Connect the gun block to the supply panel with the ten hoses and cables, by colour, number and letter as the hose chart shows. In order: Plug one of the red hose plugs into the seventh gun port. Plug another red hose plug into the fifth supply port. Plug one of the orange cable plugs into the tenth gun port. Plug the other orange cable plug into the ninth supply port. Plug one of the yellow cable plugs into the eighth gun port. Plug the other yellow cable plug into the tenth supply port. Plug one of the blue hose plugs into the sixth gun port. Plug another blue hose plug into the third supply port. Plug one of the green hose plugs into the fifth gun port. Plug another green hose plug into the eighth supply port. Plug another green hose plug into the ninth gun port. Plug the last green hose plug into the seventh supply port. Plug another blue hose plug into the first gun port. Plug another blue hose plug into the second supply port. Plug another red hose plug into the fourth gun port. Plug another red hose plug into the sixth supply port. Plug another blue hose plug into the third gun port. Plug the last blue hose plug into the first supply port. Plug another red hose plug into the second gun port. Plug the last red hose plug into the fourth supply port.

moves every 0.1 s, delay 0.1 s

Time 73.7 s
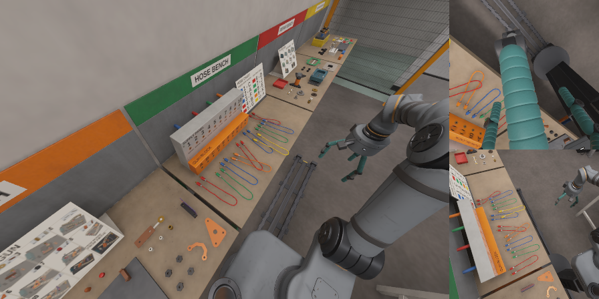C553 R620641333499600499580500440128e593548286 E537553

hold
R500497500
R500491500e500491500
R500483500e500482500
R500476500e500478500
R500474500e500478499
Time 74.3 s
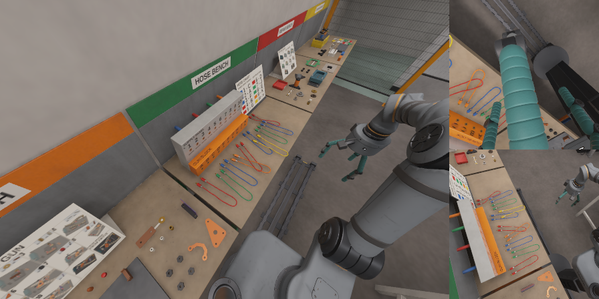C553 R620640333500600499580500440128e593549285 E537553

R500476500e500478499
R500479500e500479500
R500481500e500480500
R500485500e500481501
R500492500e501487502
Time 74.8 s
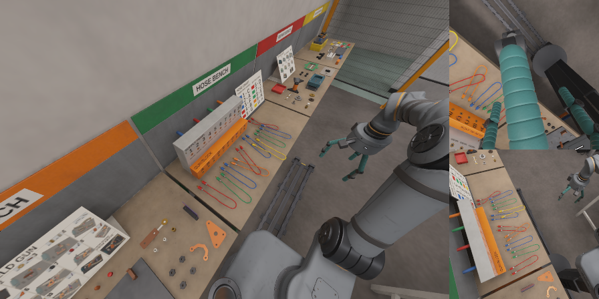C553 R620640333500600500580500440128e593548285 E537553

hold
hold
hold
hold
hold
B500500502
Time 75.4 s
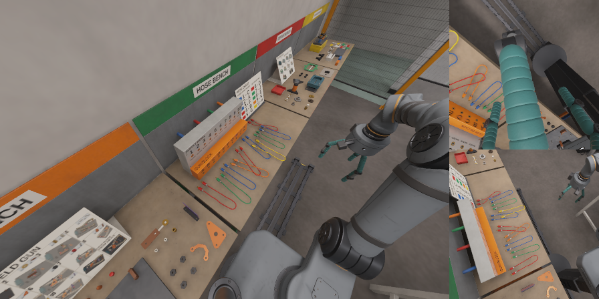C553 R620641333500600499580500440128e593548286 E537553

B501500506
B503500511
B504500516
B505500520
B506500524
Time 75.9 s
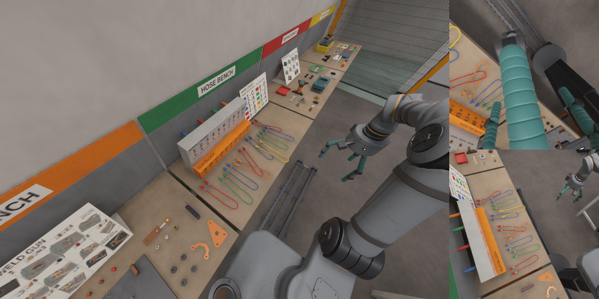C553 R620641333500600499580500440128e593548285 E537553

B507500529
B508499534
B510499538
B513499542
B515498546
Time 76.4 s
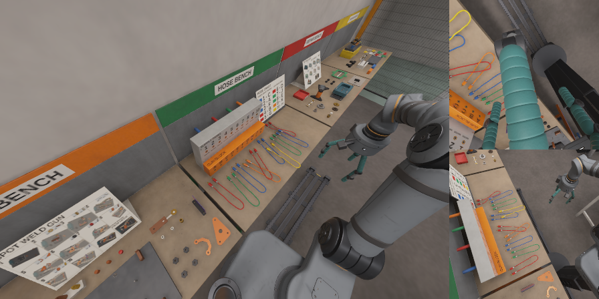C553 R621641334500600499580500440128e593548286 E537553

B516497550
B518496554
R500500499 B521494558
B523493561
B525492564
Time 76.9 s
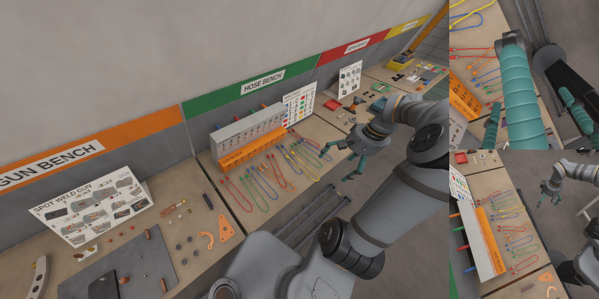C553 R620641333500600499580500440128e593548286 E537553

B527489568
B529486571
B531483573
B533480575
B534478577
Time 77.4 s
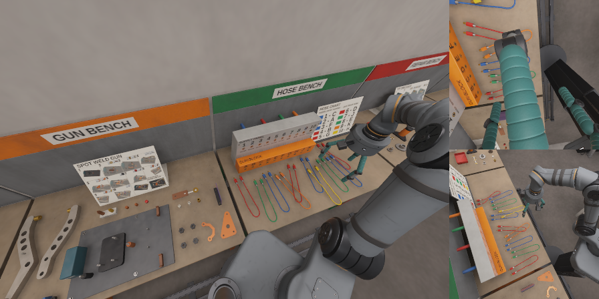C553 R621641333500600499580500440128e593548286 E537553

B534474580
B534470582
B534467583
B533464585
B531460586
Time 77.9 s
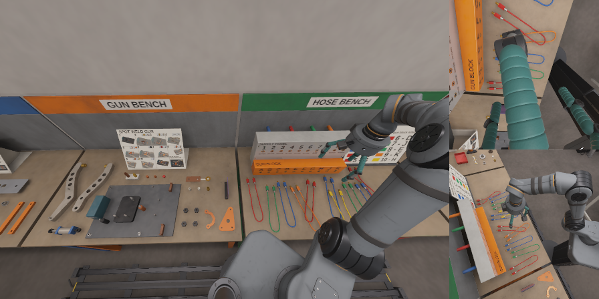C553 R620641333500600499580500440128e593548286 E537553

B529457586
B527455586
B524453587
B521452587
B518450587
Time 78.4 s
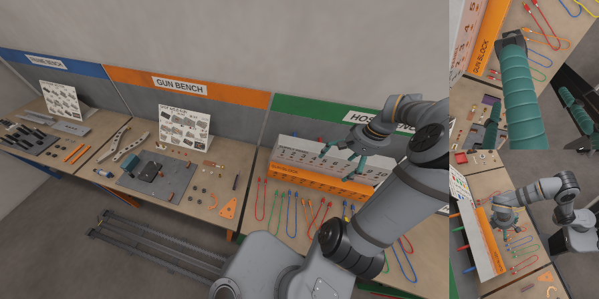C553 R620641333500600499580500440128e592548285 E537553

B514450586
B510450586
B507451585
B504453584
B500455583
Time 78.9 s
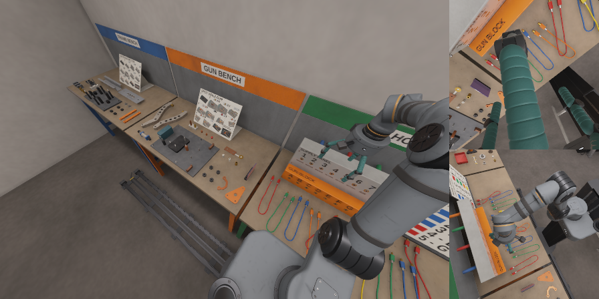C553 R620641333500600499580500440128e593548286 E537553

B498457580
B496459578
B493462576
B491465574
B491468572
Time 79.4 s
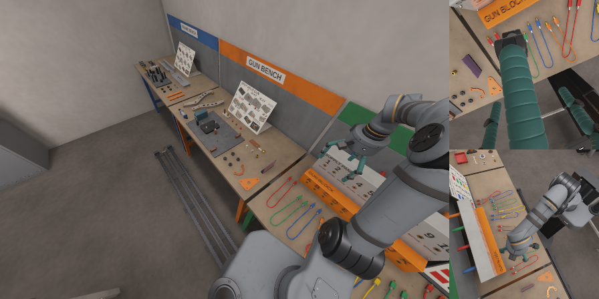C553 R620641333499600499580500440128e593548286 E537553

B490472569
B489475566
B489478562
B489481558
B490483555
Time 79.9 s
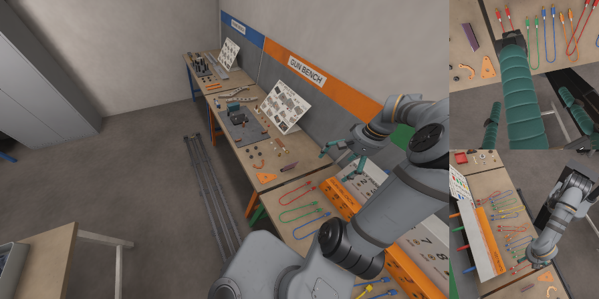C553 R620641333500600499580500440128e593548286 E537553

B491485552
B491488548
B492490544
B493491540
B493493536
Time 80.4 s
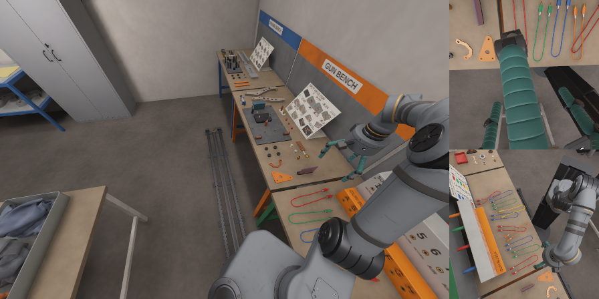C553 R620641333500600499580500440128e593548286 E537553

B494495531
B496496526
B497496522
B497497518
B498499513
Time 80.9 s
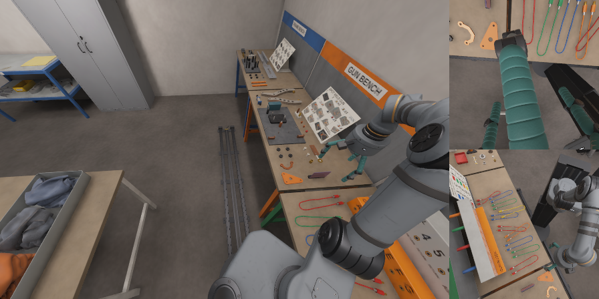C553 R620641333500600499580500440128e593548285 E537553

B499499508
hold
hold
hold
hold
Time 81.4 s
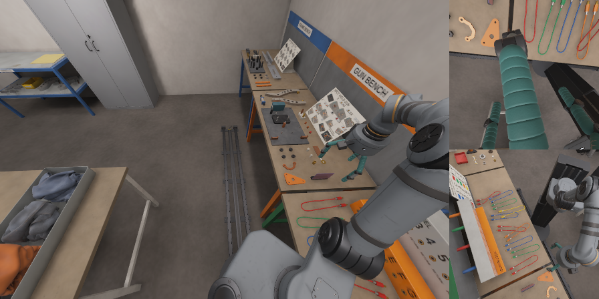C553 R620641333500600499580500440128e593548285 E537553

hold
E495500
E478499
E452499
E421498
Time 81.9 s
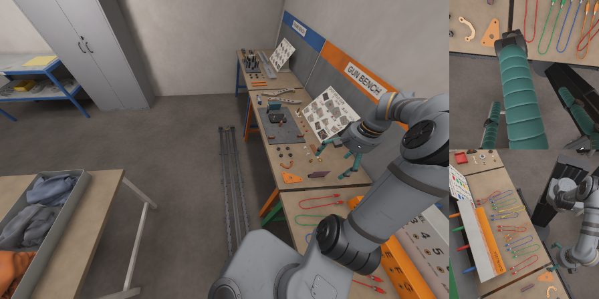C553 R612641342500600499585500447128e588548292 E533552

E391497
E366496
E349495
E341495
E340495
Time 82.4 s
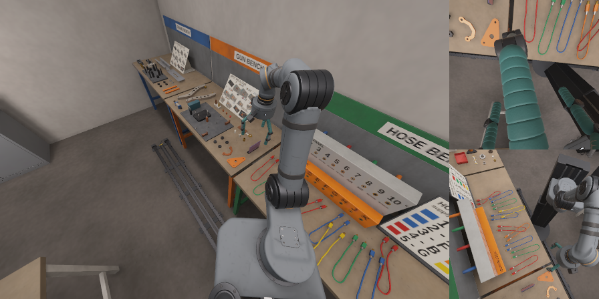C551 R527641386500600499600500505128e536548332 E497551

E349496
E365496
E390497
E420498
E453499
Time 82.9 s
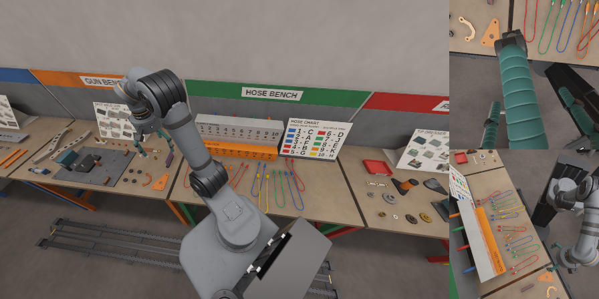C550 R409642360500600499567500574128e454549328 E453550

hold
hold
hold
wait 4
R500501501
R500502503500502500500
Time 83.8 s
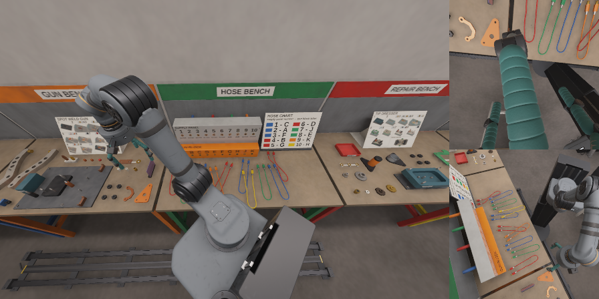C550 R399642352501600500561500579128e446549324 E448550

R499505506501504501500
R499508509501506501500
R499510512501508501500e495502502
R499512515502510502500e494503502
R499515516502512503500e494503503
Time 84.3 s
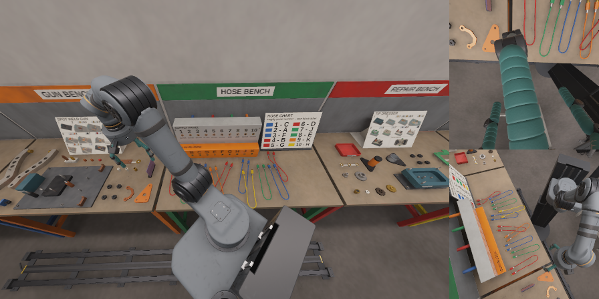C550 R399645356499600501568500573128e445550325 E448550

R501517519502514503500e494504505
R503519523503516503500e494505506
R504521524503518503500e495505507
R506522525504520504500e496506507
R509523526504521505500e497506507
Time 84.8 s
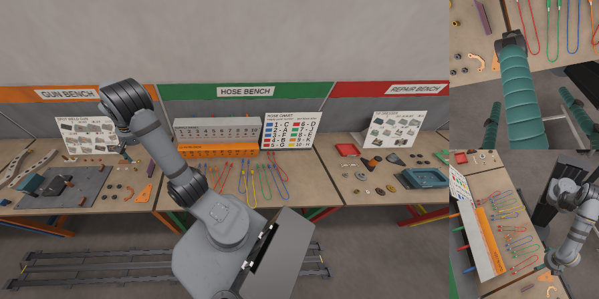C550 R400656368495600506588502548128e441553330 E448550

R513525527504523506500e498507508
R516525527504524506500e499508508
R520525528505525506500e501509509
R525525528506527507500e504509509
R529524527506528507500e506510509
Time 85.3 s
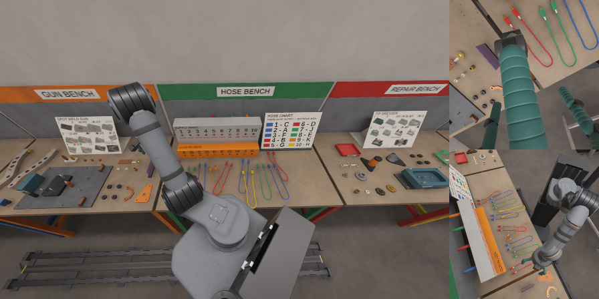C550 R407668381490598515599509510128e441557334 E448550

R534523525506528507500e508511508
R537522523507528508500e511512508
R541521520507528508500e514512507
R544520517507528508500e516513506
R548518514508528508500e518513504
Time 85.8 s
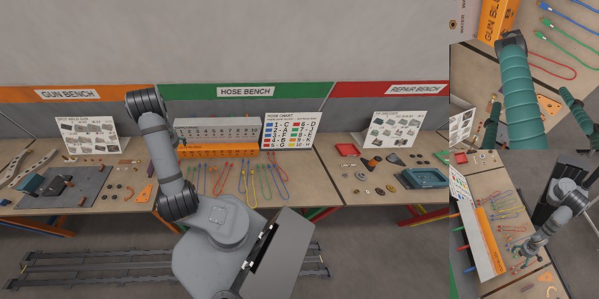C550 R425681395488594531589524461128e446563340 E448550

R551517509508528508500e521514500
R552515505508527509500e524514498
R552513500508526508500
R551511497507525508500
R549510495507523507500
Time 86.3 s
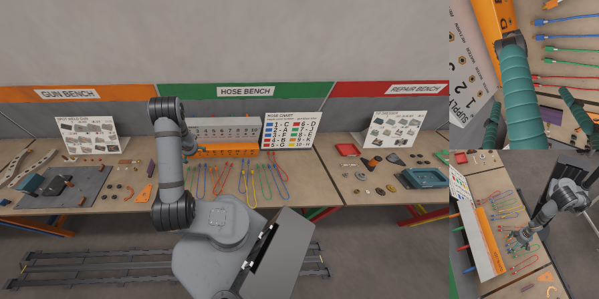C550 R454690399494586550549546426128e460571343 E448550

R547509492507522507500
R545507489507521506500e524513490
R541505487507519506500
R537504486507517505500
R534504486506516505500
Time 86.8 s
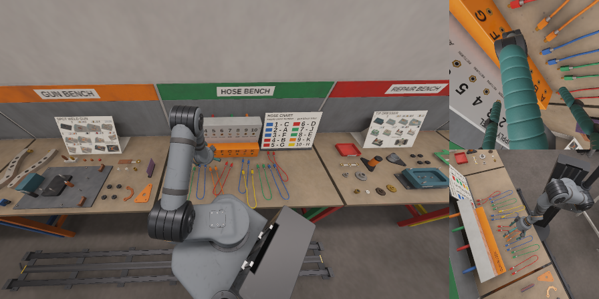C550 R478694394505579561512560421128e474578340 E448550

R530504488505514505500
R526502488504512504500
R522501488504510503500
R518501490503508502500
R513501493502506502500
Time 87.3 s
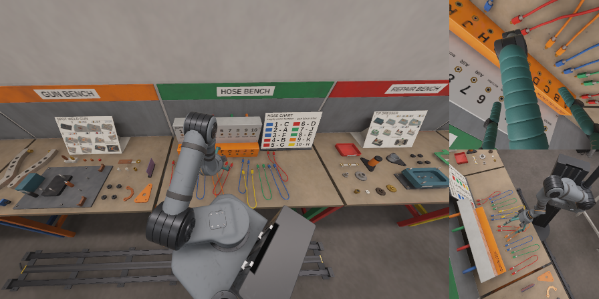C550 R491695387512574566490567426128e481581337 E448550

R509501495502504501500
R505501496501503501500
hold
R501500500
hold
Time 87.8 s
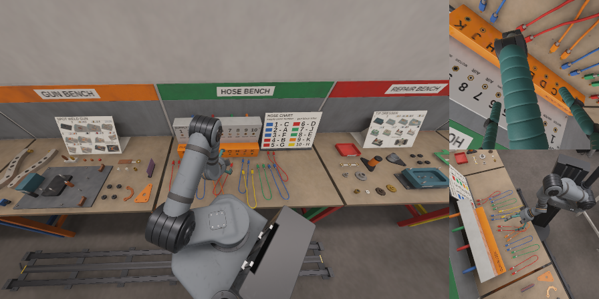C550 R495695385515573567483569429128e484583336 E448550

hold
R500507503501500499460
R500515507501501499460
R499525511502502500460
R500532514502503500460
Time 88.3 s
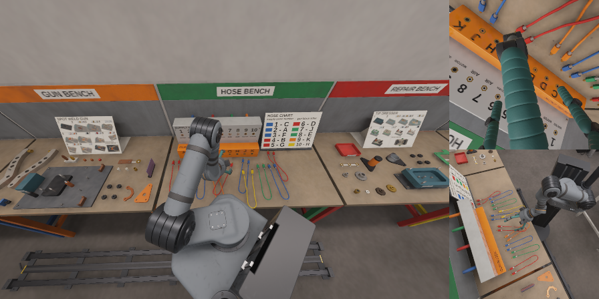C550 R496700387517572568483570430116e484590340 E448550

R500538516502503499460
R499541518503504499460
R499538517503503499460
R500532514502502499460
R502522510501501500460
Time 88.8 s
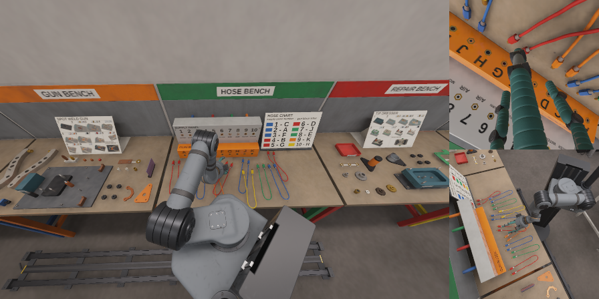C550 R496720396522568570480573435071e480612347 E448550

R502514507500501500460
R501506503500500500467
R500502501500500500500
Re499500497
hold
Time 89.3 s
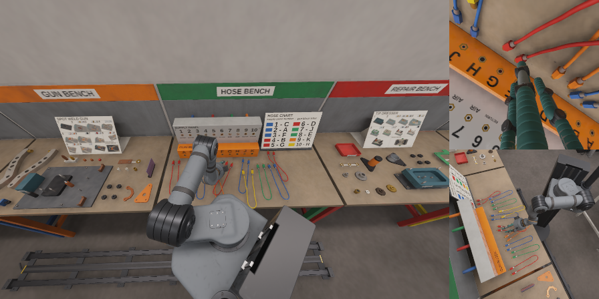C550 R496725398522568570480573435026e480616347 E448550

hold
R504504504
R507510510499501500500
R509514514
R509517515499501500500
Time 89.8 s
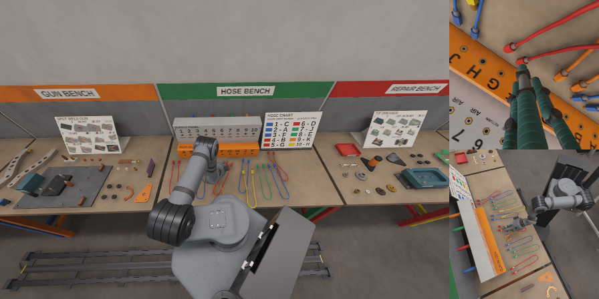C550 R498728401523568569479573435025e481619349 E448550

R507517511
R504515506
R501512503
R500509501
R500505500
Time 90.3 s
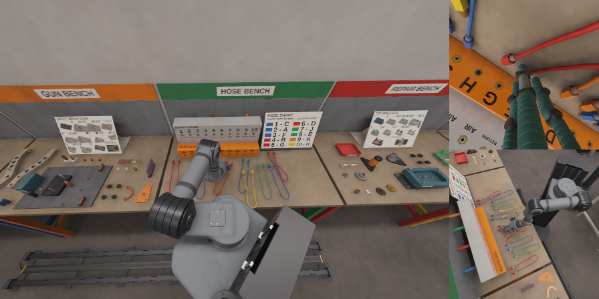C550 R501735405524569569478573435025e482626351 E448550

hold
hold
R500501499500500501475
hold
hold
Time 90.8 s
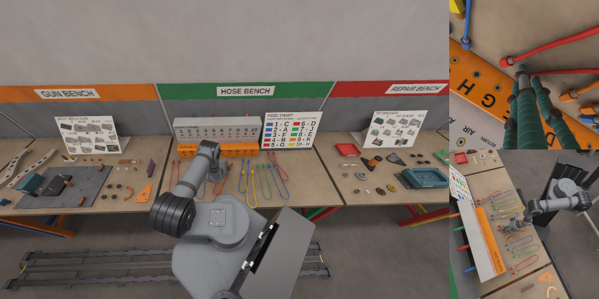C550 R501736406523569569478573435024e483627351 E448550

hold
hold
hold
hold
hold
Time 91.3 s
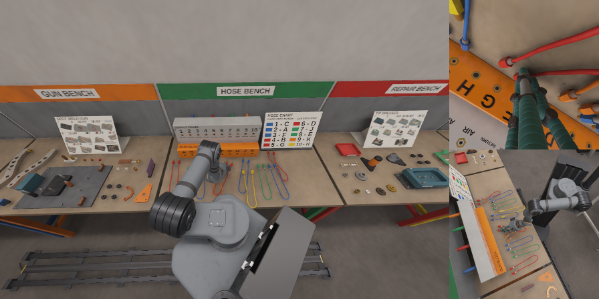C550 R501737405523569569478573435012e483627351 E448550

hold
hold
R500491499
R499481498
R499469495500500499500
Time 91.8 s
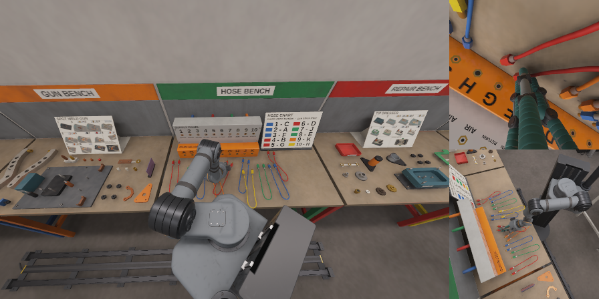C550 R501734405523569569478573435012e483626351 E448550

R500460493501499499500
R502453491502497499500
R503450489502494500500
R505448488502493500500
R506449487502492500500
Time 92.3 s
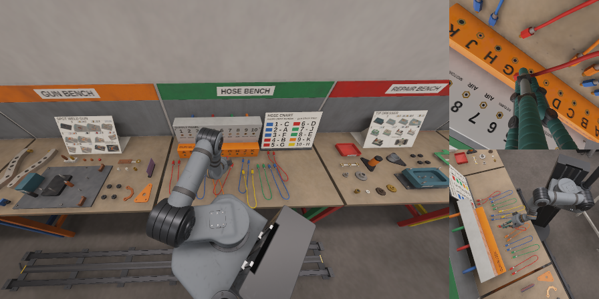C550 R502707400518567572483575435012e487599344 E448550

R506450487502492499500
R506450487502491499500
R506449487502491500500e523453486
R506449486502491500500e521453483
R506449490502492500500
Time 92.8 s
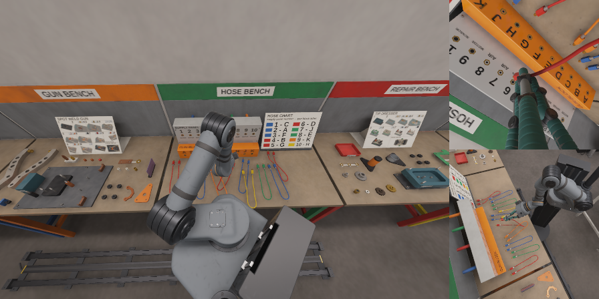C550 R504681392508564577494577436012e496575333 E448550

R505449490503492500500
R504448492504493500500
R504450496505494500500
R503454501505496500500
R503457504506497500500
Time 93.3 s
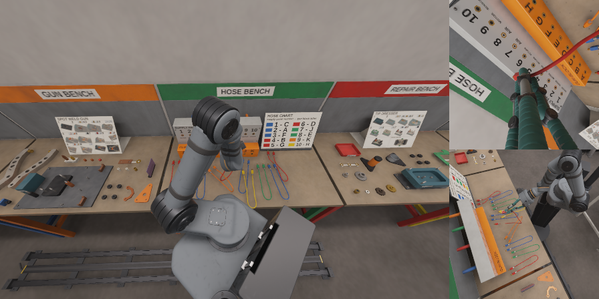C550 R506656389500559581501581441012e495558319 E448550

R502458506506498500500
R501458508507498500500
R500458510508499500500
R500459512508499501500
R499459512508499501500
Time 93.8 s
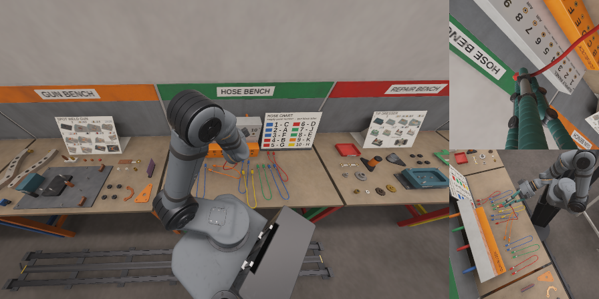C550 R507633393497549587502587451012e486548308 E448550

R499459512508500500500
R499461511508500500500
R499463511508500500500
R500472509506500500500
R500481506504500500500
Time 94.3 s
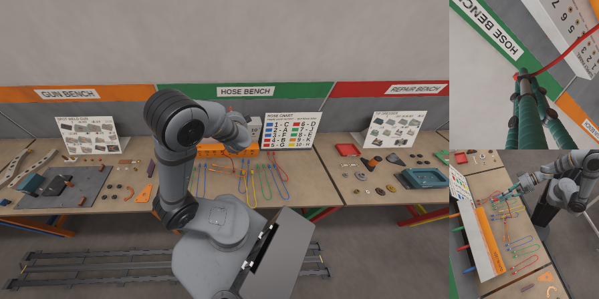C550 R506613399497536593501593464012e478545302 E448550

R500490502
hold
hold
hold
hold
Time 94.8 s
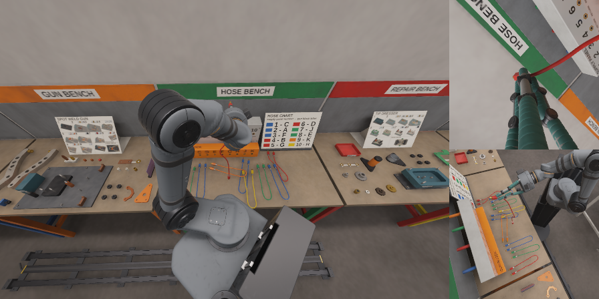C550 R506609400497534594501594466012e477544301 E448550

hold
hold
hold
hold
hold
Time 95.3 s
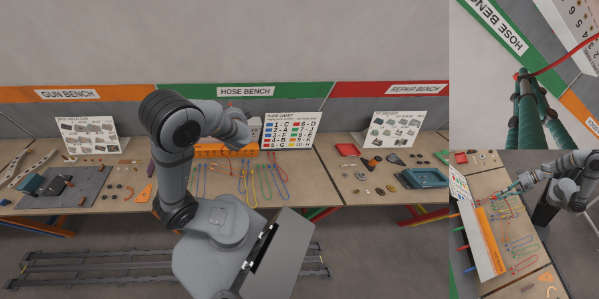C550 R506609400497534594501594466012e477544301 E448550

R502500500
R510500497
R519502494e509499510
R527511489499500500500e516500515
R529523487497500500500e523503516
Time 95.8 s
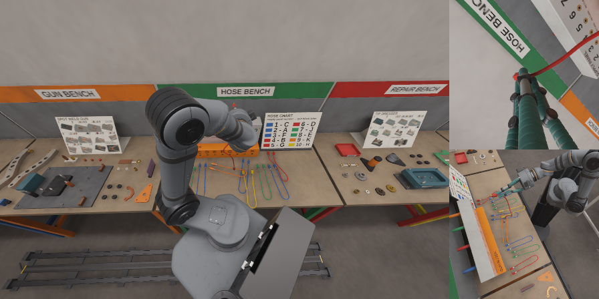C550 R514611398497535594502594465012e481545305 E448550

R517537487494500501500e525506516
R502548488493500500500e524508513
R492554490492500499500
R489555491491500500500
R490555493491500500500
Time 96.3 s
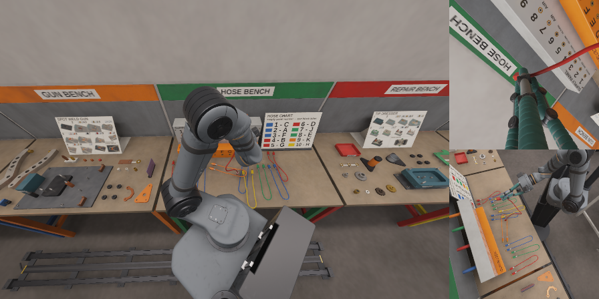C550 R516633392497544590502590456012e492549311 E448550

R492556495491500500500
R493556497491500500500
R492555498491500500500
R492555499491500499500
R493554500491501499500
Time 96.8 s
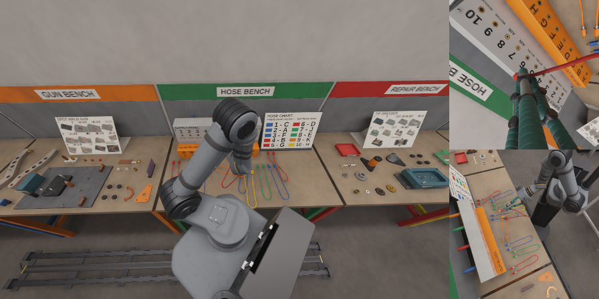C550 R511666390497559581502581441012e508565326 E448550

R494554502491501500500
R496554503492501500500
R498554506495500500500
R499554508497500499500
R500553511498500499500
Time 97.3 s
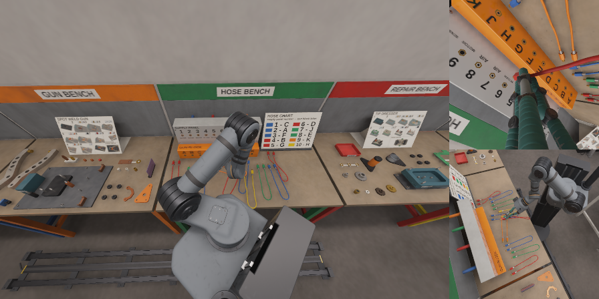C550 R509696393497567574503574433011e514588340 E448550

R501552513
R502550517
R502547522500501500500
R501540526
R500532527
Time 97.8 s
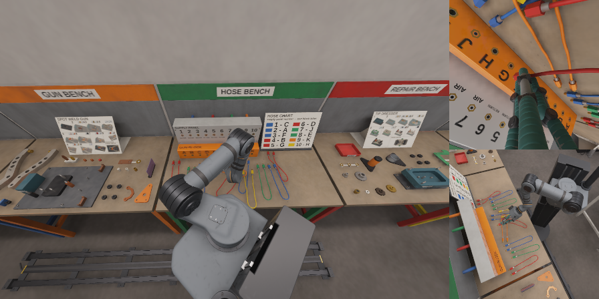C550 R509723403497568573503573432011e514614351 E448550

R500521522
R501511515
R501503508
hold
hold
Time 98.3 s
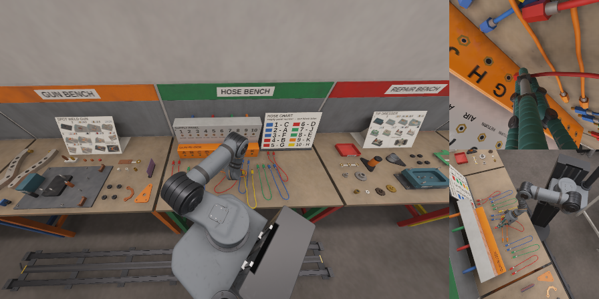C550 R509730410498568573502573432011e511620356 E448550

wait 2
R500500500
R500500504
R500500511
R500499514
R500499510
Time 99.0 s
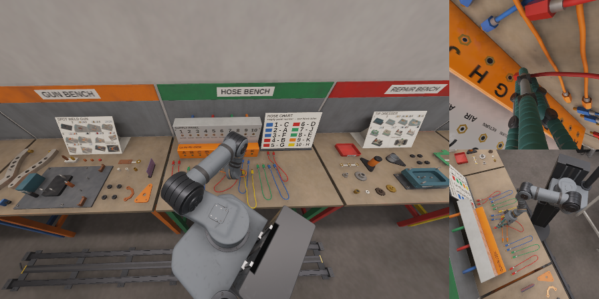C550 R509729413498568573502573432011e510620358 E448550

R500499507500501500500
R499500506
R499500507
R500500508
R500499508
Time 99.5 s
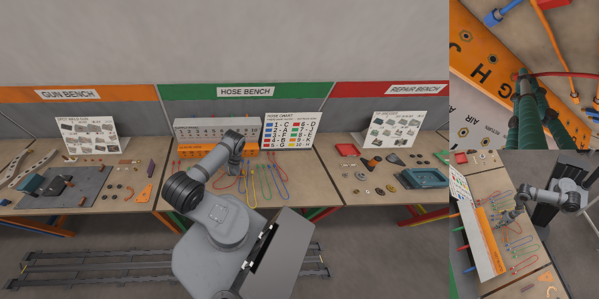C550 R509729417498568573501573432011e508620360 E448550

hold
hold
hold
R500499508502499500500
R500498513503499500500
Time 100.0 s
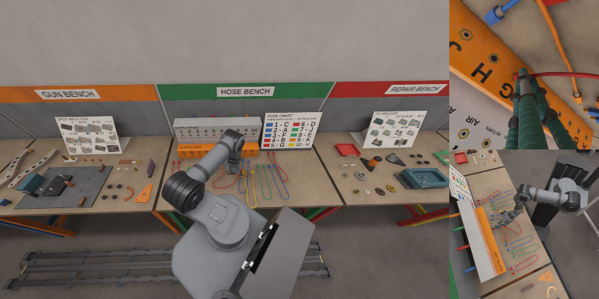C550 R509729418498569573501573431011e508620360 E448550

R500497517
R500496519504500499500
R500498512503499499500
R500499505502499499500
R500499501
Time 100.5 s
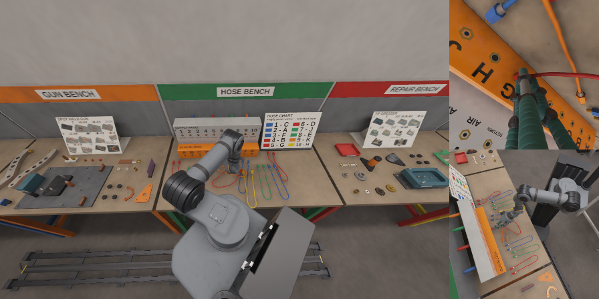C550 R509729420498568573501573432012e507620361 E448550

R500500497501499500500
hold
R500500497
R500500497499500500500
hold
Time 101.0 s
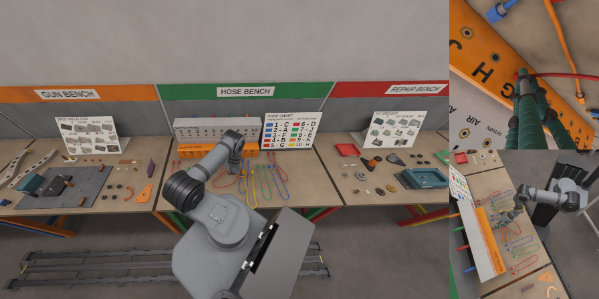C550 R509729418498567574502574433011e508621360 E448550

hold
R500500496499500500513
hold
R500500497
R500500500500500500500
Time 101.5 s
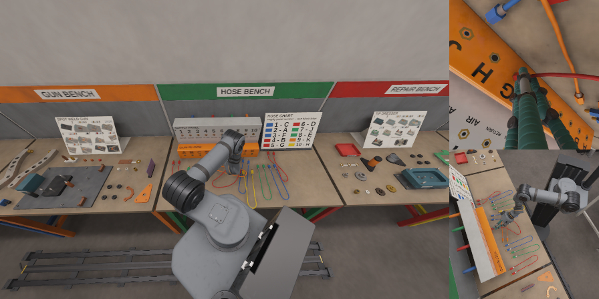C550 R509729418498568573502573432017e508620360 E448550

R500500499
R500495493
R501489484
R505484472499502500500
R508483463497504500500
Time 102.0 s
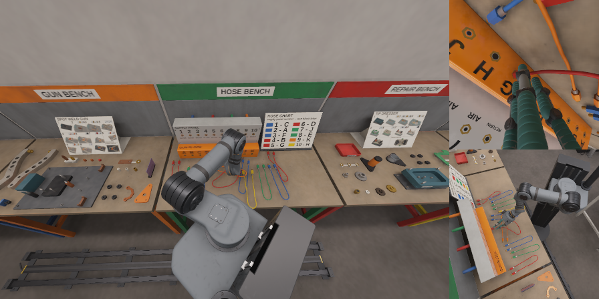C550 R509727414498568573502573432025e509618358 E448550

R513488456494506501500
R517495451492509501500e515482476
R521502450493511501500
R522507452495511500500
R518510464501509499500
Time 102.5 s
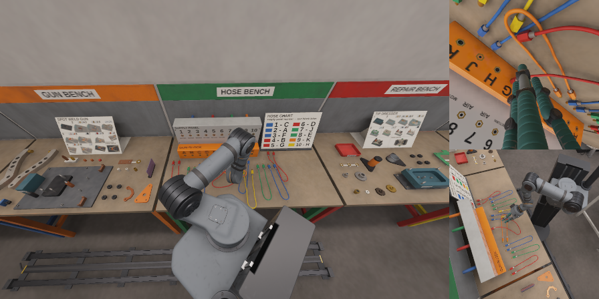C550 R518722388508575565490566425025e519608344 E448550

R513511478507506498500
R507509490508503498500e517527484
R502505498506501499500e511520492
Re505510498
R500500501501501500500
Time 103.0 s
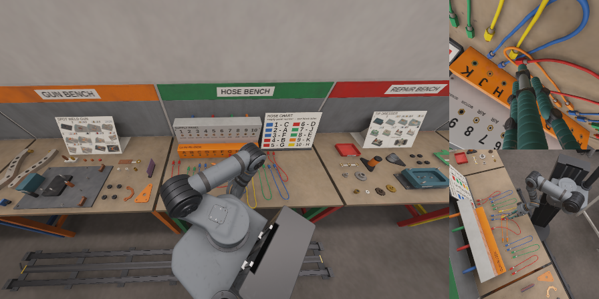C550 R523726380515569571486573433025e526619337 E448550

hold
hold
R501503504498502500500
R503505510496504501500
R503508516495507502500
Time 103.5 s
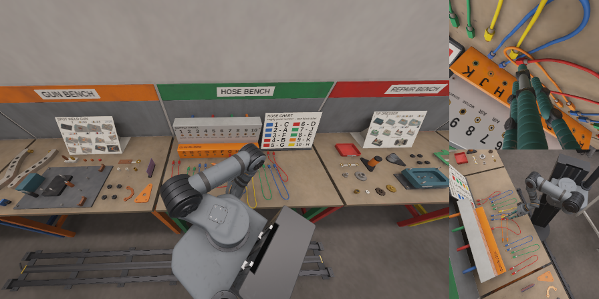C550 R523726381516569571485572433025e524619339 E448550

R503511518494509502500
R503514515495506501500
R502516509498503500500
R501515503
R500511500
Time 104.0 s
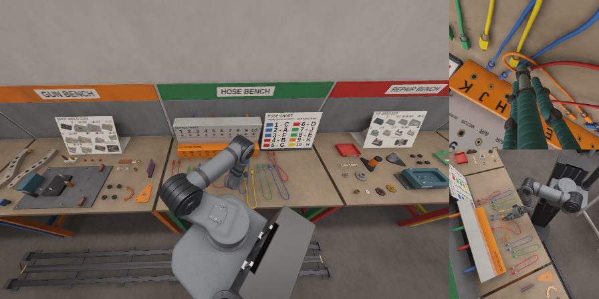C550 R525734388521575563476566429025e516621349 E448550

R500506500
R500502500
hold
R500501500499500500475
hold
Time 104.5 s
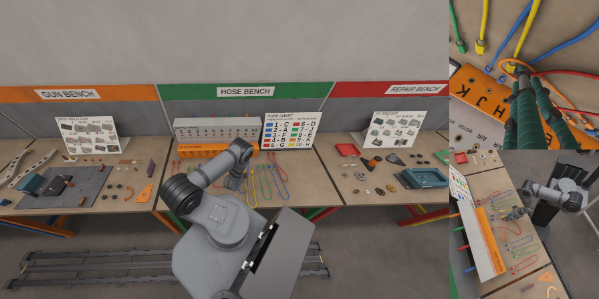C550 R525736388522575563476567429024e516622350 E448550

R499501500
hold
hold
hold
hold
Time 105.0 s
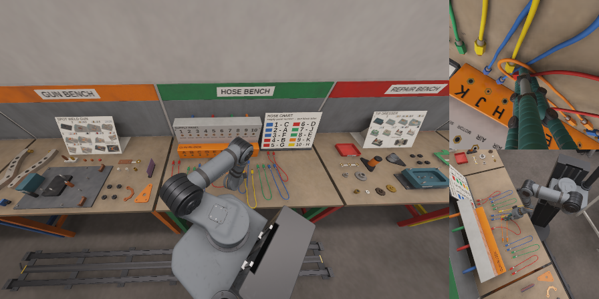C550 R525736388522575563476566429012e516623350 E448550

hold
hold
hold
hold
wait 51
R499491499502500500500
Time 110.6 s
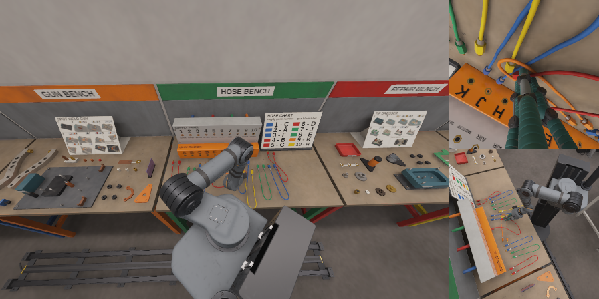C550 R525736388522575563476566429011e516623350 E448550

R497480498503500499500
R492468499505498498500
R486460502506497498500
R476459509504494499500
R468461515503492500500
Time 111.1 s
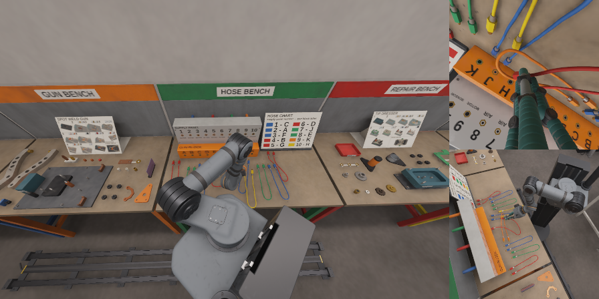C550 R518719389520570569481572433011e511610348 E448550

R462463519502491500500
R460465521501490500500
R460467523501490500500
R462468525501491500500
R464469528500491500500
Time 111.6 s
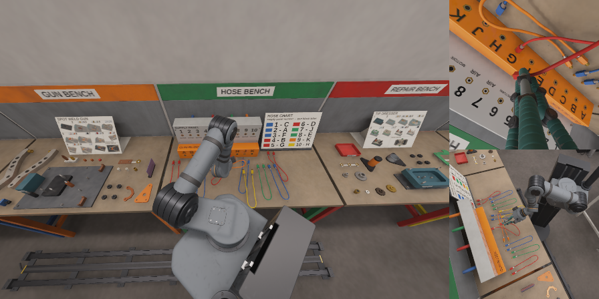C550 R498700401509568573492573432011e494591351 E448550

R465471531500491500500
R467474536501492500500
R470479538501493500500
R478492539500495500500
R486504537500497500500
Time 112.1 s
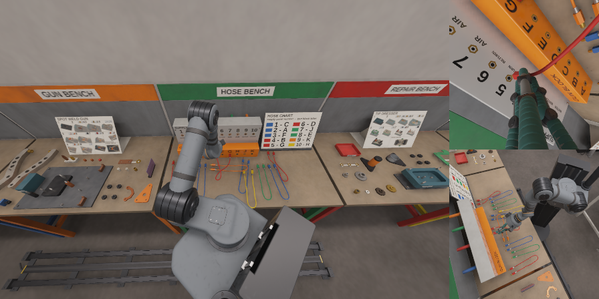C550 R482689420499569573502573431011e480580355 E448550

R494509528
R498508517501499501500
R500505507
hold
hold
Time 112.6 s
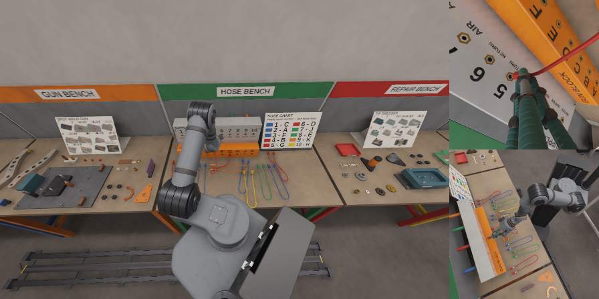C550 R480692428497568573502573432011e479585359 E448550

hold
hold
hold
hold
hold
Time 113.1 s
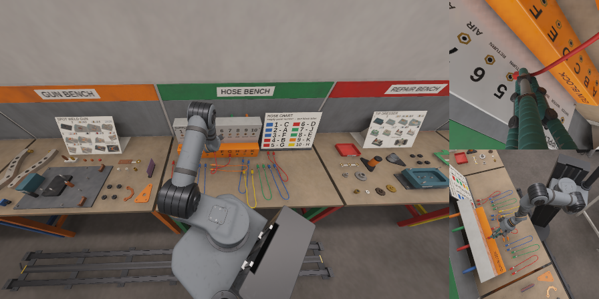C550 R480692428497568573502573432011e479585359 E448550

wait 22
R500500502499498500500
R501499504499497500500
R501499504498496500500
R501500504498496500500
R500500504
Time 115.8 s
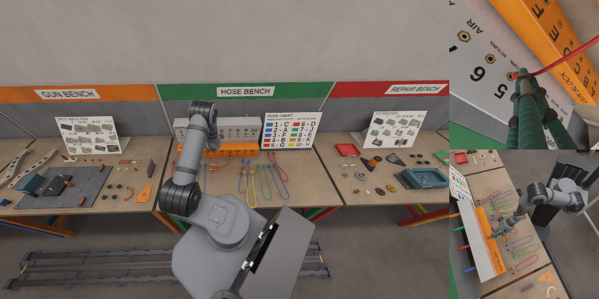C550 R480692429495569572505572431011e480584360 E448550

R500500505
R500500506
R500500507
R500500507
R500499507501500500500
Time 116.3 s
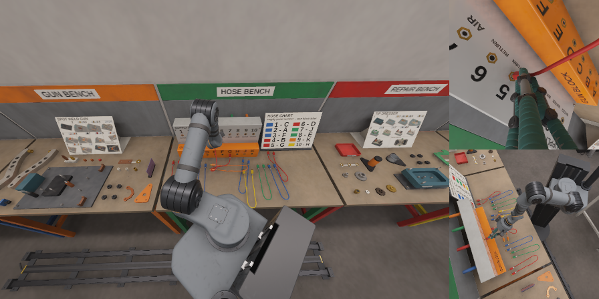C550 R480692432493570571506571430011e481584362 E448550

R500499507
hold
hold
hold
hold
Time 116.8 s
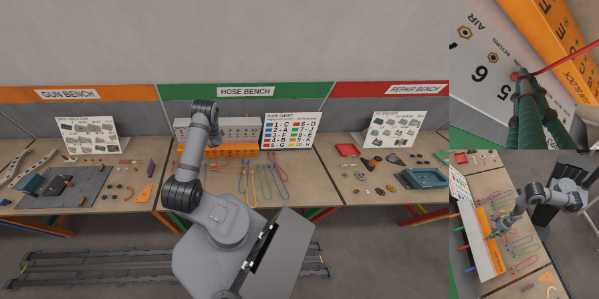C550 R480692434493570571506571430011e481585363 E448550

hold
hold
R500498508502499500500
R500497513
R499496517503500500500
R499496519504500500500
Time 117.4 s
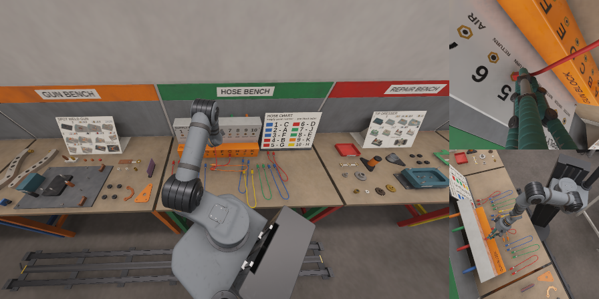C550 R480692435493571570506571430011e481585365 E448550

R499497514
R500499505502500500500
R500501499
R500502496500500500500
R500502495
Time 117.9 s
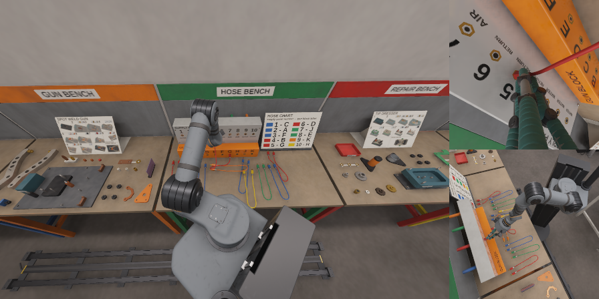C550 R480692435493569572506572431010e481585363 E448550

hold
hold
hold
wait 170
R500501496499500500515
hold
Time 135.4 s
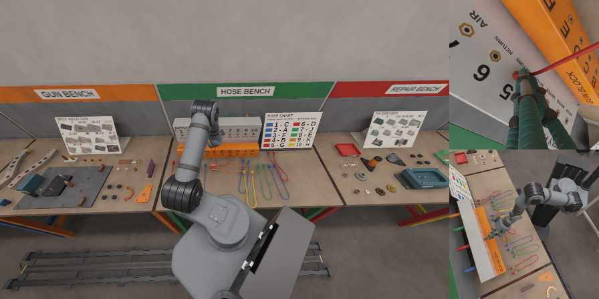C550 R480692435493569572506573431010e481585363 E448550

hold
hold
hold
hold
R500498497
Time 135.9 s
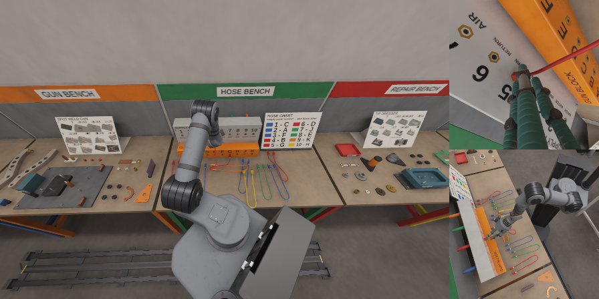C550 R480692434493569572506572431025e481585363 E448550

R501493490
R502488480501498500489
R504485468501495499500
R505486459501491499500
R506492455501486500500
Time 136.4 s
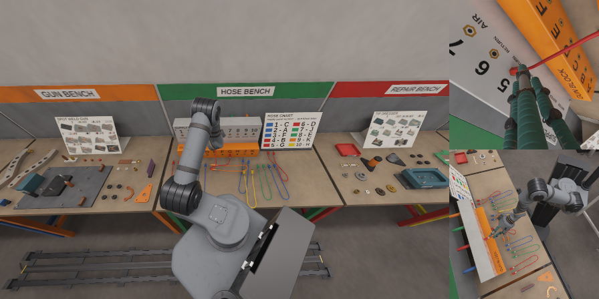C550 R481687423490569572510573432018e486578356 E448550

R506499454500482501500
R506503455499481501500
R506504456499480500500
R505505456500479500500
R505505455500480501500
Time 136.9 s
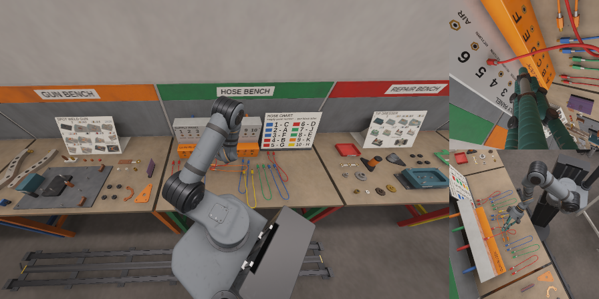C550 R484686402470568566529573438014e504576350 E448550

R505505456499480501500e544504484
R505507458499479500500e539507484
R505515462499479500500e537513491
R505522469498480500500
R505528477498480500500
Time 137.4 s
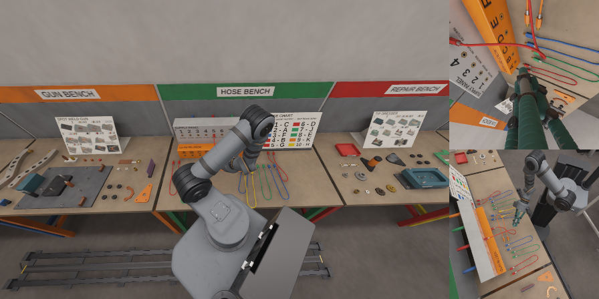C550 R486689380448568552549574453014e527581343 E448550

R505532483499480500500
R505534487499480500500
R504534490499480499500
R504534491499480499500
R504535491499481499500
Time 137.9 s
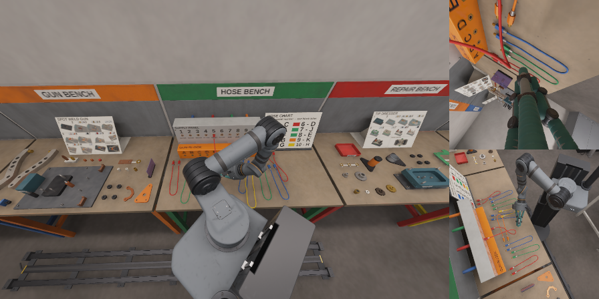C550 R488706370432568529562574474014e541597351 E448550

R504537493499481499500
R503538499500483499500
R500540514500489499500
R498538527500495499500
R496527533
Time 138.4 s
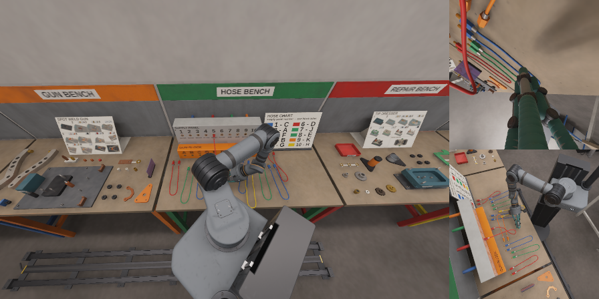C550 R489728372426567505567574495014e541622368 E448550

R497515535
R498506535e481507511
R498500535
R497499536
R498499536
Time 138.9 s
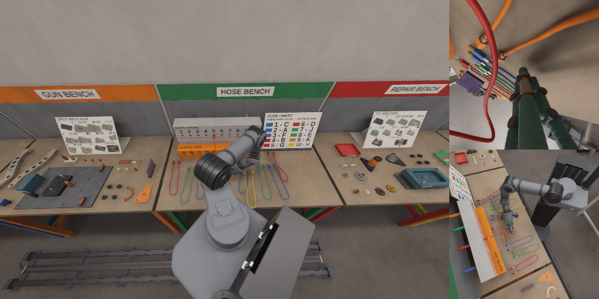C550 R488734388427568504568573496014e534627375 E448550

R499499535
R499499533501501500511
R498500526
R499500519
R500500510
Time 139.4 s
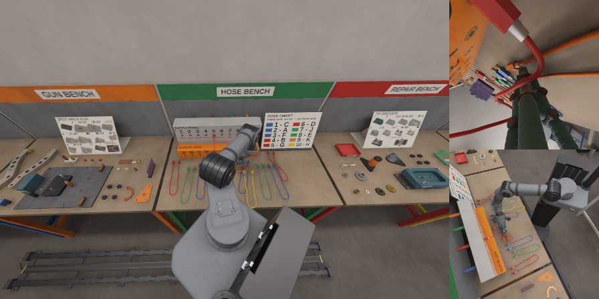C550 R487734406427568504568573496021e528631382 E448550

hold
hold
hold
hold
hold
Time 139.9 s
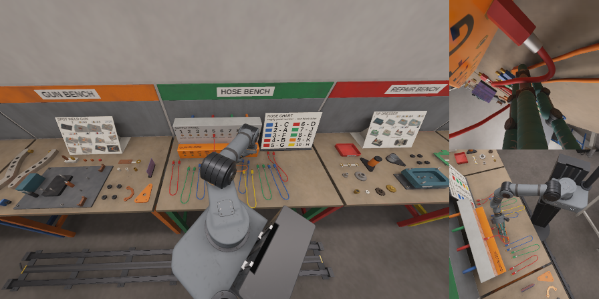C550 R487734407427568505568573495025e528631382 E448550

hold
R497501503
R493503506
R492506505
R495508502
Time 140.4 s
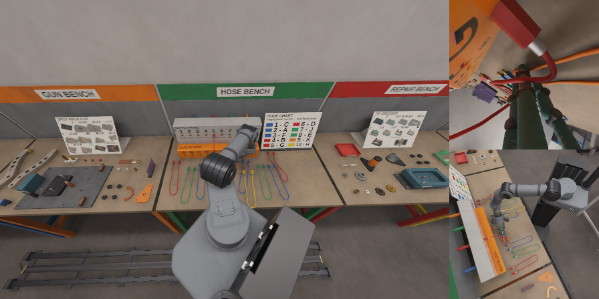C550 R485735409427568505568573495025e526632382 E448550

hold
hold
R500501501
R499501501500499500475
hold
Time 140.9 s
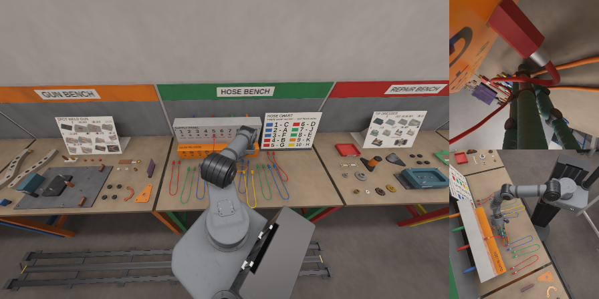C550 R484737409427568505568573495025e526634382 E448550

R499501501500500500500
R500500500
hold
hold
hold
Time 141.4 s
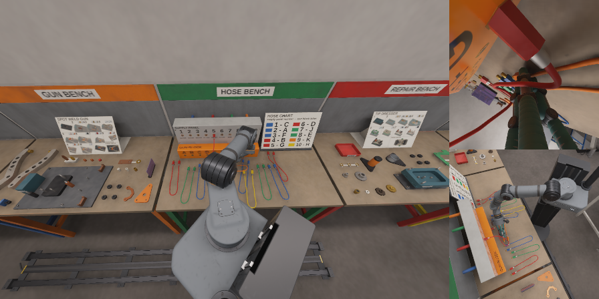C550 R484737409427568505568573495012e526634382 E448550

hold
hold
hold
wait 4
R503491498
R507484492
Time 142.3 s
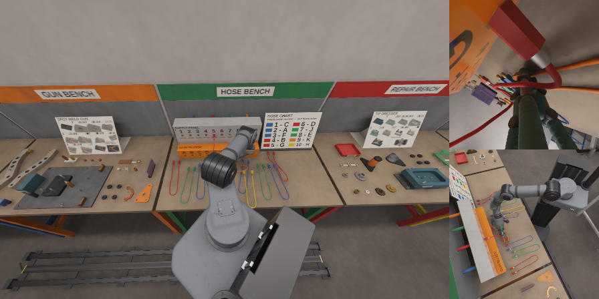C550 R484737409427568505568573495011e527632382 E448550

R509486477500501500500e509479491
R508491460500502500500e512482482
R506492450499504500500
R506490448499506500500
R506485452499511500500
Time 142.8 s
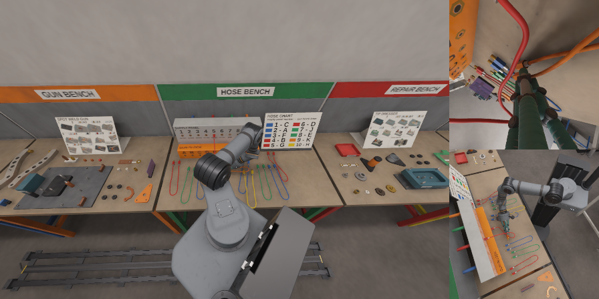C550 R488731391428569510568573492011e535622372 E448550

R507477460498516500500
R509475468498517499500
R511477478497517498500
R514480488496518498500
R516482495496518497500
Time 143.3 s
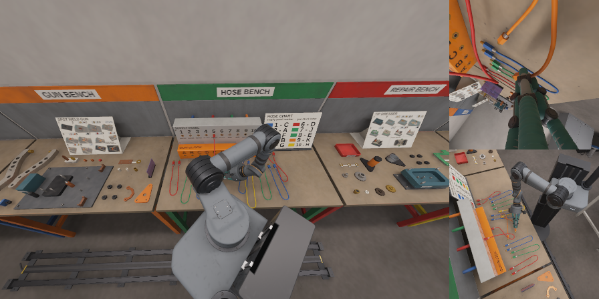C550 R493719374436571530564570470011e543606352 E448550

R517483498496518496500
R517483498496518496500e486473478
R516483498496518496500
R517484499496518495500
R520485502497518496500
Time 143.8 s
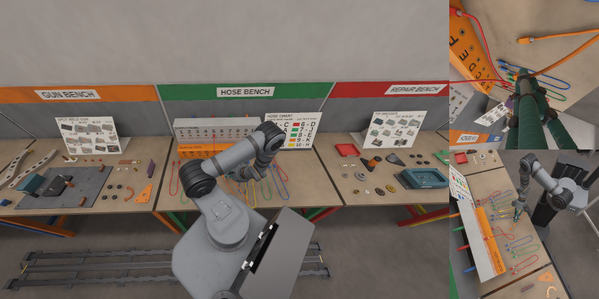C550 R503710373455578543554563444011e536592341 E448550

R524487504498519497500
R530492508500519498500
R536497513503518499500
R543502519505518501500
R547506523507518502500
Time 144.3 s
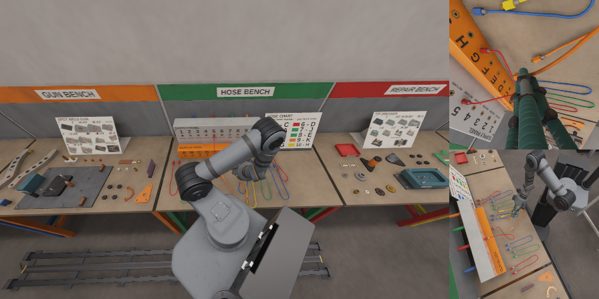C550 R519705377475579555534561428011e537588336 E448550

R550508525509517502500
R550510526509517502500e517527498
R547514528508516502500
R541520531507514501500
R533527535504510500500
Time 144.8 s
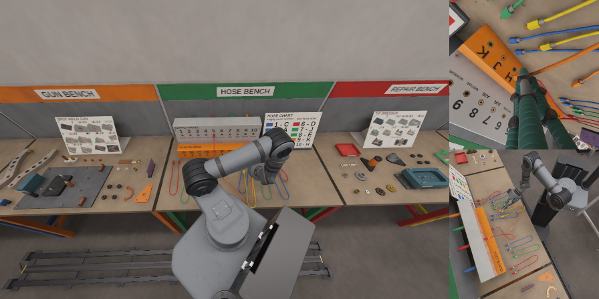C550 R544711392490570571509572431011e547602339 E448550

R524532537501507499500
R514532537500505499500
R505528534
R500520525
R498513516
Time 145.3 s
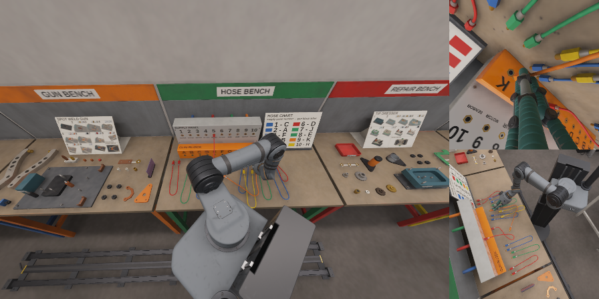C550 R554727410497568573502573432011e546619351 E448550

R499506508
hold
R499500500
hold
hold
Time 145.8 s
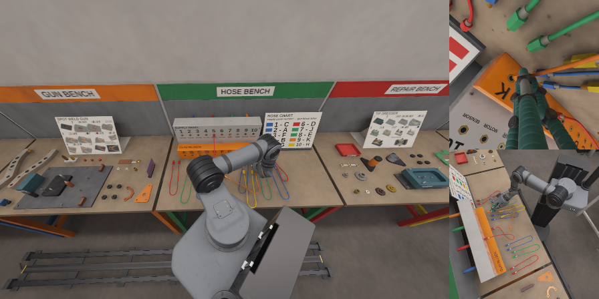C550 R553729413497568573502573432011e544621353 E448550

hold
R499500505500501500500
R498499509
R498499509
R500500507
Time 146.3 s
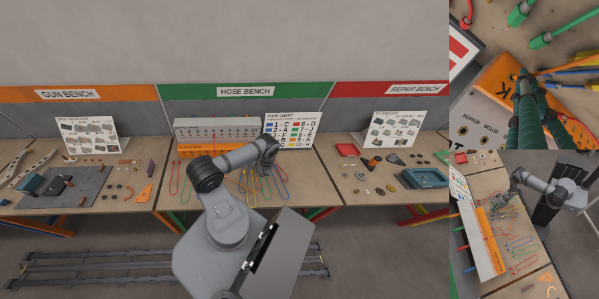C550 R553729415498569573502573432011e543621354 E448550

R500500506e496501502
R500500506e496501502
R499499507e497500503
R500499508e497500504
R500499507e498502503
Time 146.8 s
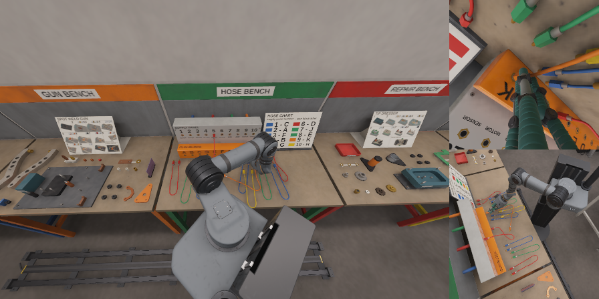C550 R553729419498569572502572431011e541621357 E448550

Re499502501
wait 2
R500499508501500500500
R500498513502500500500
R499497517503500500500
R499496519504499499500
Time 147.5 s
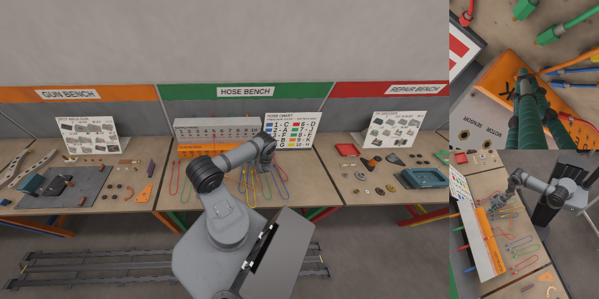C550 R553729421498569572501572431011e541621359 E448550

R500497511503499499500
R500498506502499499500
R500500501502499499500
R500500498501499499500
R500500497
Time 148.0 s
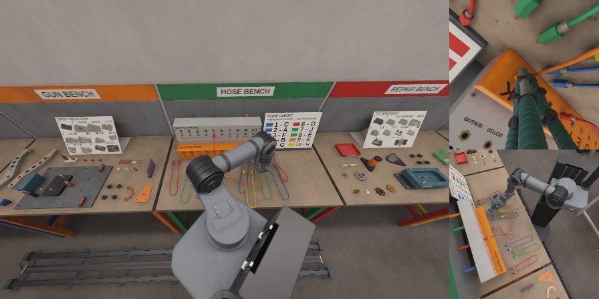C550 R552729420498569573501573431011e541621357 E448550

hold
hold
hold
hold
hold
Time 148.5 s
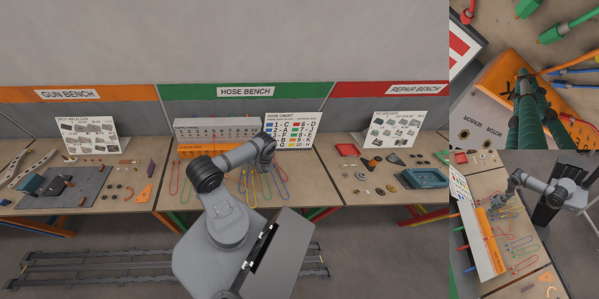C550 R552729420498568573502573432011e541622357 E448550

hold
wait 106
R500500497499500500514
hold
hold
hold
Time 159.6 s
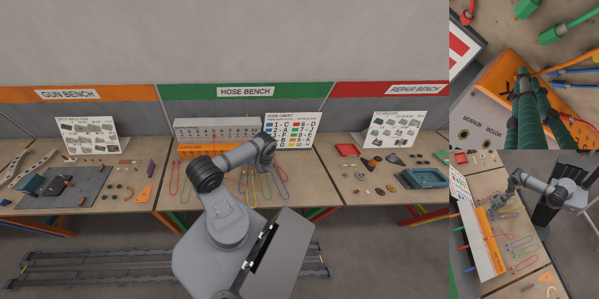C550 R553729420498569573502573431024e541621357 E448550

R500500499
R500495493
R500489485501500500489
R497484475501497500500
R492482467500493500500
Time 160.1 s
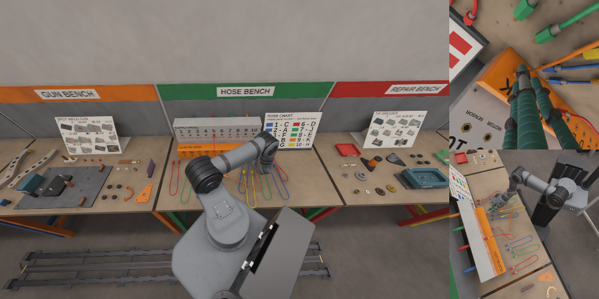C550 R552725413497568573503573432018e543617353 E448550

R487488467500488500500
R481496471500484501500e516495481
R479502476500482501500
R478504478500481501500
R478505479499481501500
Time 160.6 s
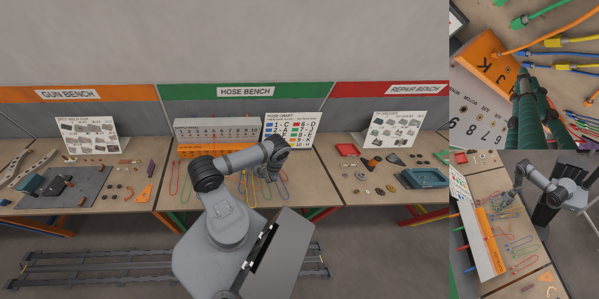C550 R542722399477568570522573436014e551613344 E448550

R478505479499481500500
R478505478500481500500
R478505478500481500500
R478505479499481501500
R478505479499481501500
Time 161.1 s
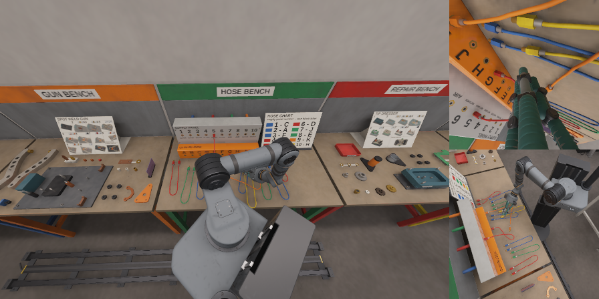C550 R530724387455568558542573447014e558615343 E448550

R479505479499481500500e504503503
R479505478499481500500
R479505478499481500500
R480505479500482500500
R479506480500482500500
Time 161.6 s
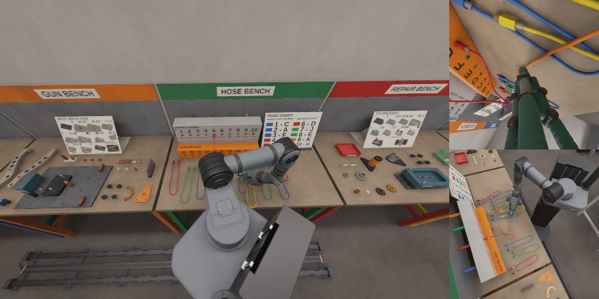C550 R520726377440568541557573462014e560617344 E448550

R480509484499483500500
R485516501499488500500
R491520518499494500511
R494515521e486515517
R497506516
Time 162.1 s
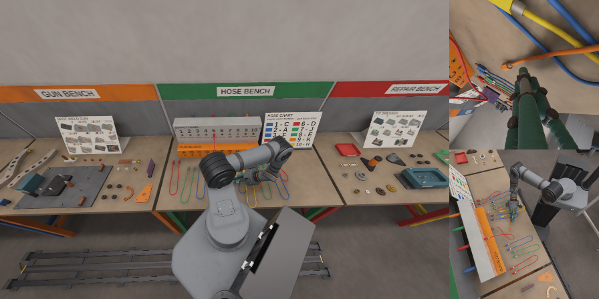C550 R512733376432568527563573475016e557623352 E448550

R498501509
hold
hold
hold
hold
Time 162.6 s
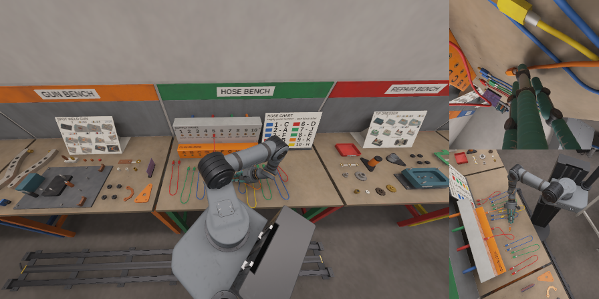C550 R512734380432568527563573474025e554626355 E448550

hold
R495500503
R490500507
R486499509
R485500510500499500500
R488502508
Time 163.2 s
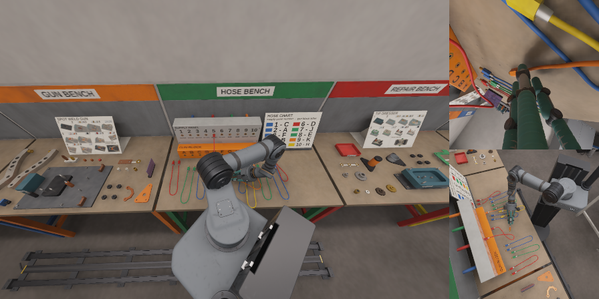C550 R508734382432568527563573474025e551625357 E448550

R492504505
R495506503
R496506502
R498504501
hold
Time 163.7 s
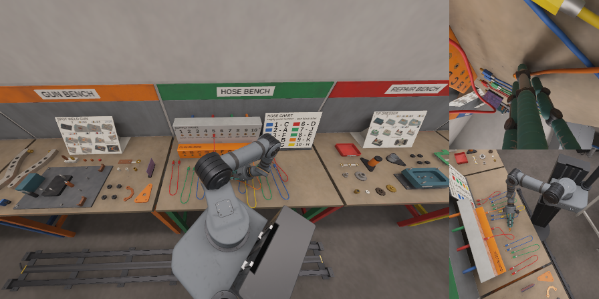C550 R503736385432568527563573475025e547627360 E448550

hold
R500501500500500500475
hold
hold
hold
hold
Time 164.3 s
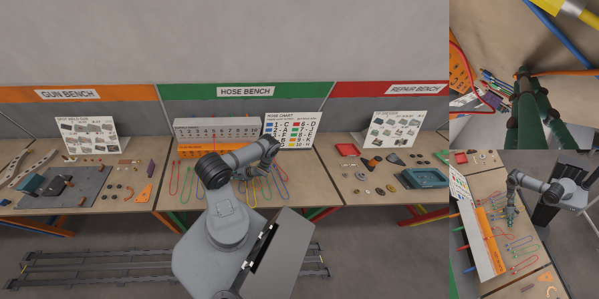C550 R503737385432568527563573475014e547628360 E448550

hold
hold
hold
hold
hold
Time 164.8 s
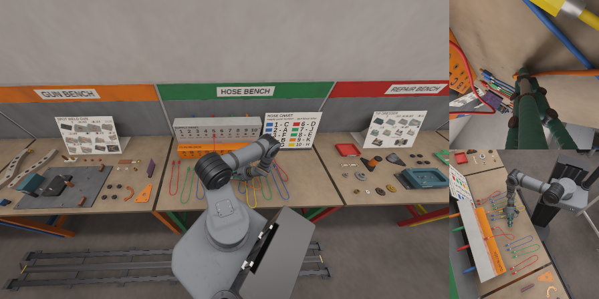C550 R503737385432568527563573475012e547628360 E448550

hold
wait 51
R506496496
R513492489
R516490477
R514489467500501500500
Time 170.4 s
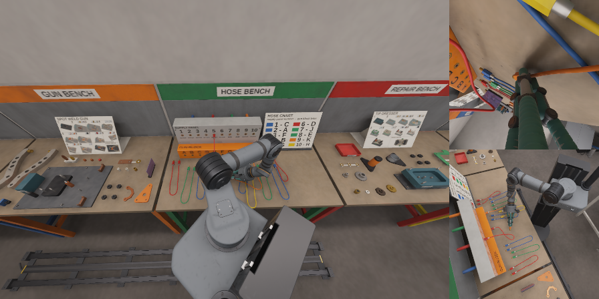C550 R507734381432568527564573475011e552625356 E448550

R512480469500504500500
R510470478499507500500
R511468490499511500500
R513472500499515500500
R515475501497516497500
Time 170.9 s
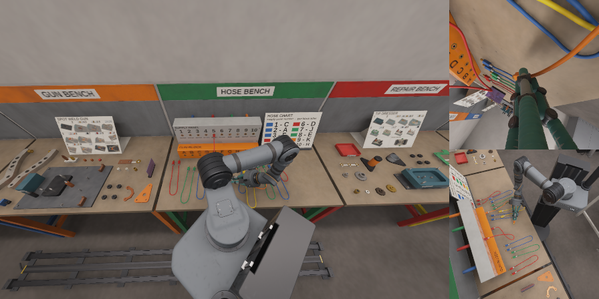C550 R514721370438569537560572466011e558610342 E448550

R514476499496515495500e480464483
R513476509497516496500
R512477524499517498500
R514478535501517500500
R516479539503518501500
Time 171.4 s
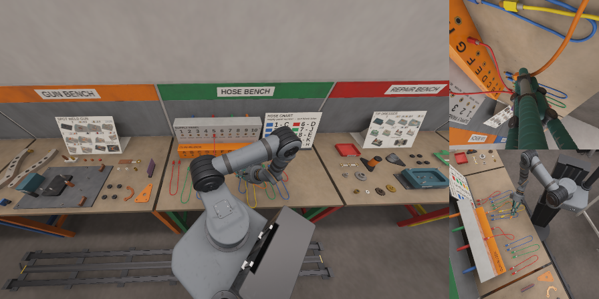C550 R522709377456575549550566445011e549594340 E448550

R515478539503518501500
R514477538503518501500
R514477538504518501500
R516478540504519501500e474487508
R516478540503519501500
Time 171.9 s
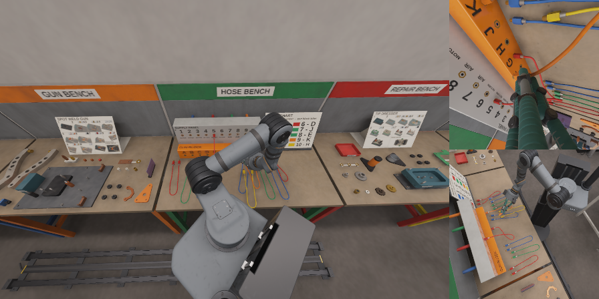C550 R529698396471572563531569435011e541587345 E448550

R515478539503518501500
R514481541503518500500
R513486544503517500500
R509497543502512500500
R505507538502507500500
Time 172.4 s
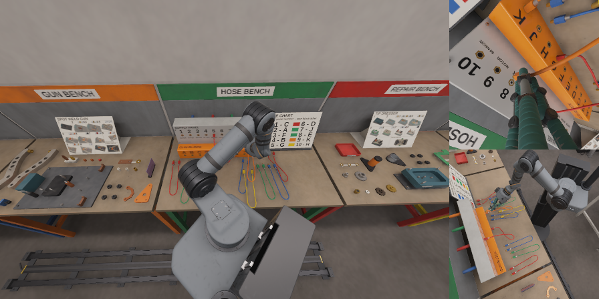C550 R536688417493569572507572431011e527581352 E448550

R503511527501504500500
R502509516
R501505507
hold
hold
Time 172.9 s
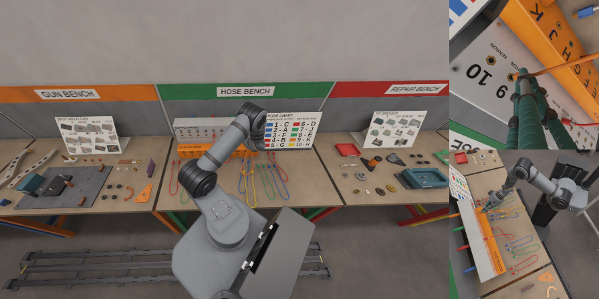C550 R538692430498568573502573432011e523587360 E448550

hold
hold
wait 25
R500500501
R500500505
R500499508
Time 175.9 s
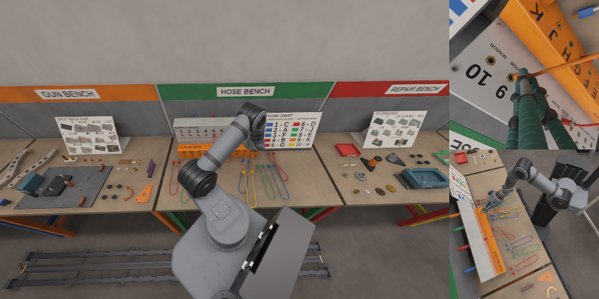C550 R538692430498568573502573432011e523587360 E448550

R499500508499500501500
R499500507
R500500506
R500499506
R500499507
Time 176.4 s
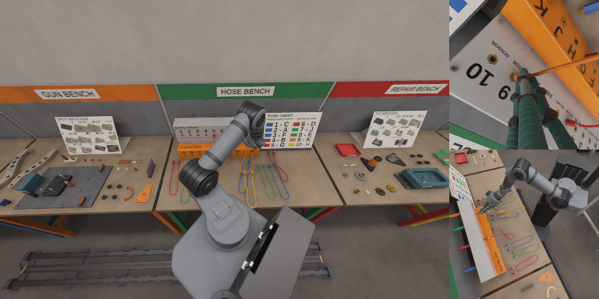C550 R538692434497569572502572431011e523588363 E448550

R500499508
hold
R500500505
hold
hold
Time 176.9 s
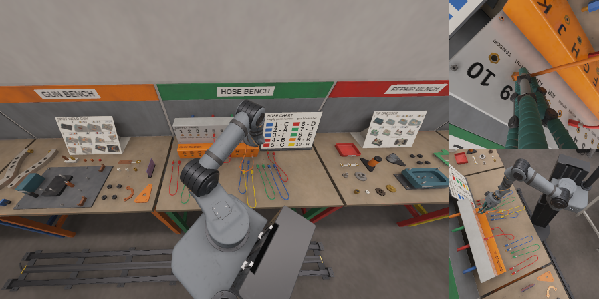C550 R538692436497569572501572431011e523588364 E448550

R500500503501500499500
hold
hold
R500499508502500500500
R500498513
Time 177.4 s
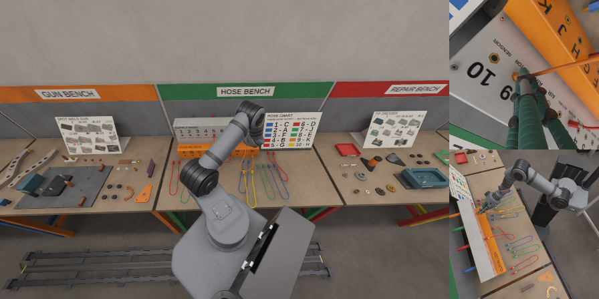C550 R538692437497569572502572431011e523588364 E448550

R499497517503500500500
R499496519
R500498511
R500498505502499499500
R500499501
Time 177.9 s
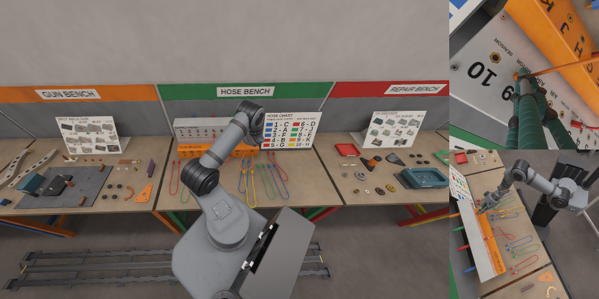C550 R538692438497569572501572431011e522588365 E448550

R500500497501500500500
R500500497500500500500
hold
hold
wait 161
R500500497500500500513
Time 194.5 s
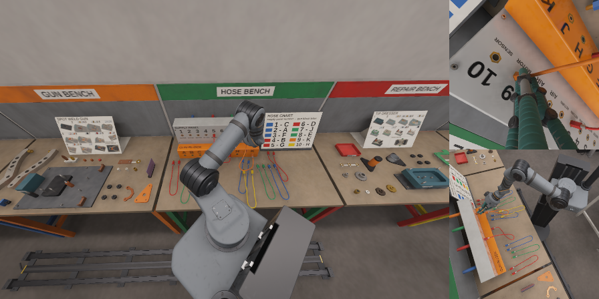C550 R537692437497569573502573432011e522588364 E448550

hold
hold
hold
R500500499
R500496493
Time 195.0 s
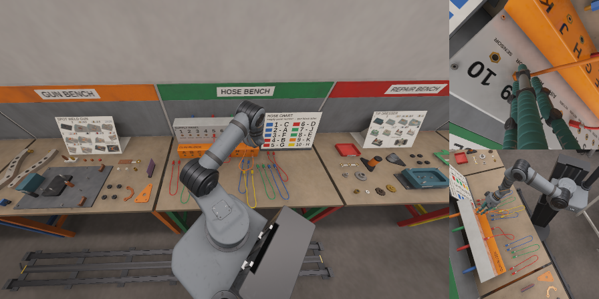C550 R537692437497568573502573432024e523588364 E448550

R501491485500500500489
R501487473e499486480
R500485462
R499488453499500499500
R500495448
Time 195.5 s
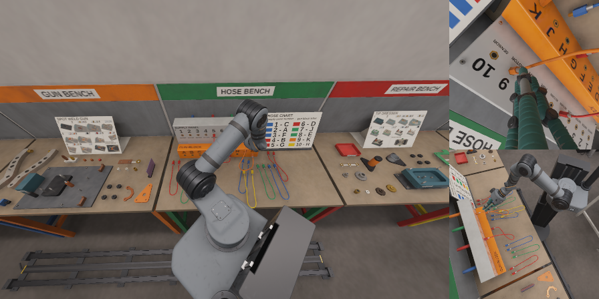C550 R538685420498569573502573431013e523580353 E448550

R500501445498499500500
R500503445497499501500
R499507445495499501500
R499510445492499500500
R499516448487499500500
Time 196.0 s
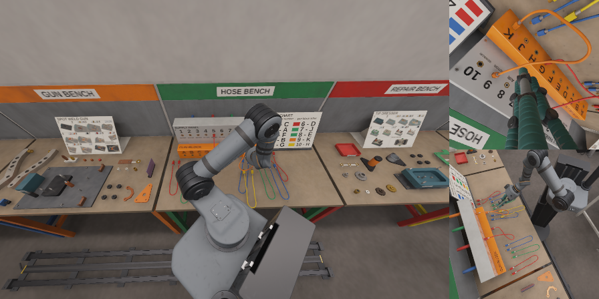C550 R537687394498572569503569428013e528576339 E448550

R499523453483500500500
R499534462483500500500e502507498
R499544472486500500500e505523503
R498551483490500500500e509538508
R498555492
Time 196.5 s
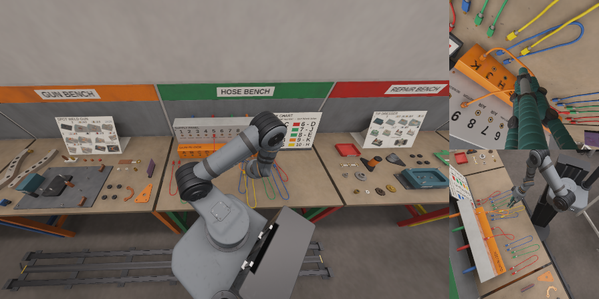C550 R537707373498587549503549413013e533584335 E448550

R498555498499500499500
R499553501503500499500
R499541503509500500500
R500526506515500500500
R501515507517500500500
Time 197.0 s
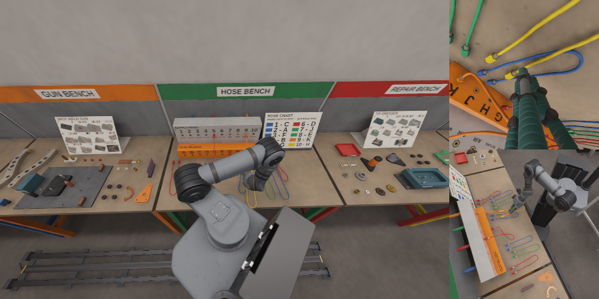C550 R536729373497583555503556417013e539607334 E448550

R500510507516500500511
R500507506512501500500e513530484
R500505504508501500500
R500502503505500500500
hold
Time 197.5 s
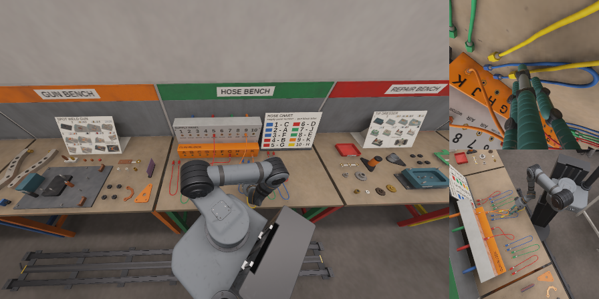C550 R536734377497569572503573431024e546624325 E448550

hold
hold
hold
hold
R500500506500500500494
R499500513499499500500
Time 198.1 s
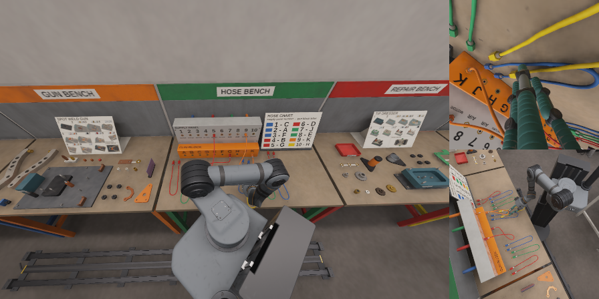C550 R536734377497568573503573432024e546625324 E448550

R498500519
R498500520499499500500
R498502516
R499504511500499500500
R500506507
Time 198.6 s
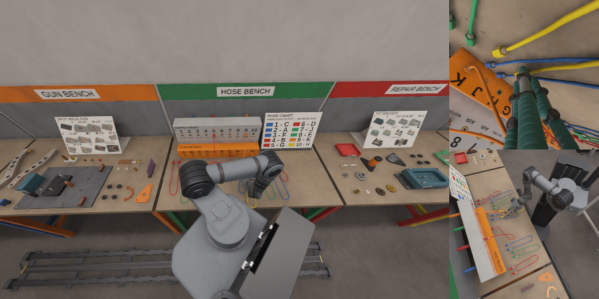C550 R535735386495569572504572431018e543625334 E448550

R501507504
hold
hold
R499502501500500500482
hold
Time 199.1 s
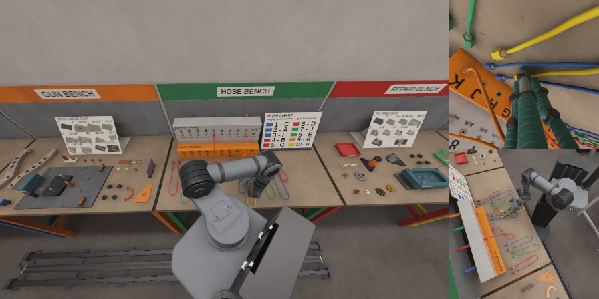C550 R535737388495569572505573431016e543627336 E448550

hold
hold
hold
hold
hold
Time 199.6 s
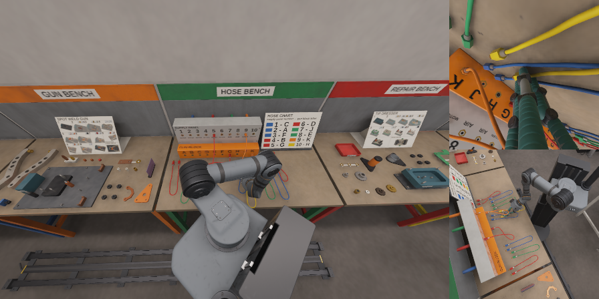C550 R535737388495569572504572431012e543627336 E448550

hold
hold
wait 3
R500498495497500500500
R500496490493500499500
R501494484488500499500
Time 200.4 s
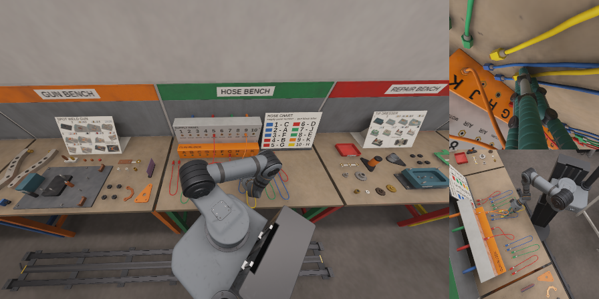C550 R535736386496571570505570429011e542624336 E448550

R500490479485500499500
R498475477486502500500
R497460477488505500500
R496452478489506501500
R495450480490506501500
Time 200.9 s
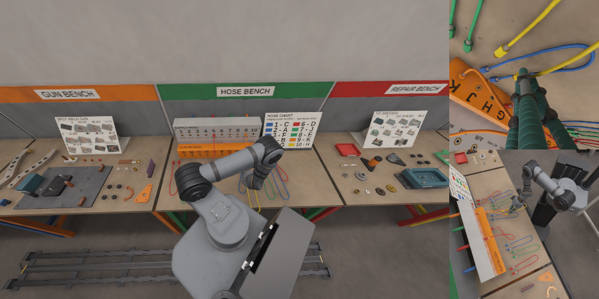C550 R535726376499584554502554416011e538604337 E448550

R495450482491506501500
R493450483492507501500
R487455488496510500500
R479463495500513499500
R473477505505515498500
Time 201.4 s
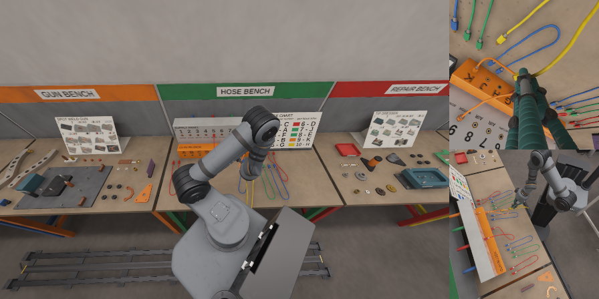C550 R529697366506591541488541410011e518570333 E448550

R471489512509516497500
R471495514510516497500
R473498515510516497500
R476508520511514496500
R481521525511512495500
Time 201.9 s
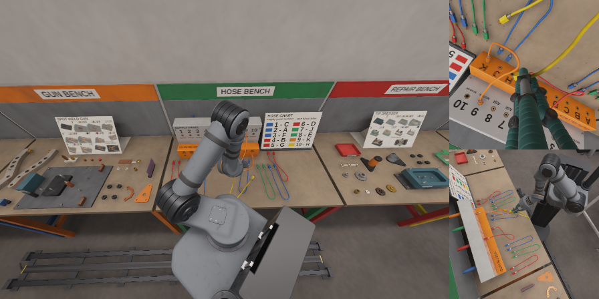C550 R516693371522584549467554423011e501571336 E448550

R490534528509507496500e472550522
R499542530508503496500
R505546529507500496500
R507545529506498497500
R510540531505493498500
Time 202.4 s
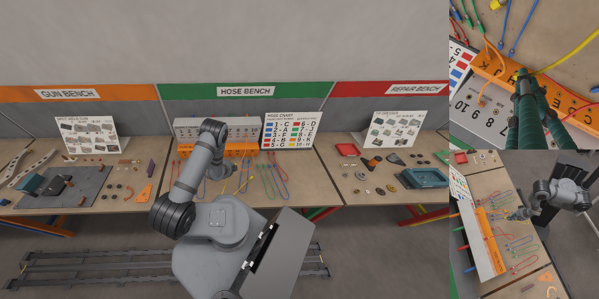C550 R513710386535573559464568437011e489598347 E448550

R514532532504487498500
R517521528503483499500
R518512525501481500500
R516508523500480501500
R513507522500480501500
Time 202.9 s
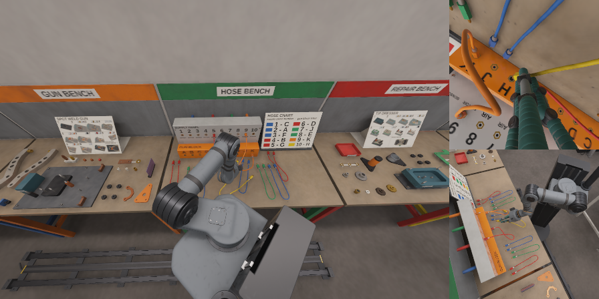C550 R521726403520568571483573434011e508617351 E448550

R508506520500481500500
R505504517500484500500
R503503513500488500500
R502502508500492500500
R501501504500496500500
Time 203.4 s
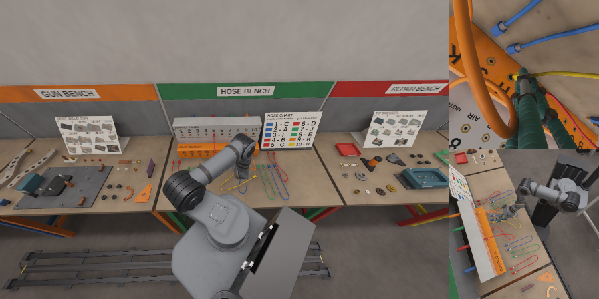C550 R524728411500568573500573432011e519620353 E448550

R501500501
hold
hold
R500500504500499500500
R500500507
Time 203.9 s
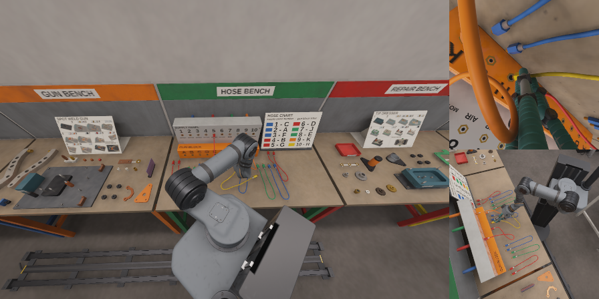C550 R524729413498568573502573432011e520620354 E448550

R500500508
R500500507
R500500506
R500500507
R500499508
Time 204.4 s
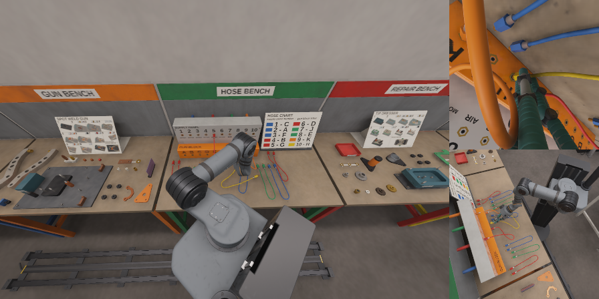C550 R524729417497568573503573432011e519620356 E448550

R500499508
hold
hold
hold
R500499508502499501500
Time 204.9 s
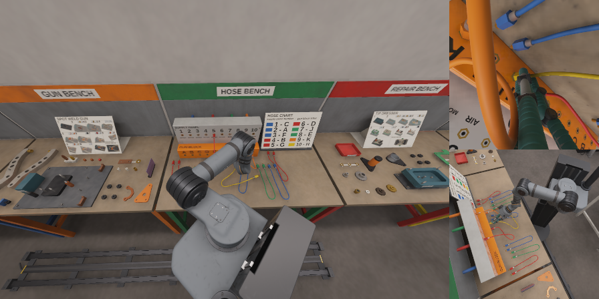C550 R524729418497568573502573432011e519620357 E448550

R500498512
R500496516503499500500
R499496518
R499498510
R500498505502499499500
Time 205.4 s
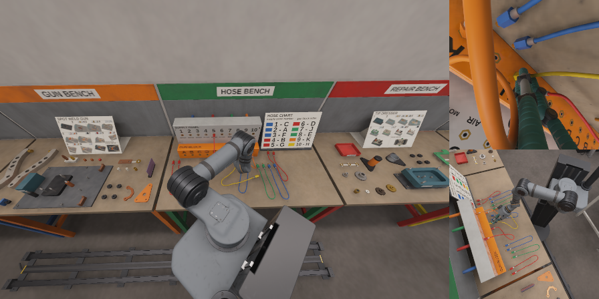C550 R524728420497568573501573432011e518620359 E448550

R500499500501499499500
R500500497
R500500496
hold
hold
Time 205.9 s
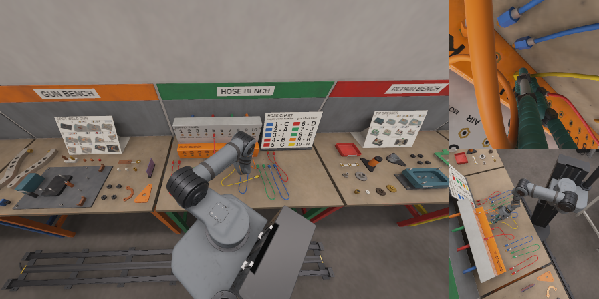C550 R524728419497567574502574433011e519621357 E448550

R500500496499500500514
hold
hold
hold
hold
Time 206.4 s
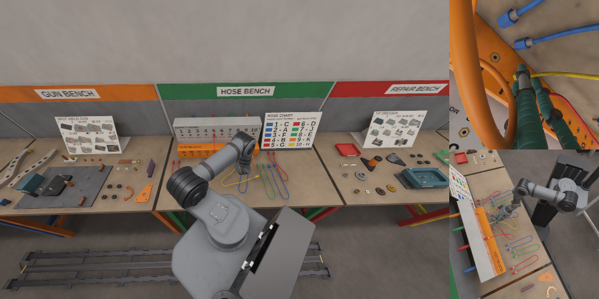C550 R524728419497567574502574433025e519620357 E448550

hold
R500497496499500500500
R501491489498500500500
R501483480496500500500
R501475471494499500500
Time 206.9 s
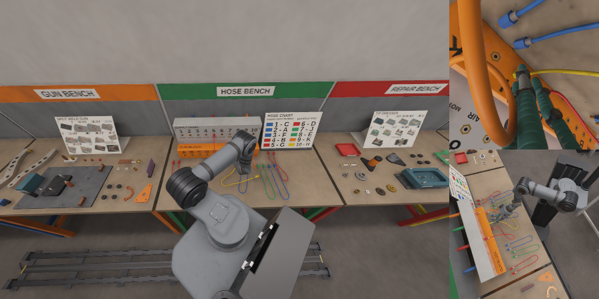C550 R524726415497569572502572431025e519618356 E448550

R501469464493499500500
R501466459492500500500
R501465457492500500500
R501465457492499500500
R502465457491501500489
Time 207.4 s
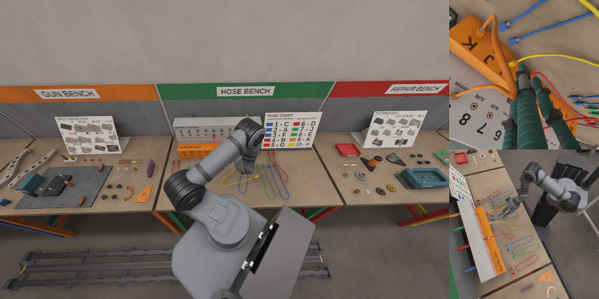C550 R525708394498578563503563422025e521595346 E448550

R504467456491503501500e494454472
R506477459492507501500
R508491468493514501500
R510504479495518501500
R510512488497519500500
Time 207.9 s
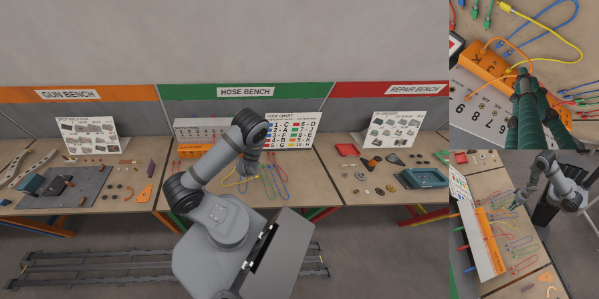C550 R528697375506585552490552415014e518576333 E448550

R510516493499519499500e496514508
R511517495501519499500
R511518497502519497500
R510518499503519496500
R509518499504519495500
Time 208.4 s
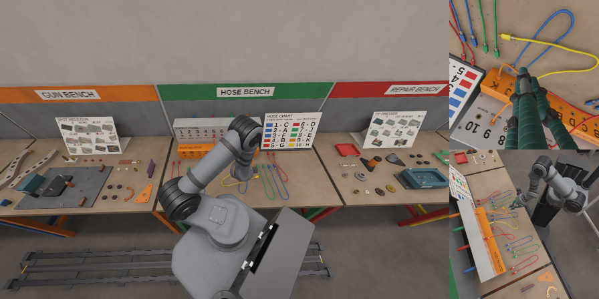C550 R533706371525585547462553424014e515584336 E448550

R509519499505519495500
R509519499505519495500
R509518500505518494500
R509518500505518494500
R509519499505519495500
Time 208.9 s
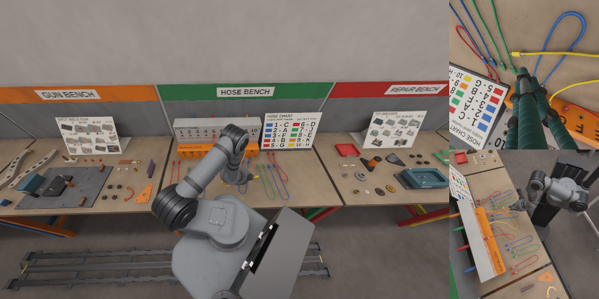C550 R540717371550576541444564448014e506602344 E448550

R508519499505519495500
R508519500505518495500
R507521505504516495500
R505527513503513496500
R503527517502508498511
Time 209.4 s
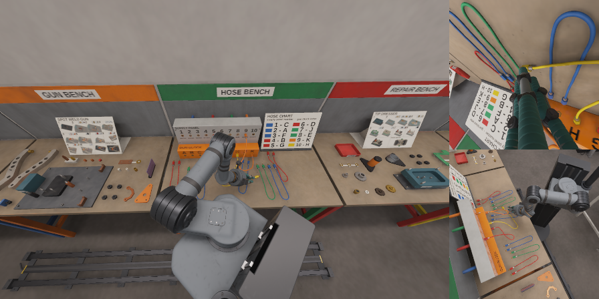C550 R544729373566569529437573472014e495619353 E448550

R500520515
R500511509500501500500
R499505503
hold
hold
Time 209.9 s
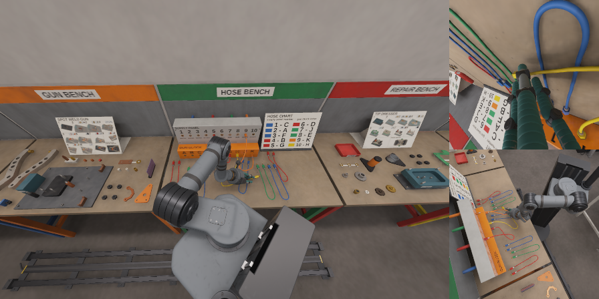C550 R544735377568568527437573474025e493626356 E448550

hold
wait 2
R507500505500500502500
R513500509499500503500
R516501510498500503500
R514503509499499503500
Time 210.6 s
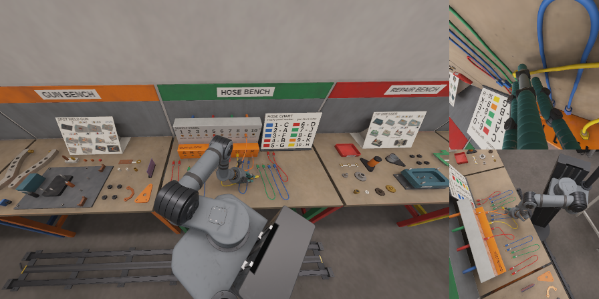C550 R547735379566570527435572474025e496625356 E448550

R509506506
R504507502500500501500
R501505501
hold
hold
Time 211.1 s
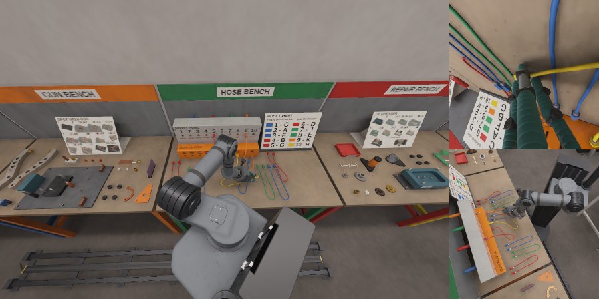C550 R551738382564572526433569473025e501626357 E448550

R500500499500500500475
hold
R500500500
hold
hold
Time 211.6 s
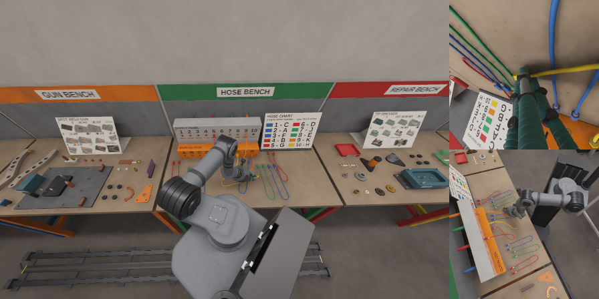C550 R551738381564572526433569473013e501626357 E448550

hold
hold
hold
hold
hold
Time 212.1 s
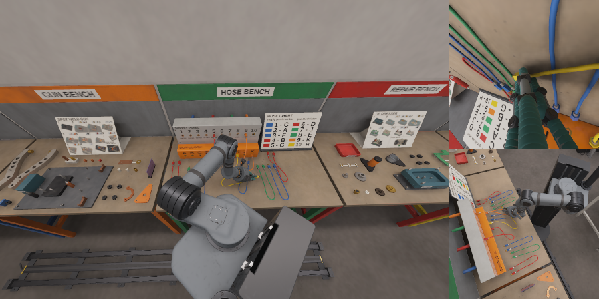C550 R551738382564572526433569473012e500626357 E448550

R493495496501500498500
R487490491502500496500
R488483480502500496500
R493477472500499497500
R500469477498493501500
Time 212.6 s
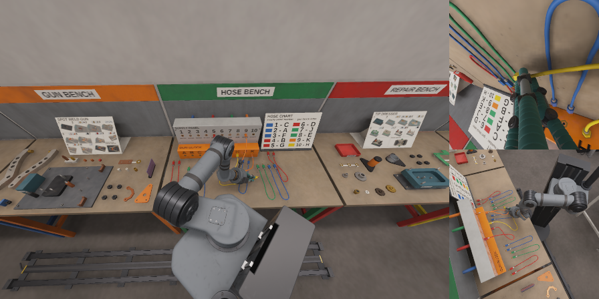C550 R547732375567569528436573474011e497624354 E448550

R505463487497488503500
R506461495496485505500
R506462499496483505500
R506463501496482505500
R505464502497482504500
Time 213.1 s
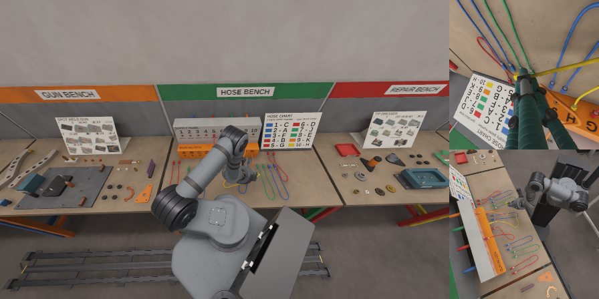C550 R548712370554575539441566454011e507601343 E448550

R505465506498481503500
R505467512500481502500
R504471519503481499500
R504475525506482497500e526485502
R503479532507482496500e526492509
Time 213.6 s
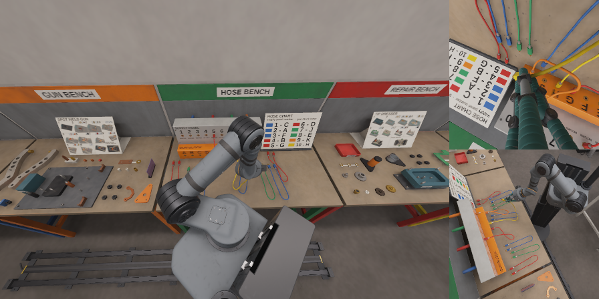C550 R550695377537575555458566437011e515582332 E448550

R504483539507482497500
R504486542505482498500
R503489543504481498500
R503493546502481499500
R504496549501481500500
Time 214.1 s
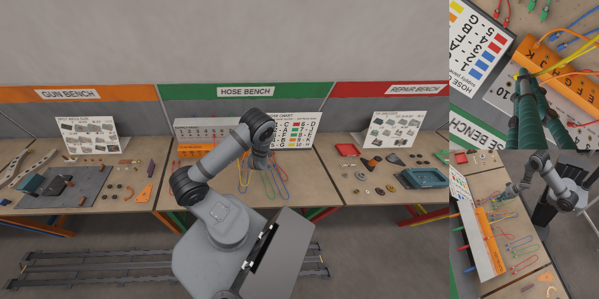C550 R551687399519568571483573434011e525579339 E448550

R504499551500482500500
R503503551500484500500
R502508546501489500500
R502513539501493499500
R501513528501497499500
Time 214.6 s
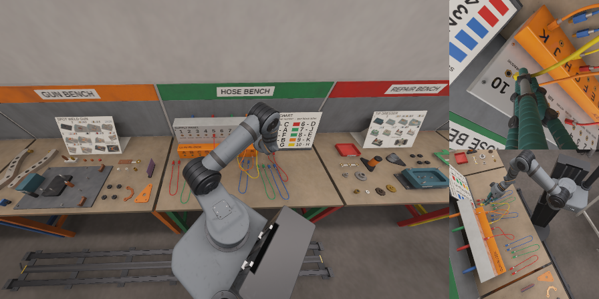C550 R552690426497569573502573431011e533586356 E448550

R500509518
R501504508
hold
R501500500
hold
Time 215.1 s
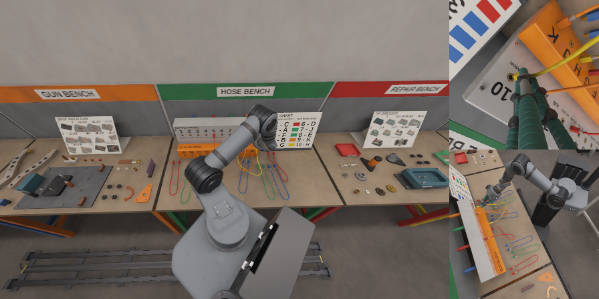C550 R552692431498568573502573432011e533589359 E448550

hold
R500500504501499500500
R499499507502498500500
R499499507
R500500506
R500500506
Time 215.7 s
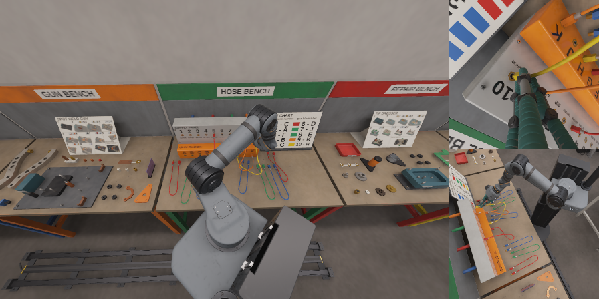C550 R552692433496567574503574433011e534591361 E448550

R500500507
R500500507
R500499507
R499499506
R500499505501500500500
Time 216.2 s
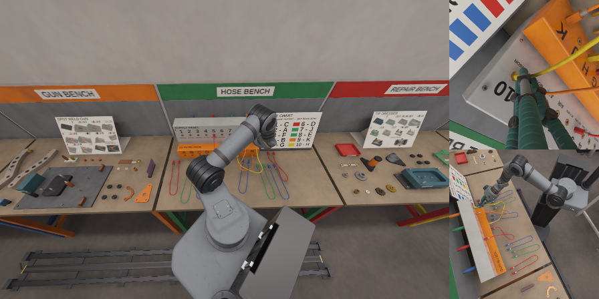C550 R552692436496567574503574433011e534591363 E448550

hold
hold
R499498507502500500500
R499497512
R499496516503500499500
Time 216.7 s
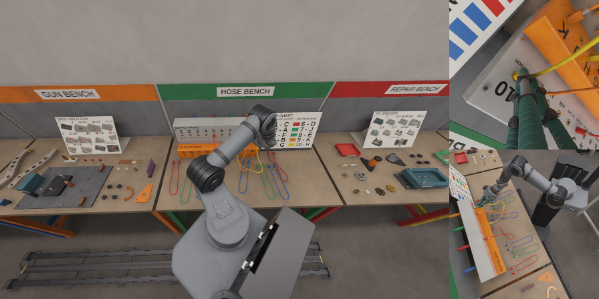C550 R552692437496567574503574433011e534591364 E448550

R499496518
R499498512
R499499504502499500500
R499500500501499500500
R499500496500499500500
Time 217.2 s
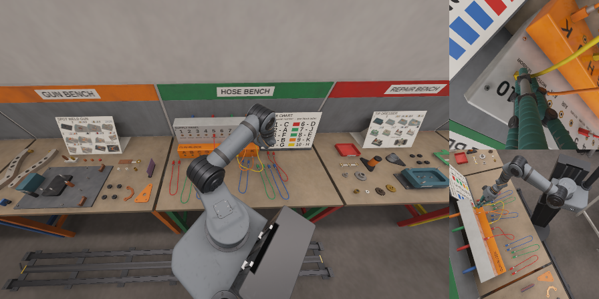C550 R552692438497566575503575434011e533592364 E448550

R499500496
R499500496499500500500
hold
hold
R499500496499500500514
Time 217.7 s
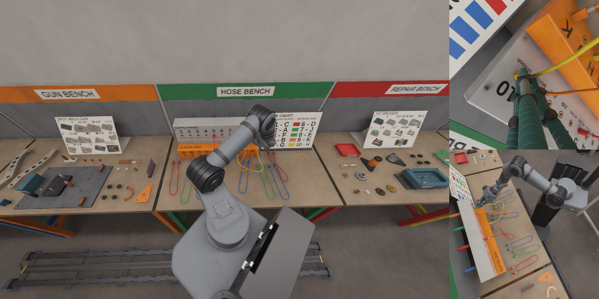C550 R552692438497566575503575434011e533591362 E448550

hold
hold
hold
R501500499
R501496492
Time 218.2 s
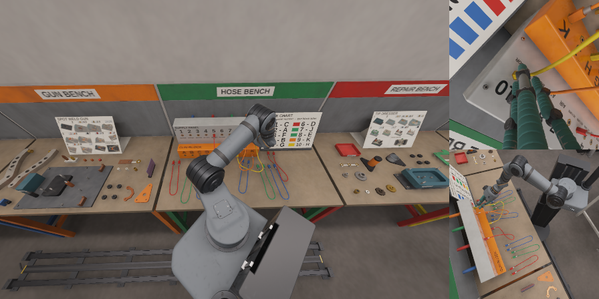C550 R552692437497567574503574433025e533591363 E448550

R500490483499500500494e498488488
R498485470498500500500e497481481
R496484459498501500500e497476475
R492490451497502500500e494478471
R488498447496502500500
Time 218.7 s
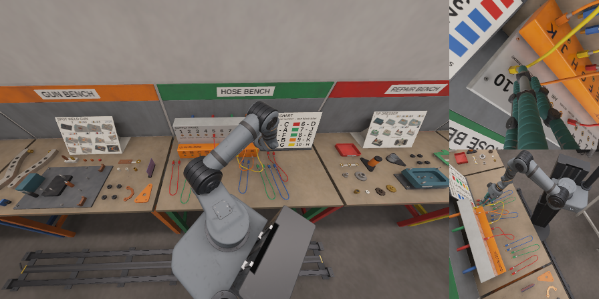C550 R551686425498568573503573432019e532583355 E448550

R486502446496503501500
R486504446496503501500
R485506446495503501500
R485509446493503500500
R484517450489503501500
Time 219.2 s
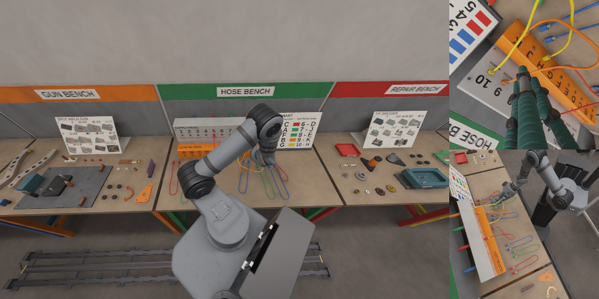C550 R544686396502573569498569427019e529576338 E448550

R483526455485503501500
R482537465485504501500e489511499
R480545474487504502500
R480550482490504501500
R481552488494504500500
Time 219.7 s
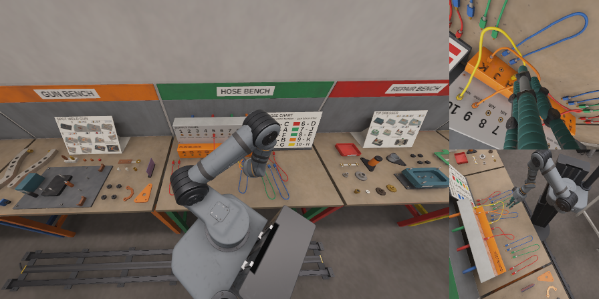C550 R534704374504587550491550414019e526583335 E448550

R482553494497504500500
R485551500500504500500
R493546514506502499500
R500538526511501497500
R504524532512501497500
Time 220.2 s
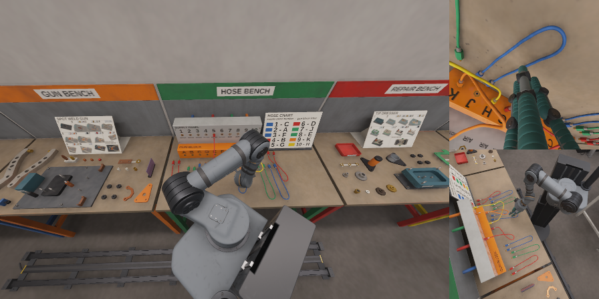C550 R528731375507585552487552416019e526612340 E448550

R505511534511500498500
R506503535509500498500
R506500535508500499500
R505499535508500499500
R505499534508500498506
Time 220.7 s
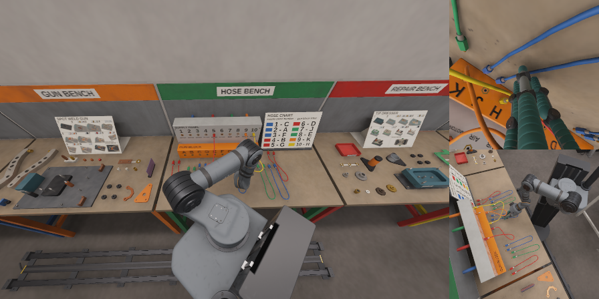C550 R530735394510575566488566426019e523622346 E448550

R504499527507500498500
R503499520505500499500
R502499511
R501500504501500500500e495503497
hold
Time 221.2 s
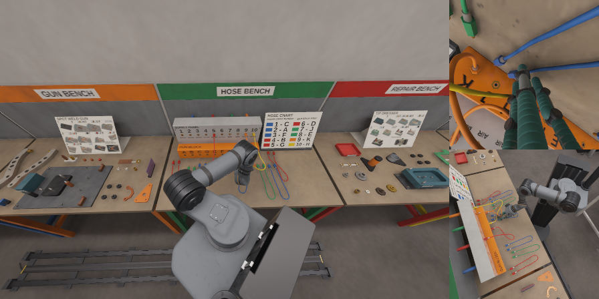C550 R532735404511568572489573432025e521626349 E448550

hold
hold
hold
R502501507
R503501513499500500500
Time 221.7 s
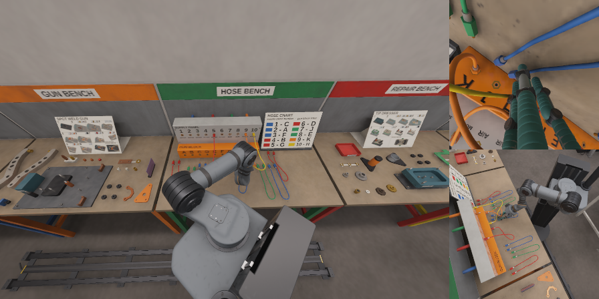C550 R532735405511568572489573433025e520626348 E448550

R503502515
R503502515
R501503512
R501502509
R500502505499500500500
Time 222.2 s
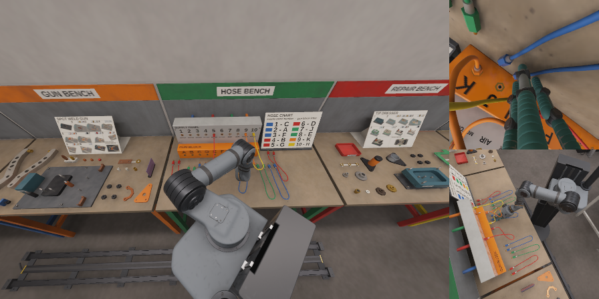C550 R533736411511568572489573432025e518628352 E448550

hold
hold
R500501502500500500475
hold
hold
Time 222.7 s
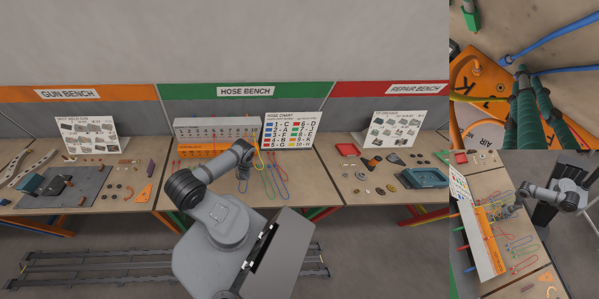C550 R534736412511569572489573432023e518628353 E448550

hold
hold
hold
R499501501
hold
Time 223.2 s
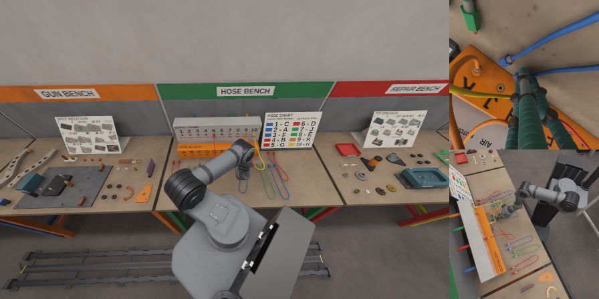C550 R534737412511569572489573432012e518628353 E448550

hold
hold
hold
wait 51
R499495492
R498491482499500500500
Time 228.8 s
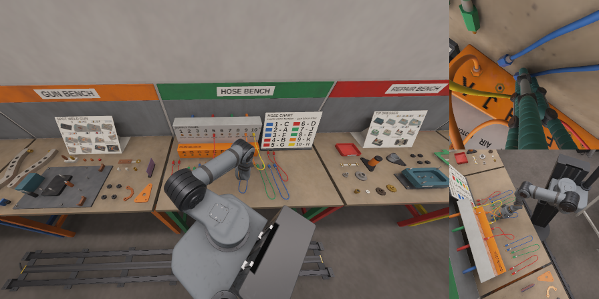C550 R533737412511569572489573432011e518628353 E448550

R499492468496500501500
R499496456492500501500
R499499447489500502500
R499499443487500503500
R499494444485500503500
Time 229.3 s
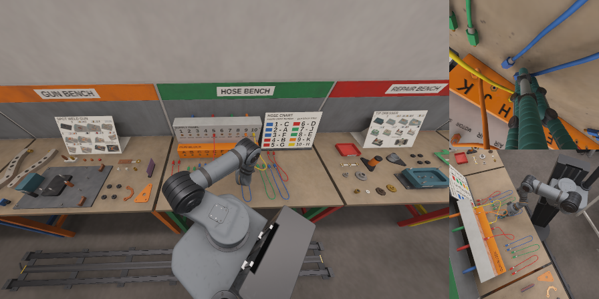C550 R533733390510577563488564424011e525616342 E448550

R498487448485500502500
R488474461487498502500
R477463474489496502500
R469459483491495501500
R463459488494494501500
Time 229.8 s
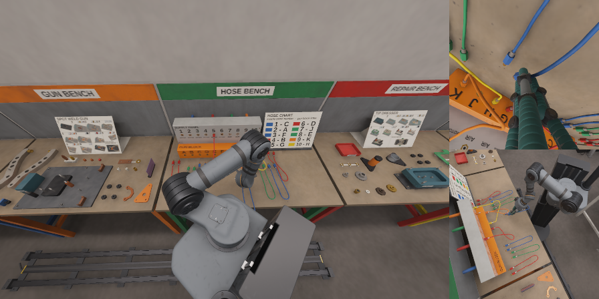C550 R528722370507588546488547412011e524598338 E448550

R461459490495494501500e471453500
R461459491496494501500
R460461495497494501500e460458494
R459465501500494501500e456465488
R465480515504494501500e466485494
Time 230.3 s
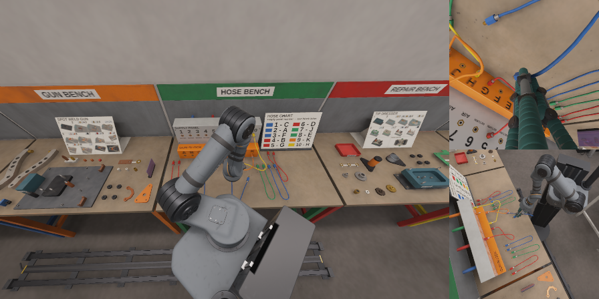C550 R506699365501592539499539408011e501571334 E448550

R473500529508495501500
R485519540510498501500
R494531544511499501500
R498536544512500501500
R499536542512500500500
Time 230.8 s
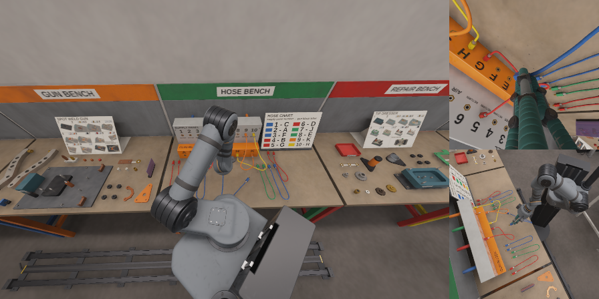C550 R496703380498586551503551414011e496580341 E448550

R499536542512500500500
R499536542512501500500
R499533539511501500500
R499529534510500500500
R499521525507500500500
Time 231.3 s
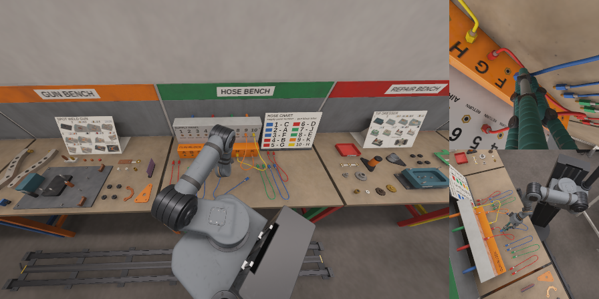C550 R495722403497574568502568426011e496609352 E448550

R500513516505500500500
R501506507
R501502502
hold
hold
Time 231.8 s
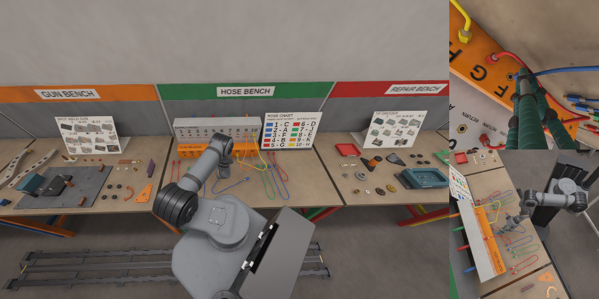C550 R495729411497568573502573432011e496620354 E448550

hold
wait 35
R501500504
R501500508499501500500
R501500509
R500500507
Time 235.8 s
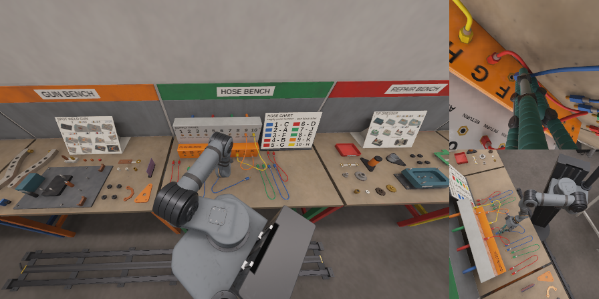C550 R495729413497569572502572431011e495620355 E448550

R500500506
R500500507
R500500508
R500499508
R500499507
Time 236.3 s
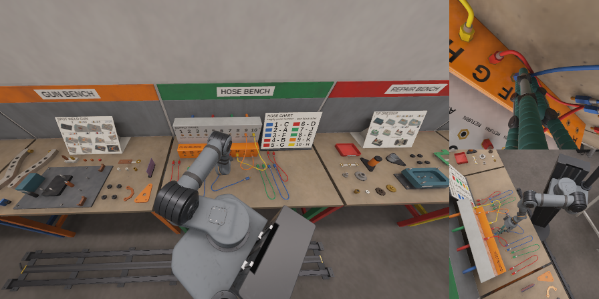C550 R495729416498569572502572431011e494619357 E448550

hold
hold
hold
hold
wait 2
R500498508502499500500
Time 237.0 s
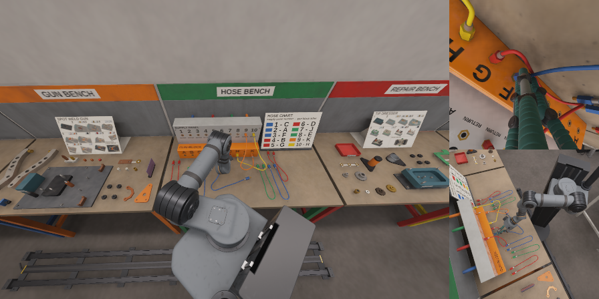C550 R495729417498569572502572431011e494619358 E448550

R500497513
R499496517503500500500
R499496519504500500500
R500497514
R500498505503499499500
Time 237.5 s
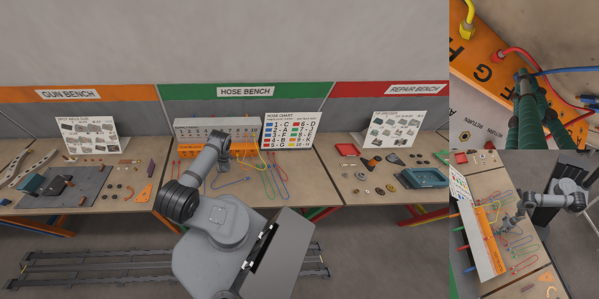C550 R495729419497569572501572431011e494619359 E448550

R500499501502499499500
R500500497501499499500
hold
R500500497499500500500
hold
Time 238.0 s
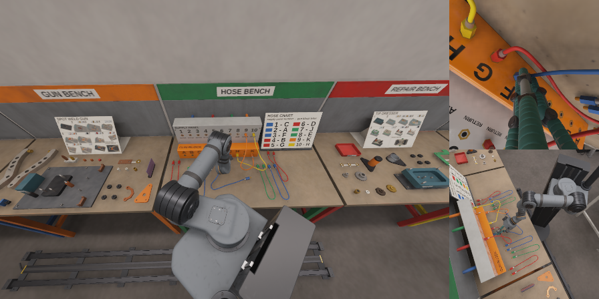C550 R495729418497568573502573432011e494620357 E448550

hold
R500501497500500500500
hold
hold
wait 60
R500500497499500500514
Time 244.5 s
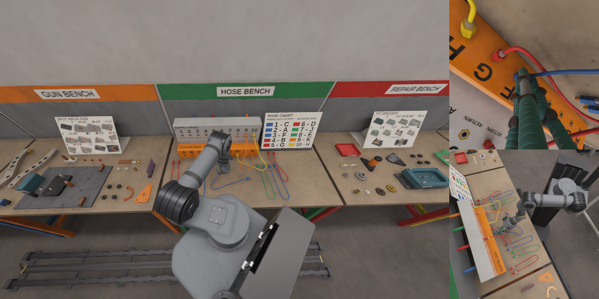C550 R495729418497568573502573432011e494620357 E448550

hold
hold
hold
R500500499
R500496494499500500500
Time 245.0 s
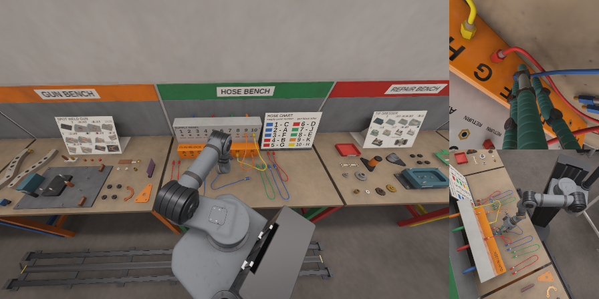C550 R495729418497569572502572431025e494619358 E448550

R500489486498500500500
R501479476496500500500
R501472467494500500500
R501468462493500500500
R501466459493500500500
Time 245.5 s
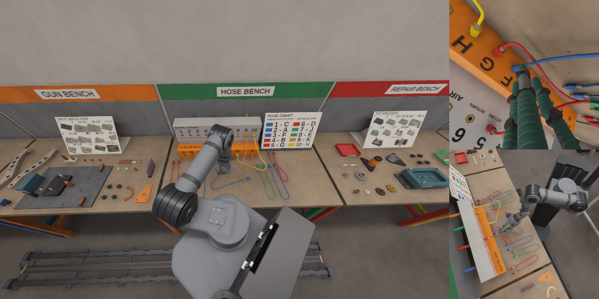C550 R495719406498574567502567426025e495608354 E448550

R502465458492500500500e501453475
R502465457492500500489
R503466456492502500500
R506469455491505500500
R511482463492511500500
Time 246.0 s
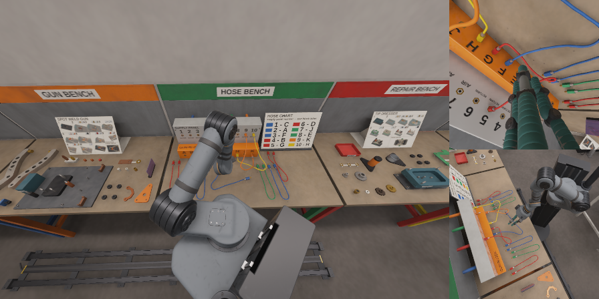C550 R497698380500583555499555417014e496578338 E448550

R515497473494516501500
R516509483496519501500
R517514490498520500500
R517517494500519498500
R516517495501519497500
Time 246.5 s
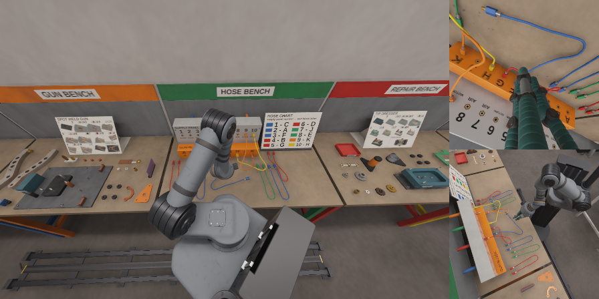C550 R506702371517586548472551419014e494579337 E448550

R516518497502520496500
R516519499504519496500
R515519500505519495500
R516519499504519495500
R515519499504519495500
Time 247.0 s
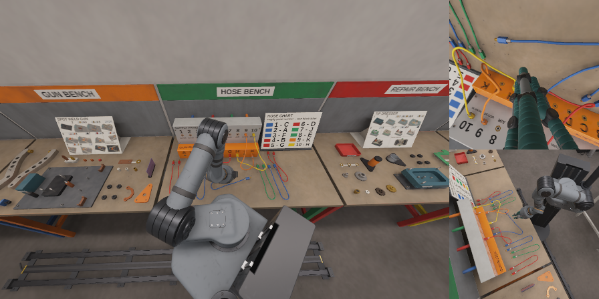C550 R515712370539581544450558436014e488593343 E448550

R515519500505519494500
R514519500505519494500
R514518499505519495500
R515518499505519495500
R515519500504518495500
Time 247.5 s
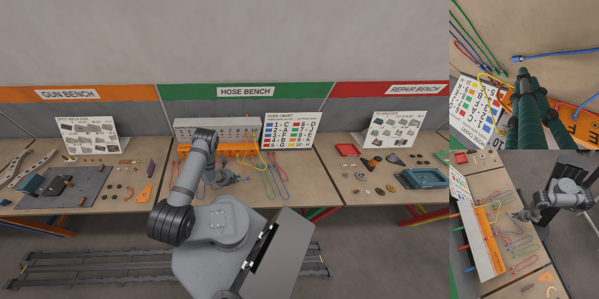C550 R523722369559573533438568462014e480609348 E448550

R513523504504516495500
R510526510504513496511
R505523512502508498500
R502517512
R500509508501501500500
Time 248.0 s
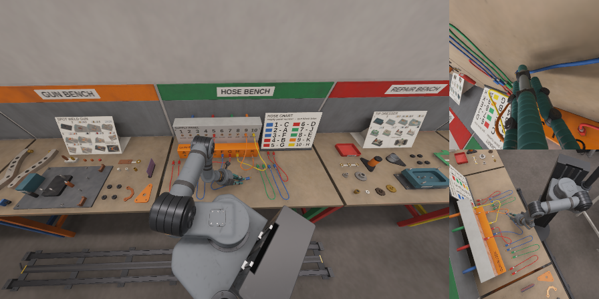C550 R528733373569568523436573477025e476624354 E448550

hold
hold
R500500500
hold
R506501503
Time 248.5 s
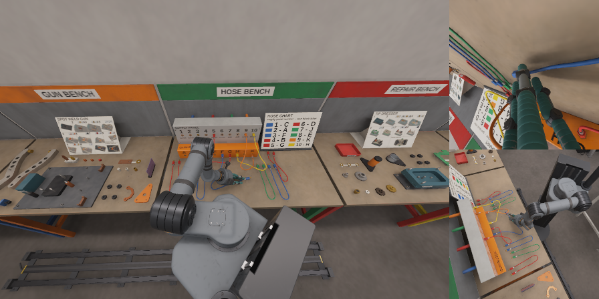C550 R527734374569568524436573478025e475625355 E448550

R512501507499501500500
R515502509
R514504509500501501500
R510506506
R506507503
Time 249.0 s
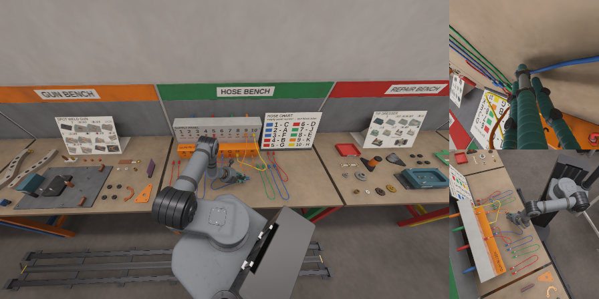C550 R534736378569569522435573479025e481627357 E448550

R502505501
R501502500
hold
R501502500500500500475
hold
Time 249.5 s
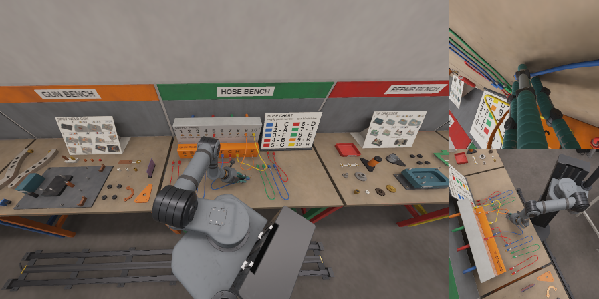C550 R534737378569569522435573479025e482628357 E448550

R501501501
hold
hold
hold
hold
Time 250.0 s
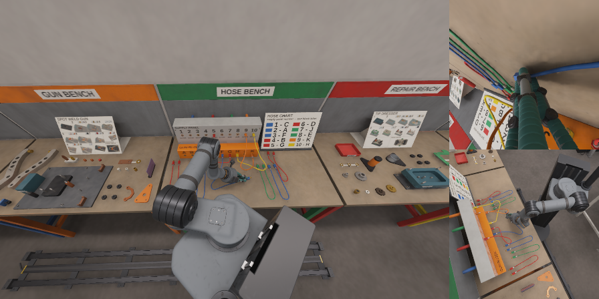C550 R535737378569569522435573479012e482628357 E448550

hold
hold
hold
R494493497
R488485492
R487474483500498500500
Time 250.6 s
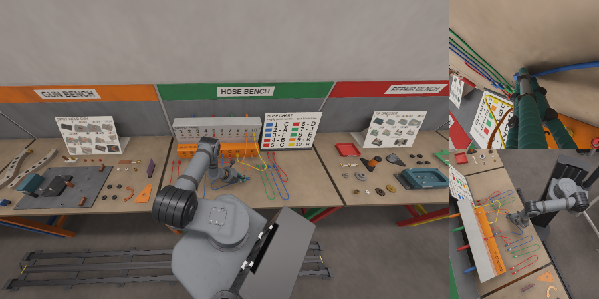C550 R534736378569569522435573479011e481627357 E448550

R488466477499496500500
R480461482498491502500
R470461491497486503500
R463462495496483504500
R461462497496482504500
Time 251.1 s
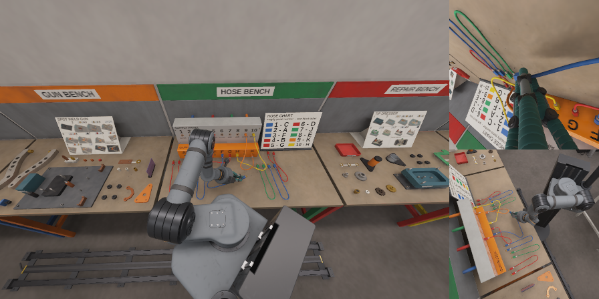C550 R523718370563571530436570468011e476607349 E448550

R461462499497482505500
R461463501497482504500
R461467507499481502500
R459471515501480500500
R459477523504481498500
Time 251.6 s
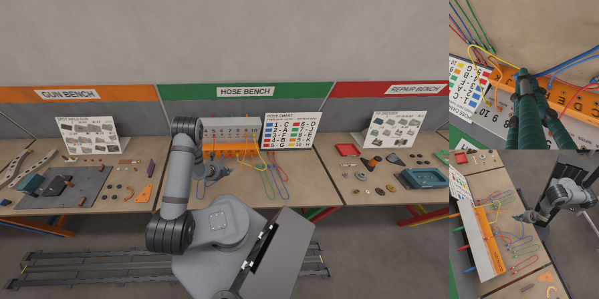C550 R500697371543577547448564443011e467580335 E448550

R459481530506482497500
R460485535506482496500
R460487538505481497500
R460491541504481498500
R460493542503481499500
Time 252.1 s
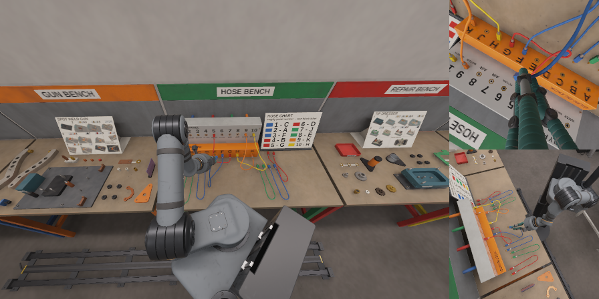C550 R481688386530570565471571436011e459578332 E448550

R460495542501481500500
R461496543500481501500
R463498544500482501500
R467501545500484501500
R475508543500488501500
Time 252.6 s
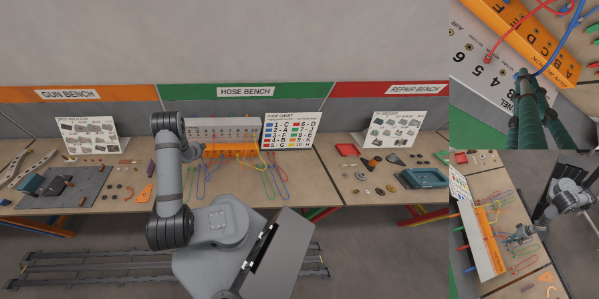C550 R457686411505569573496573432011e455580340 E448550

R485514538501492501500
R493514529501496501500
R498511518
R500506508
hold
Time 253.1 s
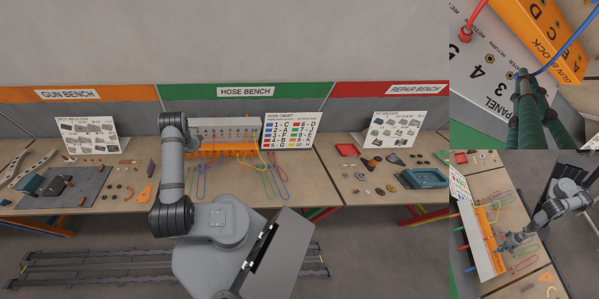C550 R451692427498568573503573432011e455588348 E448550

hold
hold
hold
R502500504499500500500
R502499507
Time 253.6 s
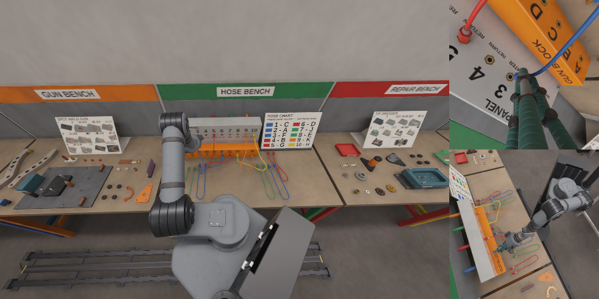C550 R451693427498568573502573432011e455588349 E448550

R501499508499499500500
R500500507
R500500507
R500500506
R500500507
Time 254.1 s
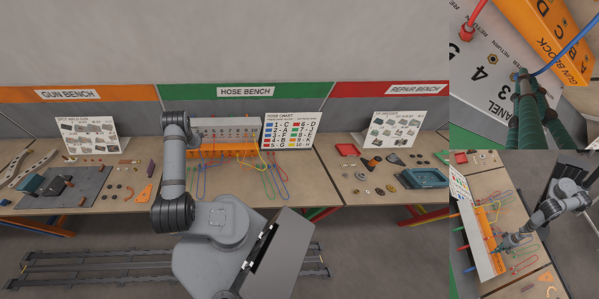C550 R451693432497569572503572431011e456589352 E448550

R500500508
hold
R500500506
hold
hold
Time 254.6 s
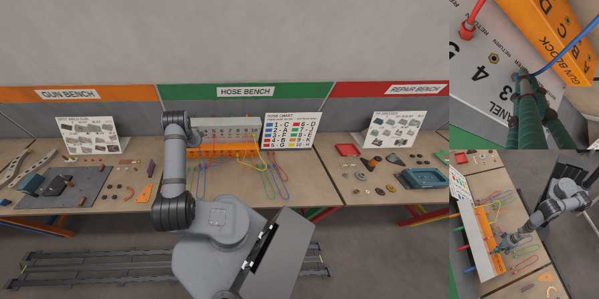C550 R451693433497569572503572431011e456589353 E448550

hold
hold
R500499507502500500500
R500498512
R500496517503500500500
R500496519
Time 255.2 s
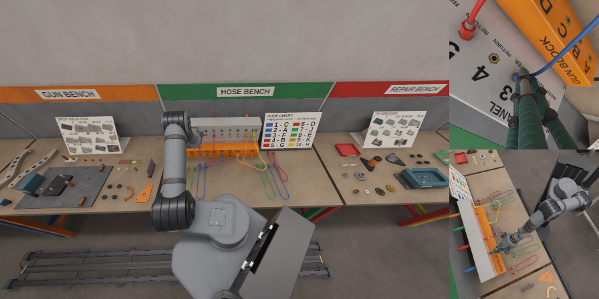C550 R451692435497570572503572430011e456590355 E448550

R500497514
R500498505502500500500
R500499500
R501500497501500500500
R501500496500500500500
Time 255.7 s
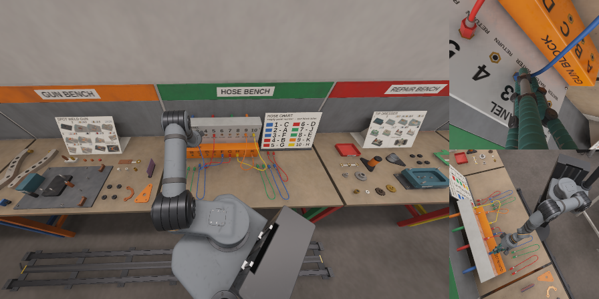C550 R451692434497569573503573431011e456590353 E448550

hold
hold
R500500496499500500513
hold
hold
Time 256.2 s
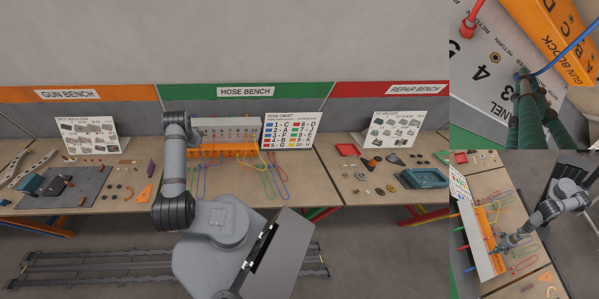C550 R451693434497569572503573431014e456590353 E448550

hold
hold
hold
R501497496
R501492489
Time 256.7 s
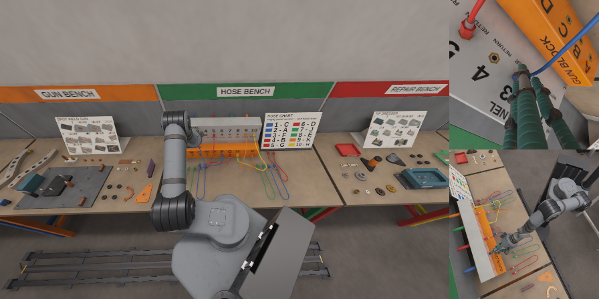C550 R452692433497569572503572431024e456589352 E448550

R500487478501501500500
R499485467
R494492459500501500500
R489505454500502500500
R487520456499503500500
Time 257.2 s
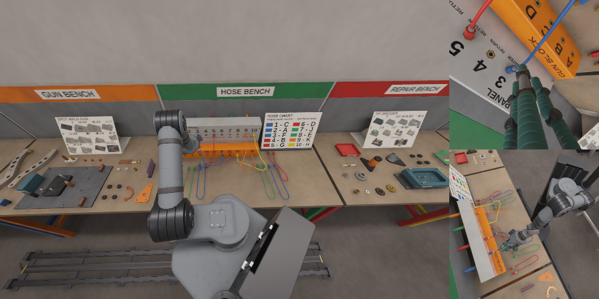C550 R449688415498568573502573432024e453582341 E448550

R487534461497504500500
R488541465497503500500
R488543465497502499500
R489542465496503499500
R488542465496503500500
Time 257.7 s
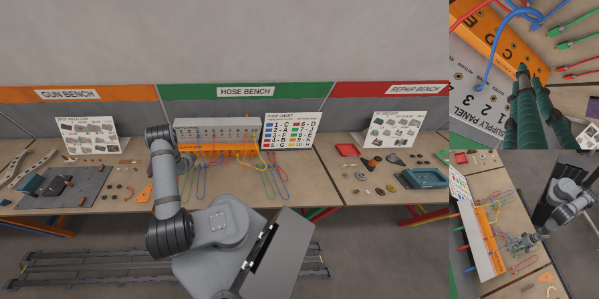C550 R444706397501572570499570428024e446593338 E448550

R489540469498502500500
R492537475502502500500
R495528485504501500500
R498518495505500500500
R499508501504500500500
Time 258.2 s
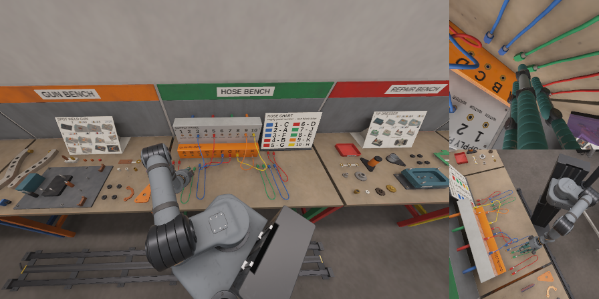C550 R440725385504569572496572431024e436615332 E448550

hold
hold
hold
hold
R504504506
R507509512
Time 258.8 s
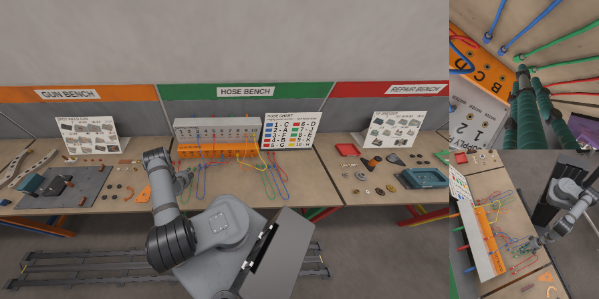C550 R439726385503568573496573432024e436616331 E448550

R508514517
R508517518499500500500
R506517513
R503516508
R500513503
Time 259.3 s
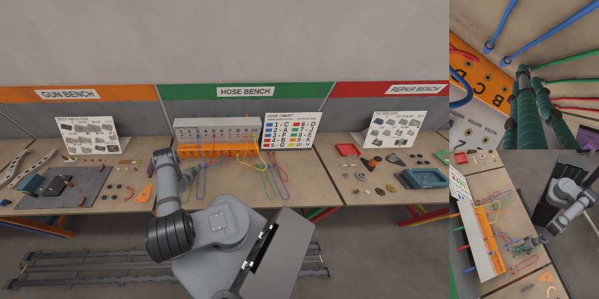C550 R443735393504569572496572431024e440625338 E448550

R500509501
R500505500
R500501500
hold
R500501500500500500476
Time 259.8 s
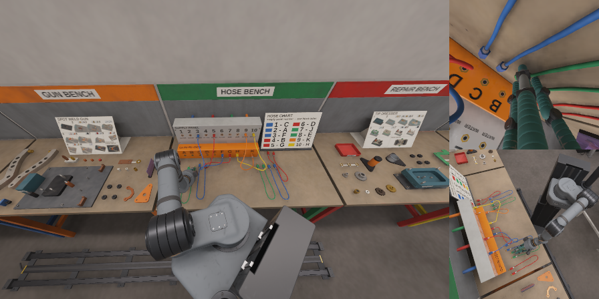C550 R443737393504569572496572431024e441627338 E448550

hold
hold
hold
hold
hold
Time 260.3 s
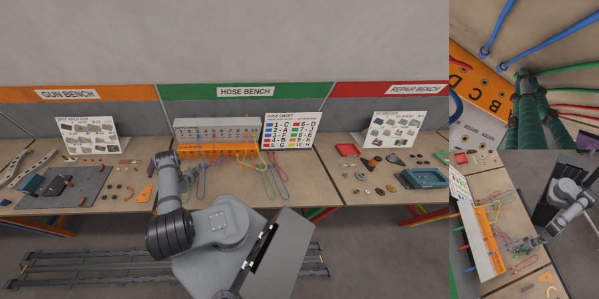C550 R443738393504569572496572431012e441628338 E448550

hold
hold
hold
hold
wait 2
R500491499
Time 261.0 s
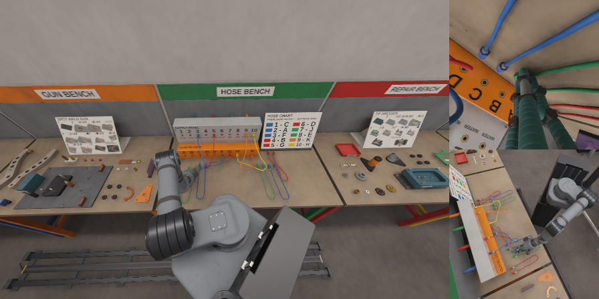C550 R443737393504569572496572431011e441628338 E448550

R500480496
R502469490498500500500
R505462483495500500500
R509460474490500500500
R513463466486500500500
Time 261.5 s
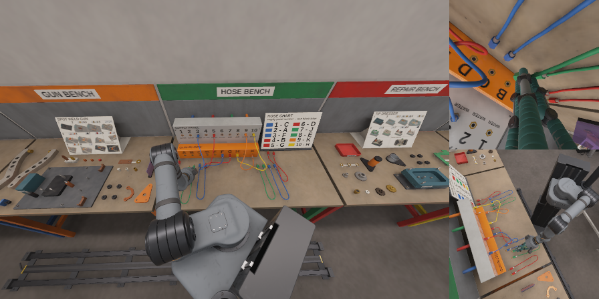C550 R444725389503571570496570429011e442613337 E448550

R516467461483499500500
R518470458481499501500
R519471457481499501500
R522471461482499500500
R532472477488498500500e535460489
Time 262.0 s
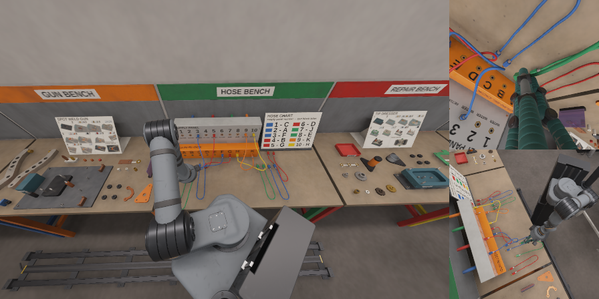C550 R452707368502589546497546411011e451582334 E448550

R543474494496497500500e545471482
R552478504500497500500e549482484
R553484510503497500500e547489491
R542499523506498500500e538506507
R528515535509499500500e529523524
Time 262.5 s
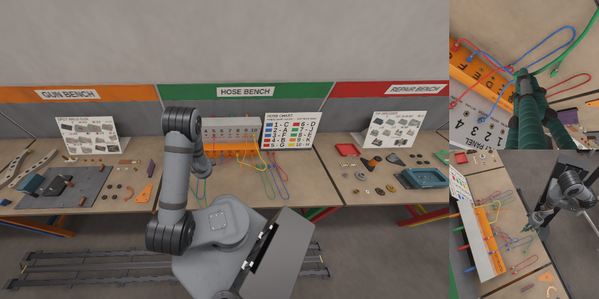C550 R474694365499592539502539408011e473568328 E448550

R514527542510499499500e517537530
R503533543511499499500e507546527
R498535542512500500500e501551522
R497535541512501500500
R498536542512500500500
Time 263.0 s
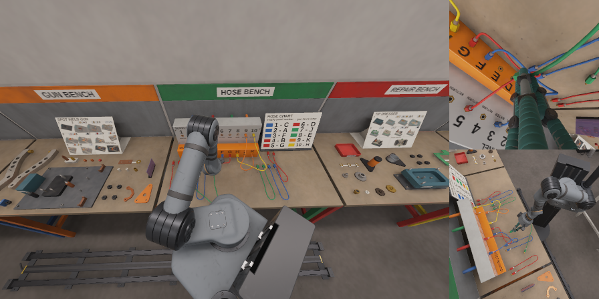C550 R482708385498584555503555417011e482587341 E448550

R498534543512500500500
R498532538511500501500
R497528532509500500500
R498520524507500500500
R498513516505501500500
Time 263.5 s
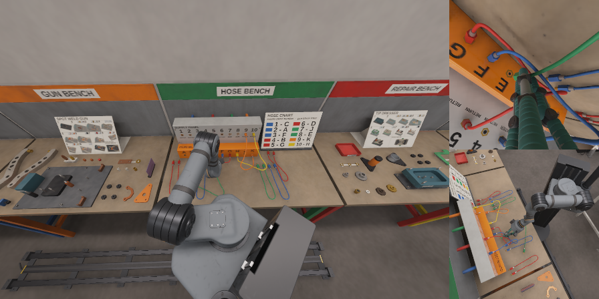C550 R481726408497571571503571429011e481617350 E448550

R498506508
R499502502501500500500
hold
R500500500
hold
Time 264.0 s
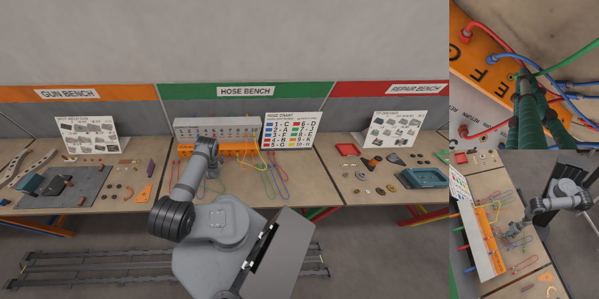C550 R481728411498568573502573432011e481620350 E448550

hold
hold
R500500503
R501500507499499500500
R500500508
R500500507
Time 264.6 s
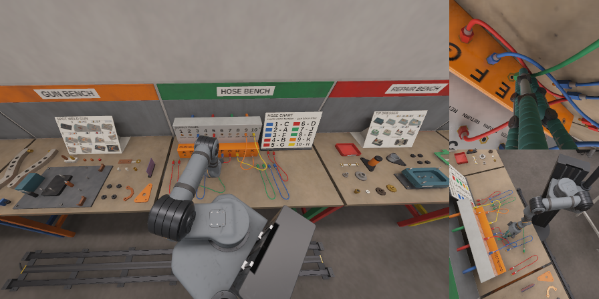C550 R481728413497569572503572431011e481619351 E448550

R500500506
R500500506
R499500508
R500500508
R500500507
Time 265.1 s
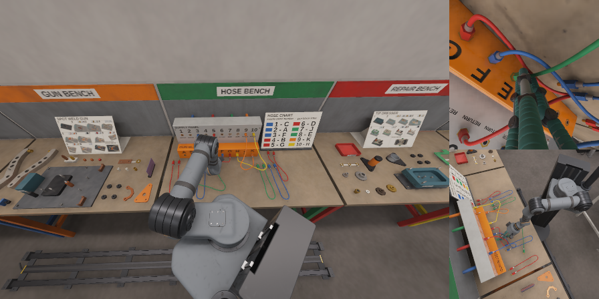C550 R481729416497569572503572431011e480620353 E448550

hold
hold
hold
hold
R500498508501500500500
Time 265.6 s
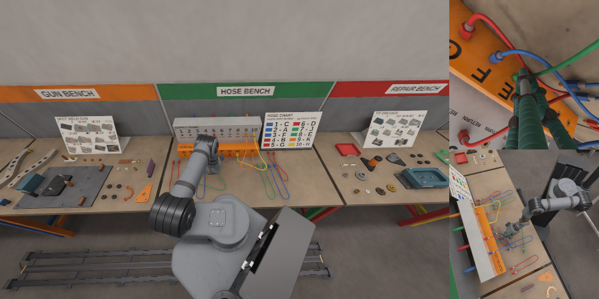C550 R481729417497569572503572431011e480620353 E448550

R500497513502500500500
R500497517503500500500
R500496519504500500500
R500497514
R500498505502499499500
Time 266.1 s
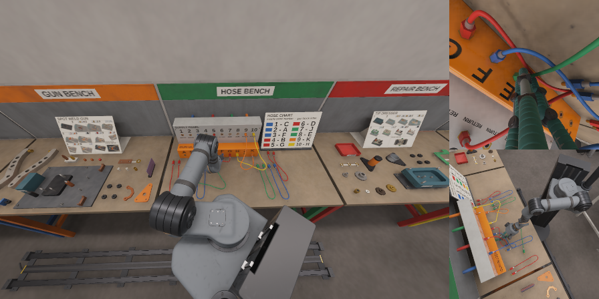C550 R481728419497569572502572431011e480620354 E448550

R500499501
R500500497501500500500
R500500496
hold
hold
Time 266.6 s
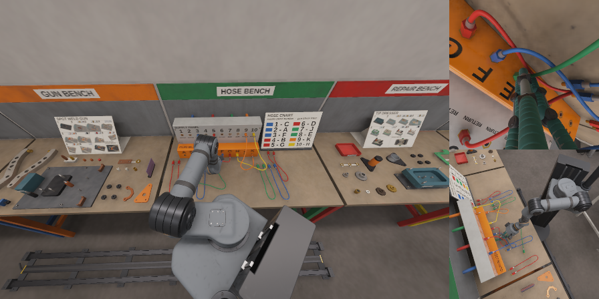C550 R481728417497568573503573432011e480620352 E448550

R500500496499500500514
hold
hold
hold
hold
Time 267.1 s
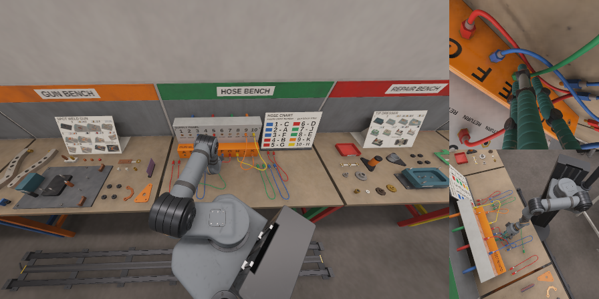C550 R481728417497569573503573431025e480620353 E448550

hold
R501497497
R501491490498500500500
R501484481496500500500
R501477473495500500500
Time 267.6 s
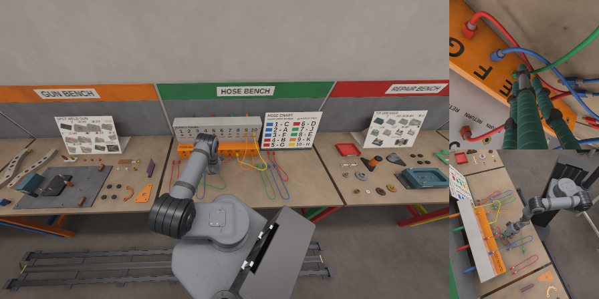C550 R481726414497570571503571430025e480617352 E448550

R501471466494500500500
R501468462493500499500
R501467460493500499500
R501467460492500500500
R500467460492499500500
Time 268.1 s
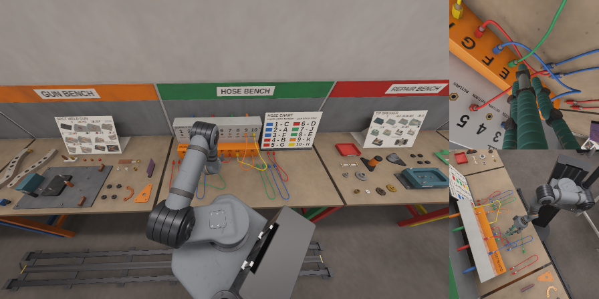C550 R482707392498579562503562421025e482590342 E448550

R499467459493497500500
R495474461495493500500
R489484467497487501500
R485496477499484501500
R484506488502482502500
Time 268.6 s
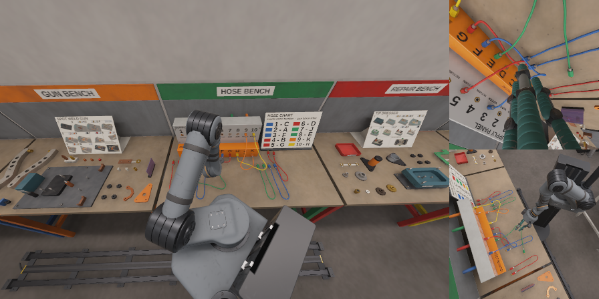C550 R478696374488583555516556419025e486576333 E448550

R482512493503482503500
R483512495504482502500
R483512495504482502500
R483512495504482503500
R484513495504482503500e521521511
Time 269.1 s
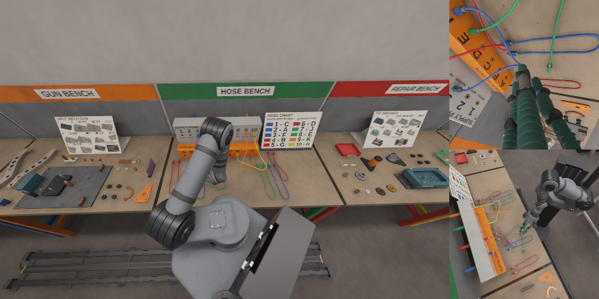C550 R469702371469579553537562431025e493584335 E448550

R484513495504482502500e521521516
R484512495503483502500e516519514
R486510496503485502500e512517510
R489508496503488502500
R493505497502492501500
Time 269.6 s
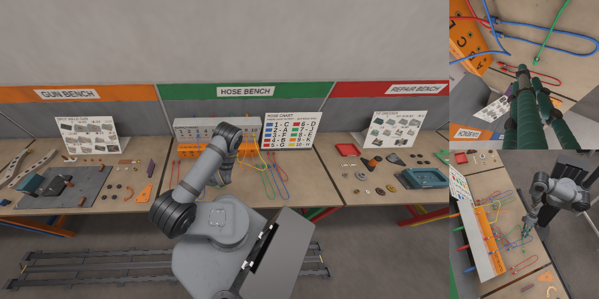C550 R460709368449573546554568451025e503597342 E448550

R496503498501495500500
R498501500500498500500
hold
hold
hold
R498504500500497500489
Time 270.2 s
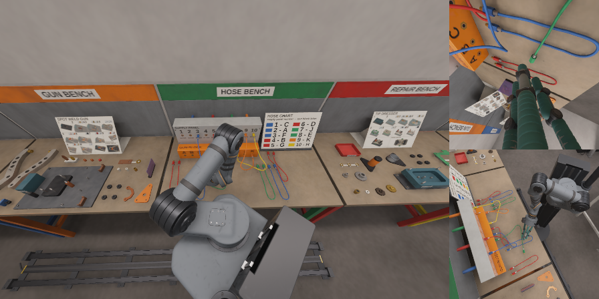C550 R459710368447573544556569454025e503598343 E448550

R495508499500494501500
R492513499501490501500
R491516498501486502500
R489519498501484502500
R489521498501483502500
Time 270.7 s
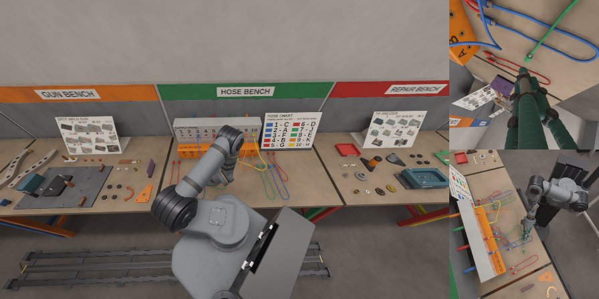C550 R456715368440571536561570463014e505604347 E448550

R488522498501482501500
R488523500500483501500
R491526507500487501500
R494528514501492501511
R497522515501496500500
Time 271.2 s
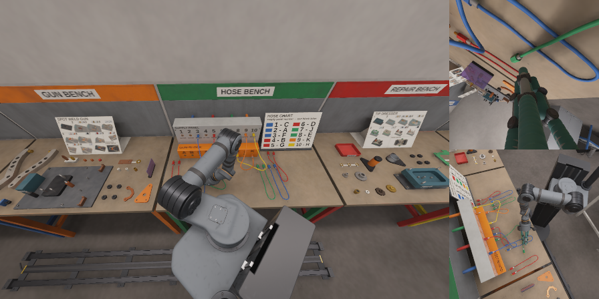C550 R450729369429568516567573485014e503621360 E448550

R499514511
R501506506e494506499
R500502502e495502496
Re497500498
hold
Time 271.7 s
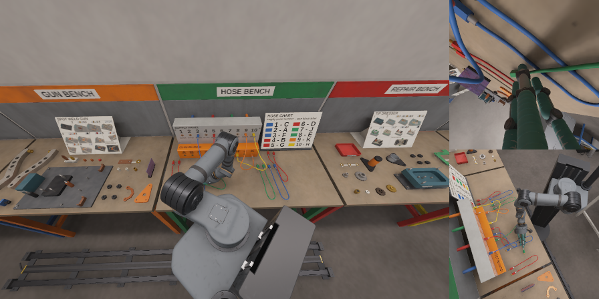C550 R449734373428568515567573487025e501625361 E448550

hold
hold
hold
R493499501499500499500
R485499502499501497500
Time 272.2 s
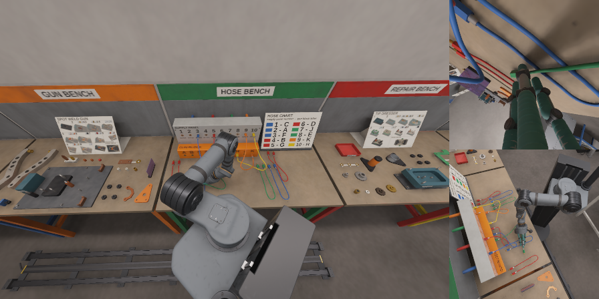C550 R449734373429568515567573486025e500624362 E448550

R482500502499501496500
R485502502
R490505502500500499500
R495507502
R498505501
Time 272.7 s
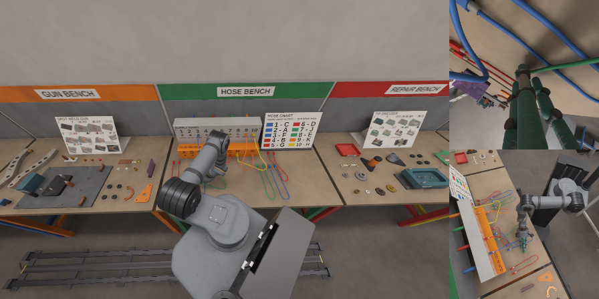C550 R442735374432572514570570485025e492623362 E448550

hold
hold
R501500500500500500475
hold
hold
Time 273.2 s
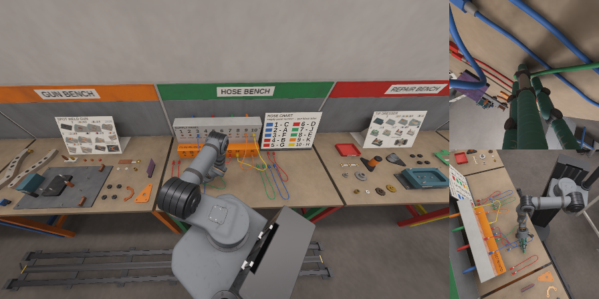C550 R441736374432572514570570485024e491624362 E448550

hold
hold
hold
hold
hold
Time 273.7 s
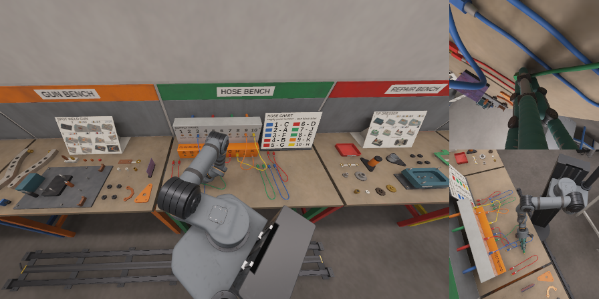C550 R441736374432572514570570485012e491624362 E448550

hold
hold
hold
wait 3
R506495497501500502500
R512488493501500504500
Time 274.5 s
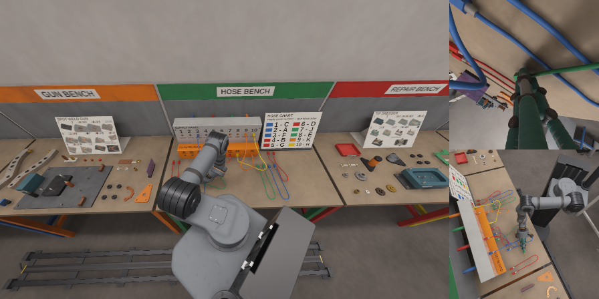C550 R441736374432572514570570485011e493624362 E448550

R514477485500501504500
R513469480500503502500
R519465483499508498500
R527463490498513496500
R533463496497515496500
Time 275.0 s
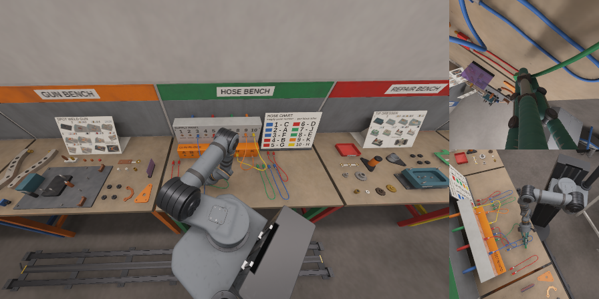C550 R451721367433571522567571479011e504608353 E448550

R536465500496516496500e513456472
R537466501496517496500
R536466500497517496500
R537467505499518497500
R538470511500518499500
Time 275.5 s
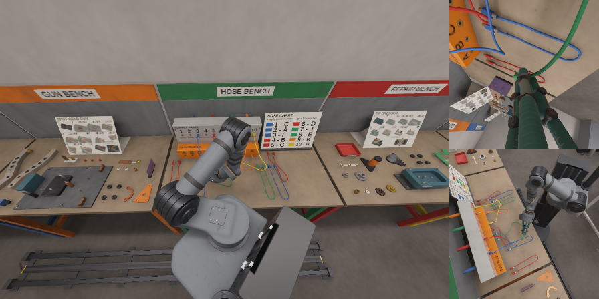C550 R470702367448577537562564455011e510585339 E448550

R538475519502518501500
R537478525504518503500e510486488
R535482531505517504500e508493494
R535485535506517504500
R535489538506517503500
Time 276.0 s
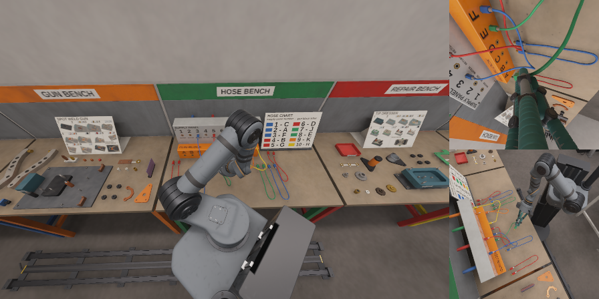C550 R490690379460573556542569441011e515577335 E448550

R536491540505518503500
R535493541503518502500
R535494542501518500500
R535495542501517499500e488502512
R534496543501517499500
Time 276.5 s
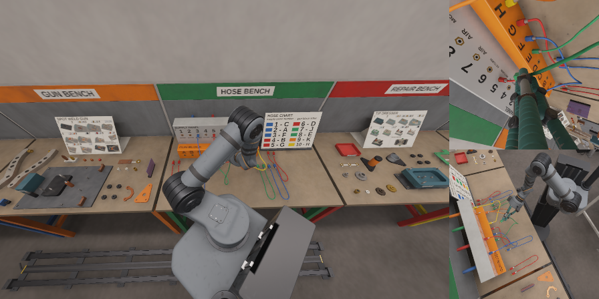C550 R509686401478569569519573434011e514578341 E448550

R531499543501517499500
R528504544500515499500
R519509542500510499500
R511513536501507499500
R504513526
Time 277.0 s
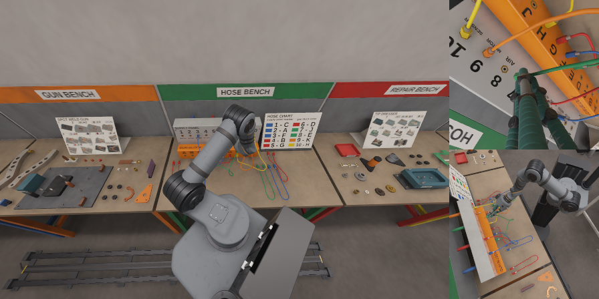C550 R522689422495569572504573431011e511584351 E448550

R500509516
R499505507500500500500
hold
hold
hold
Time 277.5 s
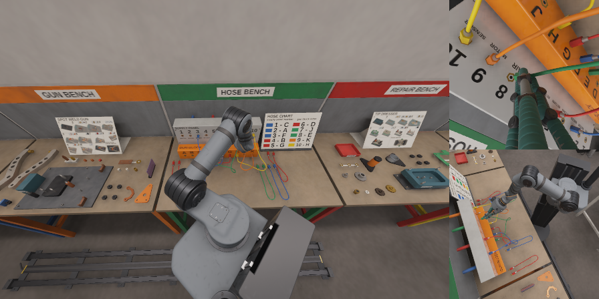C550 R523693430497568573502573432011e510589356 E448550

R500500504499500500500
R500500508499501500500
R500500509
R499500506
R499499505
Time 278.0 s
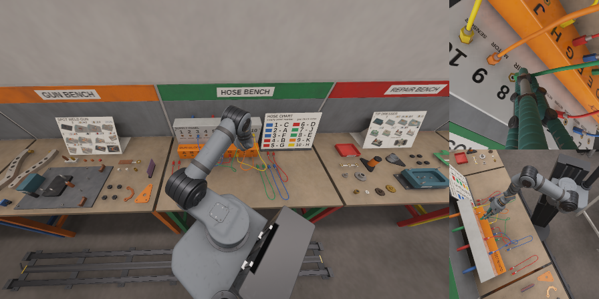C550 R523693432498569572501572431011e509589358 E448550

R500499506
R501500508
R500500508
hold
R500500506501500500500
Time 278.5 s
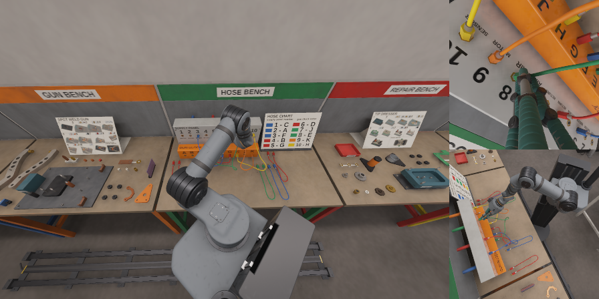C550 R523693435498569572501572431011e509590360 E448550

hold
hold
hold
R500498507501500500500
R500498512502500500500
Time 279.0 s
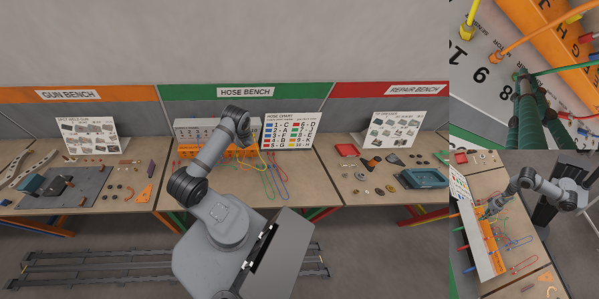C550 R523693436498569572501572431011e509590361 E448550

R500497517503500500500
R500496519504500499500
R500498512503499499500
R500498505502499499500
R500499500
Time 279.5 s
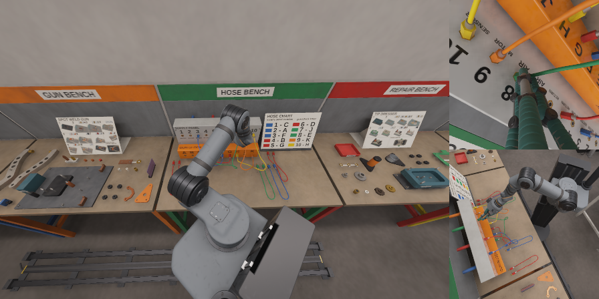C550 R523693438498569572501572431011e509590362 E448550

R500500497501500500500
R500500496500500500500
hold
hold
R500500496499500500513
hold
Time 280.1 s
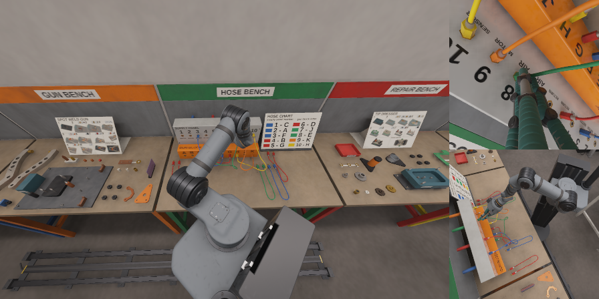C550 R523693437498568573501573432012e509590360 E448550

hold
hold
hold
hold
R500498496
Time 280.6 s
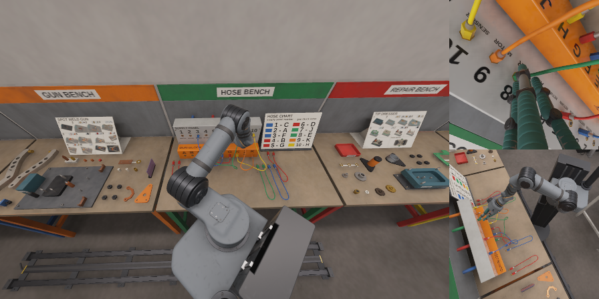C550 R523693436498569572501572431024e509590360 E448550

R501492488
R503487477501499500489e502486481
R507484465
R514487457499498500500
R521493453498497499500
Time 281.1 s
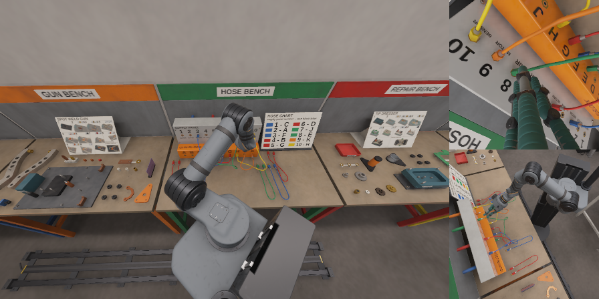C550 R525686424498568573502573432015e510584353 E448550

R527500452497496500500
R528503452497495500500
R529504452497495500500e534496474
R529504451497496500500e532498472
R528507451493496500500e529496477
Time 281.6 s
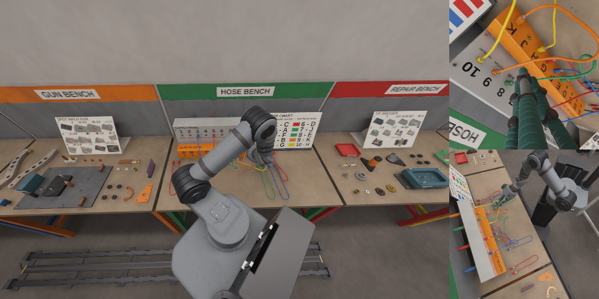C550 R541686396493572569508570429013e529578336 E448550

R527512453488496499500
R527520458486496499500
R527530465485496498500
R526540475487496498500
R524546485492497499500
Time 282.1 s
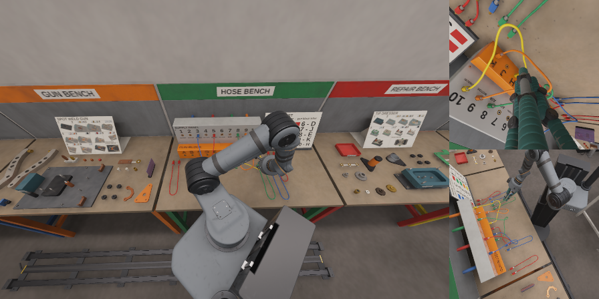C550 R555699376491585552516552416013e543580333 E448550

R522550492495497499500e527543505
R522551494496497499500e523545504
R520551497498498499500
R518550502501498499500
R512541513506499500500
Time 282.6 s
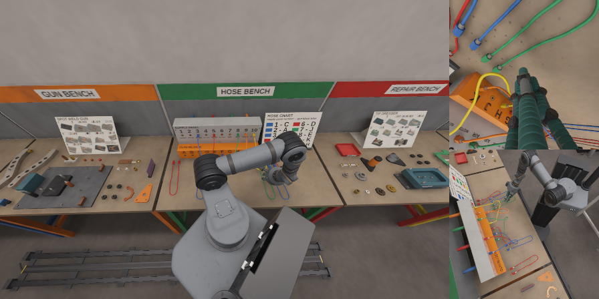C550 R566726374488587547521549415013e558606335 E448550

R504528526513500502500
R498514533517500503500
R497504533517500503500
R498500527514501502511
R499499518510501501500
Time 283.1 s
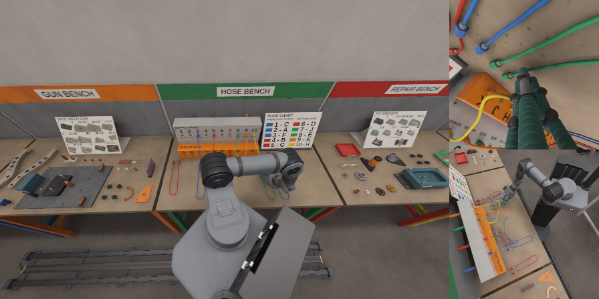C550 R566734388483572567517569430013e562625335 E448550

R499498510506500501500e495511499
Re496505499
R499499502
hold
hold
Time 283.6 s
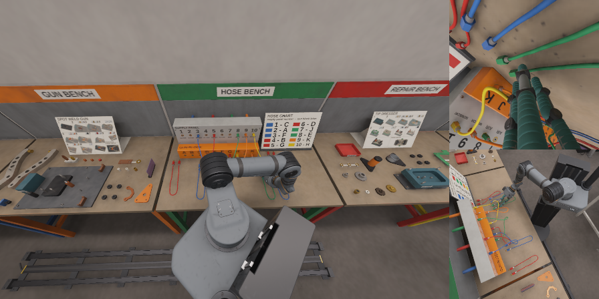C550 R566734391482568571517573434024e561628335 E448550

hold
hold
R498500506500501500500
R496500512
R494501516500501500500
R494501517
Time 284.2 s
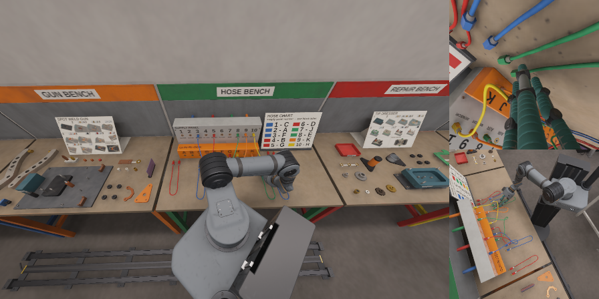C550 R565734394482568571516573434024e560628337 E448550

R495503514
R497505510
R498506507
R499506504500501499500
hold
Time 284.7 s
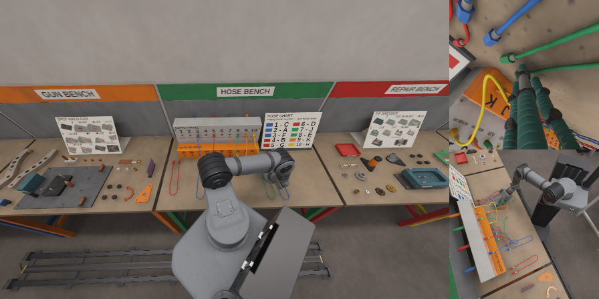C550 R563737400483568571515573433024e557631342 E448550

hold
R500501501500500500476
hold
hold
hold
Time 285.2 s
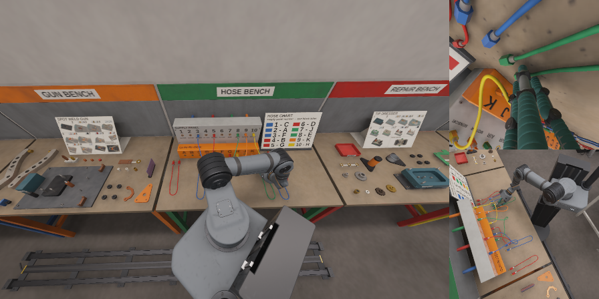C550 R563737401484568571516573433015e557631342 E448550

hold
hold
hold
hold
hold
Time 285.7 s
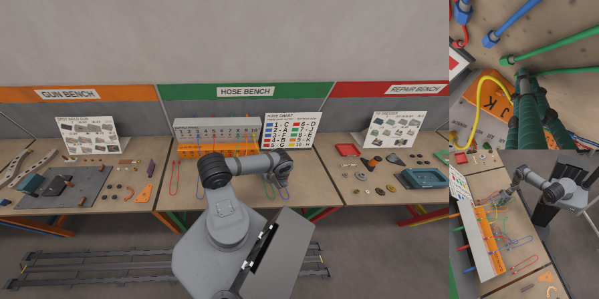C550 R563737401484568571516573433012e557631342 E448550

hold
hold
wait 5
R502495492
R503492482498500500500
R504493469493500499500
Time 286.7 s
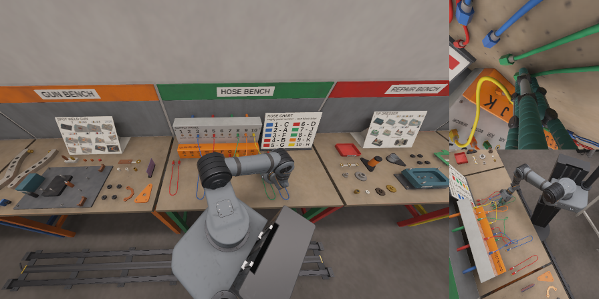C550 R564736398484569571516573433011e557630341 E448550

R504495459487500497500
R505494453483500497500
R503491453482500497500
R496477461484501497500
R487463472487502498500e477447499
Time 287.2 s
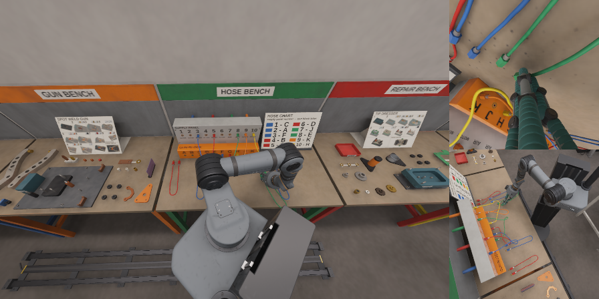C550 R565729374490586550518551416011e556609334 E448550

R478456481490503499500
R472455487493505500500
R470455490494506500500
R470456491495506501500
R468456495497506501500
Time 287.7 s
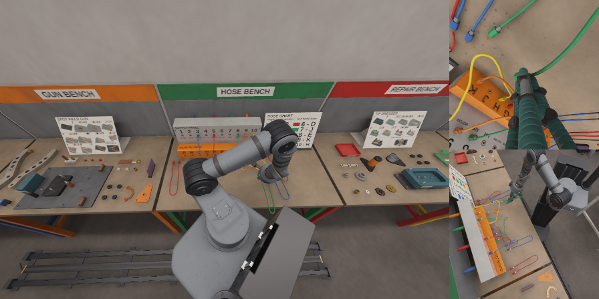C550 R551705366496592539511540409011e538581332 E448550

R467461503501506501500
R473483519505505501500e469490500
R481506535509503502500e482516506
R490523543511501501500
R498532544512501500500
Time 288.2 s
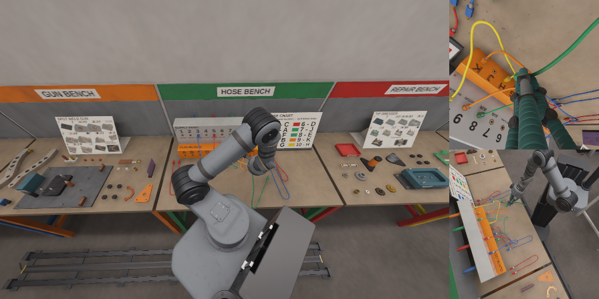C550 R539700378498587548503548413011e526579335 E448550

R500535543512501500500
R499535542512500500500
R498535542512500499500
R498535542512501499500
R498532539510501499500
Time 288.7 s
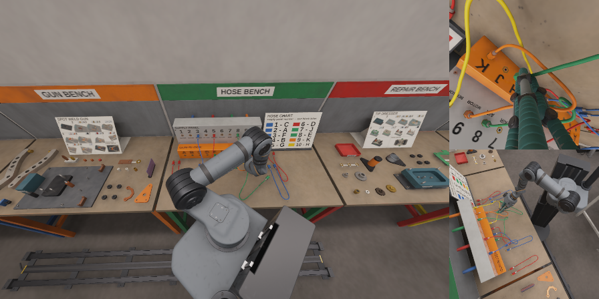C550 R539720401497576565502565424011e528607344 E448550

R499527534509500499500
R500520525507500500500
R500513516505501500500
R500506508e494513500
hold
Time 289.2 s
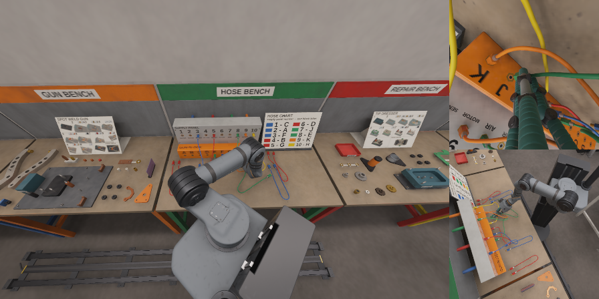C550 R538729412498569573502573431011e526622348 E448550

hold
hold
hold
R499500505500499500500
R499499508
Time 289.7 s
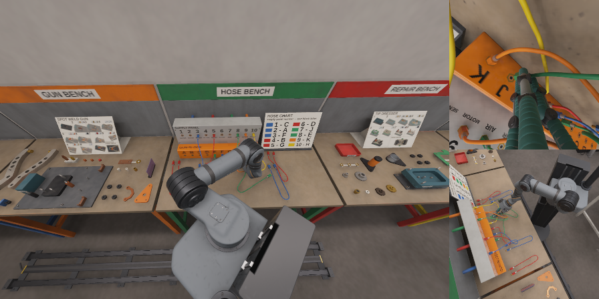C550 R538729413498569573502573431011e526622348 E448550

R500500508
R500500507
R500500507
R500500507
R499500507
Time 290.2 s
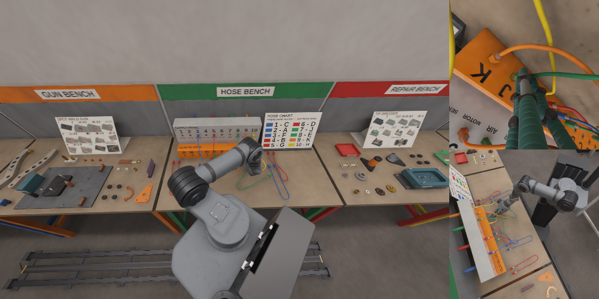C550 R538729417497569573502573431011e525623351 E448550

R499499507
R500499507
hold
hold
hold
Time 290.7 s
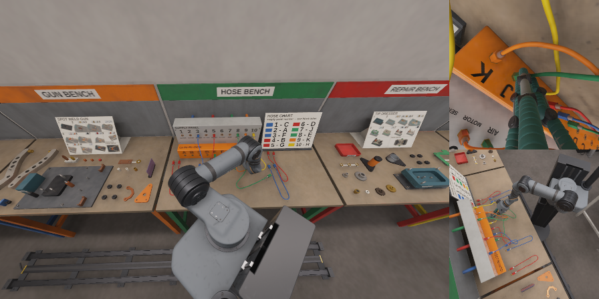C550 R538729419497569572502572431011e525623352 E448550

hold
R499499507
R499498512502500500500
R499497516503500500500
R499496519504499499500
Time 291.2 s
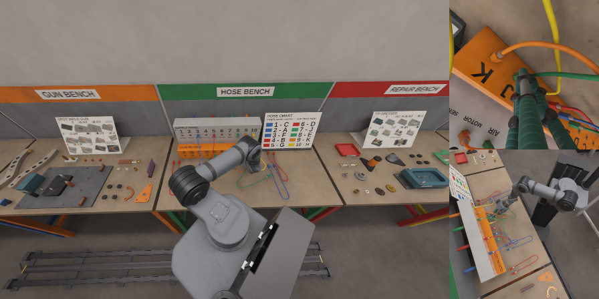C550 R538729421498569572501572431011e524623354 E448550

R499498512503499499500
R500498505502499499500
R500500500
R500500497501499500500
R500500496
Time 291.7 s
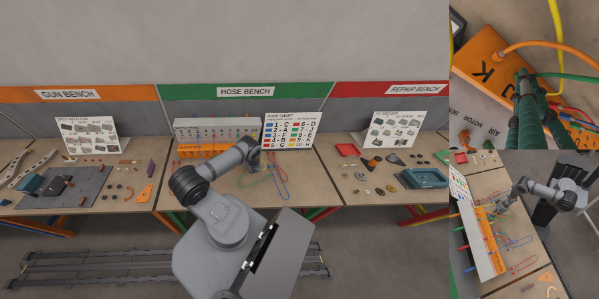C550 R538729420497568573502573432011e524623352 E448550

hold
R500500496499500500500
hold
hold
hold
hold
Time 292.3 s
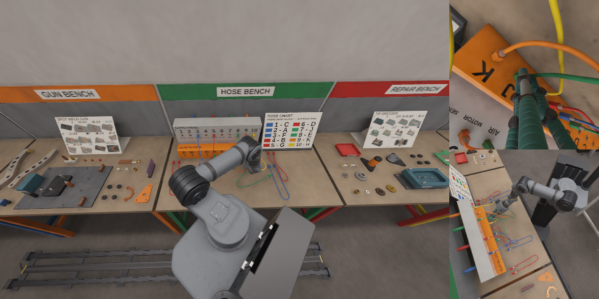C550 R538729420497568573503573432011e525623352 E448550

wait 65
R500501496499500500513
hold
hold
hold
R500500500
hold
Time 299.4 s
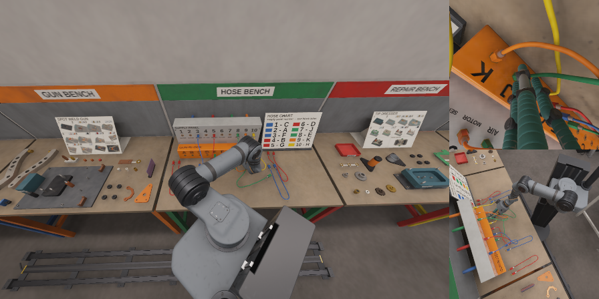C550 R538729419497569573503573431024e525623353 E448550

R500499499
R500494493499500500500
R501488486498500500500
R501480476496500500500
R501473468494500500500
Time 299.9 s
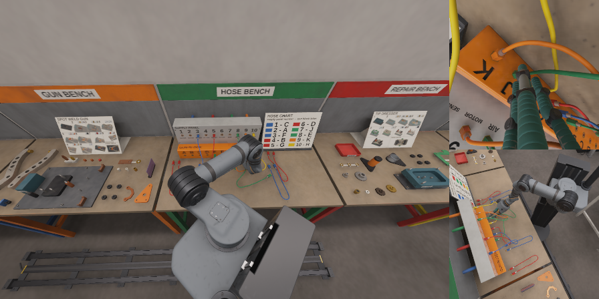C550 R538726415498570571503571430024e526616349 E448550

R501468462493500500500
R501466459493500500500e501454478
R501465458492500500500
R501465458492499501500
R503466457492501501500
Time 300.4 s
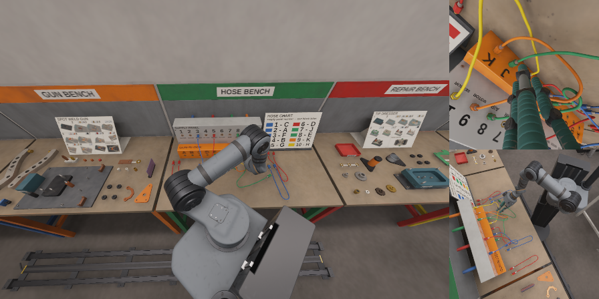C550 R539709396499578563503563422024e526595340 E448550

R506470457491503501489
R510482463492508501500
R515497471493514501500
R517509481495517501500e502500498
R518517488498519500500e506510503
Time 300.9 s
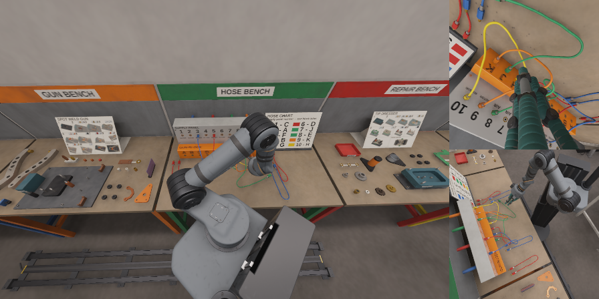C550 R544698375506586551490551415013e525578330 E448550

R518521494501519499500e507516505
R518521497503518498500e504521506
R517521499504518496500e504525508
R516521500505518495500
R517521500506518494500e506530513
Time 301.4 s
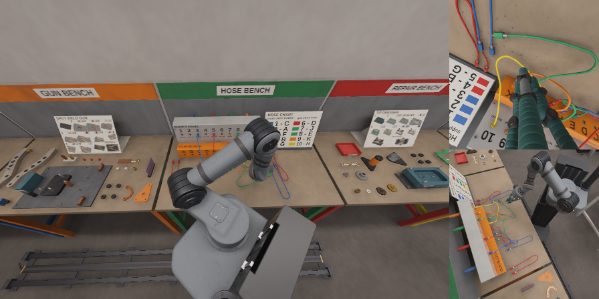C550 R553706372523584549465554424013e528586333 E448550

R517522499506518495500
R518521499506518495500
R516521500506518494500
R515521500506518494500
R515521501506517495500
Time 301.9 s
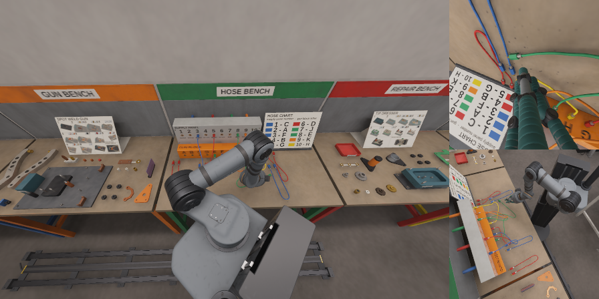C550 R563720372549575545447566447013e527608340 E448550

R513524506506515496500
R510527512505512496512
R505523514502507497500
R501516513501503499500
R500508508
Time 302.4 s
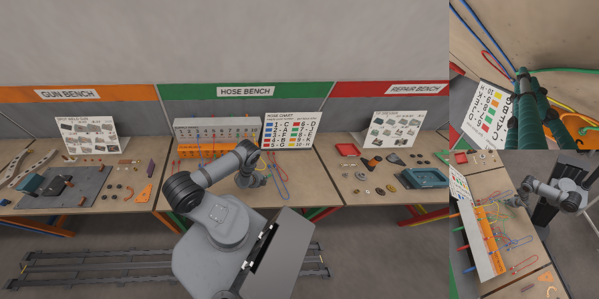C550 R568733376562568538442573464022e521624347 E448550

hold
hold
hold
hold
hold
R505501506
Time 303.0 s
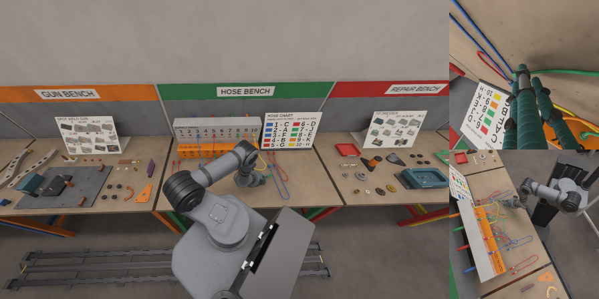C550 R568734377562568539442573464025e521625347 E448550

R511501512500501500500
R513502514
R511504512499501501500
R507506507
R504507503
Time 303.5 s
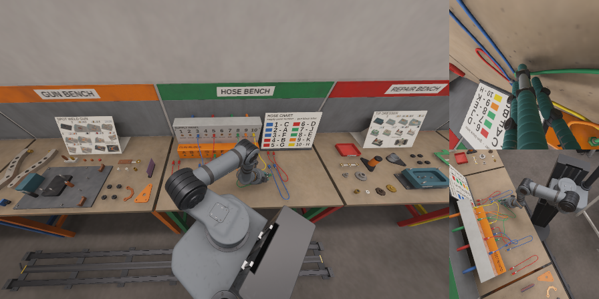C550 R574735383562569537441573465025e522626351 E448550

R502505501
hold
R500501500500500500475
hold
R500501501
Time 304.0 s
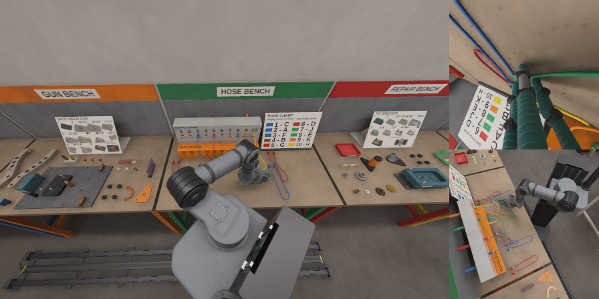C550 R574737383562569537441572465024e523627351 E448550

hold
hold
hold
hold
hold
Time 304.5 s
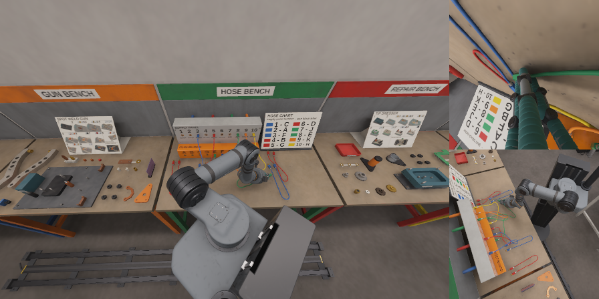C550 R574737383562569537441572465012e523628351 E448550

hold
hold
hold
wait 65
R494494495
R489488489501500499500
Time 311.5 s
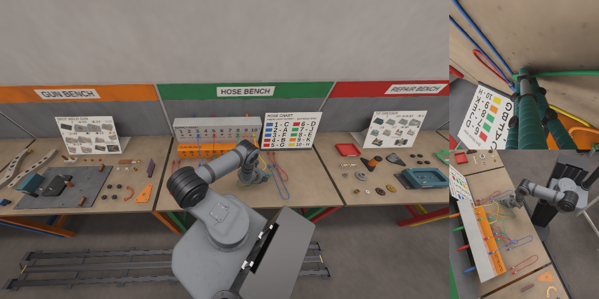C550 R574737383562569537441572465011e523628351 E448550

R489482479501499499500
R490478470499498500500
R486469474497494503500
R480461483495490505500
R475459490493487507500
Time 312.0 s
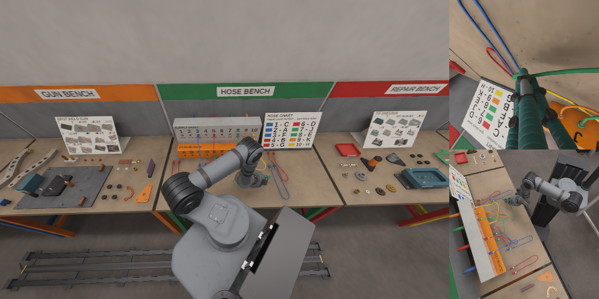C550 R565721371557572540442569457011e524609342 E448550

R471460494492485508500
R471461495492484509500
R471461495492484508500
R469461499494483507500
R466462505496482505500
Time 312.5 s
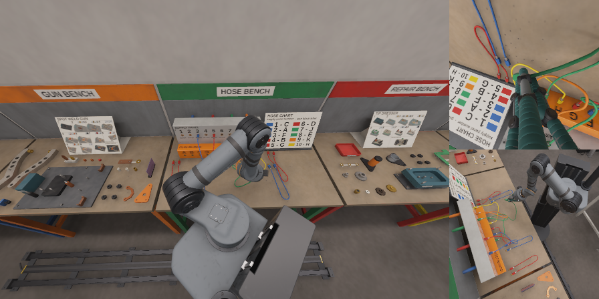C550 R549700368534584543449555433011e520579334 E448550

R465468518501482502500
R465477531505482499500
R466486542507483498500
R468492547507484498500
R469494548507484499500
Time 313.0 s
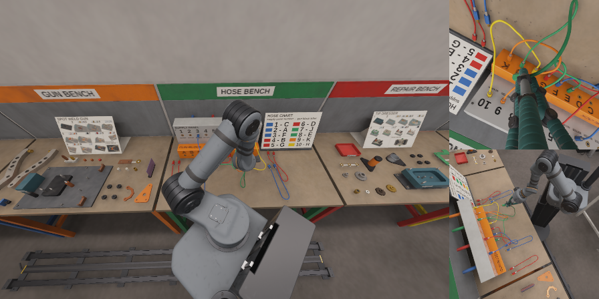C550 R533689383521581555470559425011e512571335 E448550

R469495548508484499500
R468495547508485499500
R468495547507485499500
R470497548507486498500
R474501549506487498500
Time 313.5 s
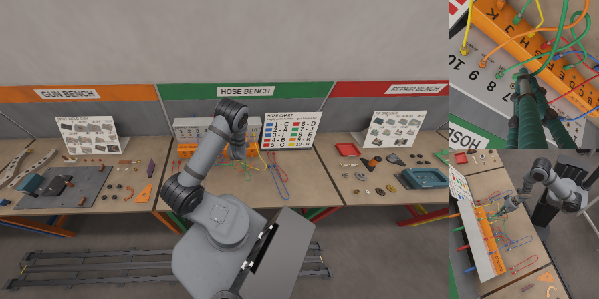C550 R515686411504572570495570428011e503576348 E448550

R481508545505490499500
R488513539503494500500
R494513528
R499510518
R501505508501500500500
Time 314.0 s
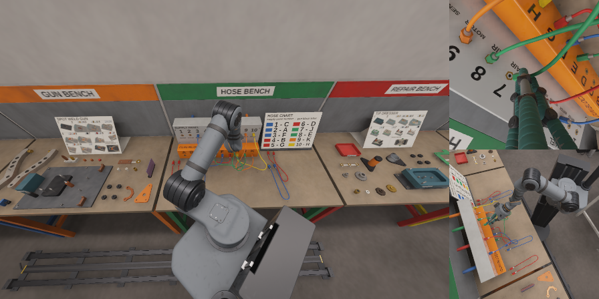C550 R509691428497569573502573431011e501584357 E448550

hold
hold
hold
hold
hold
hold
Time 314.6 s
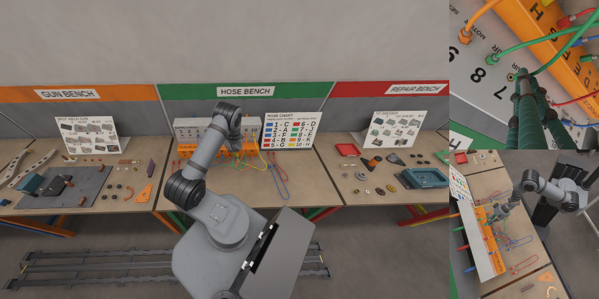C550 R509692429497568573502573432011e501586359 E448550

hold
hold
hold
hold
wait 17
R500500501498502500500
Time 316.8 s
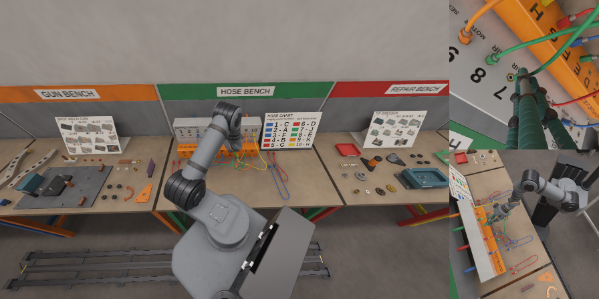C550 R509692429497568573502573432012e501586359 E448550

R500499503497503500500
R500498504496504500500
R500499504496504500500
R500499504
R500499505
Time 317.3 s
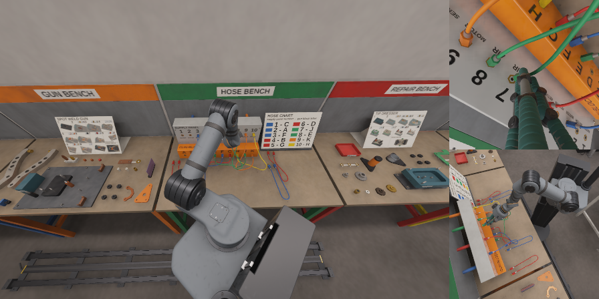C550 R509692431501573569498569428012e498584360 E448550

R500500506
R500500507
R500500508
R500499508
hold
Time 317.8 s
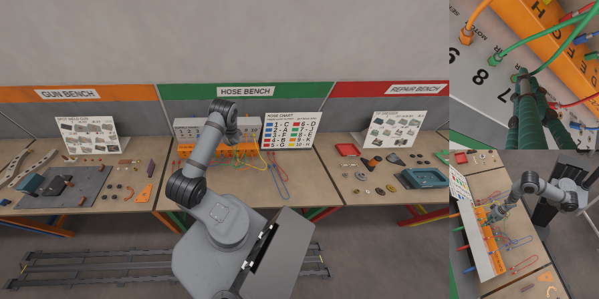C550 R509692434501573568498568427012e498584362 E448550

hold
hold
hold
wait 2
R500499508502500500500
R500498513
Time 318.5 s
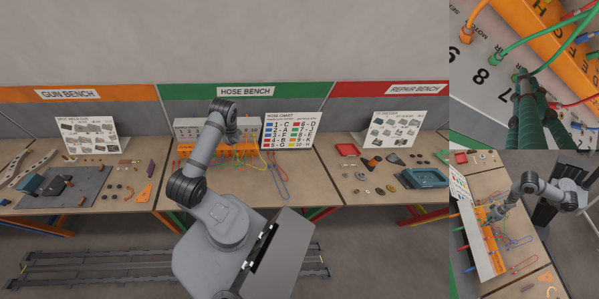C550 R509692435501573568498568427012e497584363 E448550

R500497517503500499500
R500496519504500499500
R500498513
R500498505502499500500
R500499501
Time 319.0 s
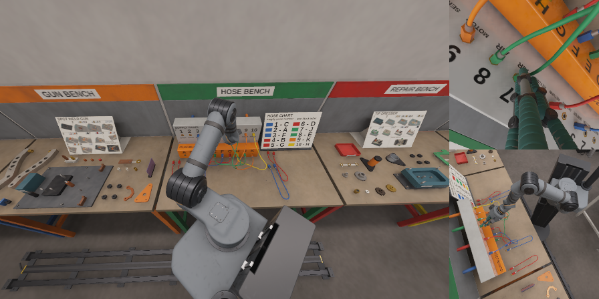C550 R509692436502573569498569427012e497584364 E448550

R500500497501499500500
R500500496
hold
R500500496499500500500
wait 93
R500500496499501500513
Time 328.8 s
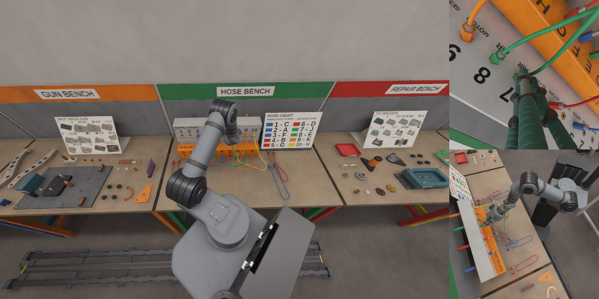C550 R509692435501572570498570428012e497585362 E448550

hold
R501500496499500500500
R500500499
R500501501
hold
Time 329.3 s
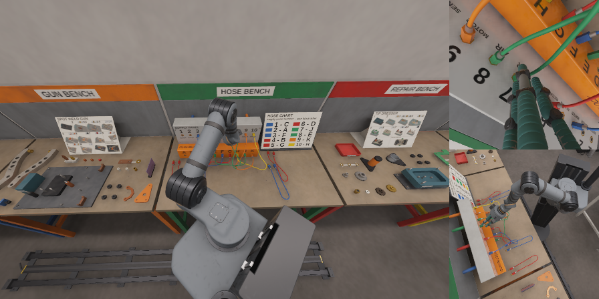C550 R509692435501572569498569428025e497584363 E448550

R500497496501500500500
R500492488502500500500
R497488478502500500489
R492485468503500500500
R485487461
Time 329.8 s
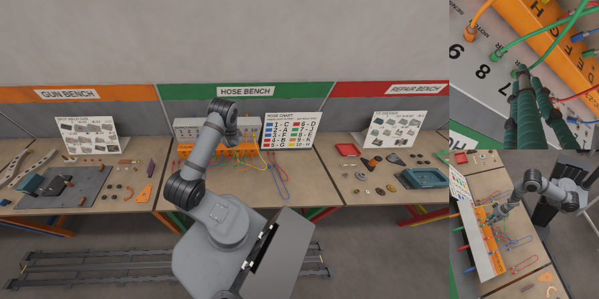C550 R507687426502570571498571430020e497580356 E448550

R478493456
R472499455499499500500
R469502456497499500500
R468504457
R468504457497500500500
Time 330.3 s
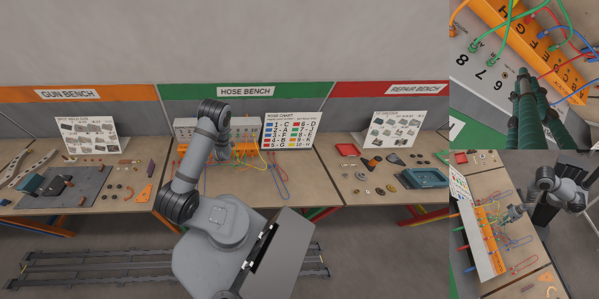C550 R493685402501571570499570429014e489574344 E448550

R468506456495500500500e477497478
R468509456493499500500e474496476
R468514457491499500500
R469521460487500500500
R469528466485500500500
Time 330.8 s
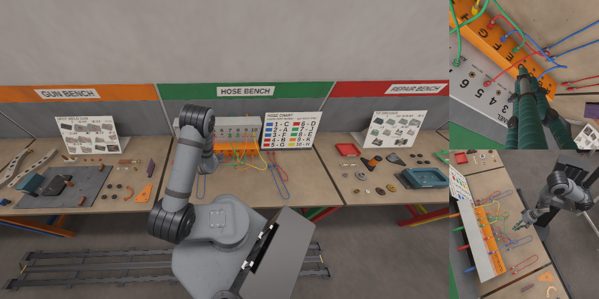C550 R476691379501580560499560420014e476573337 E448550

R469535471486500500500
R470540479490500500500
R471544488494499500500
R472545494
R473545497499500500500
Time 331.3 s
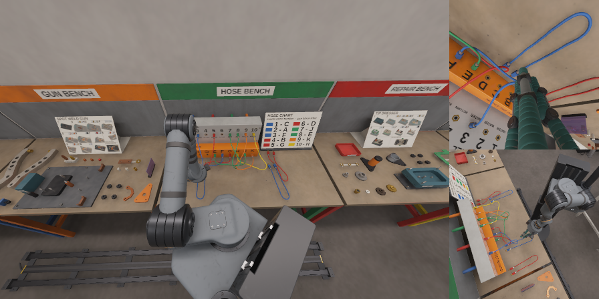C550 R462711370500588547500547412014e463584342 E448550

R476545501501500501500
R480545509504500501500
R487536521509500500500
R494520535515499500500
R499507541517499500500
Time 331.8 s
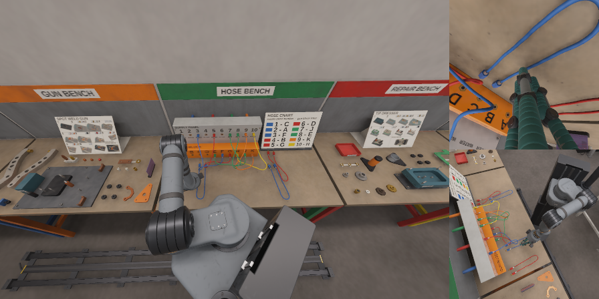C550 R452734378500582557500557418014e450614343 E448550

R501500539517500500500
R500498532514500500511
R500497523510500500500
R500498513
R500498506502500500500
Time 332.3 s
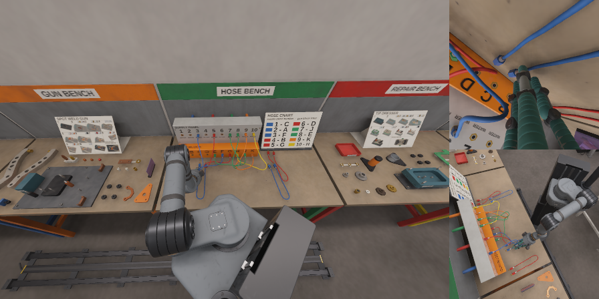C550 R452734392500569573500573431025e451624342 E448550

Re504501487
Re504501486
hold
hold
hold
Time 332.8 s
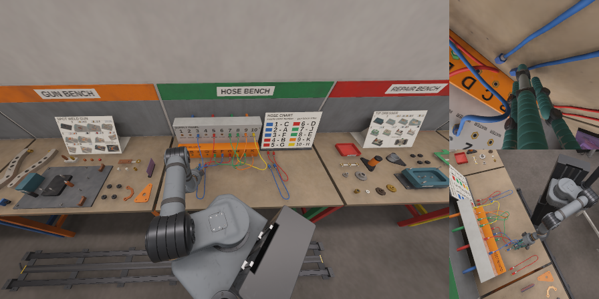C550 R452733393500568573500573432025e451624340 E448550

hold
hold
R501500508500499500500
R501501516
R501504518499498500500
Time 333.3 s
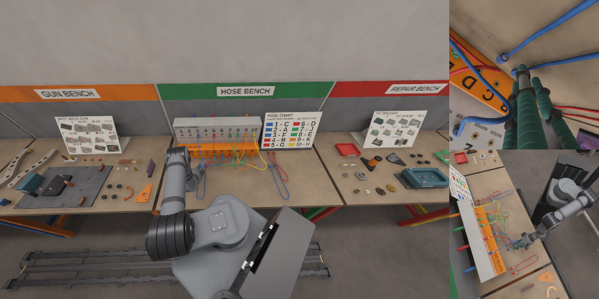C550 R452733395500568573501573432025e452624341 E448550

R501505515
R501506510
R500506506500499501500
R500505502
hold
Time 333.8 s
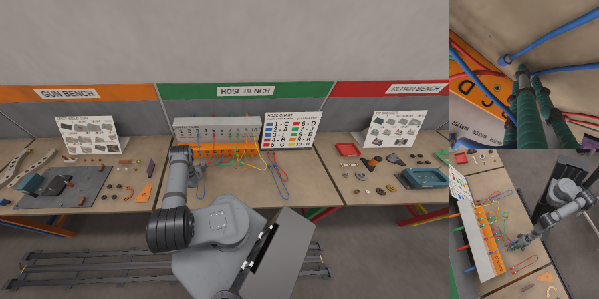C550 R452736401498569573502573431025e454627345 E448550

hold
R500501500500500500475
hold
hold
R500501501
hold
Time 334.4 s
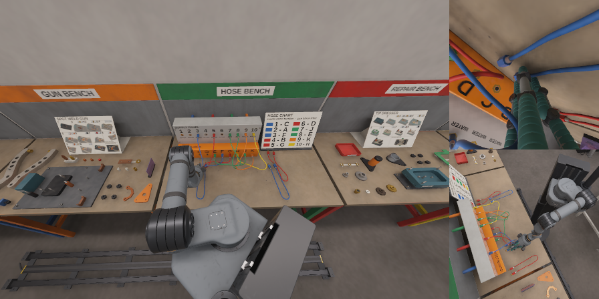C550 R452737401497569573502573431013e454627344 E448550

R500500500
hold
hold
hold
hold
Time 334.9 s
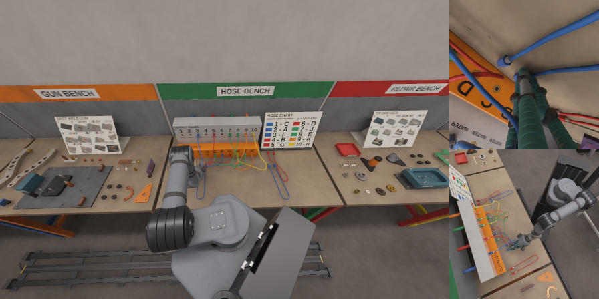C550 R452737401497569573502573431011e454627344 E448550

hold
hold
R500494493
R500489484499500500500
R501491470495500500500
R500495458489500499500
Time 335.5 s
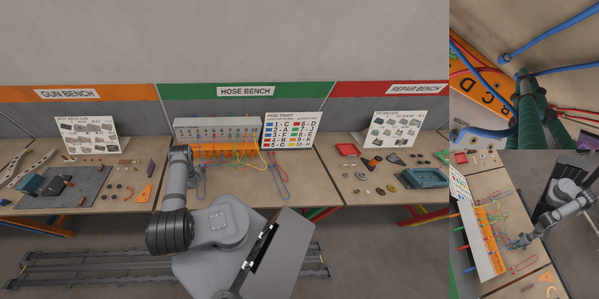C550 R453734394497571570502570429011e454622342 E448550

R499497450485500499500
R497494449483500499500
R491480459485500499500
R483465472489500500500
R475458487
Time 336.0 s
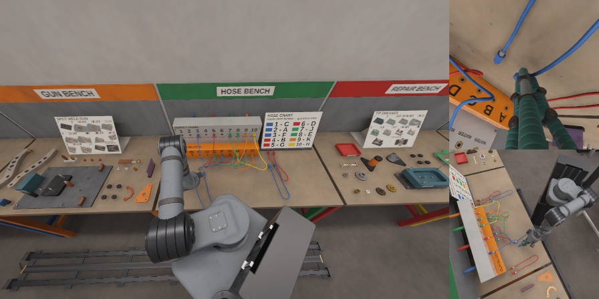C550 R449724371498586551503551414011e449602338 E448550

R470461500500500500500
R465474518507500500500
R463489534514500500500
R465501543517500500500
R468507545517500501500
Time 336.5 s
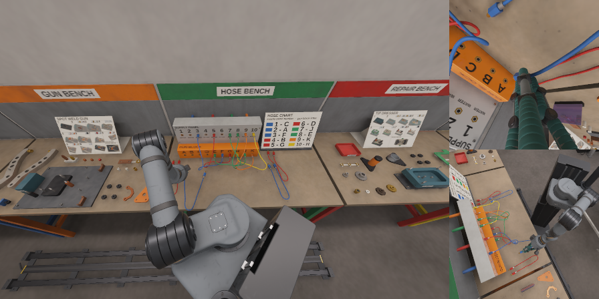C550 R431713383498578563503563422011e435597331 E448550

R475515545513500501500
R483522544509500500500
R491526541
R496526534
R499520524
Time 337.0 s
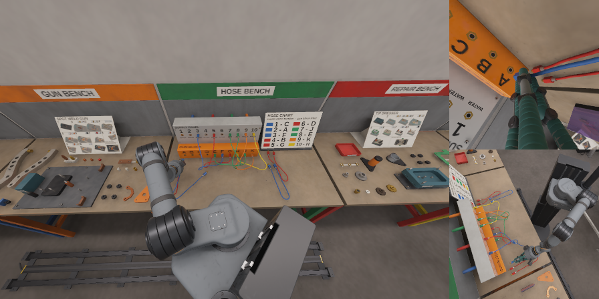C550 R423725404499568573502573432011e430617338 E448550

R499513515
R500506507
R500502502
hold
hold
R502500505
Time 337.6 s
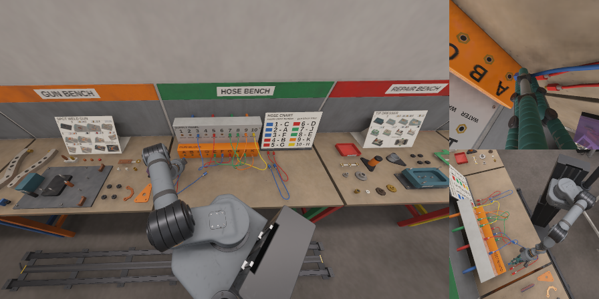C550 R423729409498568573502573432011e431621340 E448550

R503500508
R502500508
R501500507
R500500506
R500500507
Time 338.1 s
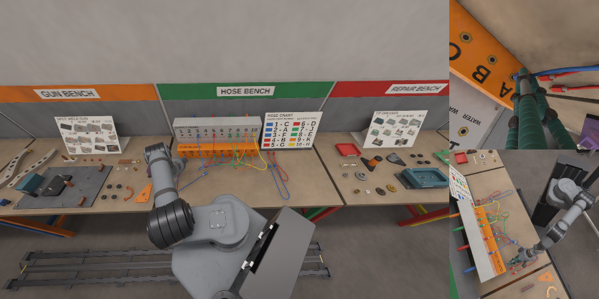C550 R424729412498568573502573432011e432622343 E448550

R499499507
R500499508
hold
hold
hold
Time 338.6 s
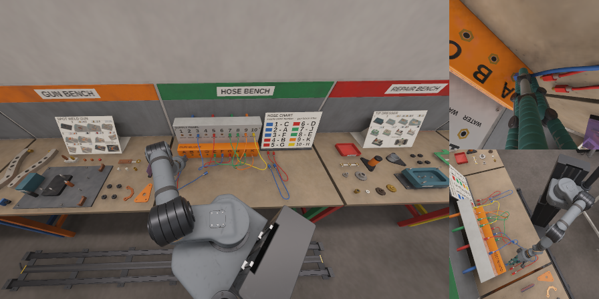C550 R423729415498569572503573431011e432622345 E448550

hold
R500498508502501500500
R500497513
R500496517503500500500
R500496519
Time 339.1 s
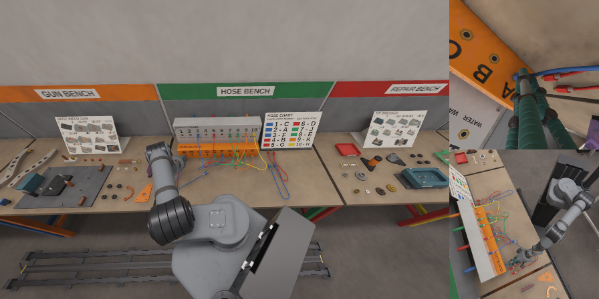C550 R423729416499569572502572431011e432622346 E448550

R500496514
R500498505502500500500
R500499501501500500500
R501499497
R501500497
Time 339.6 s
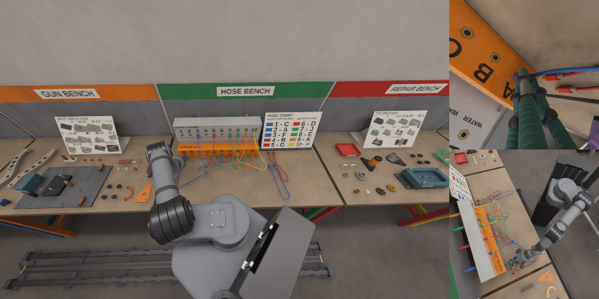C550 R423729416499568573503573432011e432622345 E448550

R501500497
hold
hold
R501500497499501500514
hold
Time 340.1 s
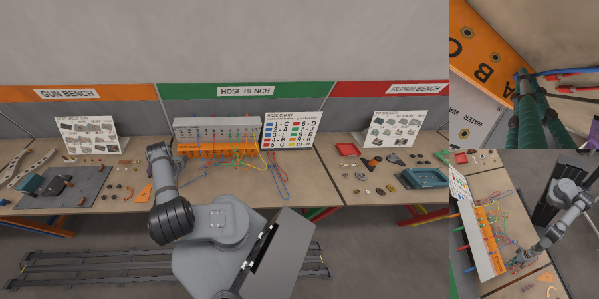C550 R423729416498568573502573432012e432623344 E448550

hold
hold
hold
R499500500
R499497496
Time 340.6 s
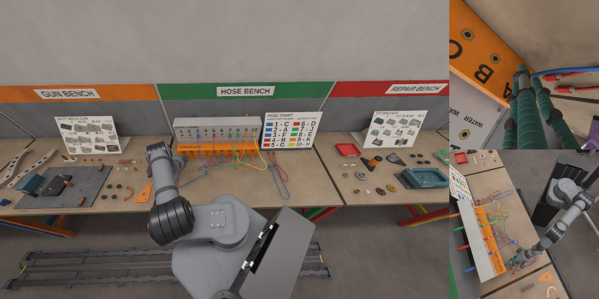C550 R423729415499568573502573432025e432622344 E448550

R500492489
R503486479500502500488
R506481469500505501500
R510484464500510501500
R515493467501515500500
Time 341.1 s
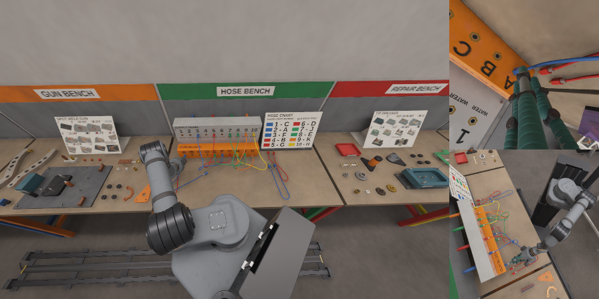C550 R426721403503569573496573432013e430614336 E448550

R518501472500519499500
R518505476500520499500
R517505477500520500500
R519505477500520500500
R519505476500520499500
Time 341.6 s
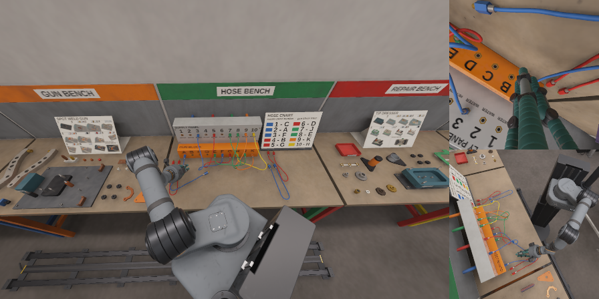C550 R435722389527568568473573437013e422614329 E448550

R518506476500519499500
R518506476500519500500
R518505477500520500500
R518505477499520500500
R518506476499519500500
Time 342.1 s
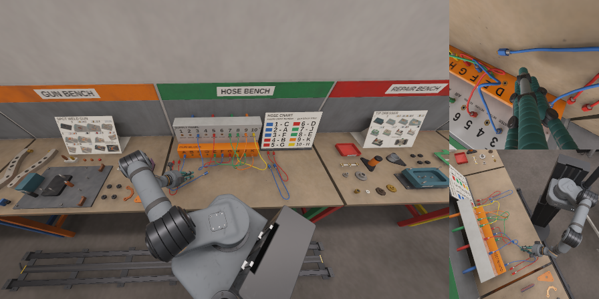C550 R445725377549568554453573450013e417617327 E448550

R518509480499518499500
R516513486500517499500
R513517501500513500500
R508517520
R506512528499502500512
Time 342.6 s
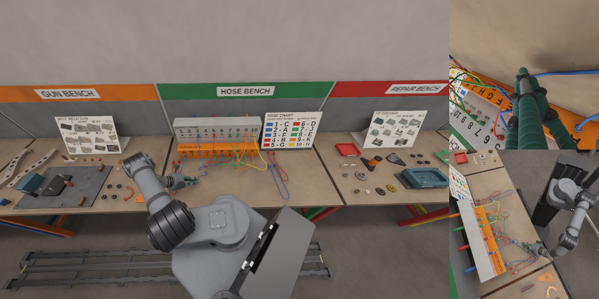C550 R452731373562568540443573463013e416623330 E448550

R504506523
R502501514
hold
R500499501
hold
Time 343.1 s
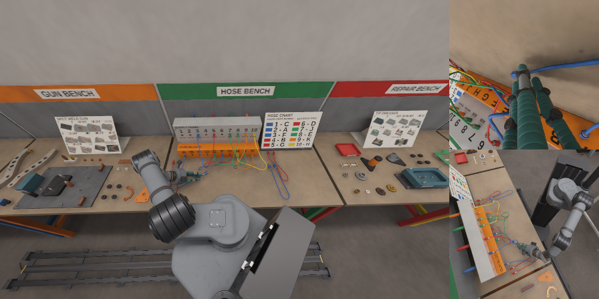C550 R454733381562568539443573463025e419627337 E448550

hold
hold
hold
R506500506
R513501512
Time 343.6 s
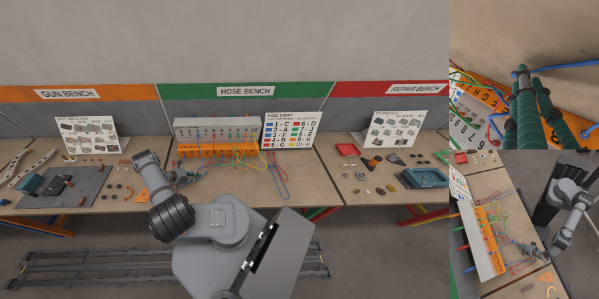C550 R454733382562568539443573463025e420627338 E448550

R516503514500501500500
R514504512
R510506508
R506507504
R502505502
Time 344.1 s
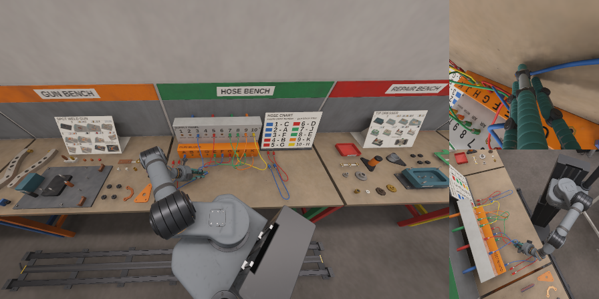C550 R461736387562568539442573464025e425630343 E448550

R500502501
R500502501500501501475
hold
hold
R500501501501499500500
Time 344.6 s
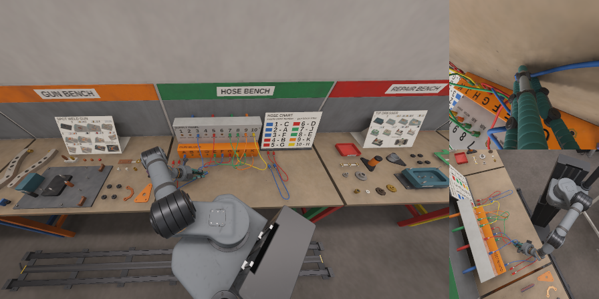C550 R461736387562569538442573464016e425630343 E448550

hold
hold
hold
R500500500
hold
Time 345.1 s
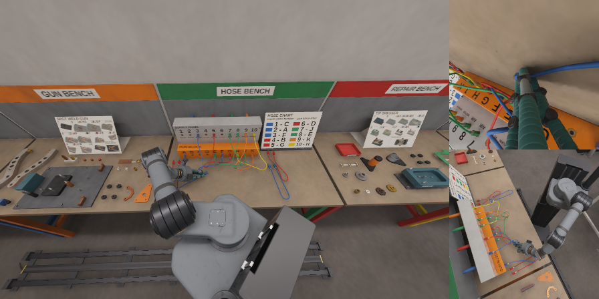C550 R461737387562568539442573464012e425630343 E448550

hold
R494495495
R489491487
R486492474
R488493463
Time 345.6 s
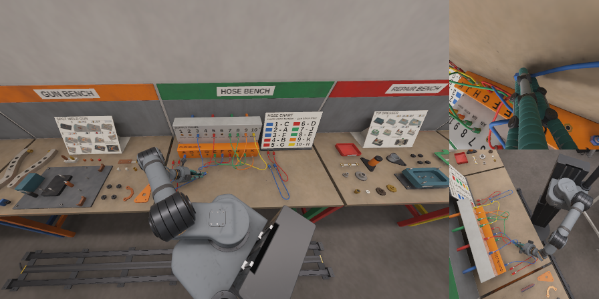C550 R458734383562568539442573464011e423628340 E448550

R491483460500499500500
R494473464499497500500
R495469479497492502500
R494470492496487503500
R493471498494485505500e518458488
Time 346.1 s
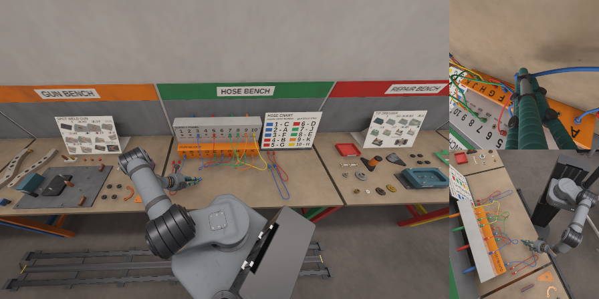C550 R453721367553572545444569454011e419610327 E448550

R493472497493486507500
R494472494491487508500
R495473493490487508500
R495470493490487508500
R494467494491487507500
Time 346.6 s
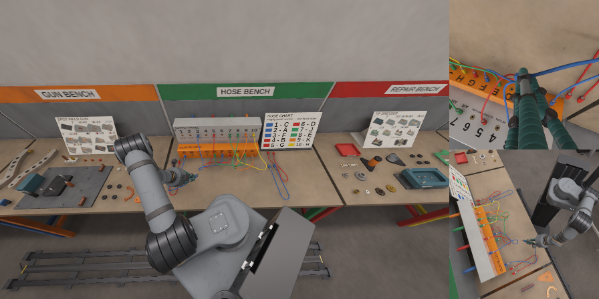C550 R449706364530585543450552431011e433586322 E448550

R493468509495486503500
R492474528501485500500
R490481544506485498500
R490486551509485498500
R490487553510485498500
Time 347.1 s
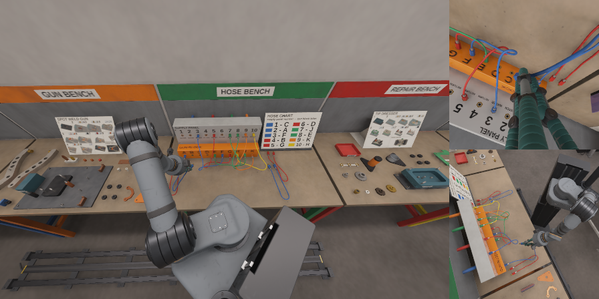C550 R445694376518585549468553421011e439575322 E448550

R490486553511484498500
R490486553511484498500
R490487553511485498500
R490492553510486498500
R491497553509487499500
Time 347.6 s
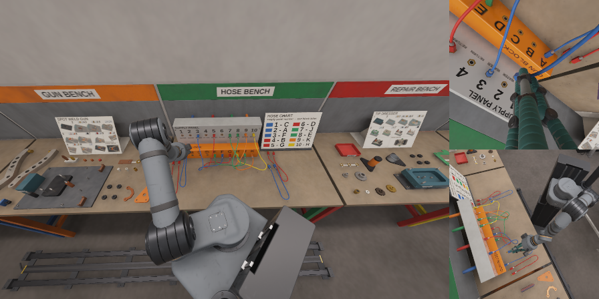C550 R439688408504573568495568427011e444582331 E448550

R493504547507491500500
R496510539504495500500
R497511527502497500500
R499509517
R500505508
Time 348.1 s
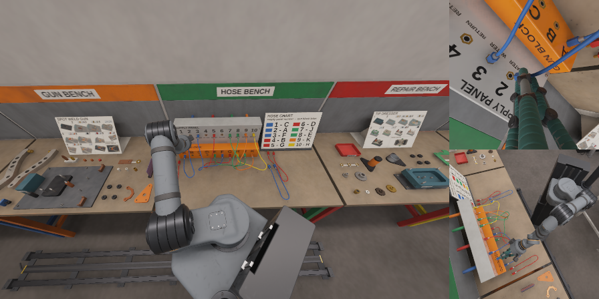C550 R437692426498569573503573431011e447592341 E448550

R499501502
hold
hold
hold
hold
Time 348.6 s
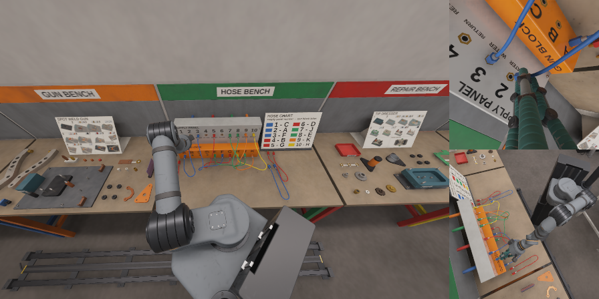C550 R437692427498568573502573432011e447593341 E448550

R501500505
R501500509499500500500
R501500509
R500500507
R500499506
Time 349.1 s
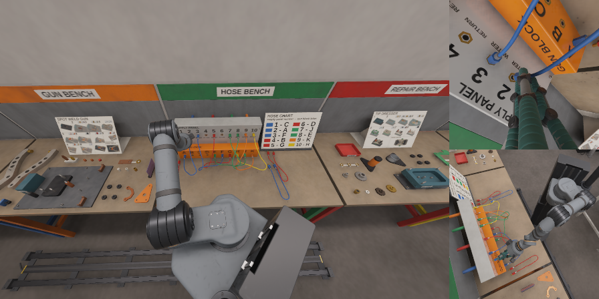C550 R437693430498569572502572431011e447593344 E448550

R499499506
R499500507
R500500508
hold
R500500506
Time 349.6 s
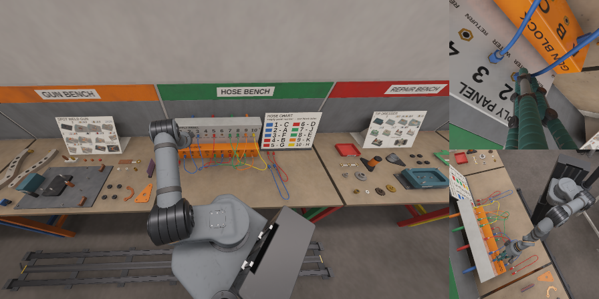C550 R437692433498569572502572431011e447594346 E448550

hold
hold
hold
hold
R500498507502500500500
R500497512
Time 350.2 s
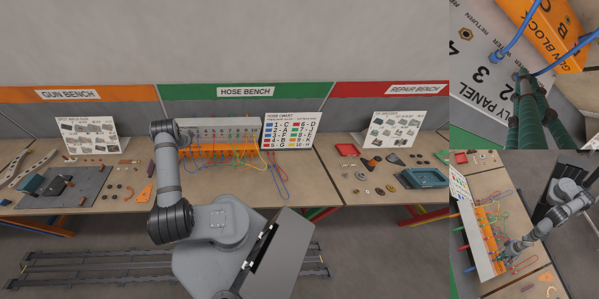C550 R437693433498569572502572431011e447594346 E448550

R500496517503500500500
R500496519
R500497513
R501498505503500500500
R501499500501500500500
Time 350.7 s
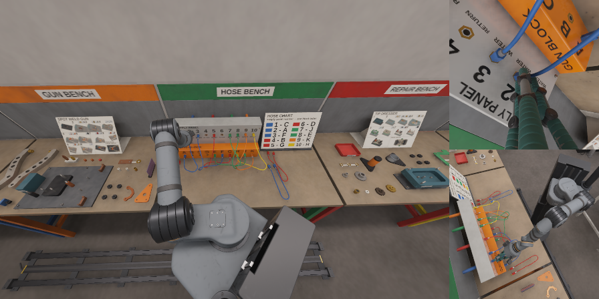C550 R437692435498569573502573431011e447594347 E448550

R501500497
R501500496
hold
hold
R501500496499500500513
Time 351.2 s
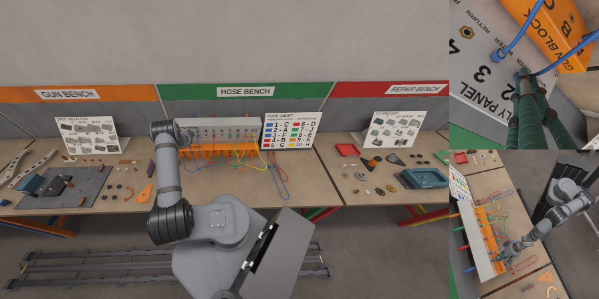C550 R437692434497568573502573432011e447595346 E448550

hold
hold
hold
hold
hold
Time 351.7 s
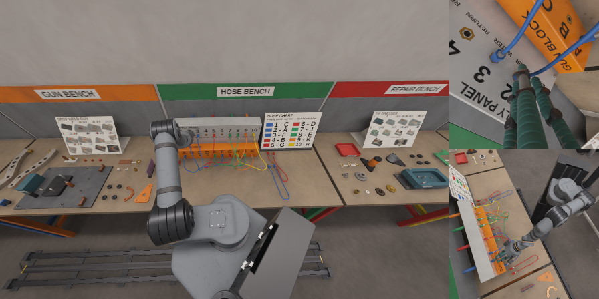C550 R437692433497569573502573431025e447594346 E448550

R500497496
R500492488
R499487476500500500489
R497485464
R493487455500499500500
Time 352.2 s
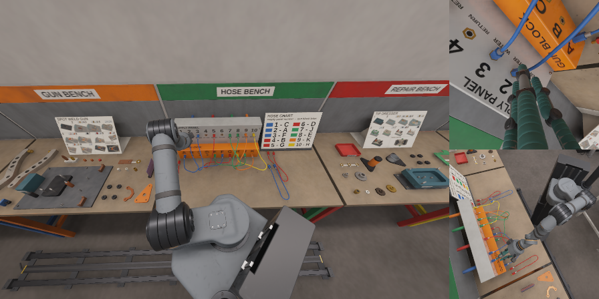C550 R437688424497569573502573431019e447588338 E448550

R490493449499499500500
R487499446498499499500
R486503446497499499500
R486505446496498499500
R486506446494498499500
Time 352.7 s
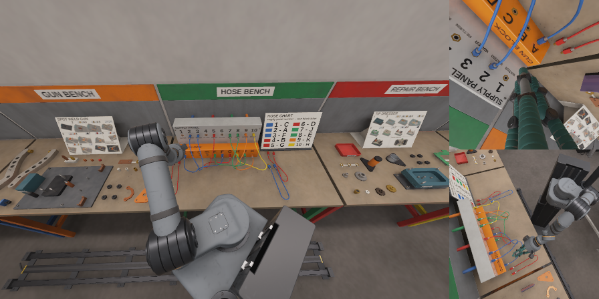C550 R431686398495571570505571429014e444581324 E448550

R486510448491499499500
R487515452486499499500
R487524457483499498500
R487534464483498498500
R487545474486498499500
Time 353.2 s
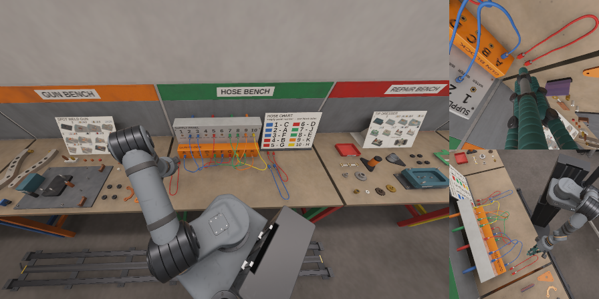C550 R423697371495586551509552415014e436578316 E448550

R487551486492498500500
R488554494497498500500
R488554498
R489552505503499501500
R492547518508499502500
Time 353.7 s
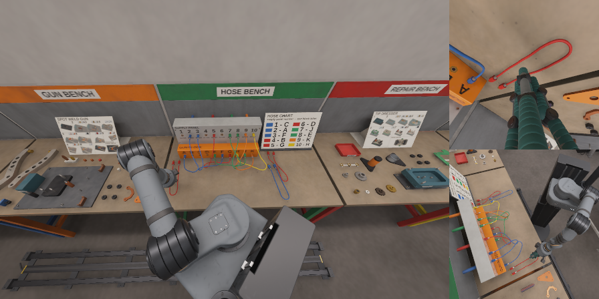C550 R417722367495589545511545412014e429596322 E448550

R495534533512499502500
R497517547515499503500
R497504553516499503500
R497498551515500502500
R497497541513500502511
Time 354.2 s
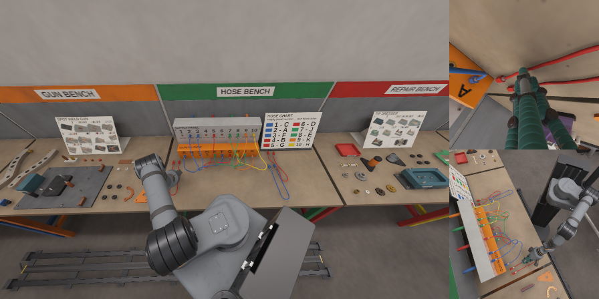C550 R415735388492576564510565424014e429621326 E448550

R498498529509500502500
R499498517506500501500
hold
hold
hold
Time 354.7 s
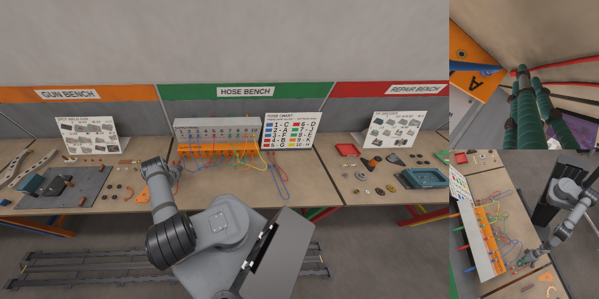C550 R414734399491568573509573432025e431628329 E448550

hold
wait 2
R498501509
R496502517499501500500
R496503520499502500500
R496504518
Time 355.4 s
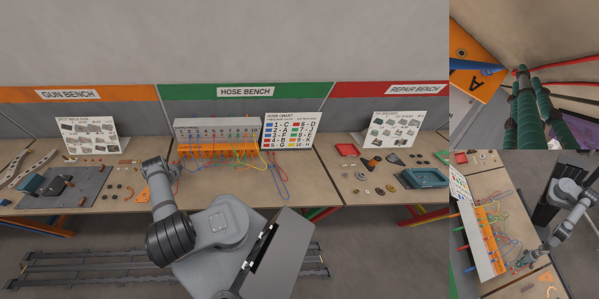C550 R413735404491569572508573432025e430630332 E448550

R498506512
R500507506
R500504502
hold
R499501500
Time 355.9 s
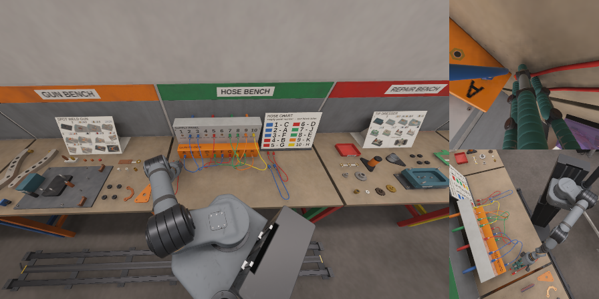C550 R413737408492569572508573432025e430633334 E448550

R499501500499500500475
hold
hold
hold
hold
hold
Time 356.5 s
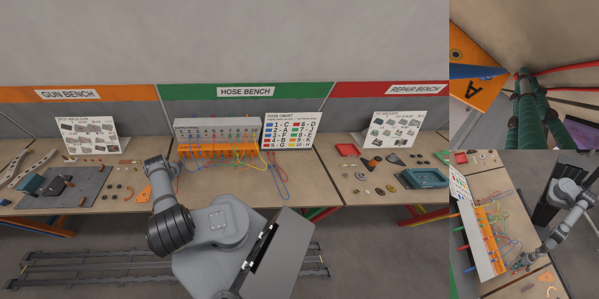C550 R412738408492569572508572431013e430633334 E448550

hold
hold
hold
hold
hold
hold
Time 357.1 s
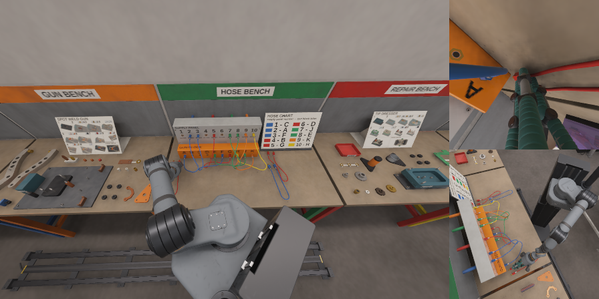C550 R412738408492569572508572431011e430633334 E448550

R501495492
R502491482
R502491467496500500500
R503495455492501499500
R503499448489501498500
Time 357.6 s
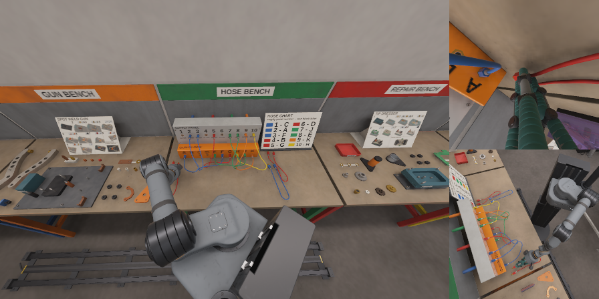C550 R413734395492573568508568427011e429625329 E448550

R503500445487501498500
R503495445485500498500
R505487449485500498500
R516476463487501498500
R528467477490501498500
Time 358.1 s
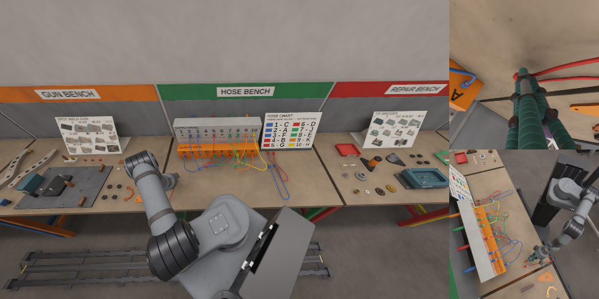C550 R417728369494587549509549413011e429606322 E448550

R538465488493502499500
R544466493495502499500
R546467494496502499500
R547467495496502499500
R547467496496503499500
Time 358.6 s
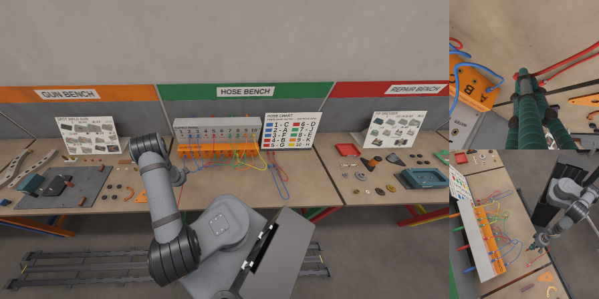C550 R440709364496591541507541409011e447585322 E448550

R547468497
R548469501499502499500
R548473506501502499500
R541487519504502500500
R531504532508502500500
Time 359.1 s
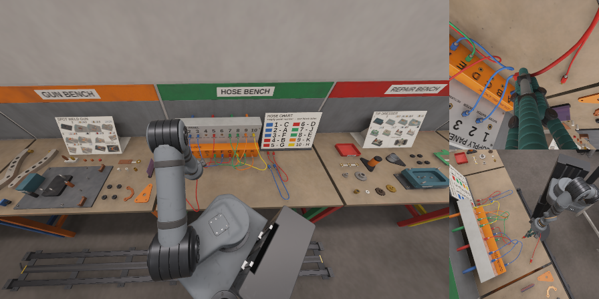C550 R463696366497591541504541409011e465572319 E448550

R516521541510502500500
R504532544512501500500
R499536544512500500500
R498536543512500500500
R498535543512500500500
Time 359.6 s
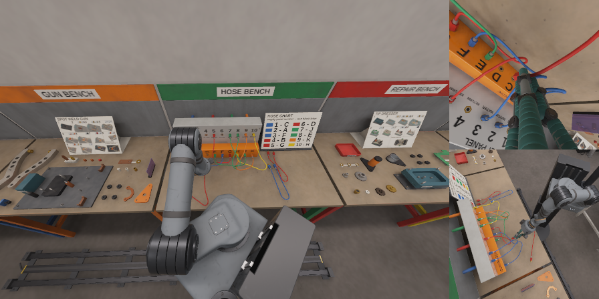C550 R467710386498583556503556417011e469589330 E448550

R498535543512500500500
R498533540512500501500
R498529534510500501500
R498520525508500500500
R499513516505500500500
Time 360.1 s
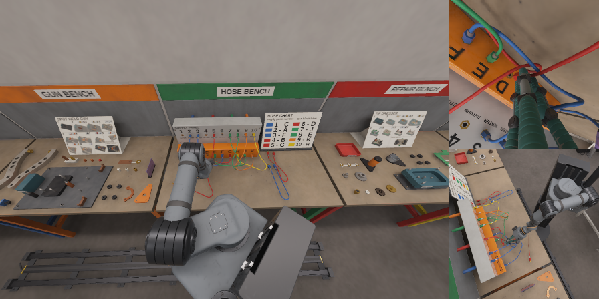C550 R467728408498570572502572430011e468620339 E448550

R499506508
hold
R499500500
hold
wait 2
R501500504500499500500
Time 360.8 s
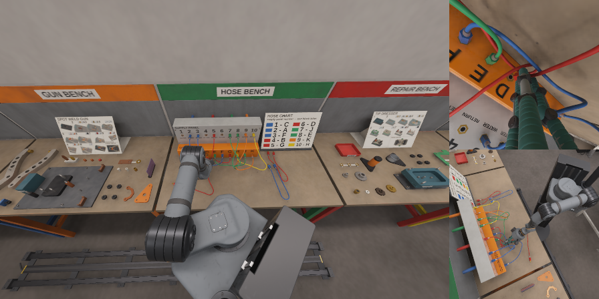C550 R466729410497568573502573432011e467622340 E448550

R501500508499499500500
R500500509
R500500508
R500500506
R500500506
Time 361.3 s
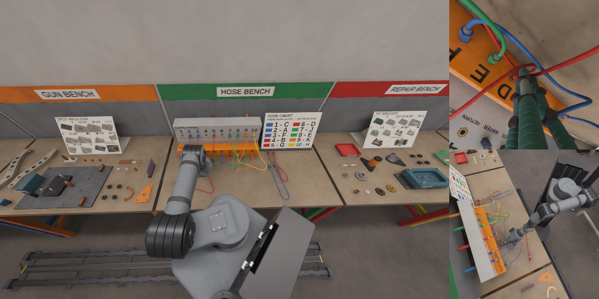C550 R466730414497569572502572431011e468623342 E448550

R500499507
R500499508
hold
hold
R500500505
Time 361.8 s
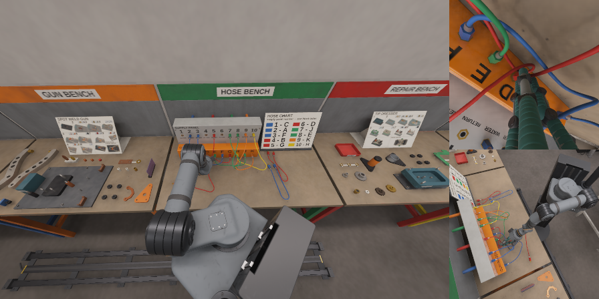C550 R466729416497569572502572431011e468623344 E448550

hold
R500499504
R500498508502500500500
R500498513
R500496517503500500500
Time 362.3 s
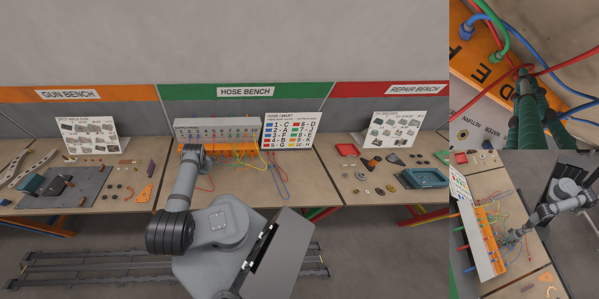C550 R466730417497569572502572431011e467623344 E448550

R500495519504499500500
R500496514504499500500
R500498505502500500500
R500499501501500500500
R500500497
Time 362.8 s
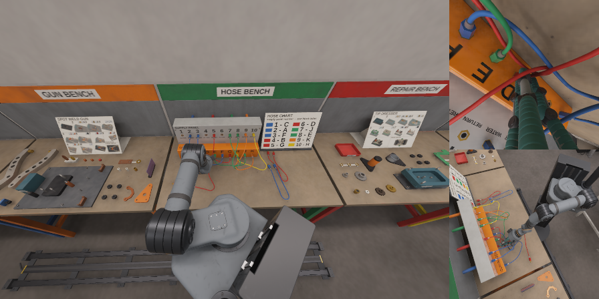C550 R466729418497569572502572431011e467623344 E448550

R500500496500500500500
hold
hold
R500500496500500500513
hold
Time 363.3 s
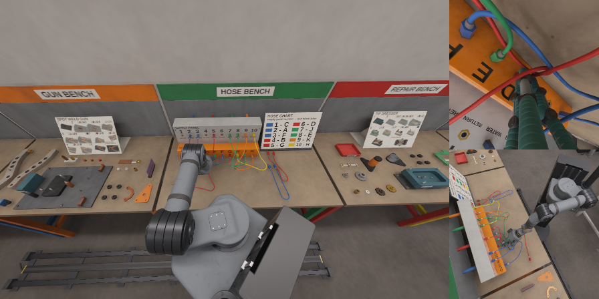C550 R466729417496569573502573432012e468623343 E448550

hold
hold
R501500500
R501495494498500500500
R501488485497500500500
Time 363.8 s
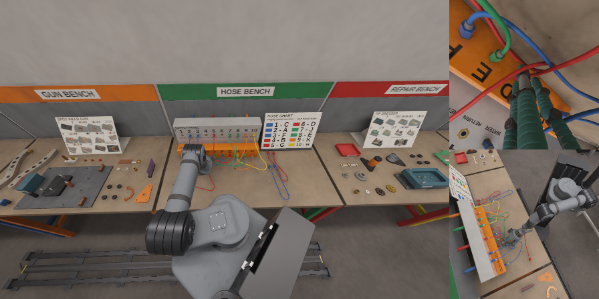C550 R467729416497569572502572431024e468621343 E448550

R501479475496500500500
R501473468495500499500
R501469463493500499500
R501467460492500500500
R501466459492500500500
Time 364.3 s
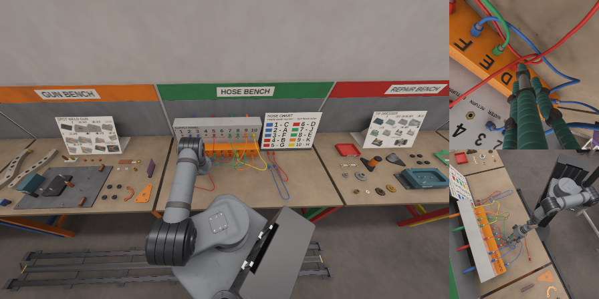C550 R467715400497575566503566425024e469600335 E448550

R501466458492500499500
R498467457492498499500e499453483
R495470458492495499500
R489480465494489499500
R483491472495484499500e503483495
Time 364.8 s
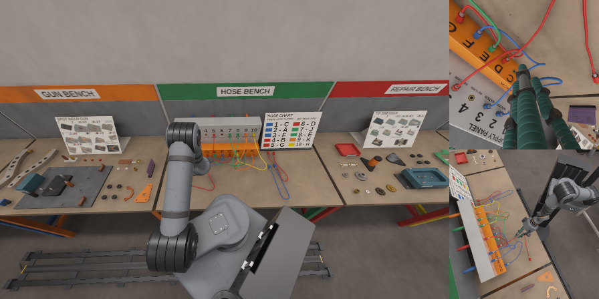C550 R466697378495583555508555417024e470577325 E448550

R480501480497482500500e503495506
R478508489498481500500
R478513494500481501500
R479511495501481502500
R480512494503481503500
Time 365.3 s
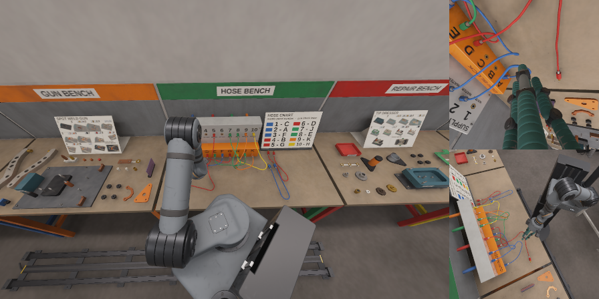C550 R456698370480585549533553422024e471577327 E448550

R480513497504481504500
R481514500505482505500
R481514501506483506500
R482514500507484507500
R483514500507484507500e517530519
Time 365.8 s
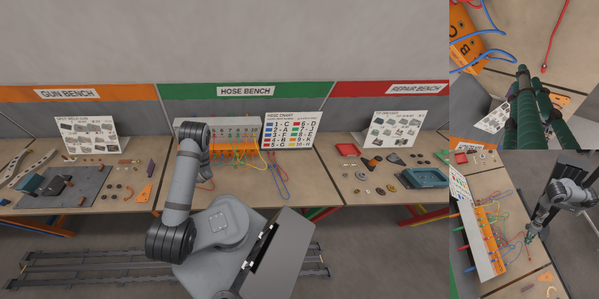C550 R444706369456578545553563443024e478591336 E448550

R484512500506485506500
R486511501505487505500
R490508501504490504500
R494505500503494503500
R497502499501497502500
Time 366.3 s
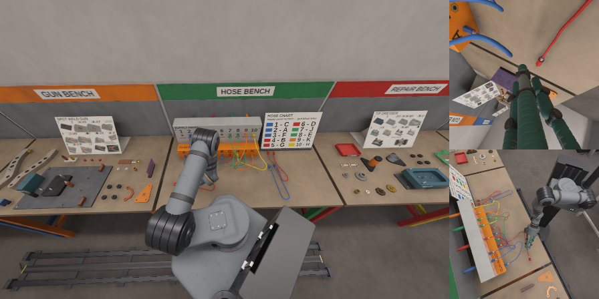C550 R437712369439569539558572463024e483603342 E448550

hold
hold
hold
R499503499500497500489
R497507497500494500500
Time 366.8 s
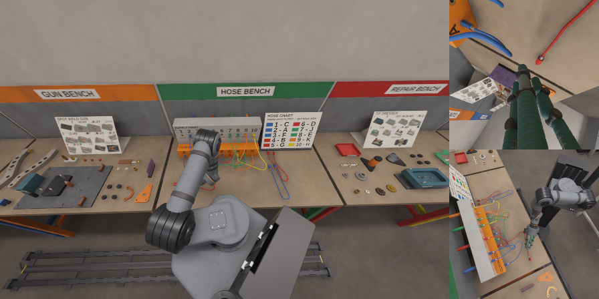C550 R437712369438568539558573464024e483603343 E448550

R495512496500491500500
R493514494500489499500
R490517492500486499500
R490519492500484500500
R490520492500483500500
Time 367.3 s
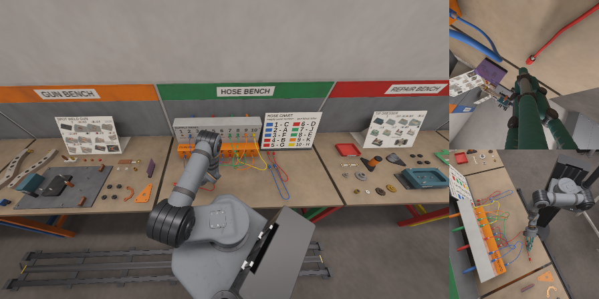C550 R433719366432568527564573475013e483609347 E448550

R491520494500484500500
R493523501500488500500
R495525508500492499511
R498520510500496499500
R500512509
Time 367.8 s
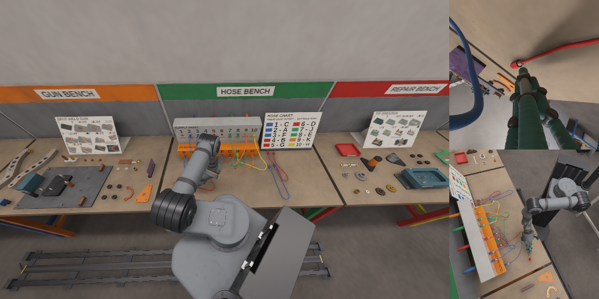C550 R429731365427568509568573492013e482622356 E448550

R500505505500500500500
Re497502496
hold
hold
hold
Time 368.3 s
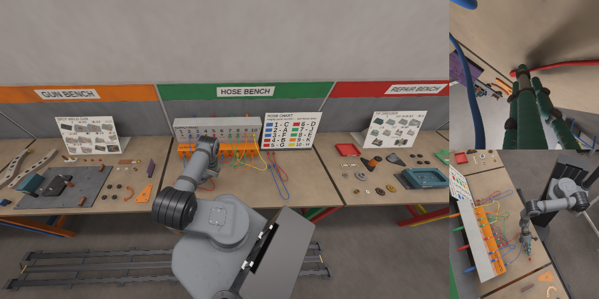C550 R428734368427568507568573493024e481625357 E448550

hold
R493500501
R485500501
R482502501
R484504501
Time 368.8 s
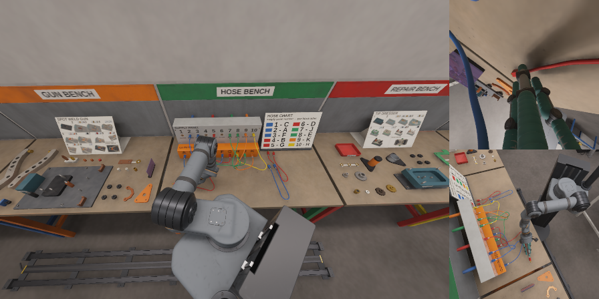C550 R424734368427568507568573493024e476626356 E448550

R489506501
R494507501
R498505501
hold
R500501501500500499476
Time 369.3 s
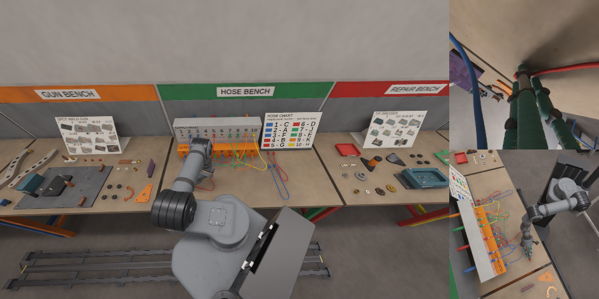C550 R420737368427568507568573493024e473628357 E448550

hold
hold
hold
R500500500
hold
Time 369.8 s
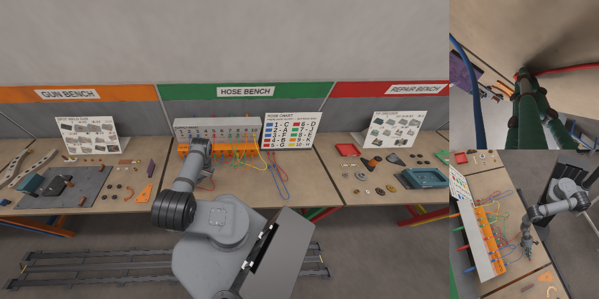C550 R420737368428569508568573493013e473628356 E448550

hold
hold
hold
hold
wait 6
R506494498
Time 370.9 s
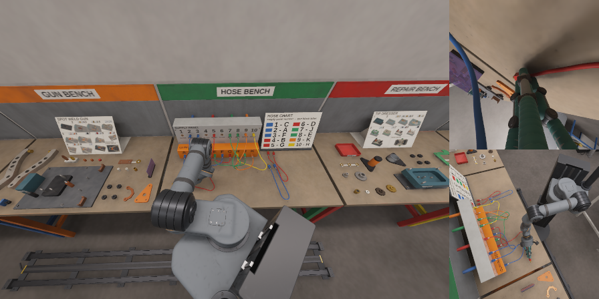C550 R420737368428569508568573493011e473628356 E448550

R512487495
R514476488500501501500
R514468483500503501500
R520463489500509500500
R526462498499515500500
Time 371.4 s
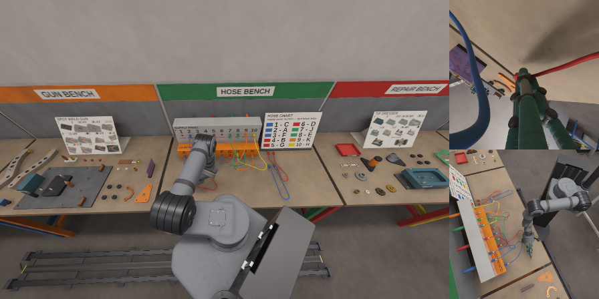C550 R426728364428568510568573492011e479618353 E448550

R530463504499517501500
R532463506499518501500
R532463506500518501500e522465473
R532464506500518501500
R532466509500518501500
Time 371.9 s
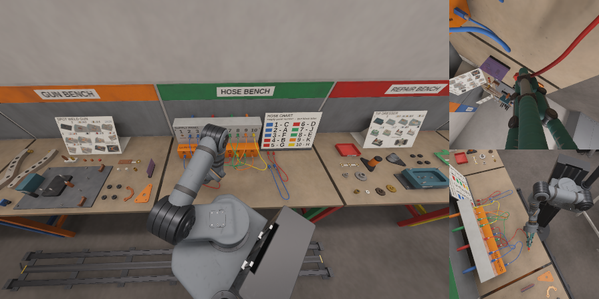C550 R444705365435568534561573469011e493594340 E448550

R532469516500518500500e519470496
R531474524500518500500
R531479530500518501500
R530485532500518501500
R531489534501519500500
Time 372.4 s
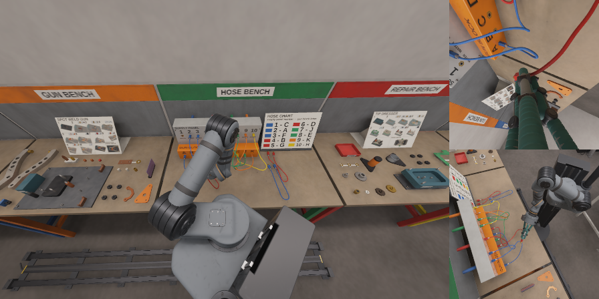C550 R459692375449568552548573451011e498583337 E448550

R531493537501519500500
R531494538500519500500e491495502
R531495539500519500500e489496503
R531494537501519500500e490498505
R531494537501519499500e488499506
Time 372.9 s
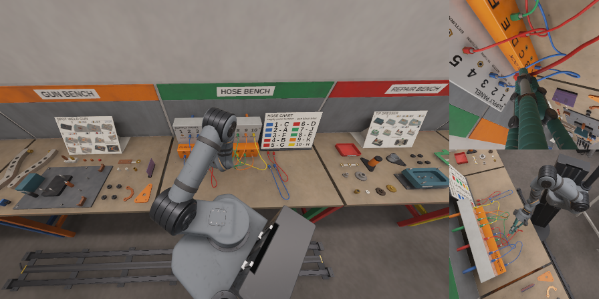C550 R477688397471568567526573437011e494579341 E448550

R531495538500518499500
R529498541500518500500
R527502543501517500500
R519508541501512499500
R510513535500507499500
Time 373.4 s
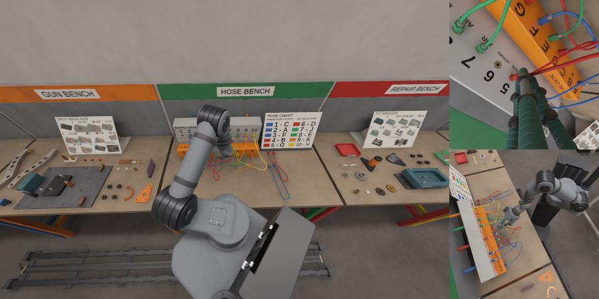C550 R493687419494568573505573432011e489582349 E448550

R504513525
R501510516
R500505507
hold
hold
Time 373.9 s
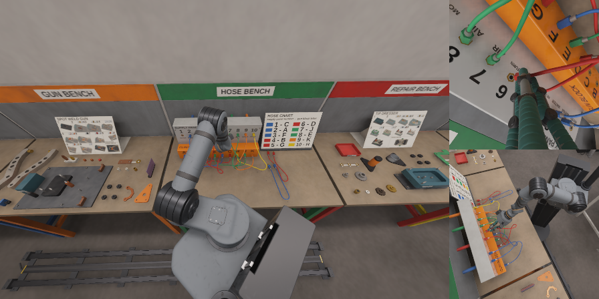C550 R495692429497568573502573432011e488587354 E448550

R499500500500500500500
hold
hold
R500499504500501500500
R500499507499502500500
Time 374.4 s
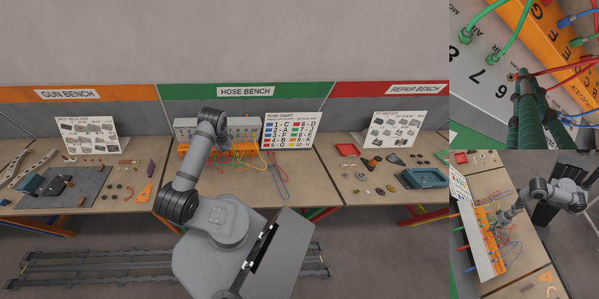C550 R495692429498568573502573432011e488587354 E448550

R500500508
R500500507
R500500506
R500499507
R500499507
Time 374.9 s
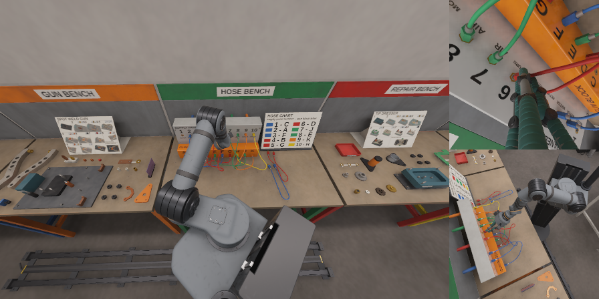C550 R494692433499569572501572431011e487588356 E448550

R499499507
R499499507
hold
hold
R500500503
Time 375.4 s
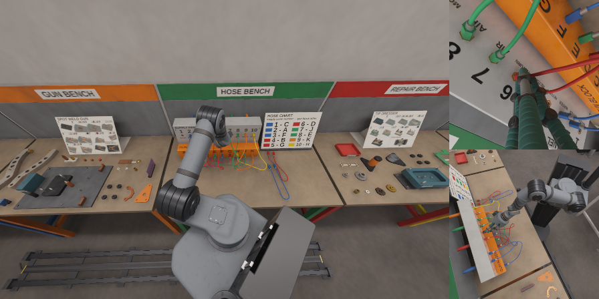C550 R494692435499569572501572431011e487588357 E448550

hold
hold
hold
R500499507502500500500
R499498512
R499497516503500500500
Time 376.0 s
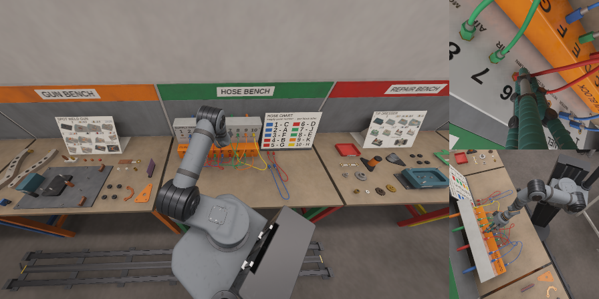C550 R494692436499569572500572431011e487588359 E448550

R499496519
R500497514
R500498505503499499500
R500498500502499499500
R500499497
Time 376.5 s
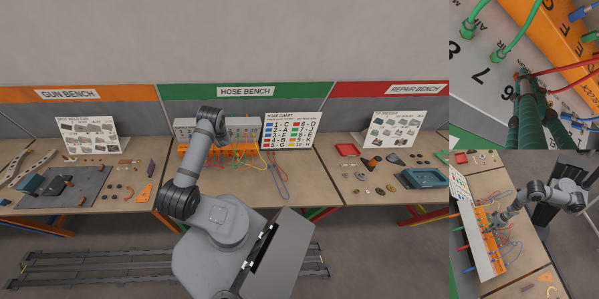C550 R494692436499569573501573431011e487589358 E448550

R500499496500500500500
hold
hold
R500500496
hold
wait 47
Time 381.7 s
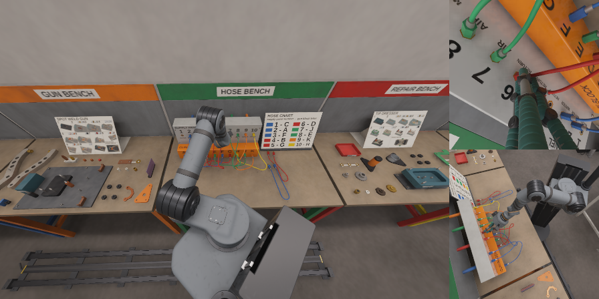C550 R494692436499568573501573432011e487589357 E448550

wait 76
R500500496499500500513
hold
hold
hold
R500500499
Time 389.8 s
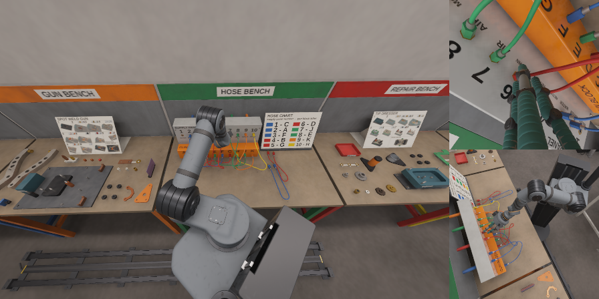C550 R494692435499569573501573431024e487588357 E448550

R501495493
R503489484
R509485473501499500500
R517485466
R531490465500498500500
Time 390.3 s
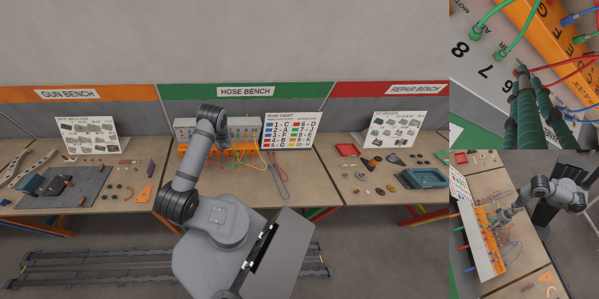C550 R497687426499568573502573432024e488583353 E448550

R541497468500497500500e538492483
R547502471500497501500e545498486
R548503471499497501500e546499487
R548503471499496500500e546502485
R548503471500496500500
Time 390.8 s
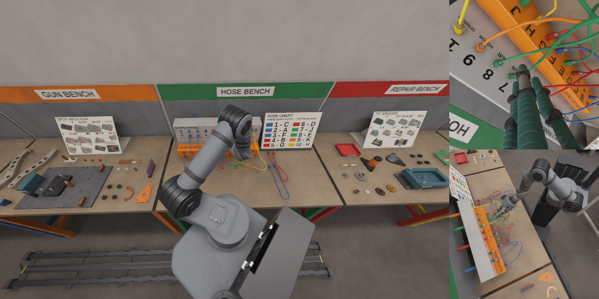C550 R522686408494568573506573432024e512580342 E448550

R548504471500497500500
R548503472499497500500
R548503472498497500500
R547503472497497500500
R546506472494497499500e530501488
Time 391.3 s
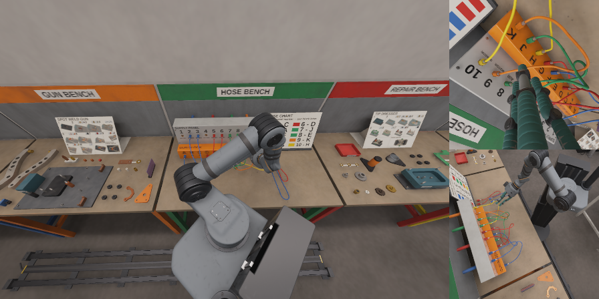C550 R547688393490569572510572431024e535581333 E448550

R545510472490497499500e528500494
R543520477489497498500e530507501
R542530484491497498500e533518504
R537538494496497499500e534533504
R533541502500498500500e533542504
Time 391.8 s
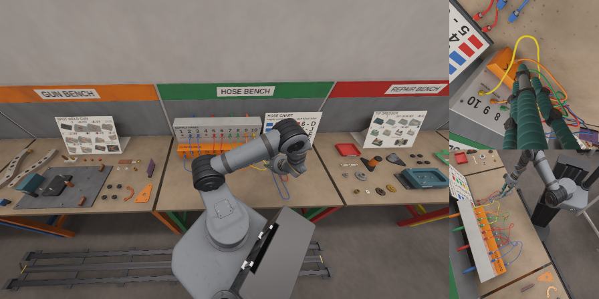C550 R568697383488579560515562423024e549585332 E448550

R530543508503499500500
R527543512506499500500
R523540514508499501500
R518535513508499501500
R511525510507500500500
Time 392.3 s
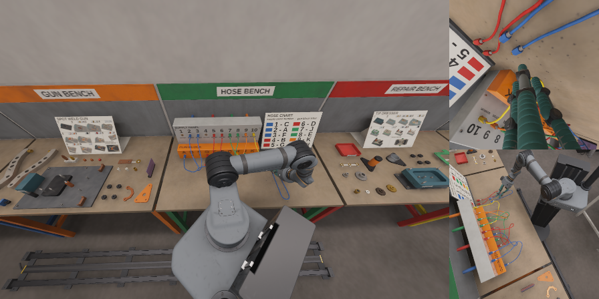C550 R584721389483572567516569430024e570616334 E448550

R503515508506501500500
R499506505e496514498
hold
hold
hold
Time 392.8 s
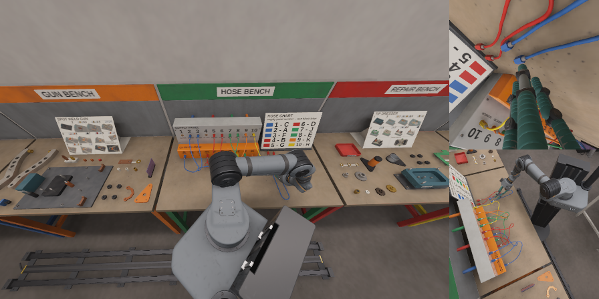C550 R585726391483568571516573433024e570623334 E448550

R500504507
R500509513
R500514518
R501516520501501500500
R499517515
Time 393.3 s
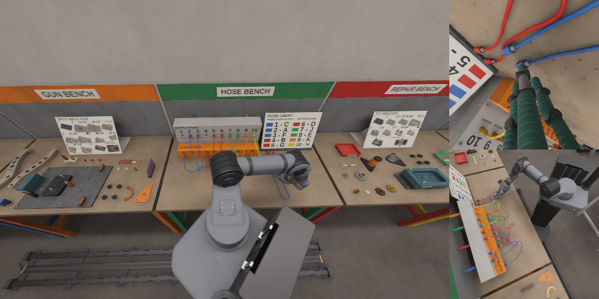C550 R585730397483568571516573433024e570627337 E448550

R499516509
R500512504
R500509501
R501505500
hold
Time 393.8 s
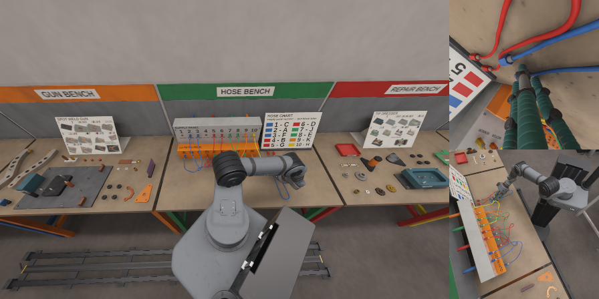C550 R585737400483568572515574434024e570635340 E448550

hold
R500501500499500500476
hold
hold
hold
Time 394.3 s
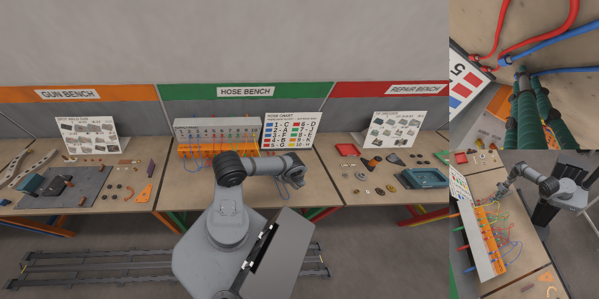C550 R585737400483568571515573433017e570635340 E448550

hold
hold
hold
hold
hold
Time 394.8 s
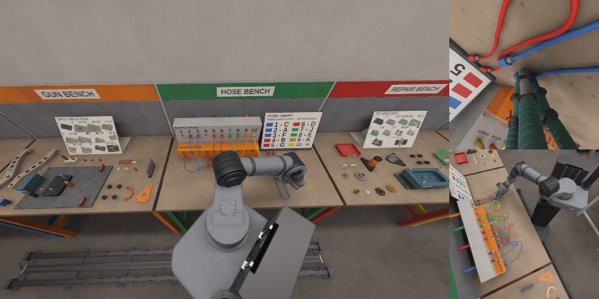C550 R585737400483568571515573433012e570635340 E448550

hold
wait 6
R500491499
R499481496e495482497
R497470489497500499500
R493464481494500499500
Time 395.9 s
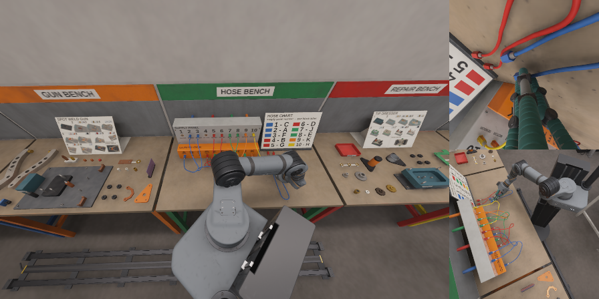C550 R584734399484568571515573433011e568632339 E448550

R488465471490500498500
R482471462487500498500
R478476456484500497500
R476479454482500497500
R471482460484501498500e471457495
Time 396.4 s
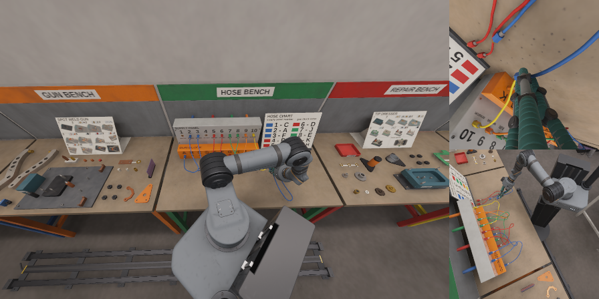C550 R576716380490583555518556419011e558599334 E448550

R465483468487501499500e467464496
R457484478490501499500
R451485486493501500500
R447487491495501500500
R446488493497502500500
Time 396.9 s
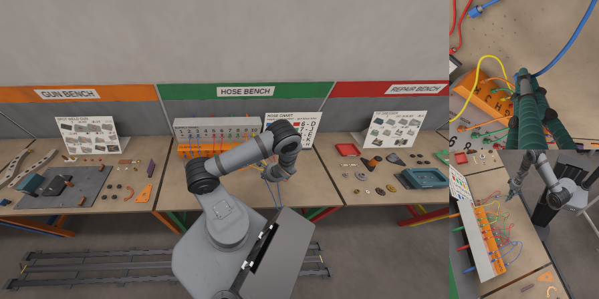C550 R557707367494591540517541410011e542584332 E448550

R445490494498502501500
R445491496499502501500
R446492499
R445493501500502501500e459490497
R445493501500502501500e462488501
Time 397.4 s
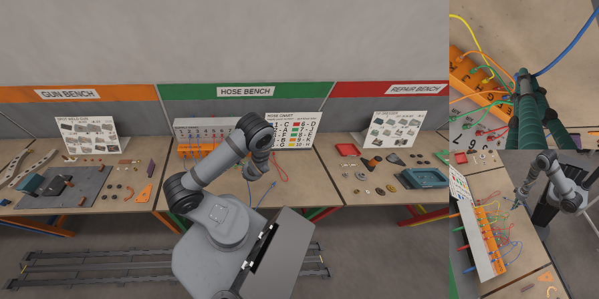C550 R525701365495592538513538408011e514575328 E448550

R445493500500502501500e463488503
R445493501501502501500e463490504
R446493501501502500500e458491502
R445493500501502500500e454492499
R445492500501503501500
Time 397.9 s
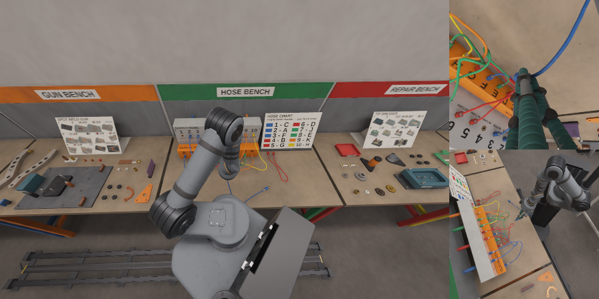C550 R499698364496592538510539408011e497571329 E448550

R446492500
R445493501500502501500e449495487
R445494504501503500500e450498486
R446498507503502500500
R453508517506501501500
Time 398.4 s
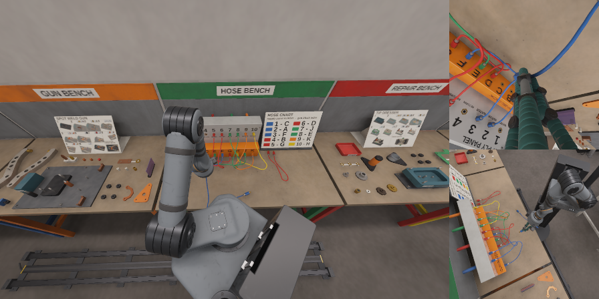C550 R470693365498592540505540408011e470567324 E448550

R464520528508501501500
R478527537509501501500
R490532541511501501500
R497534542512500501500
R500534542512500501500
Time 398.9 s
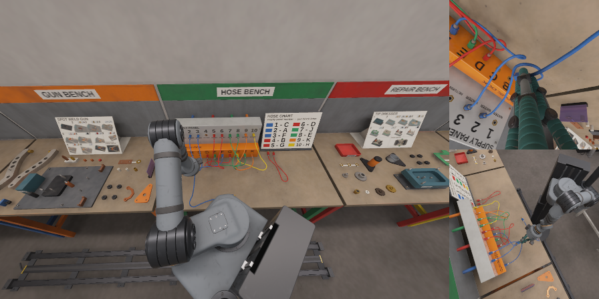C550 R453705380498585552503552415011e456584331 E448550

R501535543512500501500
R501535543511500501500
R501532539510500500500
R501527533509500500500
R501519524507500500500
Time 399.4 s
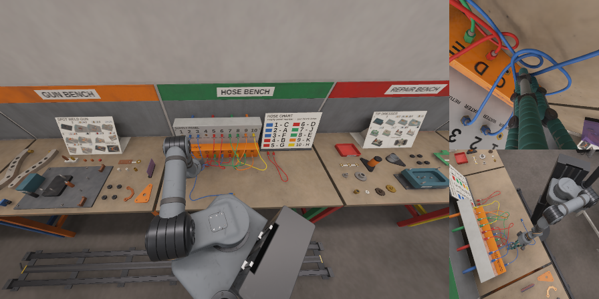C550 R452725404498573569503569427011e455616342 E448550

R502512516505500501500
R502505509
hold
hold
R501501500
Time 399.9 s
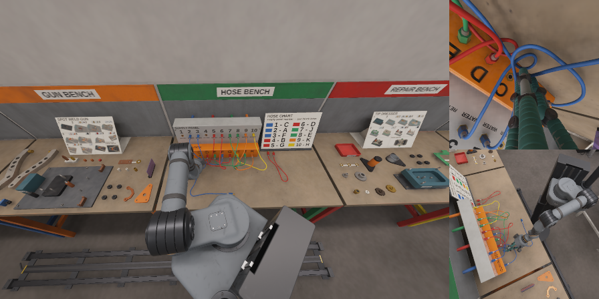C550 R452730410497568573502573432011e455622343 E448550

hold
hold
R501500504
R501499508499500500500
R501499509
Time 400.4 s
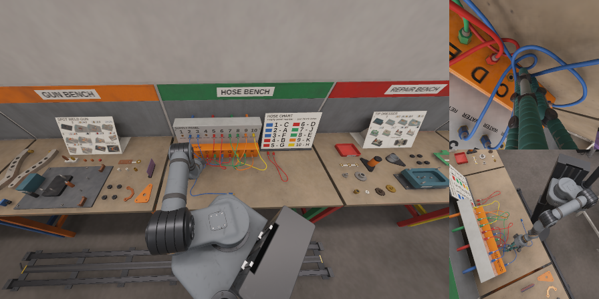C550 R452730411497569573502573431011e455622345 E448550

R501500508
R500500507
R499500507
R499500507
R500499508
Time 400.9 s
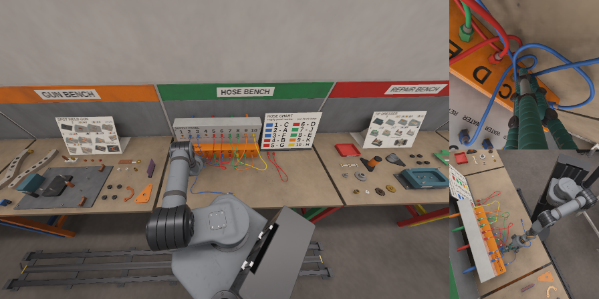C550 R452730415497569572502572431011e456622346 E448550

R500499508501500500500
hold
hold
hold
R500498508
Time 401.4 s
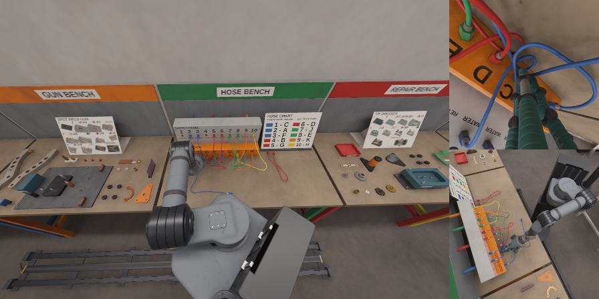C550 R452730416497569572502572431011e456622347 E448550

R500497513502500500500
R500496517503500500500
R500496520504500500500
R500496515
R500498505502500500500
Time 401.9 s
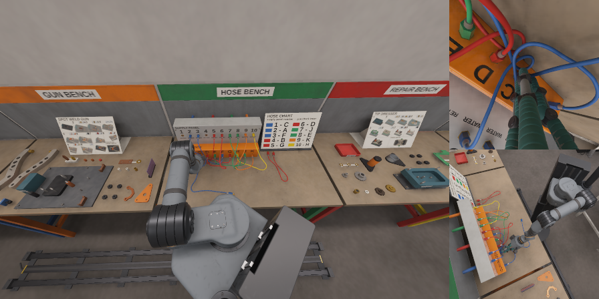C550 R452730418497569572502572431011e455623349 E448550

R500499501501500500500
R501500497
hold
R501500497
hold
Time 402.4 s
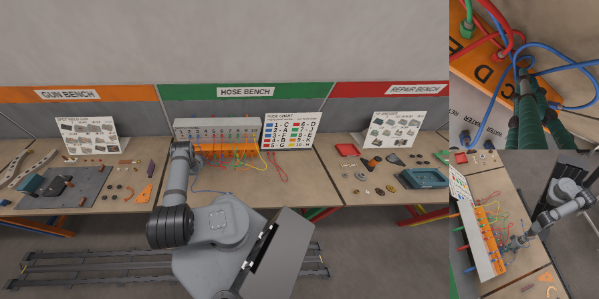C550 R452730417497568573502573432011e456623346 E448550

hold
R501500497499500500514
hold
hold
hold
hold
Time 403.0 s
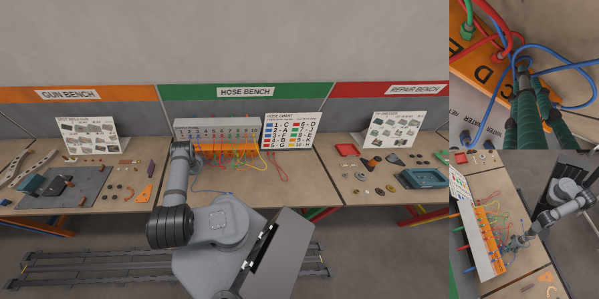C550 R452730416497569573502573431025e456622347 E448550

hold
R499497496499500500500
R500491489498500500500
R501483480497500500500
R501475471495501499500
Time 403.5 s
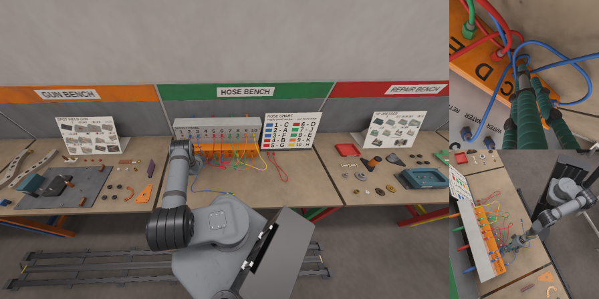C550 R452727413497570571502571430024e456620346 E448550

R501469464494501499500
R501466460493500500500
R501465458492500500500
R501465457492500499500
R502466456492502499500
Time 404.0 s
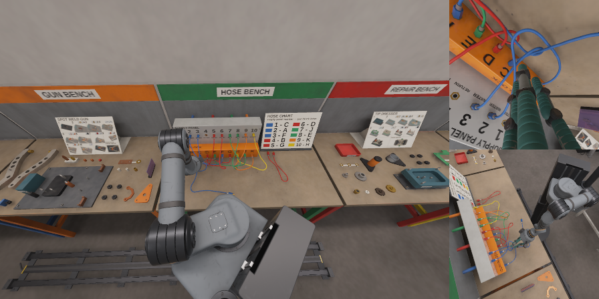C550 R453709393498578562502563422025e456596337 E448550

R505468455492505499500
R509476460494509499500
R513488470497514498500
R516500480499518497500
R516508488500520497500
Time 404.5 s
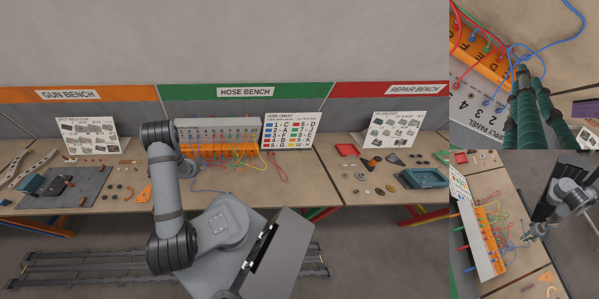C550 R458697372511583555487556418025e452578324 E448550

R515512492501520497500
R516513493502520497500
R517512493502520497500
R516511493502519497500
R515511493502519497500
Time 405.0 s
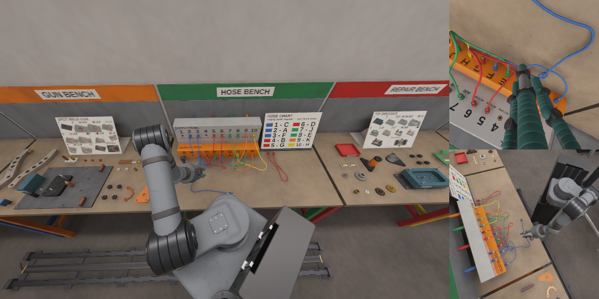C550 R466703369531581550464559428025e445584326 E448550

R516511494502519497500
R516512493502519498500
R515512493502519498500
R515511493502519497500
R515511493502519497500
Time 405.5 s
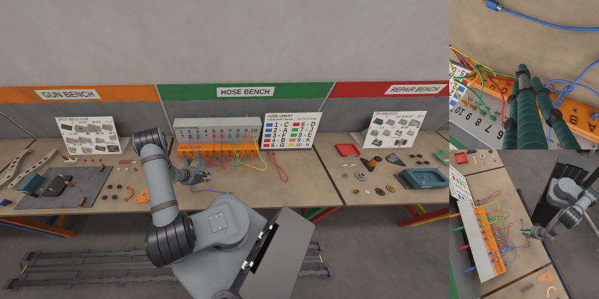C550 R475709365553577537443564449025e438594333 E448550

R515511493502519498500
R515511492502518498500
R515512492502518497500
R515512493502519497500
R515511493502519498500
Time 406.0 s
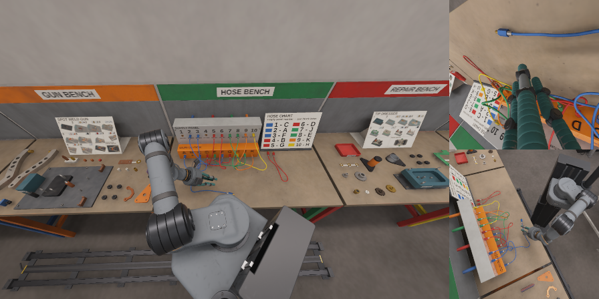C550 R483715361566573520433568471025e436601340 E448550

R515511493502518498500
R515511493502518498500
R515511492502519498500
R514511492502518498500
R513511494502516498500
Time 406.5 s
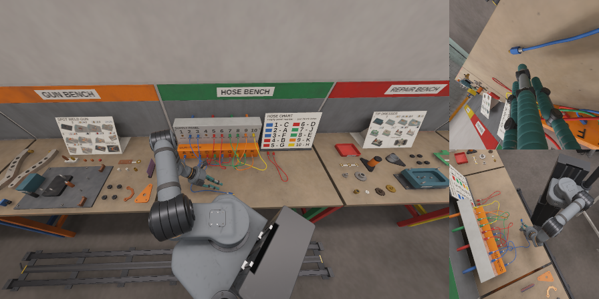C550 R491721356572569496431572501025e440612351 E448550

R512511495502512499500
R511513496501506500500
R508510498500502500500
R503505499
R500501500
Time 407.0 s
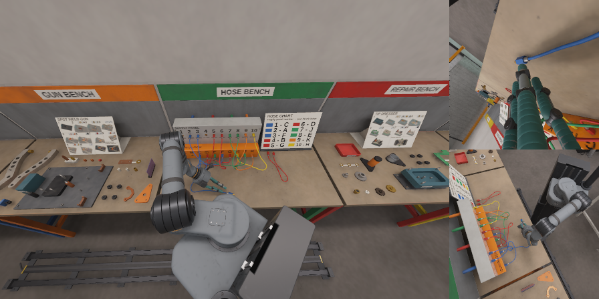C550 R496727355572568489433573510025e444618355 E448550

hold
hold
R505504499500502500500
R510509497500503500500
R515513496500504500500
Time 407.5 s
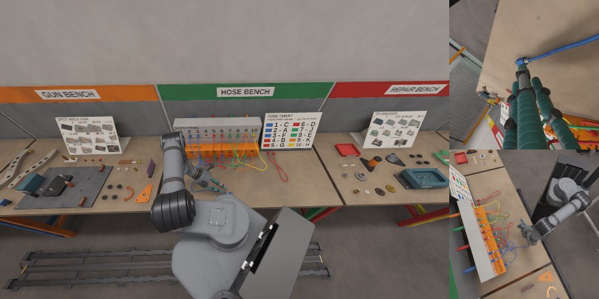C550 R498728354572568487433573512025e446620356 E448550

R516516495500504500500
R512516496
R507515498
R502512499
R500509500
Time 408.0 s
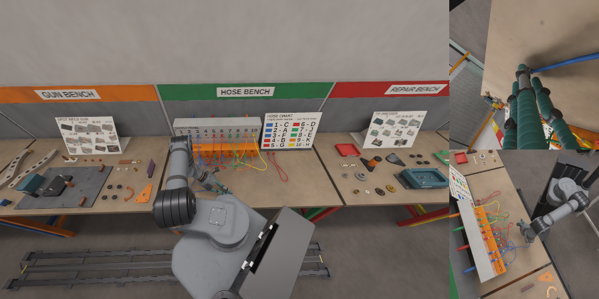C550 R503736353572568484434573514025e451628358 E448550

hold
hold
R500501500501500500475
hold
hold
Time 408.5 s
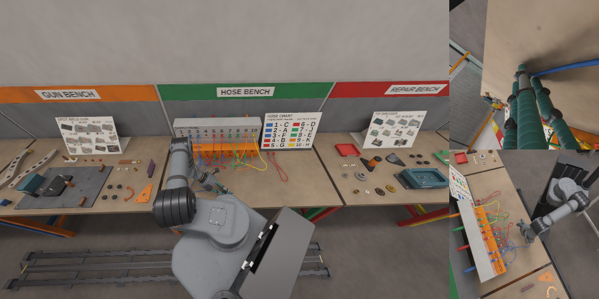C550 R503737353572568485434574514023e451628358 E448550

hold
hold
R500500500
hold
hold
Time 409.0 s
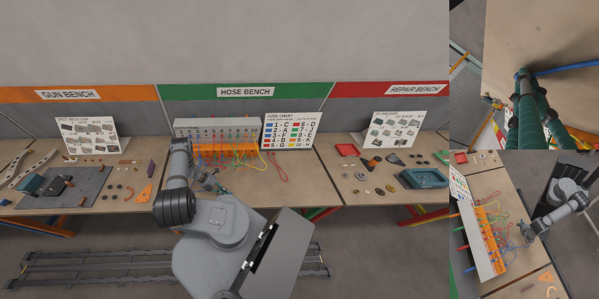C550 R503737353572568485434573515012e451629358 E448550

hold
hold
hold
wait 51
R499491501
R497480501e497480495
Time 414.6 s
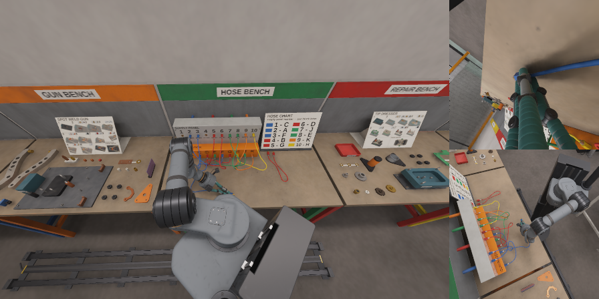C550 R503737353572568485434573515011e451629358 E448550

R491468503500497500500
R486461505500493500500
R479462509499488499500
R474468513499484499500
R471474515499482499500
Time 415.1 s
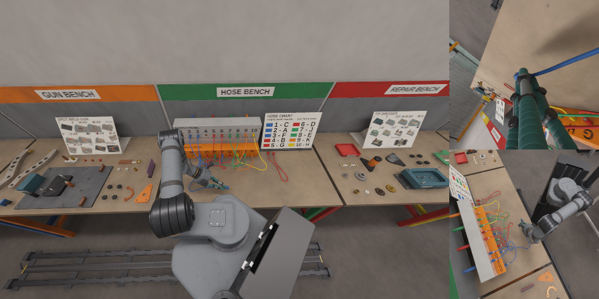C550 R494718357573569498431573503011e443609350 E448550

R471477514500481499500
R472478514500481499500
R472479514500481499500
R472479514500481500500
R472478514500481500500
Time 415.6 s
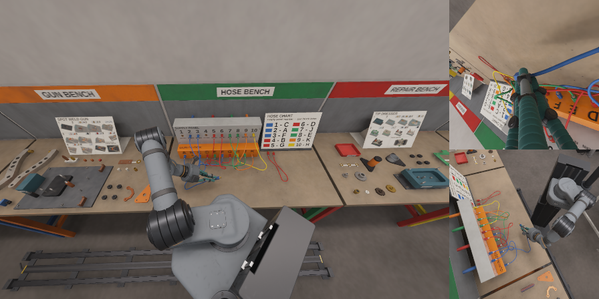C550 R479706365569568524435573478011e432597338 E448550

R472478514500482500500
R471479514500482499500
R471480516500481499500
R471481518500481500500
R472482520500481500500e501486484
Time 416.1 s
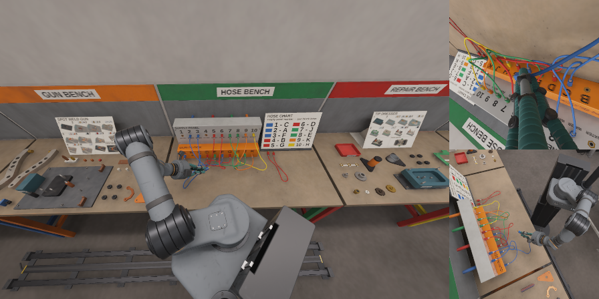C550 R464695373557568546447573457011e428587328 E448550

R472483523501481500500
R472485526501481500500
R471488528500481500500
R471492531500481500500
R471495533500481501500
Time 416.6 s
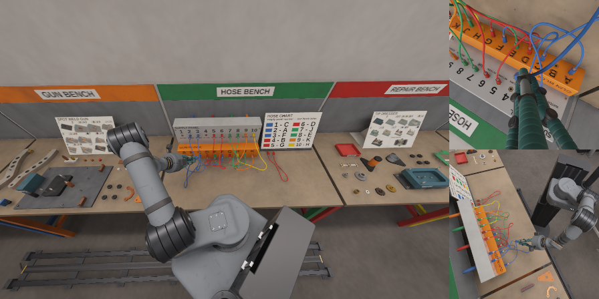C550 R448687387538568563466573441011e429581325 E448550

R471496533500481501500
R472496533500480501500
R471497534500480501500
R472498535501481501500
R472500537500481500500
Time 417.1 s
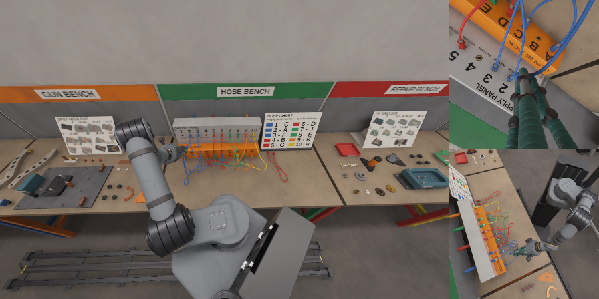C550 R432686405514568572488573433011e433582331 E448550

R474503539500482500500
R480509539500486501500
R488515536500491501500
R494514528500495501500
R498510518
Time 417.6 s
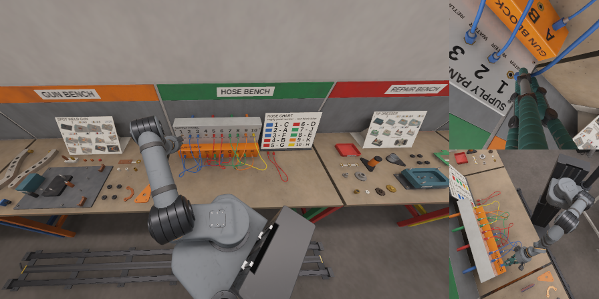C550 R423691424499568573503573432011e435590343 E448550

R499505508
hold
R500500500
hold
hold
hold
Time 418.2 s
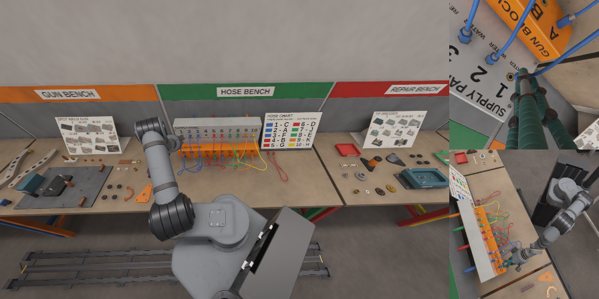C550 R423693426498568573503573432011e436592345 E448550

hold
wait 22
R500499504
R501499508
R501500508499499500500
R500500507
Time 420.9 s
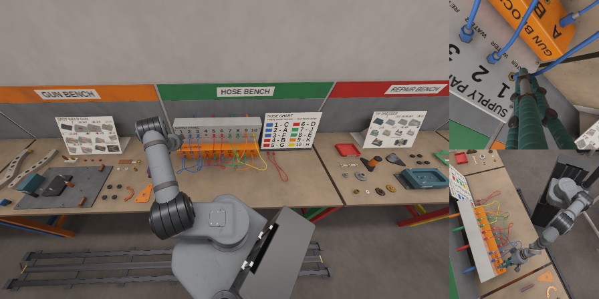C550 R423693429498569573503573431011e436592346 E448550

R499499506
R500500506
R500500507
R500500508
R500499507501500500500
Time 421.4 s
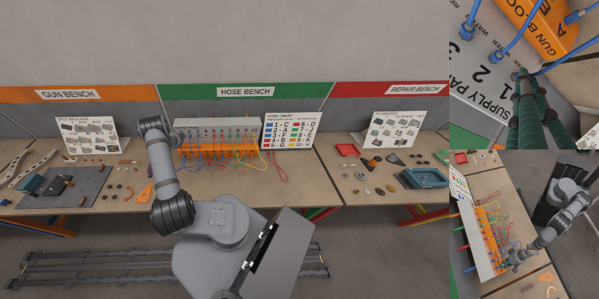C550 R423692432498569572503572431011e436592349 E448550

hold
hold
hold
hold
R500498507502500500500
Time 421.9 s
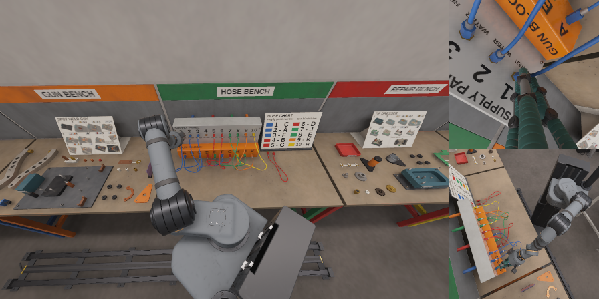C550 R423692432498569572503572431011e437592349 E448550

R500497512
R500496517503500500500
R500496519
R500497514
R500498504502500500500
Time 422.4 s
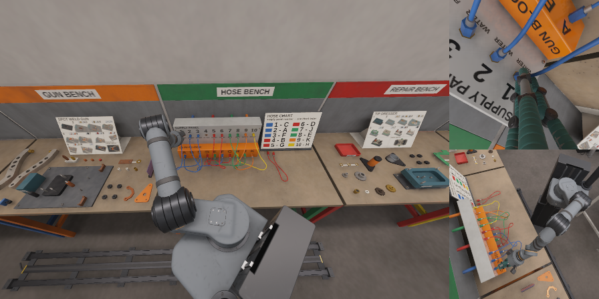C550 R422693435498569572503572431011e437593351 E448550

R500498500
R500499497501500500500
R501499496
hold
hold
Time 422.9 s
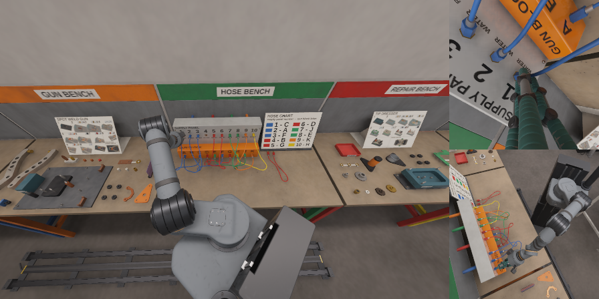C550 R423692433498568573503573432011e437593348 E448550

hold
hold
hold
hold
hold
R500499496499500500500
hold
hold
hold
hold
hold
hold
hold
hold
hold
hold
hold
hold
hold
hold
hold
hold
hold
hold
hold
hold
hold
hold
hold
R500500496
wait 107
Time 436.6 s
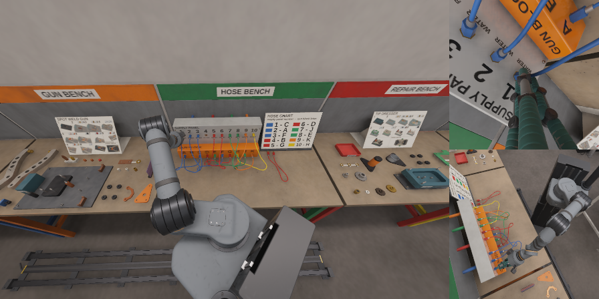C550 R423692433498568573503573432011e437593349 E448550

hold
hold
hold
hold
R500500496499500500513
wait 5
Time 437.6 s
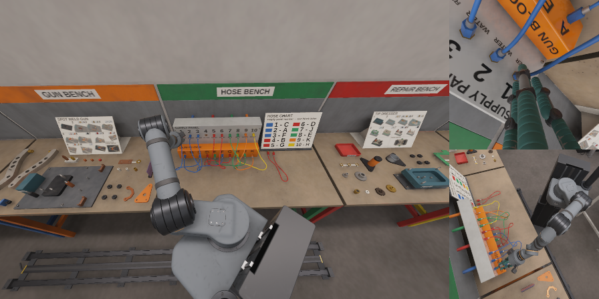C550 R423692433497569573503573431024e437593349 E448550

R501497496
R501492488
R506487479
R515484471
R529487470499501501500
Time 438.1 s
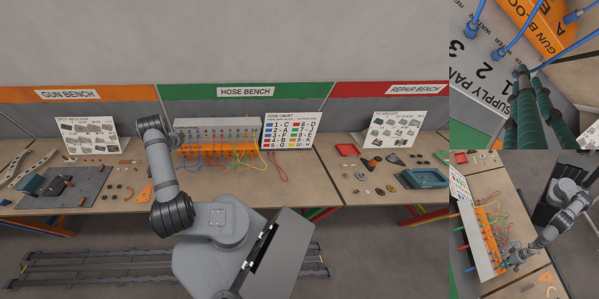C550 R424689428497569573503573431024e438589345 E448550

R541493474498502500500
R550500479497502500500
R552503482496502500500
R553505482496502500500
R553504482497501499500
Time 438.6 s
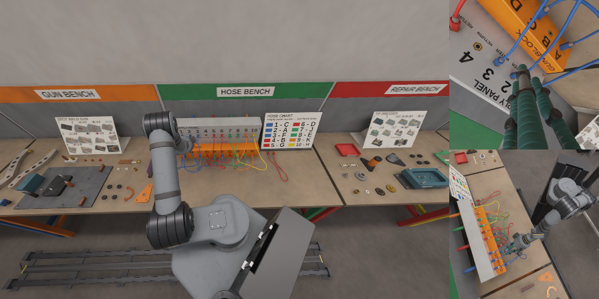C550 R445686414498571570501570429024e451580338 E448550

R553503482497501499500
R552503482496502500500
R553504482496502500500
R553504482497501500500
R553504482496501500500
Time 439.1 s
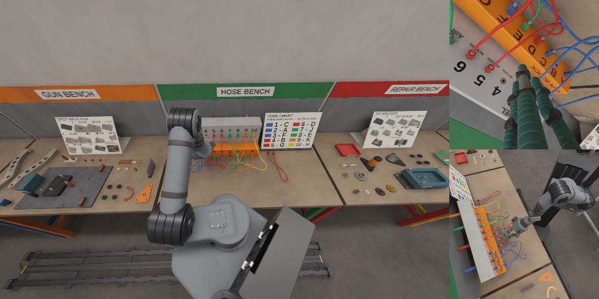C550 R473688405500575566499566425024e471576338 E448550

R553504482496502500500
R552503482497502500500
R552503482497501500500
R552503481496501500500
R553504481496501500500
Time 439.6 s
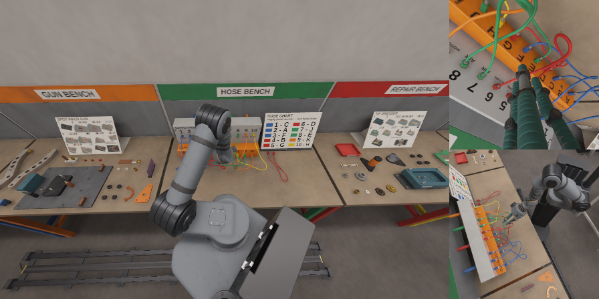C550 R501689395501579562498562421024e493574337 E448550

R552504482497501500500e538500491
R553504481497502500500
R552503481496502500500
R552503481496501500500
R552503483497501500500
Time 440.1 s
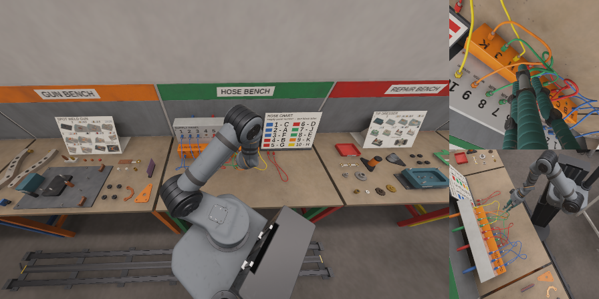C550 R532691384503583556495556417024e519573333 E448550

R553503484498501500500
R552503493501501499500
R550504508506501499500e533518498
R547504521511501499500
R544502529514502499500
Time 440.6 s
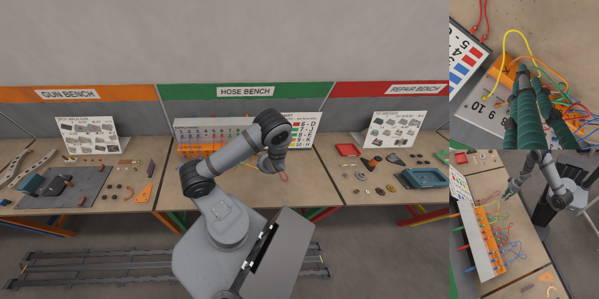C550 R557692381504582557494558418024e535577332 E448550

R537508534512502498500
R526522537507501498500
R517532539504501499500
R513535540503501499500e506544523
R514536539503501499500
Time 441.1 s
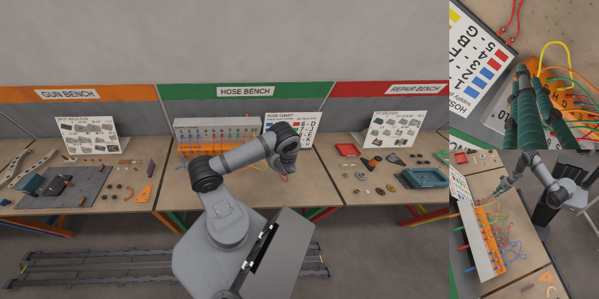C550 R576703401505571570493570429024e549599342 E448550

R514535539503501499500
R514533536503502499500
R511531534
R507525526502501499500
R503518517
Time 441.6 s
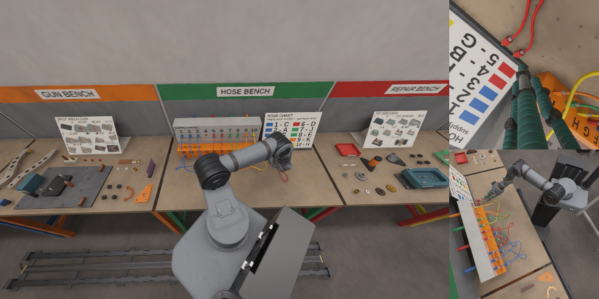C550 R583722419506569572493573432024e554621353 E448550

R501511509
R499505504500501499500
hold
R499499501
hold
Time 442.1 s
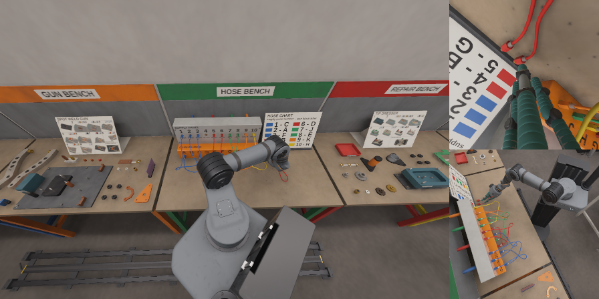C550 R584726423507568573493573432024e553624355 E448550

R501502503
R503507509500501500500
R504512515
R505515519500502500500
R505517517
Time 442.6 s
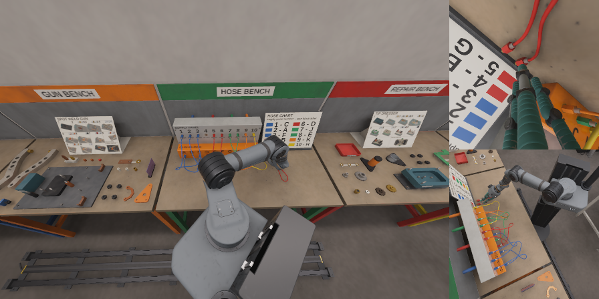C550 R585728427508568573493573432024e553627357 E448550

R503517512
R502514506e497518501
R500511502
R499507500
hold
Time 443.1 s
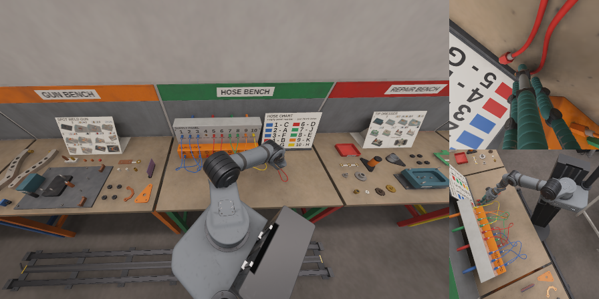C550 R586737432508568573492573432024e553638360 E448550

hold
hold
R501501500500500500476
hold
hold
R500500501
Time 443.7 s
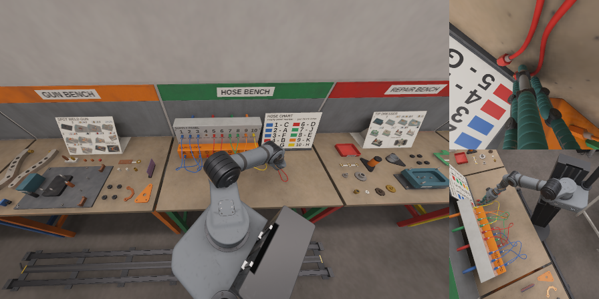C550 R586738432509568573492573432016e553639360 E448550

hold
hold
hold
hold
hold
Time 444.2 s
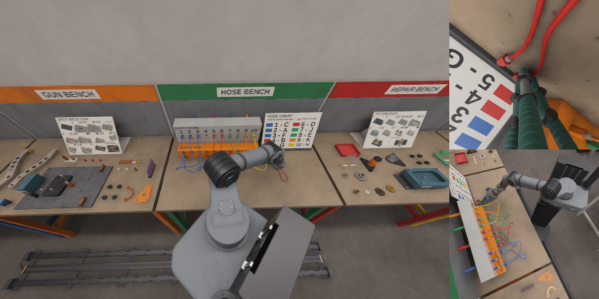C550 R586738432509568573492573432012e553639360 E448550

hold
hold
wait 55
R500490498
R500480494
R500472483
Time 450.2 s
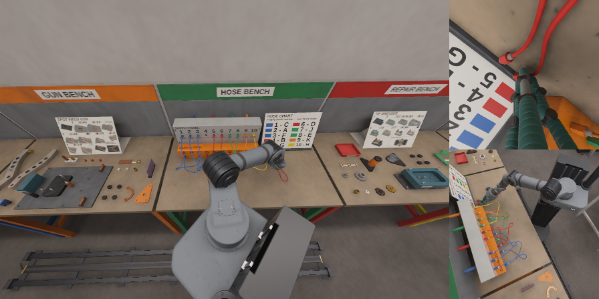C550 R586734431509568573492573432011e553634359 E448550

R500469472500499500500
R501470461500498500500
R501474453500497501500
R499477449499497501500
R496477449497497501500
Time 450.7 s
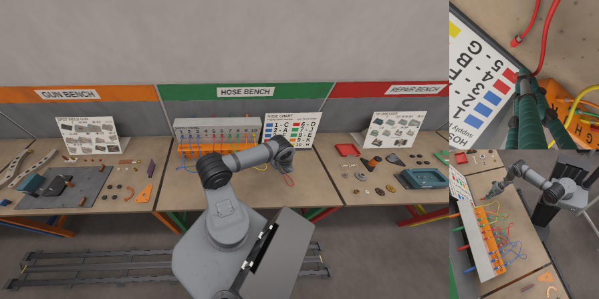C550 R586719410508568573494573432011e556615346 E448550

R492477450493497501500
R487476451490497501500
R482476453487497502500e488455482
R478476454485497502500
R471478457484498502500
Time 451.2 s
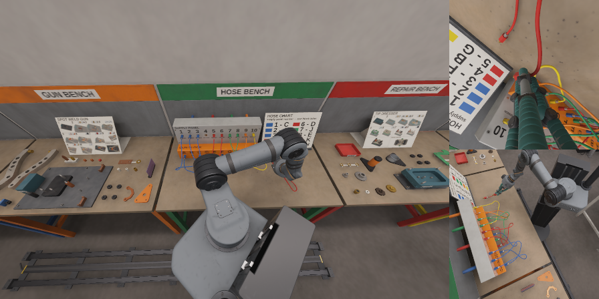C550 R580706386505579562496562422011e554597336 E448550

R464480462485498502500
R456485472488498502500
R449489481491498501500
R444494489495498501500e459483497
R442496495497498501500e457490497
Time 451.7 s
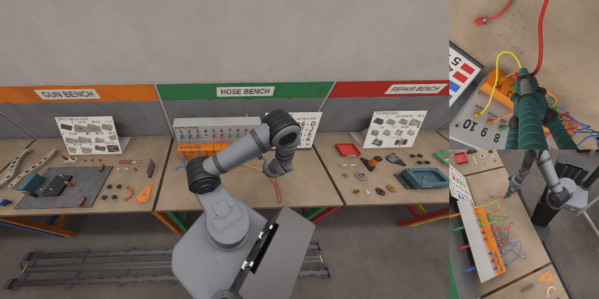C550 R558697370502589545497545411011e540576332 E448550

R442497497
R443498498
R444498498
R444497498499499500500e463492501
R443497497499498500500e465492503
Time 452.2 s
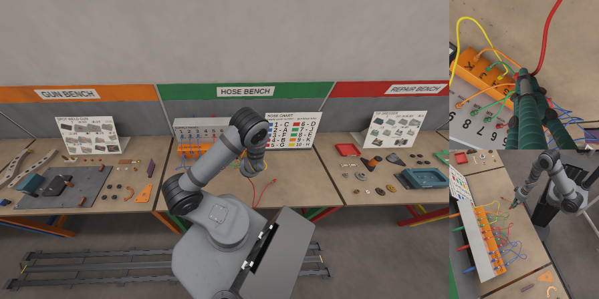C550 R524695369501590543499543410011e513571330 E448550

R443497498e461494500
R444498498e458497498
R443497497500499501500e457495497
R443497497
R443497499499499500500
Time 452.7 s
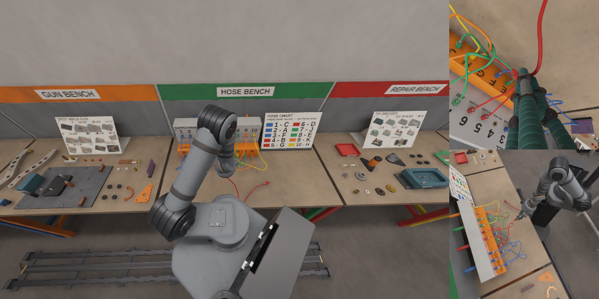C550 R494693367500591542500542409011e490568328 E448550

R443497499499499500500e451497492
R443497497
R443496496500499501500
R443497497
R443499500
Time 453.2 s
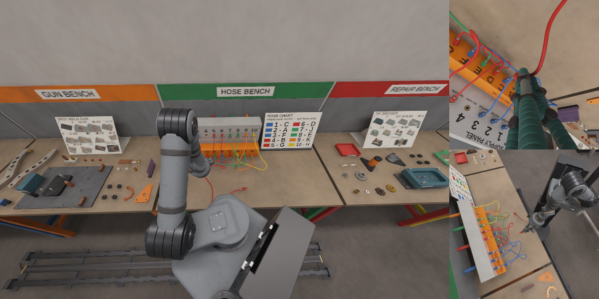C550 R463692365499591541502541409011e464567324 E448550

R444502503501499500500
R450509512503499500500
R459518523506499501500
R474528534509499501500
R487533541511500501500
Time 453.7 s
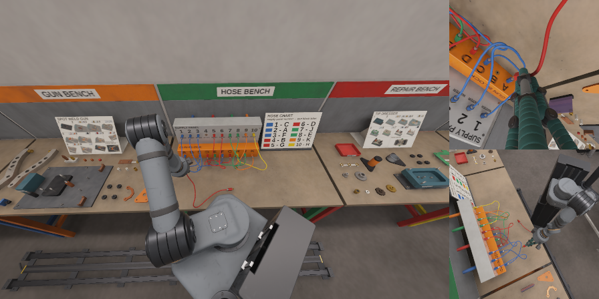C550 R440700374499588548503548412011e445577326 E448550

R496535544512500502500
R500535544512500501500
R501535543512500501500
R501535543512500501500
R501533540511500501500
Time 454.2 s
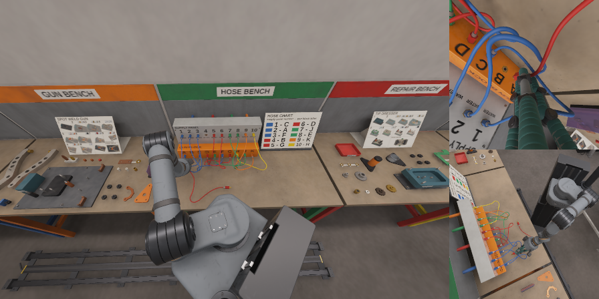C550 R438719397499576565503565424011e442605338 E448550

R501528535510499501500
R502520526507500501500
R502513516505500501500
R502506508
hold
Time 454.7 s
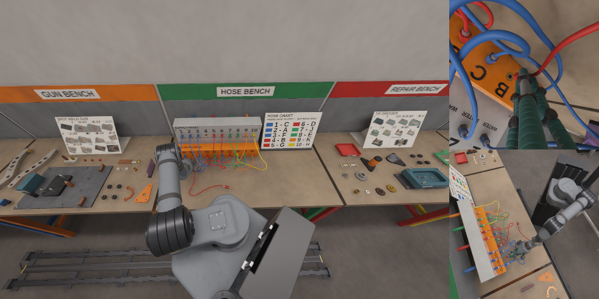C550 R437729409498568573502573432011e443621342 E448550

R501500501
hold
hold
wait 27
R500499504
R501499507
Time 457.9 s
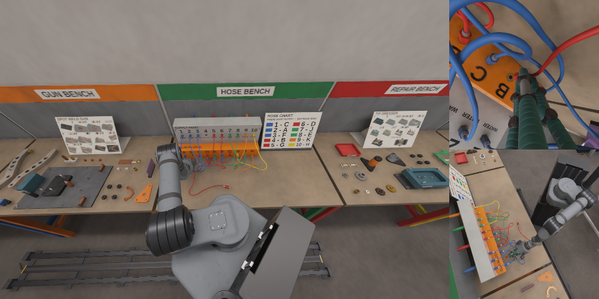C550 R438729410497568573502573432011e443622342 E448550

R500500508
R500500507
R500500506
R500500507
R499500507
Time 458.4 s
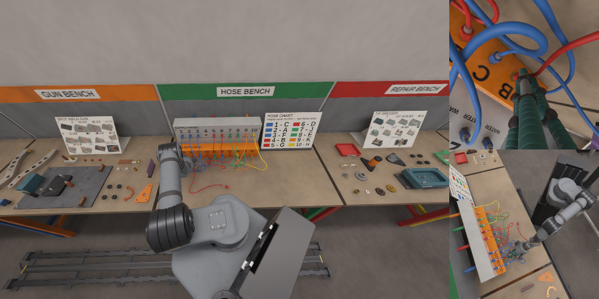C550 R438729413497568573502573432011e444622344 E448550

R500499508
hold
R500499506
hold
hold
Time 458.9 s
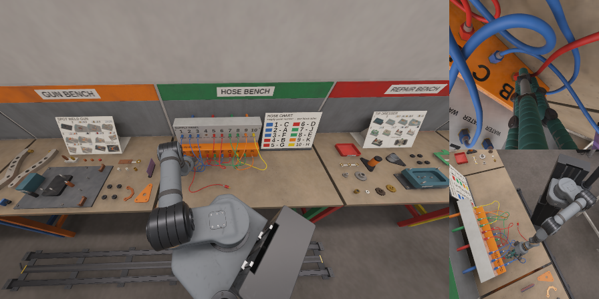C550 R438729415497569573502573431011e444622345 E448550

hold
hold
hold
R500498508
R500497512502500500500
R500496517503500500500
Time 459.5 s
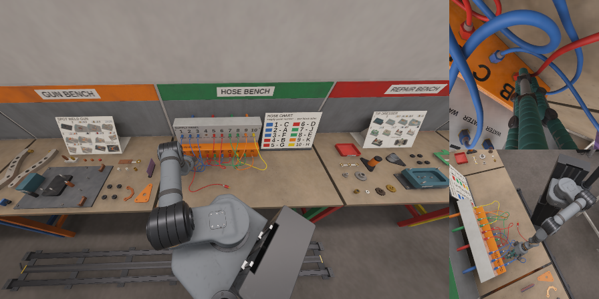C550 R438729416497569572502572431011e444622346 E448550

R499496519504500500500
R500496514
R500498505502499500500
R500498500
R500499497501500500500
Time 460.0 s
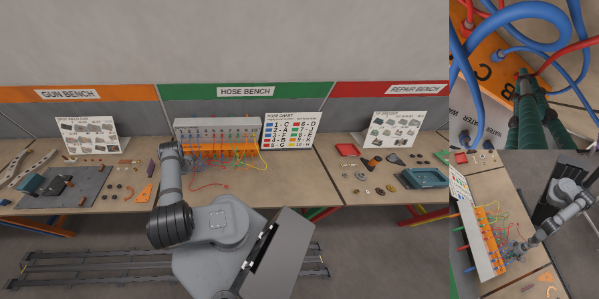C550 R438729417497569573503573432011e444622346 E448550

R500500496
hold
hold
hold
hold
hold
hold
hold
hold
hold
hold
R500500496
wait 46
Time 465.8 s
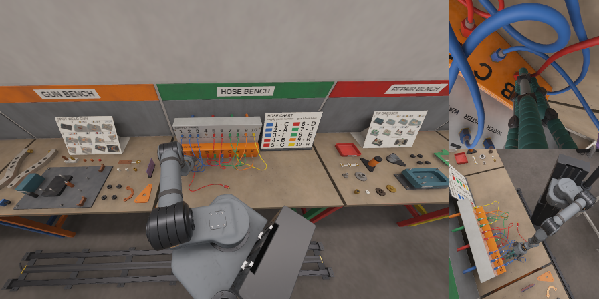C550 R438729416497567574503574433011e444623345 E448550

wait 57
R500500496499500500514
hold
hold
hold
R500500499
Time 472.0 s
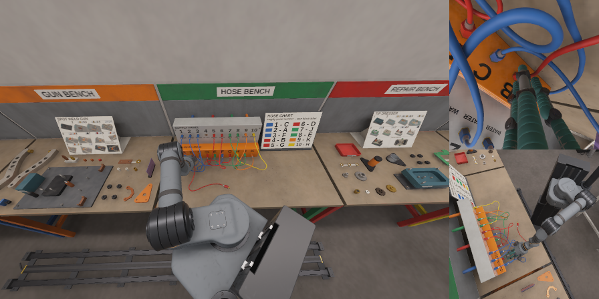C550 R438729416497568573503573432025e444622345 E448550

R500494493498500500500
R501487485497500500500
R501479475495500500500
R501473467494500500500
R501468462493500500500
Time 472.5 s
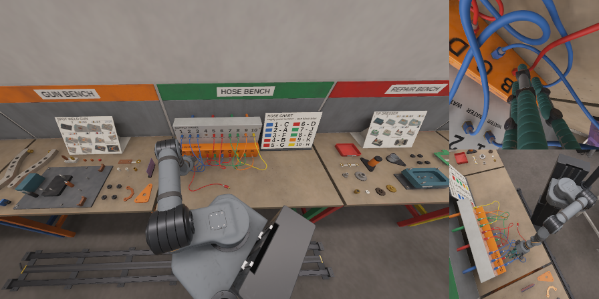C550 R438724409497571570503570429025e444614342 E448550

R501466459492500499500
R501465458492500499500
R502465458492501499489
R504466457492503499500
R506469458493507499500
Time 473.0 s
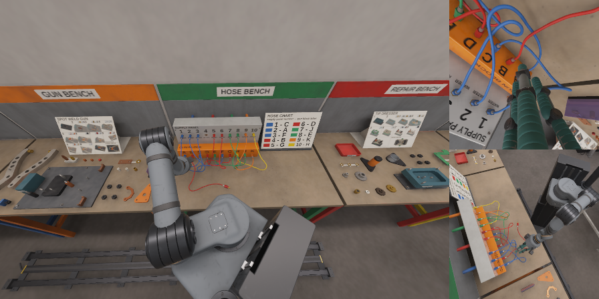C550 R439703385498581559503559419023e444583328 E448550

R511480466495512498500
R515491475497517498500
R517501485499519497500
R517507491500519497500
R517509494501519497500
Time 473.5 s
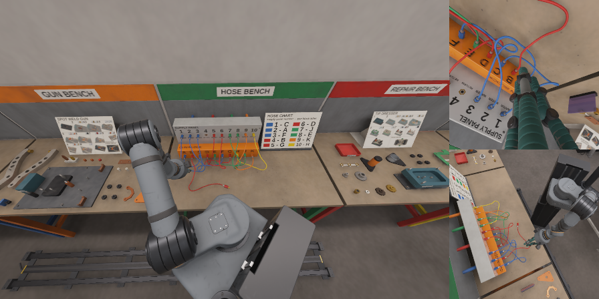C550 R445696371512584553485555418014e441576321 E448550

R517508495502519497500
R517509494502519497500
R517509494501520497500
R517509494501519497500
R517508494502519497500
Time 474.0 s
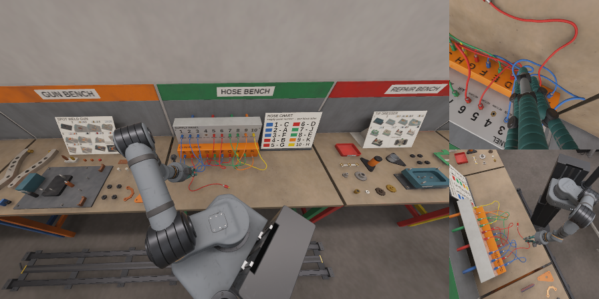C550 R455701368537581546458558431014e432583326 E448550

R517508493502519498500
R517508493501519498500
R516508494501519497500
R516508494502518497500
R516509493502518497500
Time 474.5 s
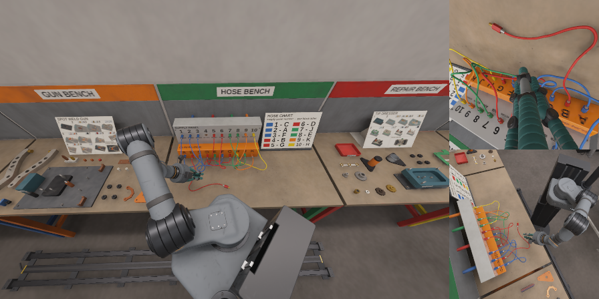C550 R463704365553578534441562449014e429589332 E448550

R517508493502519498500
R517508493501519498500
R517508493501519498500
R516508494501518498500
R515508494502518498500
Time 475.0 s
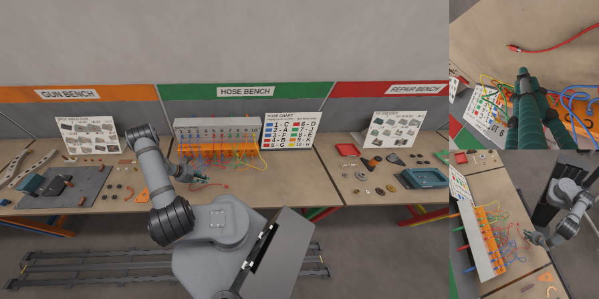C550 R473709360566574513430567477014e429597342 E448550

R516508493502519497500
R516508493501519497500
R516508493501518498500
R516509493502518498500
R515509494502519498500
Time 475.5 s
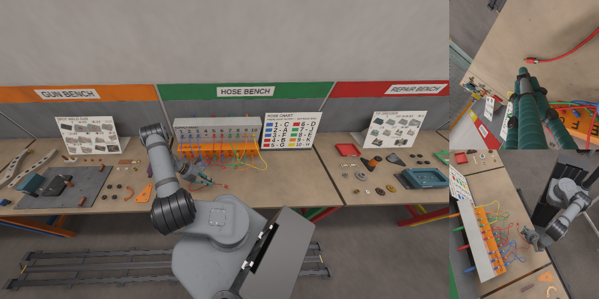C550 R482714356570570491430571503014e435605353 E448550

R515512497502519498500
R514522507501517498500
R512531517501514498500
R507534525501509499500
R503531527501504500511
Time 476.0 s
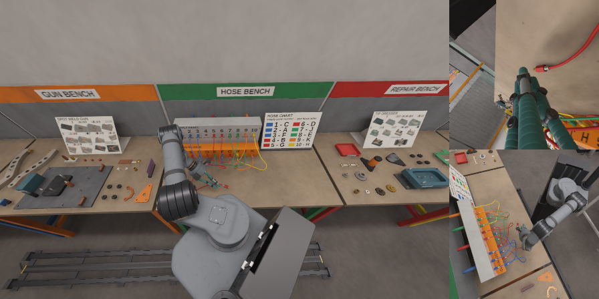C550 R488723359568568472437573525014e443617363 E448550

R500523521
R500515514
R499507507
hold
hold
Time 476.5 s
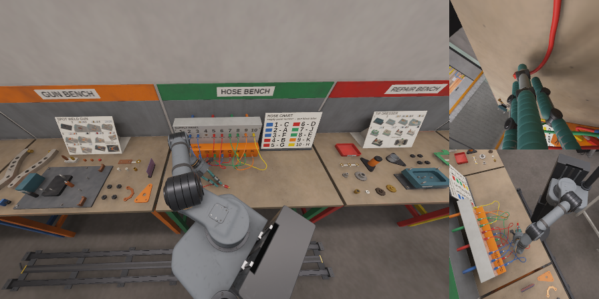C550 R489734368567568469438574528025e446630368 E448550

R500500500
hold
hold
R508500499
R515501498500499500500e509499500
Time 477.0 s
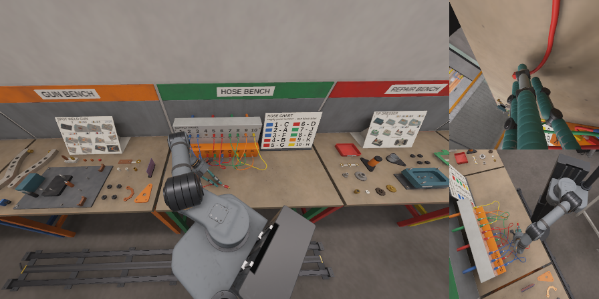C550 R490734368567568470438573528025e447630368 E448550

R517502498500498500500e510499497
R515503498500498500500
R510505498
R506508499
hold
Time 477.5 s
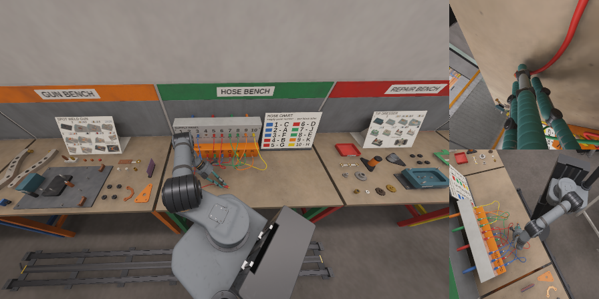C550 R496736367567568472437573526025e451630368 E448550

R501502500
R501502499500500500475
hold
hold
hold
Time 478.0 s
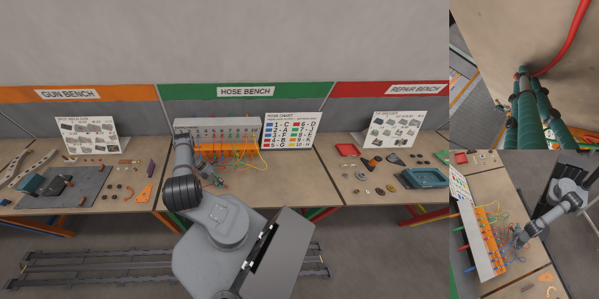C550 R497737367567568471437573526014e451632368 E448550

hold
hold
hold
hold
hold
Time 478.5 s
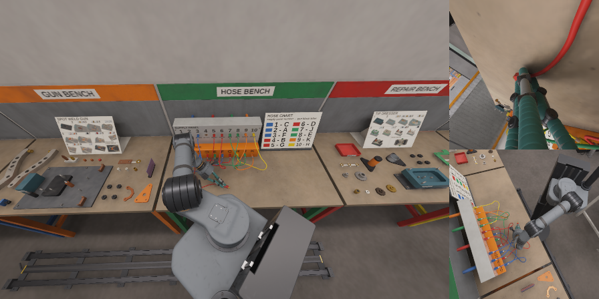C550 R497737367567568471437573526012e451632368 E448550

hold
R494493501
R489485500
R490475489500499500500
R495468477500498500500
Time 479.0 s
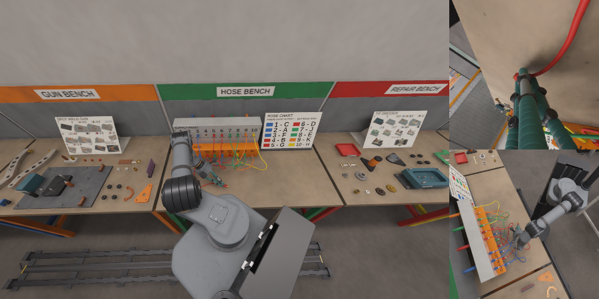C550 R494731365567568472437573526012e449625366 E448550

R496461475500494500500
R496459481499490499500
R494466494499485498500
R493475506499483498500
R492480512499482498500
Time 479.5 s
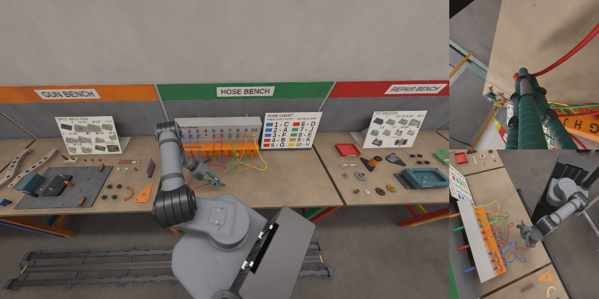C550 R491712359572569488432573512011e441604356 E448550

R492481514500481499500
R492482513500481500500
R491482512500482500500
R491481513500482499500
R491481514500481499500
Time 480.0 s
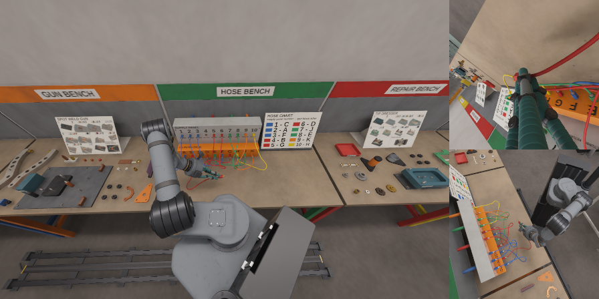C550 R487704365572569511432573490011e438596349 E448550

R491481514500481499500e500482478
R491481513500481499500
R491483514500482500500
R491485516500482500500
R491487519500482499500
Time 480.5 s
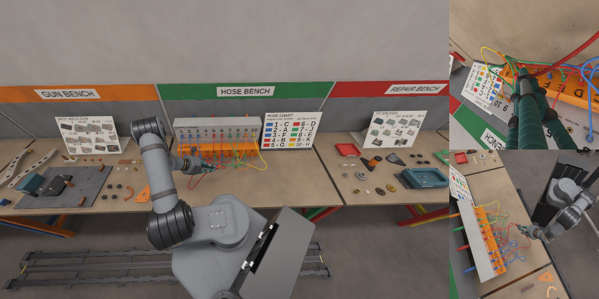C550 R482694373564568535440573467011e438586338 E448550

R491489521501481499500
R491491524501481500500
R492493525500481500500
R492495527500481500500
R491496529500481500500
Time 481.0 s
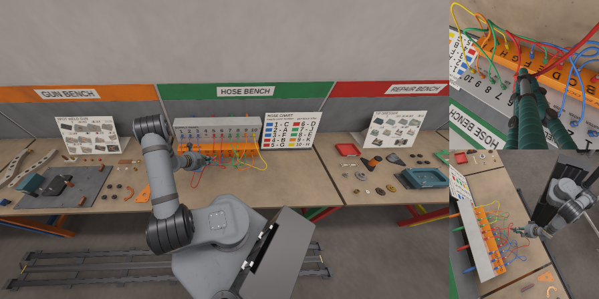C550 R477689387546568557458573447011e445581335 E448550

R491496528500481500500
R492496528500481501500
R492496528500481501500
R492495528500481500500
R491495528500481500500
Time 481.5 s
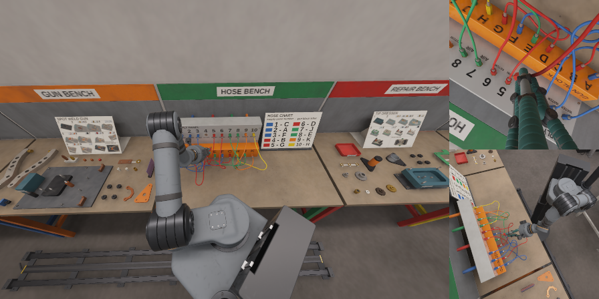C550 R471687402524568569479573435011e455579338 E448550

R491496529500481501500
R491498531500481501500
R492501534500482500500
R494508536500486500500
R497514535501491501500
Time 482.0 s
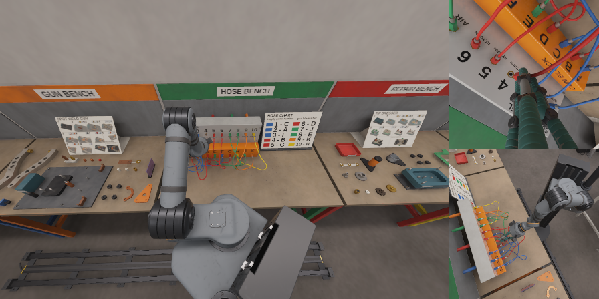C550 R467686417503568573499573432011e463579344 E448550

R498514527501495501500
R499510518
R500505509
hold
hold
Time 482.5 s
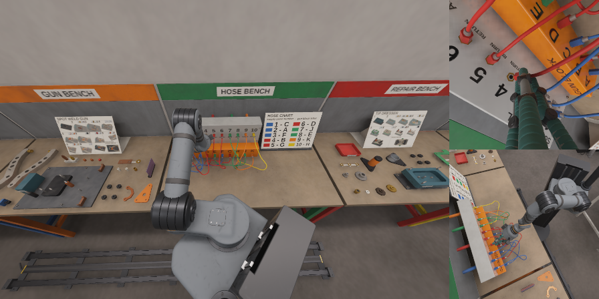C550 R466692428497568573502573432011e466587352 E448550

hold
R500500504
R500500507500499500500
R500500508
R500499507
R499499506
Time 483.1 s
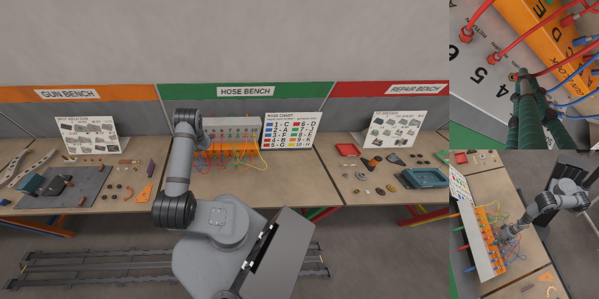C550 R466692430497568573503573432011e467587354 E448550

R500499506
R500500507501500500500
R500500508
hold
R500499505
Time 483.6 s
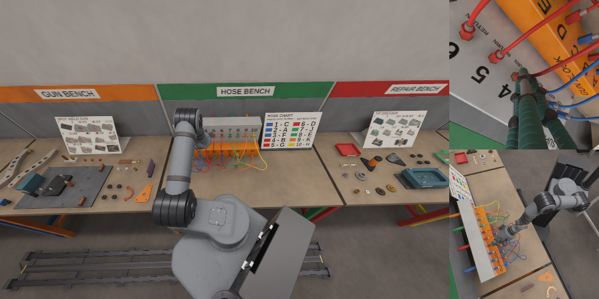C550 R466692433497568573503573432011e467588356 E448550

hold
hold
hold
R500498510502500500500
R500497514
R499497516503500500500
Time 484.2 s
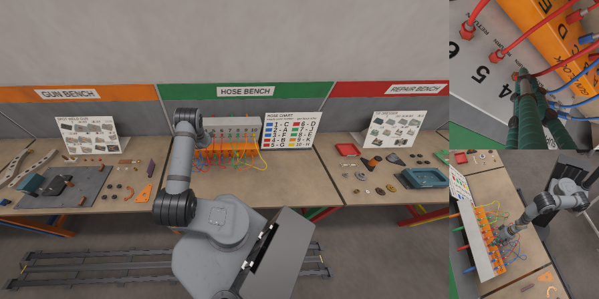C550 R466692435497568573503573432011e467588356 E448550

R499496518504500500500
R500497513
R500499504502499500500
R500499500
R500500496500500500500
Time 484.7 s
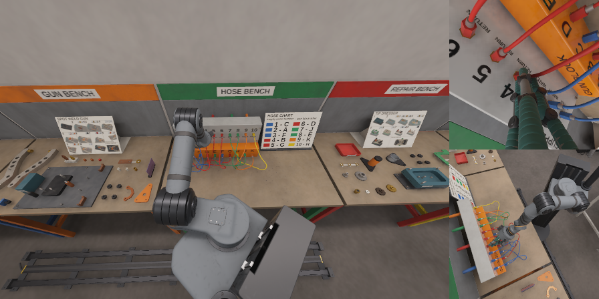C550 R466692435497567574503574433011e467588356 E448550

hold
hold
R501500496499500500513
hold
R500500496
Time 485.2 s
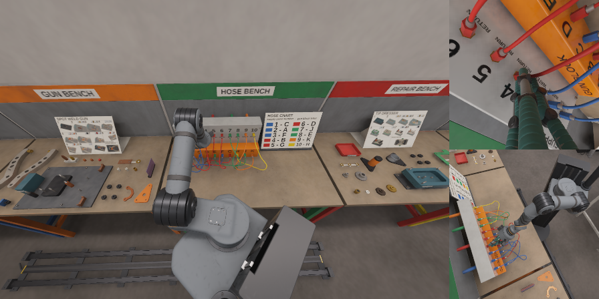C550 R466692434497568574503574432015e467588355 E448550

hold
R500500499
R500496493
R499490485
R495485474
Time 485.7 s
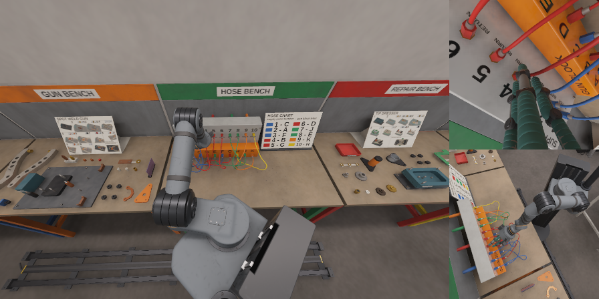C550 R466691432497568573503573432024e467585353 E448550

R489485465498500500500
R479489461497500500500
R471495460497500499500
R465500460497501499500
R463502461496501500500
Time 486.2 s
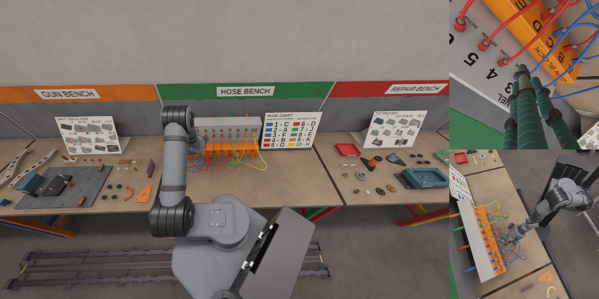C550 R458685415497570572503572430024e460577342 E448550

R462502462496500500500
R463503463496500500500
R462503463496500500500
R461504463496500500500
R461510464495500499500
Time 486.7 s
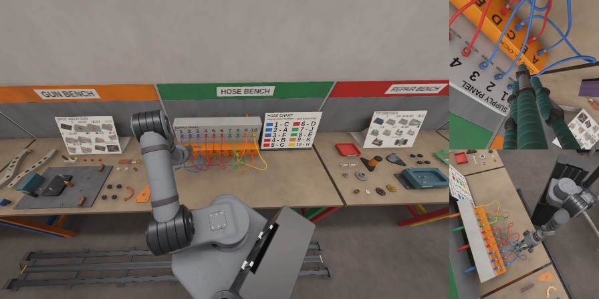C550 R436686392497575566503566425024e442574327 E448550

R460515468495500499500
R460521473494500500500
R462526477494500500500
R466528482494500500500
R472526487495500500500
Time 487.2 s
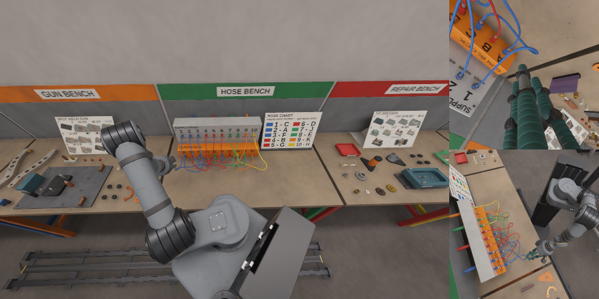C550 R415696377498581559503559419024e425581321 E448550

R480519492496499500500
R487512495497499501500
R494505497
hold
hold
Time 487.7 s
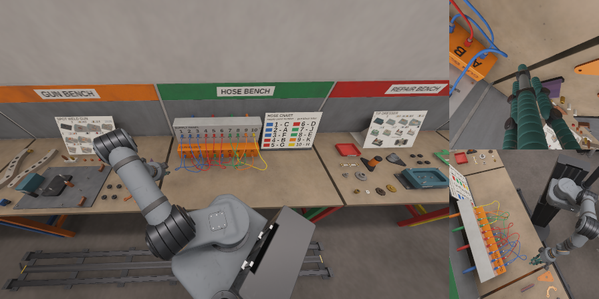C550 R408704373498584554503554416024e420585321 E448550

hold
hold
hold
hold
hold
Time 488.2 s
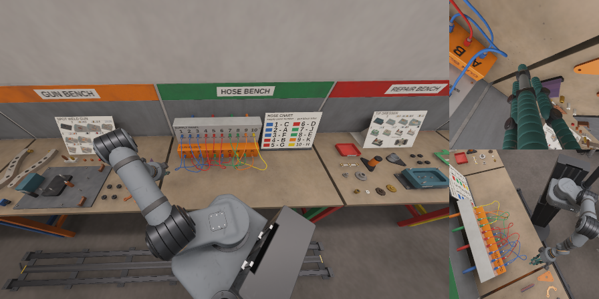C550 R408704373497584554503554416024e420585321 E448550

hold
hold
hold
hold
hold
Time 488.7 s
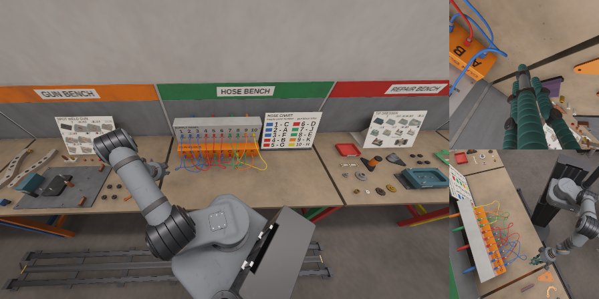C550 R408704373497584554503554416024e420585321 E448550

done
